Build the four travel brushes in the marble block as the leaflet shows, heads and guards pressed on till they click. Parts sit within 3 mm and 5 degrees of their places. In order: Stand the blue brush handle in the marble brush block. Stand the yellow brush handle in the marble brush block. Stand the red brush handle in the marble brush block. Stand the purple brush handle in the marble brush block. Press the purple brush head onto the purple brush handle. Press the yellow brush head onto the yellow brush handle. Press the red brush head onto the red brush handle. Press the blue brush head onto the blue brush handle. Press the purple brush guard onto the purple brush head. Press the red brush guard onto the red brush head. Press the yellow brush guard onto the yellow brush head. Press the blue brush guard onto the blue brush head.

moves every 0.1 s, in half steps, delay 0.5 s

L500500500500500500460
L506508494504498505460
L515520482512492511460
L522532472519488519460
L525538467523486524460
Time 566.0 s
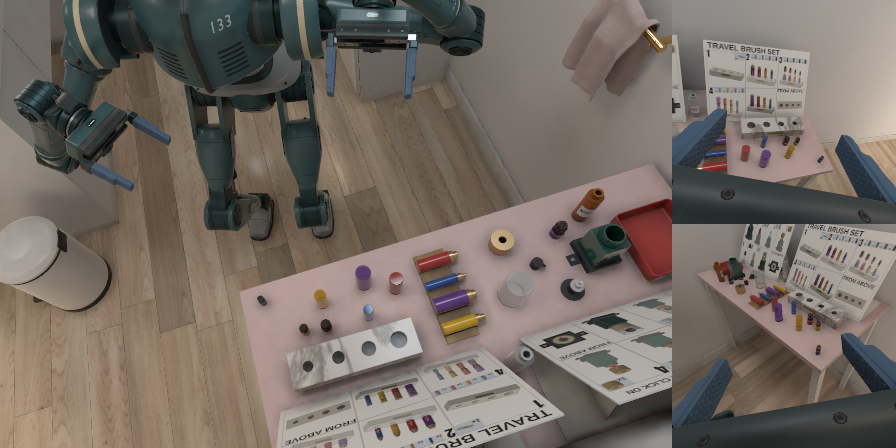C563 R401670378583540461464484408110e319711417 L502638382491537408400497508110e552675453

L529544465523484526460
L530548463525482525460
L530552463525482525468
L528554464523482526500
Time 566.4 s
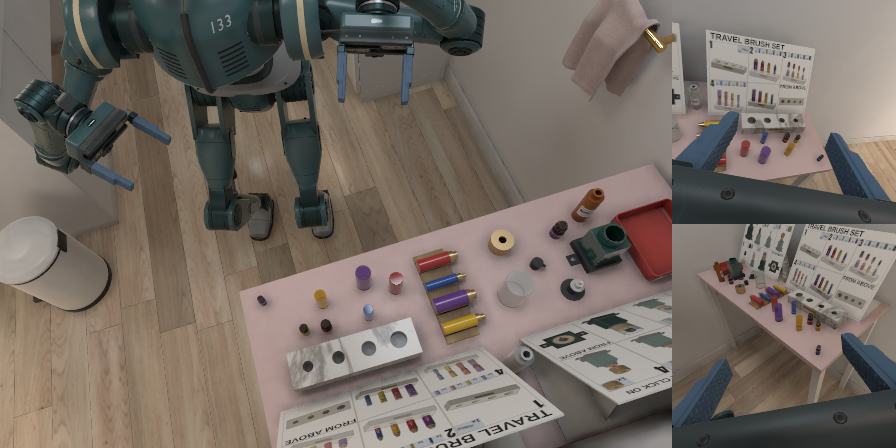C563 R401670378583540461464484408110e319711417 L505642378492543410401489503079e552675453

L528554464523482526500
L529554465525482524500
L529554467523480524500
L527554468523480524500
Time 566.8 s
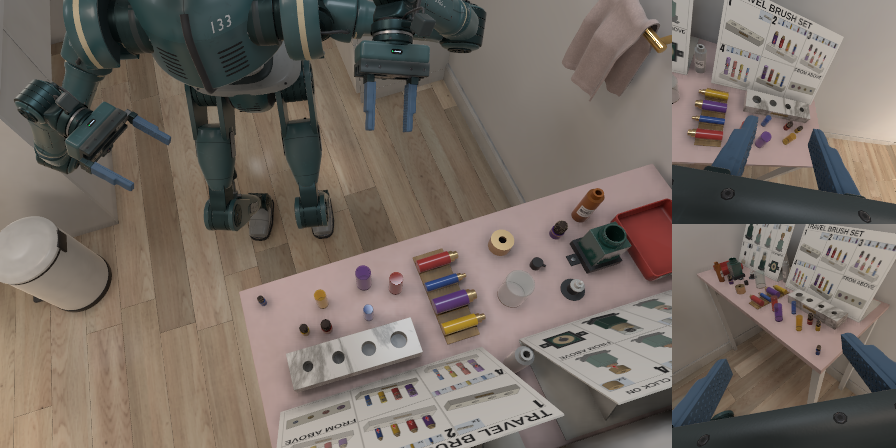C563 R401670378583540461464484408110e319711417 L511652371493557418405470487043e552674454

L526554470523478524500
L527552472522478522500
L525552473522478522500
L525550475522476522500
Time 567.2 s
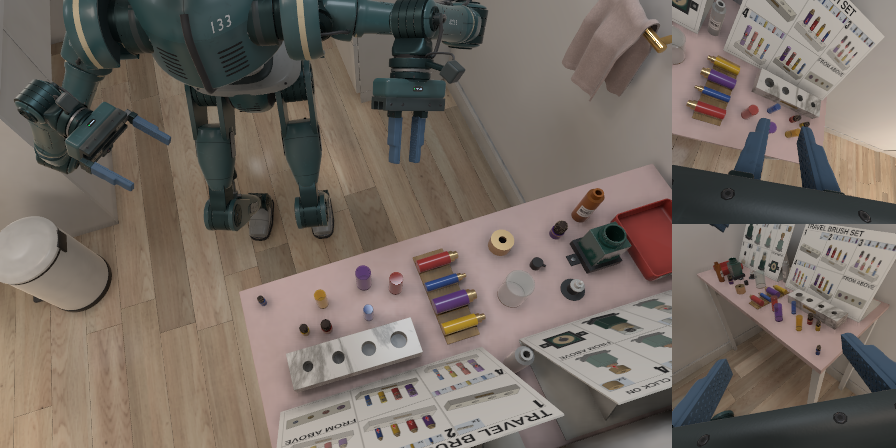C563 R401670378583540461464484408110e319711417 L517664363491569428415457469029e552672454

L525550475522476522500
L524550475522476522500
L524552477522476522500
L522552478521476520500
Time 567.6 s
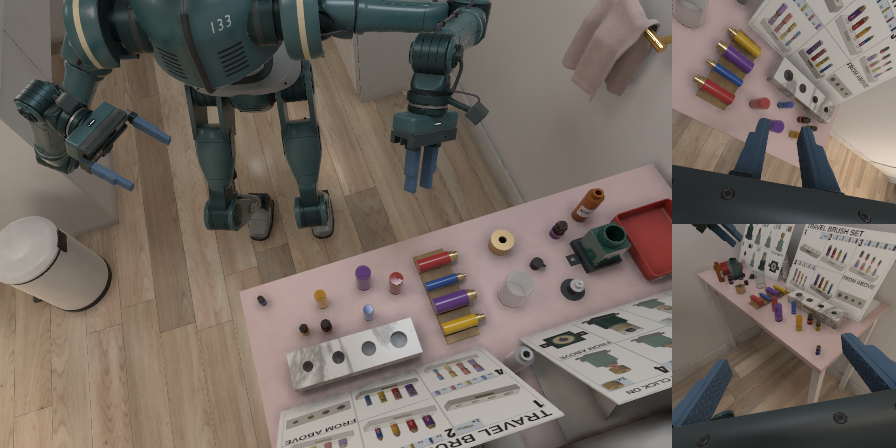C563 R401670378583540461464484408110e319711417 L523675357489578439430450449029e553666453

L522554478521474520500e491450473
L522554478523472518500e488454462
L522554478522472516500
L520552479521472514500
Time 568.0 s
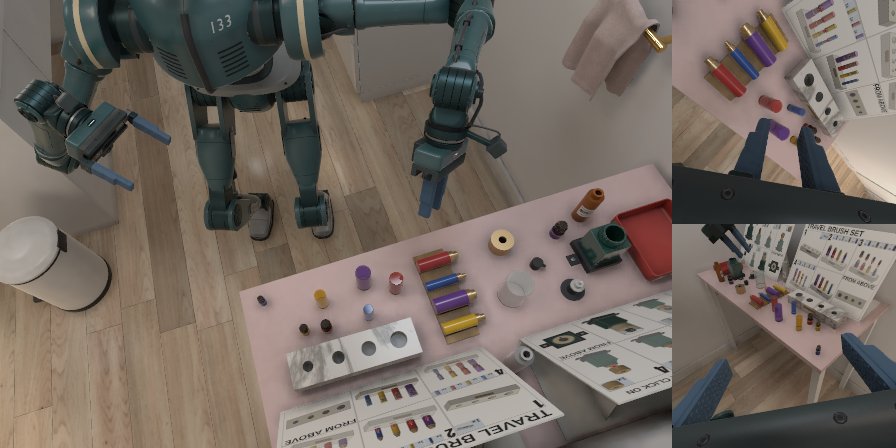C563 R401670378583540461464484408110e319711417 L528686352485585450450450430029e553655451

L518552479521472514500
L518552479521470512500
L517550480520468510500
L515548482521468508500
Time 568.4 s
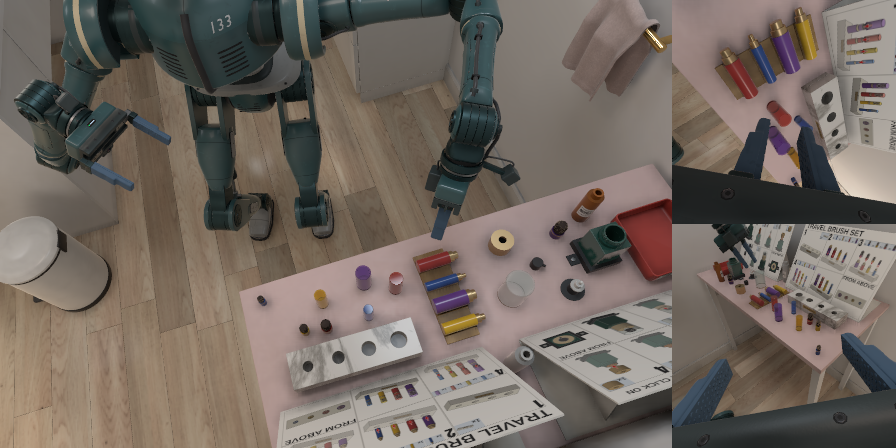C563 R401670378583540461464484408110e319711417 L532698347481590461472457414029e550644443

L514546485521468508500
L512544486520466508500
L508540487517468507500
L507534489516474503500
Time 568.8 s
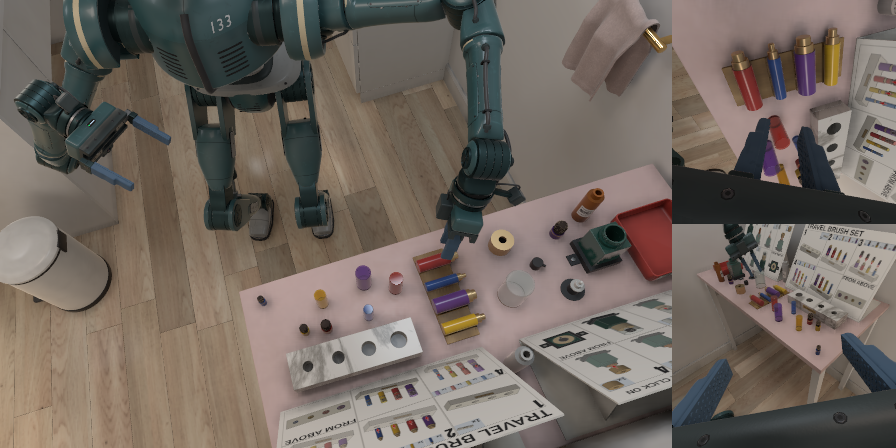C563 R401670378583540461464484408110e319711417 L536708343480593470492468406029e547640434

L506524492511482501500
hold
L502502499
hold
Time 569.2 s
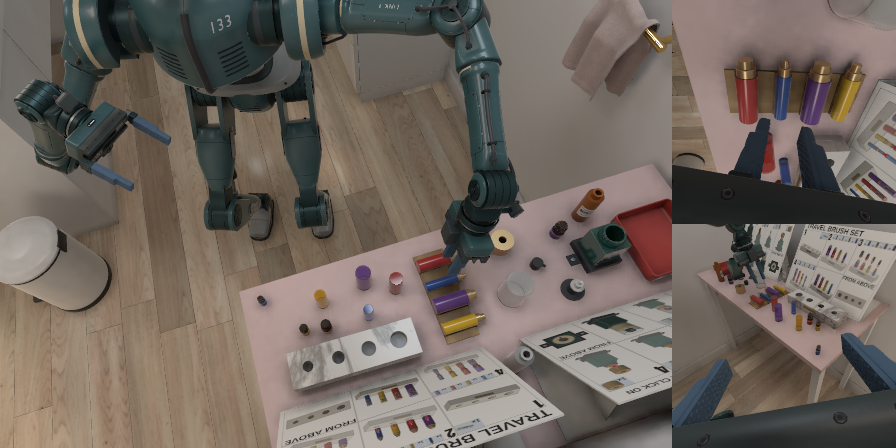C563 R401670378583540461464484408110e319711417 L538718339479596481520485403029e541641420

hold
L500502500
L500506500
L500516500
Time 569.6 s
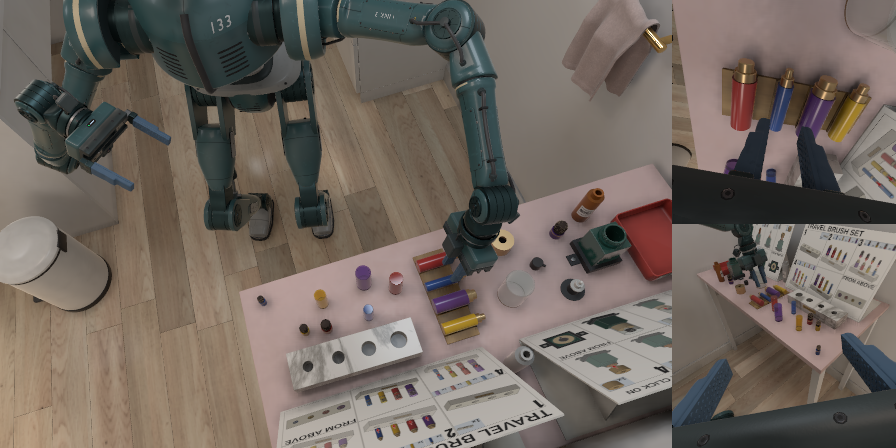C563 R401670378583540461464484408110e319711417 L539722338480597484528490405029e539642417

L499528498
L499540498500502500500
L499546498
L500546500e488510477
L498538501e479492473
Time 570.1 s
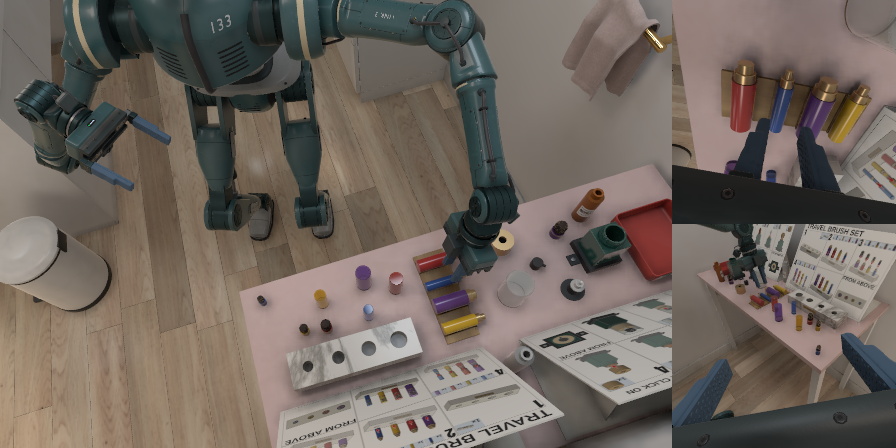C563 R401670378583540461464484408110e319711417 L539723338480597483528489405029e539642417

L500528500e477488474
L502516499e486496483
L502508499e491496492
hold
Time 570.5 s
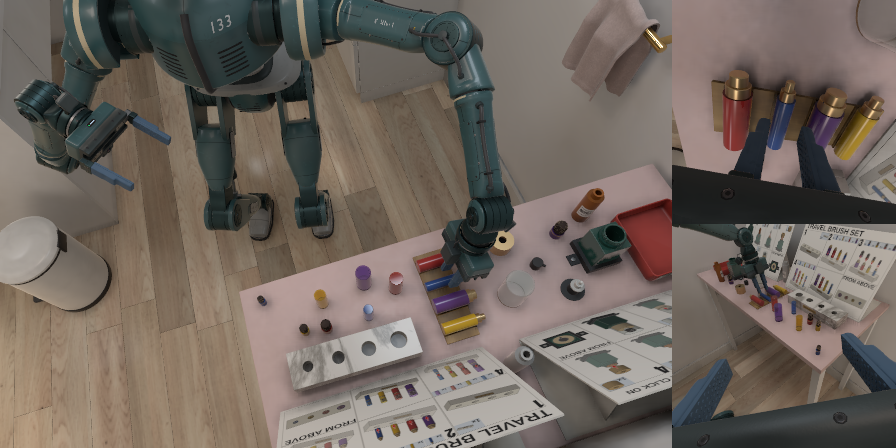C563 R401670378583540461464484408110e319711417 L539733338480597484527490404029e538646413

L500500500
hold
L500500500500500500471
hold
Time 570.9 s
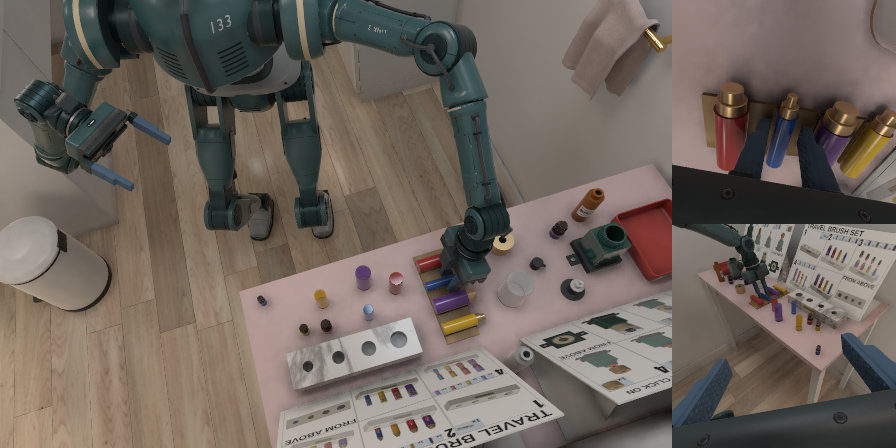C563 R401670378583540461464484408110e319711417 L539737337480597484527489404029e534645409

hold
hold
hold
hold
hold
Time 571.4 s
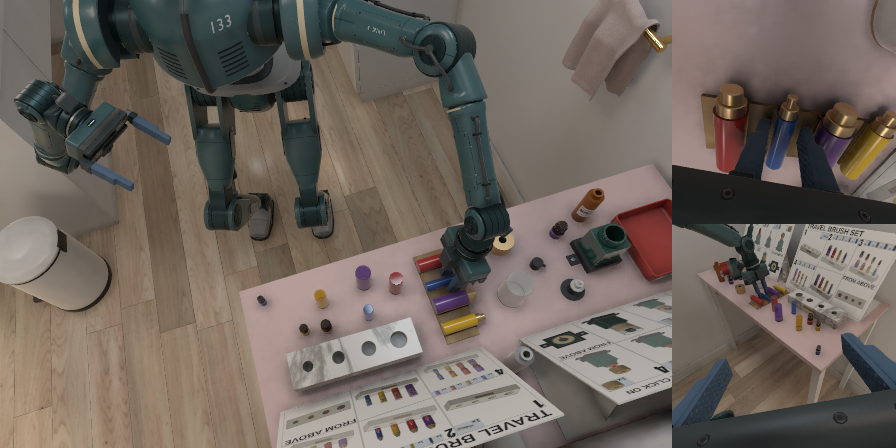C563 R401670378583540461464484408110e319711417 L539737337480597484527489404019e534644409

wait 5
L496474506499498503500e514492518
L489448512500492506500
L479438526501478516500
L470446537505466528500
L465458541507460534500e539496567
L460466538507460534500e539510569
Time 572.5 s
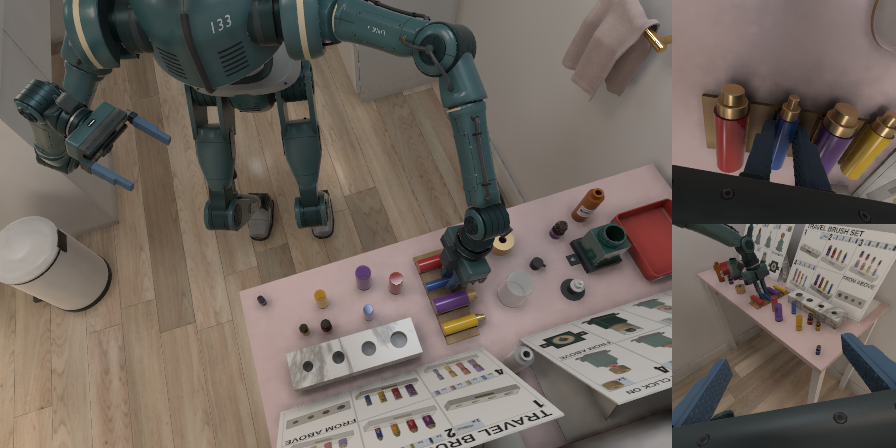C563 R401670378583540461464484408110e319712417 L539736338480597484527489404019e535644411

L458472533505460534500e537522570
L459474528505460536500e532526567
L459478524506462538500e527532558
L459480517507464540500e522536549
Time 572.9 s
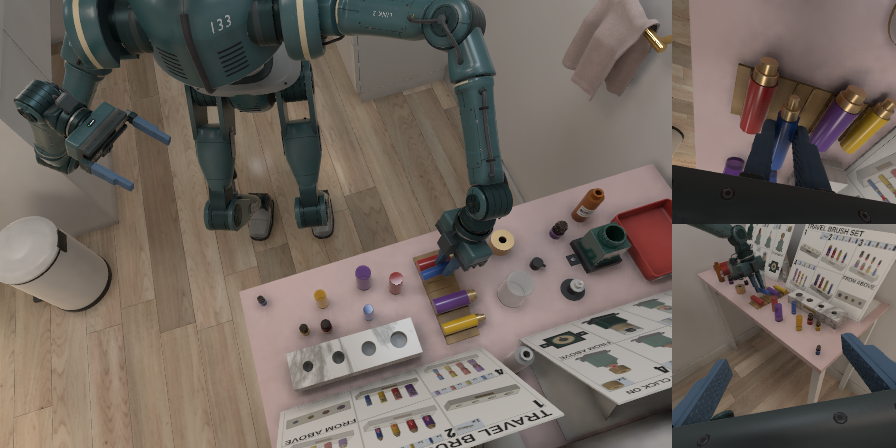C563 R401670378583540461464484408110e319712417 L534724343470593480545496411019e542639423

L460482513507466540500e519538544
L461480509505466541500e516540541
L461482504505468542500e512544538
L464484499507468542500e509548535
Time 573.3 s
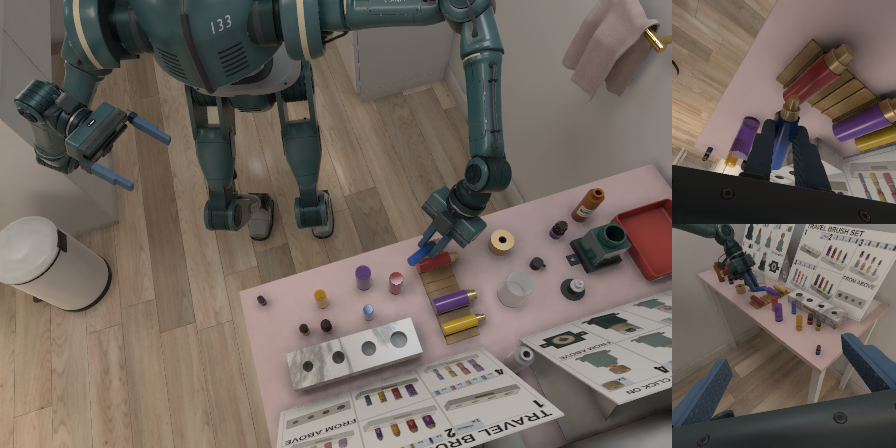C563 R401670378583540461464484408110e319711417 L526718350454584472569513429019e549644437

L465484497509468541500e506548532
L467484494508470544500
L468486492508470544500
L469488489510470543500
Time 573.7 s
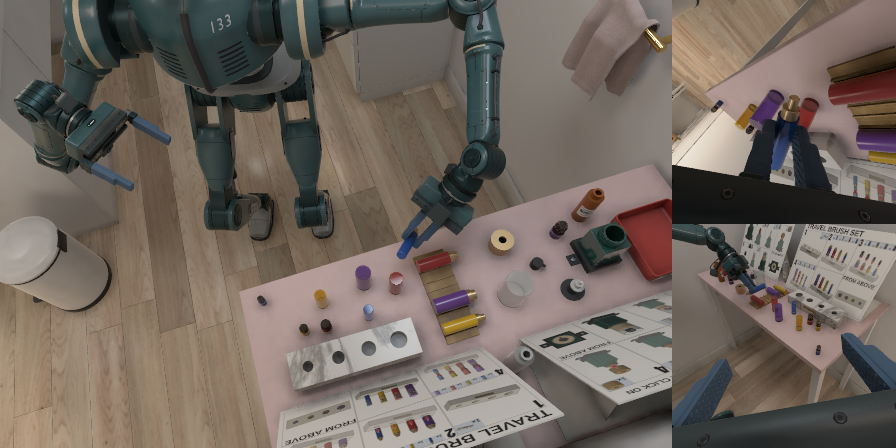C563 R401670378583540461464484408110e319712417 L517714353440570461577538449019e552652446

L470488485509468541500e498550520
L470490480509468541500e495566523
L470490478508470544500e490576520
L471490476508470544500e486574515
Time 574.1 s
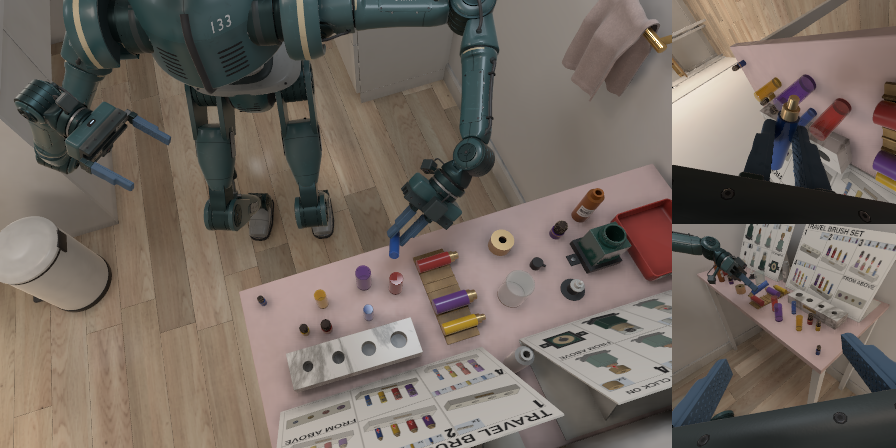C563 R401670378583540461464484408110e319711417 L510711352431552450570564469019e553662452

L473492475509470541500e483572512
L474492473509468541500e480568509
L474492471509468541500e478564503
L474494471509468541500e478556497
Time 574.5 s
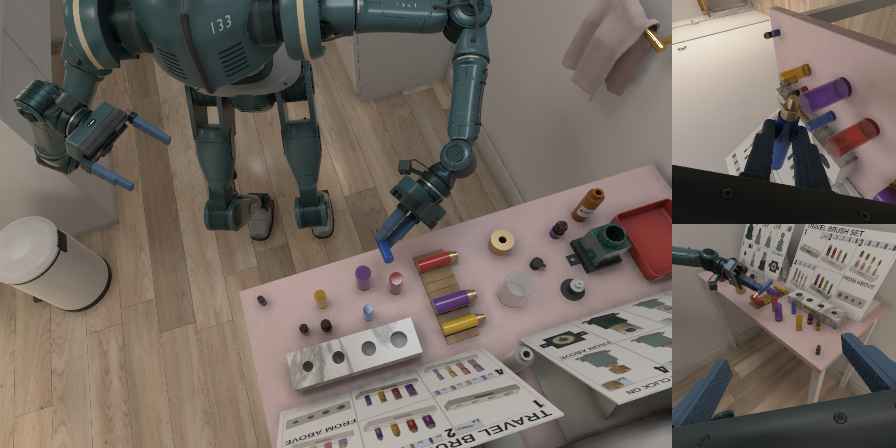C563 R401670378583540461464484408110e319711417 L504708348431534436552585489019e552674456

L475496468509468541500e480546490
L474496466509468541500e481536481
L474496464509468541500
L474496464508470544500
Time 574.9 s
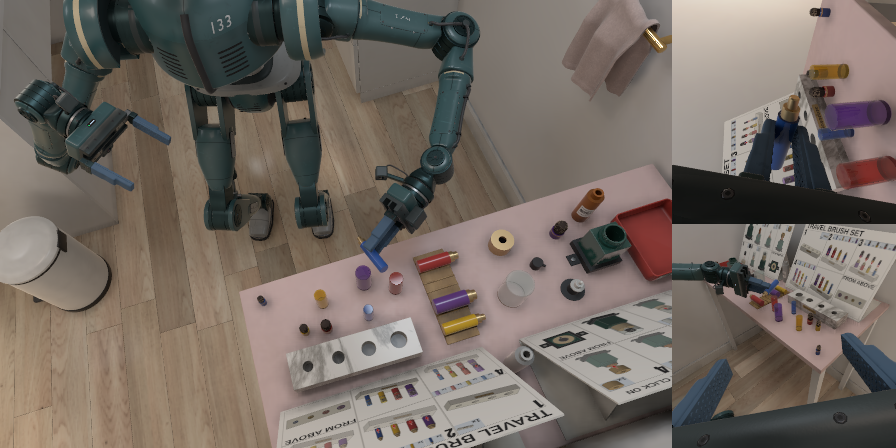C563 R401670378583540461464484408110e319711417 L498707343439518423524597503019e548689458

L473498463508470544500
L472500461508470544500
L472500459507470542500
L471502457508470544500e441564454
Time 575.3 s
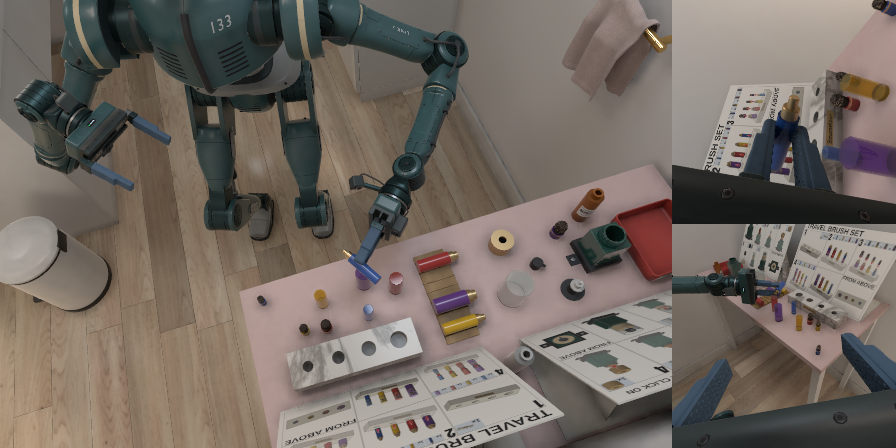C563 R401670378583540461464484408110e319711417 L494706337453507412496599511019e545696455

L471502455508472544500e430568453
L468502454508474544500e419564453
L468504454509476546500
L467504452507476546500
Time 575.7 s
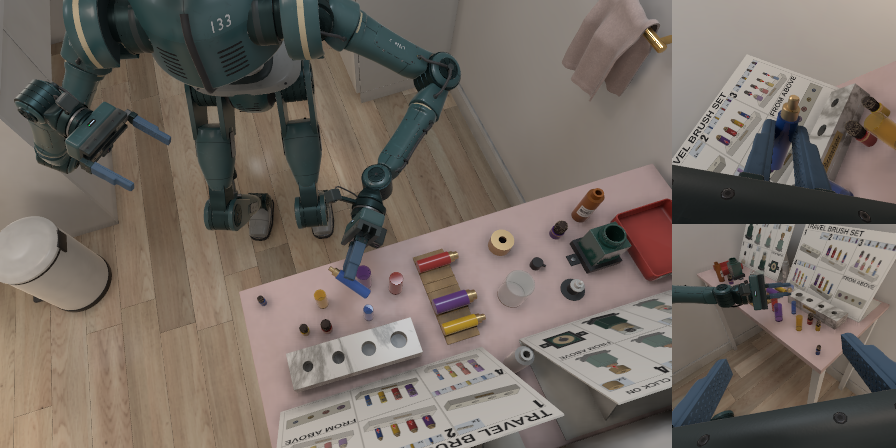C563 R401670378583540461464484408110e319711418 L487705327475500403458590510019e537705444

L467506452507476548500
L467508452509476547500
L470510453509478546500e391526458
L471512455509478546500
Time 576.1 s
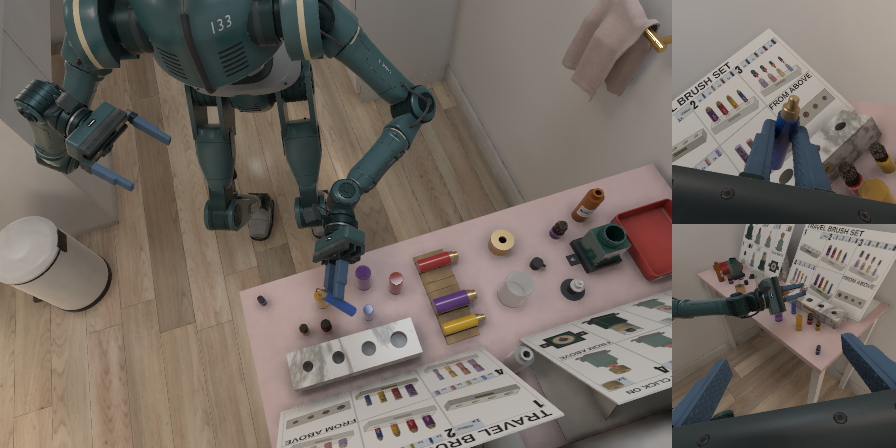C563 R401670378583540461464484408110e319711417 L481706317496500400429571503019e521719433

L468518454509476547500
L468518454509476546500
L470520459507480540500
L477516468504484532500
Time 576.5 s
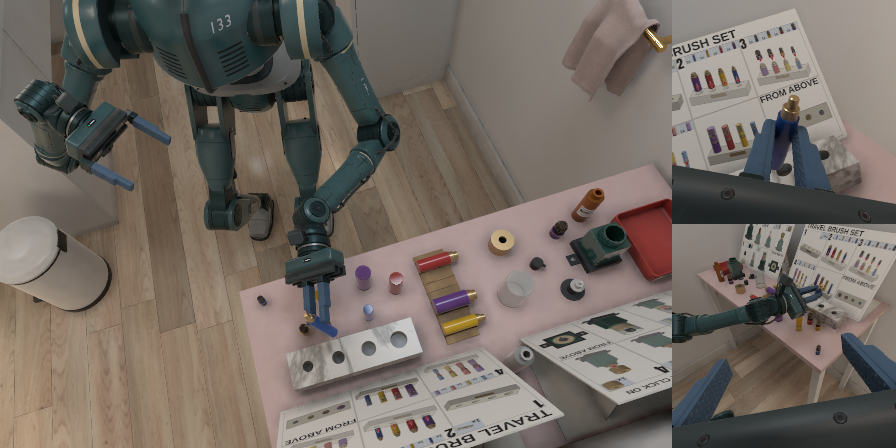C563 R401670378583540461464484408110e319711417 L475708307513507401410542492019e499726423

L486510482502490518500
hold
hold
hold
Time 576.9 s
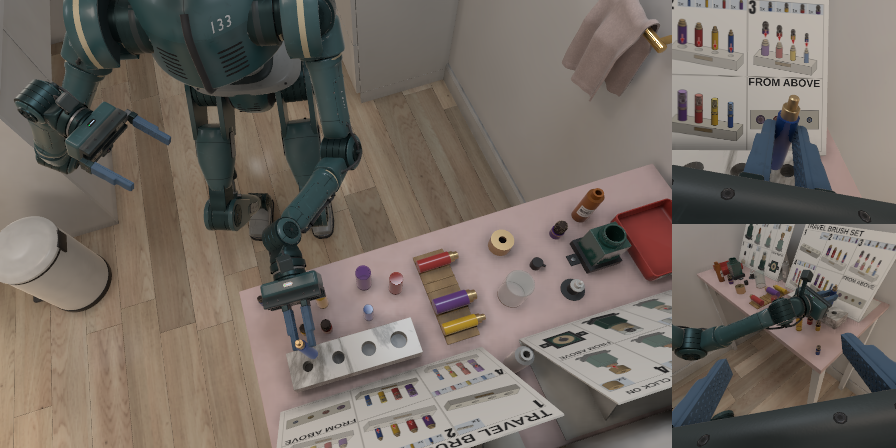C563 R401670378583540461464484408110e319711417 L468712297525519405403511477019e478725415

hold
hold
L503500501
L504502501
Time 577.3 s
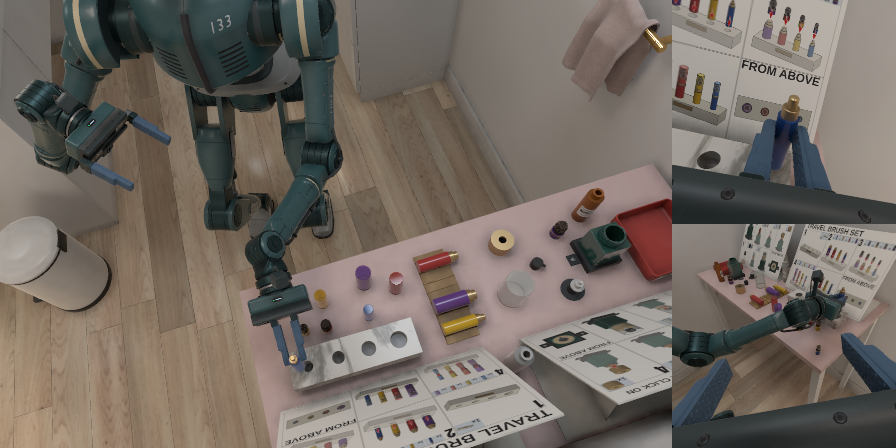C563 R401670378583540461464484408110e319711417 L466714294528523407404500471019e473724412

L504506501
L505508503
L508508504
L509508503
L507508502
L505508503
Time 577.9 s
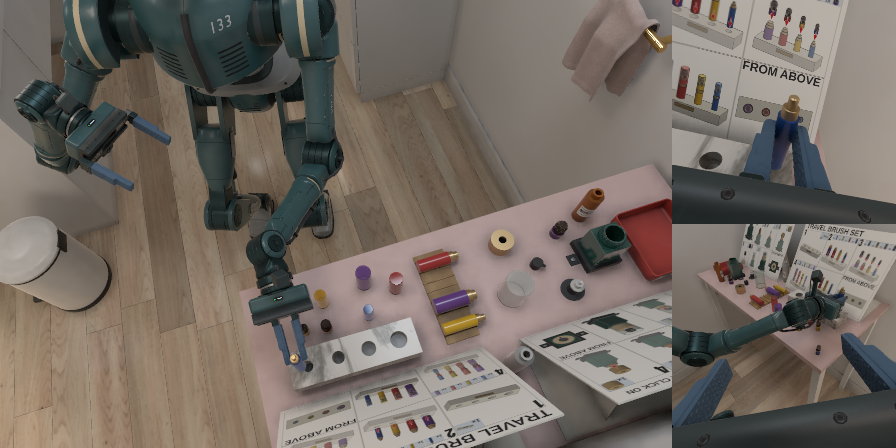C563 R401670378583540461464484408110e319712417 L466714294528523407404500471019e474724413

L505510503
L503512501
L502512499
L500512500
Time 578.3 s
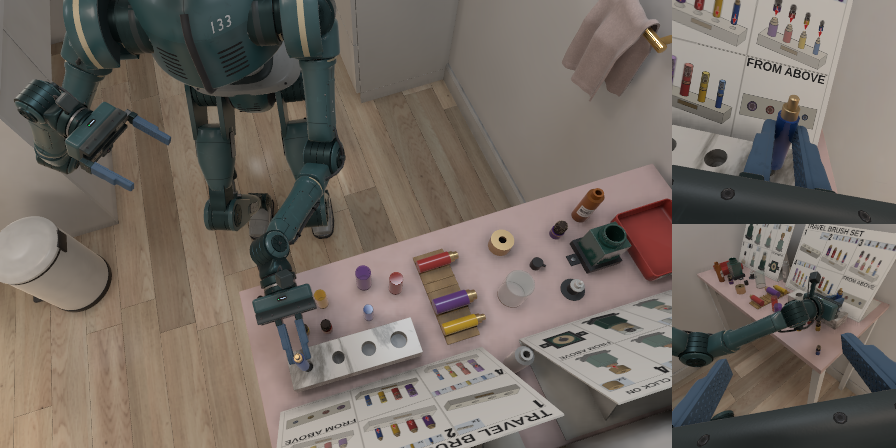C563 R401670378583540461464484408110e319712417 L468716295528523407404500471019e475725414

L500510500
L498512501
L498512501
L500514500
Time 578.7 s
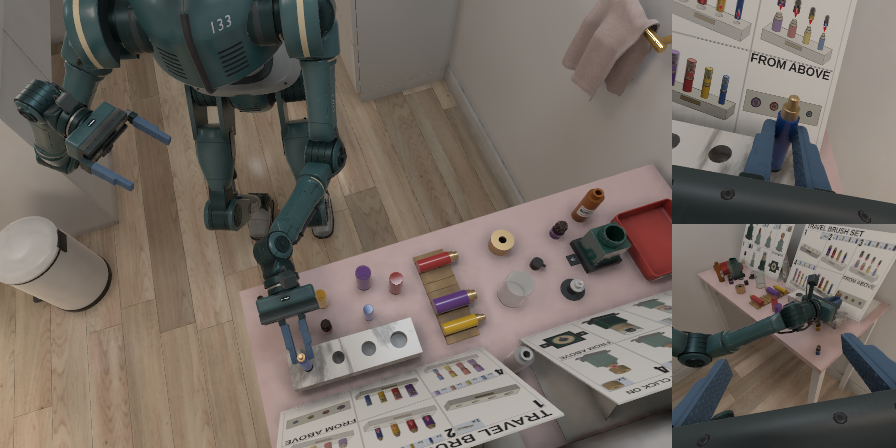C563 R401670378583540461464484408110e319712417 L468718295528523407404500471019e475725415

L500512500
L498512501
L498510501
L500512500
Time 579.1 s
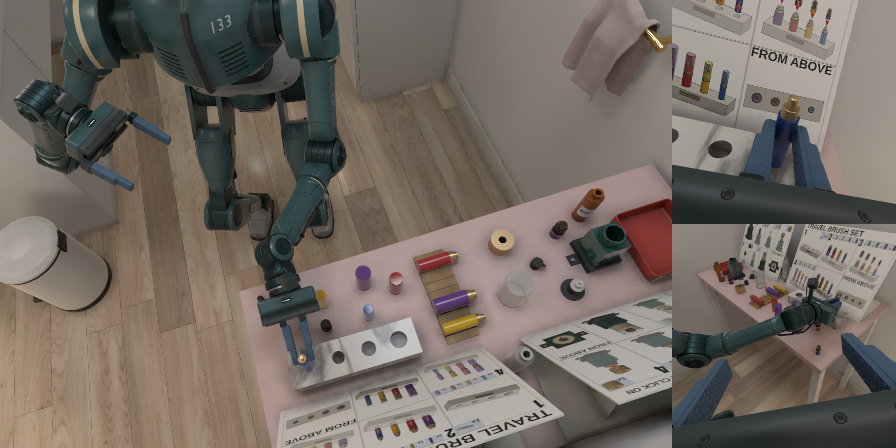C563 R401670378583540461464484408110e319712417 L468721295528523407404500471019e475726415

L500512500
L500510500
L498508501
hold
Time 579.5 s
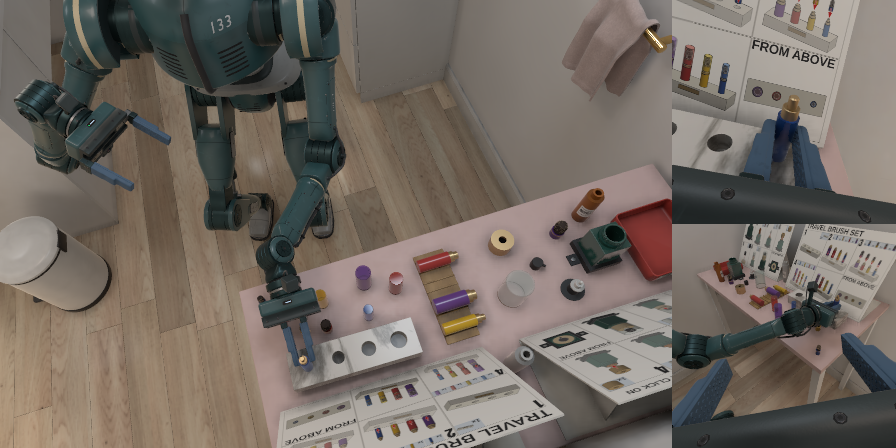C563 R401670378583540461464484408110e319712417 L468723295528523407404500471019e474726416

hold
L500500500500500500500
hold
hold
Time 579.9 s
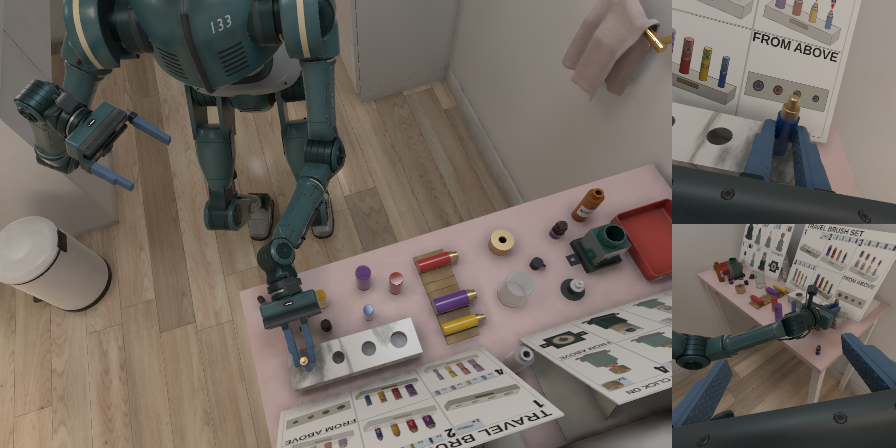C563 R401670378583540461464484408110e319711417 L468725295528523407404500471019e474726416

hold
L500500500500500500514
hold
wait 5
L496498506498506494500
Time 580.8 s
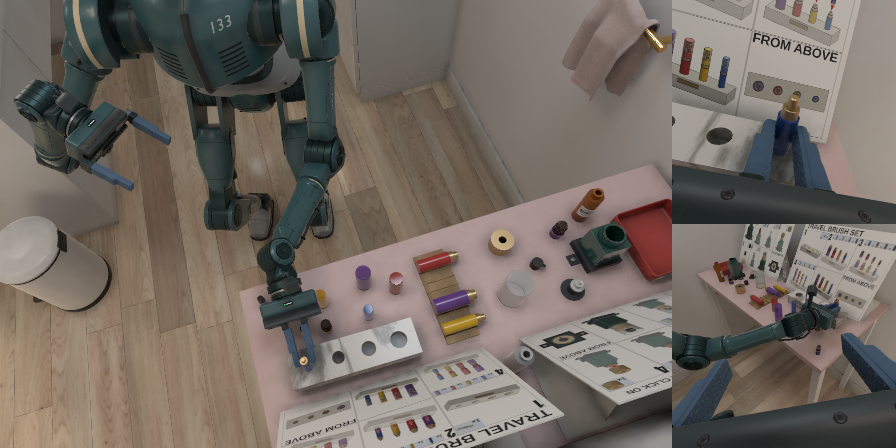C563 R401670378583540461464484408110e319712417 L468725295528522407404500471019e474726416

L492492513496512487500
L489486518493516479500
L487482519492518475500
L483480520489520472500
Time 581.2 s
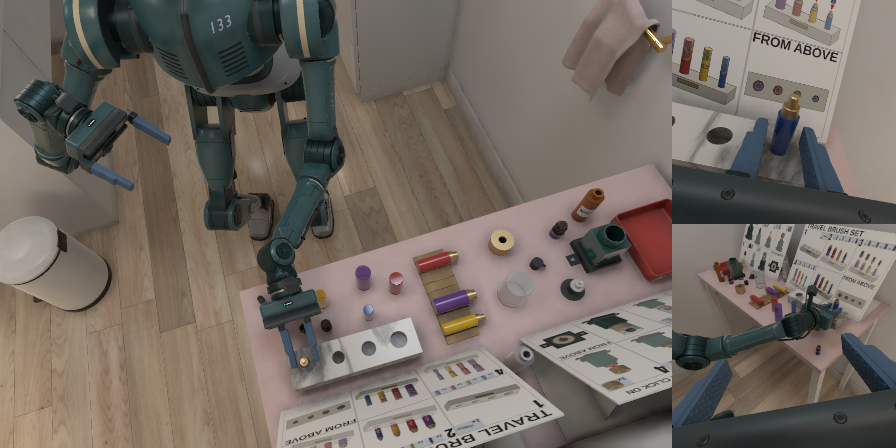C563 R401670378583540461464484408110e319712417 L468725295528522407404500471033e474727416

L482478523488522470500
L480478523488522468500
L478478522485524467500
L474478523484526465500
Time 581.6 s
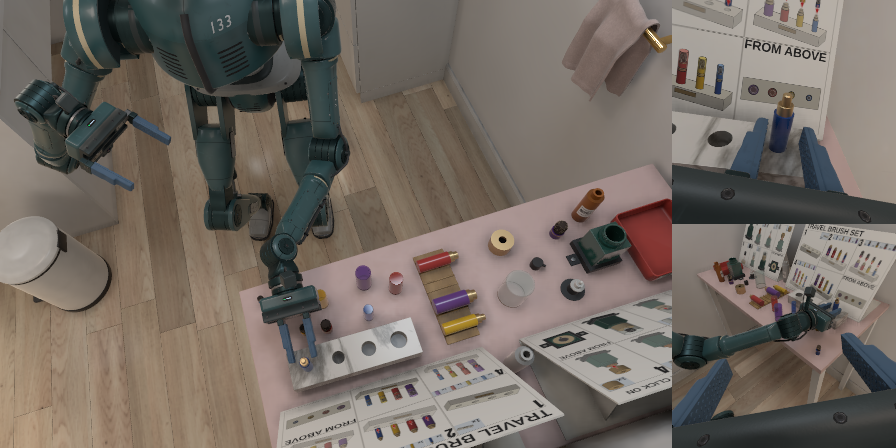C563 R401670378583540461464484408110e319712417 L467723298522516404403510480033e480729420

L473480526486526464500
L471480528486526463500
L469482529483528461500
L468484530481530460500
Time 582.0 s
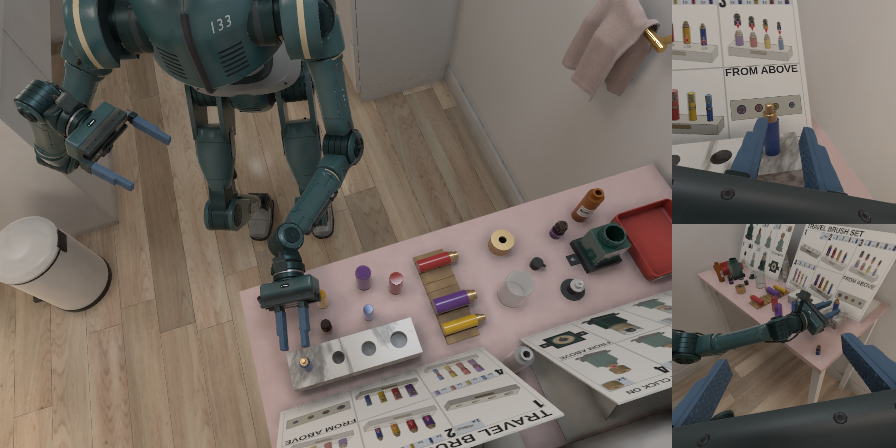C563 R401670378583540461464484408110e319712417 L463718302508505400405531493033e489729424

L468486531481532462500
L471488535481532462500
L474490536479532463500
L476494535479532463500
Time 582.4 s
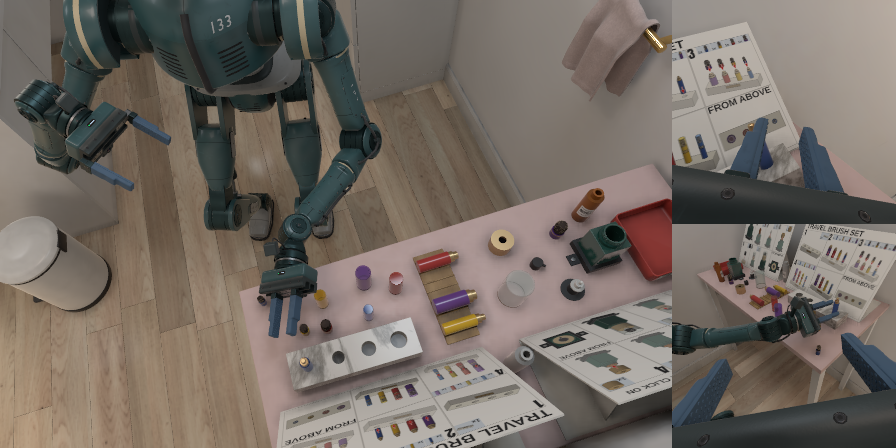C563 R401670378583540461464484408110e319712417 L456714308489495401417556506033e500727427

L476496537479532463500
L478498537477532463500
L483500537476532464500
L483504539476532464500
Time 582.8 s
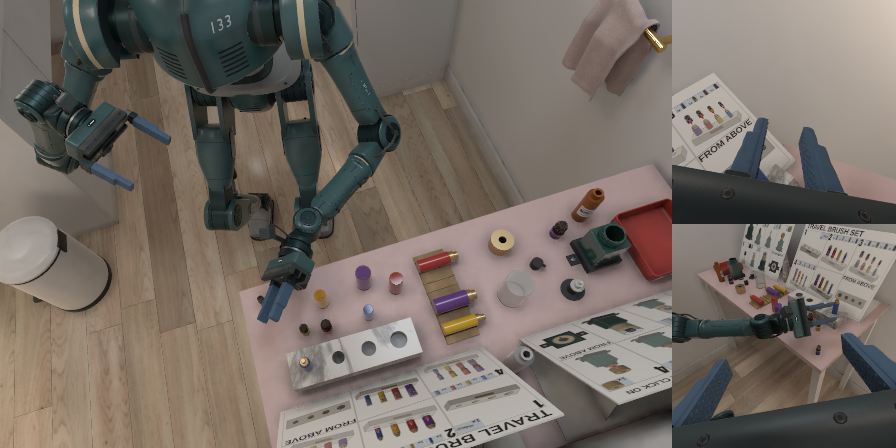C563 R401670378583540461464484408110e319712417 L450711314464489407439578514033e511723428

L486506540477530463500
L488508540477530463500
L490510539477532463500
L490514539477532463500
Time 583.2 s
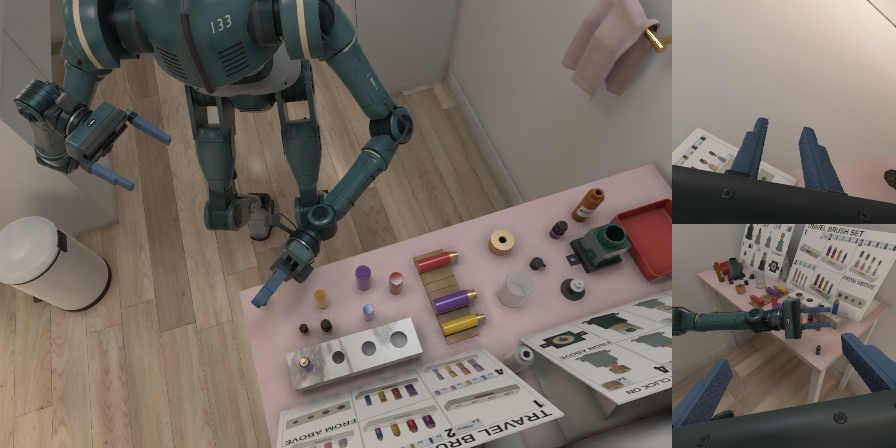C563 R401670378583540461464484408110e319712417 L445710322440489421467594512033e515722431

L492518540477530463500e528474489
L494520540477530463500
L497520541477532461500
L498522540477532461500
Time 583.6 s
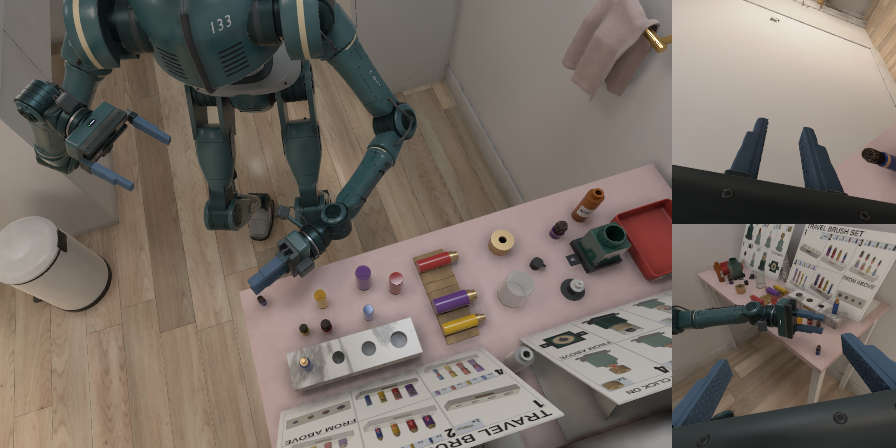C563 R401670378583540461464484408110e319712417 L442712331422496438495600500033e518720431

L500524540477532463500
L500526540479532463500
L503526541477532463500
L503526541478532465500
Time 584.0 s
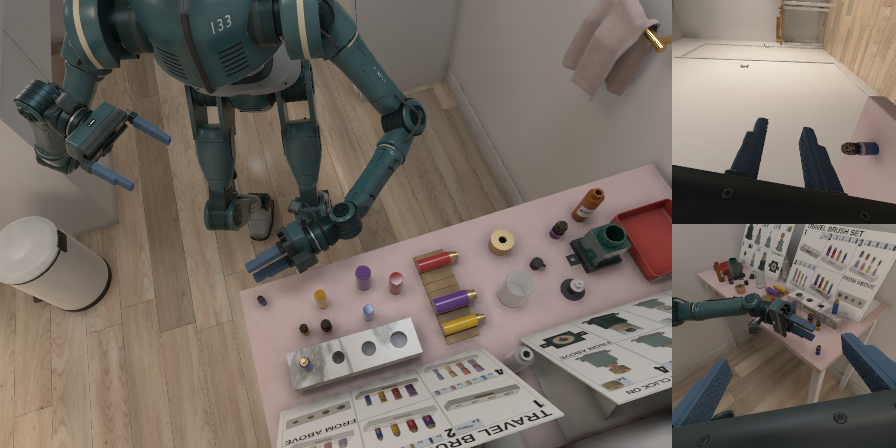C563 R401670378583540461464484408110e319712417 L440715339411511457521596482033e524714429

L505528541478532465500
L508528537478534465500
L510528539476534466500
L510528539474534466500
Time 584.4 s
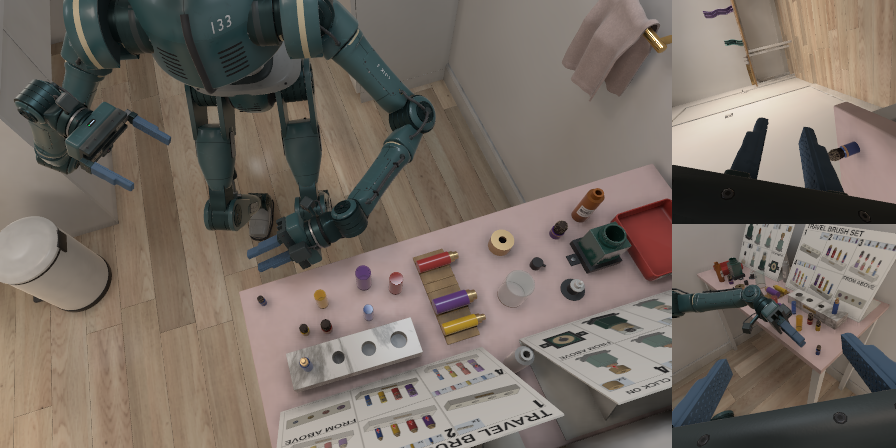C563 R401670378583540461464484408110e319712417 L440720348409532475540583460033e527709426

L510528537474534466500
L513528534475534468500
L515528533475534468500
L514526531473534469500
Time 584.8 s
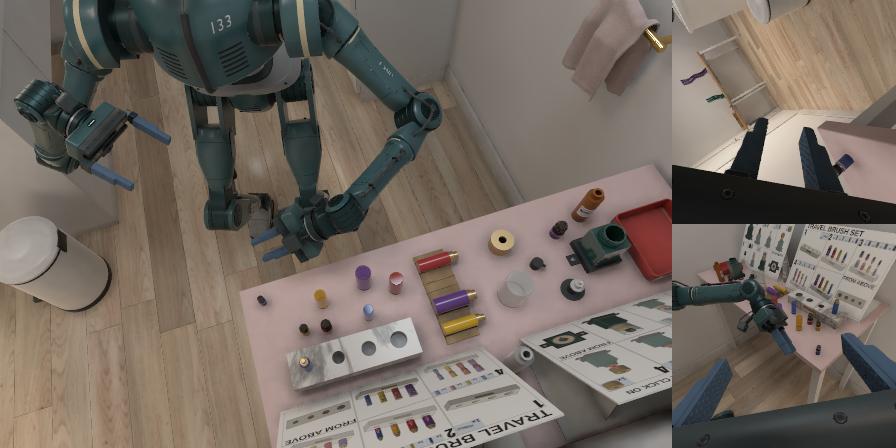C563 R401670378583540461464484408110e319712417 L441726356415552490546563437033e530705423

L515526527473534469500
L515526527475536468500
L515528527475536468500
L514524525478532471500
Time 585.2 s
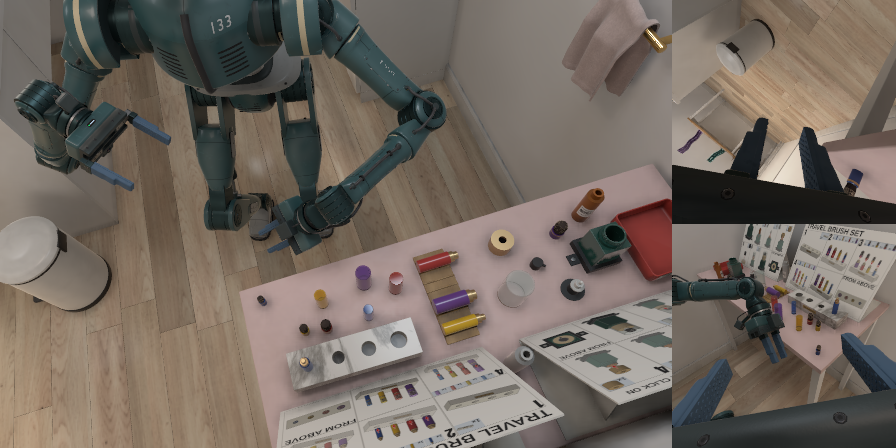C563 R401670378583540461464484408110e319712417 L444732364429570498540538417033e531702422

L513520521482526476500
L508510512489516485500
L504504505
hold
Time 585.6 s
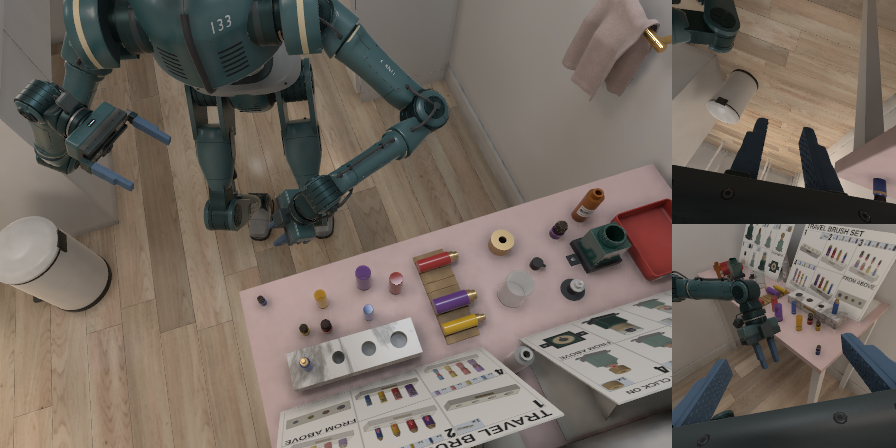C563 R401670378583540461464484408110e319712417 L447738370447585499522513403033e531699420

hold
hold
R500494500e500494500 L500494500e501488497
R500482500e500482500 L500482500e501476497
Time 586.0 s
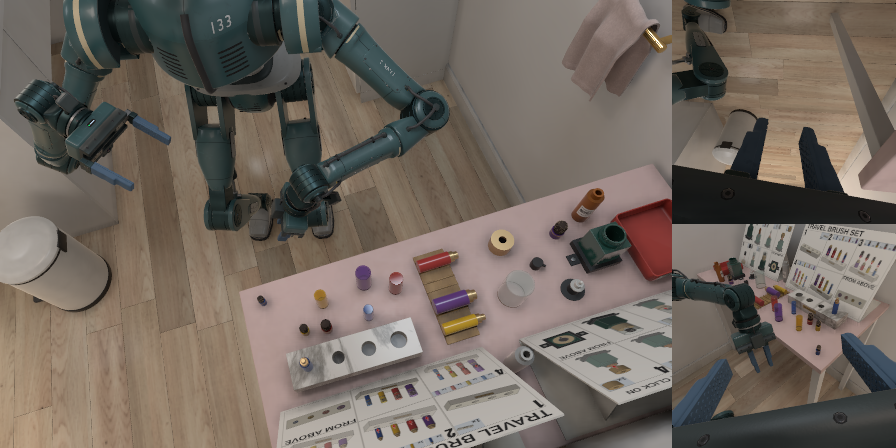C563 R401670378583540461464484408110e319712417 L449741373460591497507500400033e531699419

R500468500e501468502 L500468500e502464499
R500456500e499456498 L500456500e500458500
R500446500e499448492 L500446500e501454497
R500448500e499450492 L500446500e501454497
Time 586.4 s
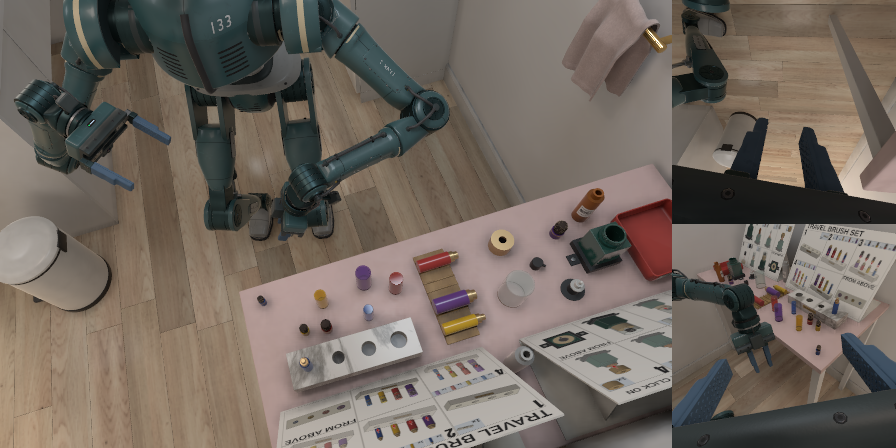C563 R401670378583540461464484408110e319711417 L449741374460591497507500400033e531698419

R500454500e501456497 L500454500e500456500
R500456500e500456500 L500456500e500458500
R500458500e500458500 L500458500e500458500
R500460500e501460502 L499460498e500458500
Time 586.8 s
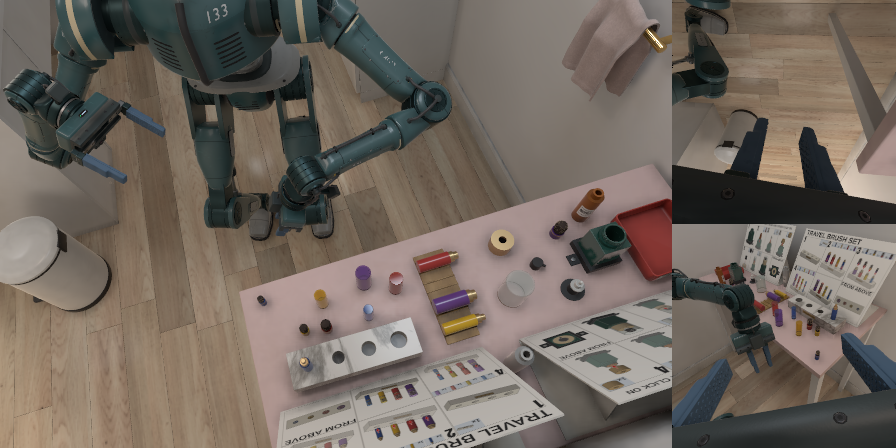C563 R401661378583540461464484408110e319702416 L449732374459591497507500400033e532689419

R500458500e501458502 L500460500e500458500
R500458500e501458502 L500458500e500458500
R500458500e500458500 L500458500e500458500
R500464500e500464506 L500464500e501460502
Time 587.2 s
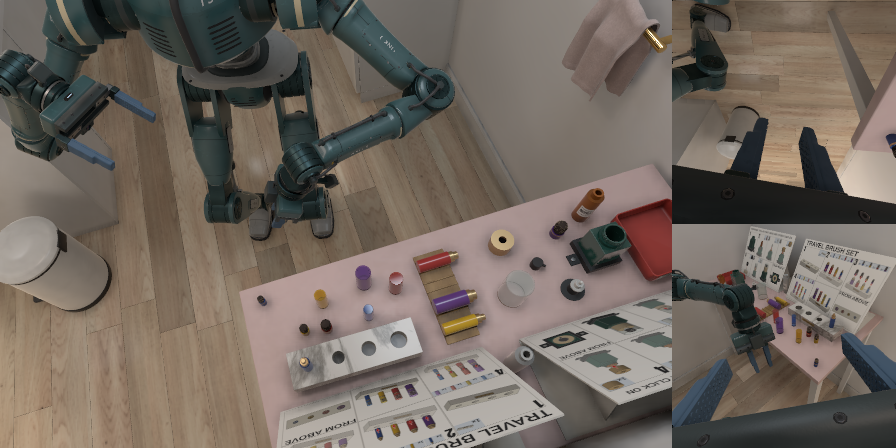C563 R401651378583540461464484408110e319693416 L449722374460591497507500400033e532680418

R500478500e500474513 L500478500e499468504
R500492500 L500492500
hold
hold
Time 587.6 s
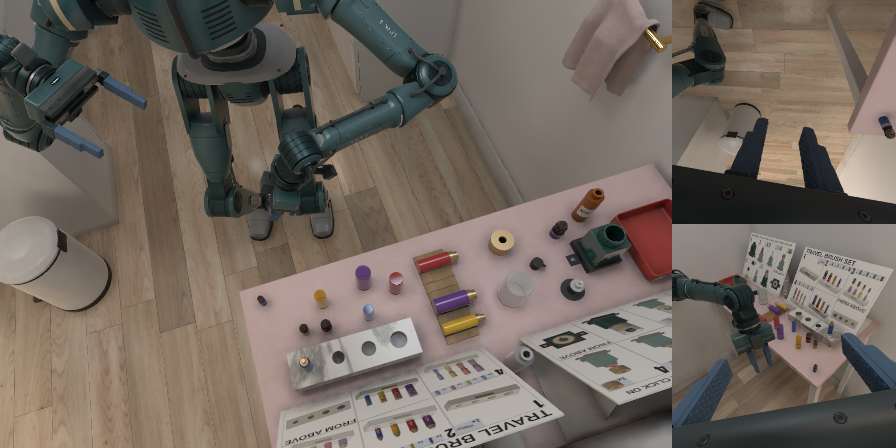C563 R401642378583540461464484408110e319684416 L449713374460591497507500400033e532671418

hold
hold
hold
B502503501
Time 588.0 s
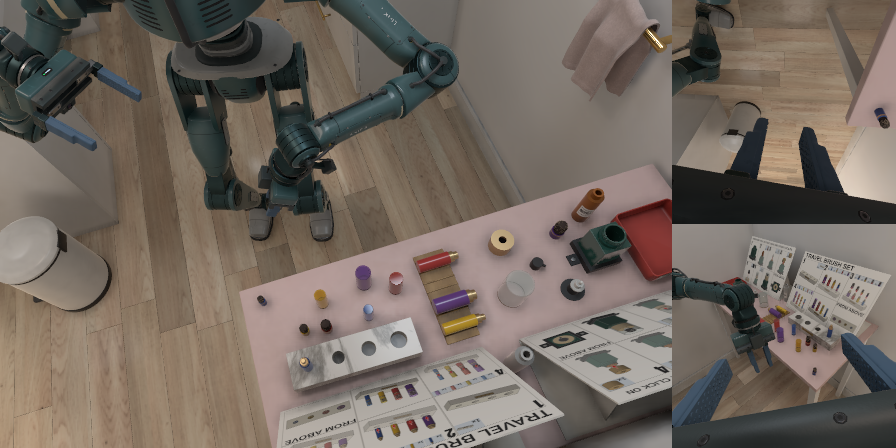C563 R401639378583540461464484408110e319681418 L449710374460591497507500400033e531667419

B505507503
B509512505
B512517507
B515521509
B518525511
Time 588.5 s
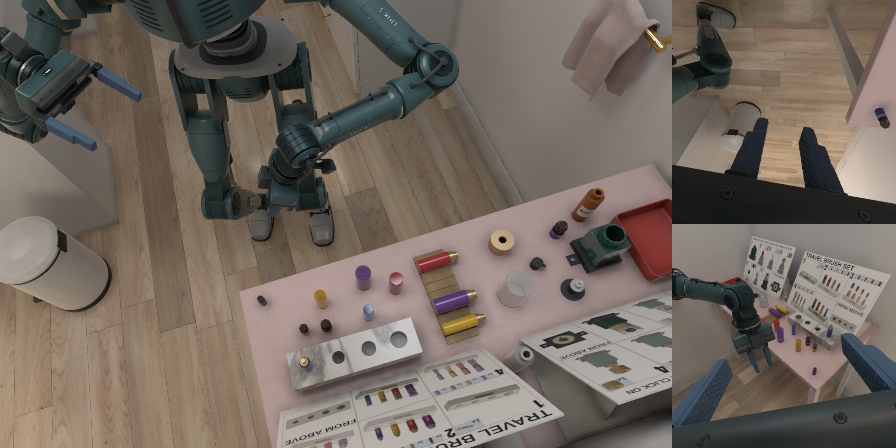C563 R401639378583540461464484408110e320680417 L449710373460591497508500400033e532667419

B520528512
B522531513
B524534514
B526536515
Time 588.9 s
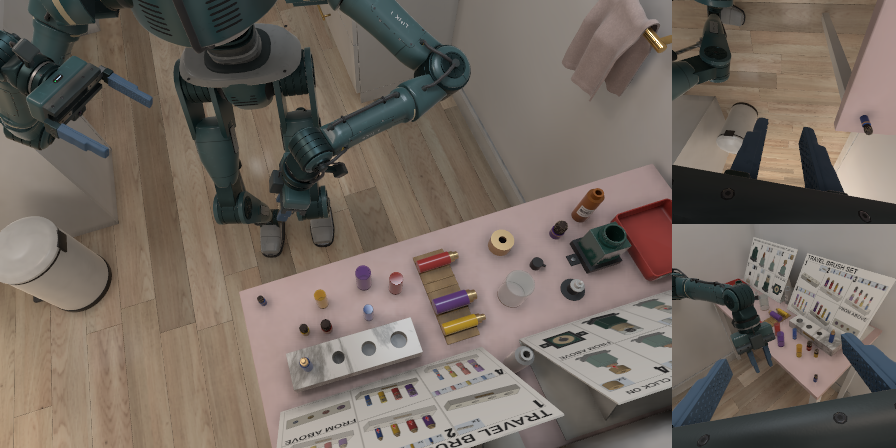C563 R409639373584540463466484407110e327680410 L458710369460591496509500400033e539667416

B527538515
B527538516
B528539516
B528539516
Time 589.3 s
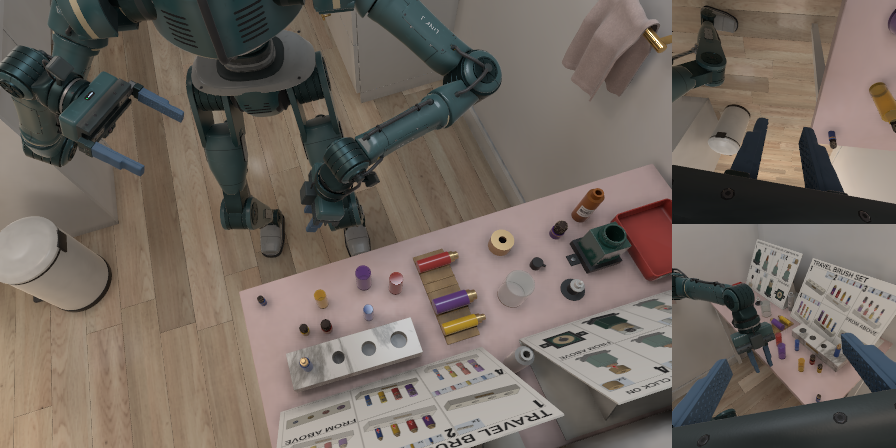C563 R426639363585540466470484406110e343680398 L475710362460591495513500401033e554667411

B527538516
B526536516
B524535515
B523533513
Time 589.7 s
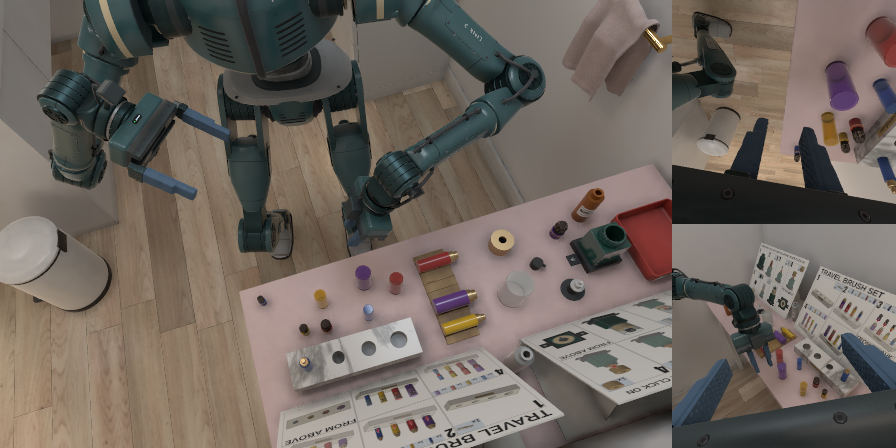C563 R448639352587540470474484405110e362680382 L496710353460591493518500402033e573667406

B521530512
B519526511
B516522510
B513518508
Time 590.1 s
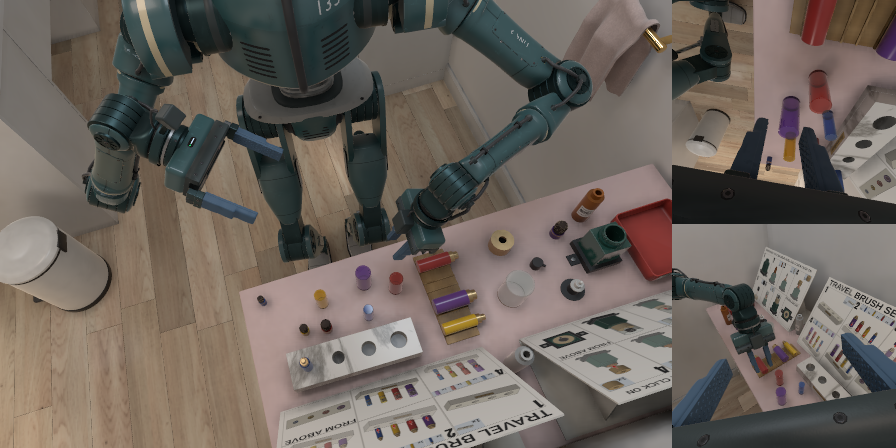C563 R469639342588540474479484404110e382680369 L517710345460591491522500403033e592667402

B510514506
B507509504
B504505502
hold
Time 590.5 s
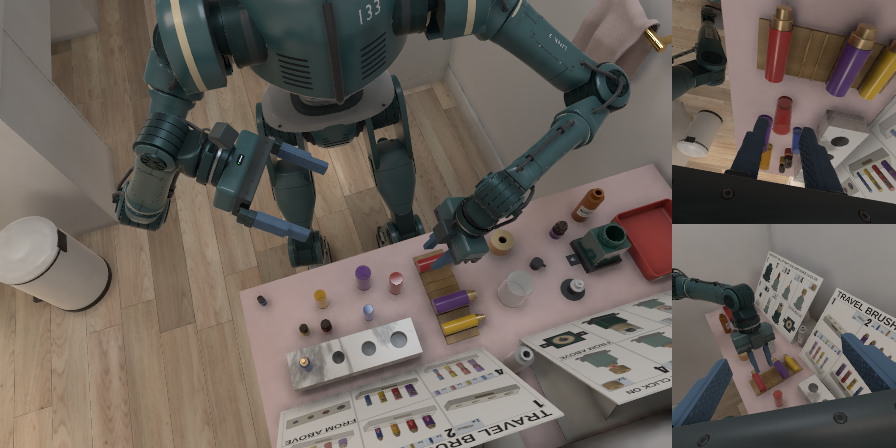C563 R485639336589540477482484403110e397680359 L533710340461591490526500403033e606667400

hold
L501502497
L502510480
L504520461
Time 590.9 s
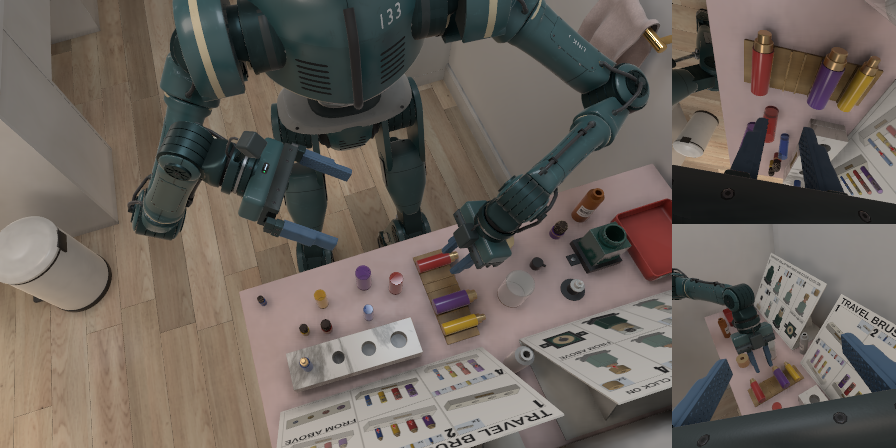C563 R491639333589540478483484403110e403680356 L539710339461591489527500404033e611667399

L507528439
L509536425
L509540424
L509540425
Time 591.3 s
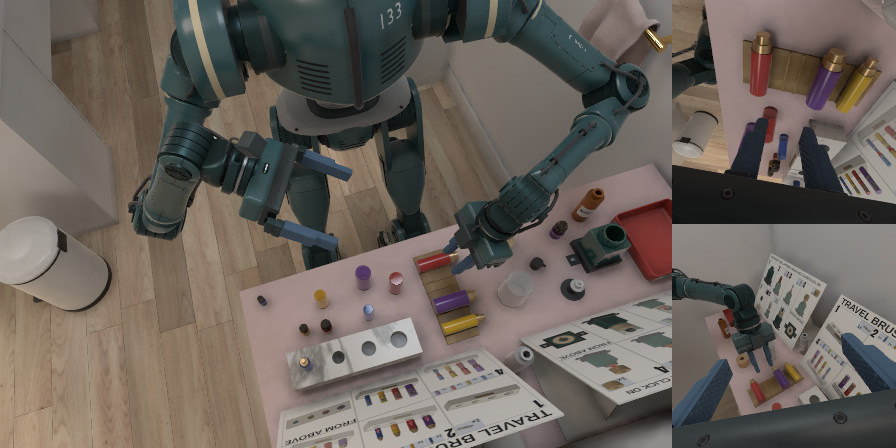C563 R491639333589540478483484403110e403680356 L539711337461591489527500404033e610667398

L508534434497502499500
L507526449
L503514472
hold
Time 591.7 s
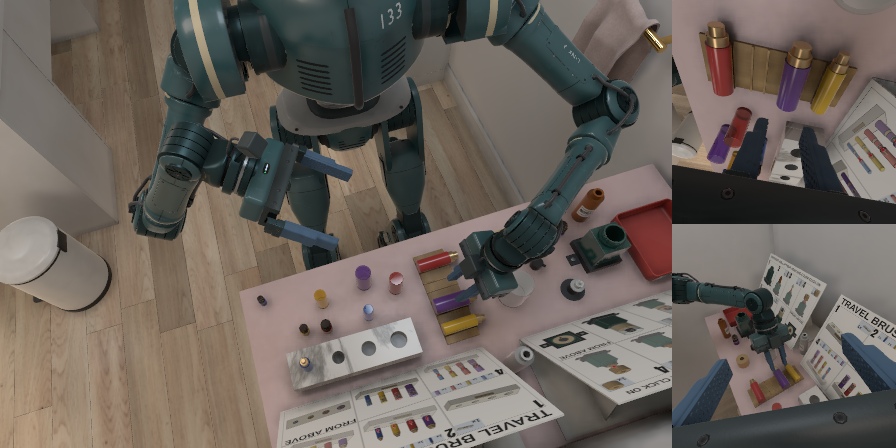C563 R491639333589540478483484403110e403680356 L541718323461591490527501404033e604670391

hold
hold
hold
L505504503500498500500
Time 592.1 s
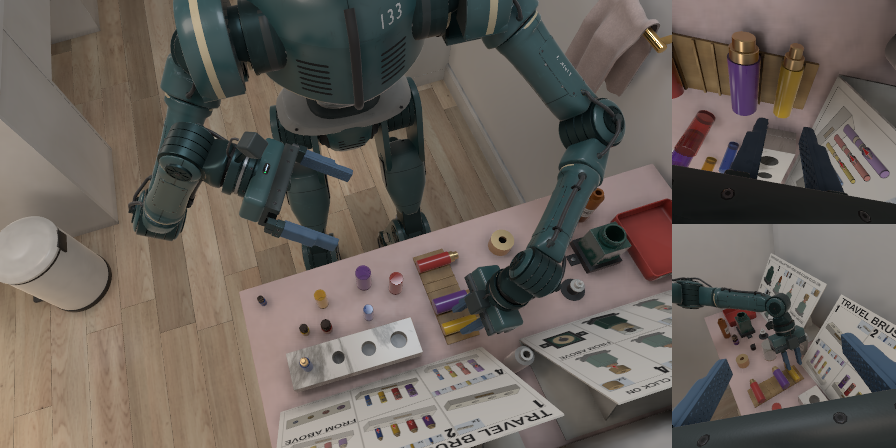C563 R491639333589540478483484403110e403680356 L543724312461591490526500403033e598672384

L511510507
L517520513500496500500
L520530517500496500500
L517538513500496500500
L511542507
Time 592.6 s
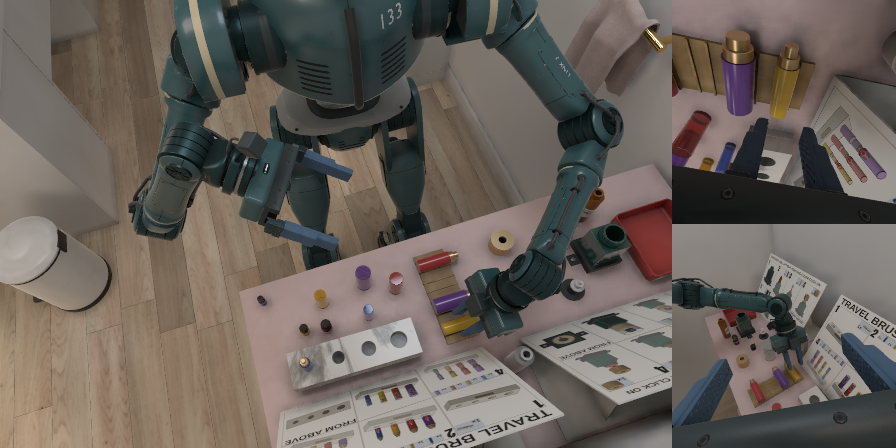C563 R491639333589540478483484403110e403680356 L543724312461591489526500403033e599672385

L503538503
L499530503
L500518500
L500508500
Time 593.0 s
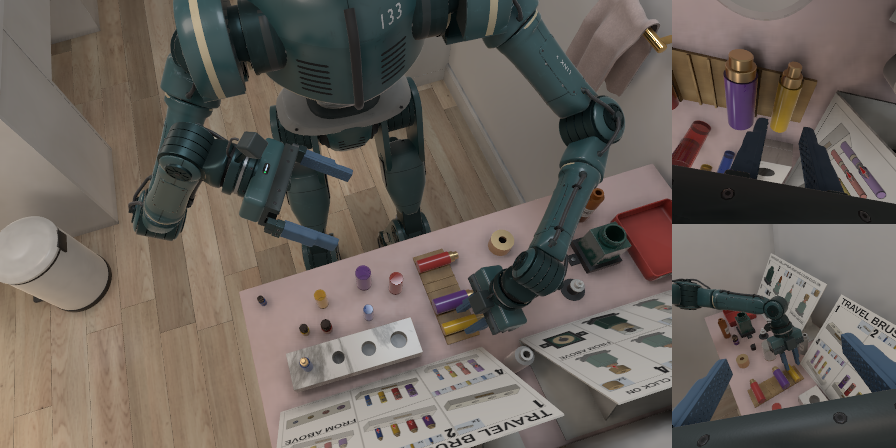C563 R491639333589540478483484403110e403680356 L546729315461591488529500404033e600674389

L500504500
hold
L500500500500500500467
hold
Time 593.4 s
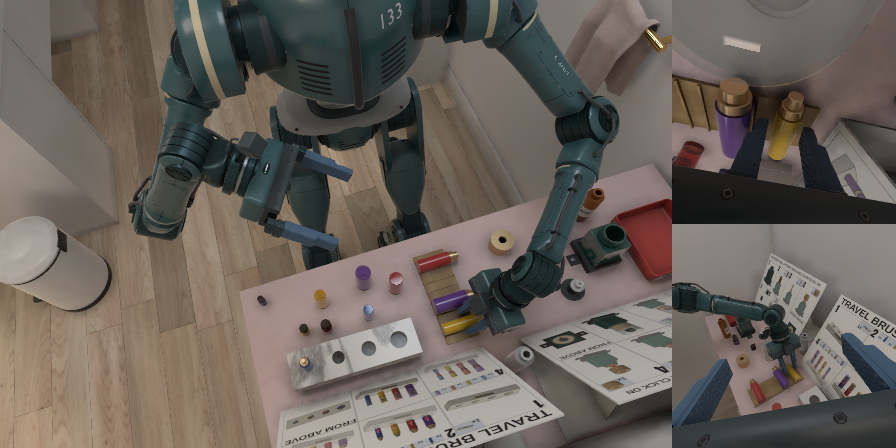C563 R491639333589540478483484403110e403680356 L547736316461591488529500404033e599676389

hold
hold
hold
hold
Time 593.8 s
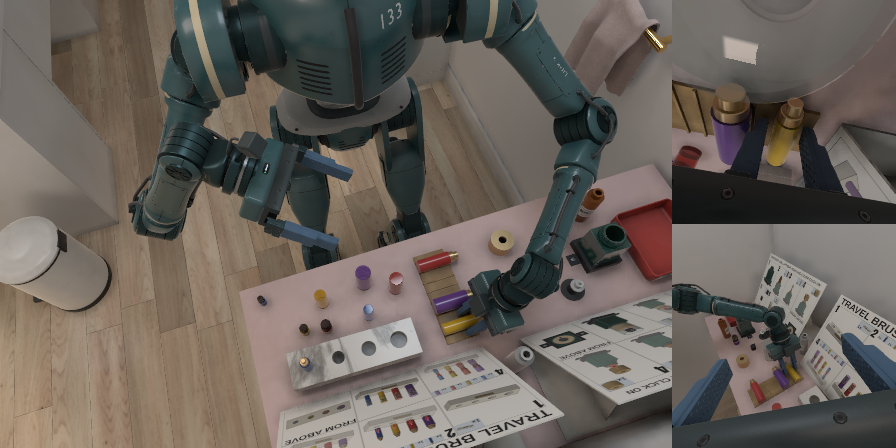C563 R491639333589540478483484403110e403680356 L547737316461591488529500404033e599676389

hold
hold
hold
L498480501497504499500
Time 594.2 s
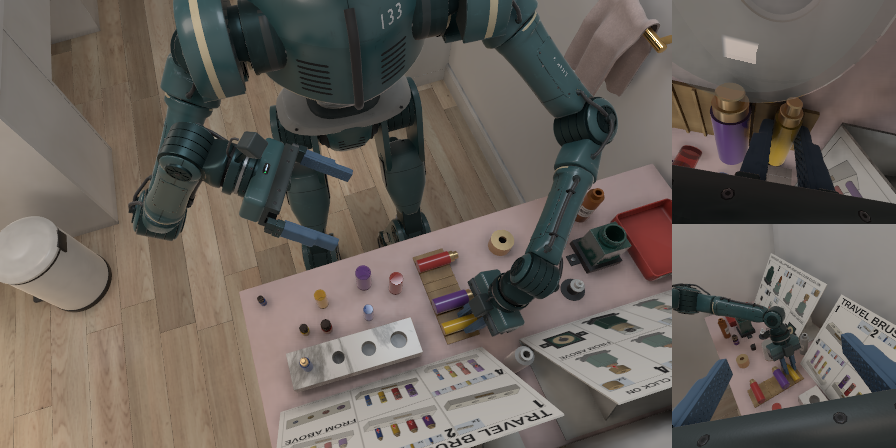C563 R491639333589540478483484403110e403680356 L547737316461591488529500404022e599676389

L494462500494508494500
L486454496487518485500
L477458493481526479500
L471462488475532475500
L466464486474534473500
L466466486472534473500
L464470486473534475500
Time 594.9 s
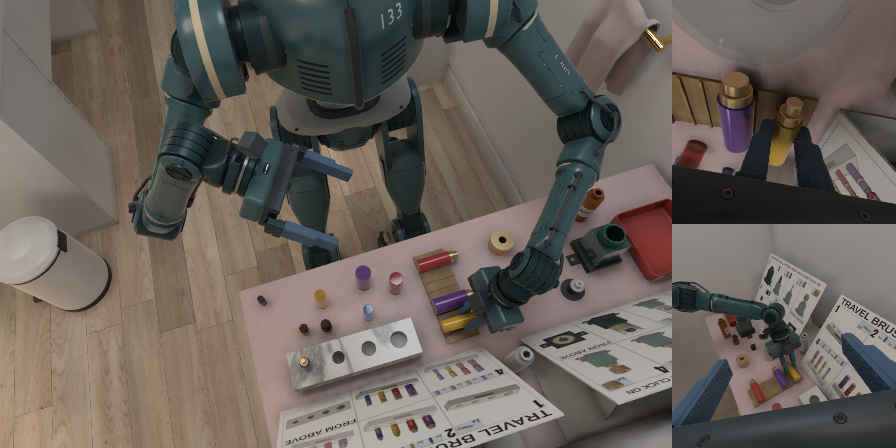C563 R491639333589540478483484403110e403680356 L546731315465593486522494403022e600674389

L464474486473534475500
L463476485474534473500
L463478485474534473500
L462478485472534473500
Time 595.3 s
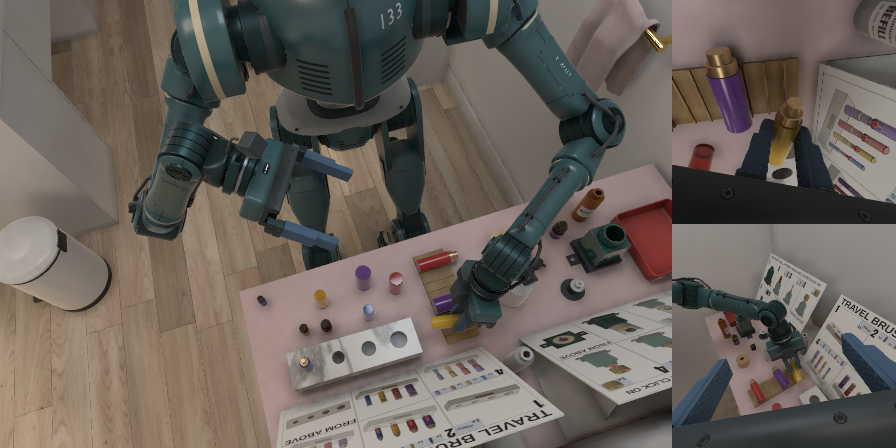C563 R491639333589540478483484403110e403680356 L539723313479595475495474404022e598671383

L460482486472532473500
L456482487472532473500
L455484485472534473500
L453486486472534473500
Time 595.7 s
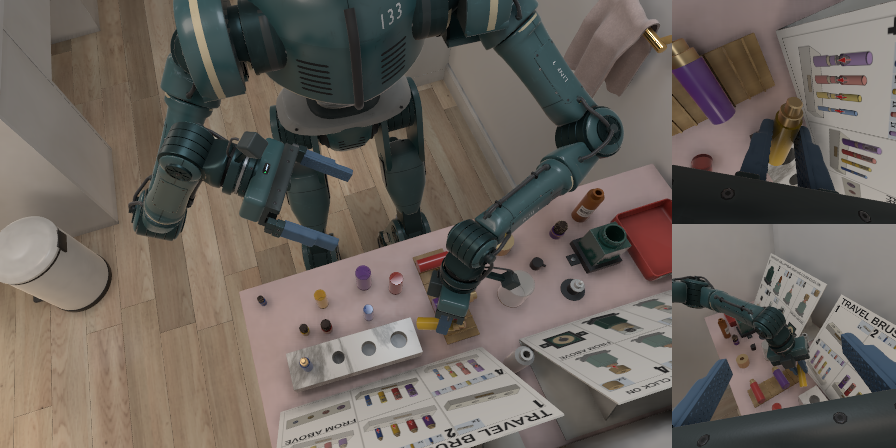C563 R491639333589540478483484403110e403680356 L531718309490592461465460415022e595669378

L451490486472534473500
L448490488472532473500
L448490488472532473500
L446492490472532473500
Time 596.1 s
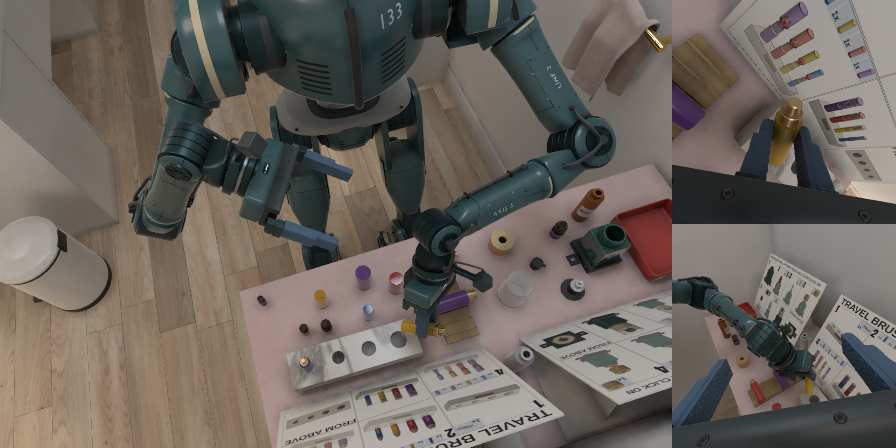C563 R491639333589540478483484403110e403680356 L522714306496583445438455436022e589668373

L444492491472534473500e467490477
L443494491472534473500e465490478
L443496493472532473500e464492480
L444498495472532473500
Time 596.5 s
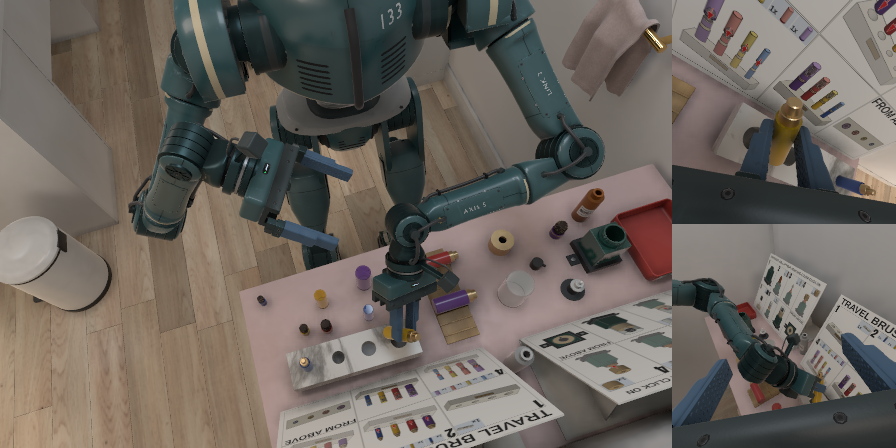C563 R491639333589540478483484403110e403680356 L511712303497572430416460462022e583668368

L446500496472532473500
L446502496472532473500
L453502498475528476500
L461502498481522481500
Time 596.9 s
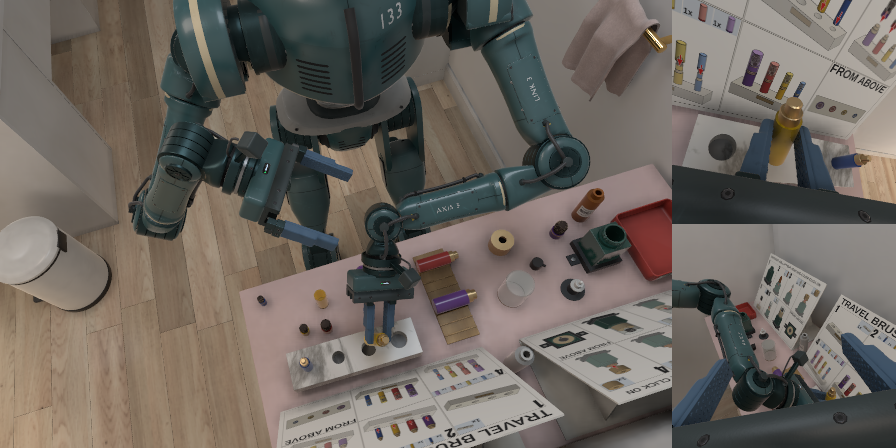C563 R491639333589540478483484403110e403680356 L499710301492557418404474491022e575666363

L477502499490514489500
hold
hold
hold
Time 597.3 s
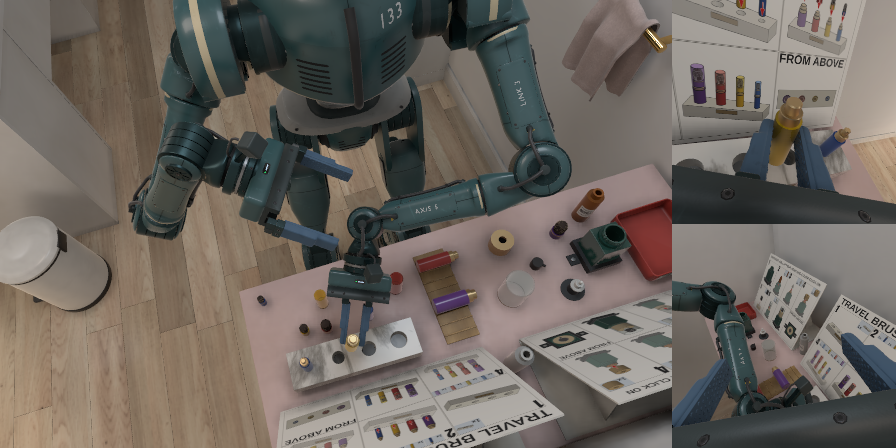C563 R491639333589540478483484403110e403680356 L488711300482543411402494517022e568665360

hold
hold
L500502500
hold
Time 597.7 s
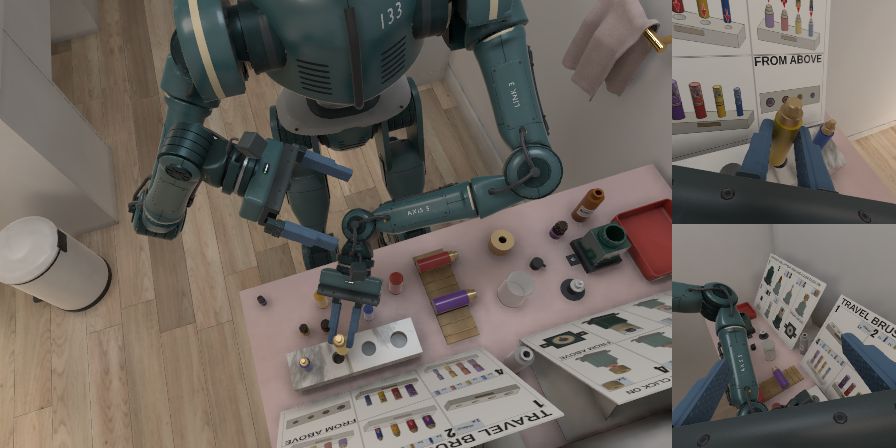C563 R491639333589540478483484403110e403680356 L485711300479540411403500523022e566665359

L497506499
L495508497
L494510496
L494508496
L496508495
L496510495
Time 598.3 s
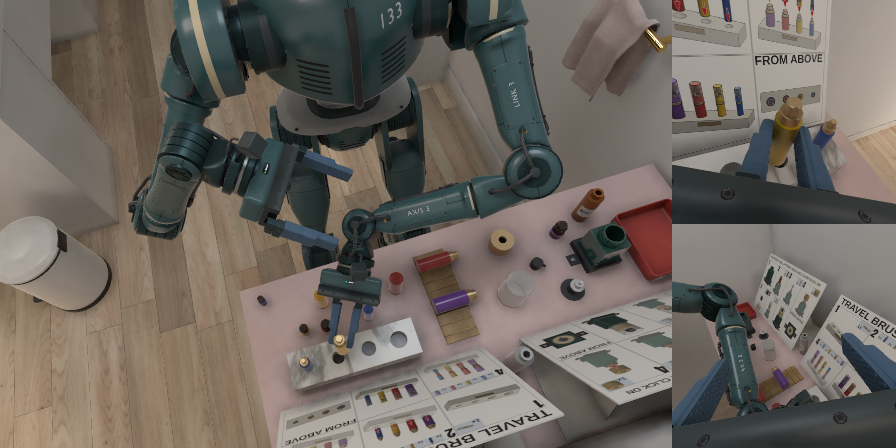C563 R491639333589540478483484403110e403680356 L485711300479540411403500523022e566665359

L495510497
L495508497
L494508496
L494510496
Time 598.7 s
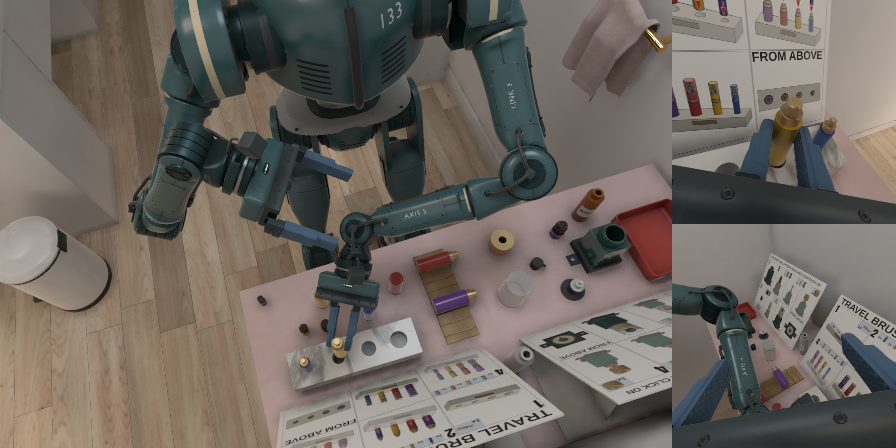C563 R491639333589540478483484403110e403680356 L484713299479540411403500523022e565666359

L497510497
L499510496
L499510498
L500512500
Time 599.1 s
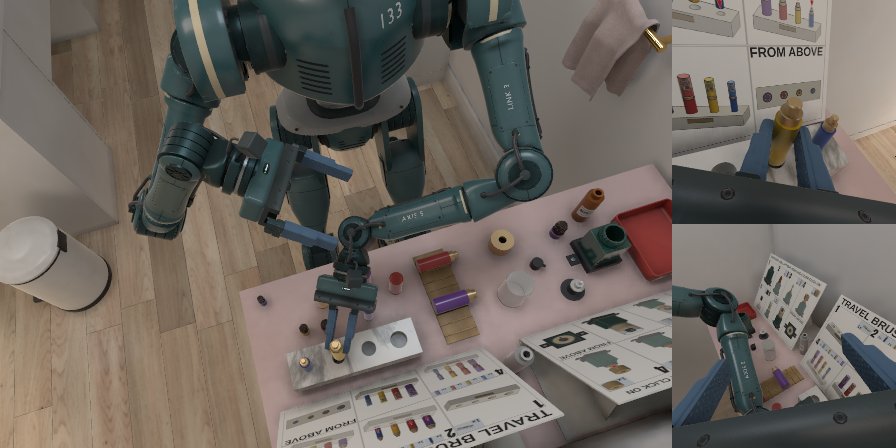C563 R491639333589540478483484403110e403680356 L483715298479540411403500523022e563667360

L500512500
L498510501
L498510501
L498510501
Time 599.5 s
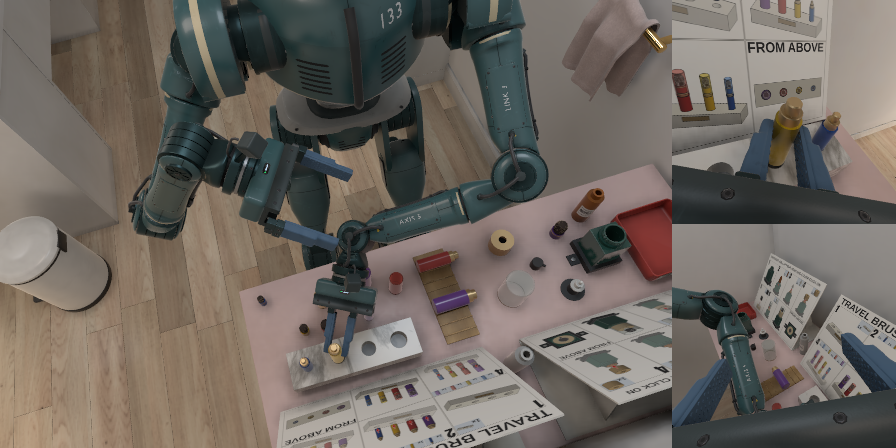C563 R491639333589540478483484403110e403680356 L482718297479540411403500523022e562668360

L500512500
L500512500
L500512500
L498510501
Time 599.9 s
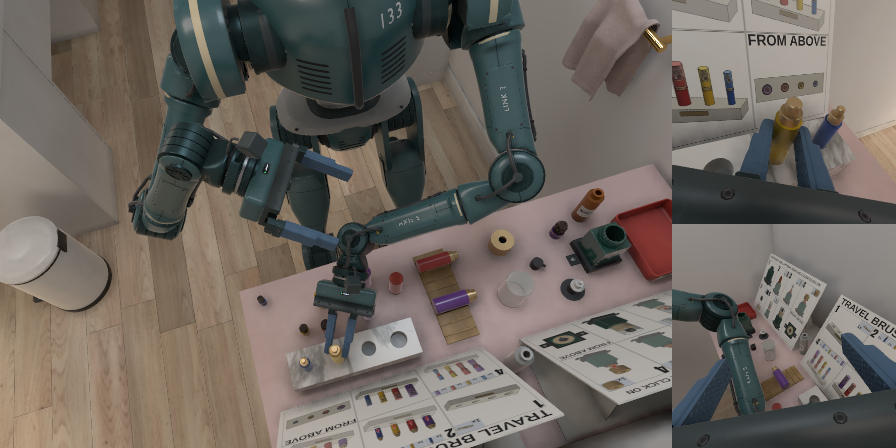C563 R491639333589540478483484403110e403680356 L482720297479540411403500523022e561669361

L498512501
L498512501
L500510500
L498510501
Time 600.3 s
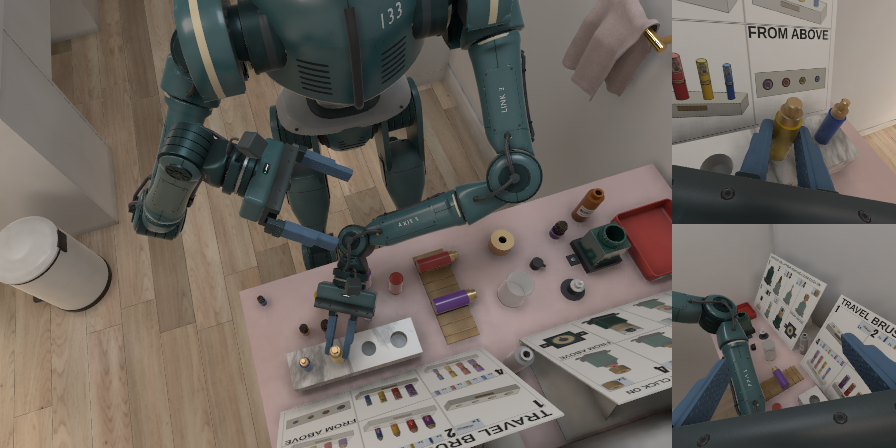C563 R491639333589540478483484403110e403680356 L482723297479540411403500523022e561670361

hold
L498510501
hold
L500500500500500500500
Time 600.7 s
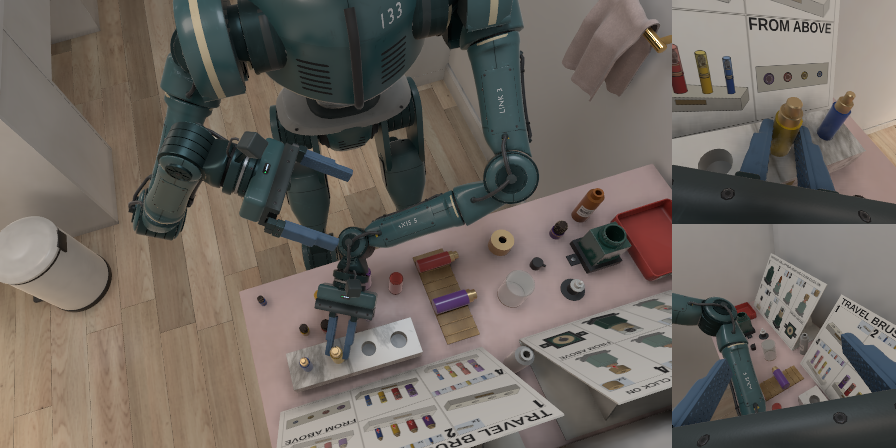C563 R491639333589540478483484403110e403680356 L482725297479540411403500523022e560672362

hold
hold
hold
hold
hold
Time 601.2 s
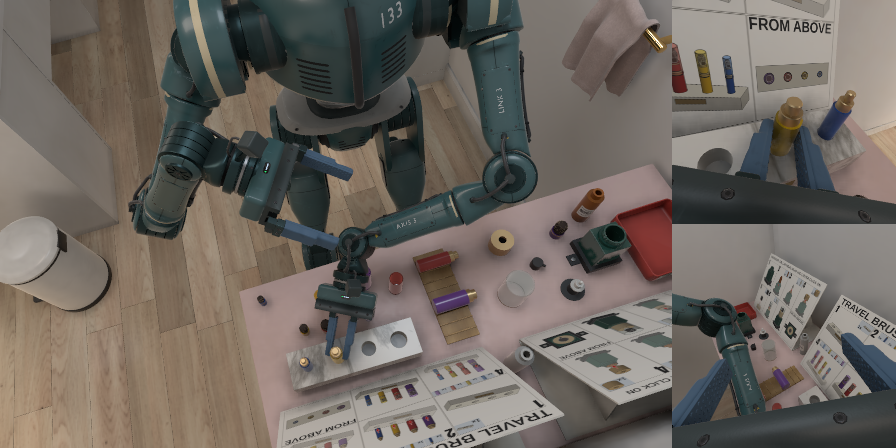C563 R491639333589540478483484403110e403680356 L482725297480539410403500522022e560672362

L499502498502500499515
L499502498503500501513
hold
L500500500500500500500
L501498502500500500500
L502496508506494504500
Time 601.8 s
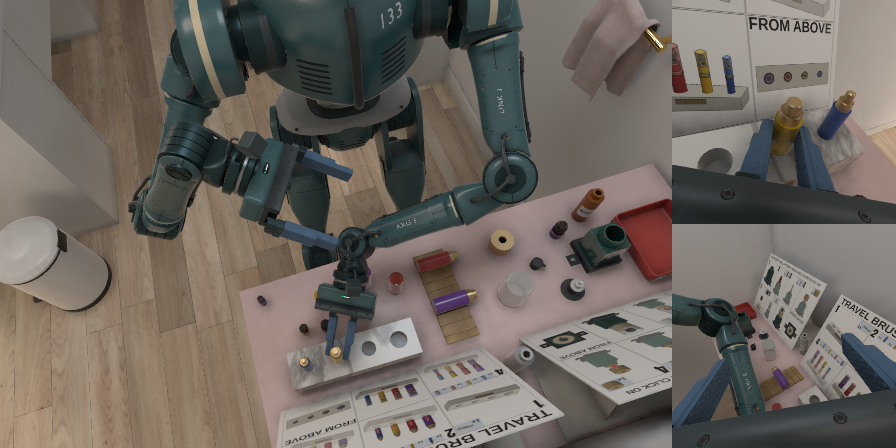C563 R491639333589540478483484403110e403680356 L482725297480540410403500522022e560672362

L504494513509486510500
L506492517513482513500
L506490517515482514500
L510490518516482516500
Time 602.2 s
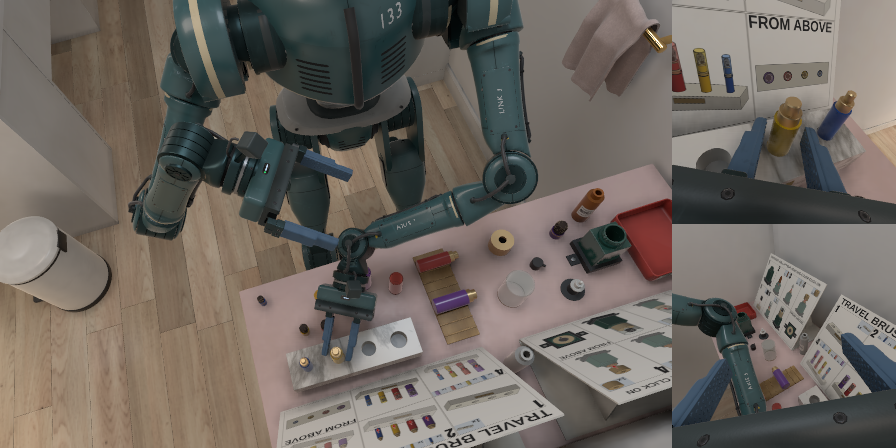C563 R491639333589540478483484403110e403680356 L482725297479540411403500522035e560672362

L511490520518480517500
L514488523521476518500
L516486524521474518500
L524486528524472522500
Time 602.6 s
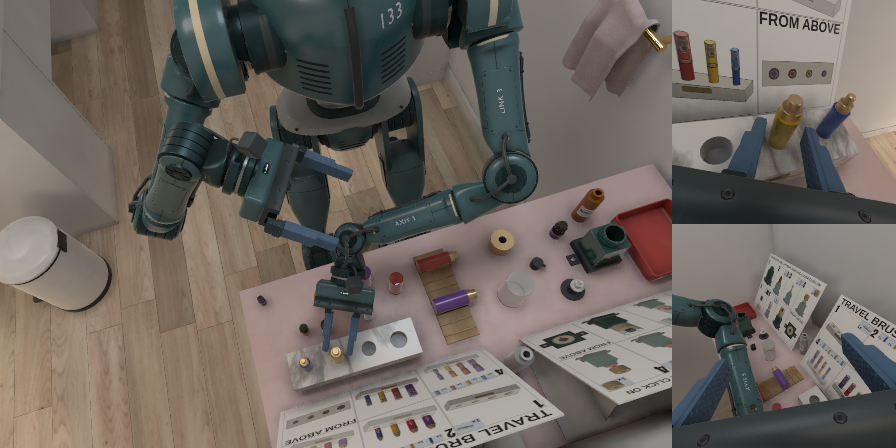C563 R491639333589540478483484403110e403680356 L483723300485546412401491513035e560673363

L529486531527470525500
L534486533530468528500
L536486534530468528500
L538486534529468531500
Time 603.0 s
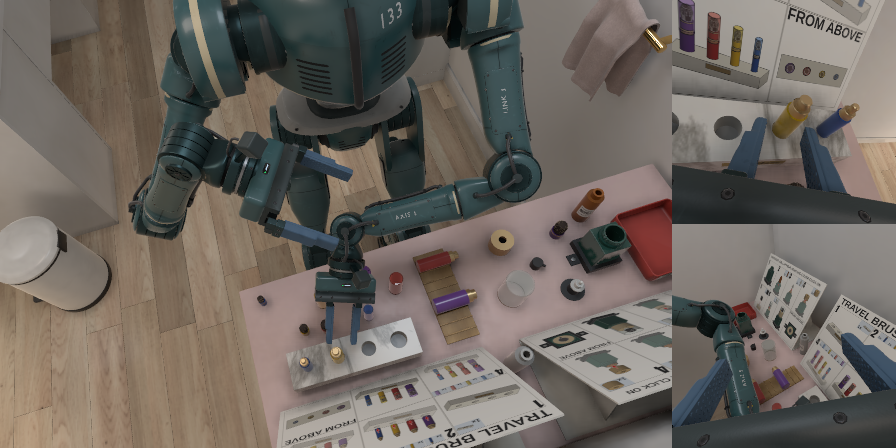C563 R491639333589540478483484403110e403680356 L485721305492556417403478495035e562675364

L538486534529468531500
L540490533531470530500
L540490531531470532500
L542494533530470532500
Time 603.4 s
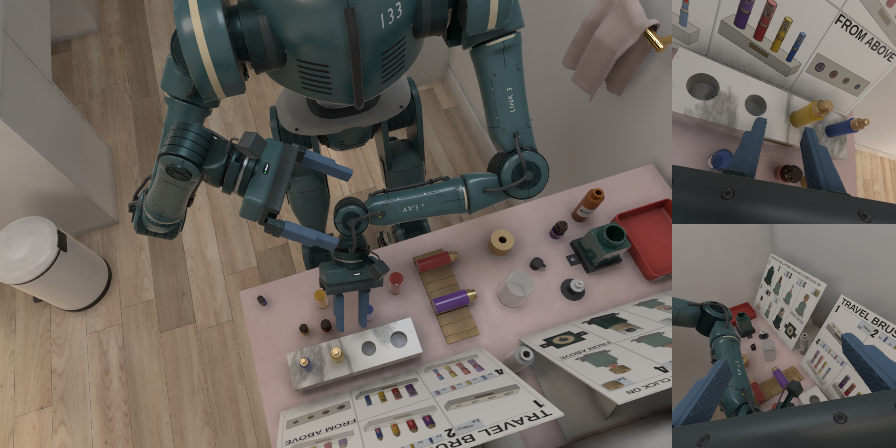C563 R491639333589540478483484403110e403680356 L492718312497570429413463468035e567677368

L542496533530472532500
L544500532530472532500
L545502534530472532500
L547508535530472532500
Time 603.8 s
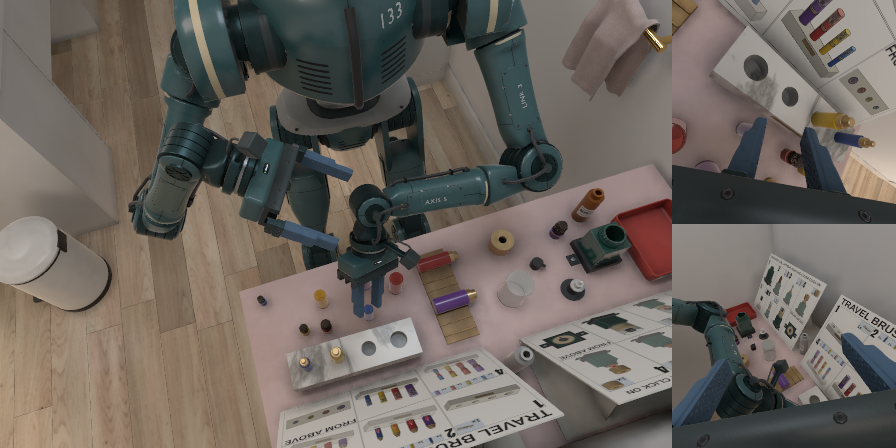C563 R491639333589540478483484403110e403680356 L500715319493583445433455441035e575680373

L548510537530470532500
L548514539530470532500
L549518541528470535500
L552522542526470536500
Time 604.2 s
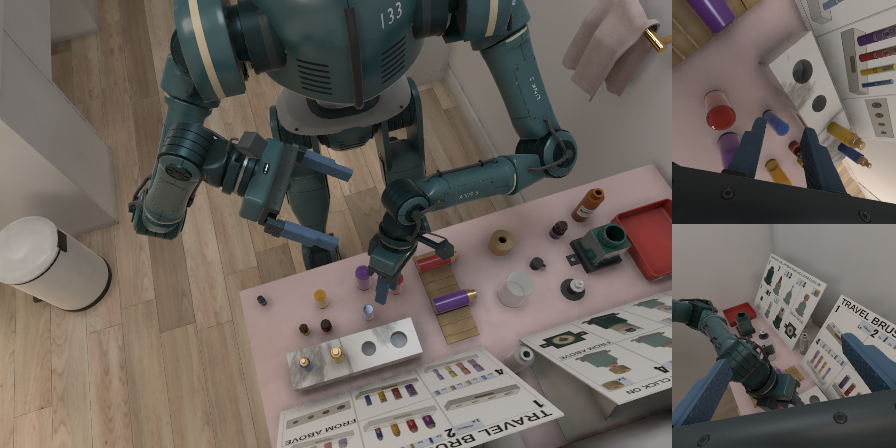C563 R491639333589540478483484403110e403680356 L509715326482590461459457420035e585682383

L550522545526470536500
L548524545526470536500
L545526542524472534500
L541524537521474531500
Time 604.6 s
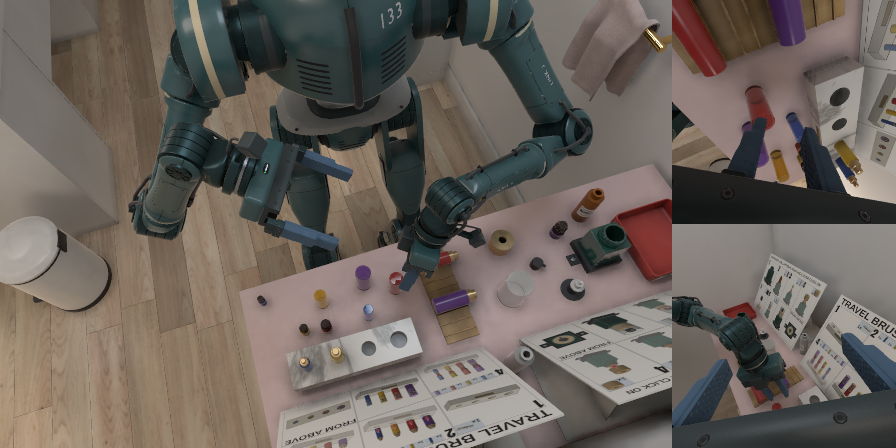C563 R491639333589540478483484403110e403680356 L520717334467591474488469406035e596683397

L533520531517478526500
L521512518511486513500
hold
hold
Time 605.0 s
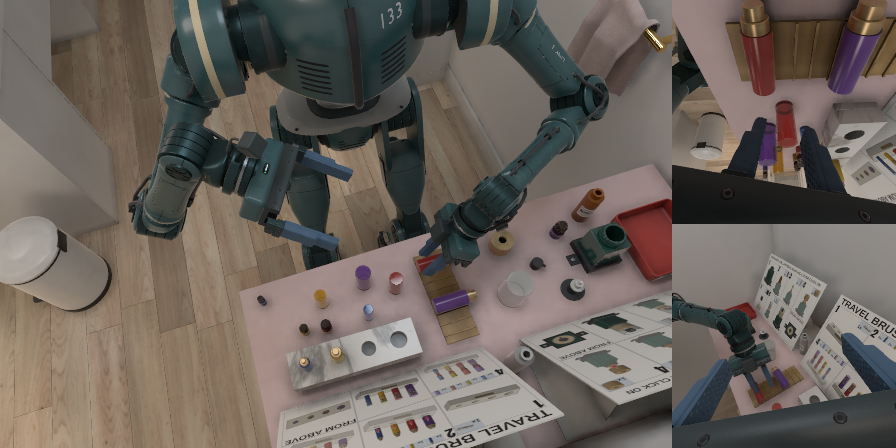C563 R491639333589540478483484403110e403680356 L530722344448583481516487402035e606680415

hold
hold
L503508501
L503518501
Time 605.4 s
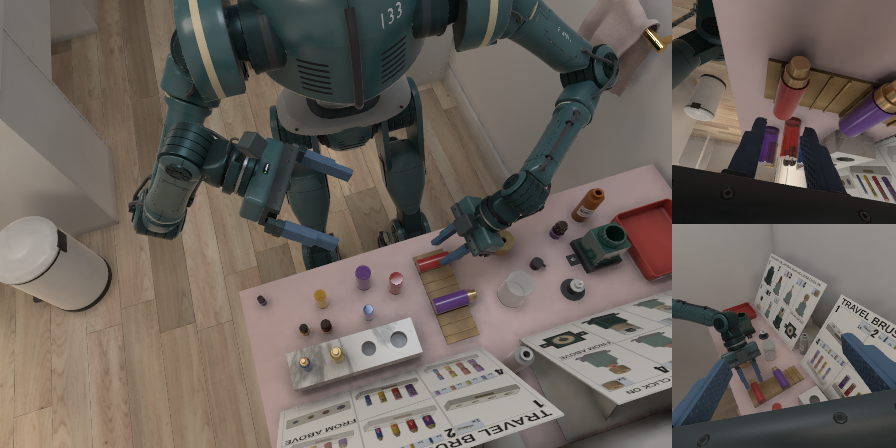C563 R491639333589540478483484403110e403680356 L536725349439577481530500404035e609677423

L504532501
L506540500
L504542501
L503534501
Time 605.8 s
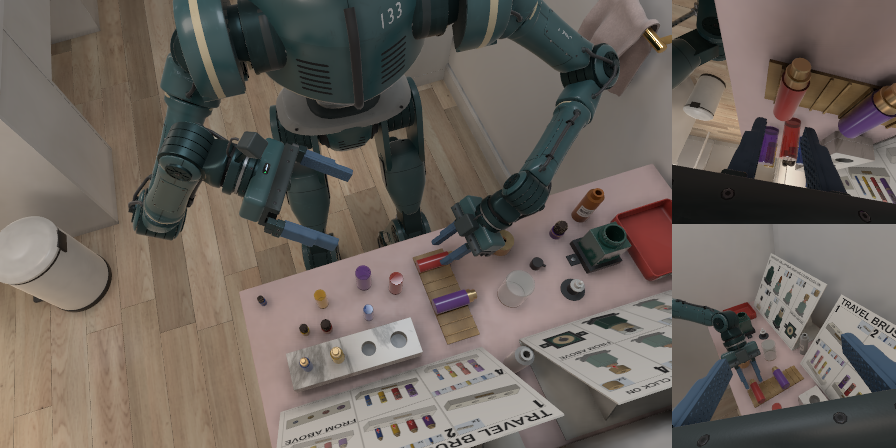C563 R491639333589540478483484403110e403680356 L536726349439577481529500404035e609677423

L500522500
L500512500
hold
hold
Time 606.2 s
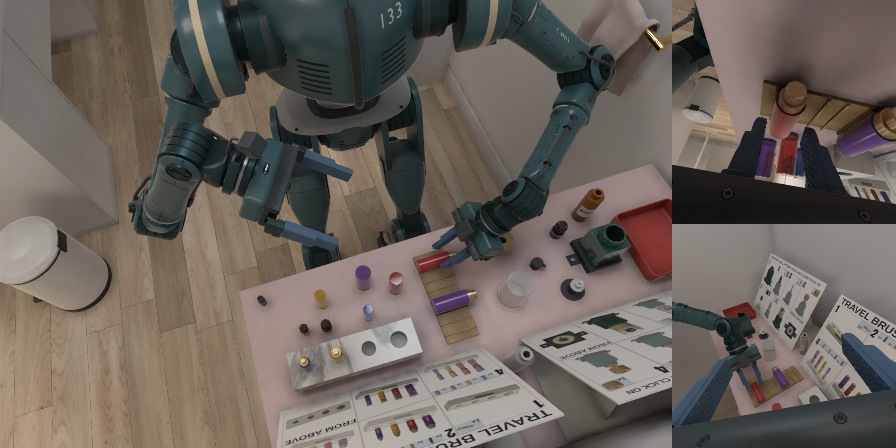C563 R491639333589540478483484403110e403680356 L537733350439577481529500404035e608679424

L500500500500500500465
hold
hold
hold
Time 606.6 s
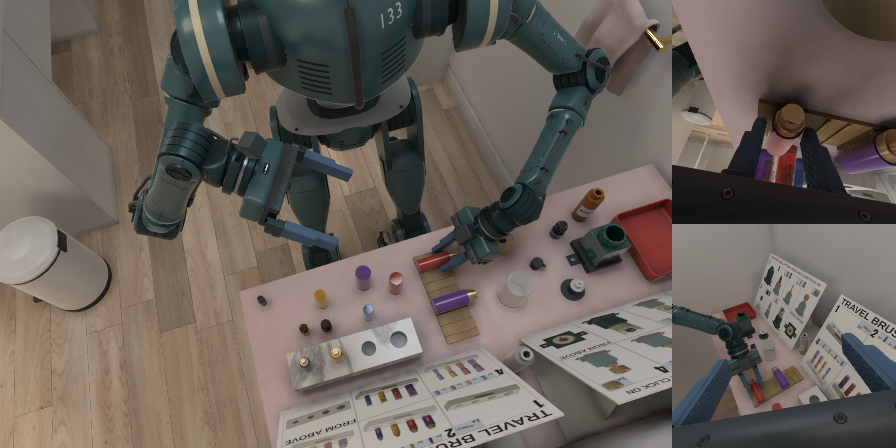C563 R491639333589540478483484403110e403680356 L537737350439577481529500404035e607680424

hold
hold
L498476494495504497500
L497452484489510493500
L496442470480520485500
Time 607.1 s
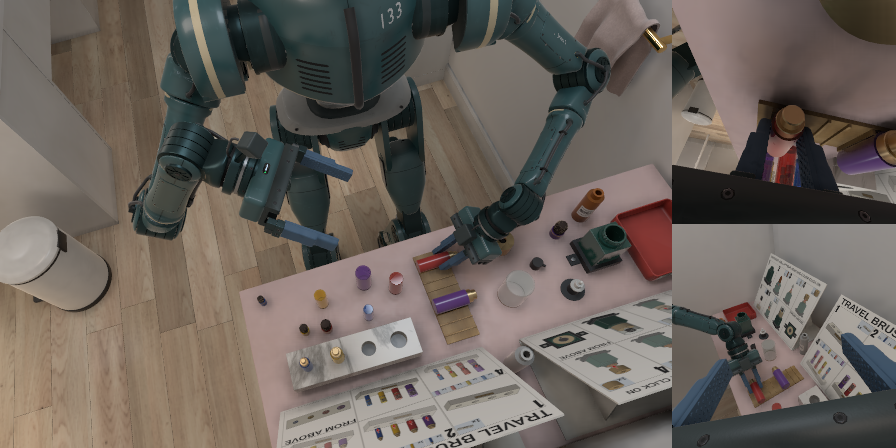C563 R491639333589540478483484403110e403680356 L537737350439577481529500404027e607680424

L494448456472530480500
L490454449467536477500
L485458448467536475500
L482464451466534473500
L479470454466534473500
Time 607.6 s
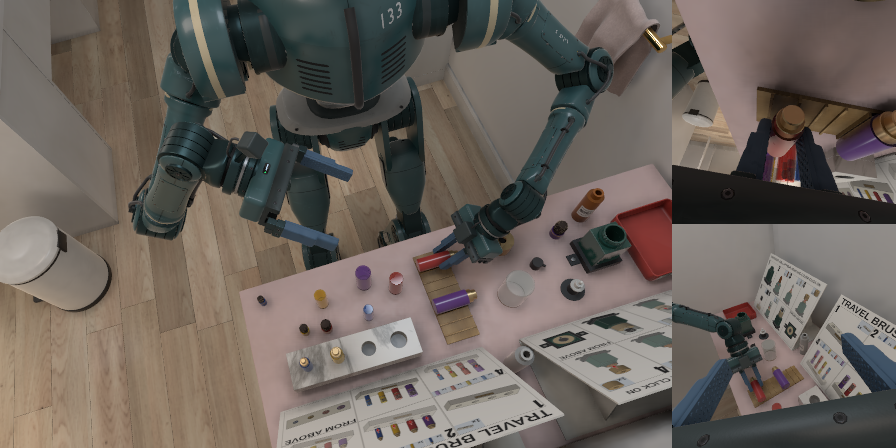C563 R491639333589540478483484403110e403680356 L537730347441578480524494403026e608679421

L478474459467534475500
L474478460467534475500
L473482463468534473500
L471486463468534473500
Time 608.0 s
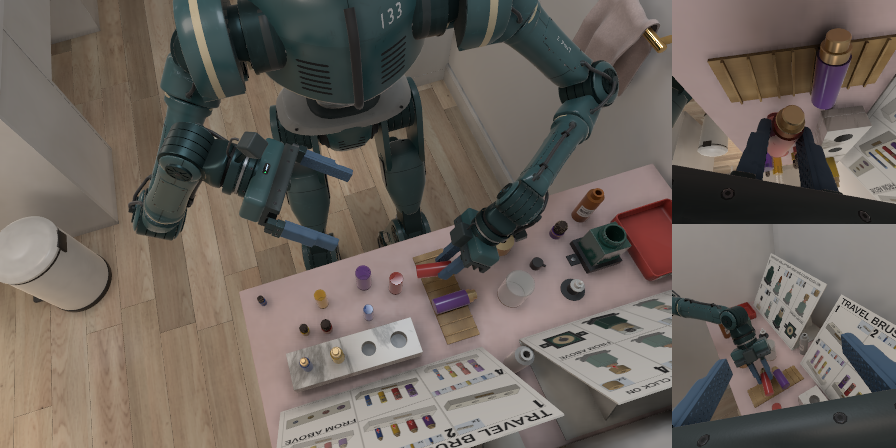C563 R491639333589540478483484403110e403680356 L535720337450583476496470405026e606679409

L470488466468534473500
L469490468468536473500
L467492469468536473500
L464494468468534473500
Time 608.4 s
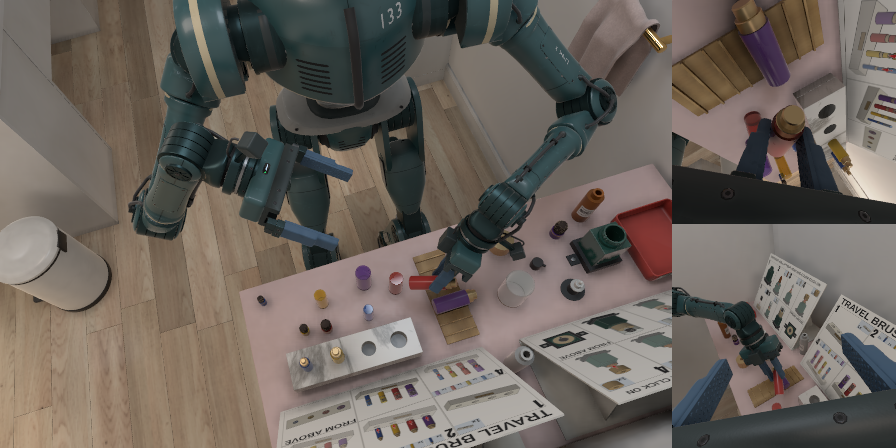C563 R491639333589540478483484403110e403680356 L530715328459585467465452419026e602679399

L464496468468534473500
L462498468470534472500
L458500469470534472500
L458502469470534472500
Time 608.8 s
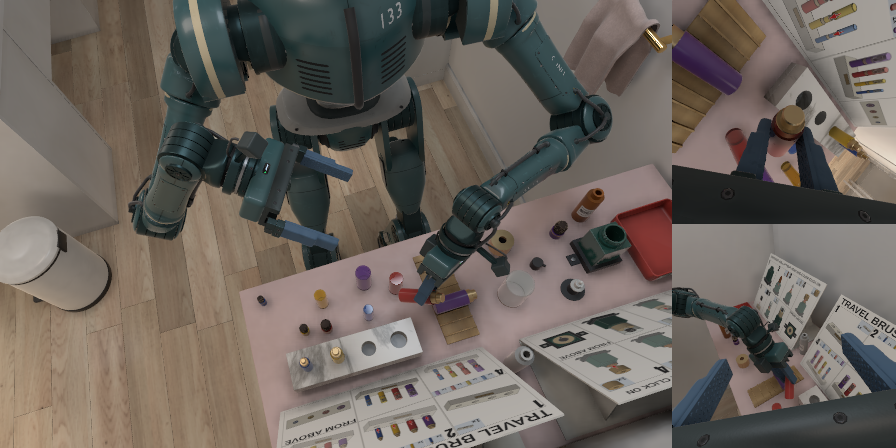C563 R491639333589540478483484403110e403680356 L523713320467584457436447445026e597678390

L457504472469534470500
L458506474469534470500
L461506477472532471500
L463506478475530475500
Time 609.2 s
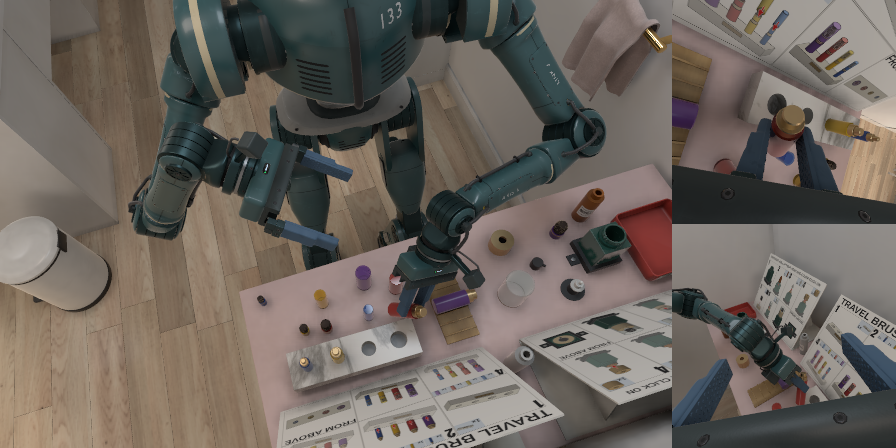C563 R491639333589540478483484403110e403680356 L515712313472580446415454475026e591677383

L467506481475526476500
L470508485478524478500
L474506485481522481500
L479506488484518484500
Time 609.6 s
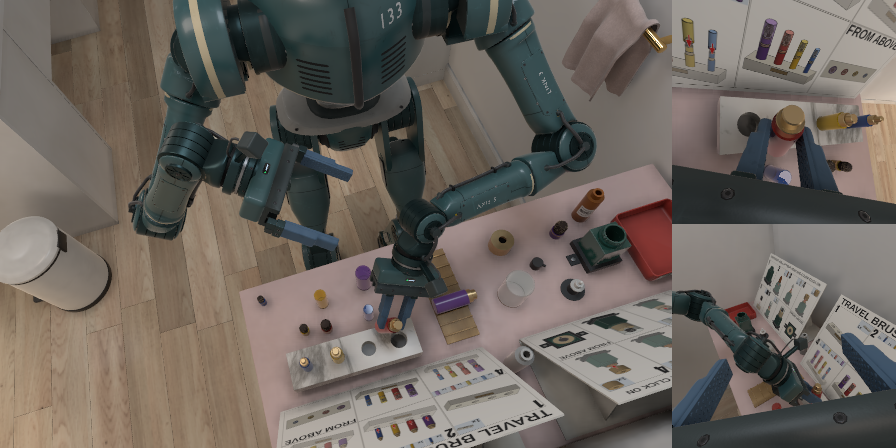C563 R491639333589540478483484403110e403680356 L506714307474573436404472507026e585676377

L487504494491510490500
hold
hold
hold
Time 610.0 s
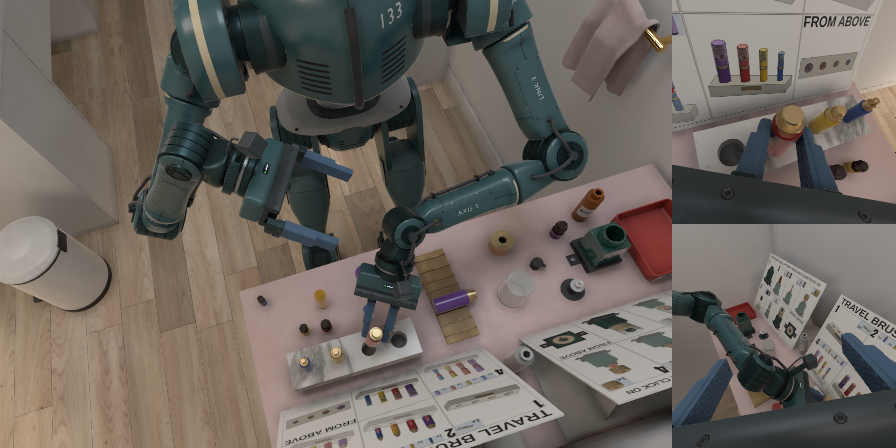C563 R491639333589540478483484403110e403680356 L499715303474566429404493528026e581675373

hold
hold
hold
L500502500
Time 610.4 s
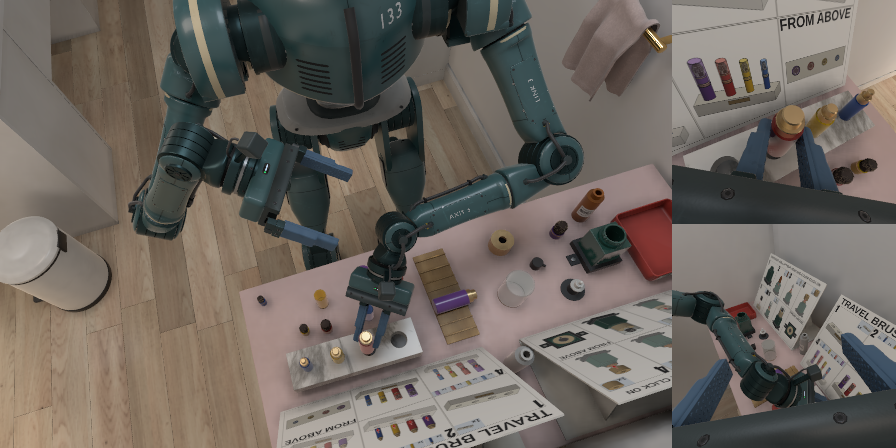C563 R491639333589540478483484403110e403680356 L497716302473564428406500534026e580675372

L502506499
L502508499
L502510499
L502510499
L501510502500502500500
L501512502
L500512500
L500510500
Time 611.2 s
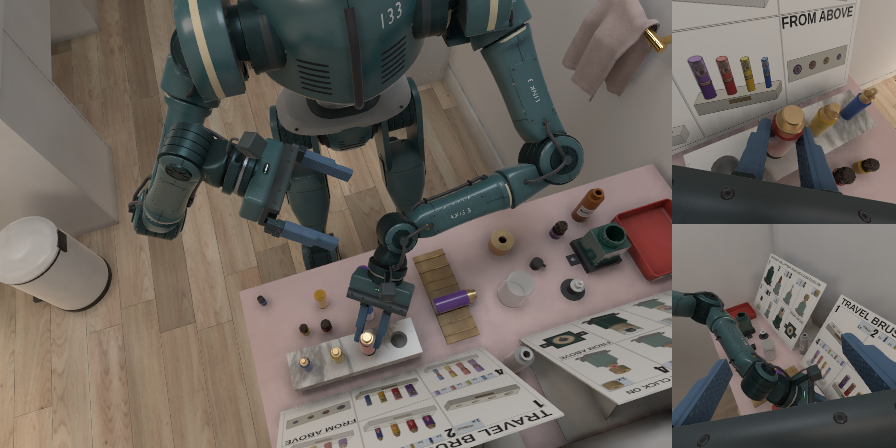C563 R491639333589540478483484403110e403680356 L497717302473564428406500534026e580675372

L500510500
L500512500
L500512500
L500510500
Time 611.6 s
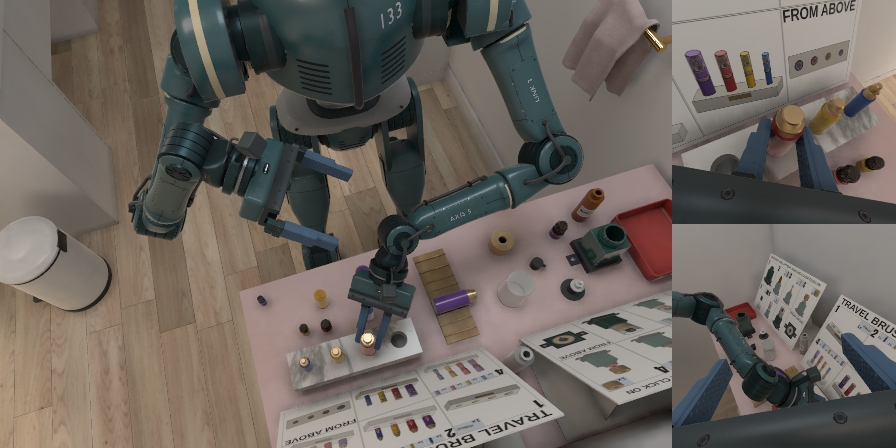C563 R491639333589540478483484403110e403680356 L498719302473564428406500535026e580676373

L500510500
L500510500
L500510500
L498510501
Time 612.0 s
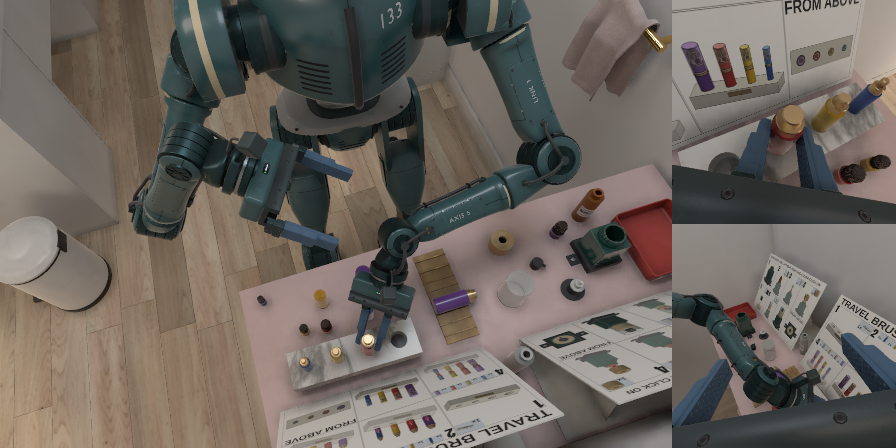C563 R491639333589540478483484403110e403680356 L498722302473564428406500535026e579677373

L498510501
L500510500
L500512500
hold
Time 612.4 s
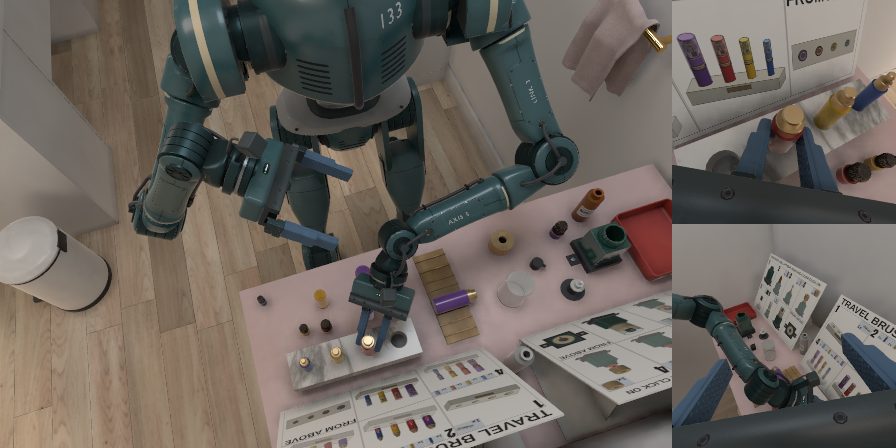C563 R491639333589540478483484403110e403680356 L498724302473564428406500535026e579678374

L500500500500500500500
L500500500502500499500
hold
hold
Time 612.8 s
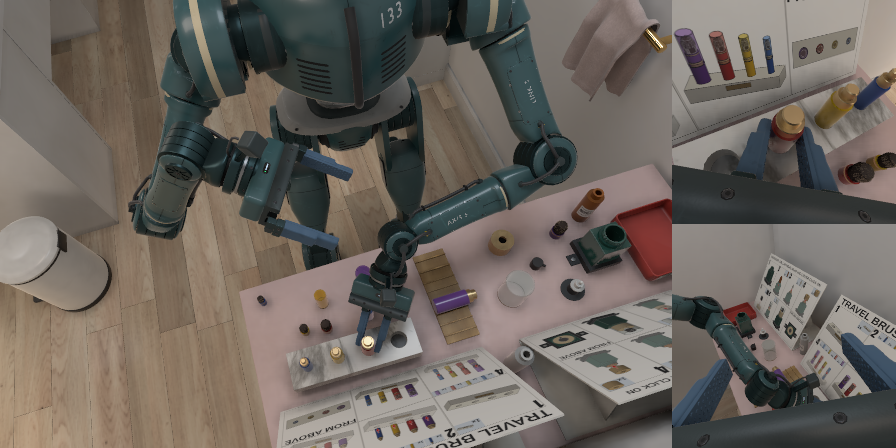C563 R491639333589540478483484403110e403680356 L498725302473563427406500535026e579678374

hold
hold
L500502500500500500514
L501502502
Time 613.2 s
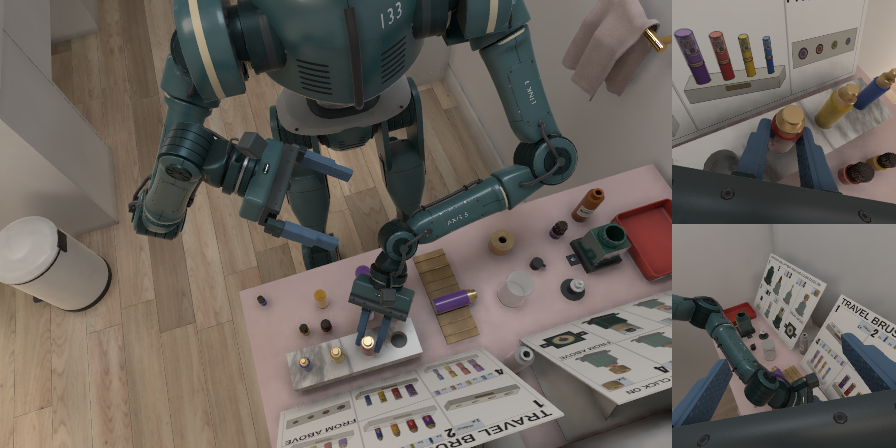C563 R491639333589540478483484403110e403680356 L498725302473564428406500535026e579678374

hold
hold
L500498500503498501500
L501496504506492504500
L501492510509486510500
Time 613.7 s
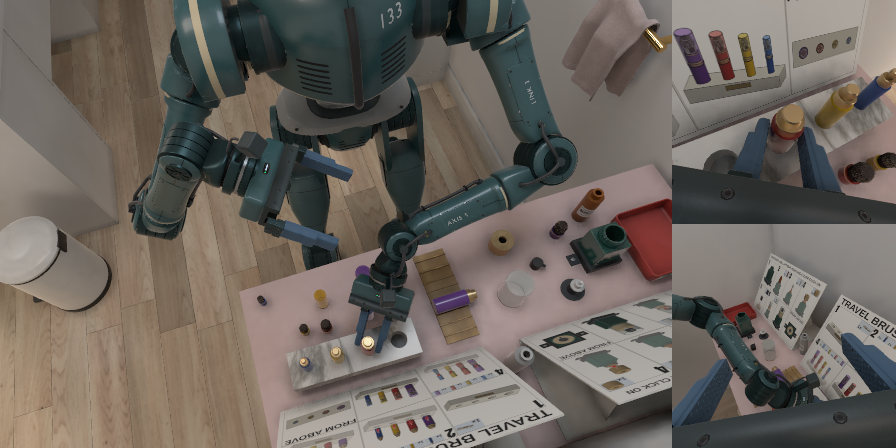C563 R491639333589540478483484403110e403680356 L498725302473564428406500535039e579678374

L502494514513482513500
L504494513515480514500
L504494513515480514500
L505494515515480514500
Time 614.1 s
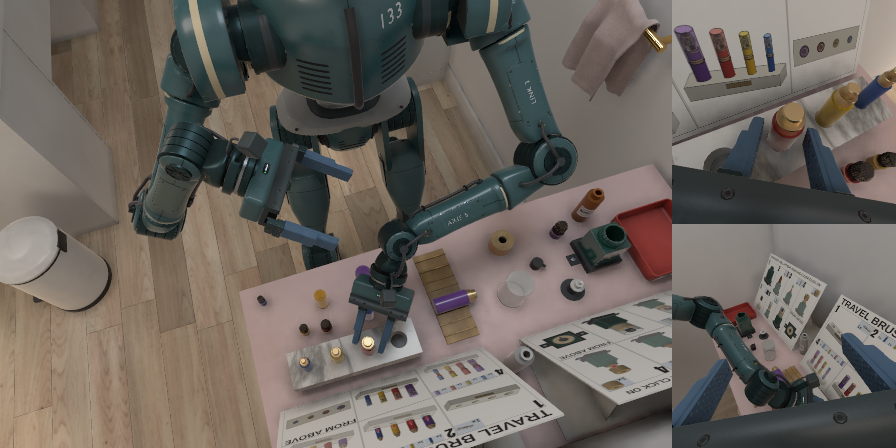C563 R491639333589540478483484403110e403680356 L498725302474565428406498533040e579678374

L507494516515478514500
L510494518518478515500
L514496518518476517500
L519496519518472517500
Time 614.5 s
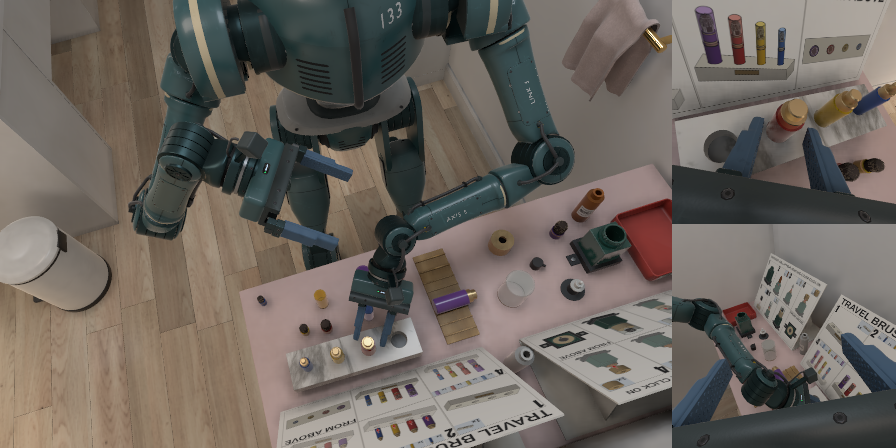C563 R491639333589540478483484403110e403680356 L498723305477569432403486519040e578680375

L521496520521470518500
L526496521523468520500
L531498519526466521500
L533500519528462520500
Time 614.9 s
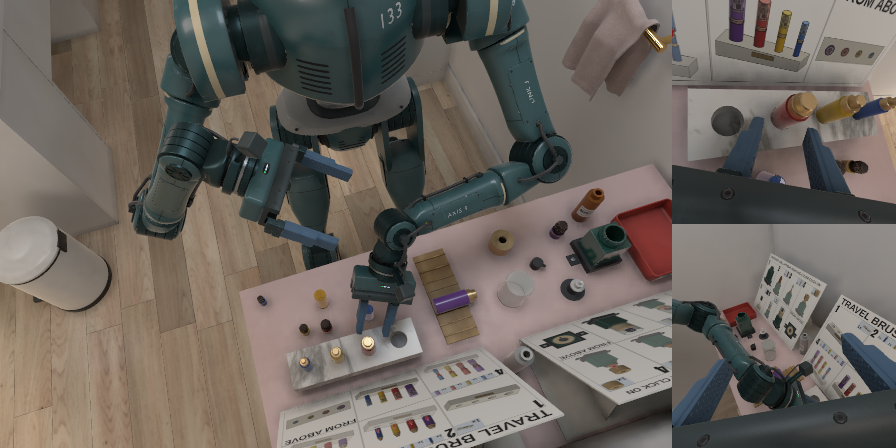C563 R491639333589540478483484403110e403680356 L501722309479575437404473500040e578682378

L535500518528462520500
L537500515526462521500
L538502515526460521500
L540502512526460523500
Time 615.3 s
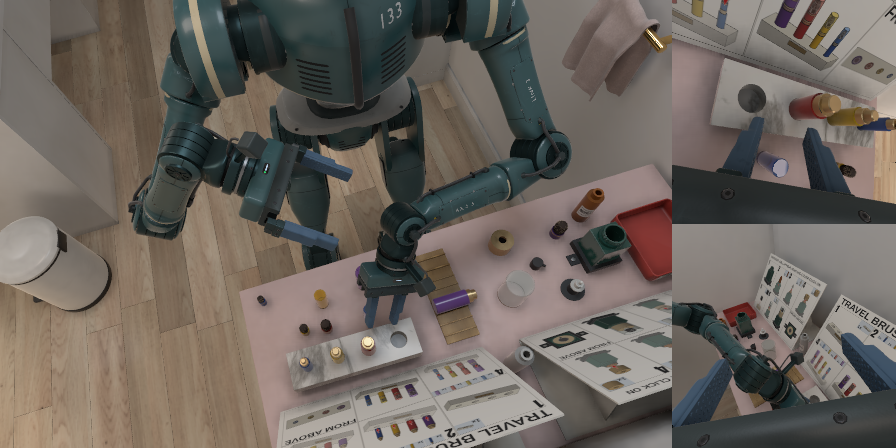C563 R491639333589540478483484403110e403680356 L506721313482581445412461473040e580684381

L542504514528460520500
L542504514528460520500
L540506512526460521500
L542506512526460521500
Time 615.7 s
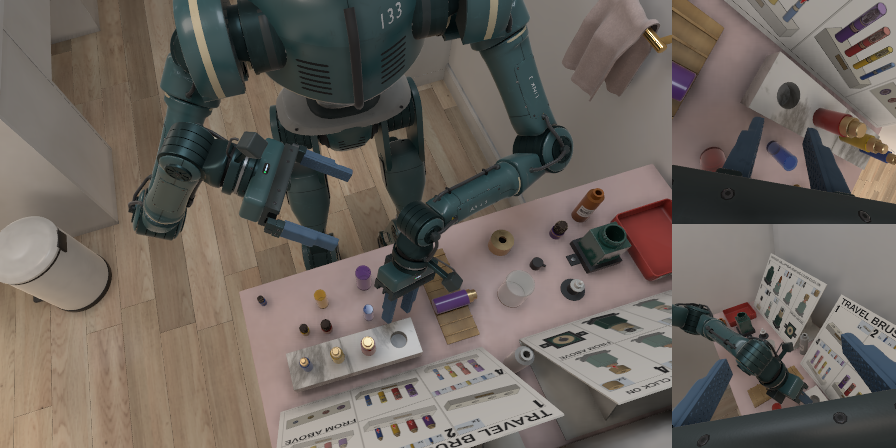C563 R491639333589540478483484403110e403680356 L514721317482588456431457441040e582686385

L542506514528460520500
L545506515528460520500
L545508515525460519500e509508529
L542508514525460519500e507510527
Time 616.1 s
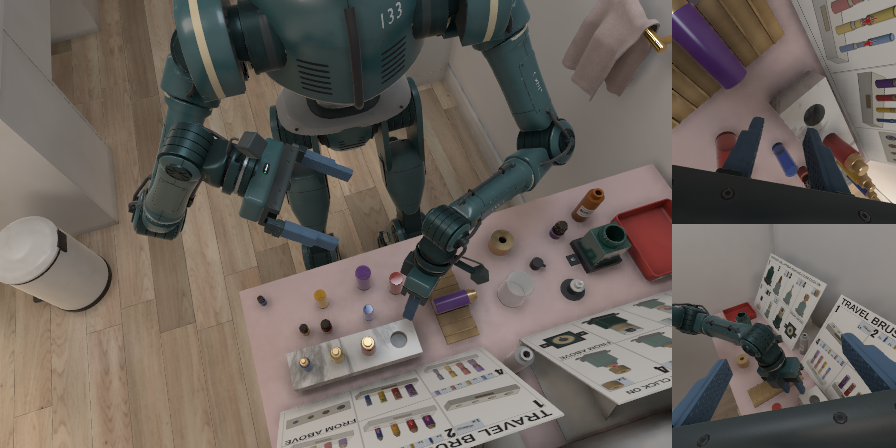C563 R491639333589540478483484403110e403680356 L523722320479592468459462417040e585687390

L540508512527460519500
L537508511527460519500
L533508510523464518500
L528506508518472515500
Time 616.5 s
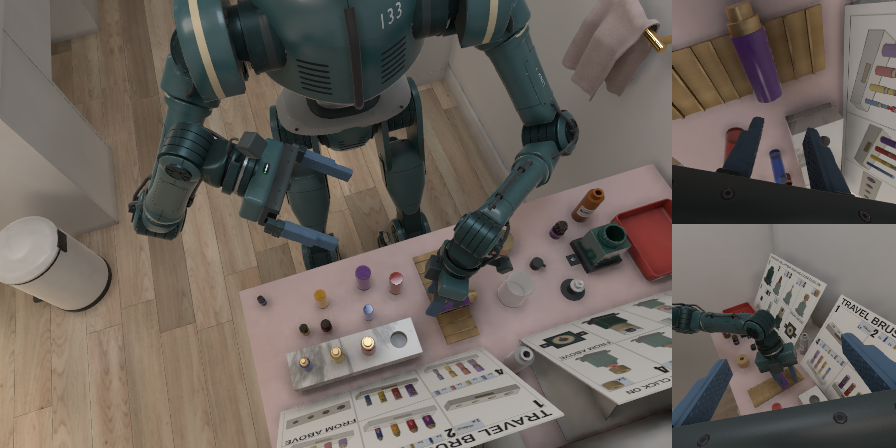C563 R491639333589540478483484403110e403680356 L532723323472594479492475403040e588688395

L516504503511484507500
hold
L500500500500500500500
hold
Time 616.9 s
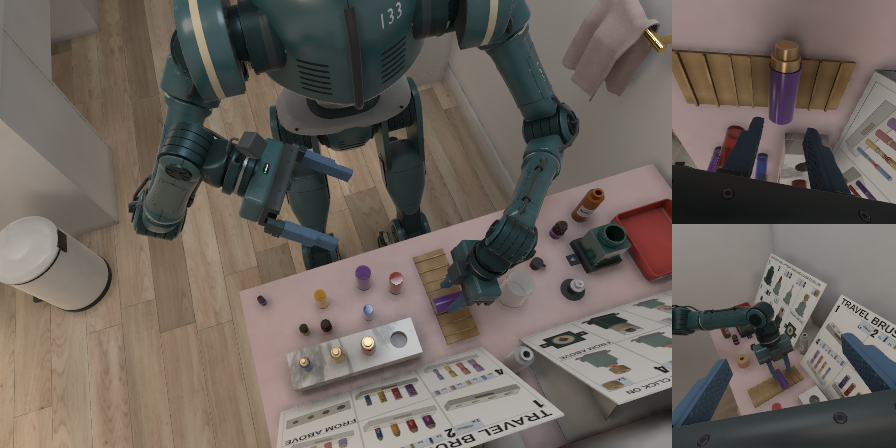C563 R491639333589540478483484403110e403680356 L540725326464592487522495403040e590690400

hold
hold
L503508501
L505518503
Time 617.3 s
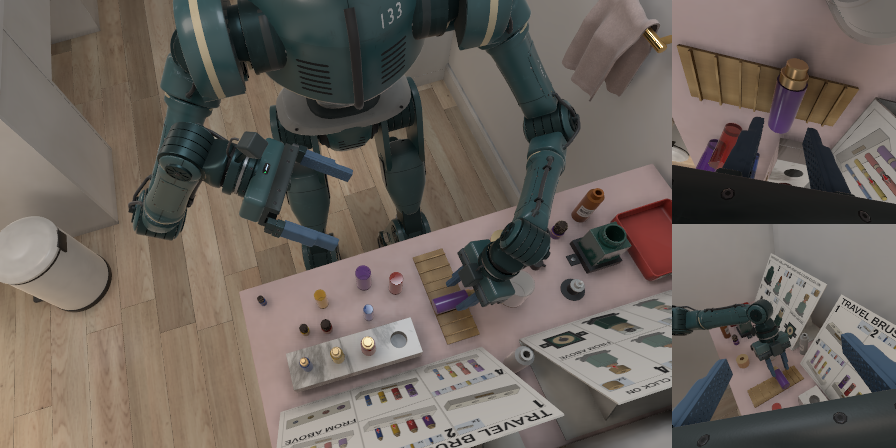C563 R491639333589540478483484403110e403680356 L542726326461591488529500404040e590690401

L508532504
L508542504
L505542503
L503534501
L500522500
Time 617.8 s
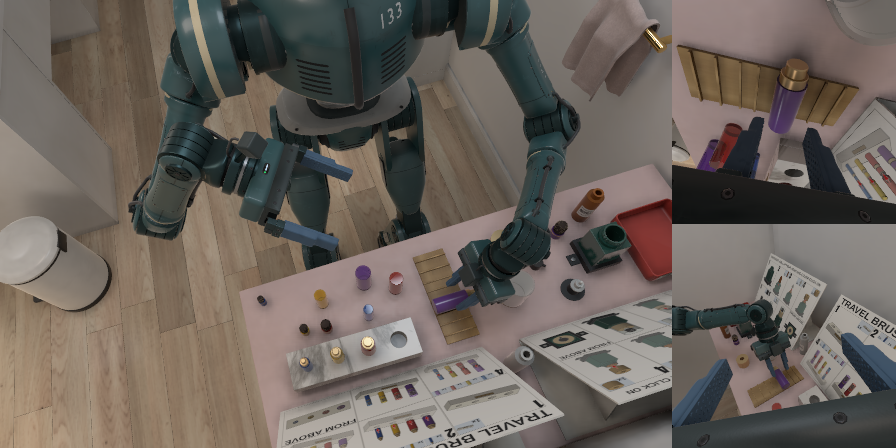C563 R491639333589540478483484403110e403680356 L542727327461591488529500404040e590690402

L500514500
hold
hold
L500498500500500500460
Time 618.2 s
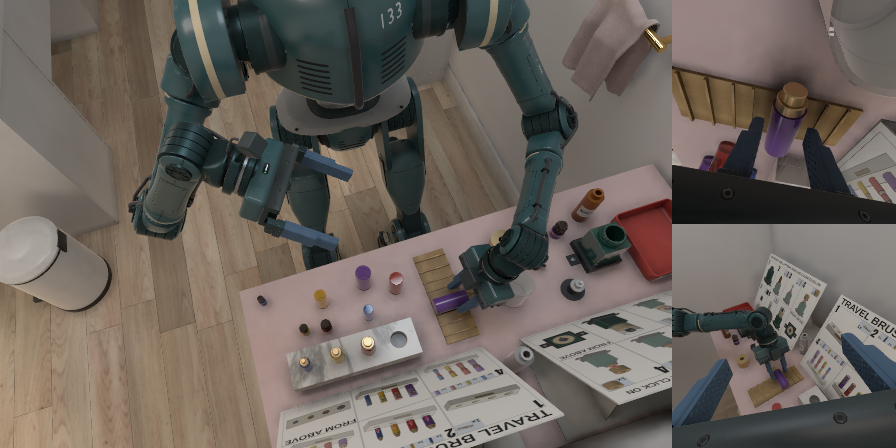C563 R491639333589540478483484403110e403680356 L544735327461591488529500404040e590691404

hold
hold
hold
hold
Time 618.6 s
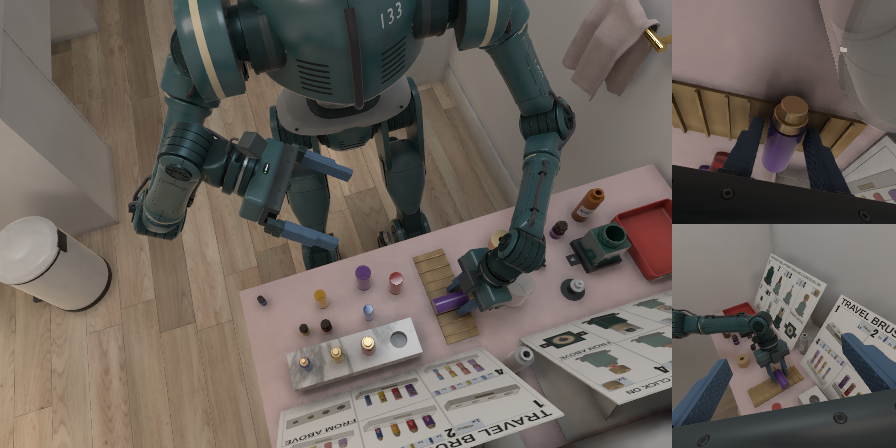C563 R491639333589540478483484403110e403680356 L544737327461591488529500404040e589692404

hold
L499484498497504497500
L496468495492510494500
L494468489484518489500
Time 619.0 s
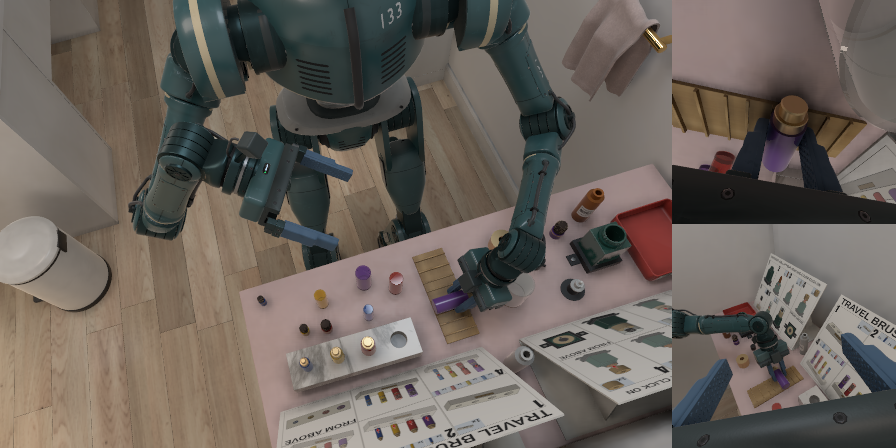C563 R491639333589540478483484403110e403680356 L544737327461591488529500404031e589691404

L491476486476524485500
L486480483471530482500
L485480480470534478500
L484480478467534477500
L482478478467534477500
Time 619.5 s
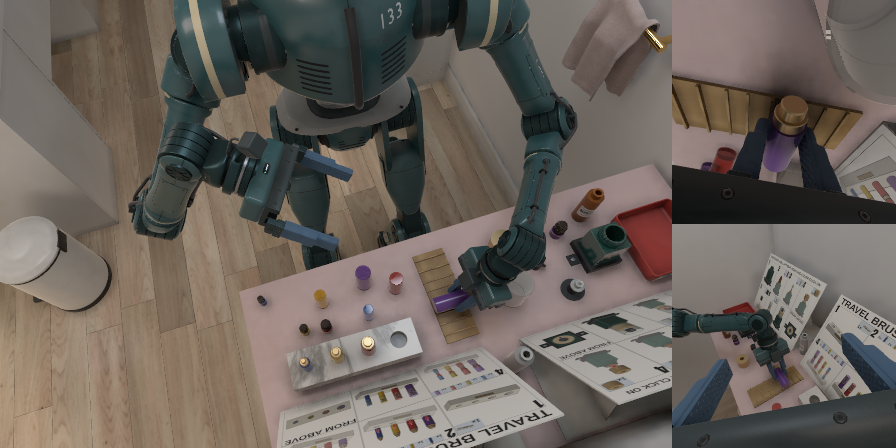C563 R491639333589540478483484403110e403680356 L543733327464592486524495403031e590690403

L482480483468534479500
L483478480469534476500
L483480480469534476500
L481480481469534476500
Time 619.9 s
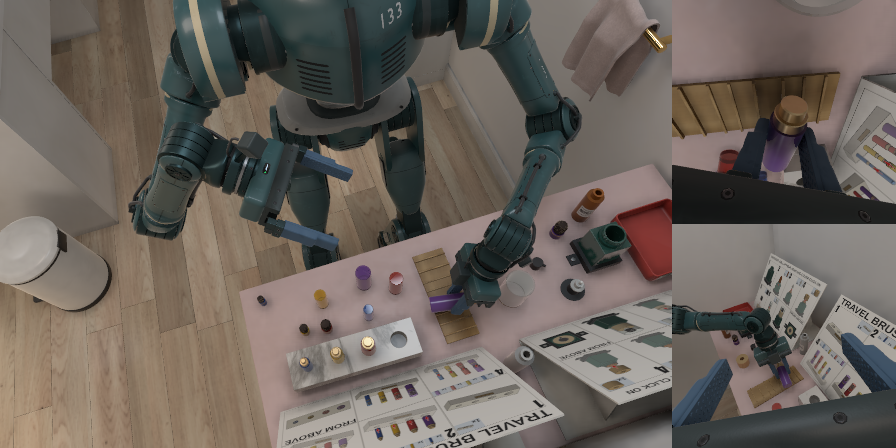C563 R491639333589540478483484403110e403680356 L541729323473593474499473404031e592689401

L482480483467534477500
L480478483467536477500
L480482483469536476500
L478482484470534478500
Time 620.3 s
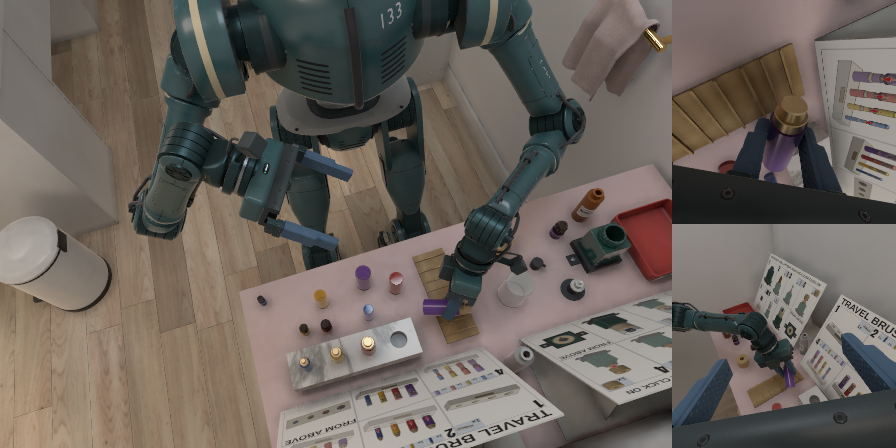C563 R491639333589540478483484403110e403680356 L537724318481589459470455416031e593687399

L478484484470534478500
L478486484469534476500
L476486485469534476500
L475488487469532476500
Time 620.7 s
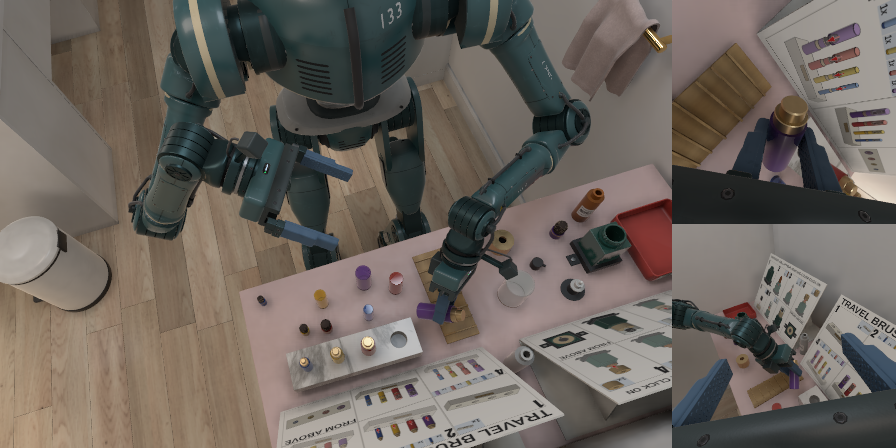C563 R491639333589540478483484403110e403680356 L533720314483581444441446440031e594685398

L474492490470532478500e499502503
L474496490472532478500
L474498492474530477500
L474498492474528479500
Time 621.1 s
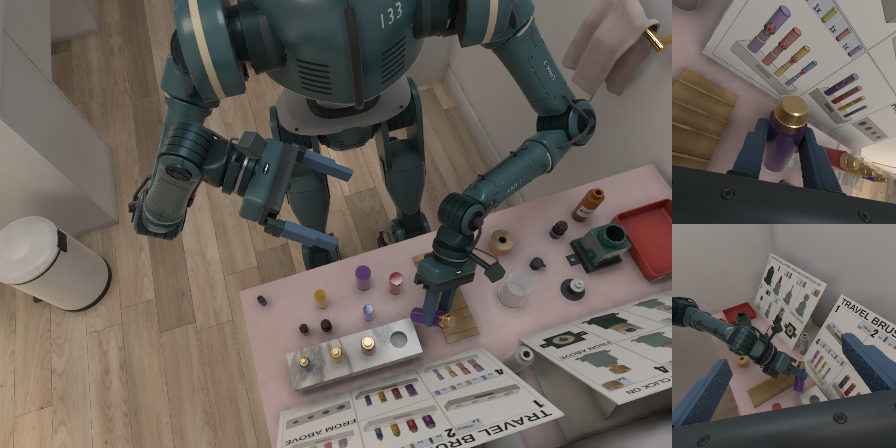C563 R491639333589540478483484403110e403680356 L528717311481570432420448469031e595684397

L475500494475528481500
L477502493477526480500
L481502494477524480500
L480502496479524482500
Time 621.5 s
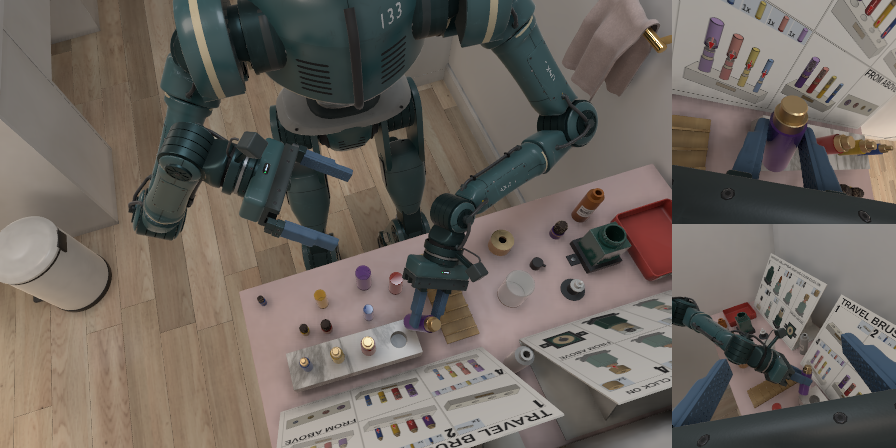C563 R491639333589540478483484403110e403680356 L523715308475559423408460500031e595684396

L482504497482522483500
L482502497482520485500
L485502499483520487500
L487502498486516488500
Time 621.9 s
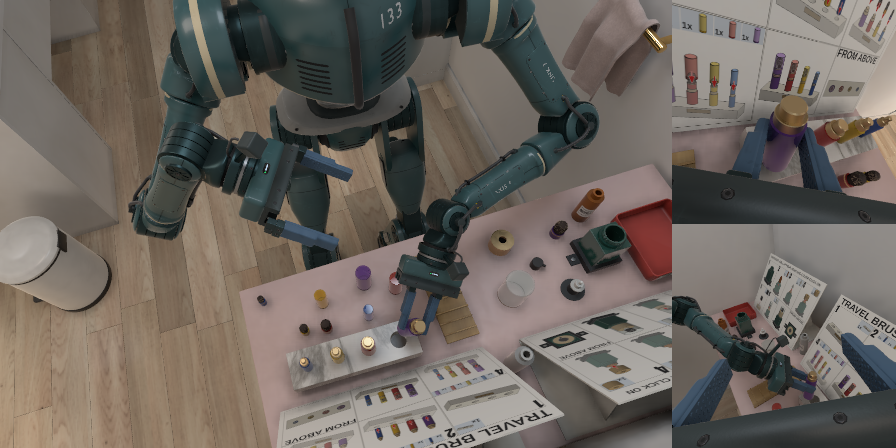C563 R491639333589540478483484403110e403680356 L517715306468549419406477524031e595683395

L493502498491510492500
hold
hold
hold
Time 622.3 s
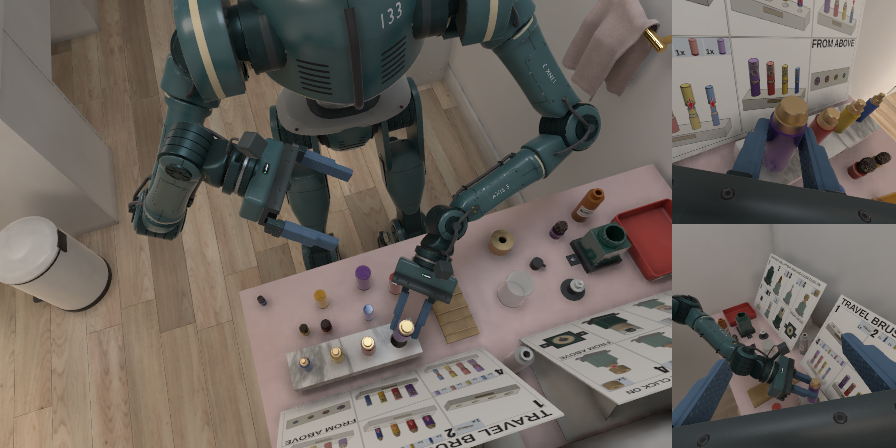C563 R491639333589540478483484403110e403680356 L514716306461543419408492539031e595682394

L500500500
L500502500
L501504497
L501506497
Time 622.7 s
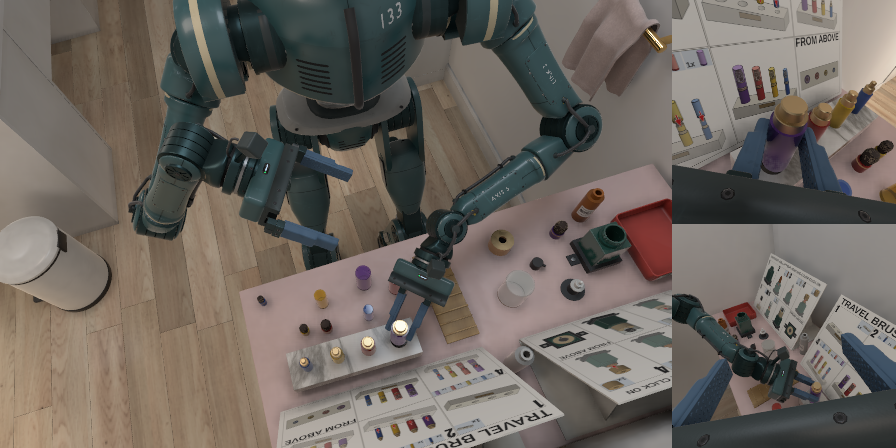C563 R491639333589540478483484403110e403680356 L512716305457540419412500547031e595682393

L501510497
L499512498
L499512498
L500510500
L501512502
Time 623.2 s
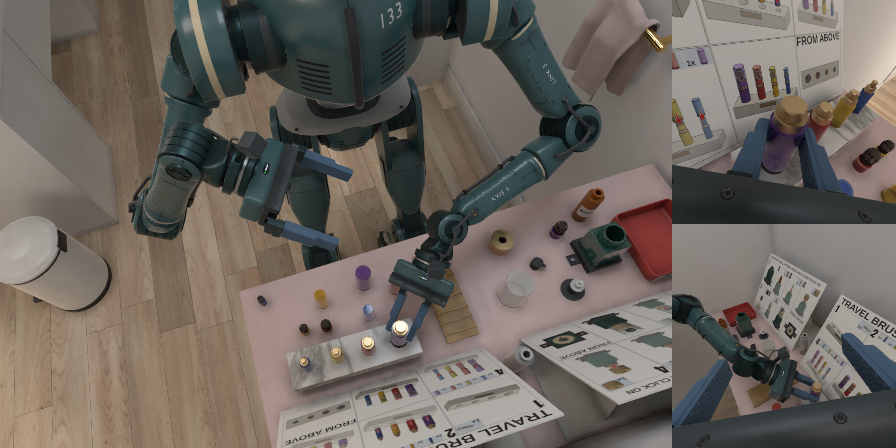C563 R491639333589540478483484403110e403680356 L512717305457540419412500547031e595682393

L500514500
L500512500
L500510500
L500510500
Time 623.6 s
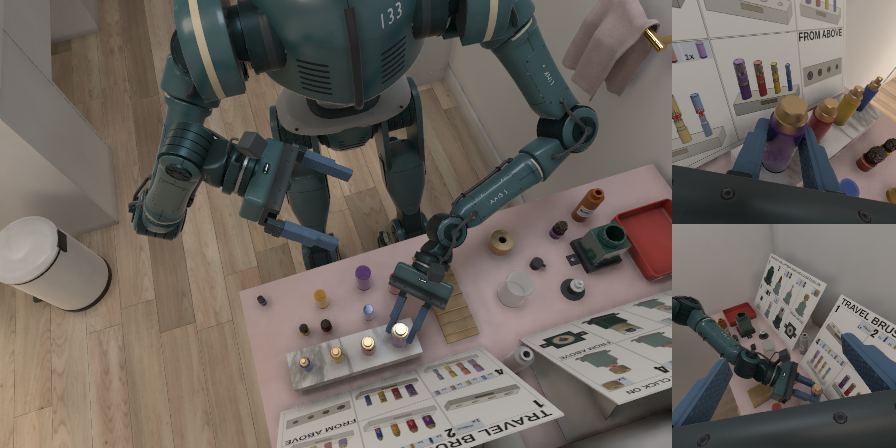C563 R491639333589540478483484403110e403680356 L512719305457540419412500547031e594683394

L500512500
L500512500
L500510500
L500510500
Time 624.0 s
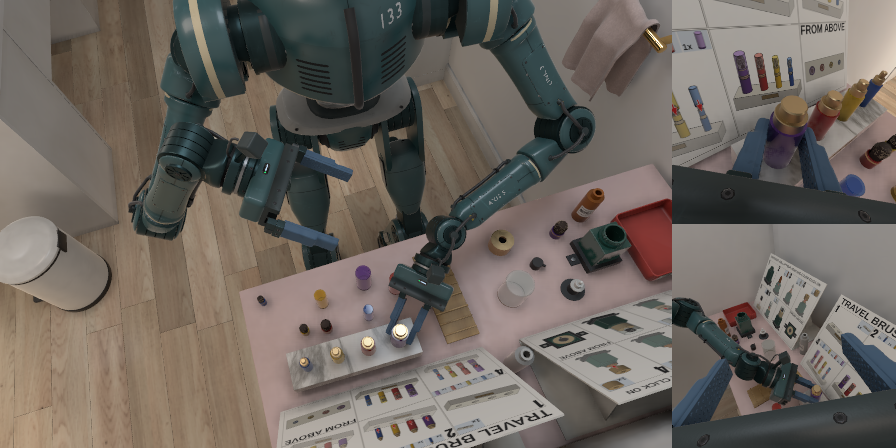C563 R491639333589540478483484403110e403680356 L512722305457540419412500547031e593684394

L500510500
L500510500
hold
L500512500
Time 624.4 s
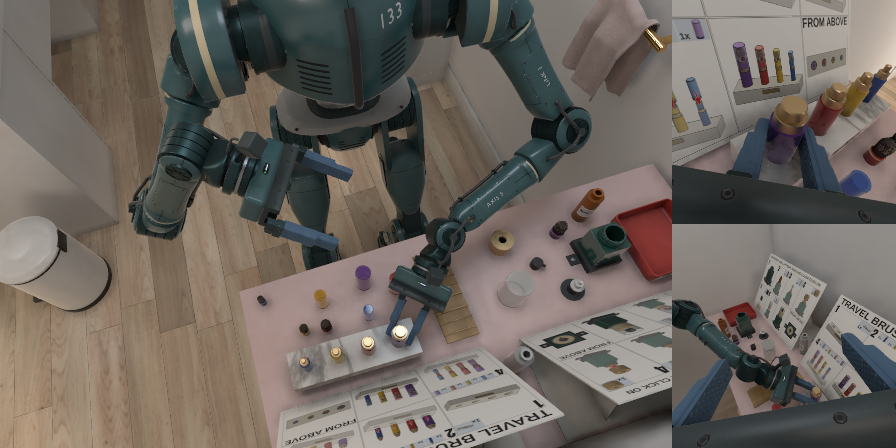C563 R491639333589540478483484403110e403680356 L512725305457540419412500547031e592685395

L500500500
hold
hold
hold
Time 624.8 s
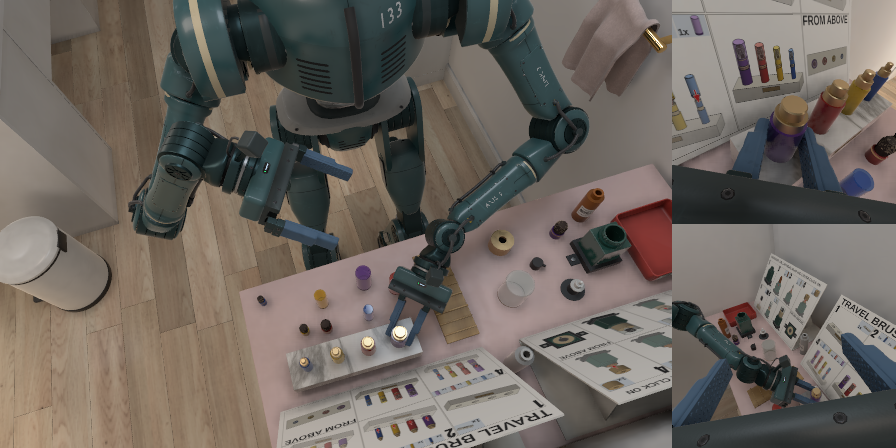C563 R491639333589540478483484403110e403680356 L512725305457540419412501547031e592686396

hold
hold
L500500500500500500515
L500502500500500500513
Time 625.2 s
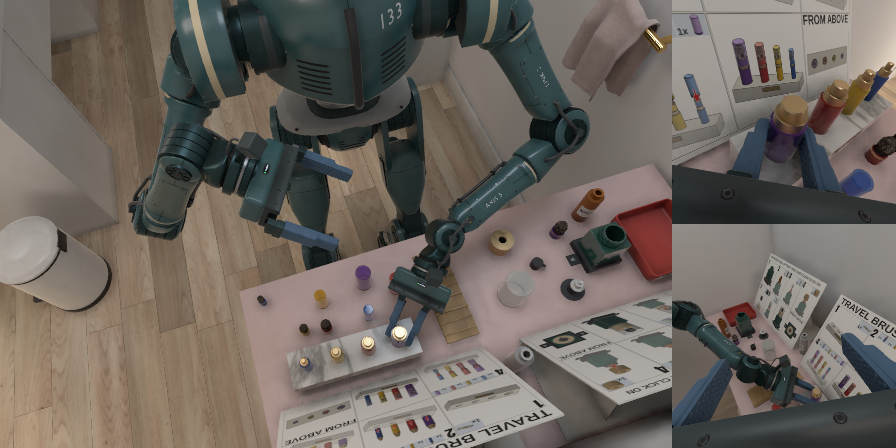C563 R491639333589540478483484403110e403680356 L512725305457540419412500547031e592686395

hold
L500500500
hold
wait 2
Le496506508
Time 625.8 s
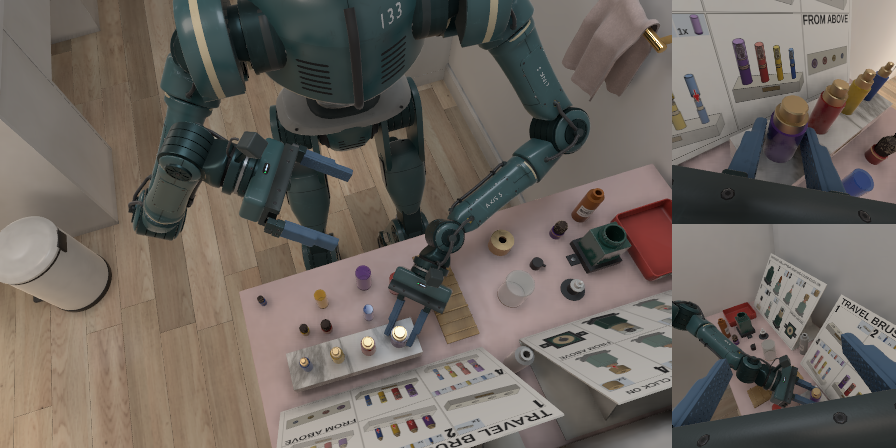C563 R491639333589540478483484403110e403680356 L512725305457540419412500547043e592686395

Le488520521
L500500500e479530532
Le476532535
L499498498e471532535
Le469530533
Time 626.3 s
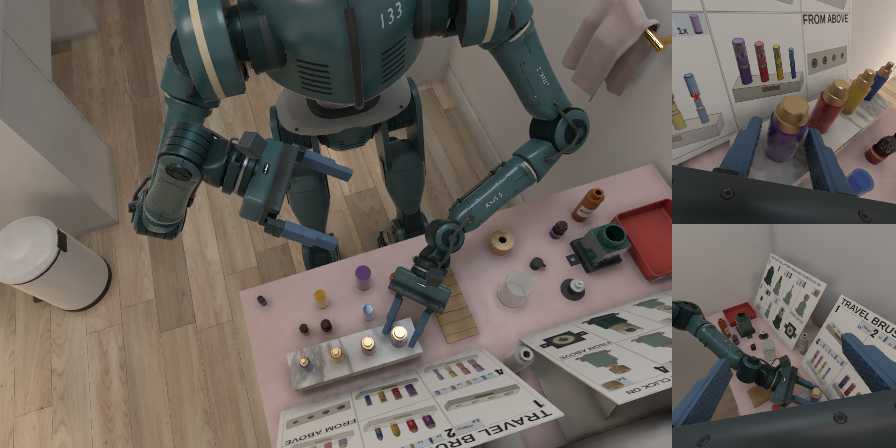C563 R491639333589540478483484403110e403680356 L512725305457540419412500547044e592686396

Le469528533
L500500500e466528532
Le471522526
hold
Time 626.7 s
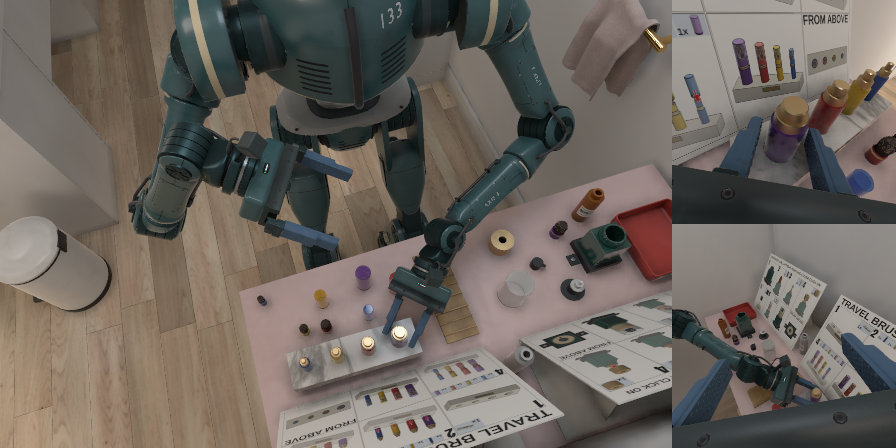C563 R491639333589540478483484403110e403680356 L512725305457541419412500547044e587693403

hold
hold
L501498502501498502500
L509494516505492503500e505500515
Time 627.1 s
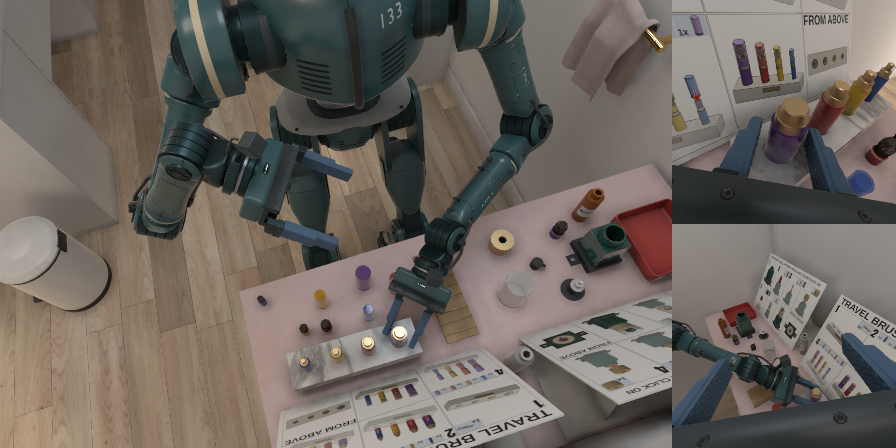C563 R491639333589540478483484403110e403680356 L512726305457541420412500547044e580698409

L521490531509488501500e513500527
L535486541511482503500e514502542
L548482543514476504500
L563480551516472503500
L580480558518468505496
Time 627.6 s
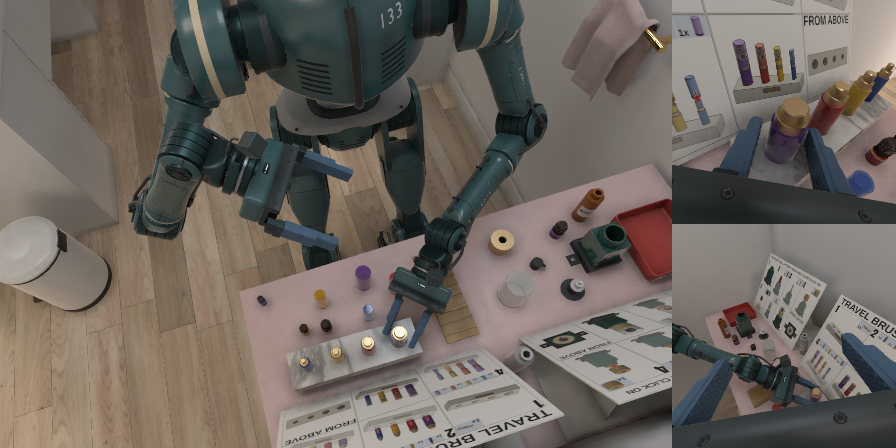C563 R491639333589540478483484403110e403680356 L513725305458541419411499546044e580698411

L589482559518466505500e519492570
L590484557518466503500e515490565
L589486555520466502500
L589488553520464502500
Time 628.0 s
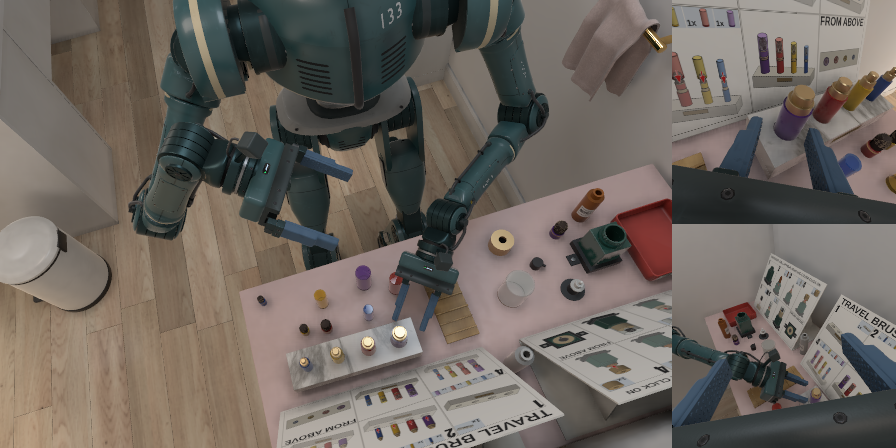C563 R491639333589540478483484403110e403680356 L521722314469548418406494532044e583698421

L591490552517464501500
L591494552517464501500e514480544
L591498552519464500500e514480542
L590502551519464500500e516478537
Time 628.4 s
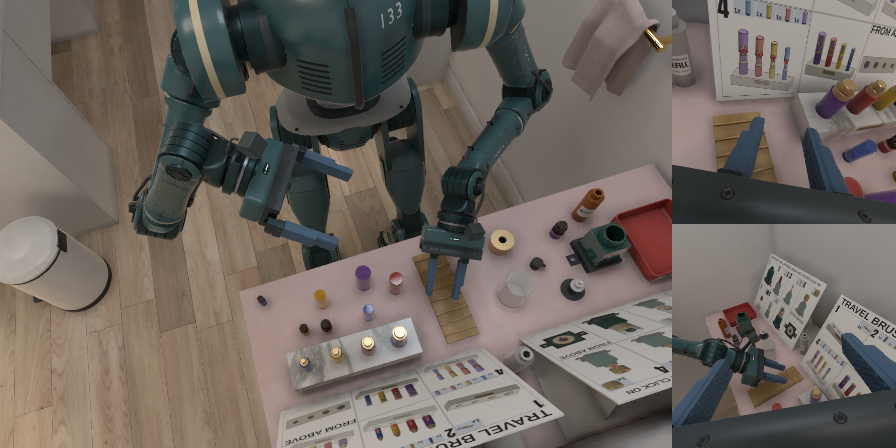C563 R491639333589540478483484403110e403680356 L539718327487558419401488508040e588696434

L595506551519464500500e520474536
L597510553517464501500e518472536
L597514553517464501500e517472534
L596520551519464500500e514474531
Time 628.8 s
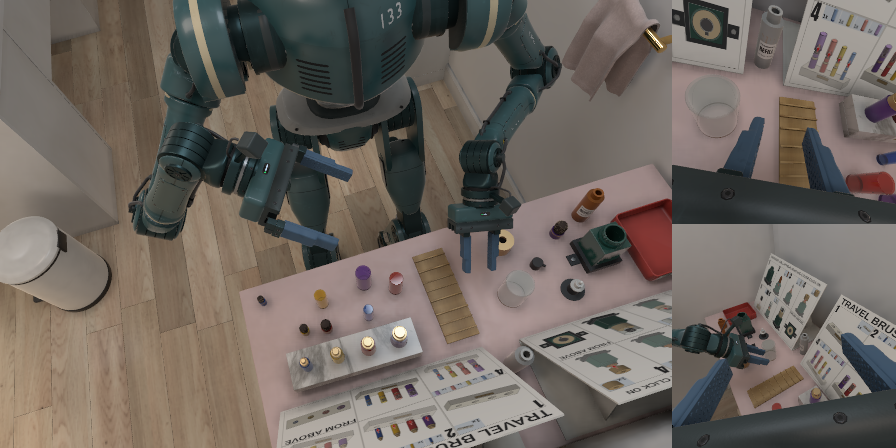C563 R491639333589540478483484403110e403680356 L558716339506568427403487480040e592691444

L592524550520464502500e510480524
L584526546517466501500e504486520
L574528541517470501500e502492514
L562524535513474500500
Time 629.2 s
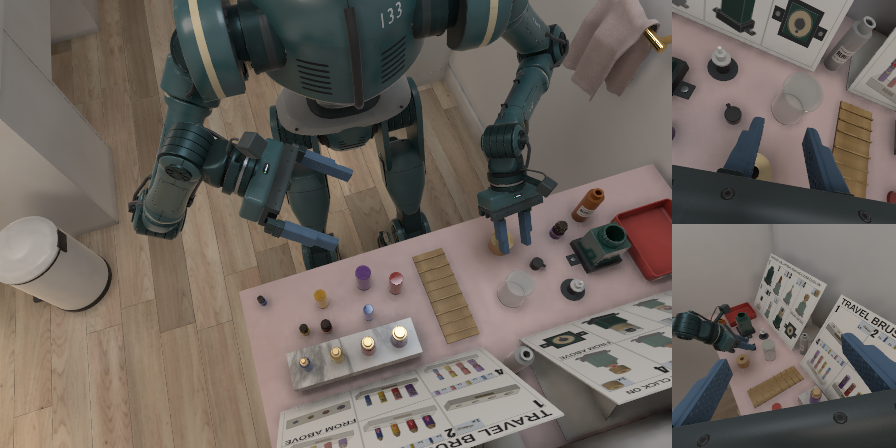C563 R491639333589540478483484403110e403680356 L577716350523576439411491455040e596685452

L537516522508484499500
hold
hold
hold
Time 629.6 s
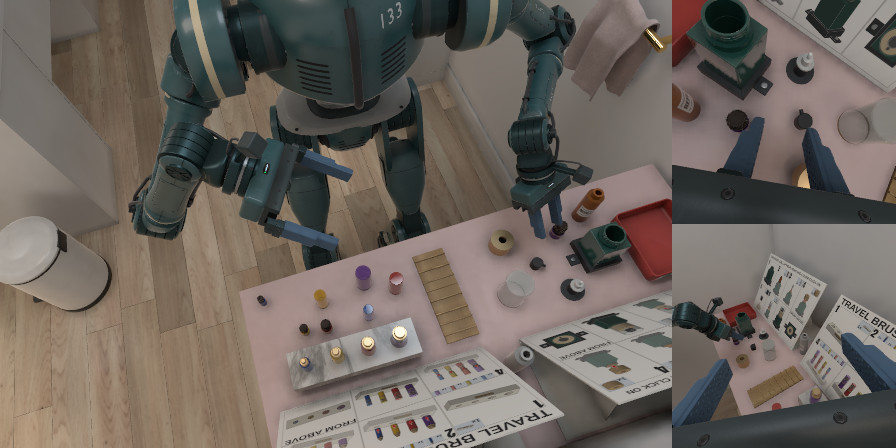C563 R491639333589540478483484403110e403680356 L596721361535583457425497433040e597681456

L502508499
L506520498
L508538499
L506552498
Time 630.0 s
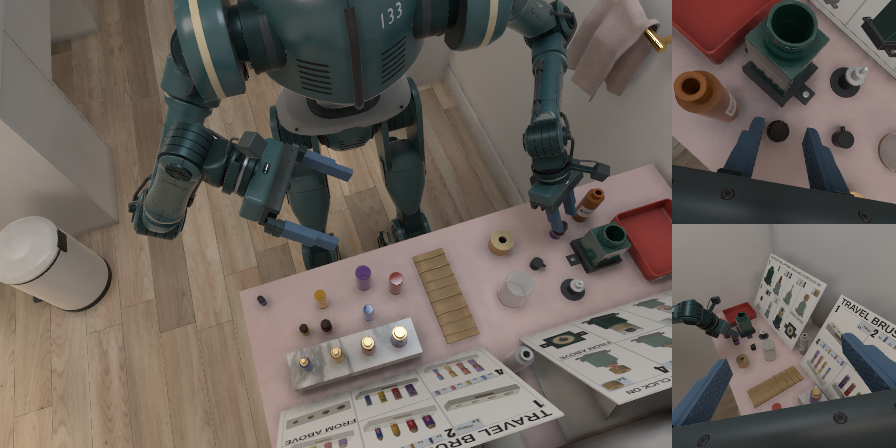C563 R491639333589540478483484403110e403680356 L602724364539585465432500426040e597681457

L504556499e482514504
L502548499e482514502
L500530500
L498516501
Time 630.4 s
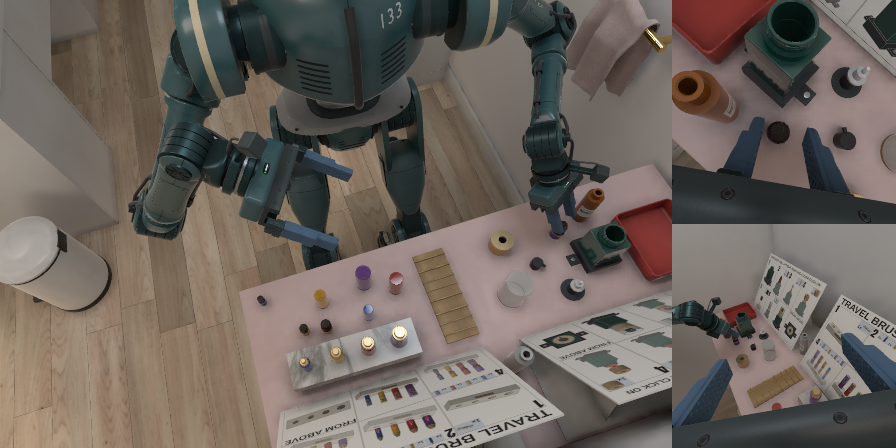C563 R491639333589540478483484403110e403680356 L603727364539585465432500427040e597681457

L500506500
hold
hold
L500500500500500500460
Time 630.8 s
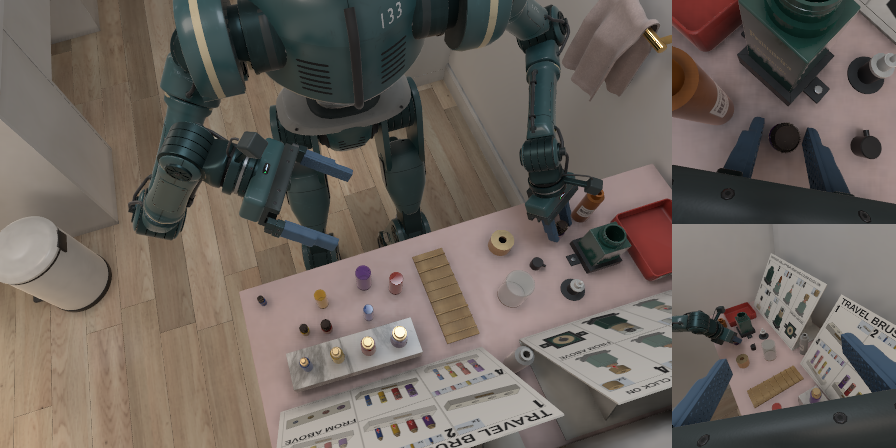C563 R491639333589540478483484403110e403680356 L604738364539585465432500427040e594684457

hold
hold
hold
hold
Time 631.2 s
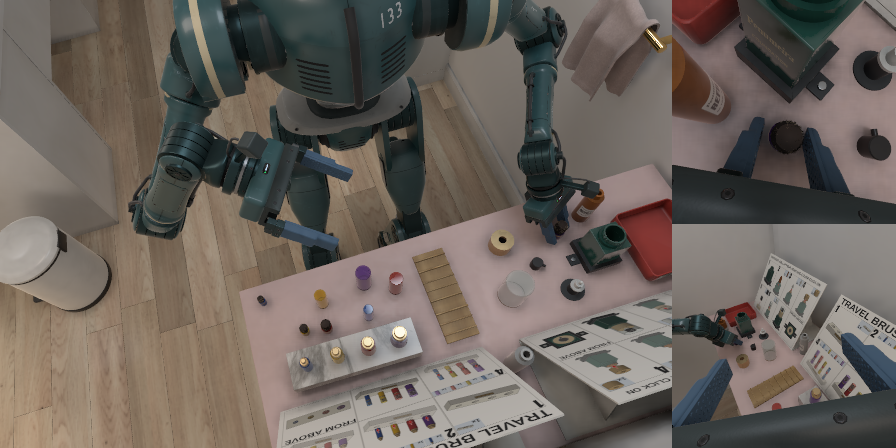C563 R491639333589540478483484403110e403680356 L604739364539585465432500427040e593684457

hold
L494476494496504499500
L489454485488510495500
L481452468477518488500
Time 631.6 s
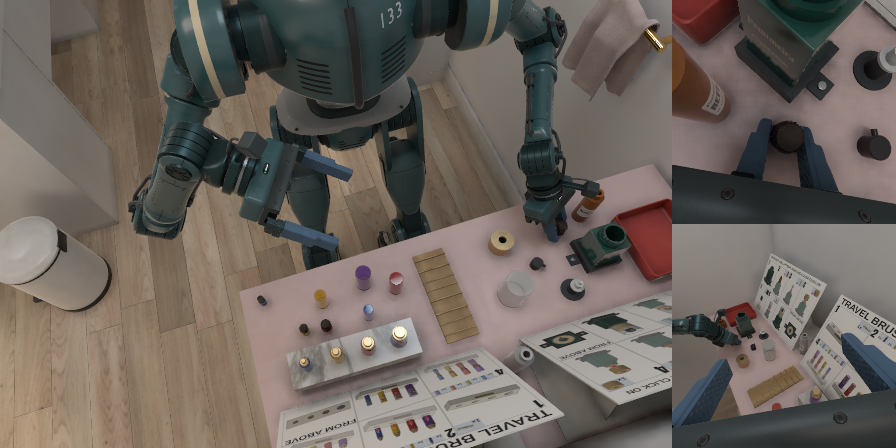C563 R491639333589540478483484403110e403680356 L604739364539585465432500427026e593684457

L476464451469526483500
L473470444467534481500e492500513
L471468444465538484500
L468462441464538486500
L466456435465540490500
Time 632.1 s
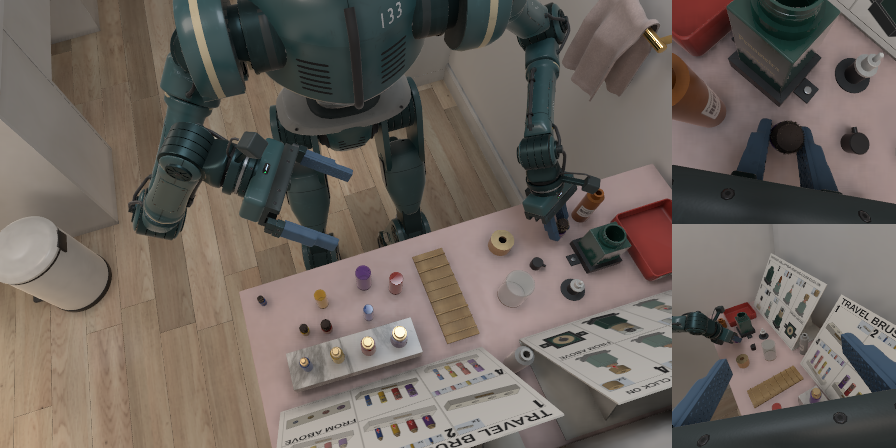C563 R491639333589540478483484403110e403680356 L602732361539580455427497432026e595682459

L463450430464540493500
L459446427465540497500
L452444425466542499500
L448444424466544499500
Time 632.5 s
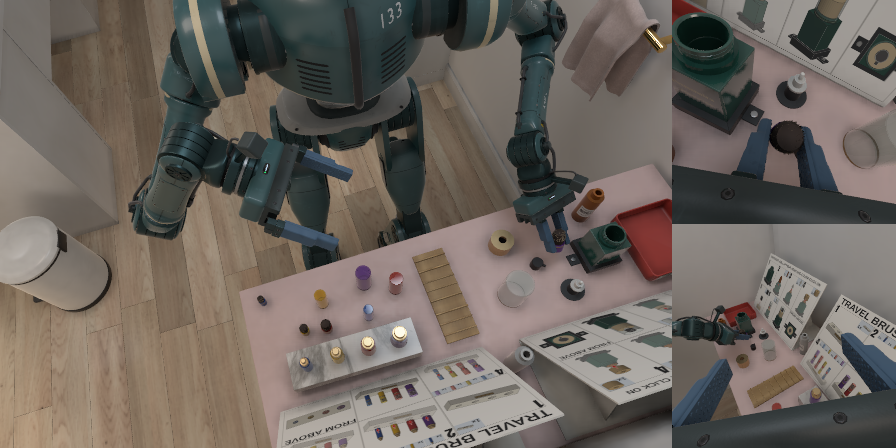C563 R491639333589540478483484403110e403680356 L596725348532561428411493455026e594682461

L440450427468544498500
L435454431472544497500
L427466438477548495500
L423478445481550494500
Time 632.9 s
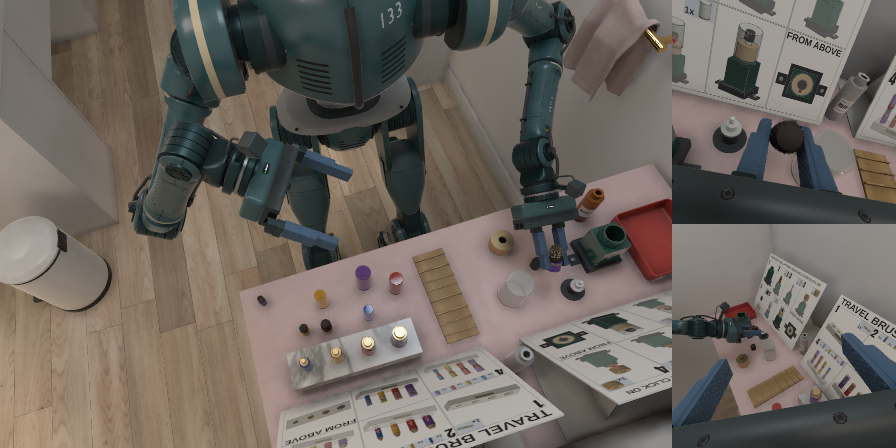C563 R491639333589540478483484403110e403680356 L588715335513542410402490481026e597681457

L422494454486550490500
L423510464491550486500
L428524473498550482500
L433534482506550479500
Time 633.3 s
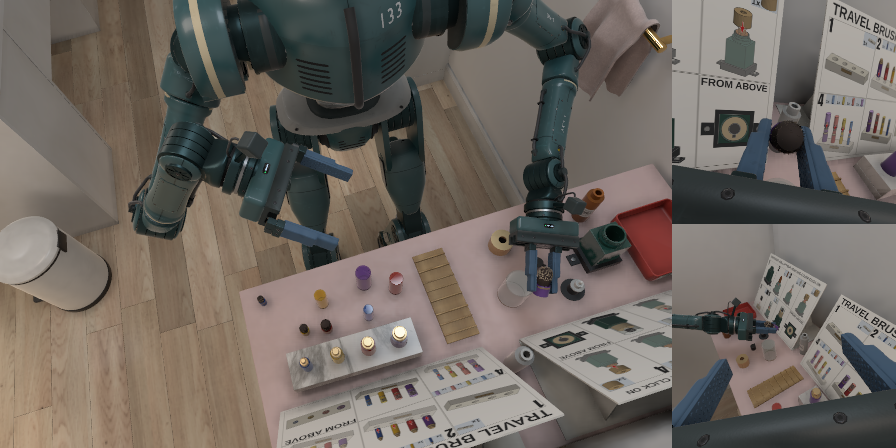C563 R491639333589540478483484403110e403680356 L573704318479520404402493520026e604681441

L441540488512548477500
L445542493513546475500
L448538494514546472500e501442399
L448530496516544472500e492438397
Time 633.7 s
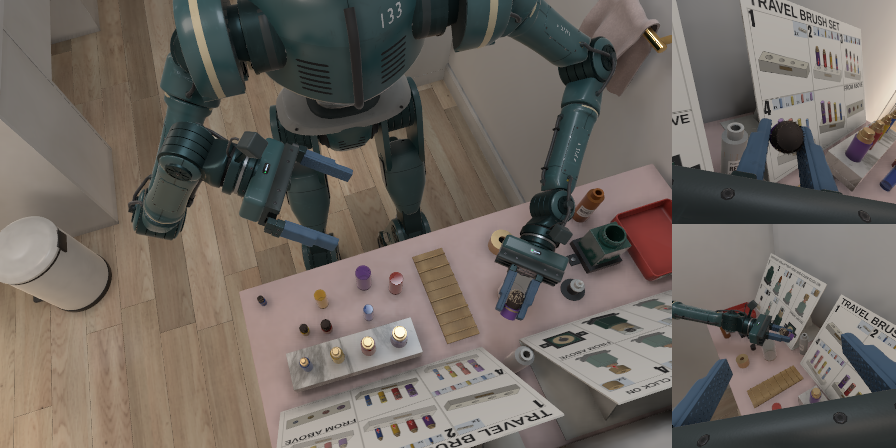C563 R491639333589540478483484403110e403680356 L556706309447517417416504554026e610676422

L451516497517542469500e485434402
L447506498515542468500
L444494497514540466500
L444484495514538464500
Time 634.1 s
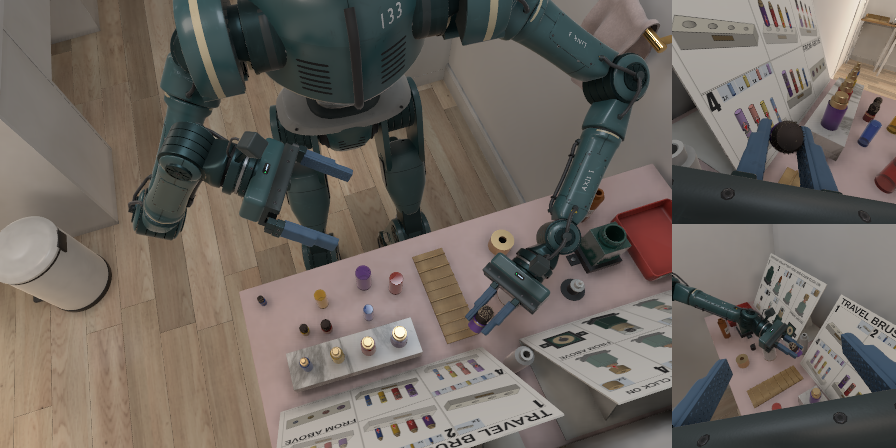C563 R491639333589540478483484403110e403680356 L544714307426534441441510580026e613665401

L451478497513536462500
L460480498511532463500
L464484499510528465500
L466488500509526470500
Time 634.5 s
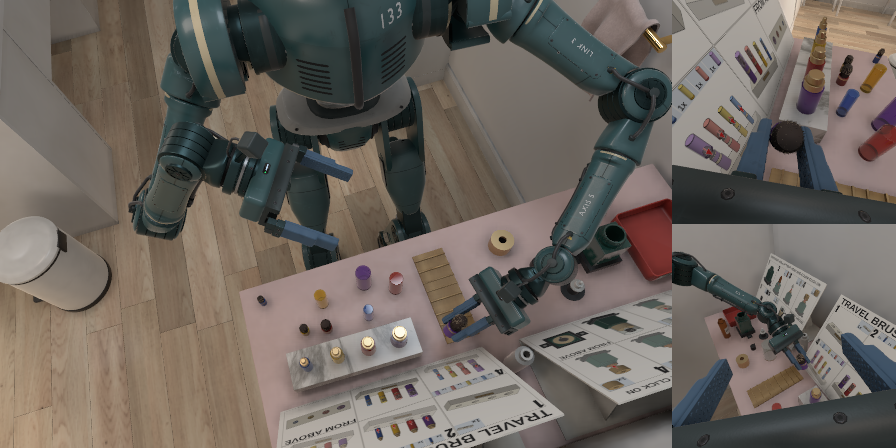C563 R491639333589540478483484403110e403680356 L532716306423556470470510595026e608652381

L470492499508522474500
L477494501508516479500
L487496500505510488500
hold
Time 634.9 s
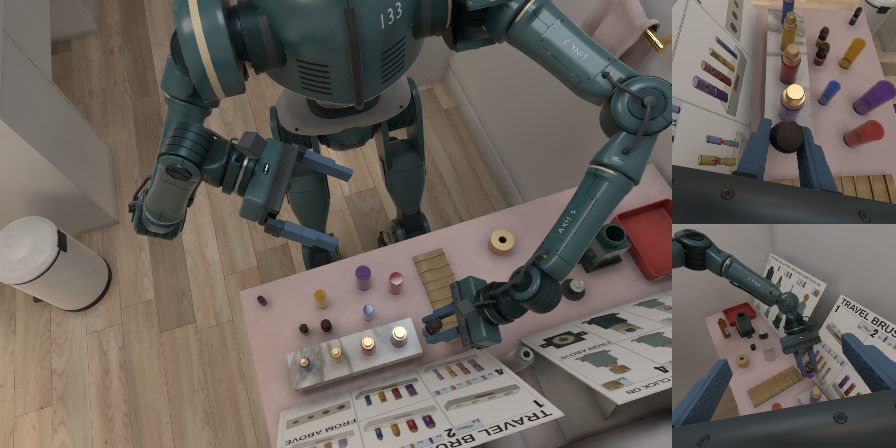C563 R491639333589540478483484403110e403680356 L522712306436576493496506600026e596638365

hold
hold
hold
hold
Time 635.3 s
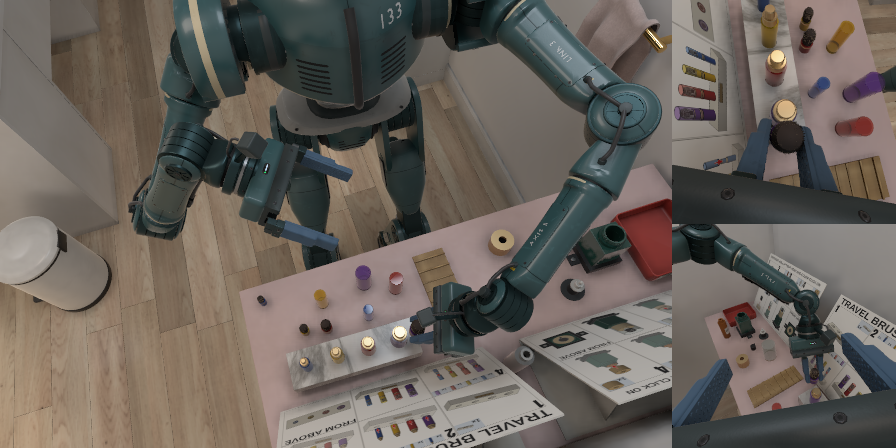C563 R491639333589540478483484403110e403680356 L518710306448585505509500600026e587633358

hold
L498502501
L496502501
L492500502
L490500501
L489500499
L489500499
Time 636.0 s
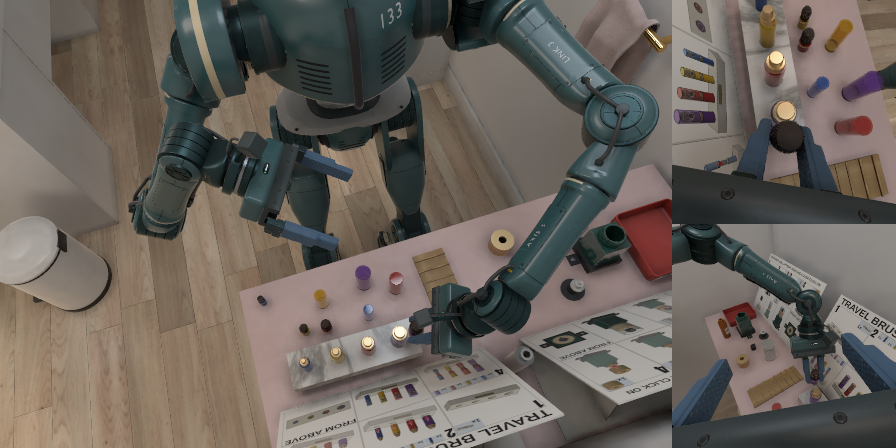C563 R491639333589540478483484403110e403680356 L518710306448585505509500600026e586633358

L488500502
L488500502
L488502502
L488502502
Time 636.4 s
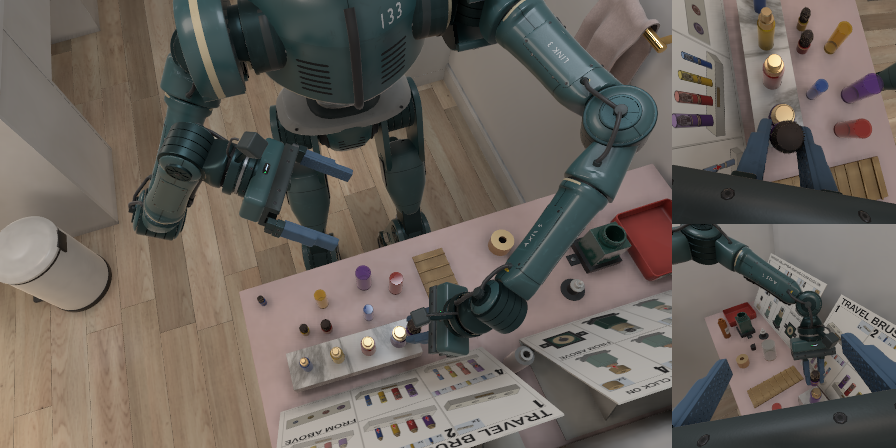C563 R491639333589540478483484403110e403680356 L516710306448585505510500600026e585633358

L488502502
L490502501
L494504500
L496506499
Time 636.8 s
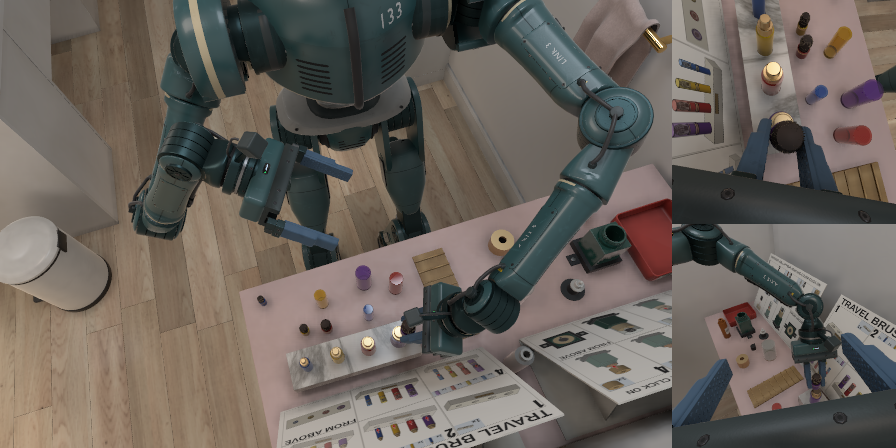C563 R491639333589540478483484403110e403680356 L513710306448585505510500600026e584633357

L498508501
L500510500
L500512500
L500512500
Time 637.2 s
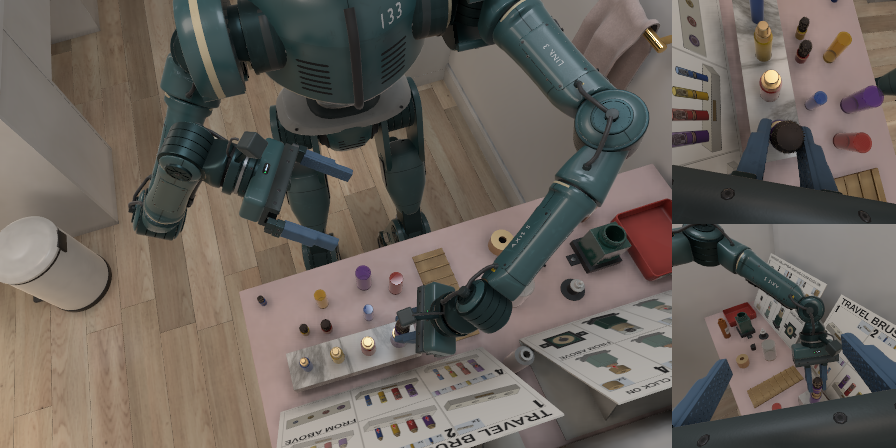C563 R491639333589540478483484403110e403680356 L511711306448585505510500600026e583634356

L500514500e492500496
L500516500e496502499
L500518500
L501522502
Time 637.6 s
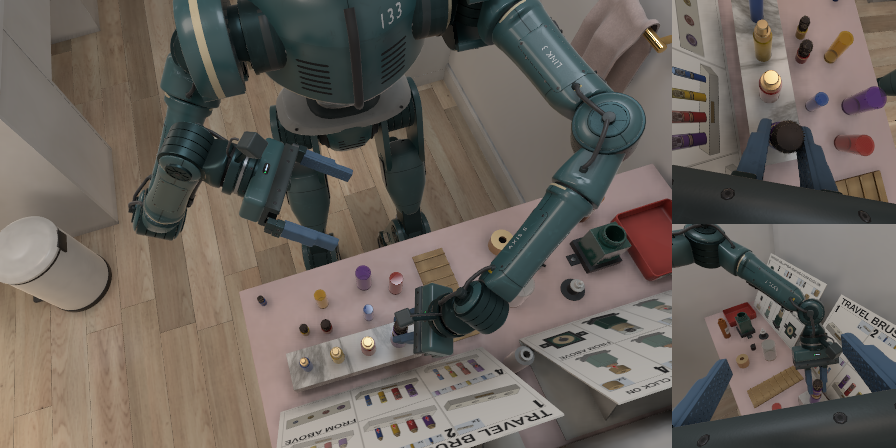C563 R491639333589540478483484403110e403680356 L511713306448585505509500600026e582635356

L501520502
L501524502
L500502500500500500500
hold
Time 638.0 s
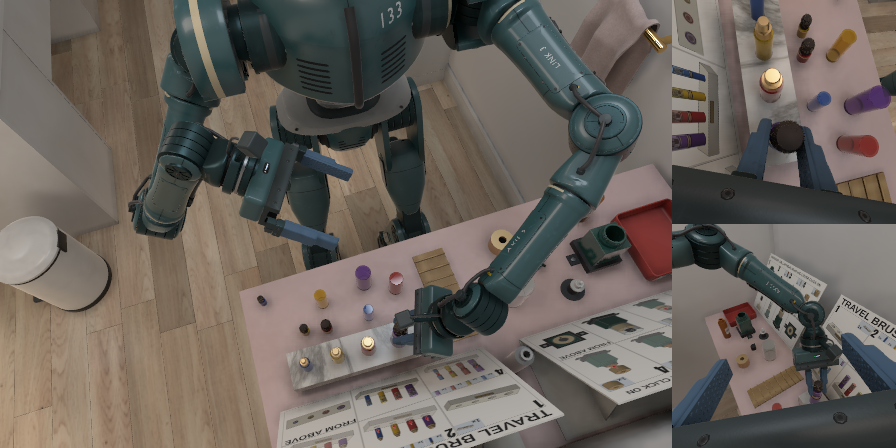C563 R491639333589540478483484403110e403680356 L511714306447585505509500600026e582636356

hold
hold
hold
hold
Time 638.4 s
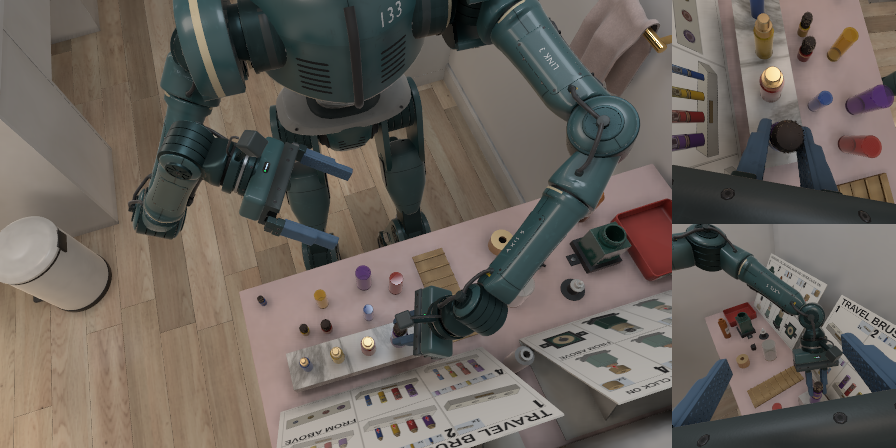C563 R491639334589540478483484403110e403680356 L510715306447585505510500600026e582636356

L501502502501500497515
L501502502501500497513
hold
hold
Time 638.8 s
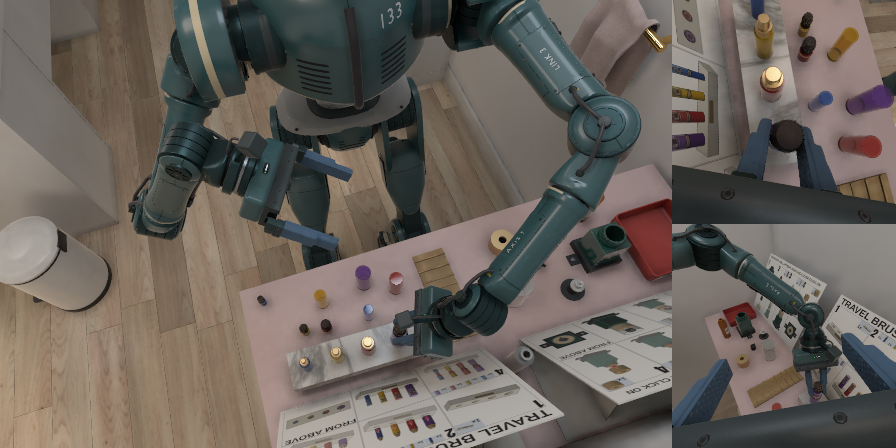C563 R491639333589540478483484403110e403680356 L510715306447585505509500600026e582636356

hold
hold
Re482488502
Re449464504
Re426444505
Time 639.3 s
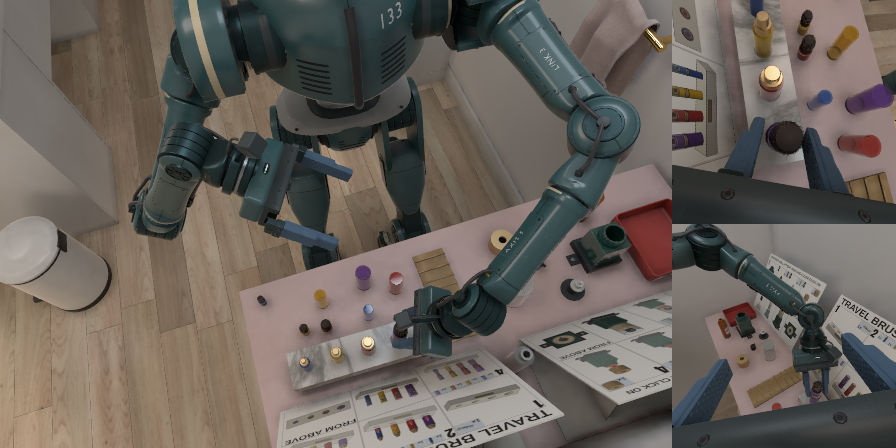C563 R491639333589540478483484403110e403680356 L511715306448585505509499600039e582636356

Re425434508
R497500499e432432510
Re439432512
Re447428511
Re453428511
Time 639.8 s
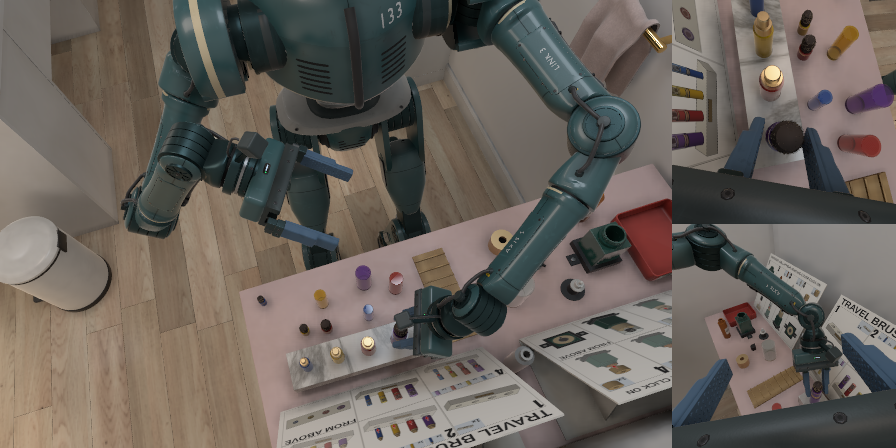C563 R491639333589540478483484403110e394674356 L511715306448585505509499600039e582636356

R499498498e461432510
Re468438511
R499500498500502500500e474442511
Re480448509
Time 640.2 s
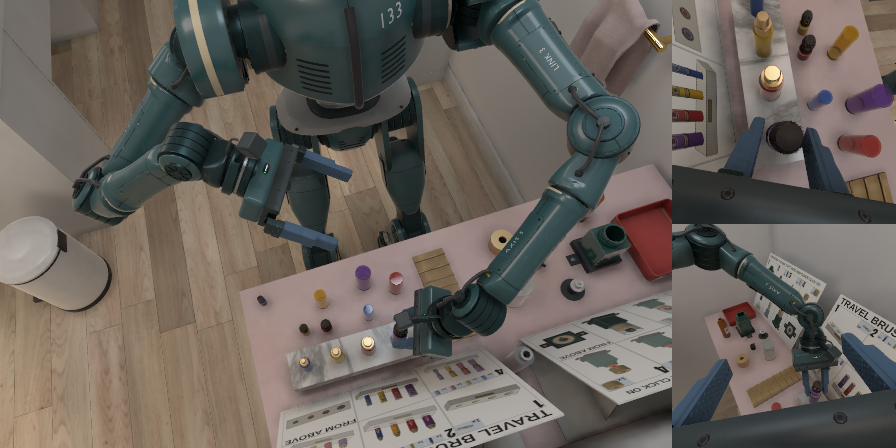C563 R491639333589540478484484403110e381659358 L511715306448585505509499600039e582636356

Re480450511
R498498501e485454511
Re487458511
R500500500e493464504
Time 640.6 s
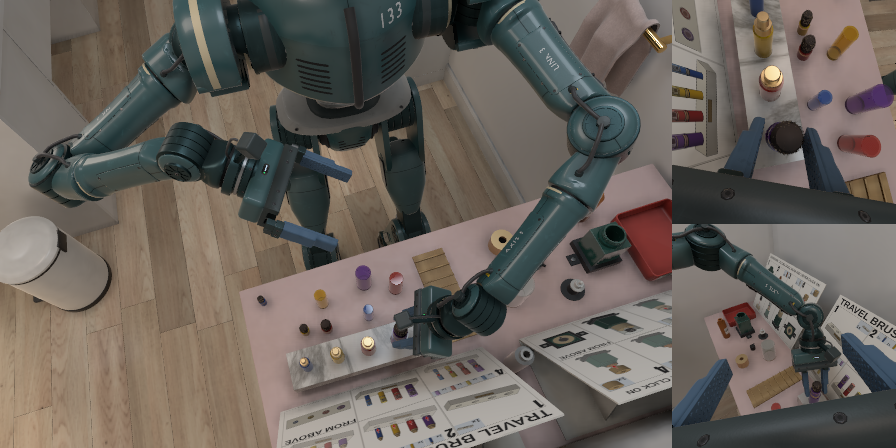C563 R491639333589540479484484403110e374645360 L511715306448585505509499600039e582636356

R500500500499500498500e497476505
R499500498e496490506
R500500500
hold
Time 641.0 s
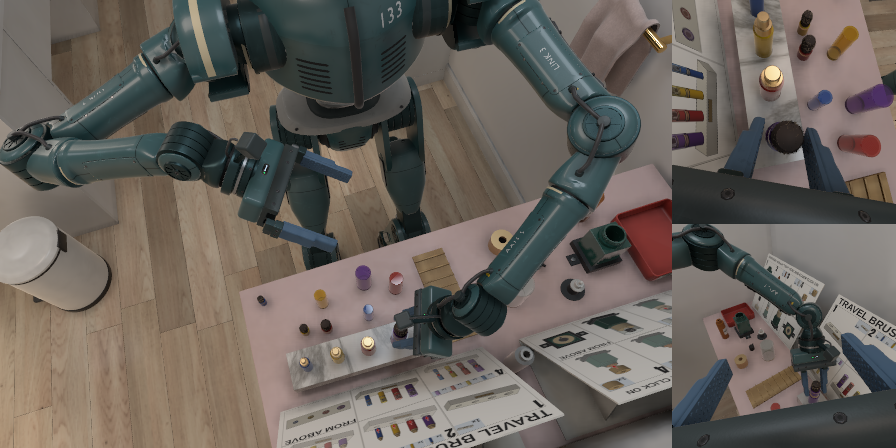C563 R491639333589540478483484403110e371635362 L511715306448585505509499600039e581635356

hold
hold
R497504499502500499460 L500496500
R490524489509502495460 L502478499
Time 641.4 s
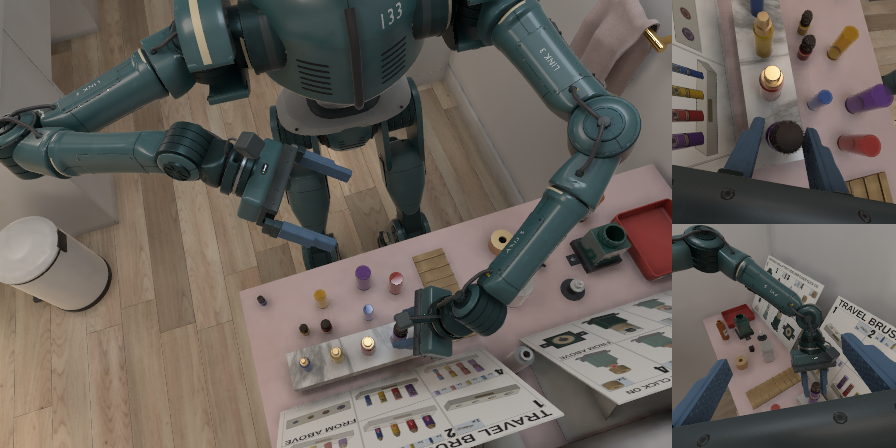C563 R491639333589539478483484403110e370632363 L511715306448585505509500600039e581635356

R480550477515506489460 L504458501
R471578469523510486460 L506446500
R467594469528514489460 L504440499
R464598468528518489460 L506426498
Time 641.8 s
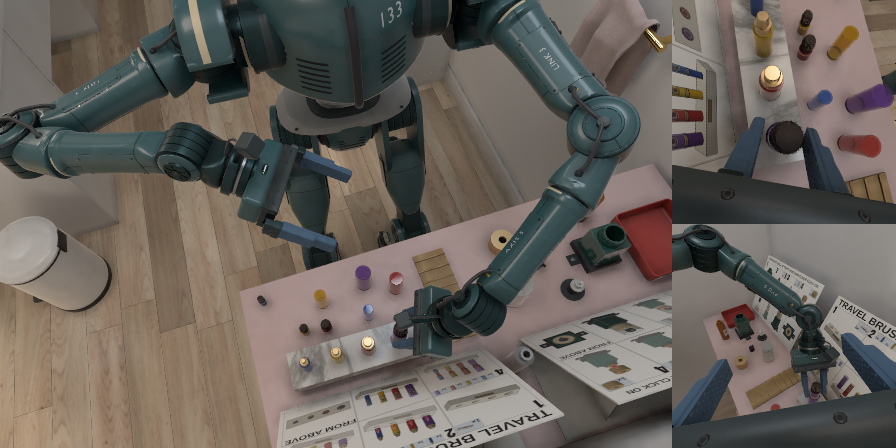C563 R491639333589539478483485403109e370632363 L511715306448585505509499600039e581635356

R464592468523522488460 L508412498
R469570468518526484468 L512400498
R473546469510528480500 L516398499e513442515
R478526471503530476500e496500508 L521418500
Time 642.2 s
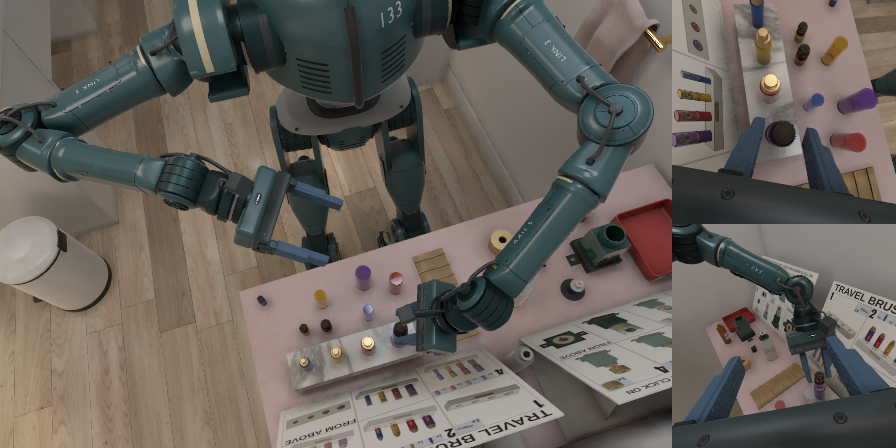C563 R486654328591535478476502403073e367636370 L512704306448585505509500600039e584629357

R480516471501532477500 L523448499
R481518466501534483500 L515476499
R480534464504536492500 L506492498
R477560469509534503500
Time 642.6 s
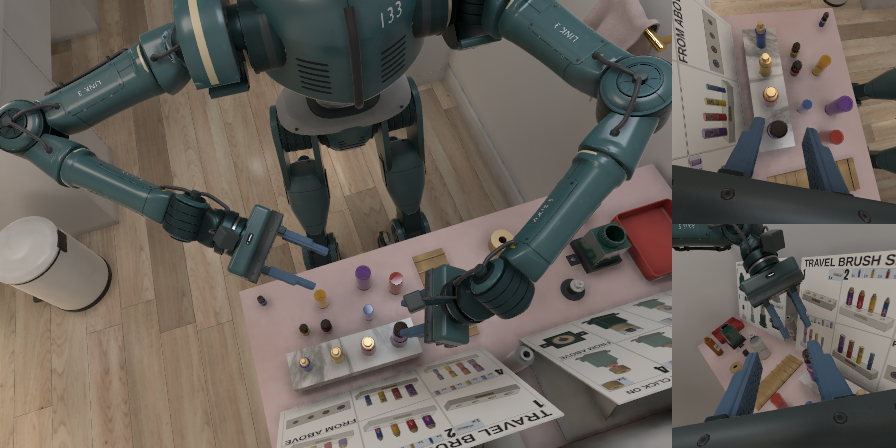C563 R480668322590529469463518409042e365638373 L513687306448585505509500600039e587621359

R477582476513530515500
R479596486516526524500
R482600495516522529500
R484600501516518530500
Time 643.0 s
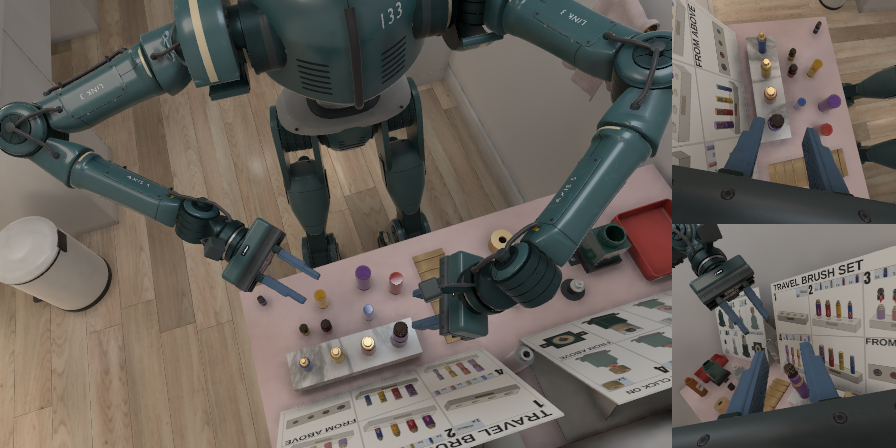C563 R476673314582517446443527422032e366639373 L517677306448585505509500600039e590614362

R482596504517518532500e528512457
R485584505519518532500
R484574503518520530500
R486562502519522525500
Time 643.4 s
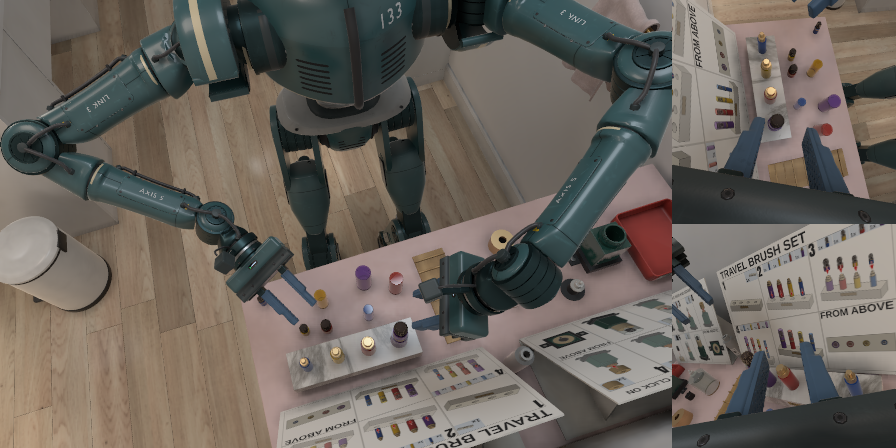C563 R472692311567534434426524438032e369642367 L517677306448585505510500600039e590614362

R489548499520524523500
R491534497523528518500
R491524497523528513500
R492522501525526513500
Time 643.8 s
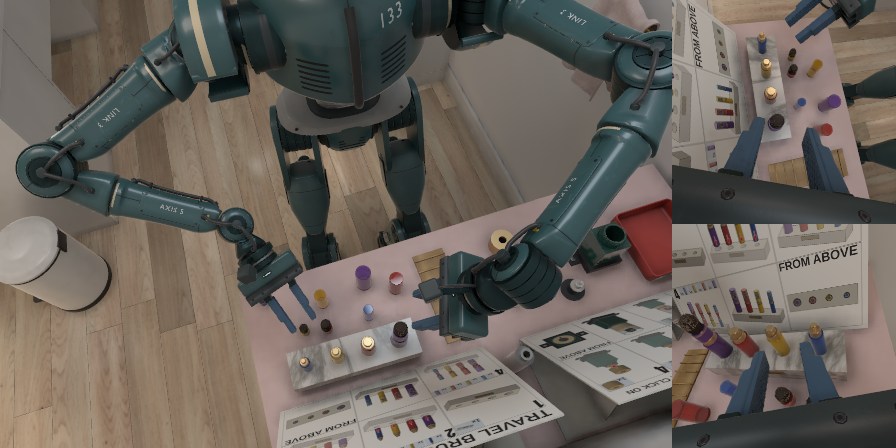C563 R469711311547556432414513451032e376646358 L517677306448585505510500600039e589614362

R492524507527526512500
R494524508523522512500
R496520506516518511500
R497510503511510507500
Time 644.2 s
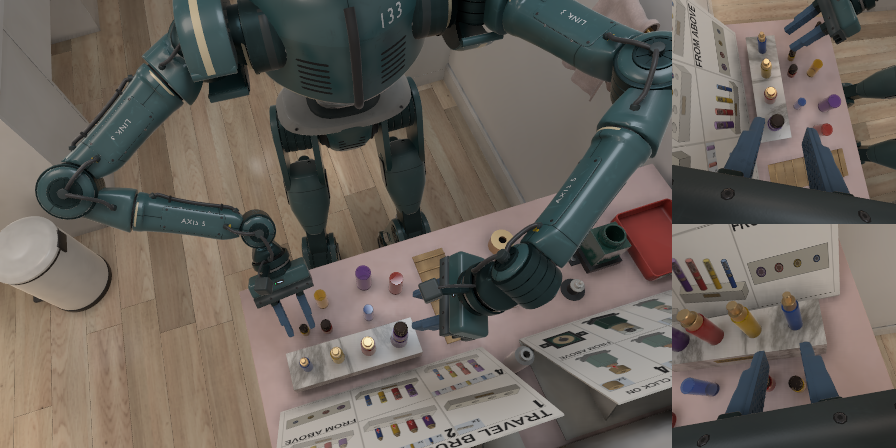C563 R466719311526571435405507469032e384648350 L517677306448585505510500600039e589614362

R498502501505504503500
hold
hold
R503508503
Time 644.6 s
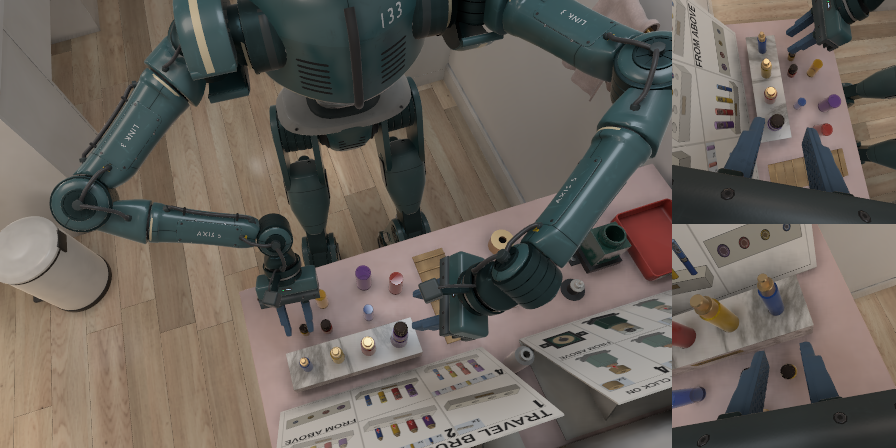C563 R465724312509583445401501486032e390649345 L517677306448585505510500600039e589614362

R504518507
R506536511
R505550509498500501500
R502556506
R501548502
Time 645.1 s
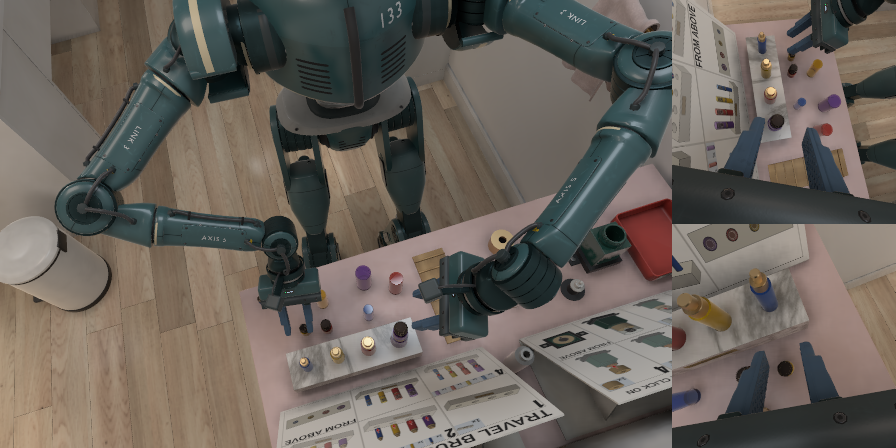C563 R465725312507584446401500487032e391649344 L517677306448585505510500600039e589614362

R500532500
R500516500
R500506500
R500502500
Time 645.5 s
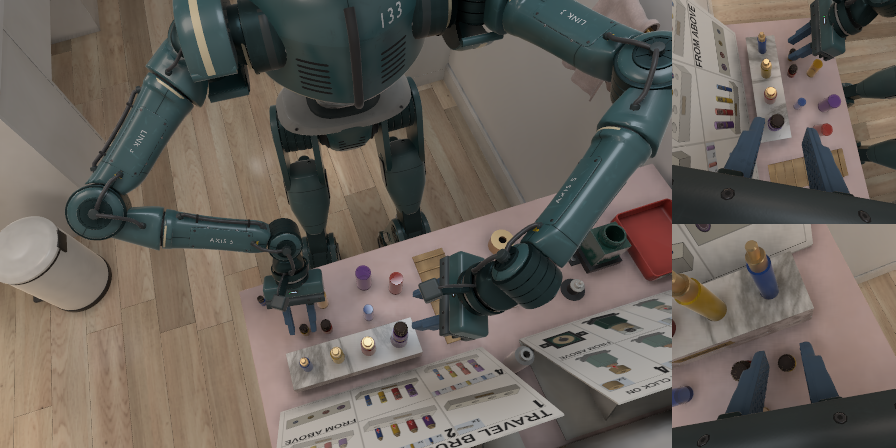C563 R466733314507584446401500488032e394655344 L517677306448585505510500600039e589614362

hold
R500500500500500500468
hold
hold
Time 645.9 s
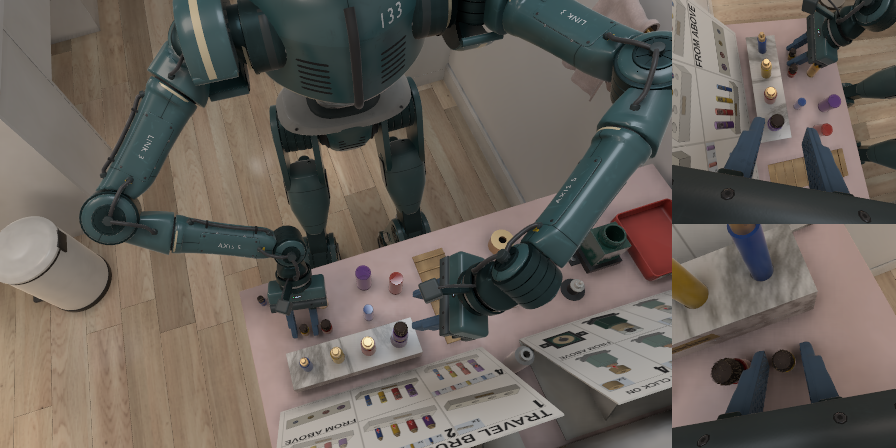C563 R466739314507584446401500488032e395657344 L517677306448585505510500600039e589614362

hold
hold
hold
hold
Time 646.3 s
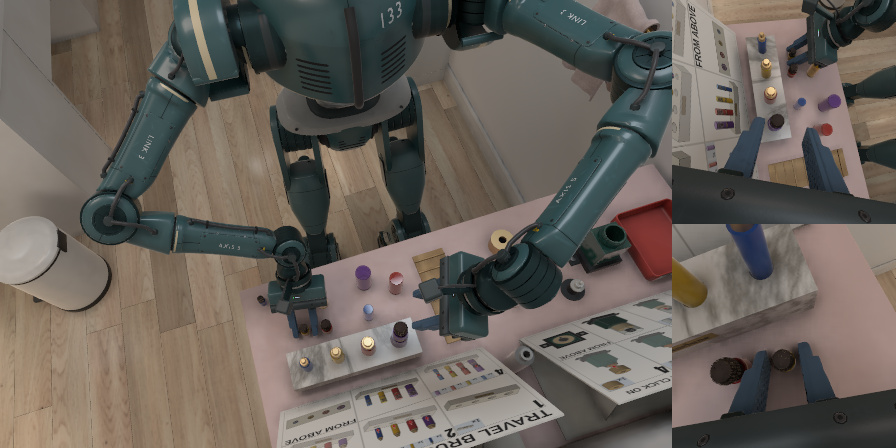C563 R466739314507584446401500488020e395657344 L517677306448585505510500600039e589614362

hold
R495470497500498500500e492474494
R494438494501496502500e482460495
R506414487503492501500e481450494
R524406484502490499500e494448487
R549408478500486500500e513454477
R567420472500484500500e534466470
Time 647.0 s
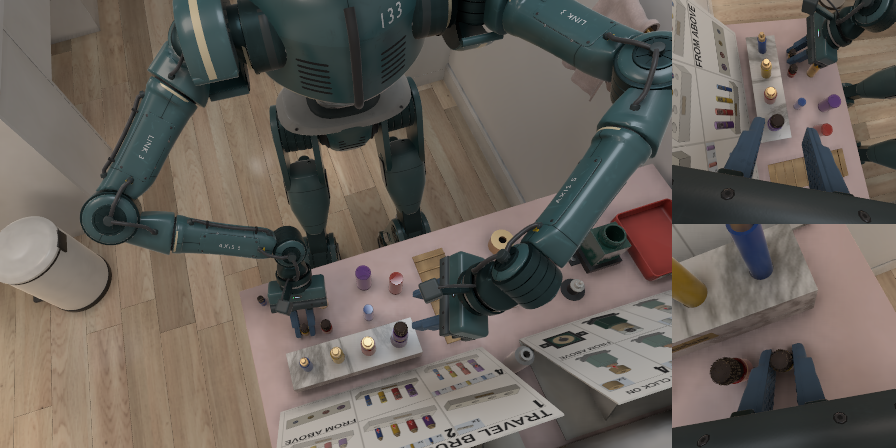C563 R465737314507584446401500487018e395655344 L517677306448585505510500600039e589614362

R569444465500484500500e542472467
R559466462500488500500
R536484476
R512494492499498498500
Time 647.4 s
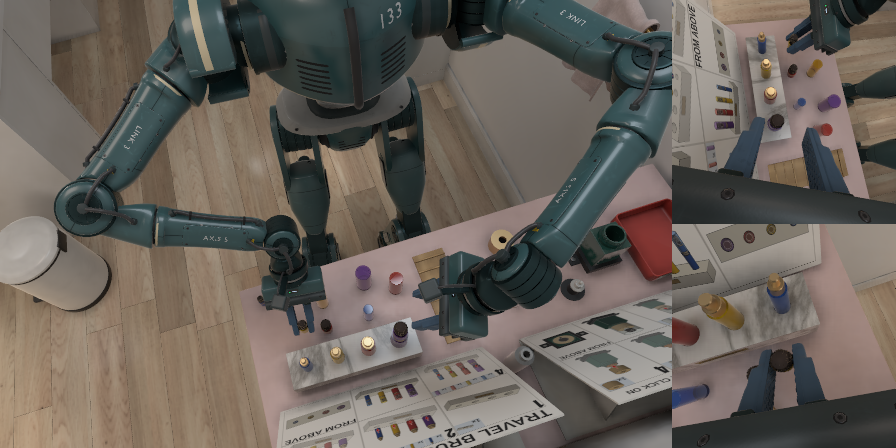C563 R470718311511584447402500479018e393645341 L517677306448585505510500600039e589614362

hold
hold
hold
hold
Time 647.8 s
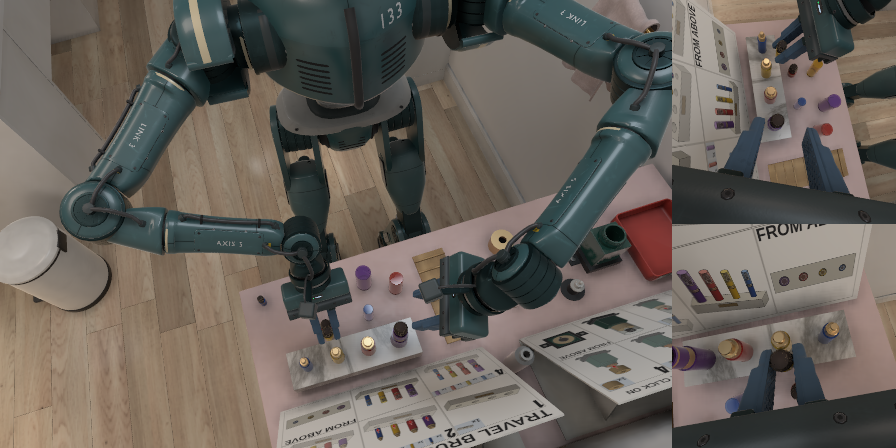C563 R482710304515584448404499471018e402641335 L517677306448585505510500600039e589614362

R499502498
R501502496
R502502493
R503500491
R503500489
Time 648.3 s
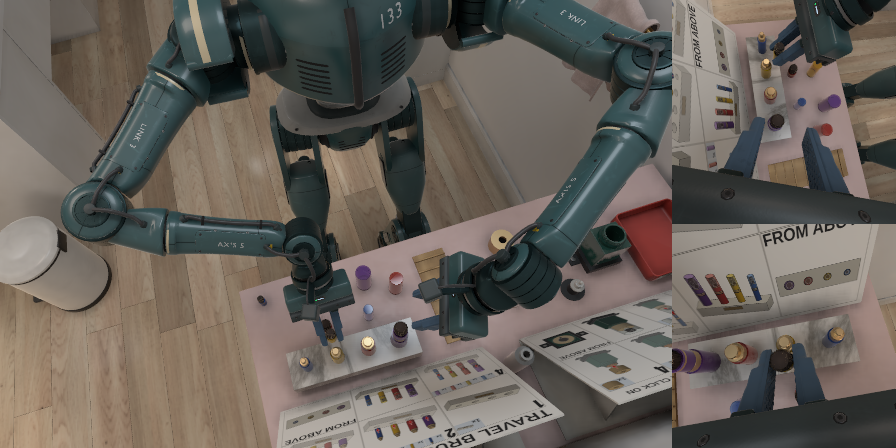C563 R482709304516584448404500471018e401641336 L517677306448585505510500600039e589614362

R503500489
R503502489
R503502489
R501502489
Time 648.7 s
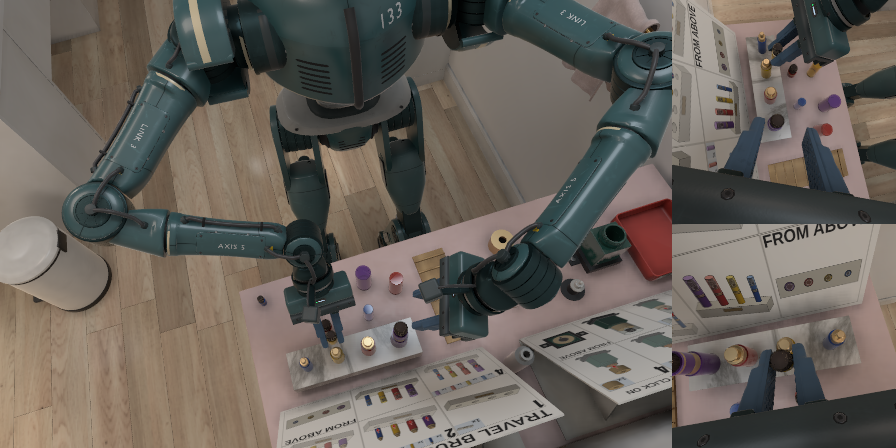C563 R482710303516584448404500471018e402641335 L517677306448585505510500600039e589614362

R501502491
R502504493
R503508495
R501510497
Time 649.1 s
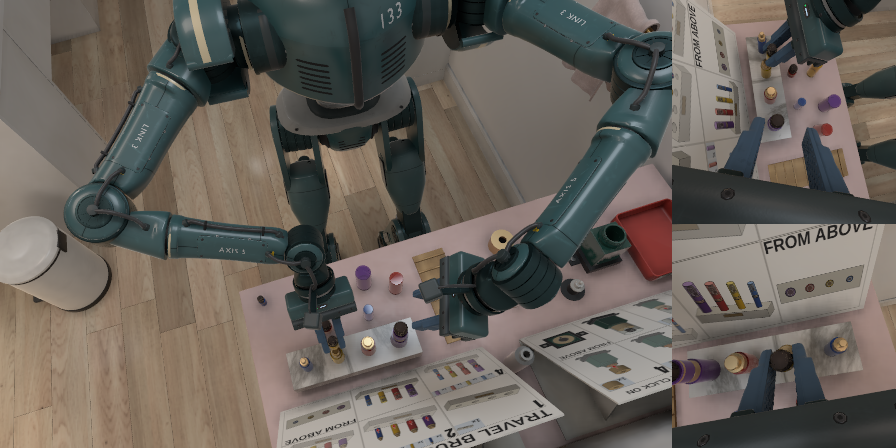C563 R483710300516584448404500471018e403641335 L517677306448585505510500600039e589614362

R500512500
R498512501
R498512501
R500512500
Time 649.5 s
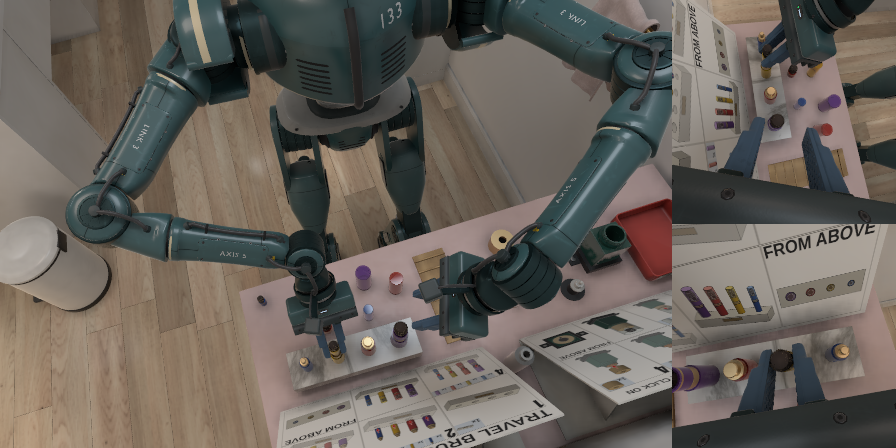C563 R483711299516584448404500471018e403641335 L517677306448585505510500600039e589614362

R500514500
R498516501
R498518501503500501500
R498520501
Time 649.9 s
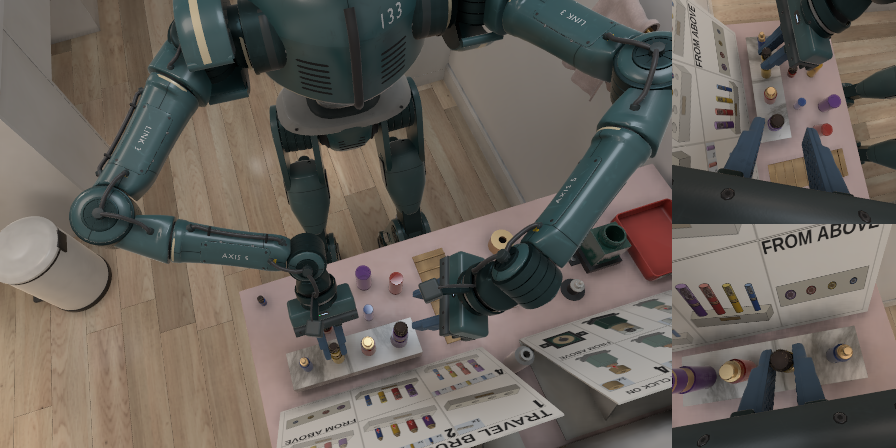C563 R483713299516584448404500471018e403642335 L517677306448585505510500600039e589614362

R498520501
R496522501
R496526501
R498502501503500501500
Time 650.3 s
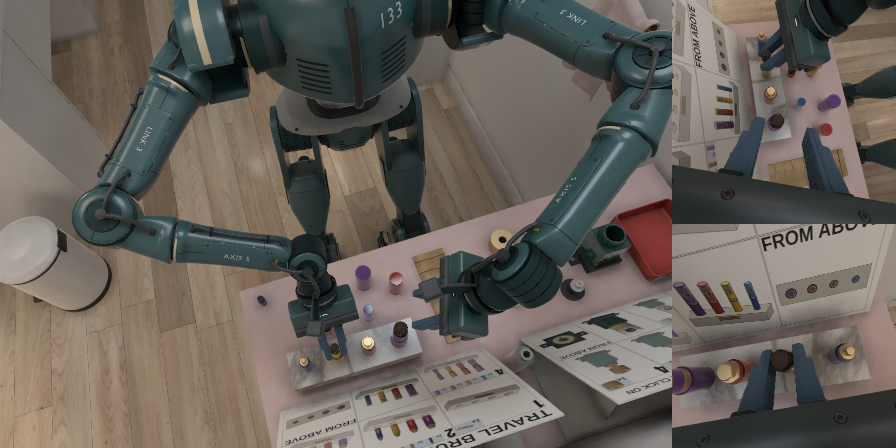C563 R484715299516583447404500471018e404643335 L517677306448585505510500600039e589614362

hold
hold
hold
hold
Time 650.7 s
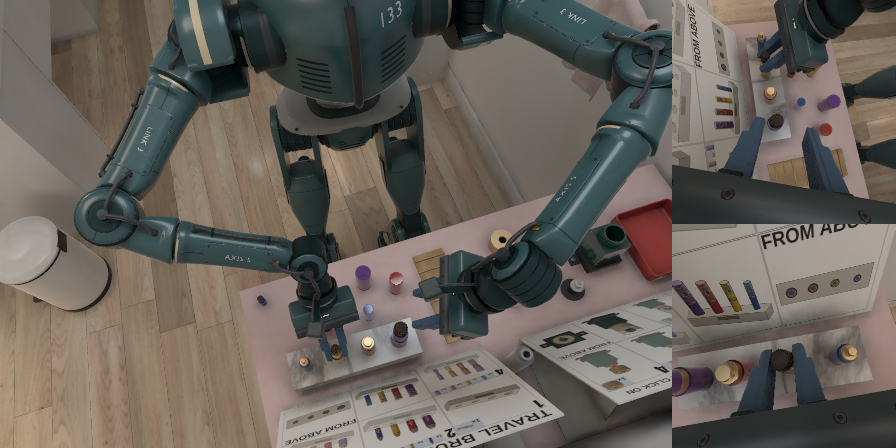C563 R484715299517583447404500470018e404644335 L517677306448585505510500600039e589614362

hold
R498502501501500502514
R499502503501500502513
hold
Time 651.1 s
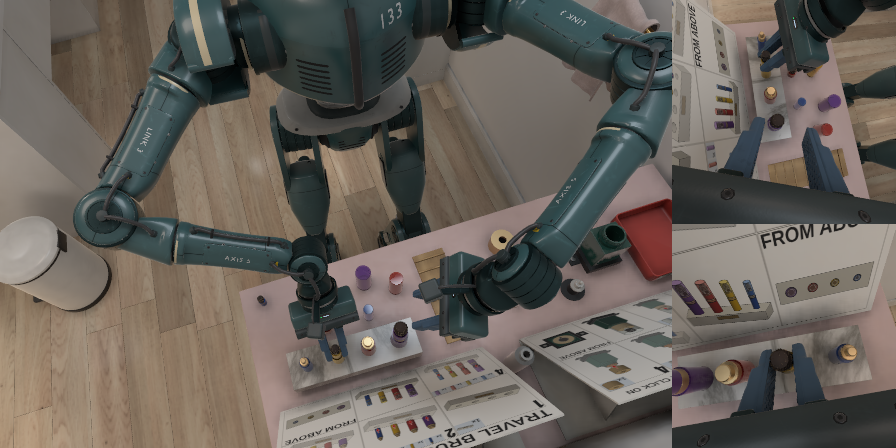C563 R484715299516584448404500470018e404644335 L517677306448585505510500600039e589615362

hold
R500490500 L510506505
R501474502 L532518515
R500460506499500498500 L557530526
R496454514 L574538535
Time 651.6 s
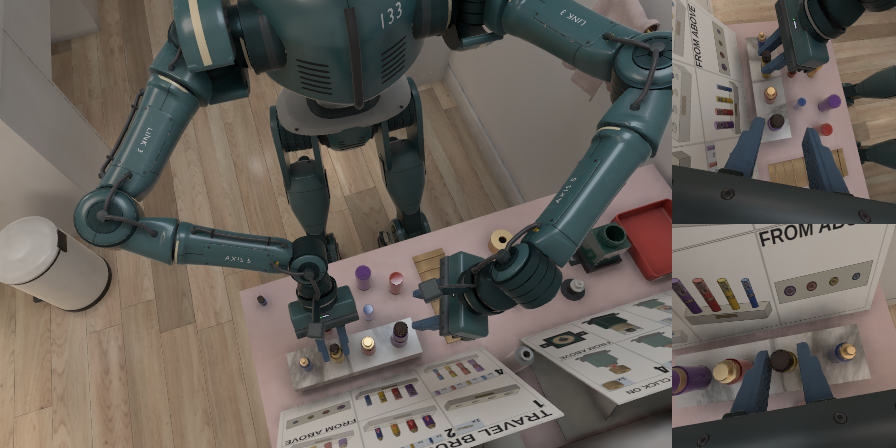C563 R483716299516584448404500470031e404644335 L517677306448585505510500600039e589614362

R492470526502500499505 L577540536
R486502540507500502500 L567536533
R480540549509500503500 L549526522
R479568551512500505500 L523514512
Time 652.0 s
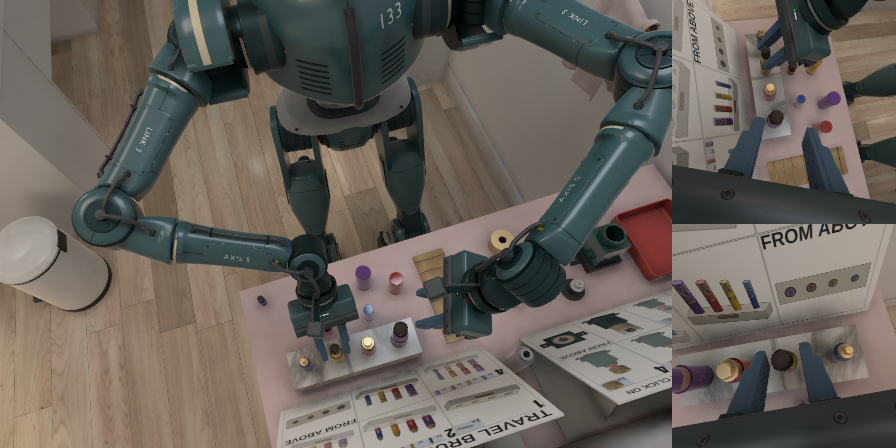C563 R483712299516584448405500470031e403641335 L521679308448585505509500600039e595616365

R481578546512500505500 L505504503
R486572540509500503500
R492550528507500502500
R496524514
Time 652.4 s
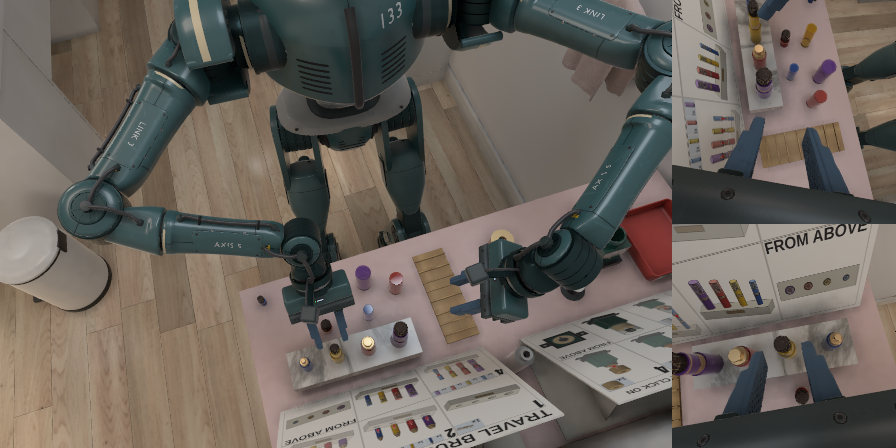C563 R481709306516585450405500470036e400641337 L537687315448585505509500600039e605620373

hold
hold
hold
R500506500
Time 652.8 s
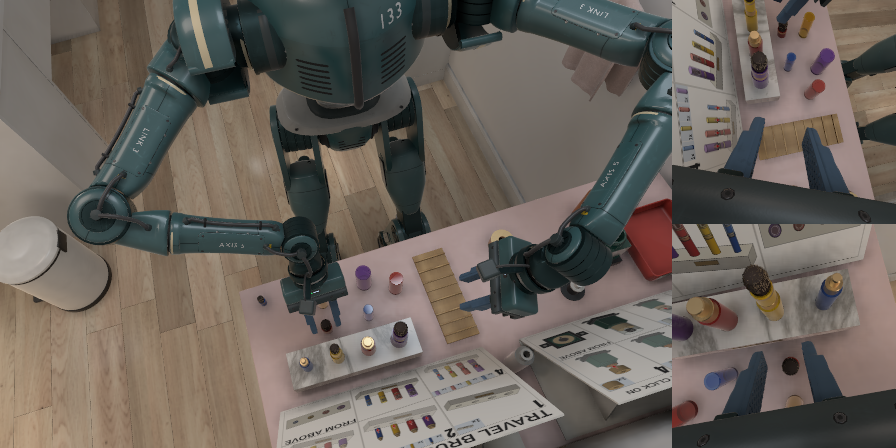C563 R477724315513589457405500470036e400648338 L538688316448585505509500600039e605620374

R500518500
R500534500
R500544500
R498546501
R498540501
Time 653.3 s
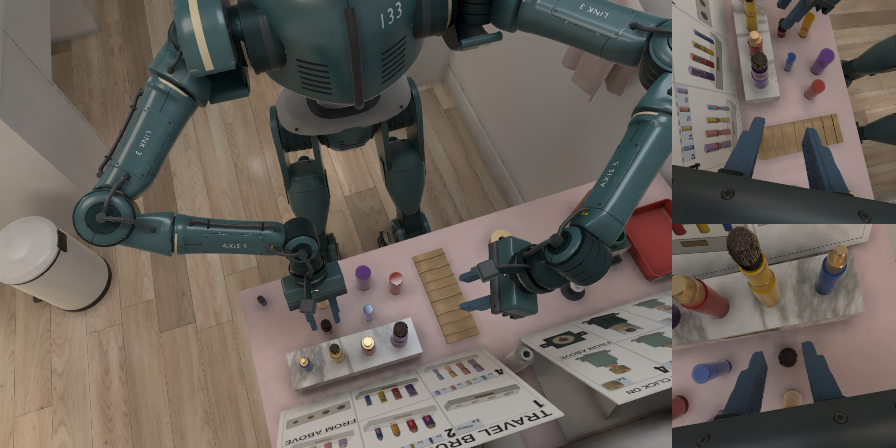C563 R477725316513590458405500470036e400648338 L538688316448585505509500600039e605620374

R500526500
R500514500
hold
hold
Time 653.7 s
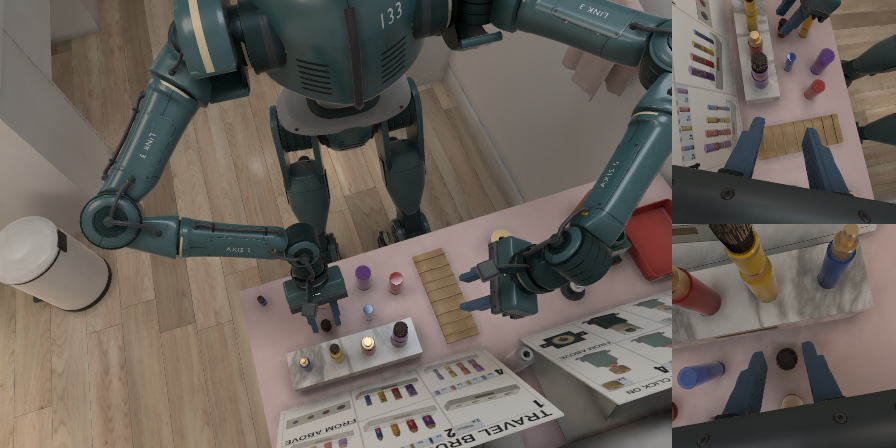C563 R477733316513590458405500470036e401653339 L538688316448585505509500600039e605620374

R500500500500500500464
hold
hold
hold
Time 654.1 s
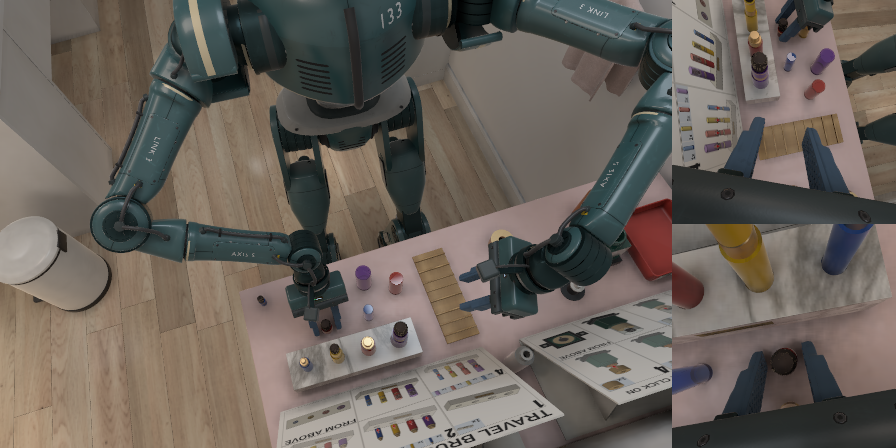C563 R477738316513590458405500470036e402655339 L538688316448585505510500600039e605620374

hold
hold
R504472501
R509444503
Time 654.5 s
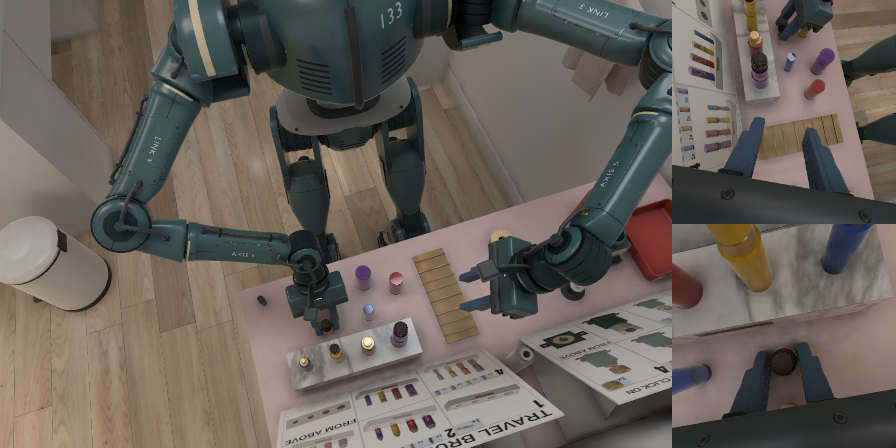C563 R477738316513590458405500470023e402655339 L538688316448585505510500600039e605620374

R526422502502496499500e505458484
R540416500502494499500e518454477
R551412490502492499500
R553414483502492499500
R555420469502492499500
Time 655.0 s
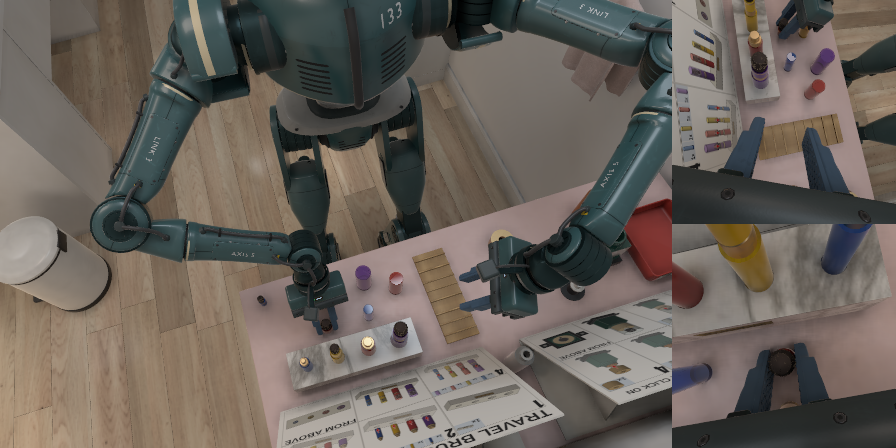C563 R478734316513590458405500470022e402652339 L538688316448585505509500600039e605620374

R555432455500492500500
R553460436498492501500
R547488424497494499500
R538516431497494499500
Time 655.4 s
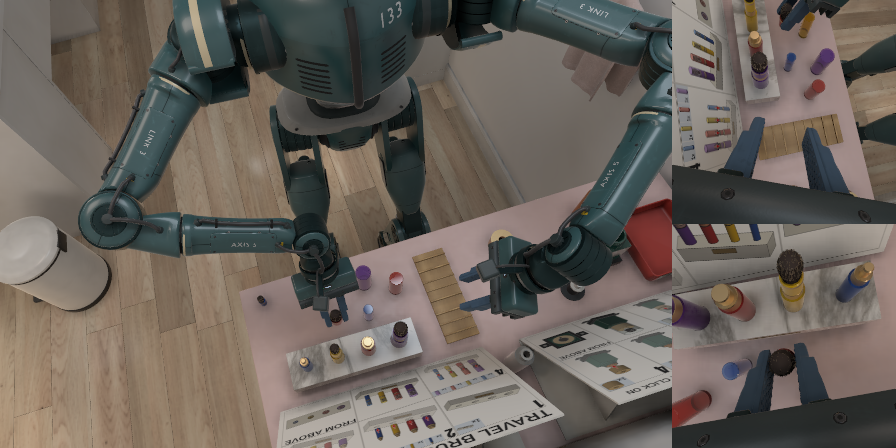C563 R486716315516590459406501466022e406643334 L538688316448585505509500600039e605620373

R529528448498496501500
R517524474
R505510490
hold
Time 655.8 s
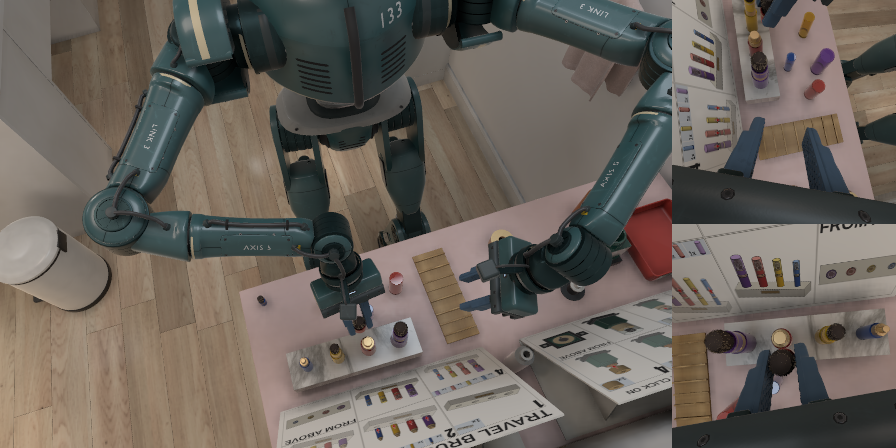C563 R498705305518590460408500460022e416638330 L538688316448585505509500600039e605620373

hold
hold
hold
R499500503
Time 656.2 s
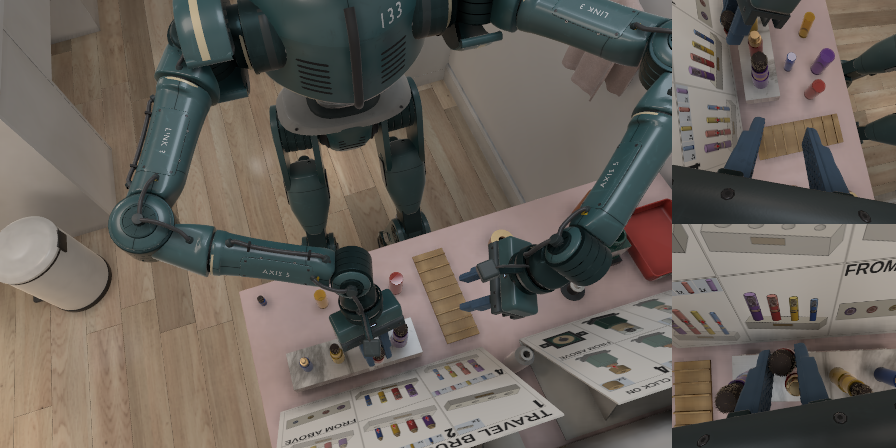C563 R503709295518590460409500458022e421640329 L538688316448585505509500600039e605620373

hold
R497500505
R496500508
R495500510
R495500510
R495502510
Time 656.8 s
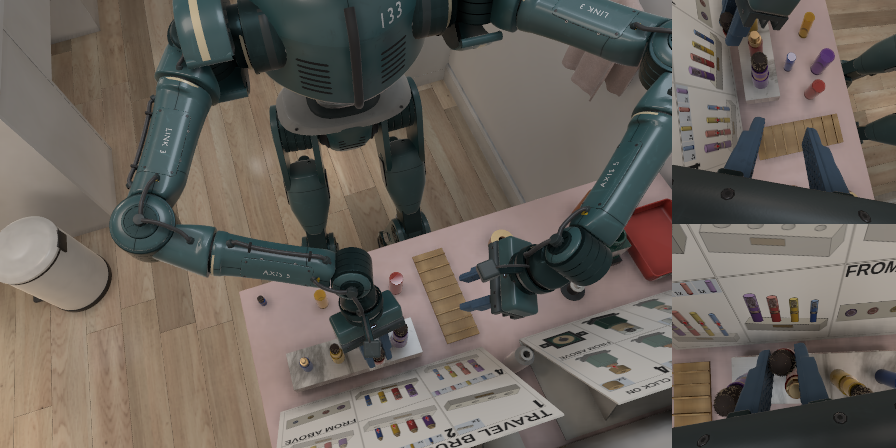C563 R503709295518590460409500458022e421640329 L538688316448585505509500600039e605620373

R495502510
R493500511
R493500511
R495500510
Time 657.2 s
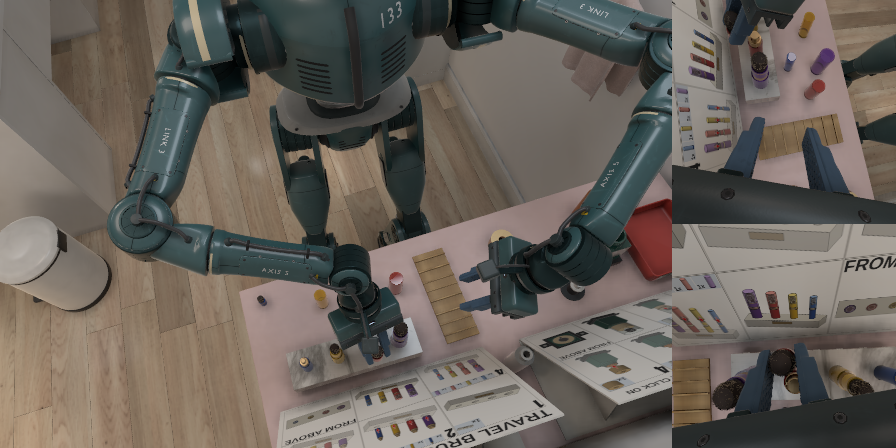C563 R502709297518590459409500458022e419640329 L538688316448585505509500600039e605620373

R495500510
R495500510
R495500512
R495500512
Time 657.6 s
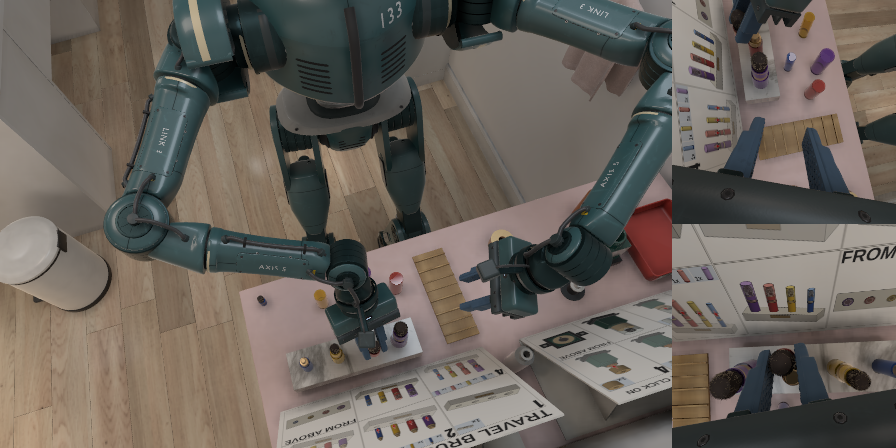C563 R501709299518590460409500458022e418640330 L538688316448585505509500600039e605620373

R495502510
R496504508
R497506503
R498510501
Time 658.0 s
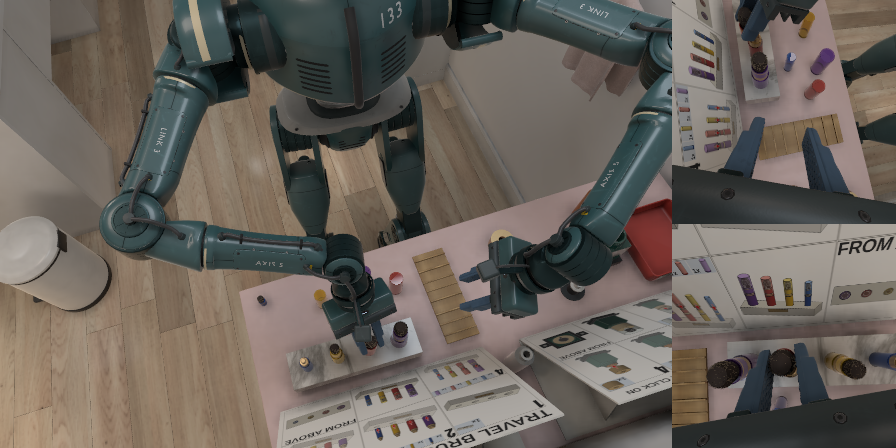C563 R499709301518590460409500459022e416640330 L538688316448585505509500600039e605620373

R498512501
R500512500
R500512500
R500512500
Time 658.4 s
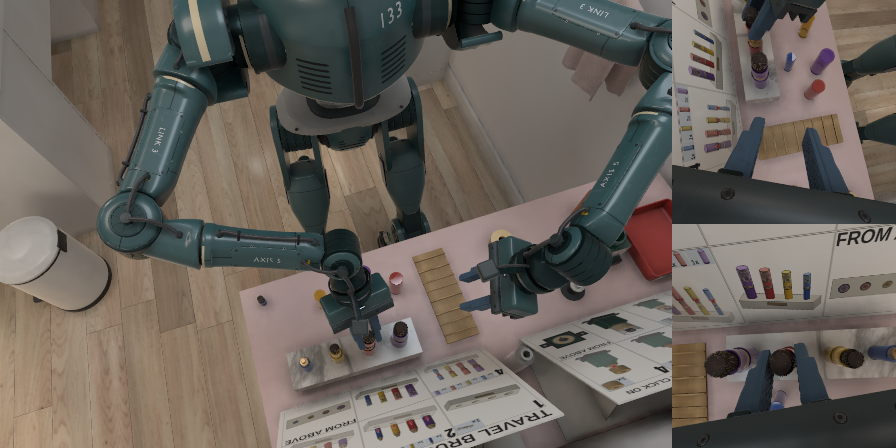C563 R499709303518590460409500458022e416641330 L538688316448585505509500600039e605620373

R501512502
R501514502
R500516500
R500520500
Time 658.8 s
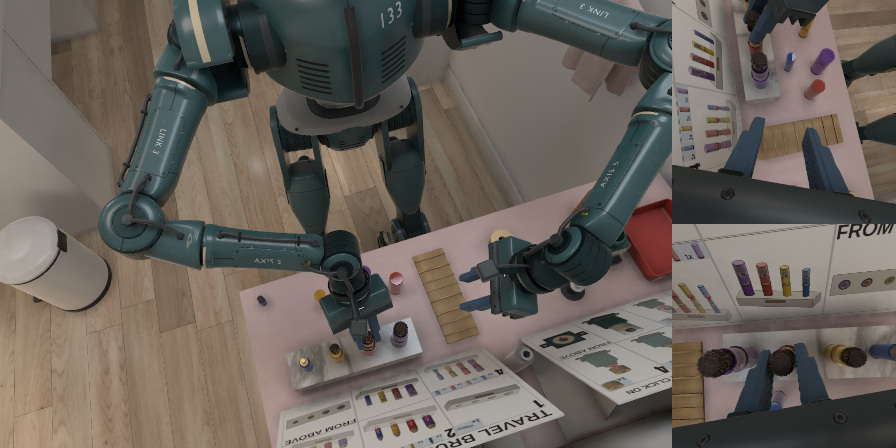C563 R498712303518590460409500459022e416642330 L538688316448585505509500600039e605620373

R499522503
R499520503
R498524501
R500502500
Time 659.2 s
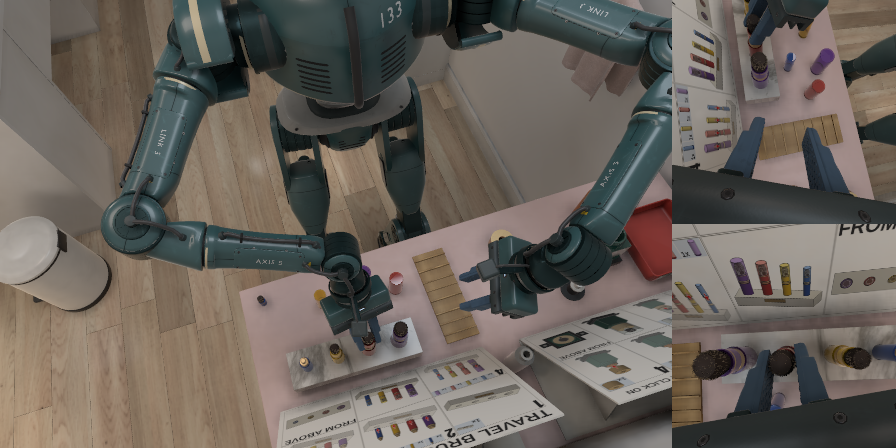C563 R499713303519589459409500459022e416643330 L538688316448585505509500600039e605620373

hold
R499502498
hold
hold
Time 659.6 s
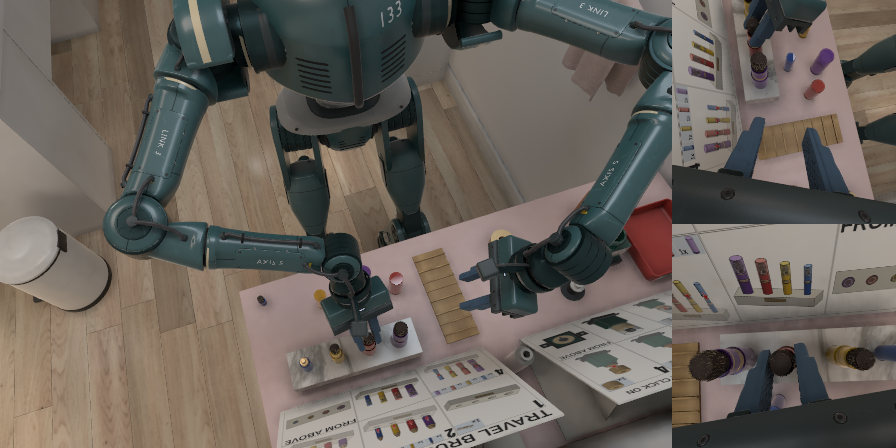C563 R499714303519589459409500458022e416643331 L538688316448585505509500600039e605620373

hold
R498502501501500502514
R498502501501500502513
hold
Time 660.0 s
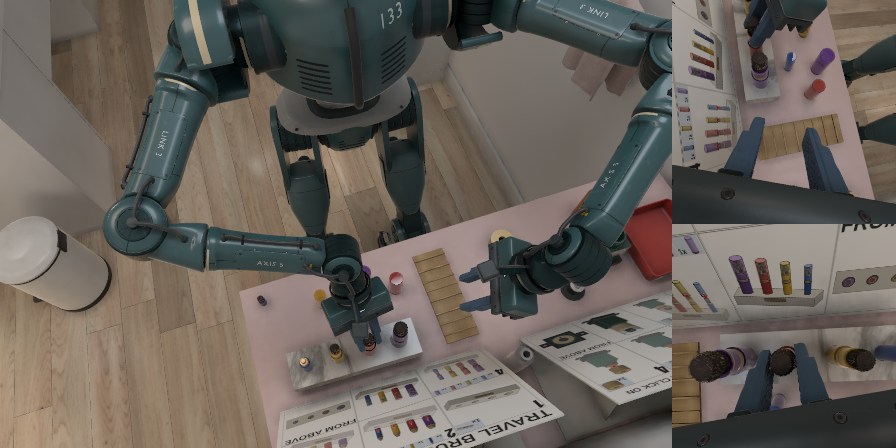C563 R499714303519590459409500458022e416643330 L538688316448585505510500600039e605620373

hold
R498500507499502498500
R490502522499508496500
R476508537498512494493
R460514545496514495500
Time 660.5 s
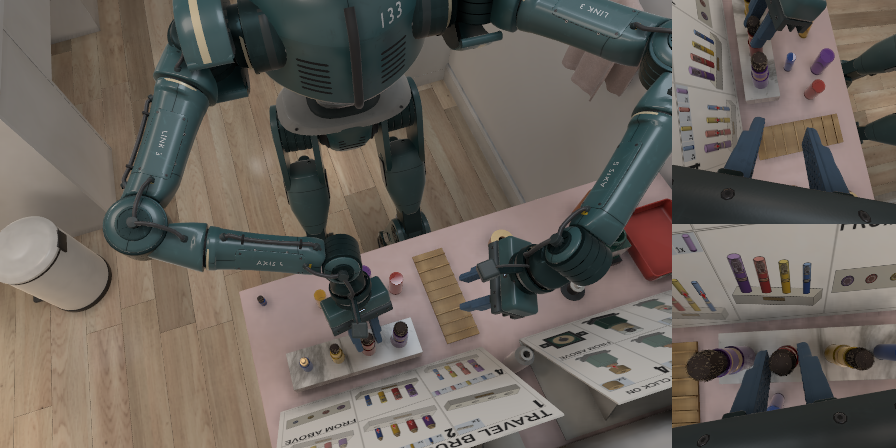C563 R498714303518590460409500458035e416643330 L538688316448585505509500600039e605620373

R440516547497518497500
R419516543496520499500
R404514535496520499500
R399514531496520501500
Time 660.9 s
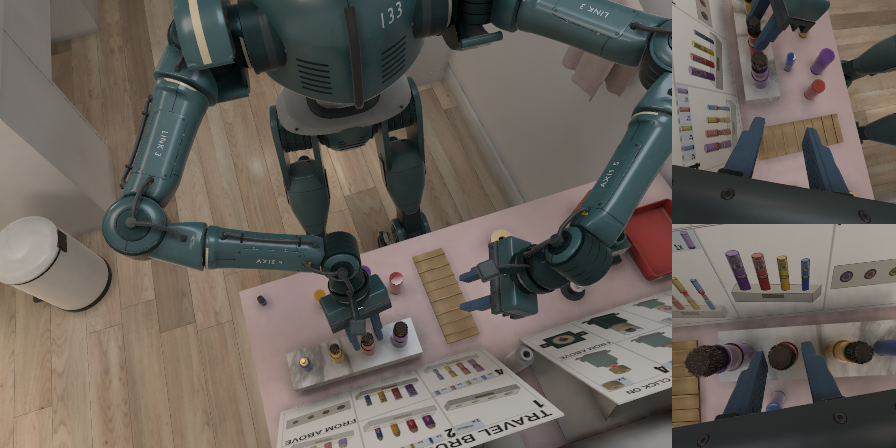C563 R497715307518589459408501462031e414645332 L538688316448585505509500600039e605620373

R399516531498522501500
R399518533496522501500
R400522535497520503500
R403526538499520503500
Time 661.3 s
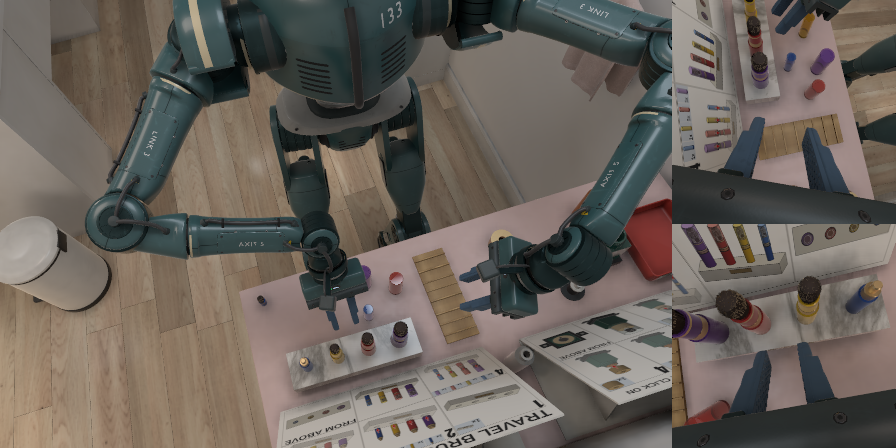C563 R483718316514588454403502474028e400647338 L538688316448585505509500600039e605620373

R412526539499520503500
R425526535499518503500
R447522526498514501500
R475512512
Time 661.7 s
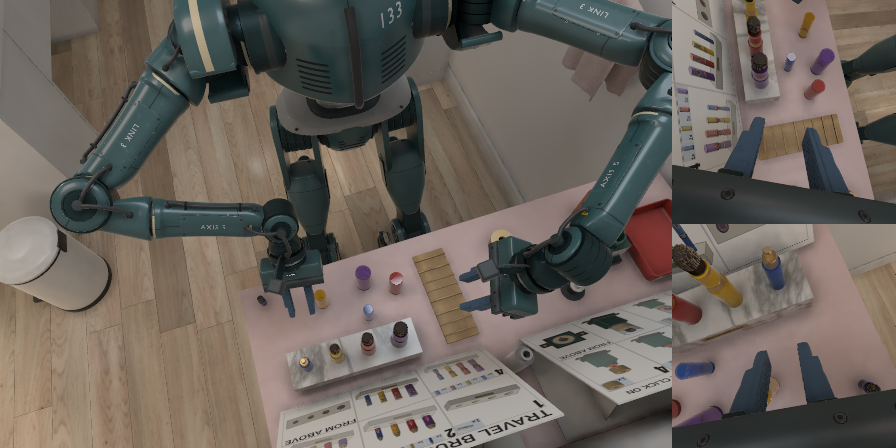C563 R461721322507586450401501490028e385647349 L538688316448585505509500600039e605620373

hold
hold
R502508499
R500516500
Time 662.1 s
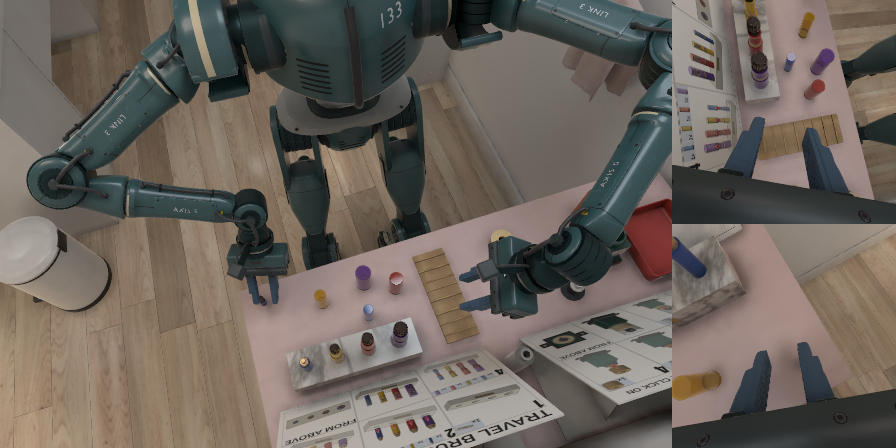C563 R443726329498586449400500503028e376647359 L538688316448585505509500600039e605620373

R500530500
R500540500
R501540502e515516489
R501534502
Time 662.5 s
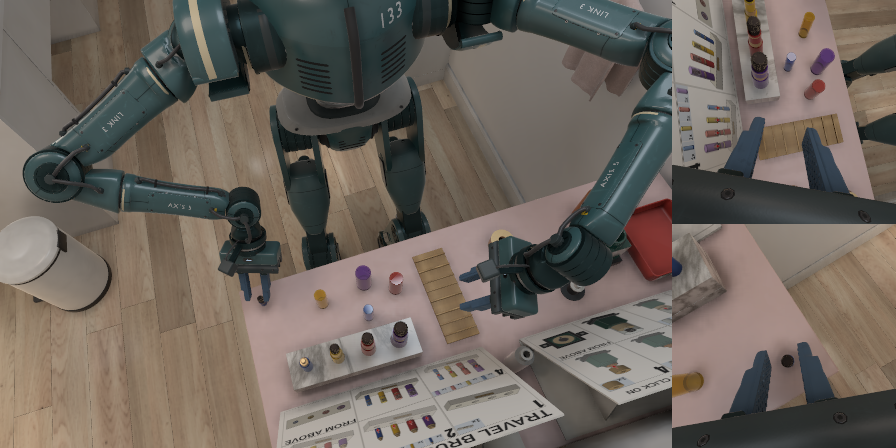C563 R442727330498586449400500505028e375647360 L538688316448585505509500600039e605620373

R499522498
R500512500
R500504500
hold
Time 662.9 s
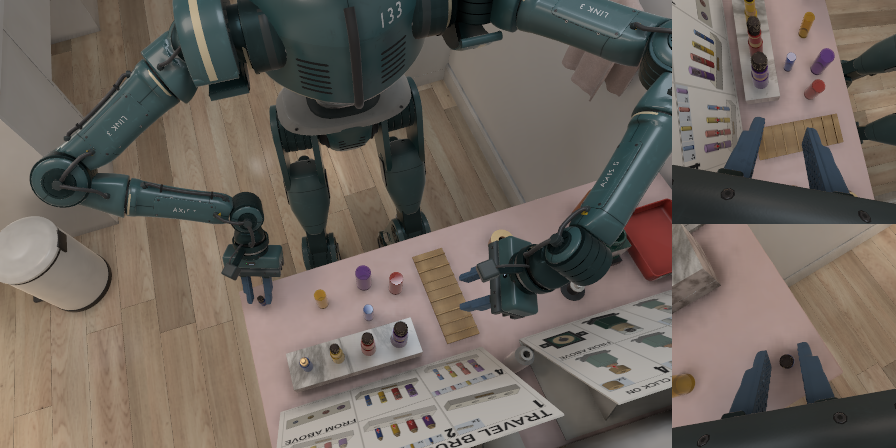C563 R442734330498586449400500505028e378651358 L538688316448585505509500600039e605620373

R500500500500500500472
hold
hold
hold
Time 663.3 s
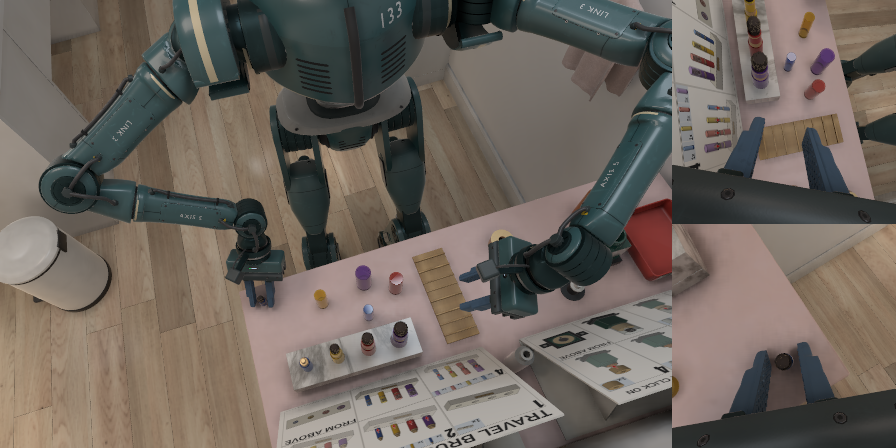C563 R442738330498586449400500505028e379652357 L538688316448585505509500600039e605620373

hold
hold
R503476491501498502500
R508454479
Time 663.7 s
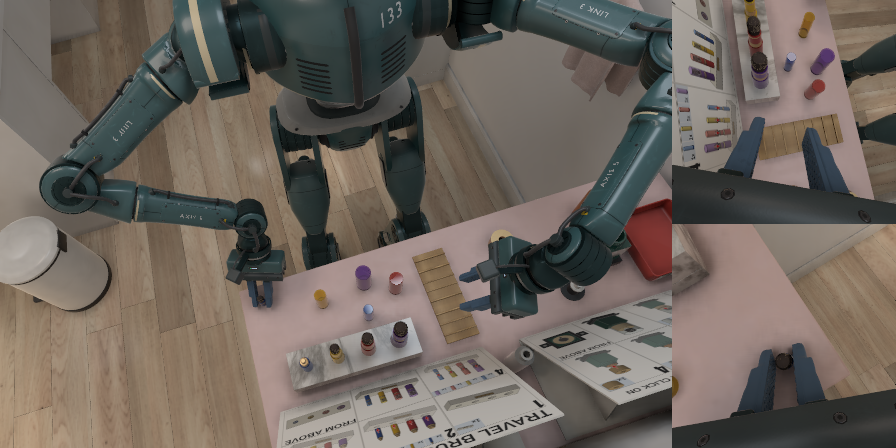C563 R442738330498586449400500505015e379652357 L538688316448585505510500600039e605620373

R517444455500496500500
R522446432498494501500
R526448420498494501500
R528448417498492501500
R526446418498492501500
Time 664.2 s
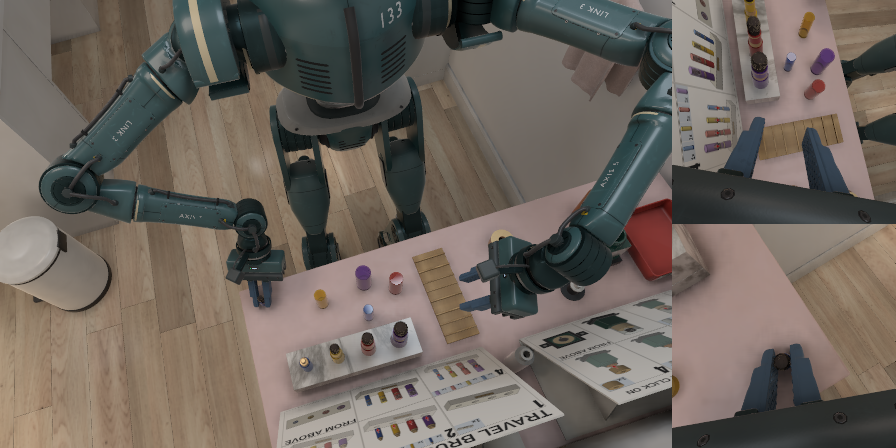C563 R442735329498586449400500504014e378650357 L538688316448585505510500600039e605620373

R526448418497492499500e522472472
R534452417497492499500e529472465
R541456419498490501500
R554466428500488500500
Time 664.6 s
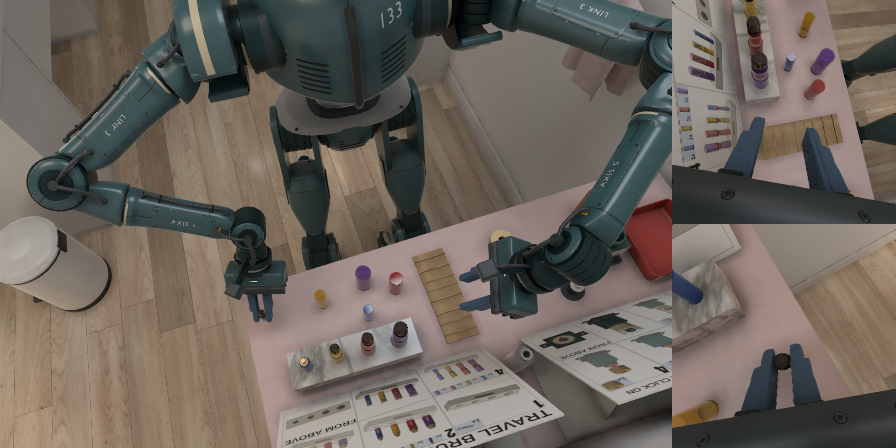C563 R447724315499585448400499500014e380644352 L538688316448585505509500600039e605620373

R566476437502488499500
R569490454504488499500
R562500471504490499500
R536504486
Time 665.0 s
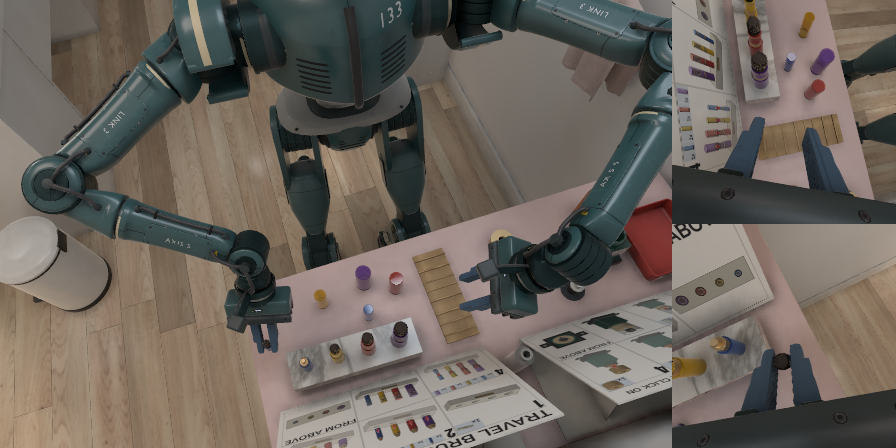C563 R454714297503585447400499494014e386639345 L538688316448585505509500600039e605620373

R511502496
hold
hold
R500500500500498500500
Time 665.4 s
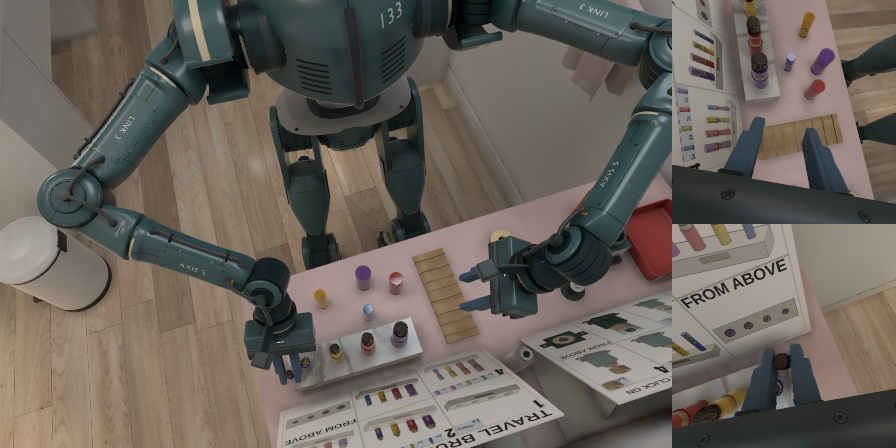C563 R468710286507586449401500485014e397638337 L538688316448585505509500600039e605620374

hold
hold
hold
R501500502
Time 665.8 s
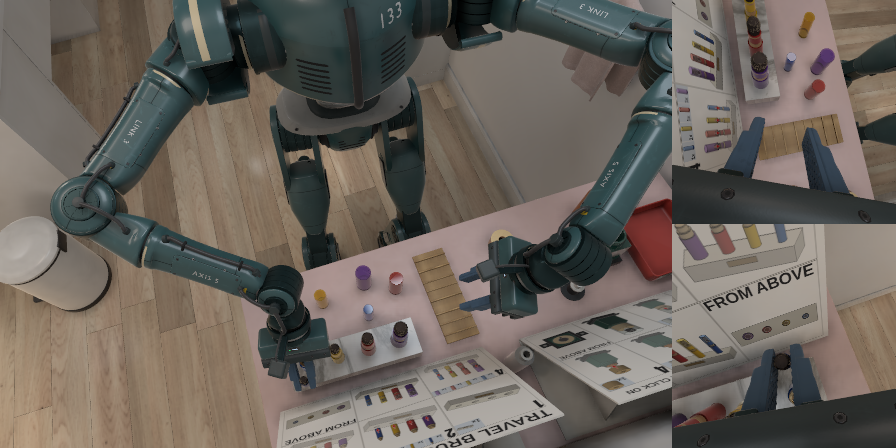C563 R470710285508586449401500484014e399639337 L538688316448585505510500600039e605620373

R499500504
R498500507
R499502509
R499502511
R497500511
R497500511
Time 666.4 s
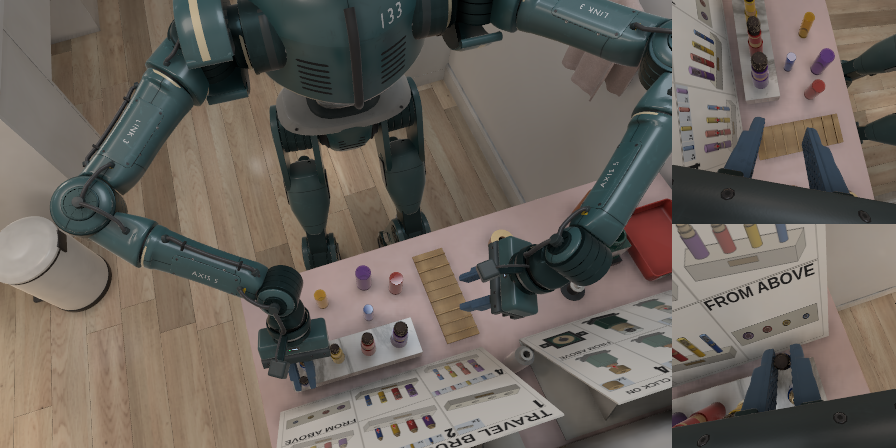C563 R471710285509586449402500483014e398639337 L538688316448585505509500600039e605620374

R497500511
R499500511
R499500511
R499502511
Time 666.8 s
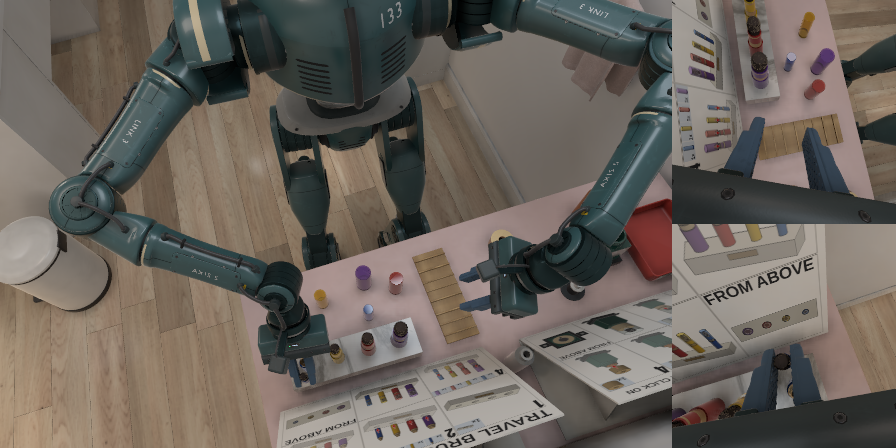C563 R470710287509586449402500483014e397639337 L538688316448585505509500600039e605620374

R498502513
R498500513
R499500511
R499500511
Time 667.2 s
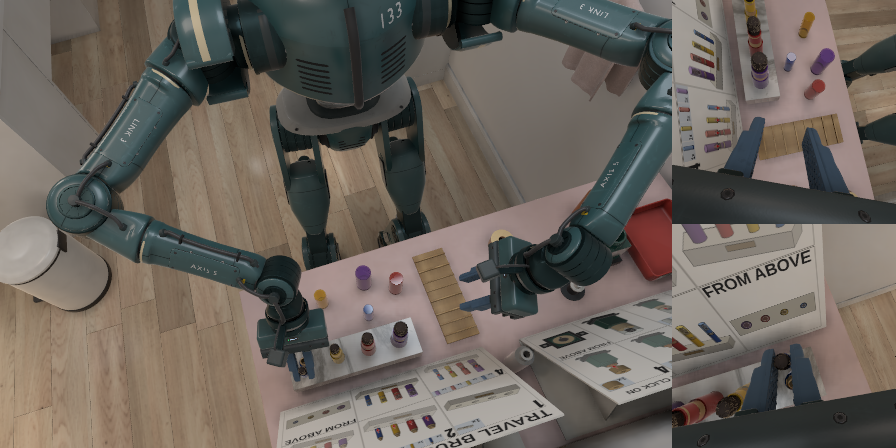C563 R470710289509586449402500483014e396639338 L538688316448585505509500600039e605620374

R499500511
R497500511
R497502511
R499506509
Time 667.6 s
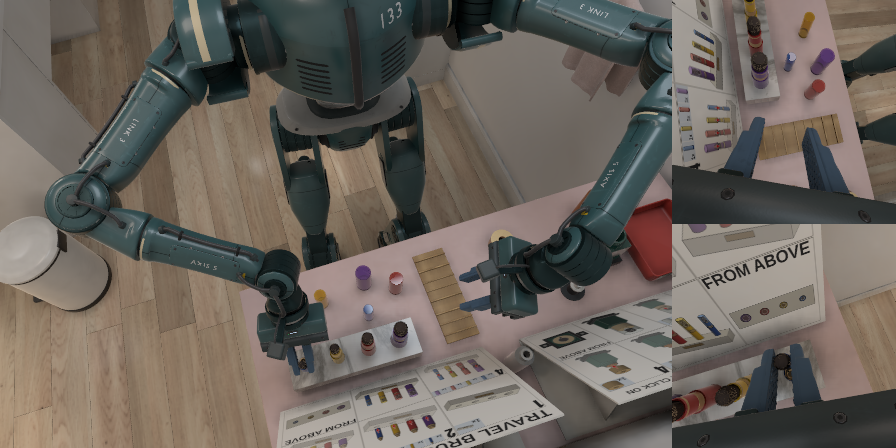C563 R469710292509586449402500483014e396639339 L538688316448585505509500600039e605620374

R501508504
R501510502
R500510500
R500510500
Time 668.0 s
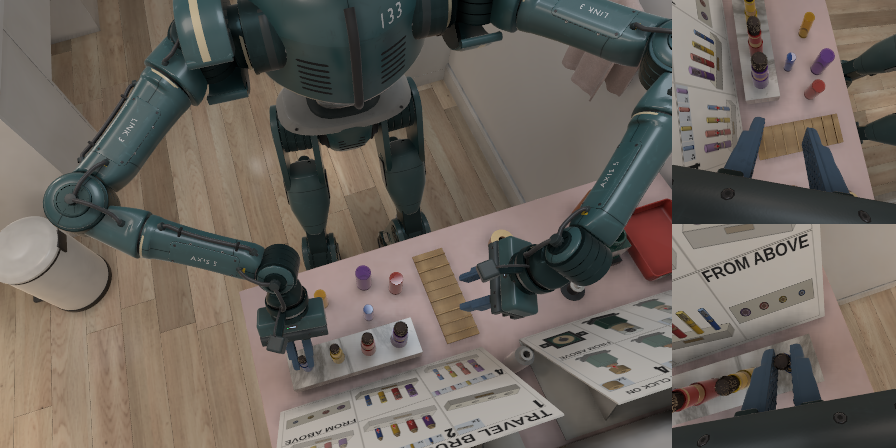C563 R469710294509586449402500483014e395639339 L538688316448585505509500600039e605620374

R500512500
R500514500
R498520501
R499524503
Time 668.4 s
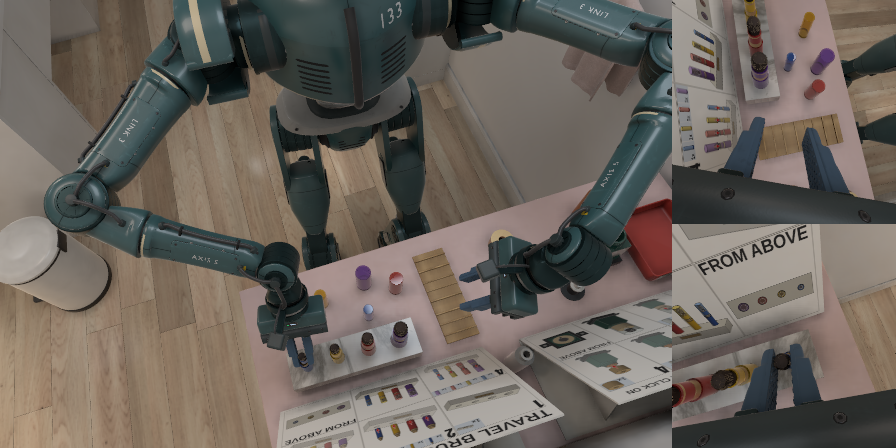C563 R469712295509586450402500483014e395640339 L538688316448585505509500600039e605620374

R500502500502500499500
R498502501
hold
hold
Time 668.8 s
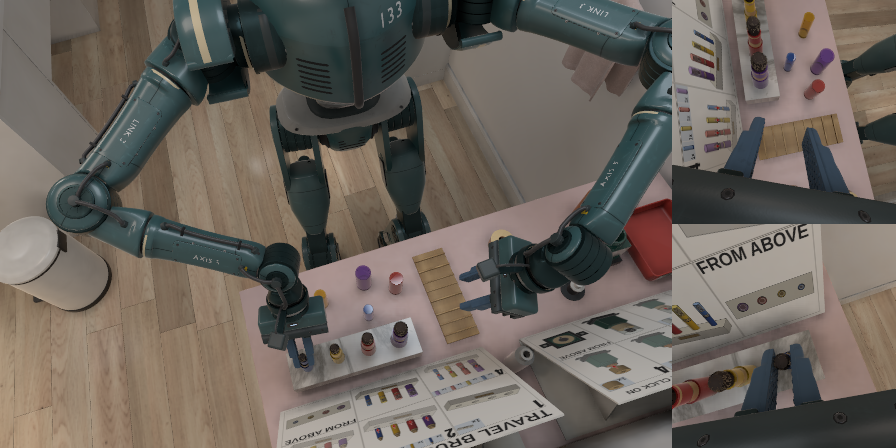C563 R469712295509585448402500483014e395641339 L538688316448585505509500600039e605620373

hold
hold
R499504503503500501500
hold
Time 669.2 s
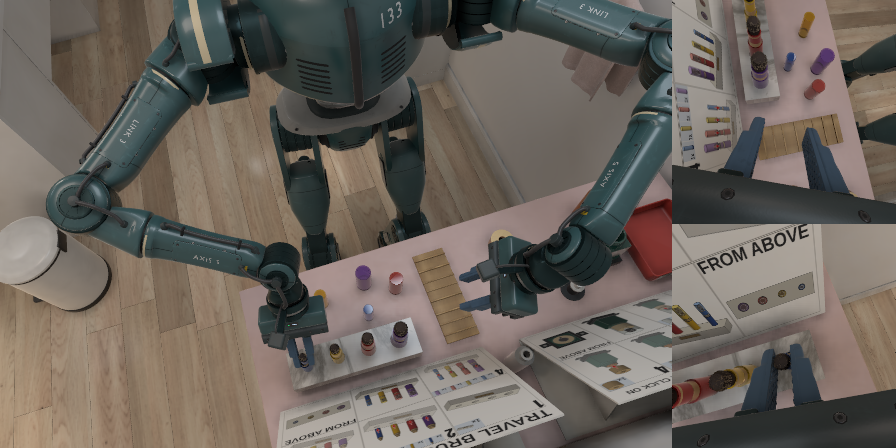C563 R469712294509585449402500483014e395641339 L538688316448585505509500600039e605620373

R499506503
R500508500
hold
R499508503502502499500
hold
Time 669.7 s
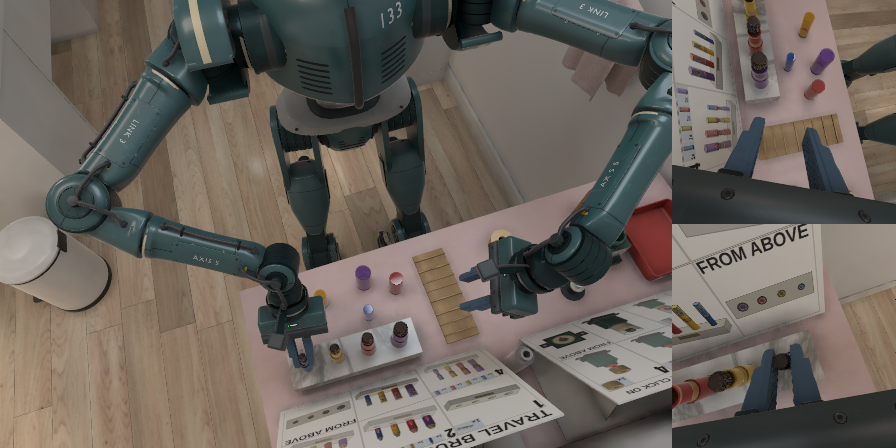C563 R469712295509586449402500482014e395641339 L538688316448585505509500600039e605620374

R496508501
hold
R499510503
hold
R501508502
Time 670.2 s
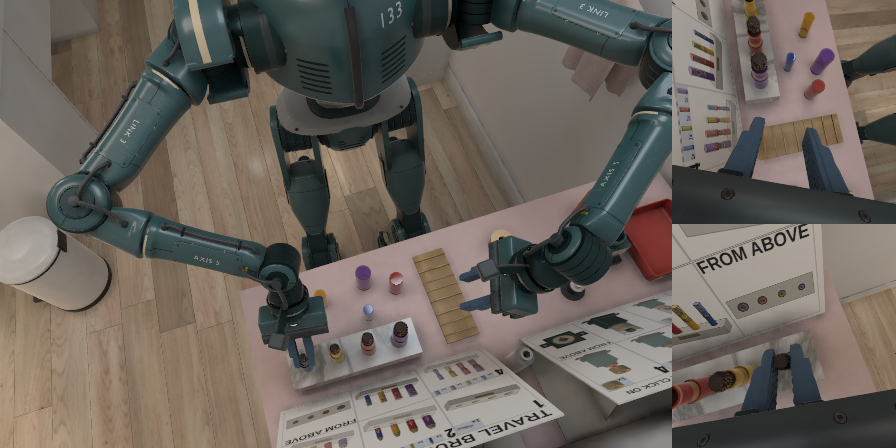C563 R469712295509585449401500483014e395641339 L538688316448585505509500600039e605620374

hold
R499508498
R497510497
R496508499
R494508502
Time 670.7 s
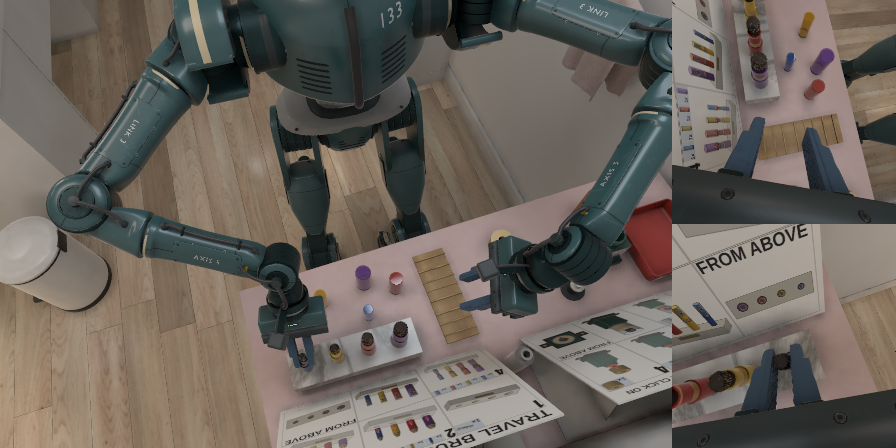C563 R469712295509585449401500483014e395641339 L538688316448585505509500600039e605620374

R492508502
R495510504
hold
R497508505
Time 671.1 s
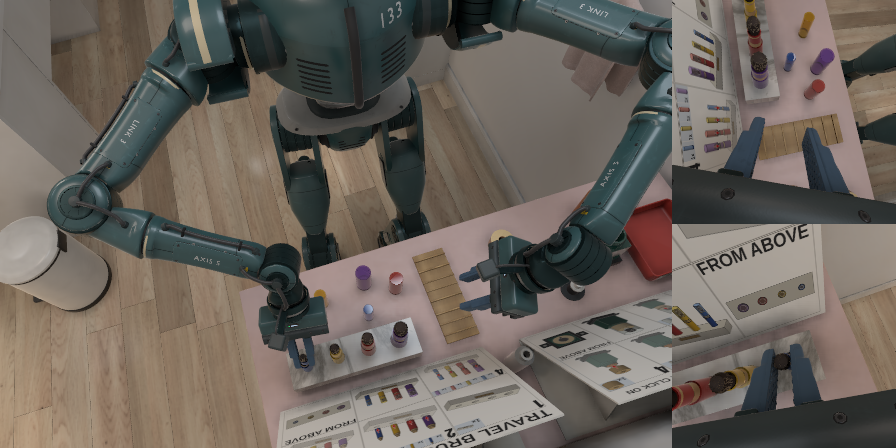C563 R469712294509585449401500483014e395641339 L538688316448585505509500600039e605620374

R497510505
R499510504
R501508504
R503510503
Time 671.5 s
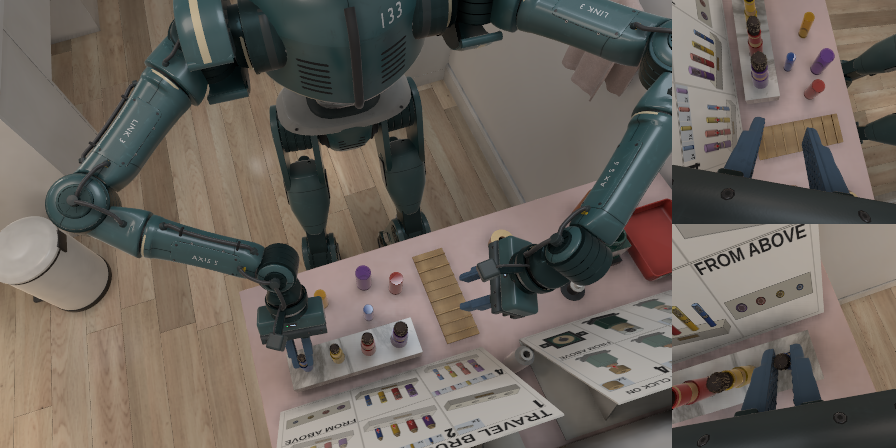C563 R469712295509585449401500483014e395641340 L538688316448585505509500600039e605620374

hold
R503508501
R500508500
hold
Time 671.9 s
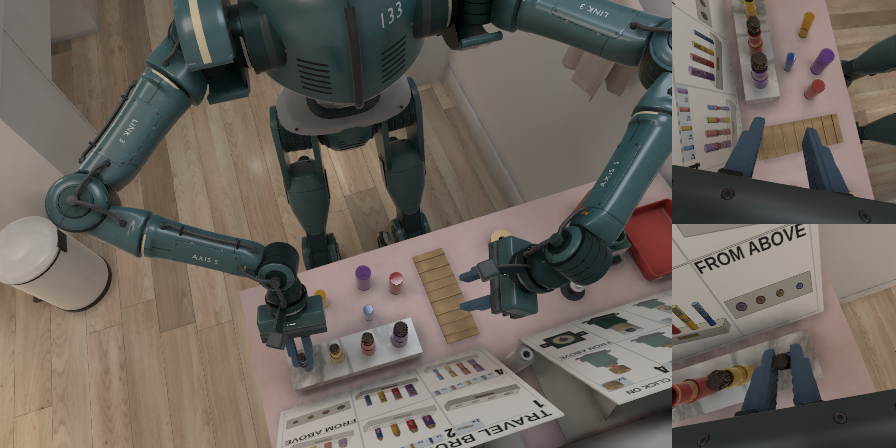C563 R469712295509585449401500483014e395641340 L538688316448585505509500600039e605620374

R499510498
R499508498
R499508498
R497508499
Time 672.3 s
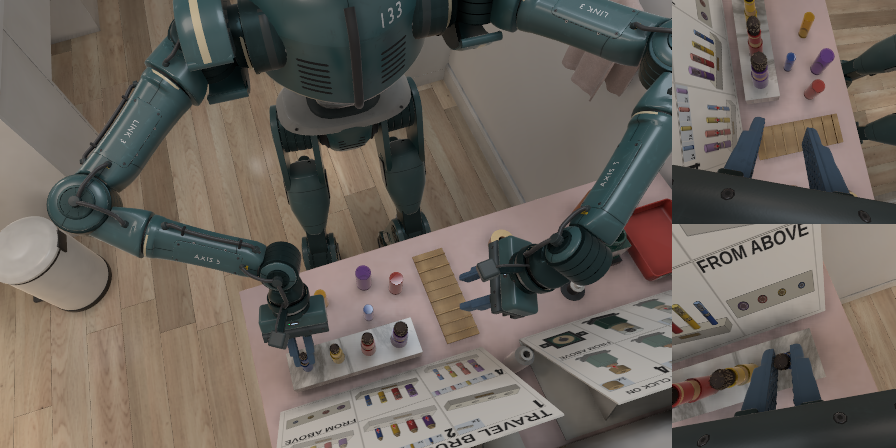C563 R470712295509585449401500483014e395641339 L538688316448585505509500600039e605620373

R496508499
R495508497
hold
R496510499
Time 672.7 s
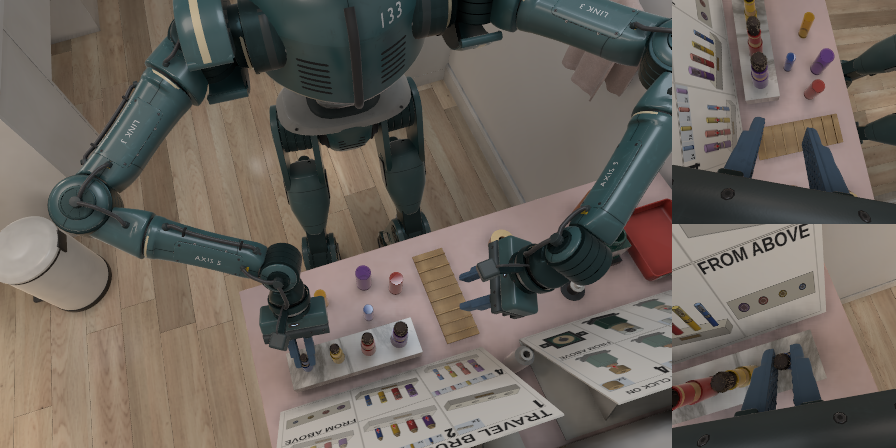C563 R470712295509585449401500483014e395641339 L538688316448585505509500600039e605620374

R494510500
R494508500
R494508500
R494510502
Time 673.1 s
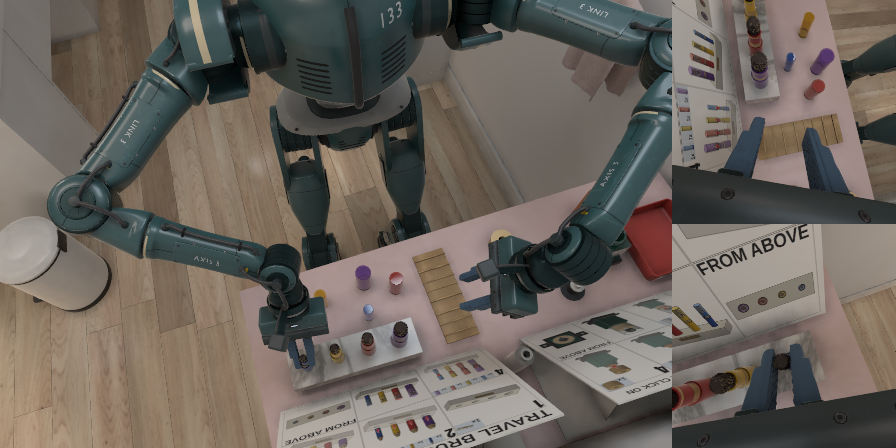C563 R469712294509586449401500483014e395641339 L538688316448585505509500600039e605620374

R495510504
R495508504
R495510504
R497510505
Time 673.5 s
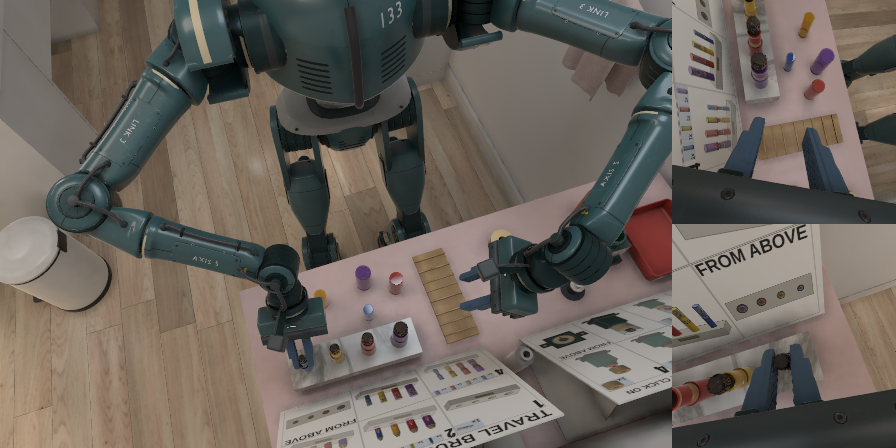C563 R469712294509586449401500483014e395641339 L538688316448585505509500600039e605620374

R498510507
hold
R498508507
R500510506
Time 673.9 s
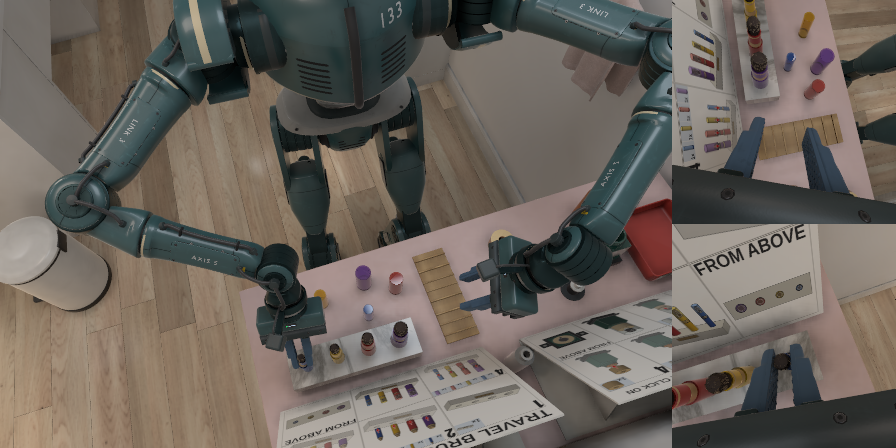C563 R468712295509585449401500483014e394641340 L538688316448585505509500600039e605620374

hold
R501510504
R501508504
R502510506
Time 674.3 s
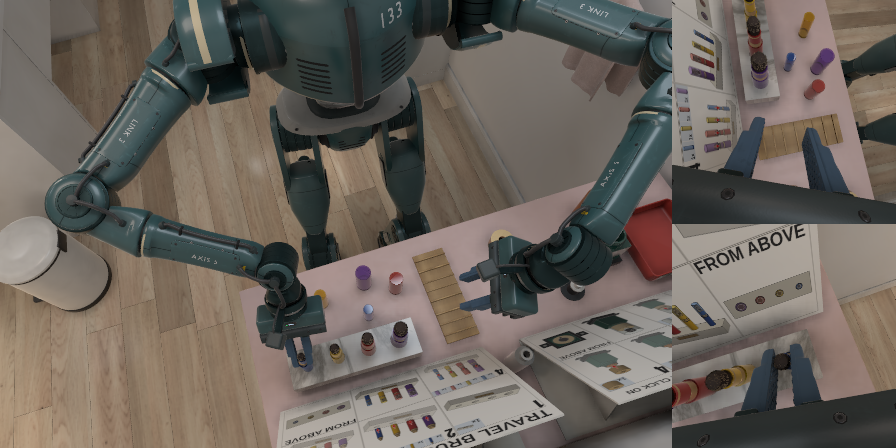C563 R469712295509585449401500483014e394641340 L538688316448585505509500600039e605620374

R503510503
R503508503
R503508501
hold
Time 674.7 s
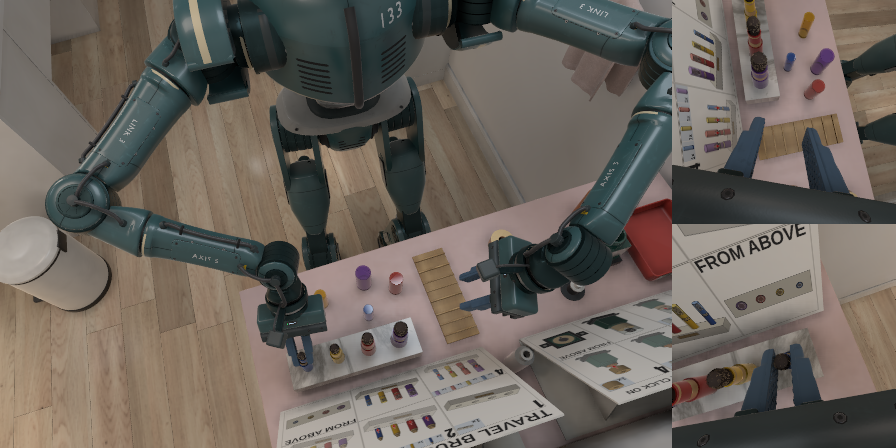C563 R469712296509585449401500483014e395641340 L538688316448585505509500600039e605620374

R503508501
R504508499
hold
R500508500
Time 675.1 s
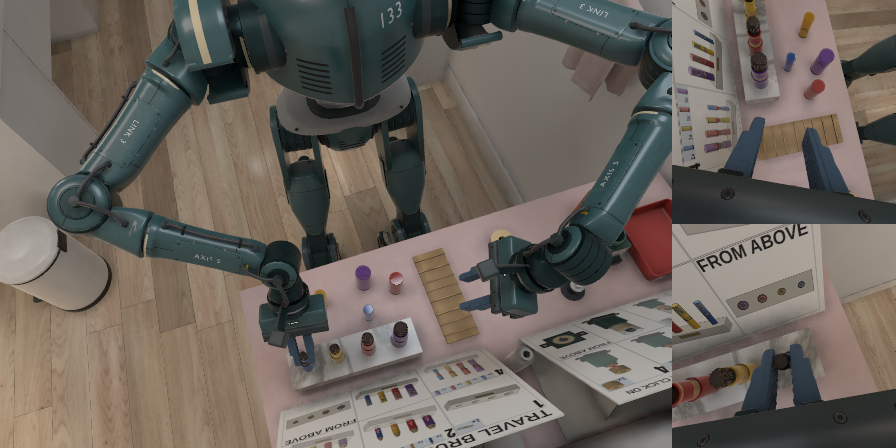C563 R469712296508585449401500483014e395641339 L538688316448585505510500600039e605620373

R499508498
R501508497
R501508497
R499508496
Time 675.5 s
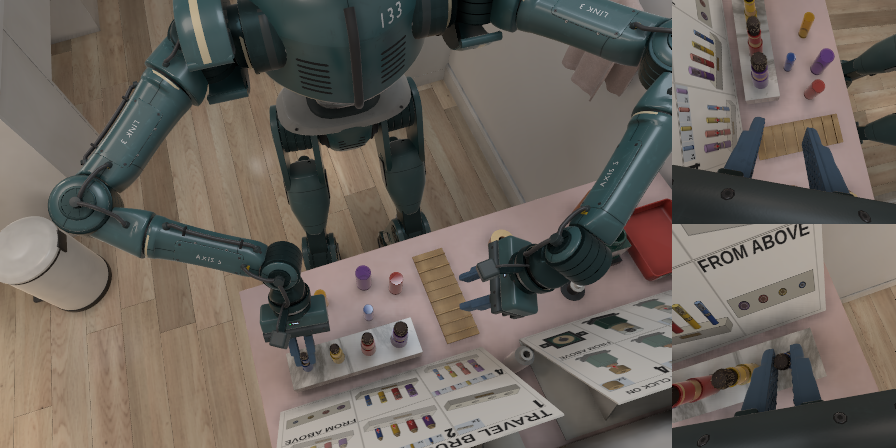C563 R470712295508585449401500484014e396641339 L538688316448585505510500600039e605620373

R497508497
hold
R497508497
R494508496
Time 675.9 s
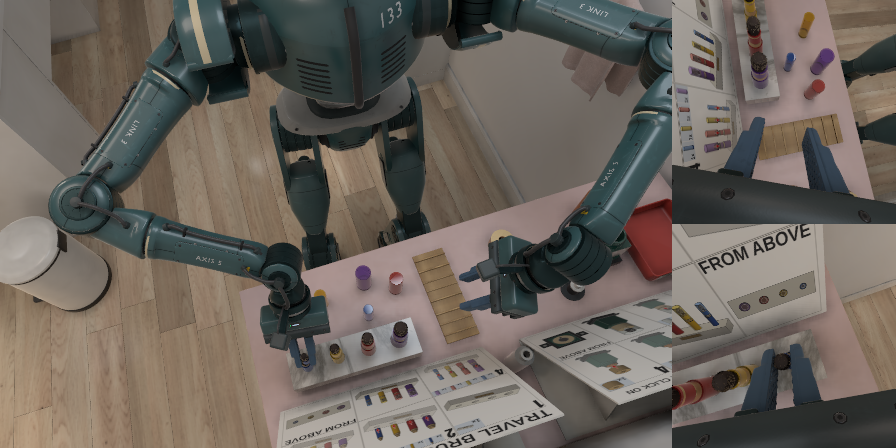C563 R470712295508586449401500483014e396641339 L538688316448585505509500600039e605620374

R493508498
R493508498
hold
R494510500
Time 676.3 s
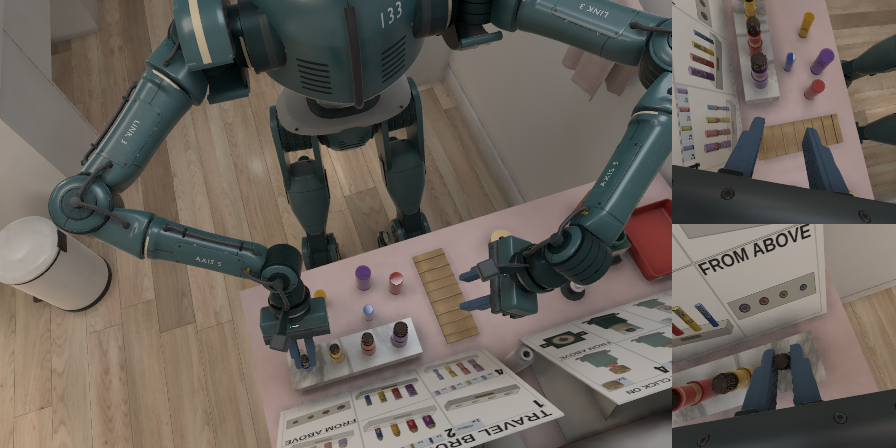C563 R470712294509586449401500483014e396641339 L538688316448585505509500600039e605620374

R494508500
R492508501
R492510501
R494510502
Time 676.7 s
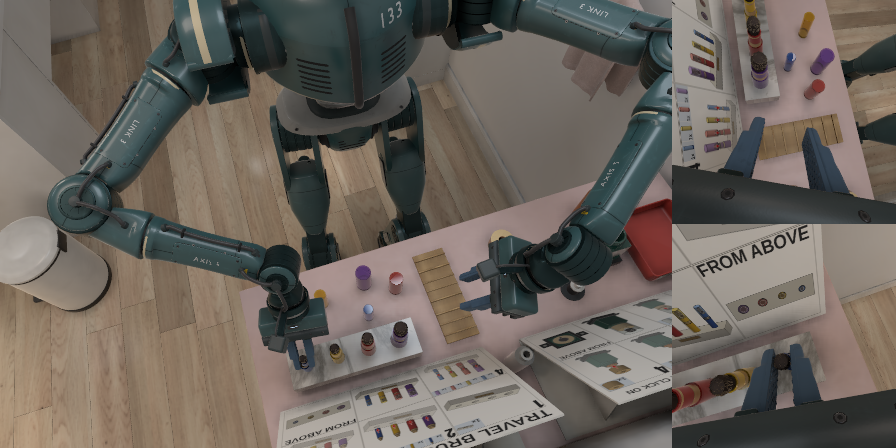C563 R469712294509586449401500483014e395641339 L538688316448585505509500600039e605620374

R494508502
R492510502
R493510504
hold
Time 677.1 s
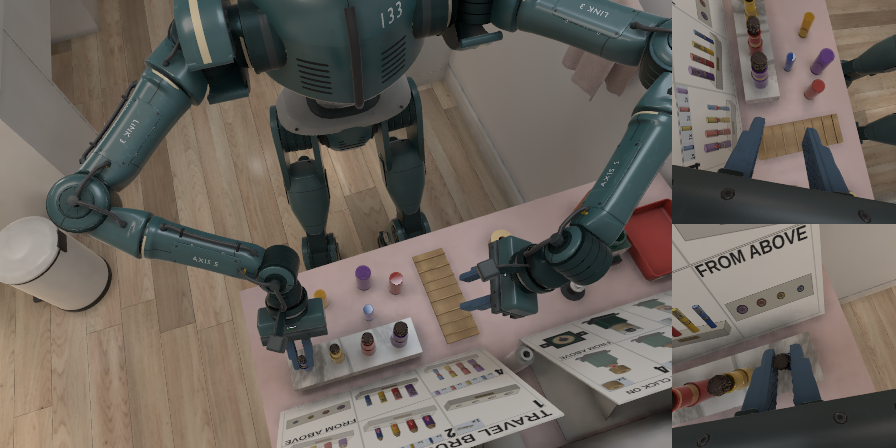C563 R469712294509586449401500483014e394641340 L538688316448585505509500600039e605620374

R494510506503500501500
hold
R496510506
R497510505
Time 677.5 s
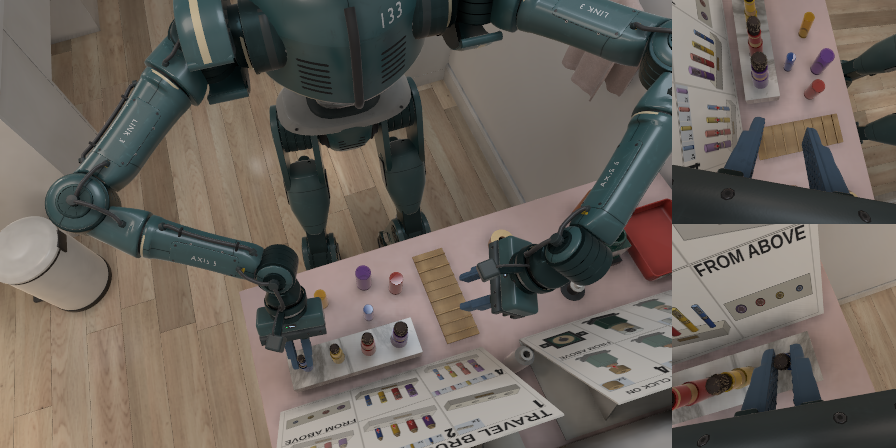C563 R468712294509585449401501483014e394641340 L538688316448585505509500600039e605620374

R498510507
R498510507
R500510506
R500510506
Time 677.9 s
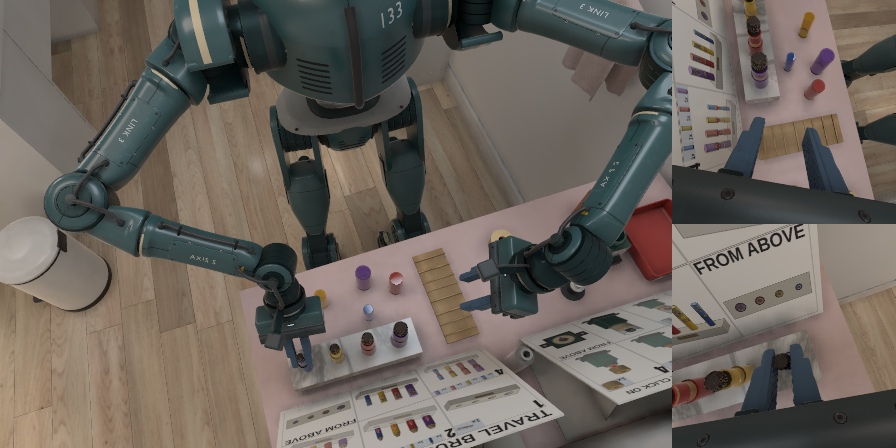C563 R468712295510585449402501483014e394641340 L538688316448585505509500600039e605620374

R502510506
R502510506
R502508506
R503508503
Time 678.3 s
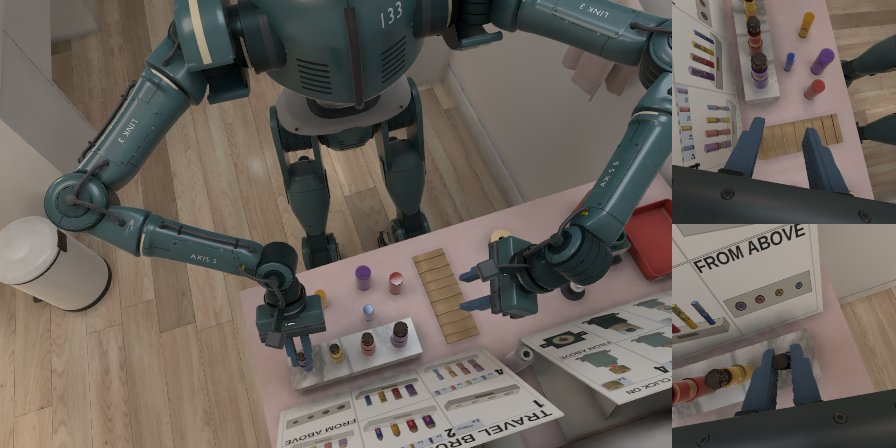C563 R468712295509585449401500483014e394641340 L538688316448585505509500600039e605620373

R503510503
R503510503
R503508501
R504508501
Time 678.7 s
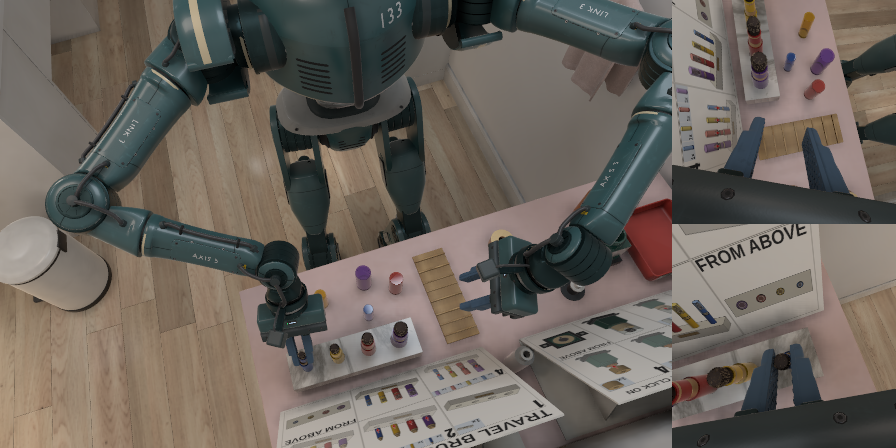C563 R469712296509585449401500483014e394641340 L538688316448585505510500600039e605620373

hold
R502508499
R501508497
hold
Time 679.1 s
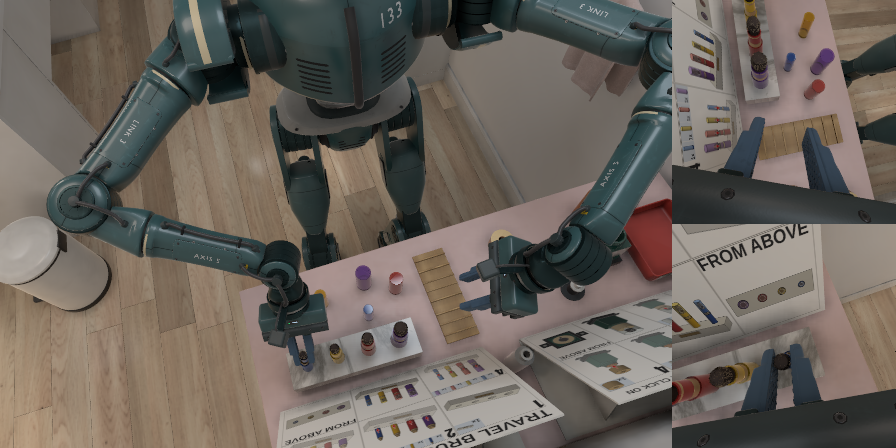C563 R469712296509585449401500483014e395641339 L538688316448585505510500600039e605620373

R501508497
hold
R499508498
R499508496
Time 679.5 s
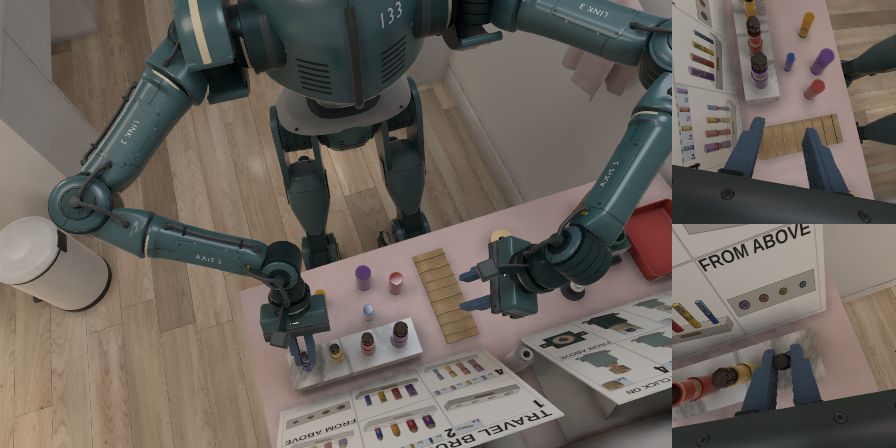C563 R470712295509586449401500483014e395641339 L538688316448585505509500600039e605620374

hold
R499508496
R496508495
R495508497
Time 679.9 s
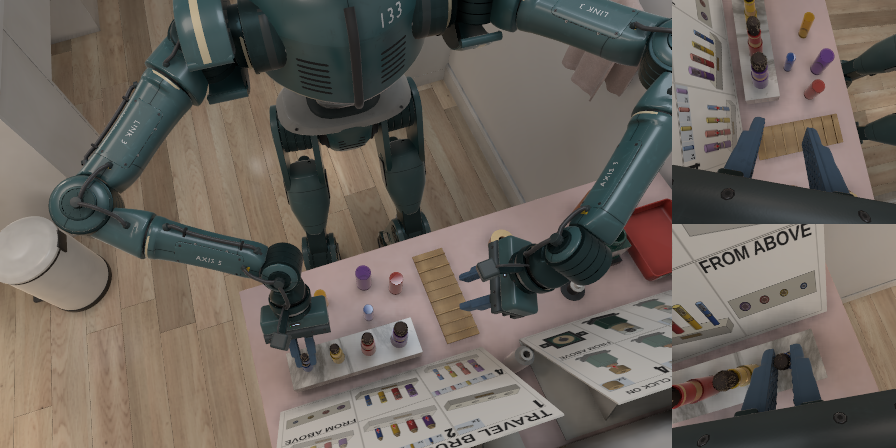C563 R470712295509586449401500483014e396641339 L538688316448585505509500600039e605620374

hold
R494508500
R494508500
R494508500
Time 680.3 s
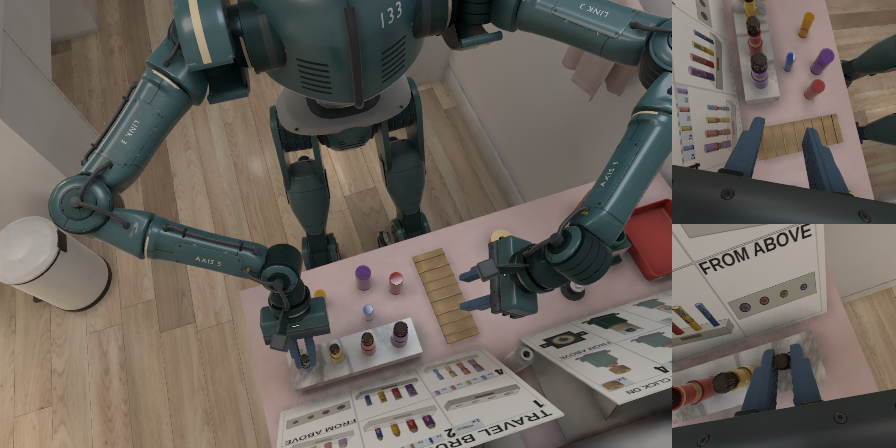C563 R470712294509586449401500483014e396641339 L538688316448585505509500600039e605620374

R494508502
R495508504
R495508504
R497510505
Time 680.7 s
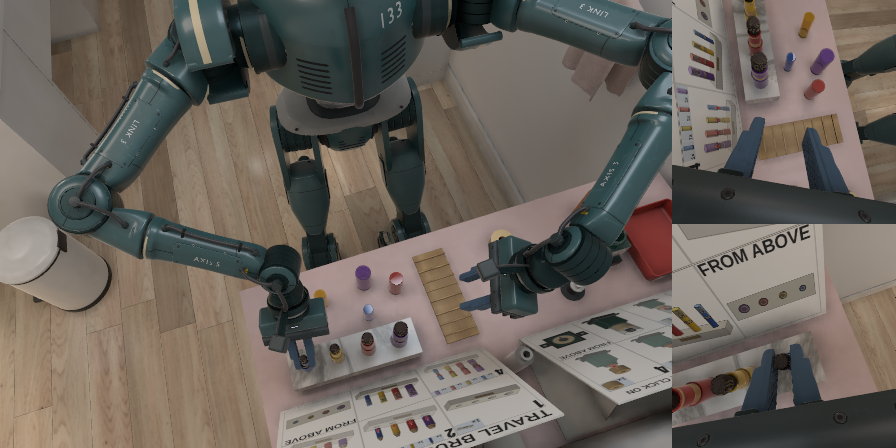C563 R469712294509586449401500483014e395641339 L538688316448585505509500600039e605620374

hold
R501508504
R501508504503502501500
R501510502503504501500
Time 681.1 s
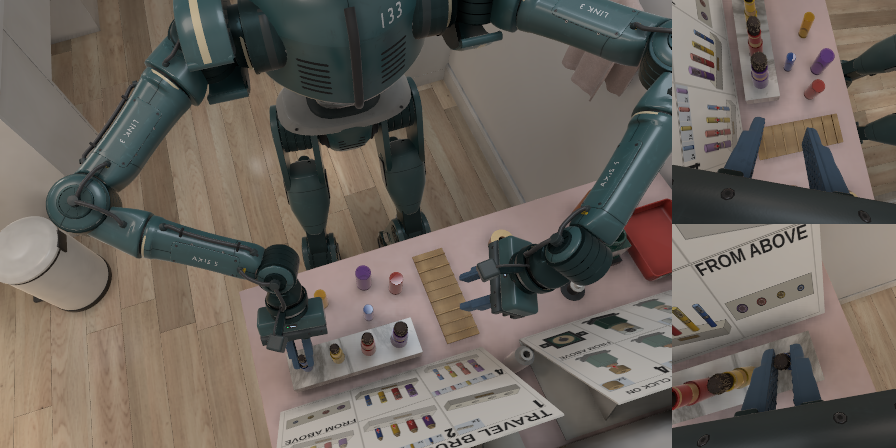C563 R469712294509586449401500483014e394641340 L538688316448585505509500600039e605620374

R498508501502502499500
R498508501502496499500
R500508500502494499500
R498508501
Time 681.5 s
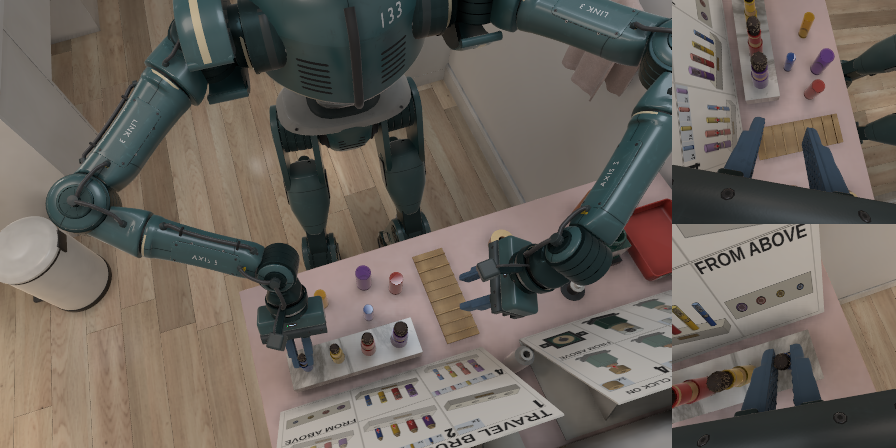C563 R469712295509586449401500483014e395641339 L538688316448585505509500600039e605620374

R498508501503504501500
R498508501503508501500
R498510501500504500500
R498508501500498500500
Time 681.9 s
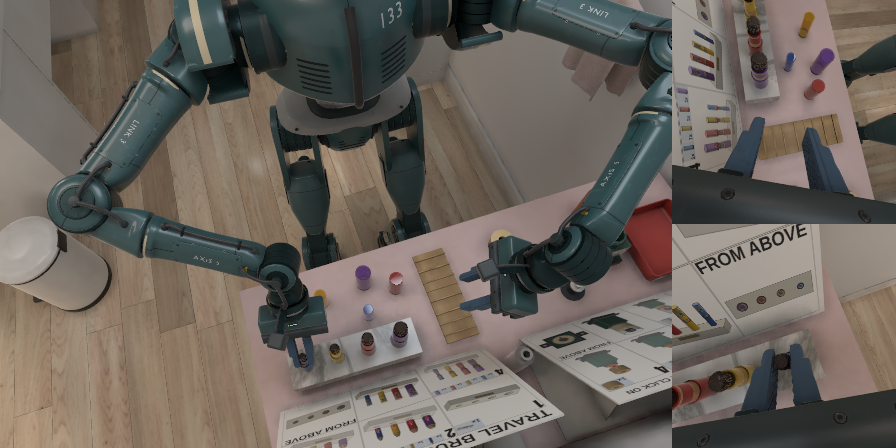C563 R469712295509586449402500482014e395641340 L538688316448585505509500600039e605620374

R498508501503492501500
R498508501
R496508501502502499500
R496508501502508499500
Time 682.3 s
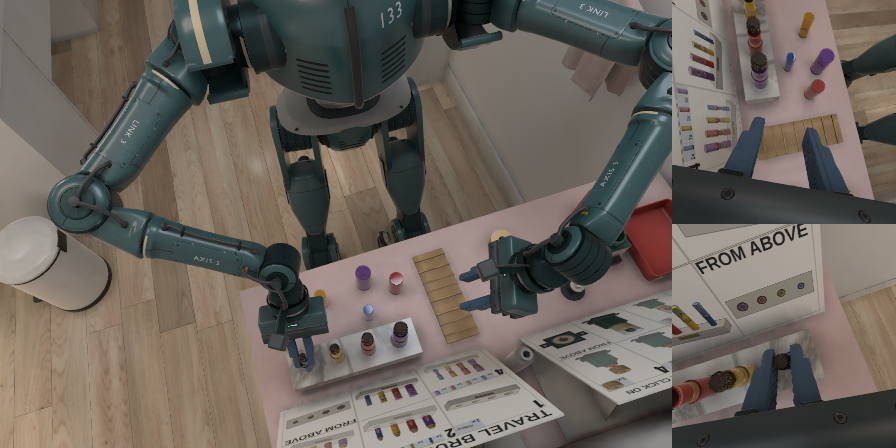C563 R469712295508586449401500485014e395641339 L538688316448585505509500600039e605620374

hold
R499510503502500499500
R499510503502494499500
R499508503503494501500
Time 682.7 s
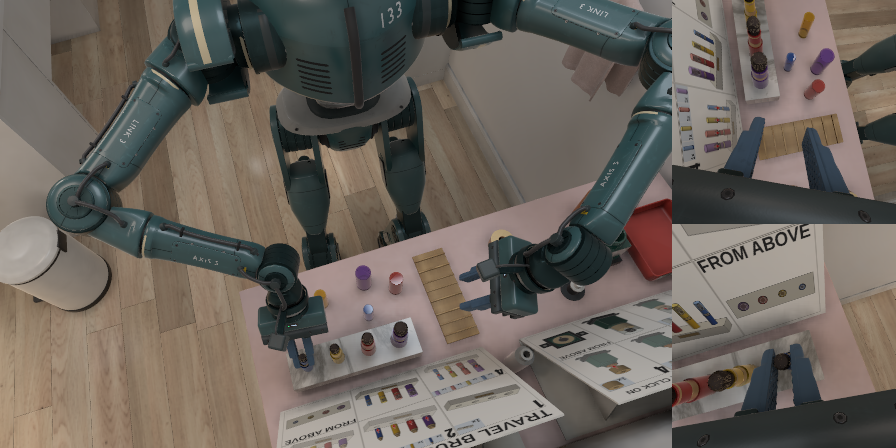C563 R469712295509586449402500481014e395641340 L538688316448585505509500600039e605620374

R499508503503500501500
R499508503502506499500
R501508502502506499500
hold
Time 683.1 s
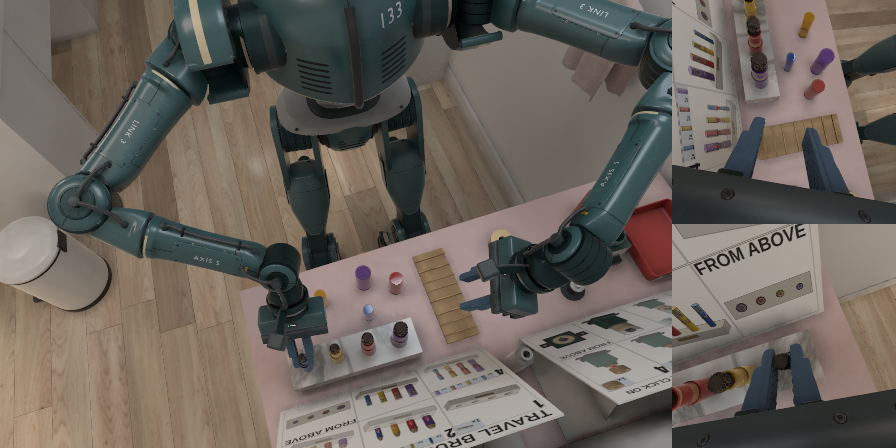C563 R469712295509585449401500483014e394641340 L538688316448585505509500600039e605620374

R502508499503496501500
R500508500503492501500
R498508501500496500500
R497508499500504500500
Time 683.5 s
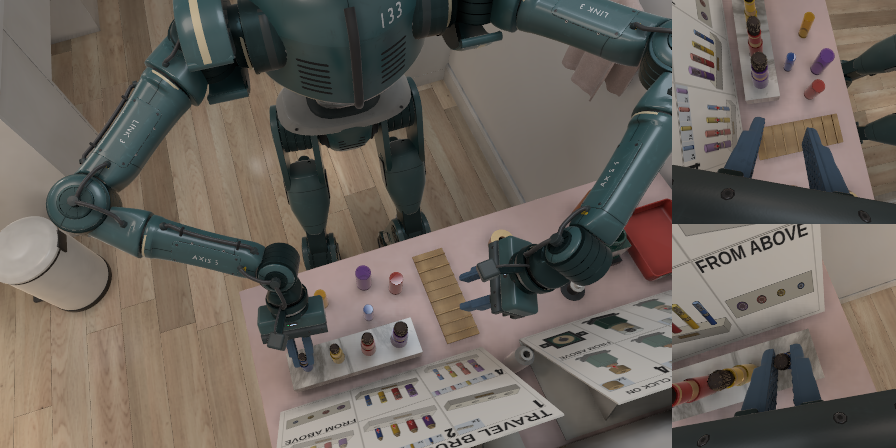C563 R469712295509586449401500484014e395641340 L538688316448585505509500600039e605620374

R497508499502508499500
hold
R498508501503498501500
R497510499503492501500
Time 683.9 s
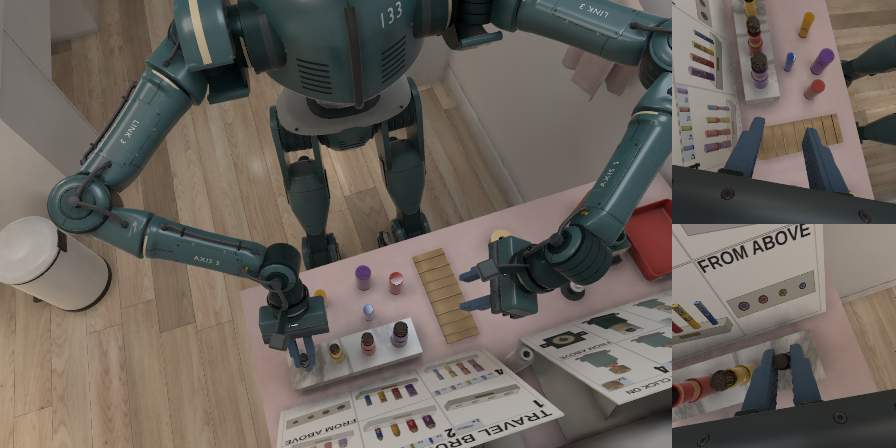C563 R469712295509586449402500481014e395641340 L538688316448585505509500600039e605620374

R496508499
R492508502502504499500
R495508504502508499500
hold
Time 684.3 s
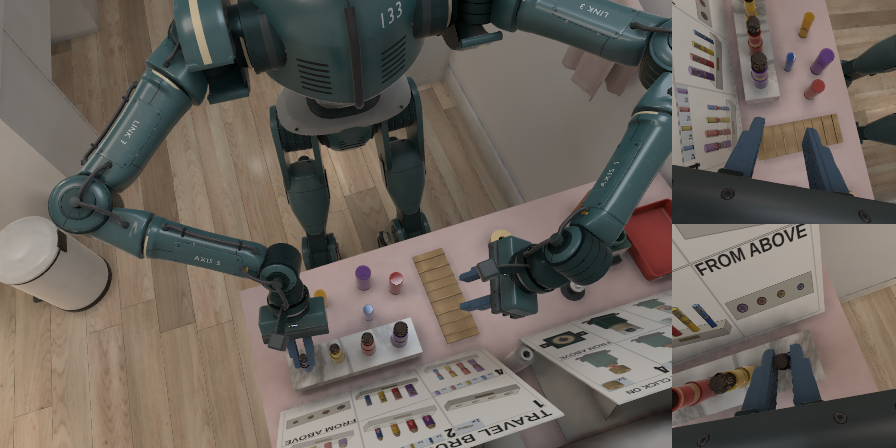C563 R469712295508586449401500484014e395641339 L538688316448585505509500600039e605620374

R499508504503498501500
R501508504502494499500
hold
R499508503501500502500
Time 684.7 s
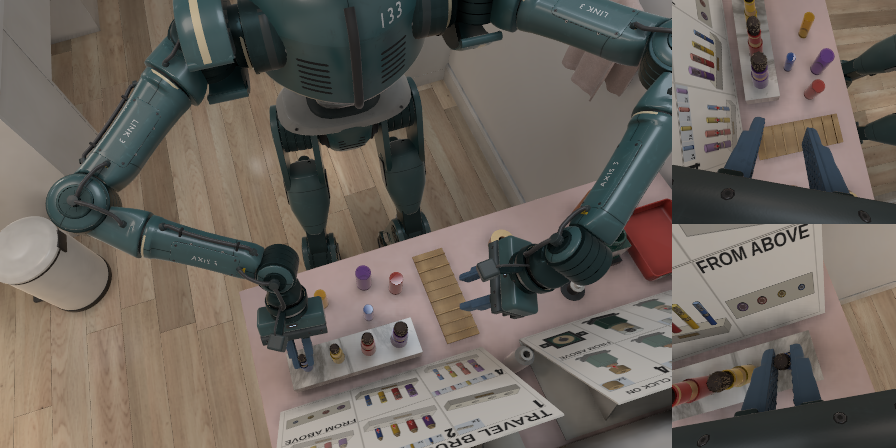C563 R469712295509586449401500483014e394641340 L538688316448585505509500600039e605620374

R499508503501506502500
R503508501502506499500
R503508501502500499500
R503510501502494499500
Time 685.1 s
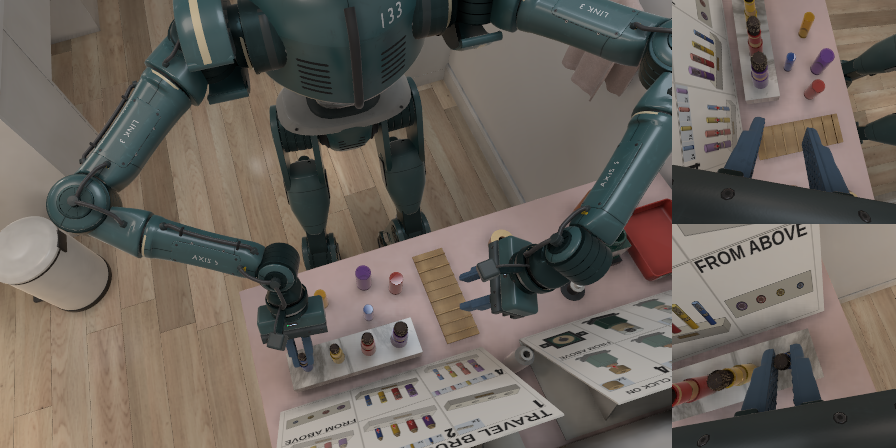C563 R469712295510586449402500482014e394641340 L538688316448585505509500600039e605620374

R500508500503494501500
R497508499503500501500
R499508498502506499500
R500508500502506499500
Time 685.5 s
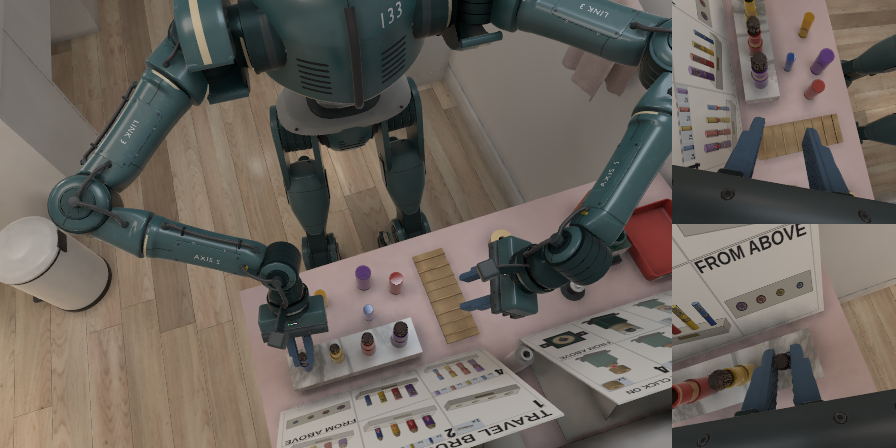C563 R469712295508585449401500484014e395642339 L538688316448585505509500600039e605620374

R497508499
R497508499502496499500
hold
hold
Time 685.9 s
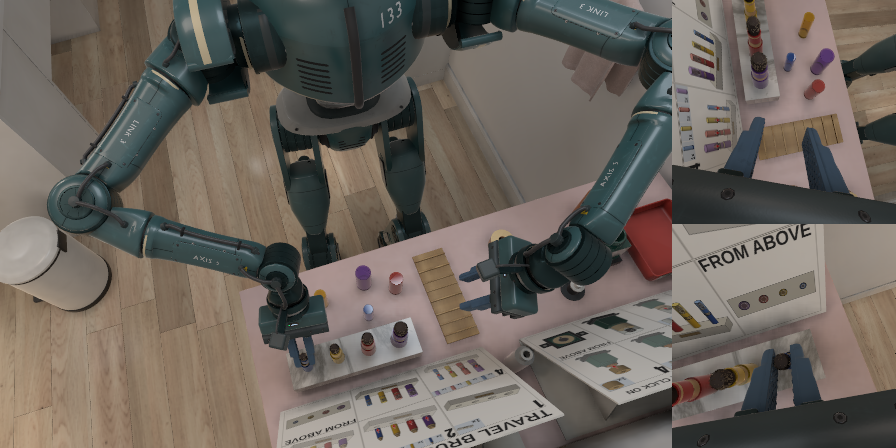C563 R470712295509586449402500483014e395642339 L538688316448585505509500600039e605620374

hold
R498502501
hold
R495500504501502502500
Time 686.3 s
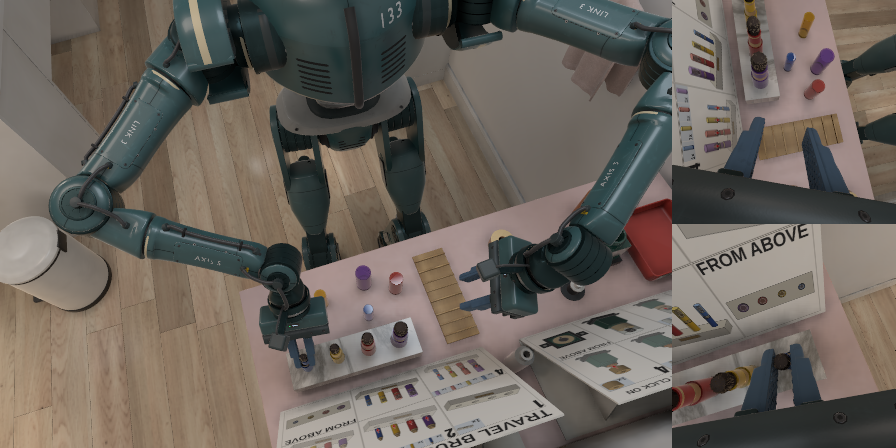C563 R470712295509586449402500483014e395642340 L538688316448585505509500600039e605620374

R494498508
R492496513500500500500
R492496515
R494498513
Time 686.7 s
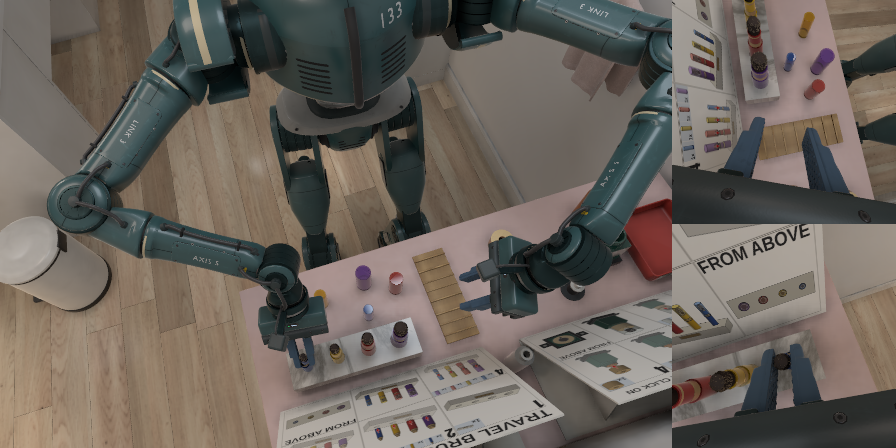C563 R469712295509586449402500482014e395641340 L538688316448585505509500600039e605620374

R494500508
hold
hold
hold
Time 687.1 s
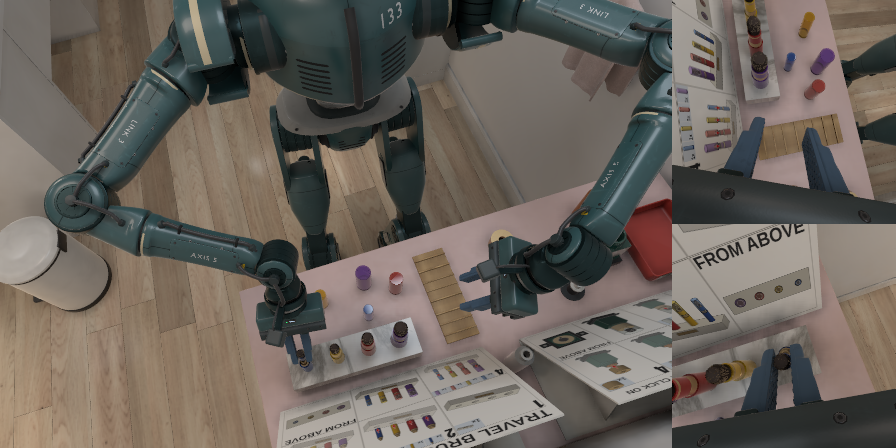C563 R468712297509586449401500483014e393641341 L538688316448585505510500600039e605620374

R501500497
R503500495
R505498490
R506496487
R506498487
R505500490
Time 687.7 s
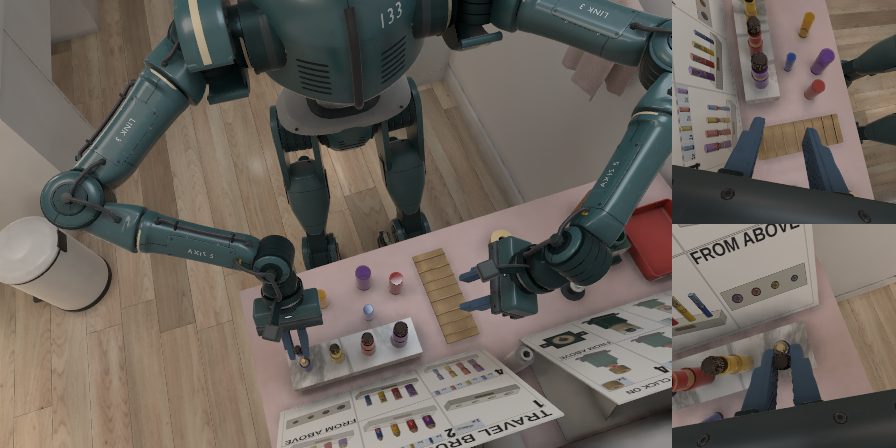C563 R467712298509586450401500483014e392641341 L538688316448585505509500600039e605620374

R502502493
hold
R500502500
hold
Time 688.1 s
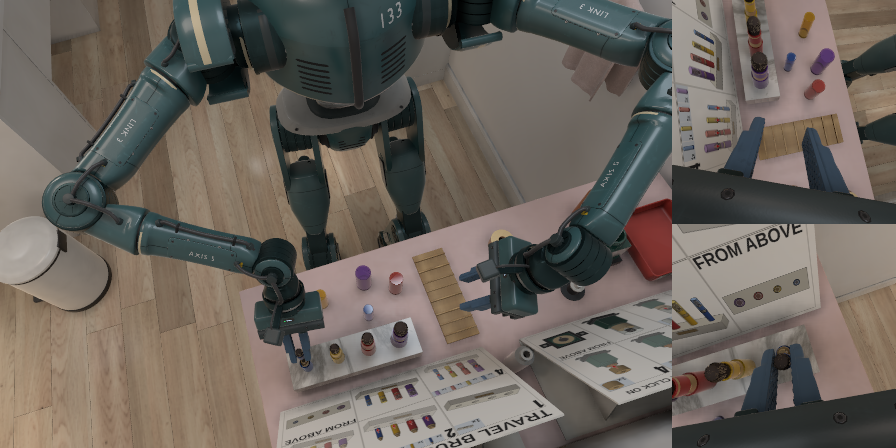C563 R468711296509586449401500483014e393641340 L538688316448585505509500600039e605620374

hold
hold
hold
R500502500
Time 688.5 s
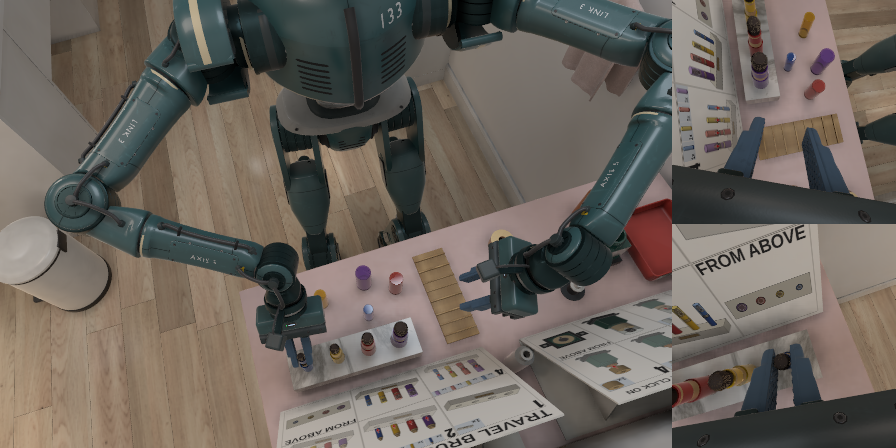C563 R469712295509586449401500483014e394641340 L538688316448585505509500600039e605620374

R500504500
R499506498
R499508498
R500510500
R498512501
R498514501
R498516501
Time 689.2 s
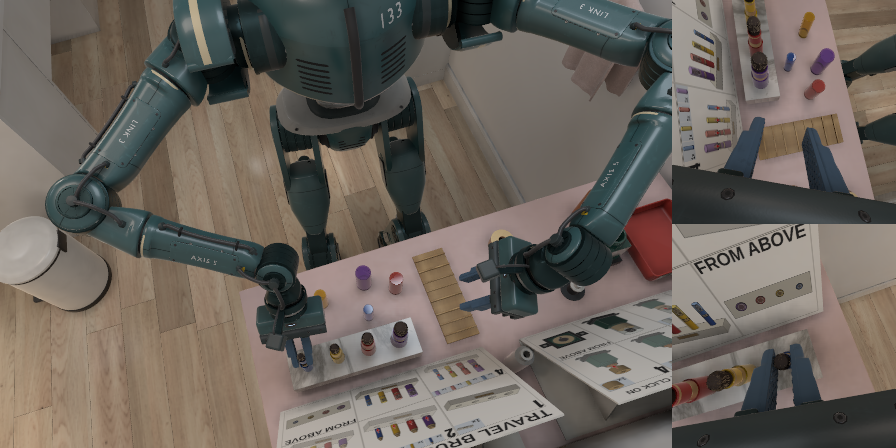C563 R469712295509586449401500483014e394641340 L538688316448585505509500600039e605620374

R499520503
R499522503
R498522501
R498524501
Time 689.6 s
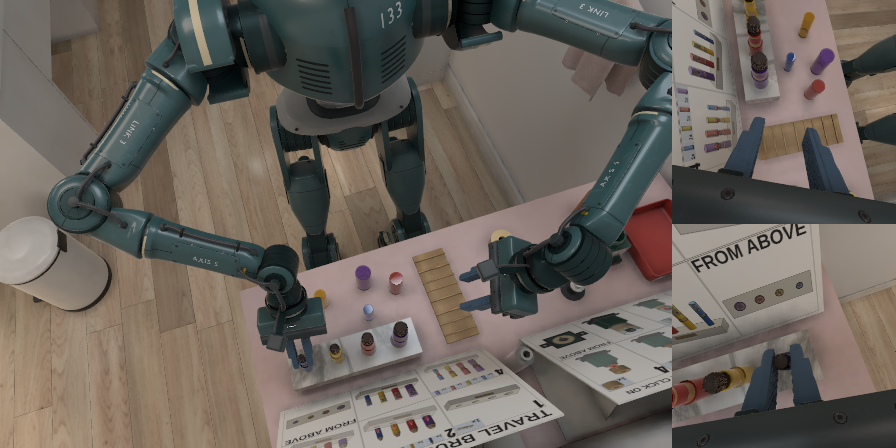C563 R469714295509586449401500483014e394642340 L538688316448585505509500600039e605620374

R498502501502500499500
R498502501503500501500
hold
hold
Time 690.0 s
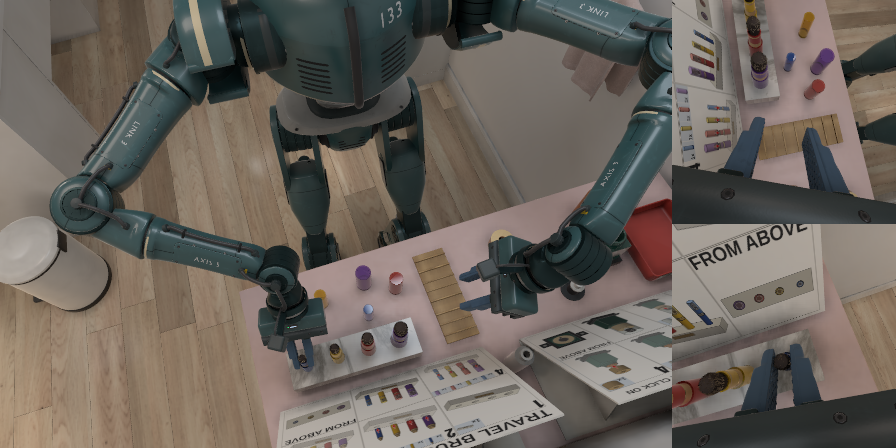C563 R469715295509585448402500483014e395643340 L538688316448585505509500600039e605620373

hold
hold
R498502501502500499515
R498502501502500499513
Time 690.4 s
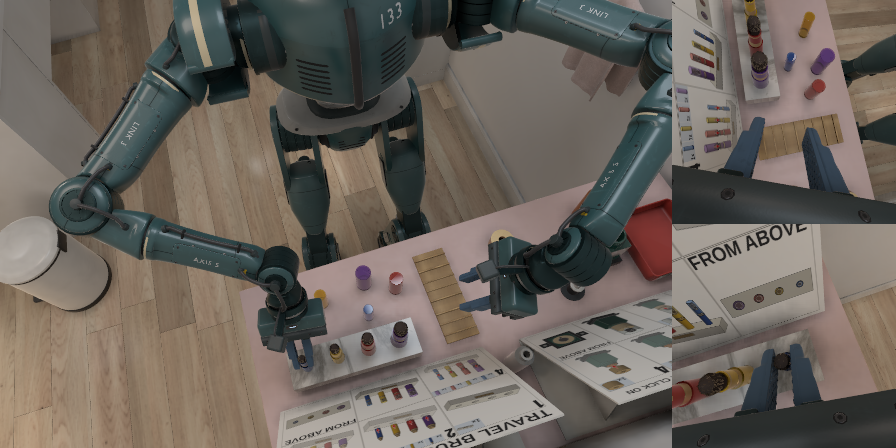C563 R469715295509585449402500483014e395643340 L538688316448585505510500600039e605620373

hold
hold
R501494502
R501476502496496501500
R501458508492492502500
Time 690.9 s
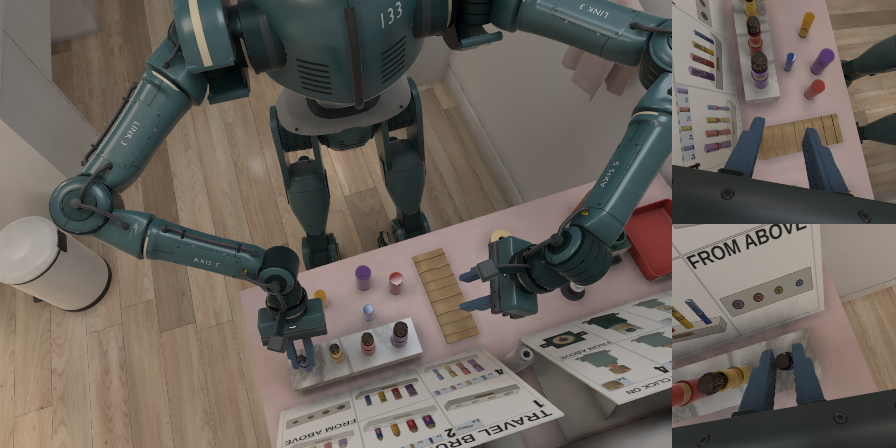C563 R468715295509586450402500483026e394643340 L538688316448585505509500600039e605620374

R501450523488488502500
R509458539488486502519
R527478563489482499500
R544500578493478498500
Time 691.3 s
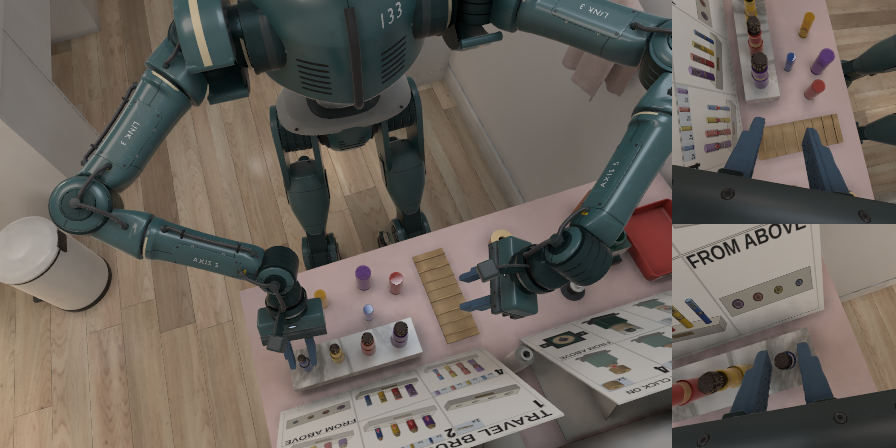C563 R468713295509585449402500482027e394642340 L538688316448585505509500600039e605620374

R556520583496476499500
R564532580497478499500
R563540578497478497500
R563540578499478496500
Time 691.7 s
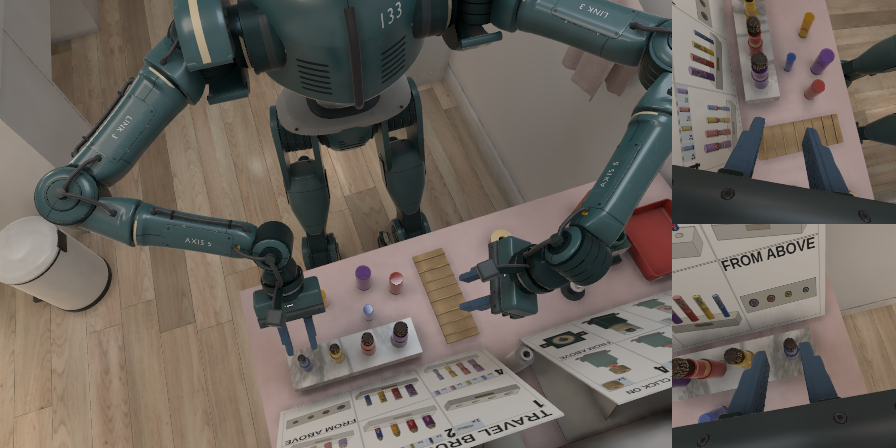C563 R471705303515581443404497472040e390640342 L538688316448585505510500600039e605620374

R561540579499478496500
R559538578497478497500
R550534568497482497500
R538528551499486498500
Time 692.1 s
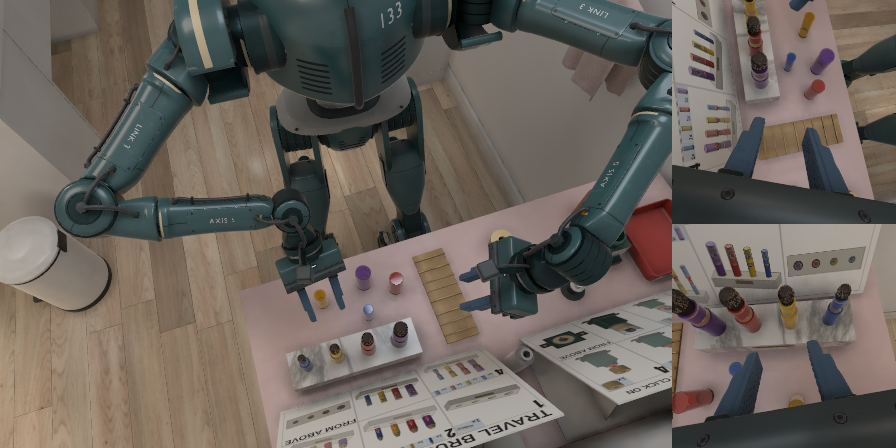C563 R483710321526579444410498456046e397647339 L538688316448585505509500600039e605620374

R519516525499492498500
hold
hold
hold
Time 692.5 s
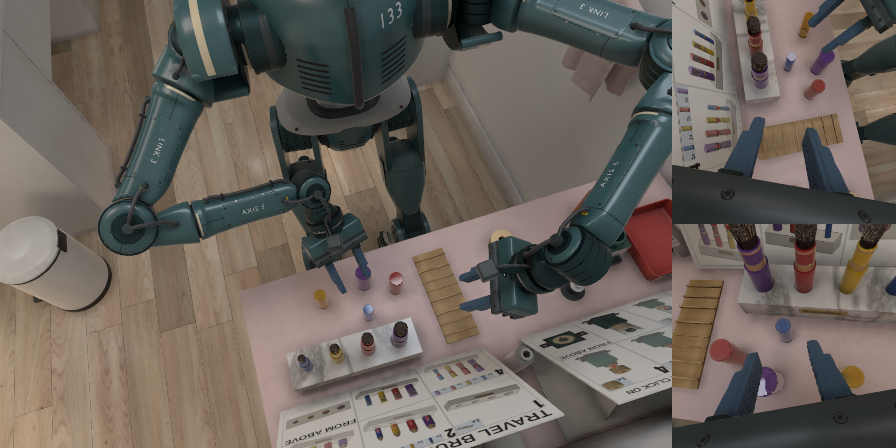C563 R495718337536577447418499443046e408658338 L538688316448585505509500600039e605620373

R499508498
R499520498
R500540500
R502554499
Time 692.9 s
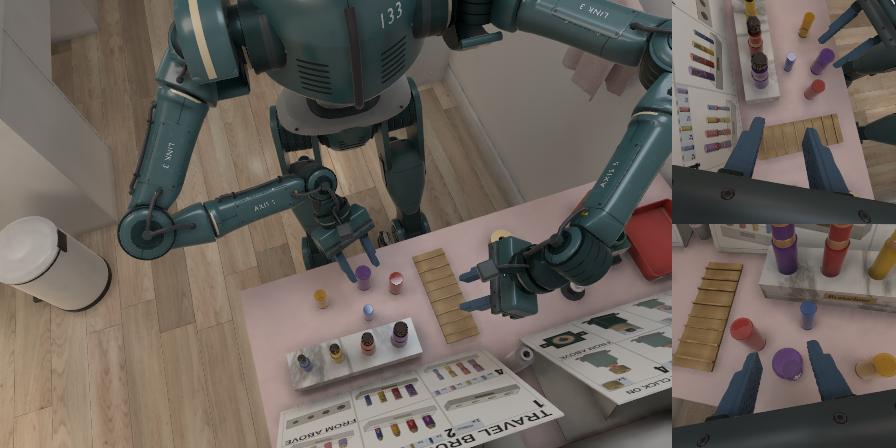C563 R497720340538577448420500440046e410660338 L538688316448585505510500600039e605620373

R500556500
R500546500e508516506
R500530500
R500518500
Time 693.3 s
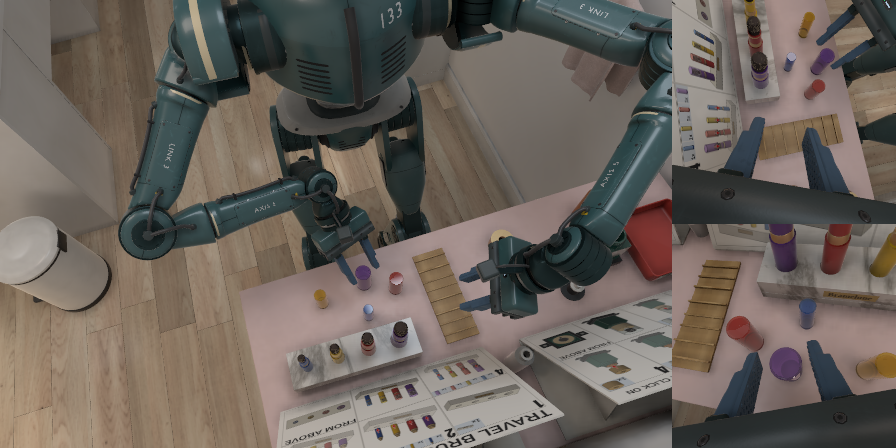C563 R497724340538577448420500440046e410662339 L538688316448585505510500600039e605620374

hold
hold
R500500500500500500460
R500500500500500500460
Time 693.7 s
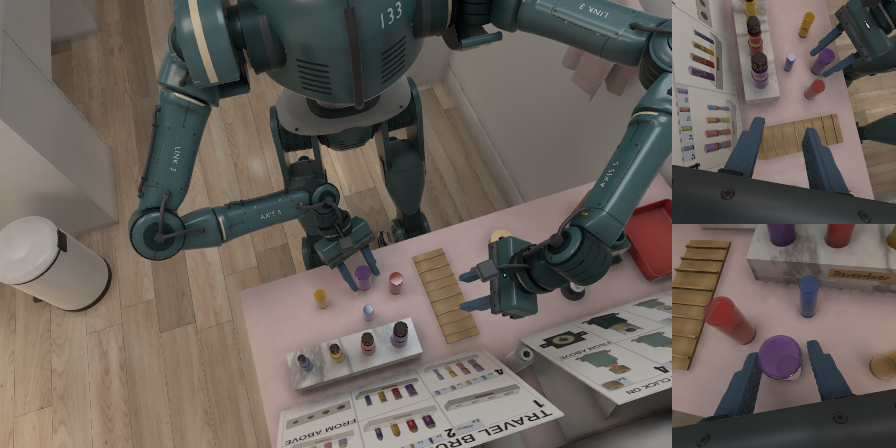C563 R498734340538577448420500440046e411666340 L538688316448585505509500600039e605620374

R500500500500500500460
hold
hold
hold
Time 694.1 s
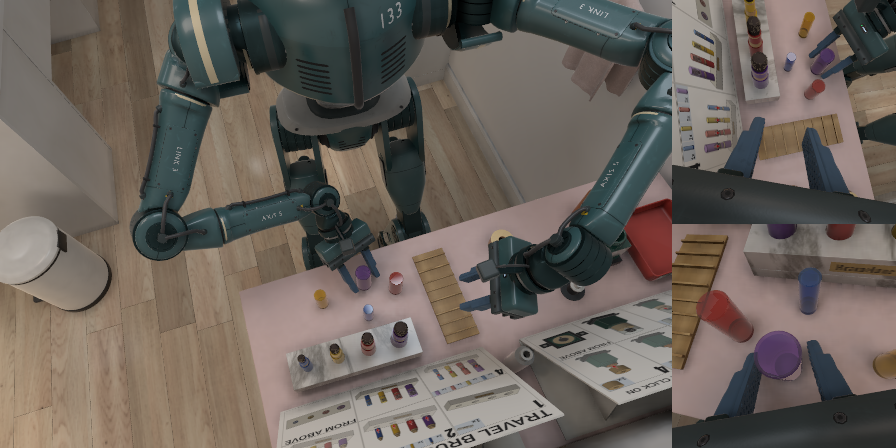C563 R498735340538577449420500440040e411666341 L538688316448585505509500600039e605620374

R499468496
R501438489
R507418470501502502500
R517410455501506502500
R525408441500506500500
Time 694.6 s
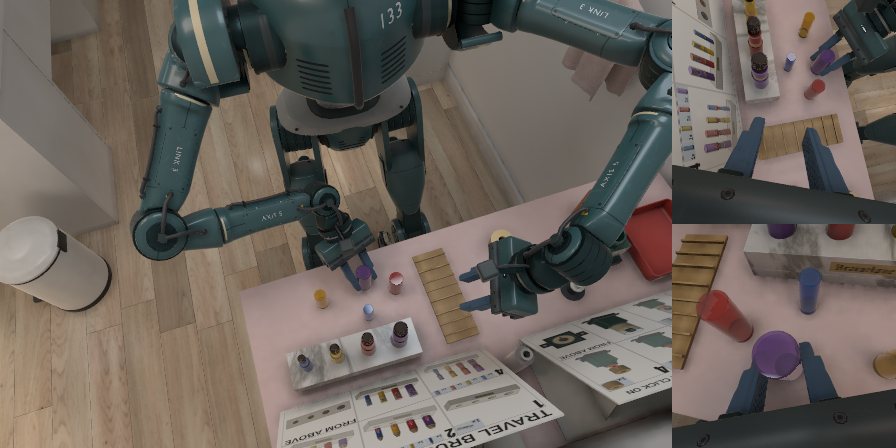C563 R498735340538577449420500440032e411666341 L538688316448585505509500600039e605620374

R534414436500506500500
R538420431500506500500
R538426431500506500500
R535440434500506500500
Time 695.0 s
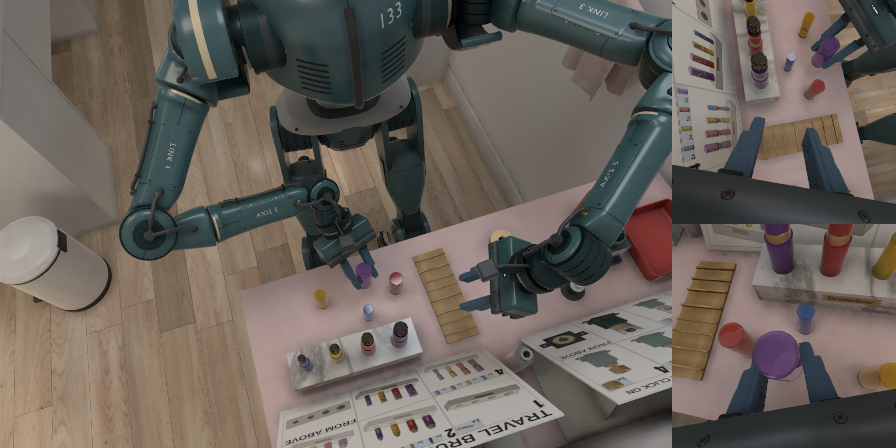C563 R499719334537577448419500442032e411657336 L538688316448585505509500600039e605620374

R528456445500506500500
R517476467
hold
hold
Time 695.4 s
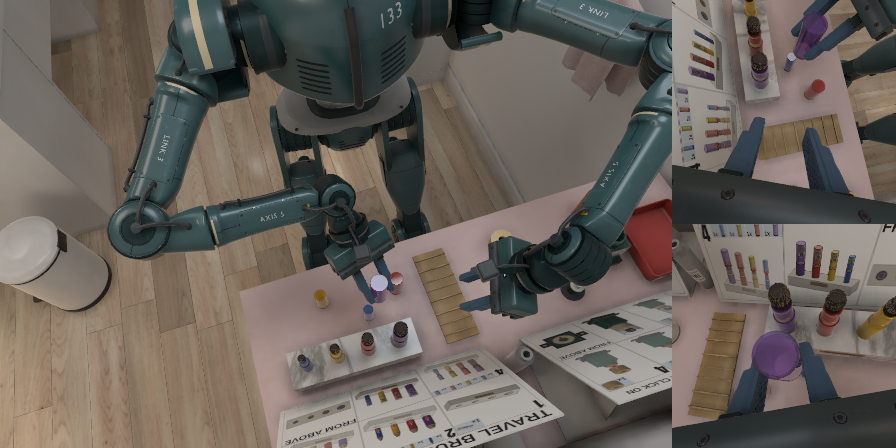C563 R507702320535577447416499445032e416646331 L538688316448585505509500600039e605620373

R501500502
hold
hold
R503502495
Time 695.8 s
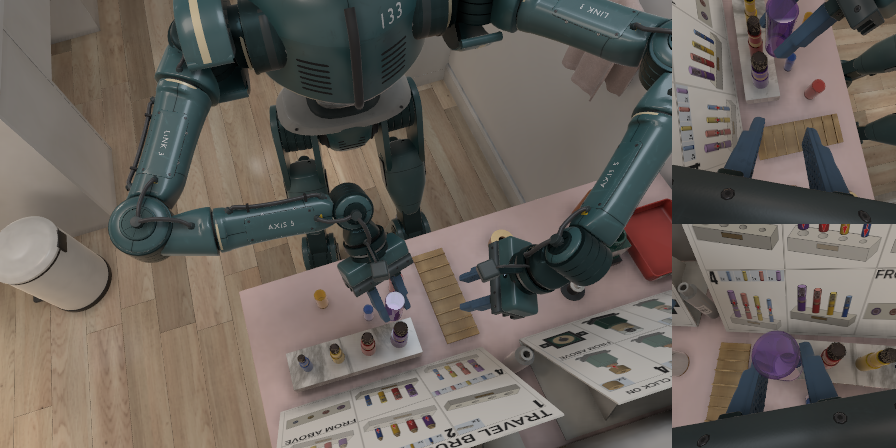C563 R511696313533577446415499447032e419642330 L538688316448585505510500600039e605620374

R506504487
R512508479
R513514477
R510524480
R506532487
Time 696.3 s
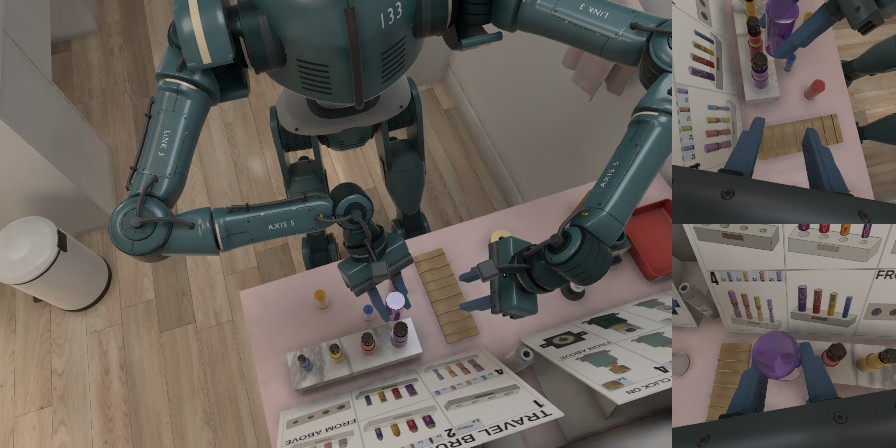C563 R511696312533577446415499447032e419643330 L538688316448585505510500600039e605620374

R503538495
R501538497
R500532500
R500526500
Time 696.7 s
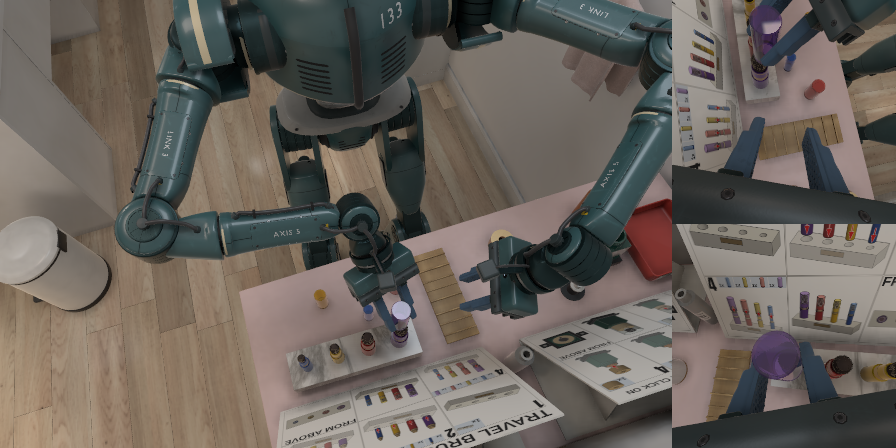C563 R514699308533577445415499447032e422644329 L538688316448585505509500600039e605620374

R500524500
R500522500
R500520500
R500520500
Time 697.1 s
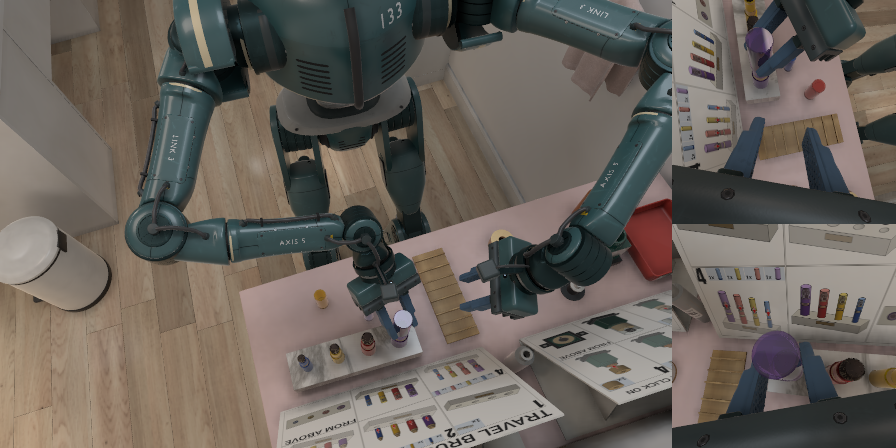C563 R514707307533577446415499447032e423648330 L538688316448585505509500600039e605620374

R500518500
R500518500
R500512500
hold
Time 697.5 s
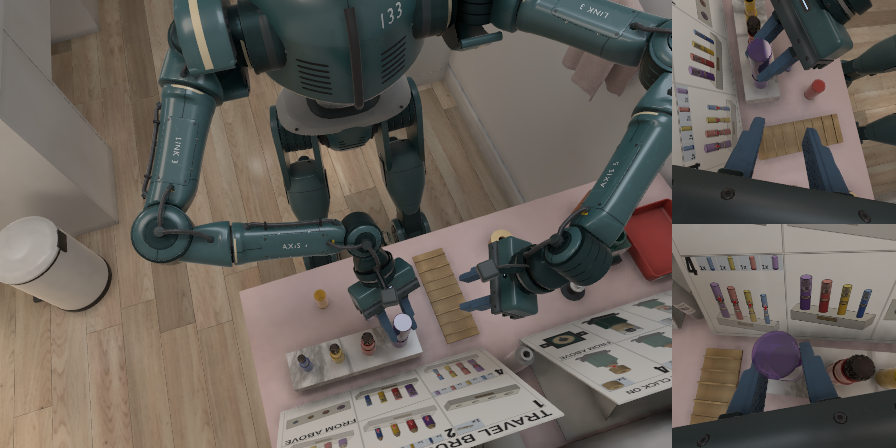C563 R514712307533577446415499447032e423651331 L538688316448585505509500600039e605620374

R498508501
R498506501503500501500
hold
hold
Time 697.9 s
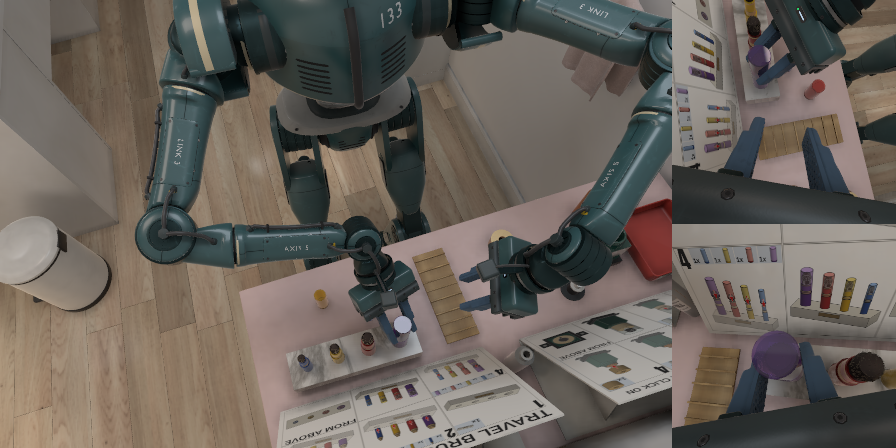C563 R514714307534577445415500447032e423652331 L538688316448585505509500600039e605620374

R500500500500500500500
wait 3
R500500500500500500515
R500500500500500500513
hold
hold
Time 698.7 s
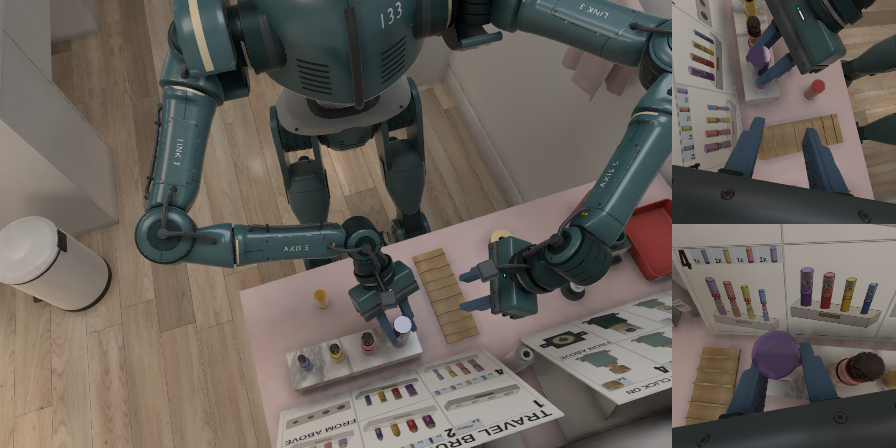C563 R514714307534577445415500447031e423652331 L538688316448585505509500600039e605620374

hold
R492504513503500501500
R481508531503498503500
R478510556506498504500
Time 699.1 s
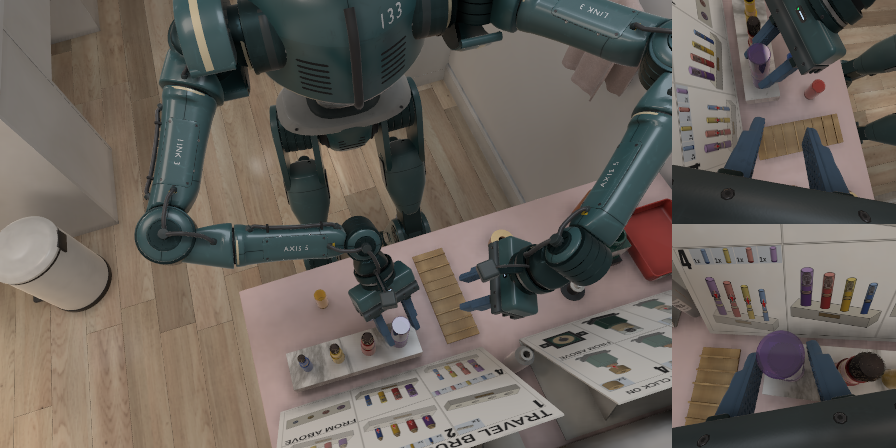C563 R514714307534577445415500447044e423652331 L538688316448585505509500600039e605620374

R484508575508496506500
R499512589508494506500
R513520592508492506500
R520526586508492506500
R520526569506492506500
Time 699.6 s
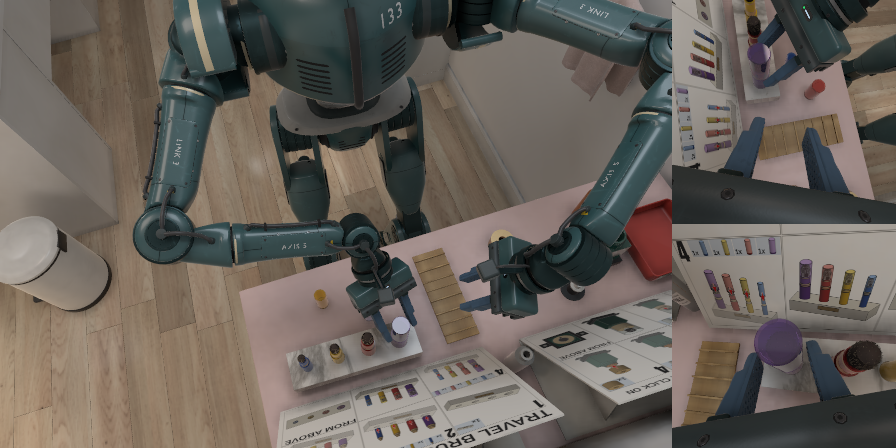C563 R513715310533578447415500447044e422652331 L538688316448585505509500600039e605620374

R514518542505494503500
hold
hold
hold
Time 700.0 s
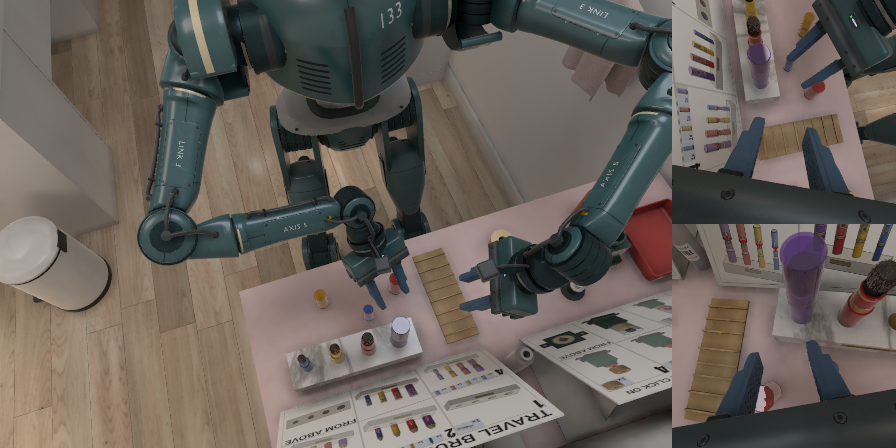C563 R512717328532582453418500443044e423656332 L538688316448585505509500600039e605620374

hold
R499510498
R499522498
R499540498
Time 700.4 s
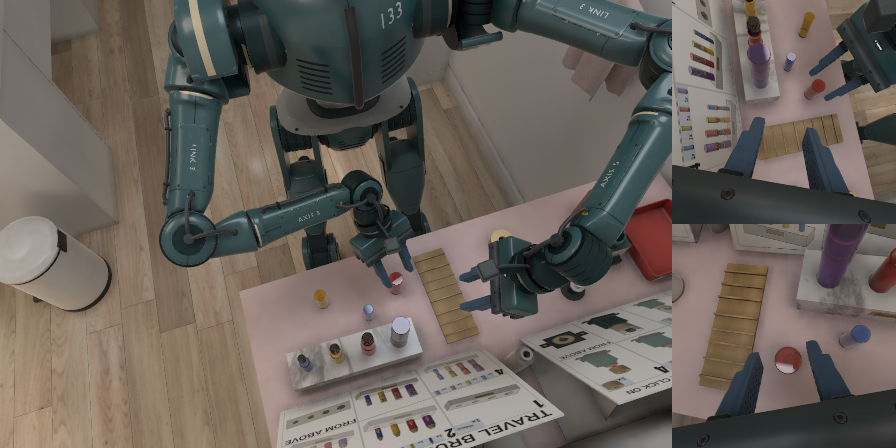C563 R514721338532584457420500440044e428659333 L538688316448585505509500600039e605620374

R501552497
R499554498
R500546500
R500530500
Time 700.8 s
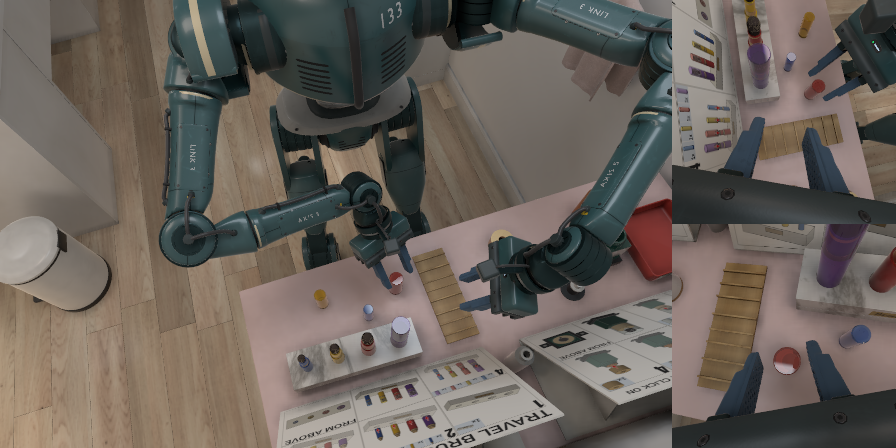C563 R514723337532584457420500440044e428660333 L538688316448585505509500600039e605620374

R500516500
R500506500
R500502500
hold
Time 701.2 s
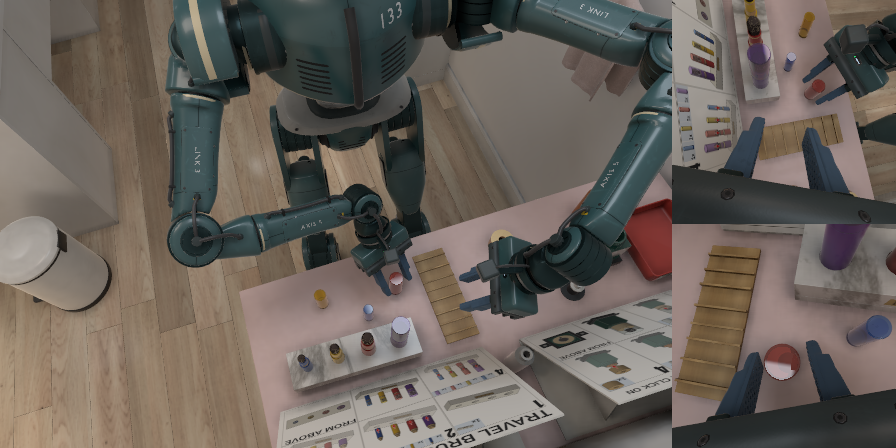C563 R514734337532584457420500440044e429665336 L538688316448585505509500600039e605620374

R500500500498500501460
R500500500498500501460
R500500500500500500460
R500500500
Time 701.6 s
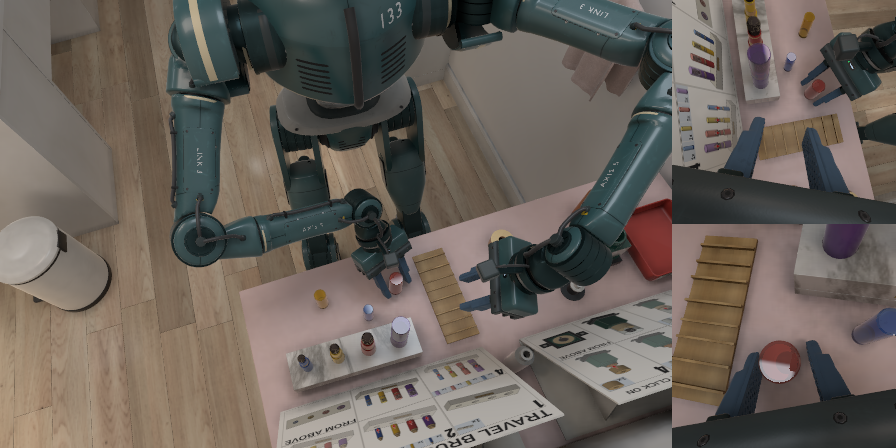C563 R514736337532584457420500440044e429666336 L538688316448585505509500600039e605620374

hold
hold
hold
hold
R496470495500502500500
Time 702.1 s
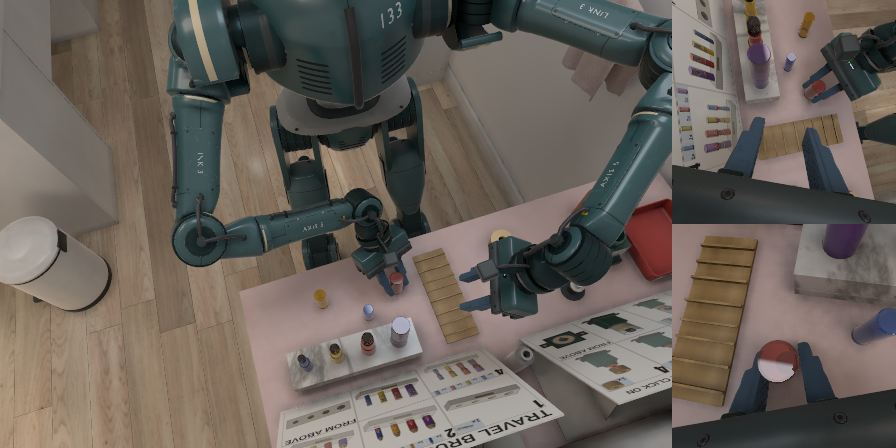C563 R514736337532584457420500440028e429666336 L538688316448585505509500600039e605620374

R491440486500504500500
R479420469503508501500
R468414454503510501500
R459412444500514500500
R455414441500516500500
R454418437500516500500
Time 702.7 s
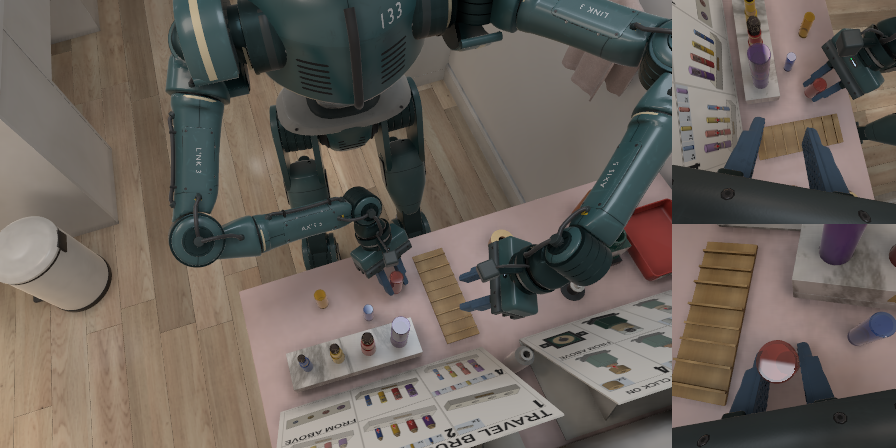C563 R513730336532584456419500441028e427663335 L538688316448585505509500600039e605620374

R456422435500514500500
R460438435500514500500
R469456443500512500500
R482478464500508500500
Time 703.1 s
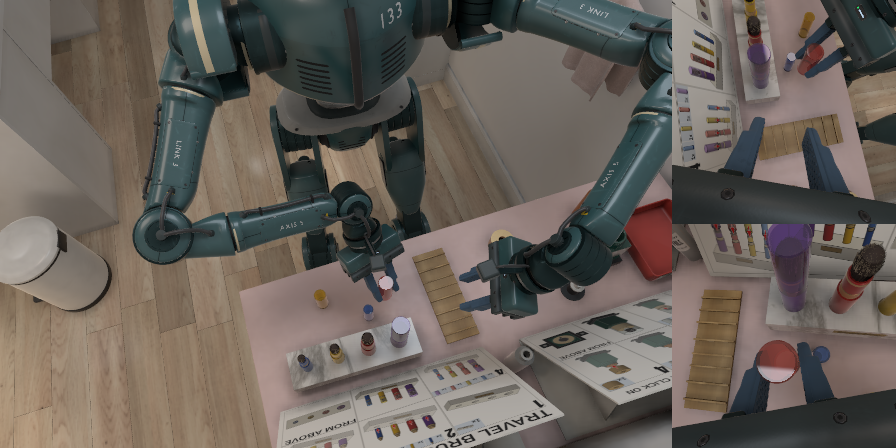C563 R505712324527584454414500449028e418651332 L538688316448585505510500600039e605620374

R494492487
hold
hold
hold
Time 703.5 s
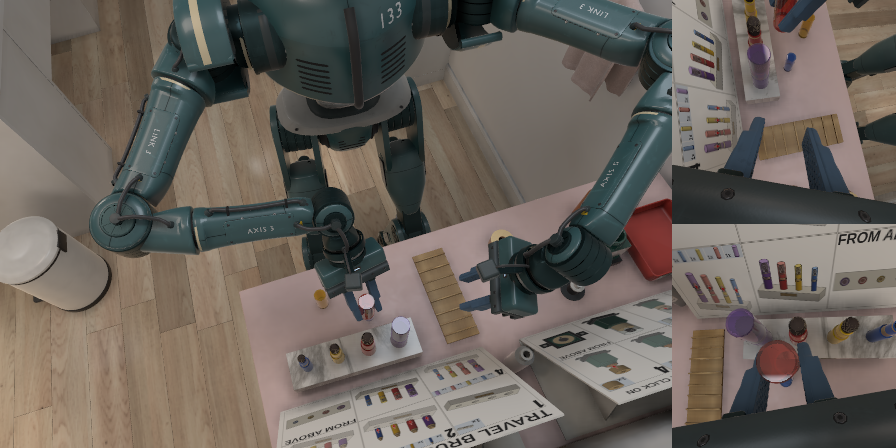C563 R497698311523585452409500458028e410642332 L538688316448585505509500600039e605620374

R503502495
R505506488
R505512477
R508518472
R507524477
R505530484
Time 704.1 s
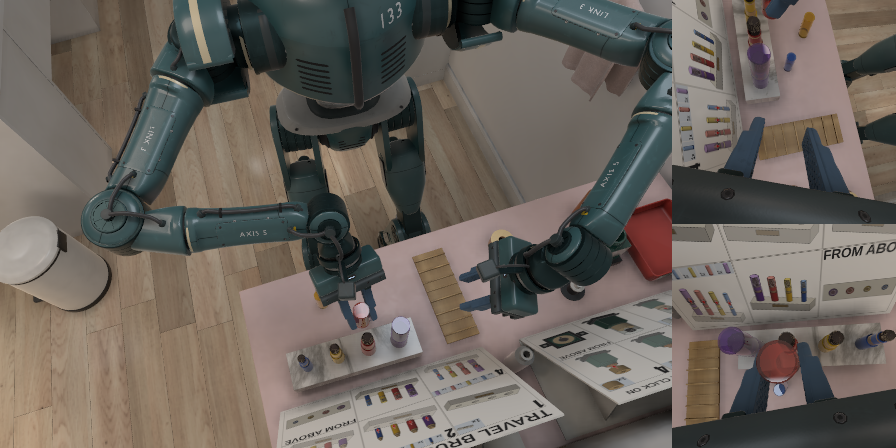C563 R496697309522584451409500459028e410641332 L538688316448585505509500600039e605620374

R500538494
R498550501
R501534497
R500524500
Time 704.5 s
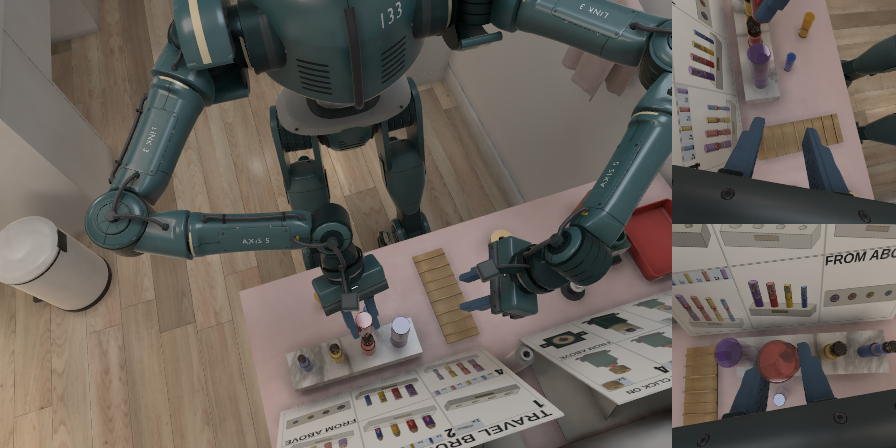C563 R498700304522585451409500459028e412643332 L538688316448585505509500600039e605620374

R499522503
R498522501
R500520500
R500520500
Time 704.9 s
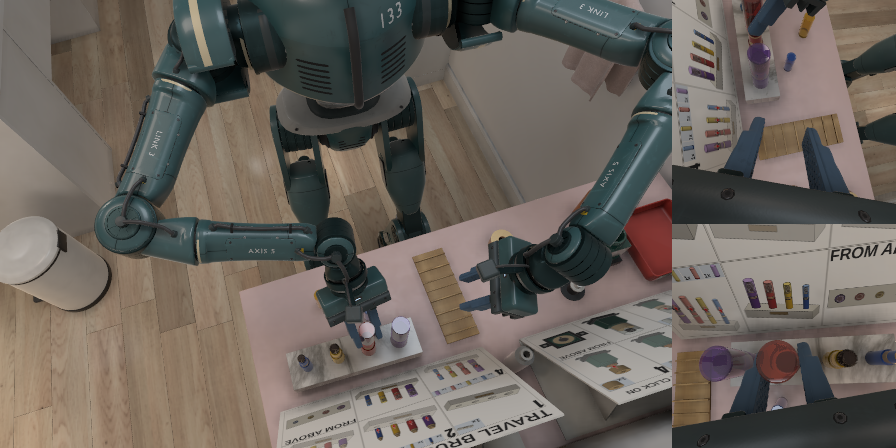C563 R499708303522585451409500459028e413646332 L538688316448585505509500600039e605620373

R500520500
R500518500
R498512501501500502500
hold
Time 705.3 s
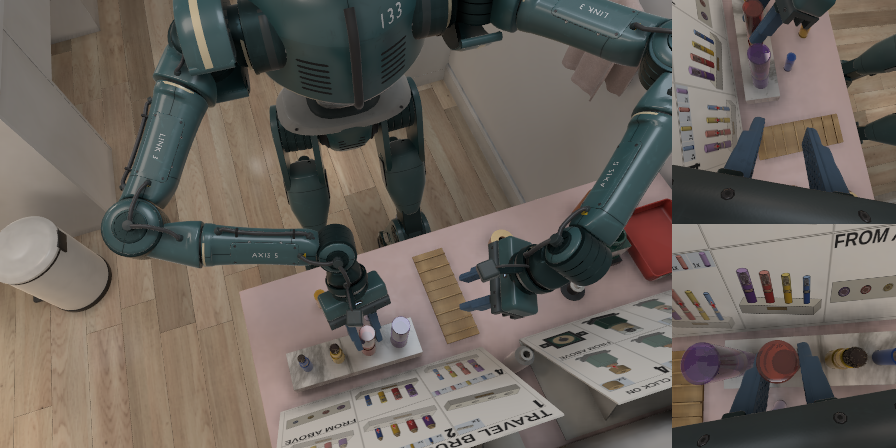C563 R498712303522584451409500459028e413649333 L538688316448585505510500600039e605620374

R496510501
R496508501
hold
hold
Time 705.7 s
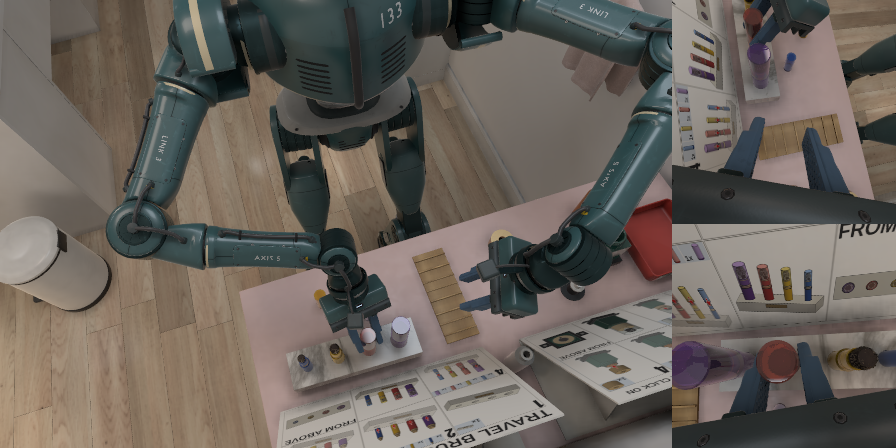C563 R499715303523584451409500459028e413650333 L538688316448585505509500600039e605620374

R500500500500500500500
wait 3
R500500500500500500515
R500500500500500500513
hold
hold
R496502506501502502500
R487506523501506502500
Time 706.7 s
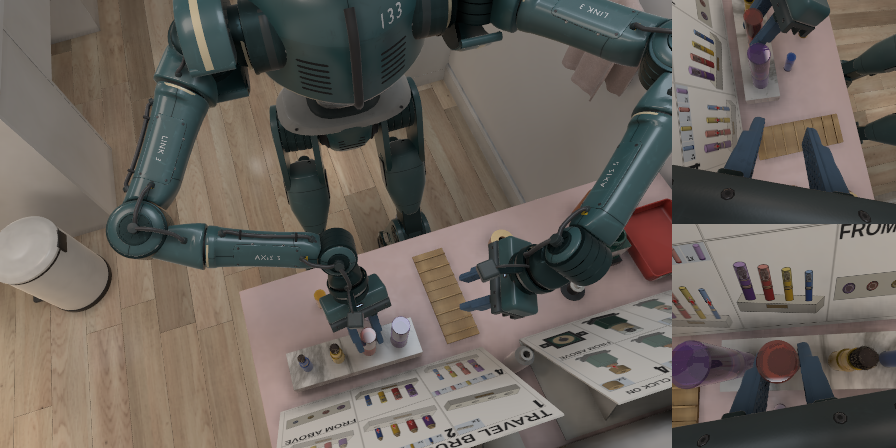C563 R499715303523584451409500459028e413650333 L538688316448585505510500600039e605620374

R473510545500508500500
R455512563502508499500
R440514574502508499500
R428520576501510502500
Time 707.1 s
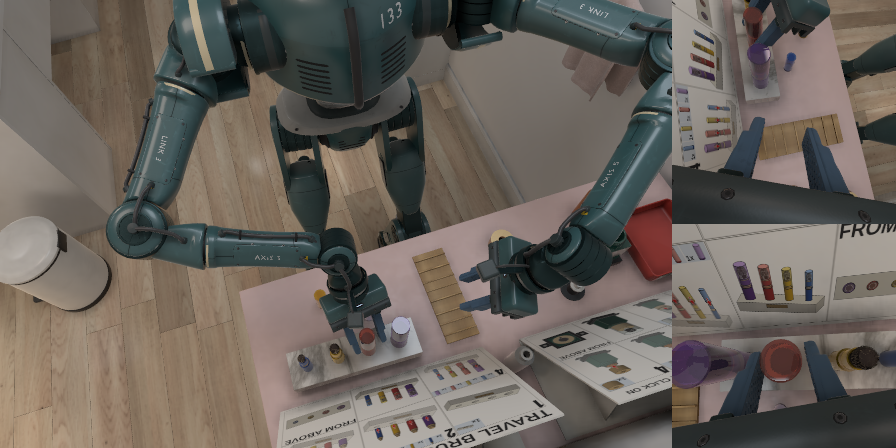C563 R499715303523584451409500459041e413650333 L538688316448585505509500600039e605620374

R425524573501510502500
R432526562503508501500
R448524546503506501500
R474514523
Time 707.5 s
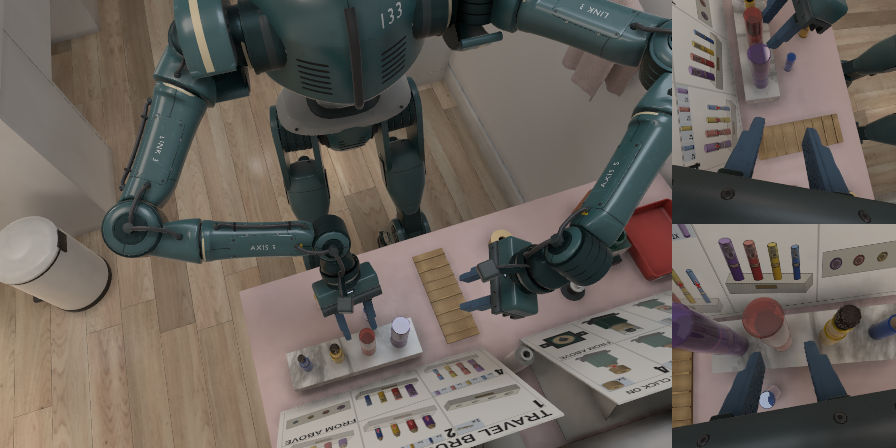C563 R492717313520584450407500464041e406653337 L538688316448585505510500600039e605620374

R494504506501502502500
hold
hold
R500500500
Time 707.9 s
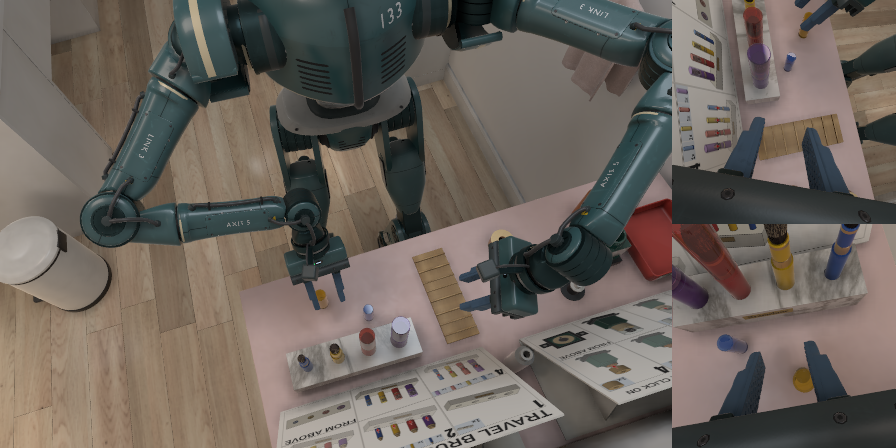C563 R477721328516585450405500470041e395655344 L538688316448585505510500600039e605620374

hold
R500504500
R500510500
R500522500
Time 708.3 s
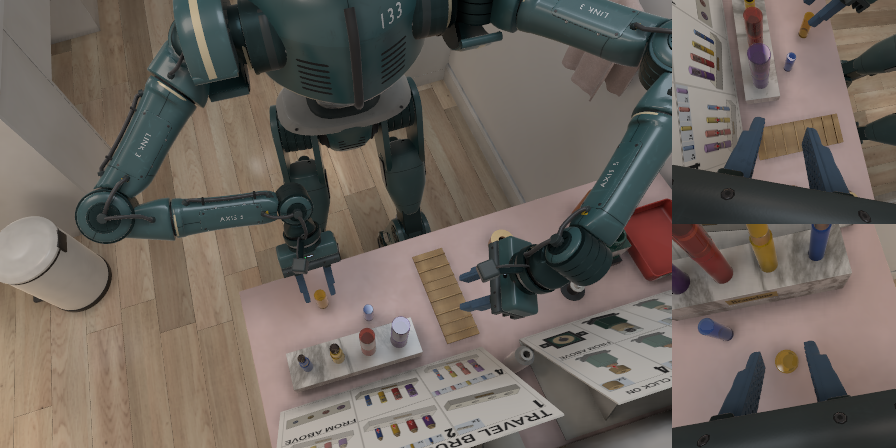C563 R475722329514585450404499471041e395656344 L538688316448585505509500600039e605620374

R499538503
R499546503
R500544500
R500536500
R500524500
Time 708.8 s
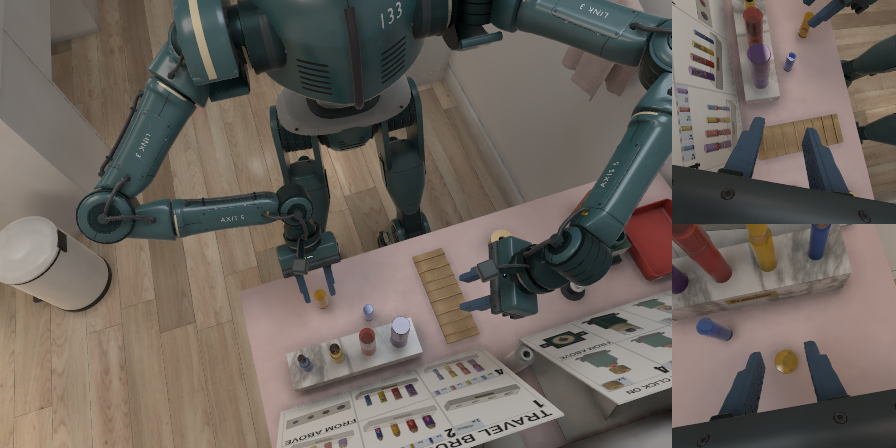C563 R475724329514585450404499471041e395657344 L538688316448585505509500600039e605620374

R500512500
hold
hold
R500500500500500500460
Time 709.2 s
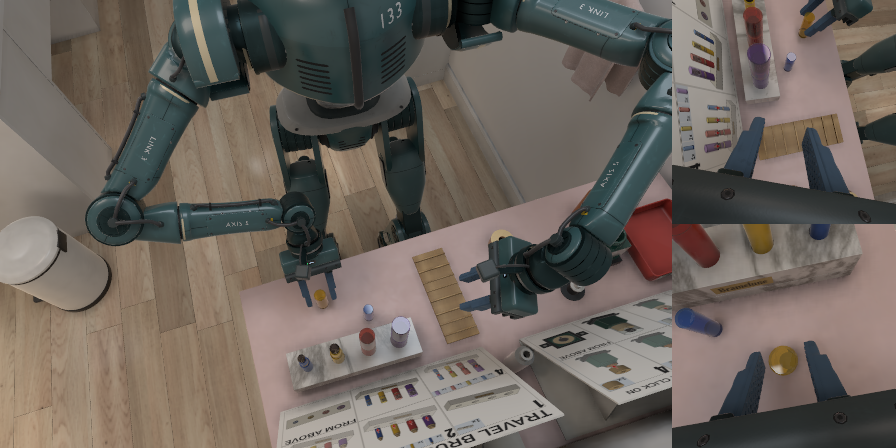C563 R475733329514585450404499471041e397661345 L538688316448585505509500600039e605620374

hold
hold
hold
hold
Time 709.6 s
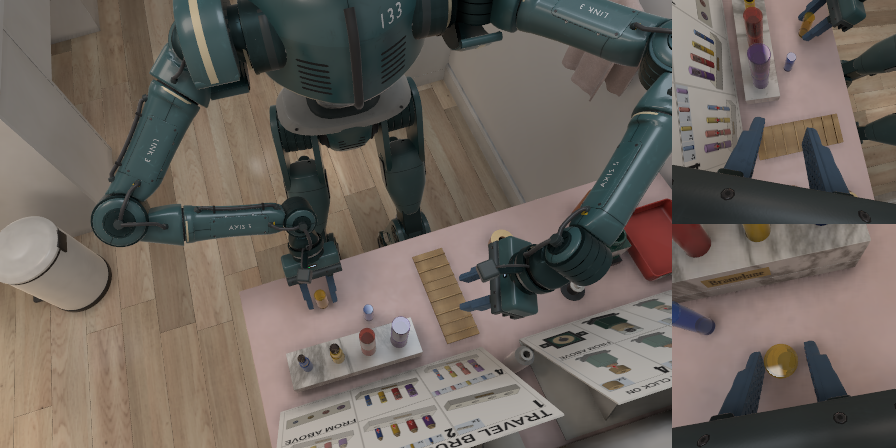C563 R475735330514586450404499471041e397662346 L538688316448585505509500600039e605620374

hold
hold
hold
R501472496
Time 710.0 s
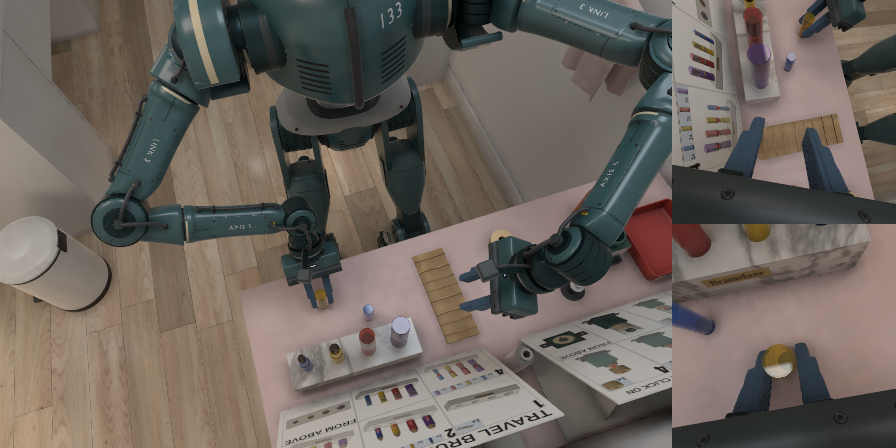C563 R475735330514586450404499471024e397662346 L538688316448585505509500600039e605620374

R505442490
R513422477
R520414464499500498500
R525410454
R526412450e512448473
R527414447499498498500e515450476
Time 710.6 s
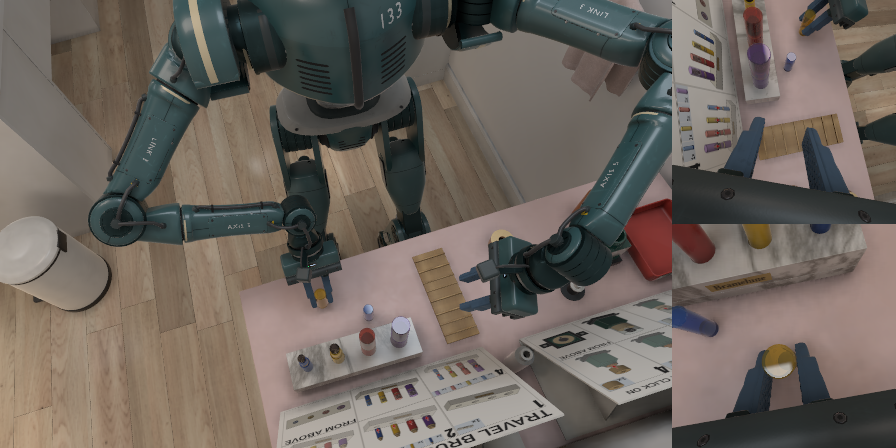C563 R475729329515585450404500471024e396659345 L538688316448585505509500600039e605620374

R526416443e512450479
R525426435499500498500
R524438425
R518466414
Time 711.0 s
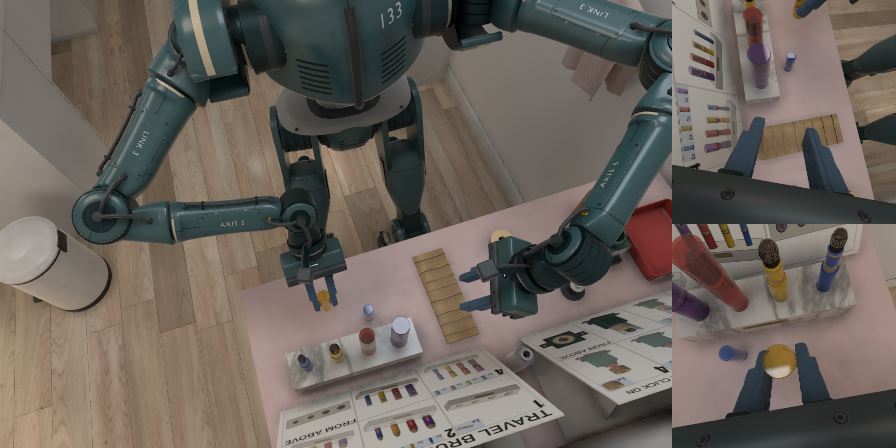C563 R480711320515585450404500471024e398649340 L538688316448585505509500600039e605620374

R515494409500500500500
R507520418501502502500
R501532439501502502500
R498524467
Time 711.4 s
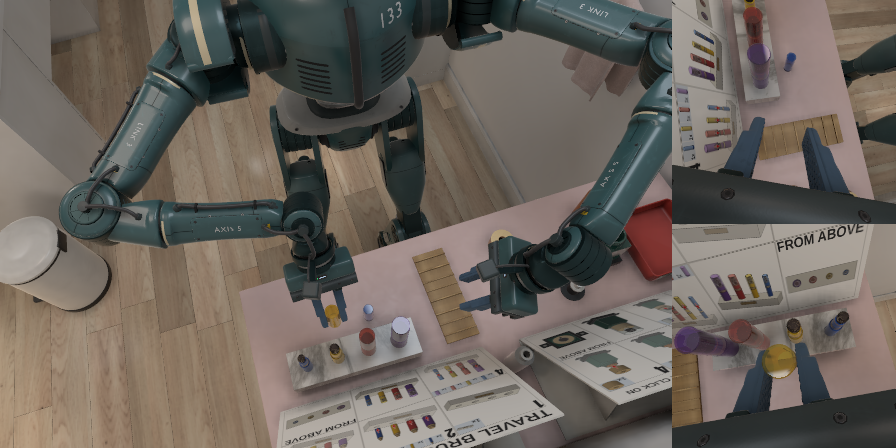C563 R485695306516585450404501470024e401640336 L538688316448585505509500600039e605620373

R499510490
hold
hold
hold
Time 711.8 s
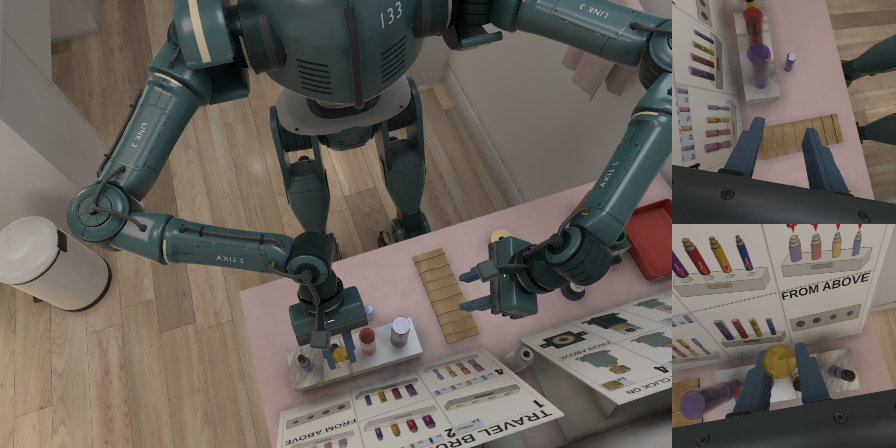C563 R487698289515585450404500471024e406640333 L538688316448585505509500600039e605620373

R496502508
R493502517
R489504531
R486506542501500502500
R485510543
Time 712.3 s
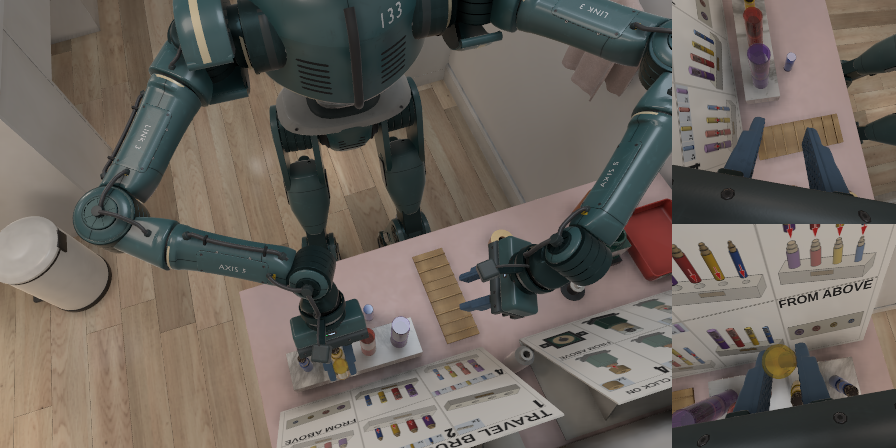C563 R487699288515585450404500471024e407641333 L538688316448585505510500600039e605620373

R486516536
R493526523
R497534509
R499534503
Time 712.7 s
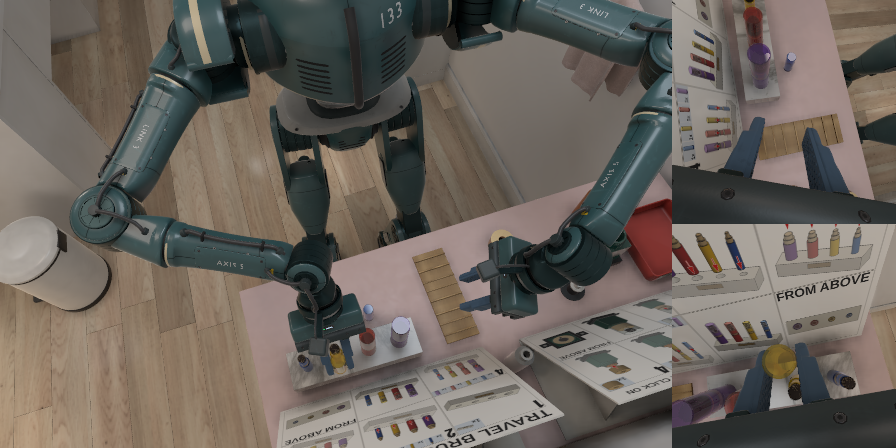C563 R486699292515585450404500471024e404642335 L538688316448585505510500600039e605620373

R498530501
R500526500
R500522500
R500520500
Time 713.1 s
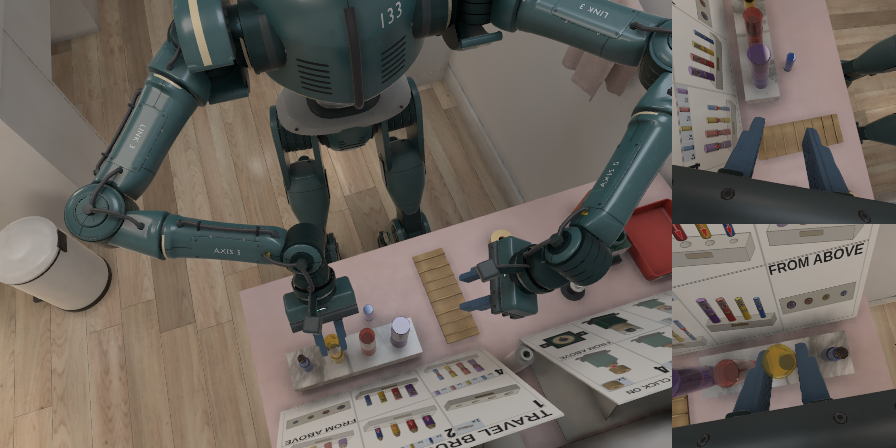C563 R483704299514585450404499471024e402644336 L538688316448585505509500600039e605620374

R500520500
R500522500
R500522500
R500514500
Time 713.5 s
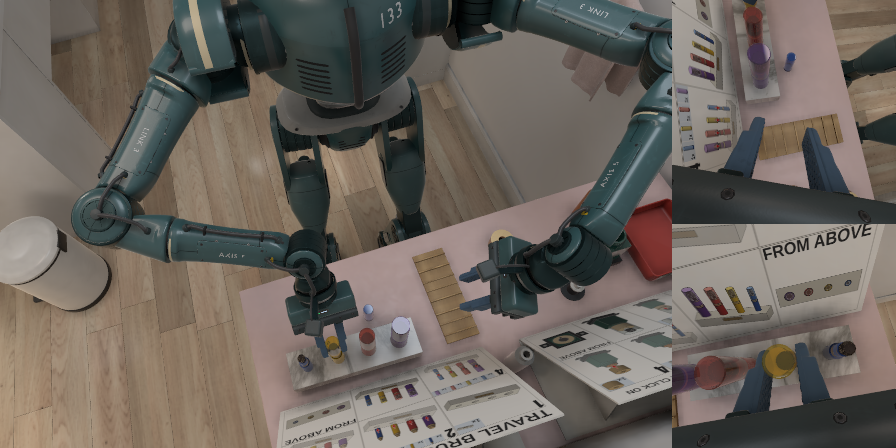C563 R483710299514585450404499471024e402647337 L538688316448585505509500600039e605620374

R498510501
hold
R496506501
hold
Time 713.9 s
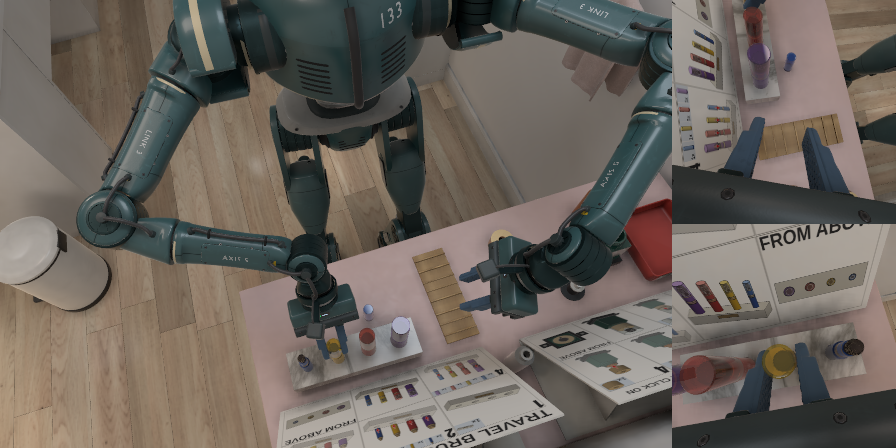C563 R483714299515585450404500471024e403649337 L538688316448585505509500600039e605620374

hold
hold
R500500500500500500500
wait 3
R500500500500500500514
hold
hold
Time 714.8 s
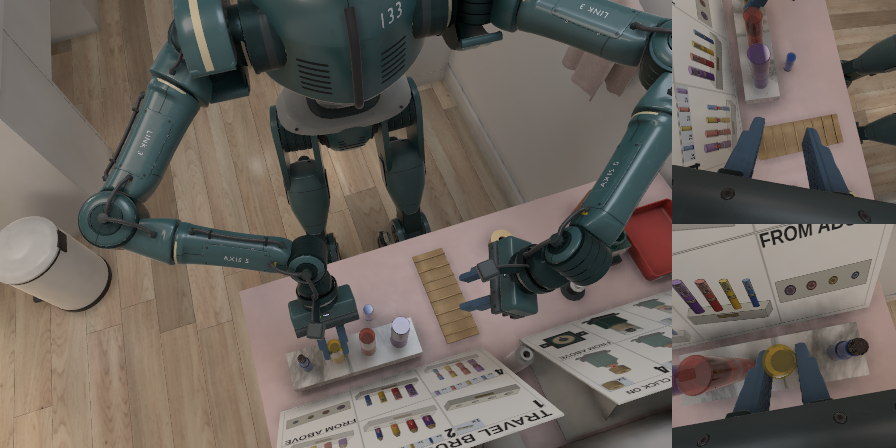C563 R484714299516585450404501471024e402649337 L538688316448585505510500600039e605620373

R500500500
R498502507501498502500
R493508523499496504500
R495514544499494503500
R514516561498490501500
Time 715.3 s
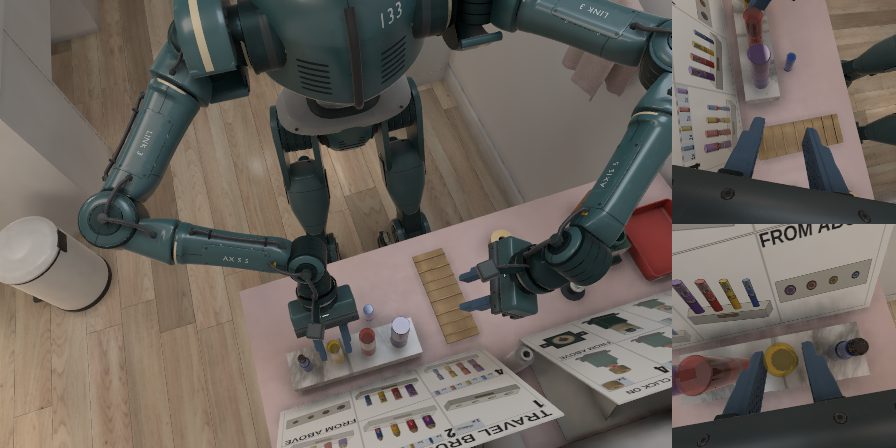C563 R483714299516585450404501471038e402649337 L538688316448585505510500600039e605620373

R535518569498488501500
R560524567497486499500
R571528557497484497500
R565530544497486497500
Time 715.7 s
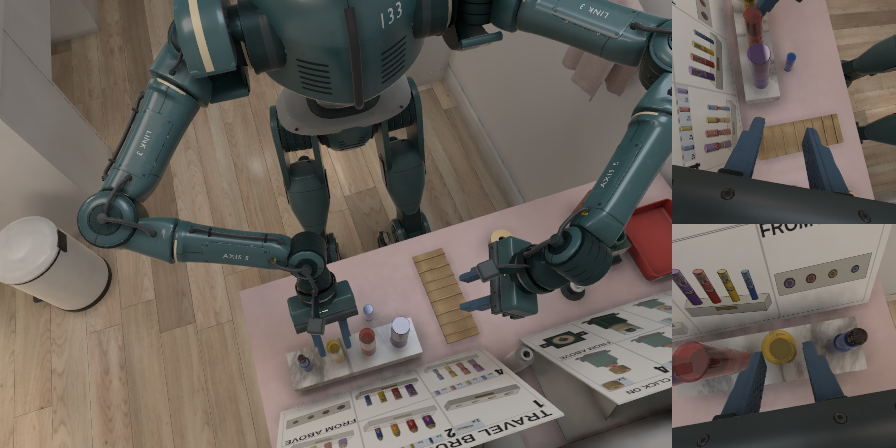C563 R483716304516585450405499469038e401650338 L538688316448585505509500600039e605620373

R547526529497490499500
R523512513
R506504504500498500500
hold
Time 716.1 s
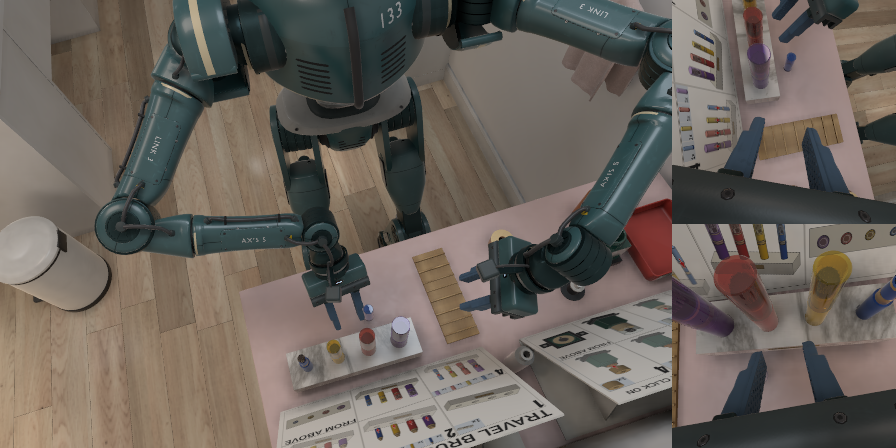C563 R493720318522584450409500459038e408656337 L538688316448585505509500600039e605620374

R500500500
hold
hold
R499508498
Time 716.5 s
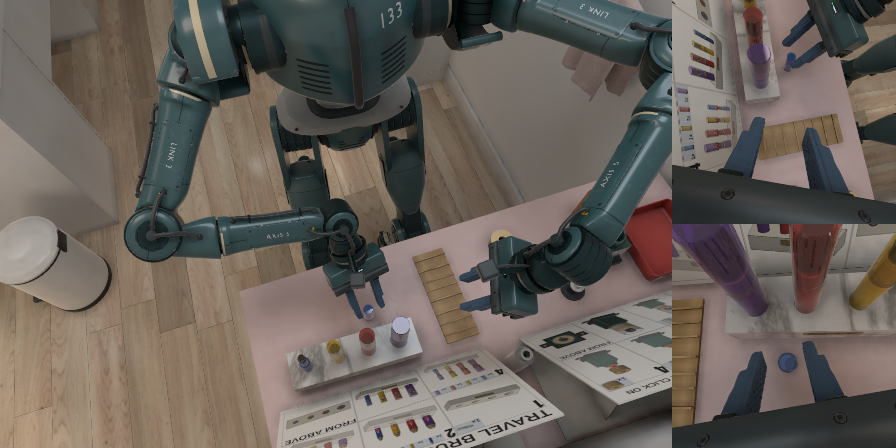C563 R500724322525583450411500455038e414660336 L538688316448585505509500600039e605620373

R499516498
R498530501
R497540499
R497542499
R500536500
R501524502
R500514500
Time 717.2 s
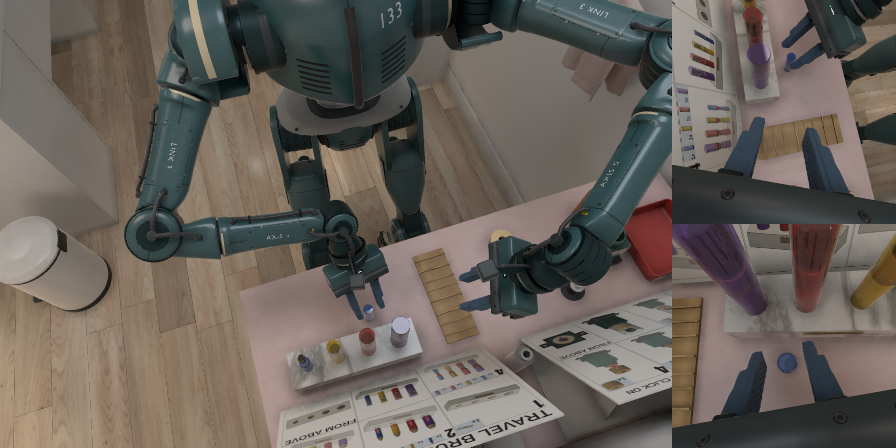C563 R500726322525583450411500455038e414661337 L538688316448585505510500600039e605620373

hold
hold
R500500500500500500462
hold
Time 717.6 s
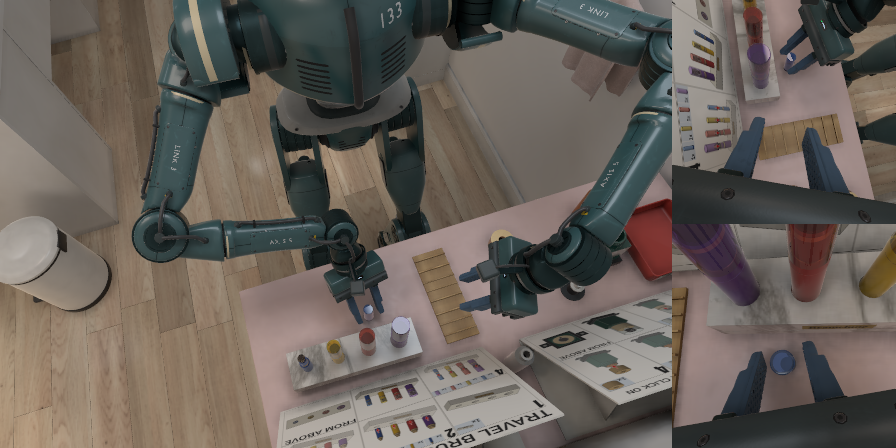C563 R499734322525583451411500455038e415665339 L538688316448585505509500600039e605620373

hold
hold
hold
hold
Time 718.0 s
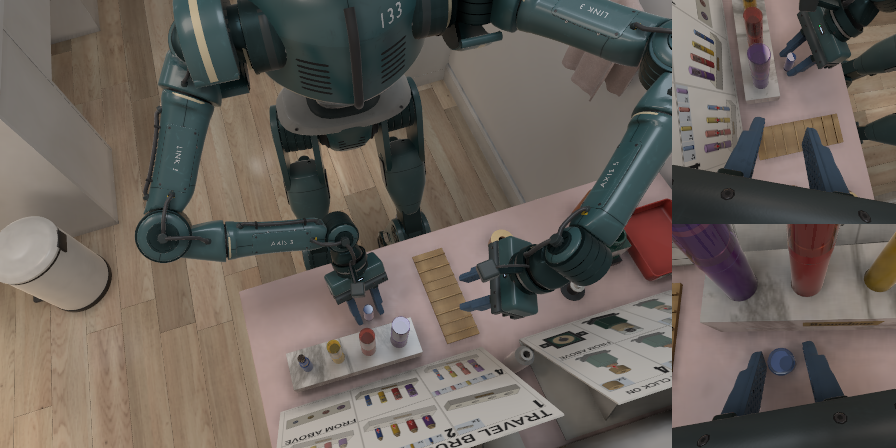C563 R499735322525583450411500455038e415665339 L538688316448585505509500600039e605620373

hold
hold
R493470498
R484438497500502500500
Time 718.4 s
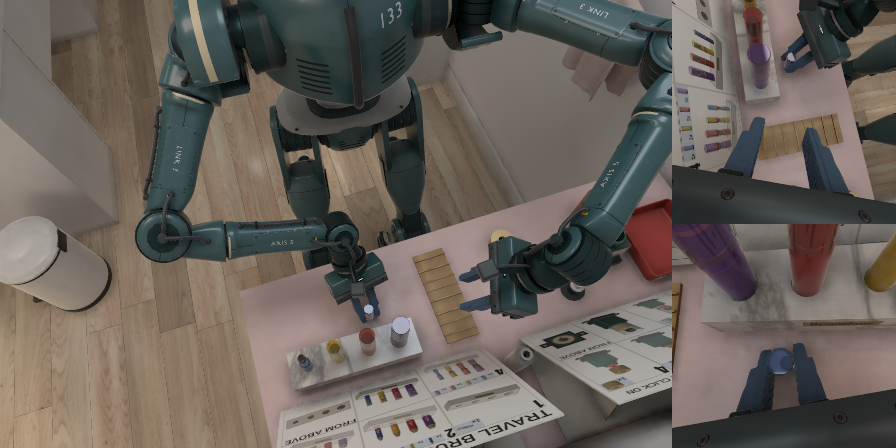C563 R499735322525583450411500455020e415665339 L538688316448585505509500600039e605620373

R466420486503506501500
R447418479503510501500
R436416472503512501500
R434416467501514502500
R437418462501514502500
R441422454501516502500
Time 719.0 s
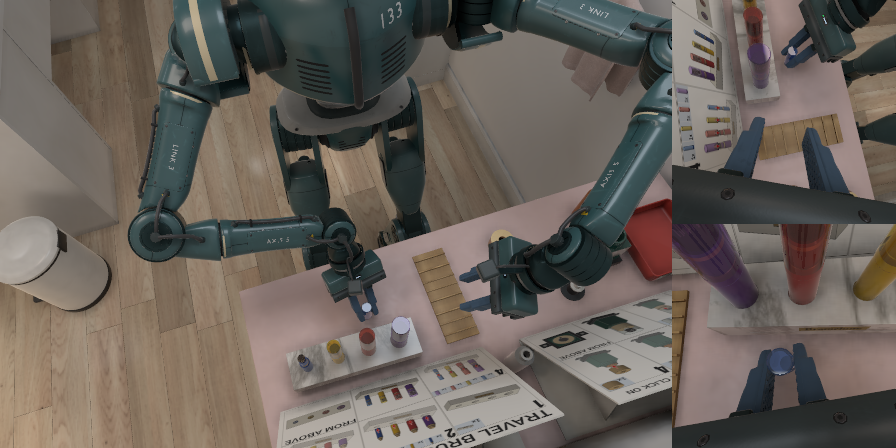C563 R497727321524583450410500456020e410659337 L538688316448585505509500600039e605620373

R447430440498516501500
R454444424498516501500
R468468409497516499500
R480492401497516499500
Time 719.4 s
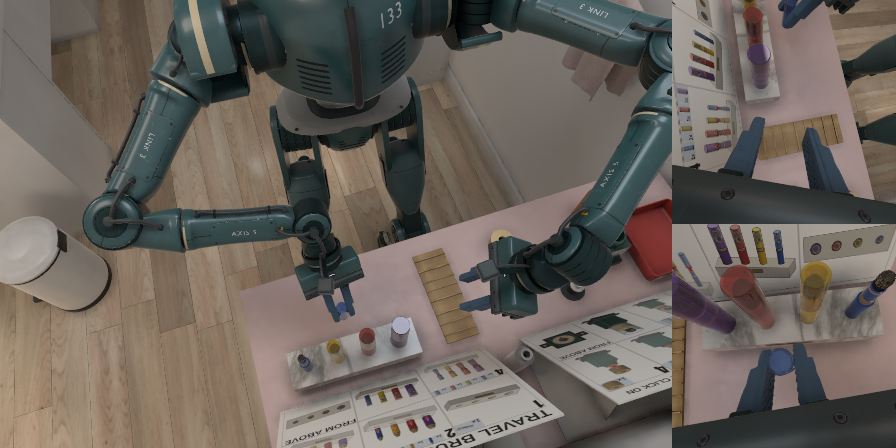C563 R484709314519584449407499464020e398648339 L538688316448585505510500600039e605620374

R490516411499512498500
R492526431499510498500e519502487
R494522462e509504495
Re502502499
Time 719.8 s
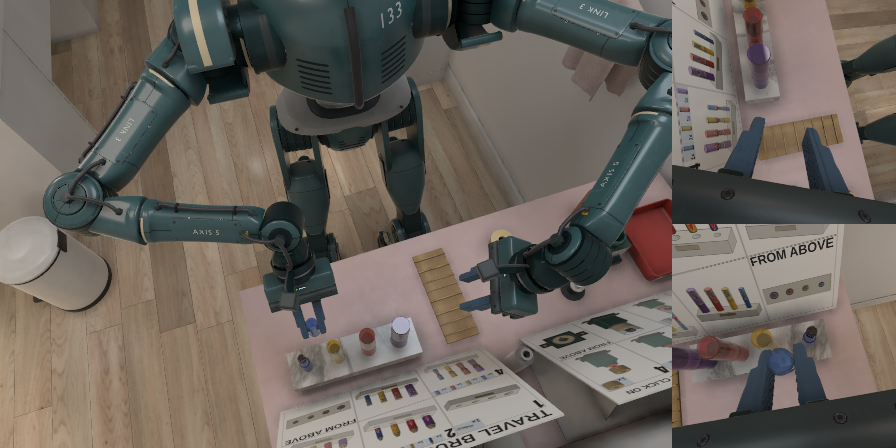C563 R473696300512584447403498475020e393640341 L538688316448585505509500600039e605620374

hold
hold
hold
R500494500
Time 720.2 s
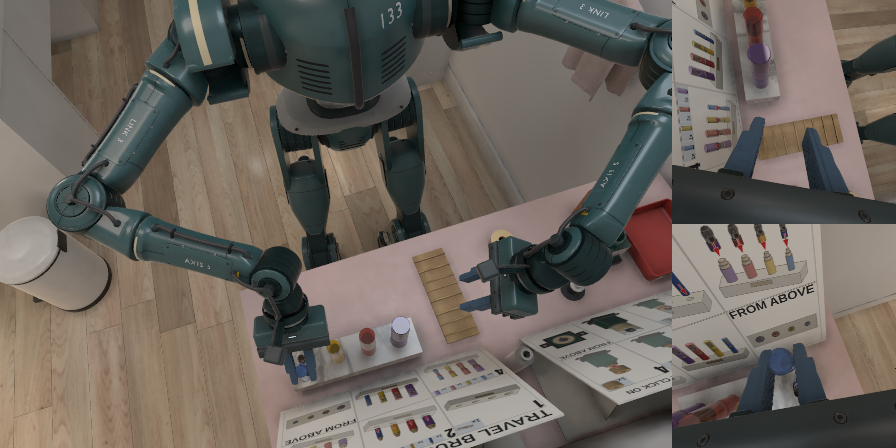C563 R471699283508584446401499484020e396641338 L538688316448585505509500600039e605620374

R500488500
R500478500
R500472500
R502476499
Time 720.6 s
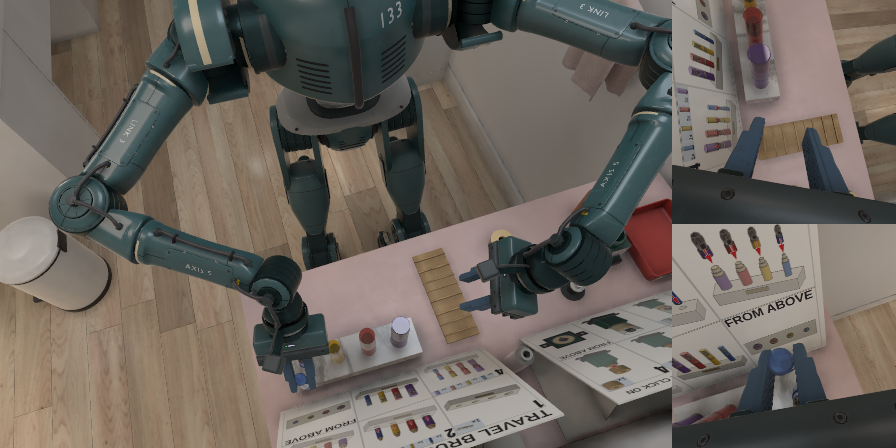C563 R471699283509583445401500484020e396641338 L538688316448585505509500600039e605620373

R500484500
hold
hold
R500500500
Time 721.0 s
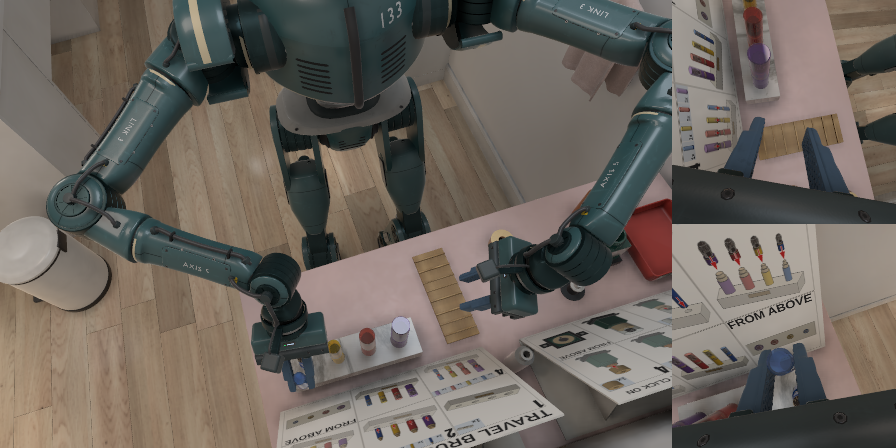C563 R471695283509583445401500484020e396639338 L538688316448585505510500600039e605620373

hold
hold
R499502504
R499504509
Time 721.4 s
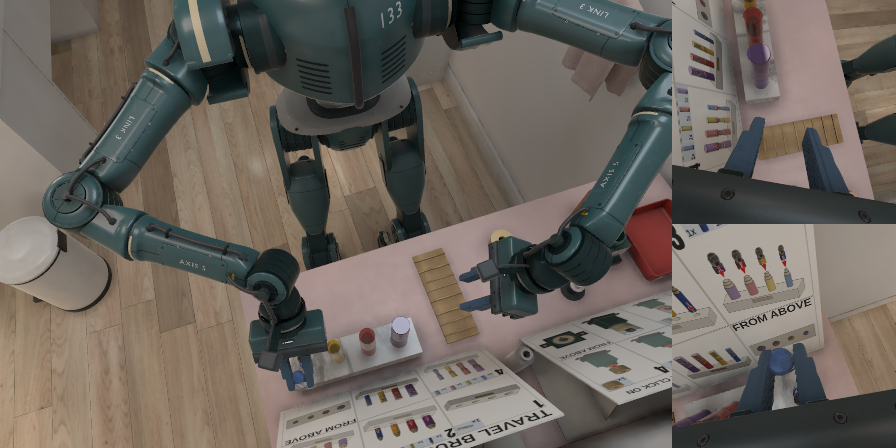C563 R471693283508583445401499484020e396638338 L538688316448585505509500600039e605620373

R497510518
R496514527
R493516532
R493516532
R493516532
R495514529
R497510522
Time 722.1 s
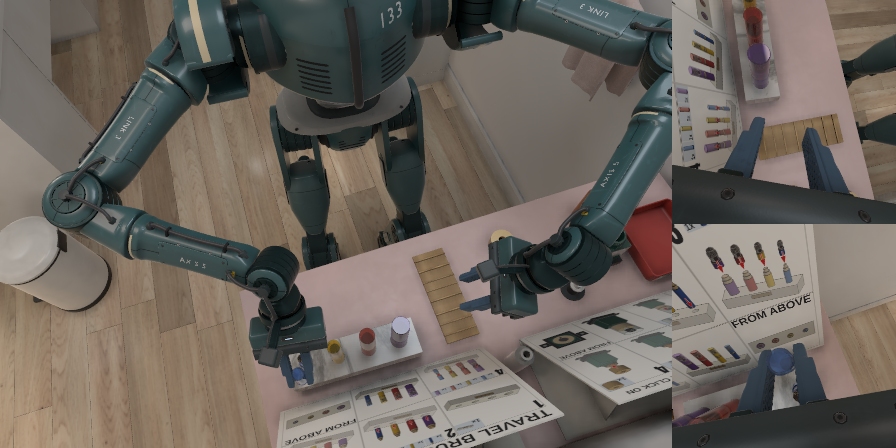C563 R471695285509583445401500484020e395639339 L538688316448585505509500600039e605620373

R498506513
hold
hold
R500500500
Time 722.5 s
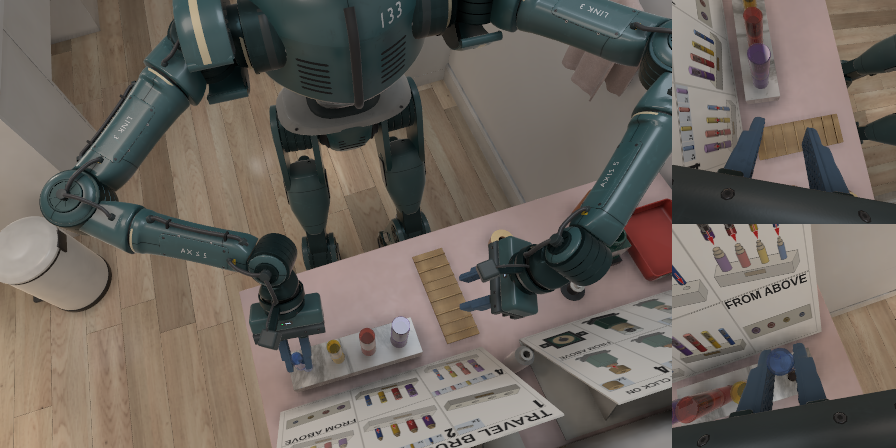C563 R469698292509583445401500484020e392641341 L538688316448585505509500600039e605620373

hold
hold
R500508500
R499516498
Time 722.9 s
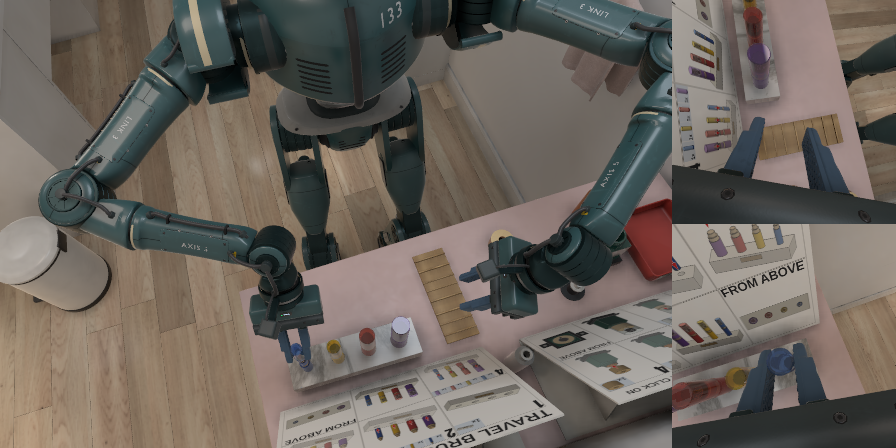C563 R469699295509583445401500484020e391641342 L538688316448585505509500600039e605620373

R499526498
R499532498
R500534500
R500530500
R500526500
R500522500
R500520500
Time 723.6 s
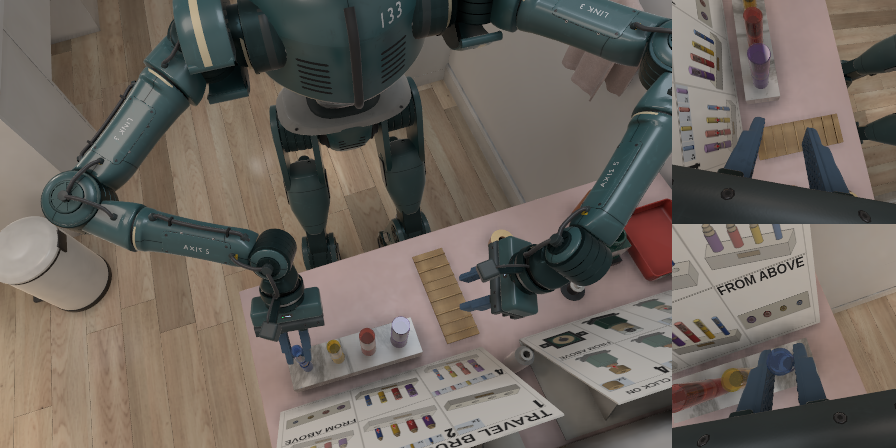C563 R469703294508583446401500484020e392643342 L538688316448585505509500600039e605620373

R500522500
R500522500
R500520500
R500512500
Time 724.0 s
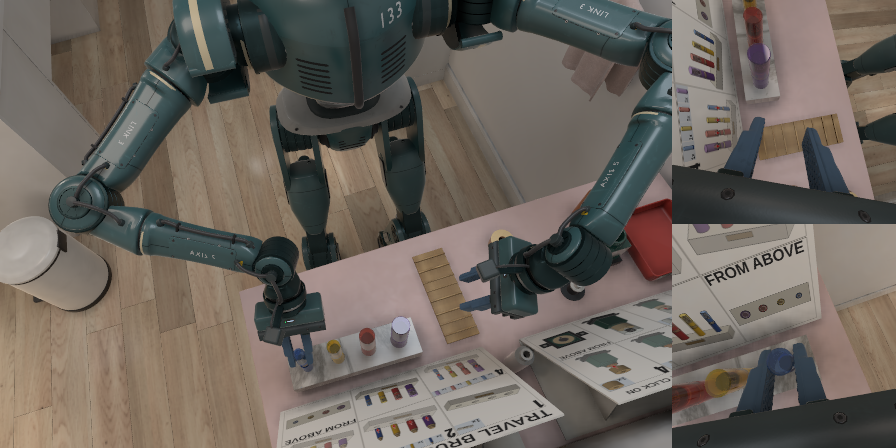C563 R469709294509583446401500484020e393646342 L538688316448585505509500600039e605620373

R500506500
R497504499
R498502501
hold
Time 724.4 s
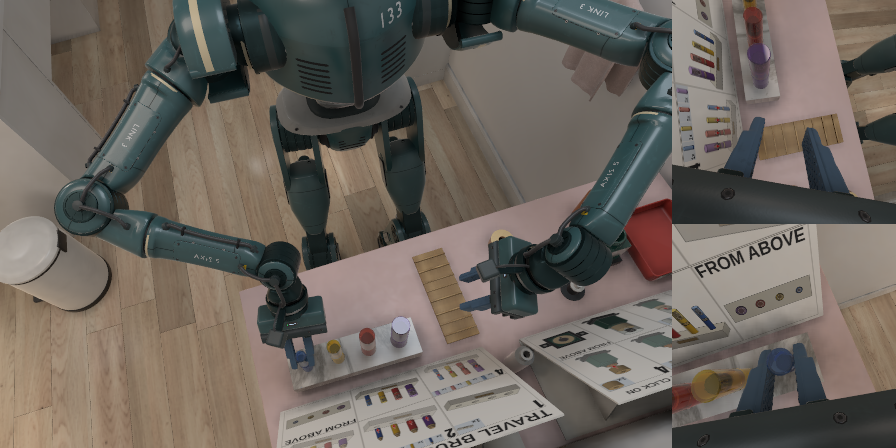C563 R469714294509583446401500484020e393648342 L538688316448585505509500600039e605620373

hold
R498502501500500500514
R497502499500500500513
hold
hold
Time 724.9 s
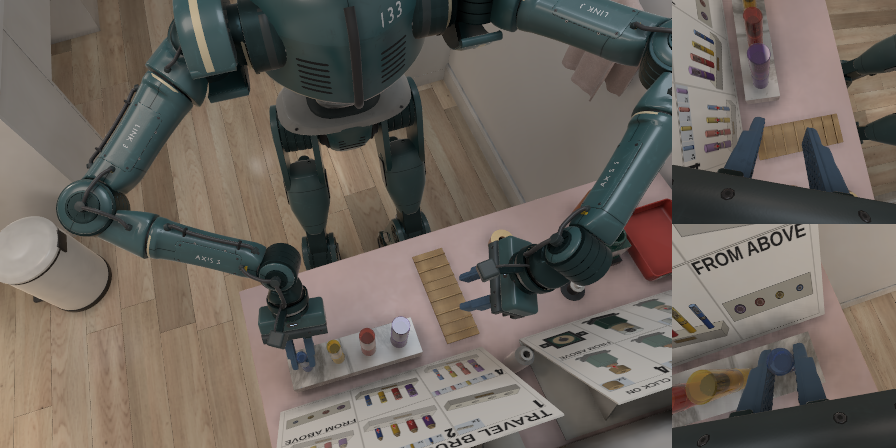C563 R469714294509583445401500484020e393648342 L538688316448585505509500600039e605620373

R500496500
R501482502
R501466504
R502454506498500501500
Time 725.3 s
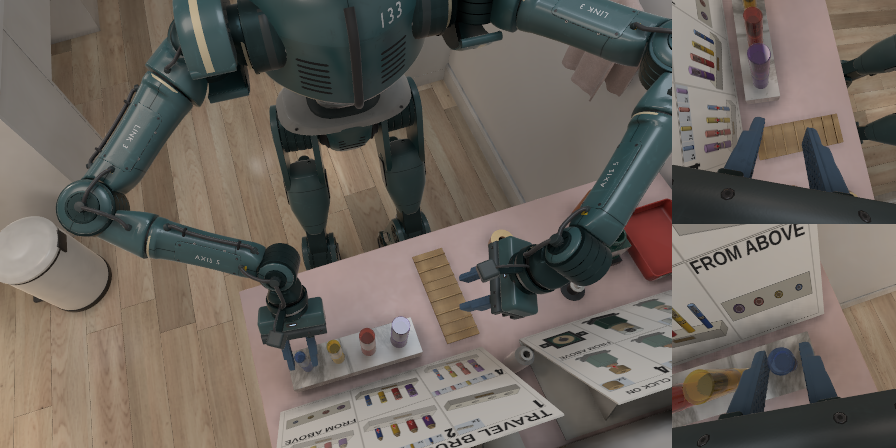C563 R468715294509583445401500484033e393648342 L538688316448585505509500600039e605620373

R500450506
R497440511
R495430518500500500537e486464502
R495424529
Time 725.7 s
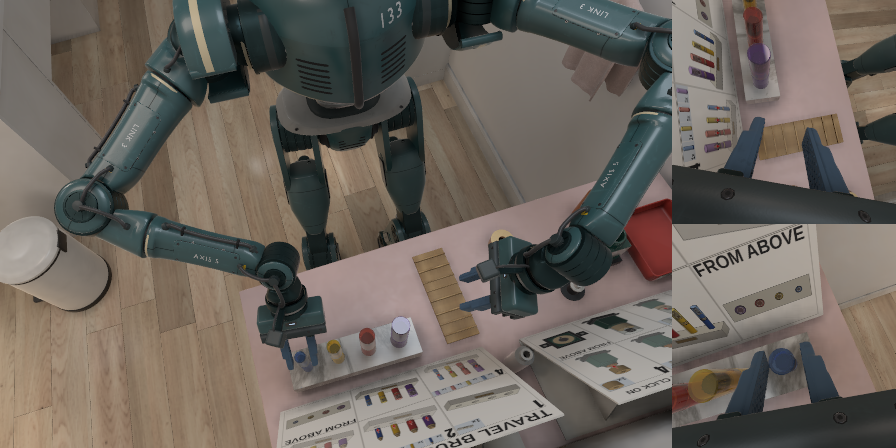C563 R469711295509583445401500484033e393647342 L538688316448585505509500600039e605620373

R495422537
R495432537502500499500
R496450533
R497472518
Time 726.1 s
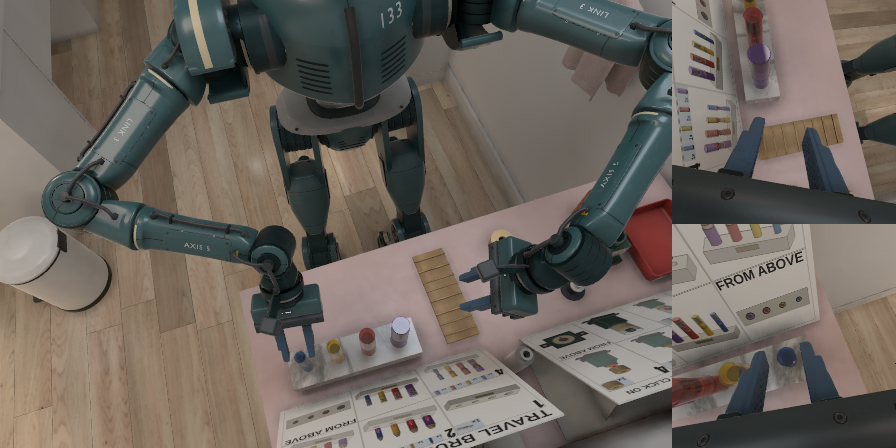C563 R468698297509583444401500484035e390641343 L538688316448585505510500600039e605620373

hold
R500500500
hold
hold
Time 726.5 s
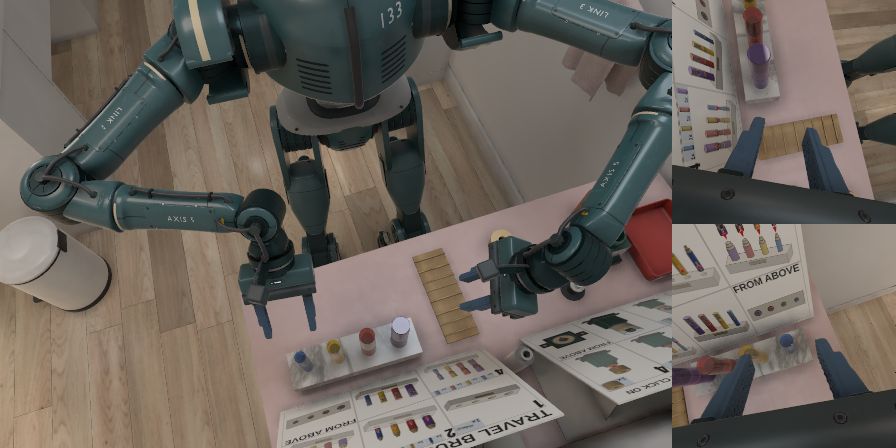C563 R467684305509583445401500484070e387635344 L538688316448585505510500600039e605620373

hold
hold
hold
hold
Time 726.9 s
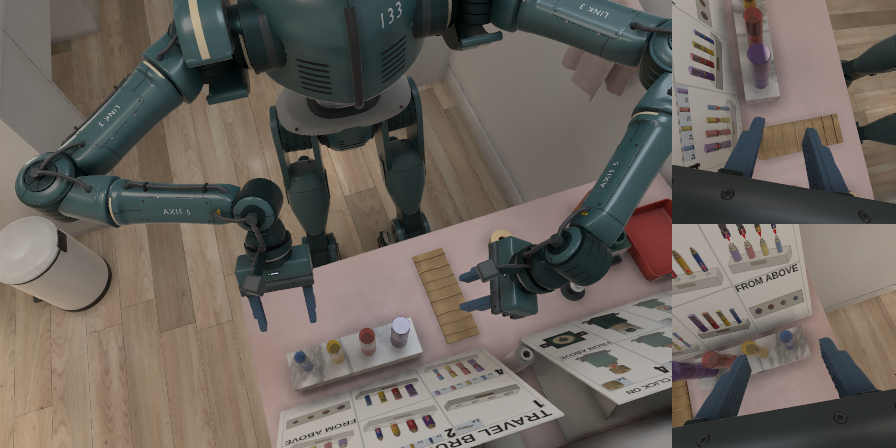C563 R467683305509583445401500484070e387635344 L538688316448585505509500600039e605620373

hold
hold
hold
hold
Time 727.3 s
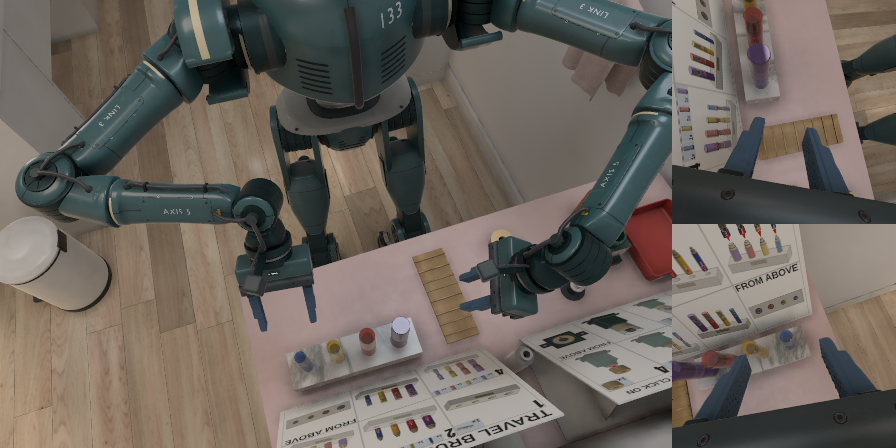C563 R467683305509583445401500484070e387635344 L538688316448585505509500600039e605620373

hold
hold
hold
hold
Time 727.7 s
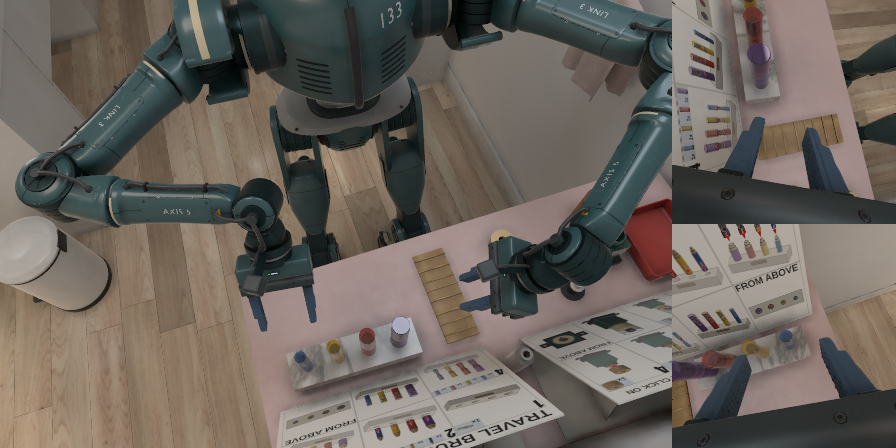C563 R467683305509583445401500484070e387635344 L538688316448585505509500600039e605620373

done
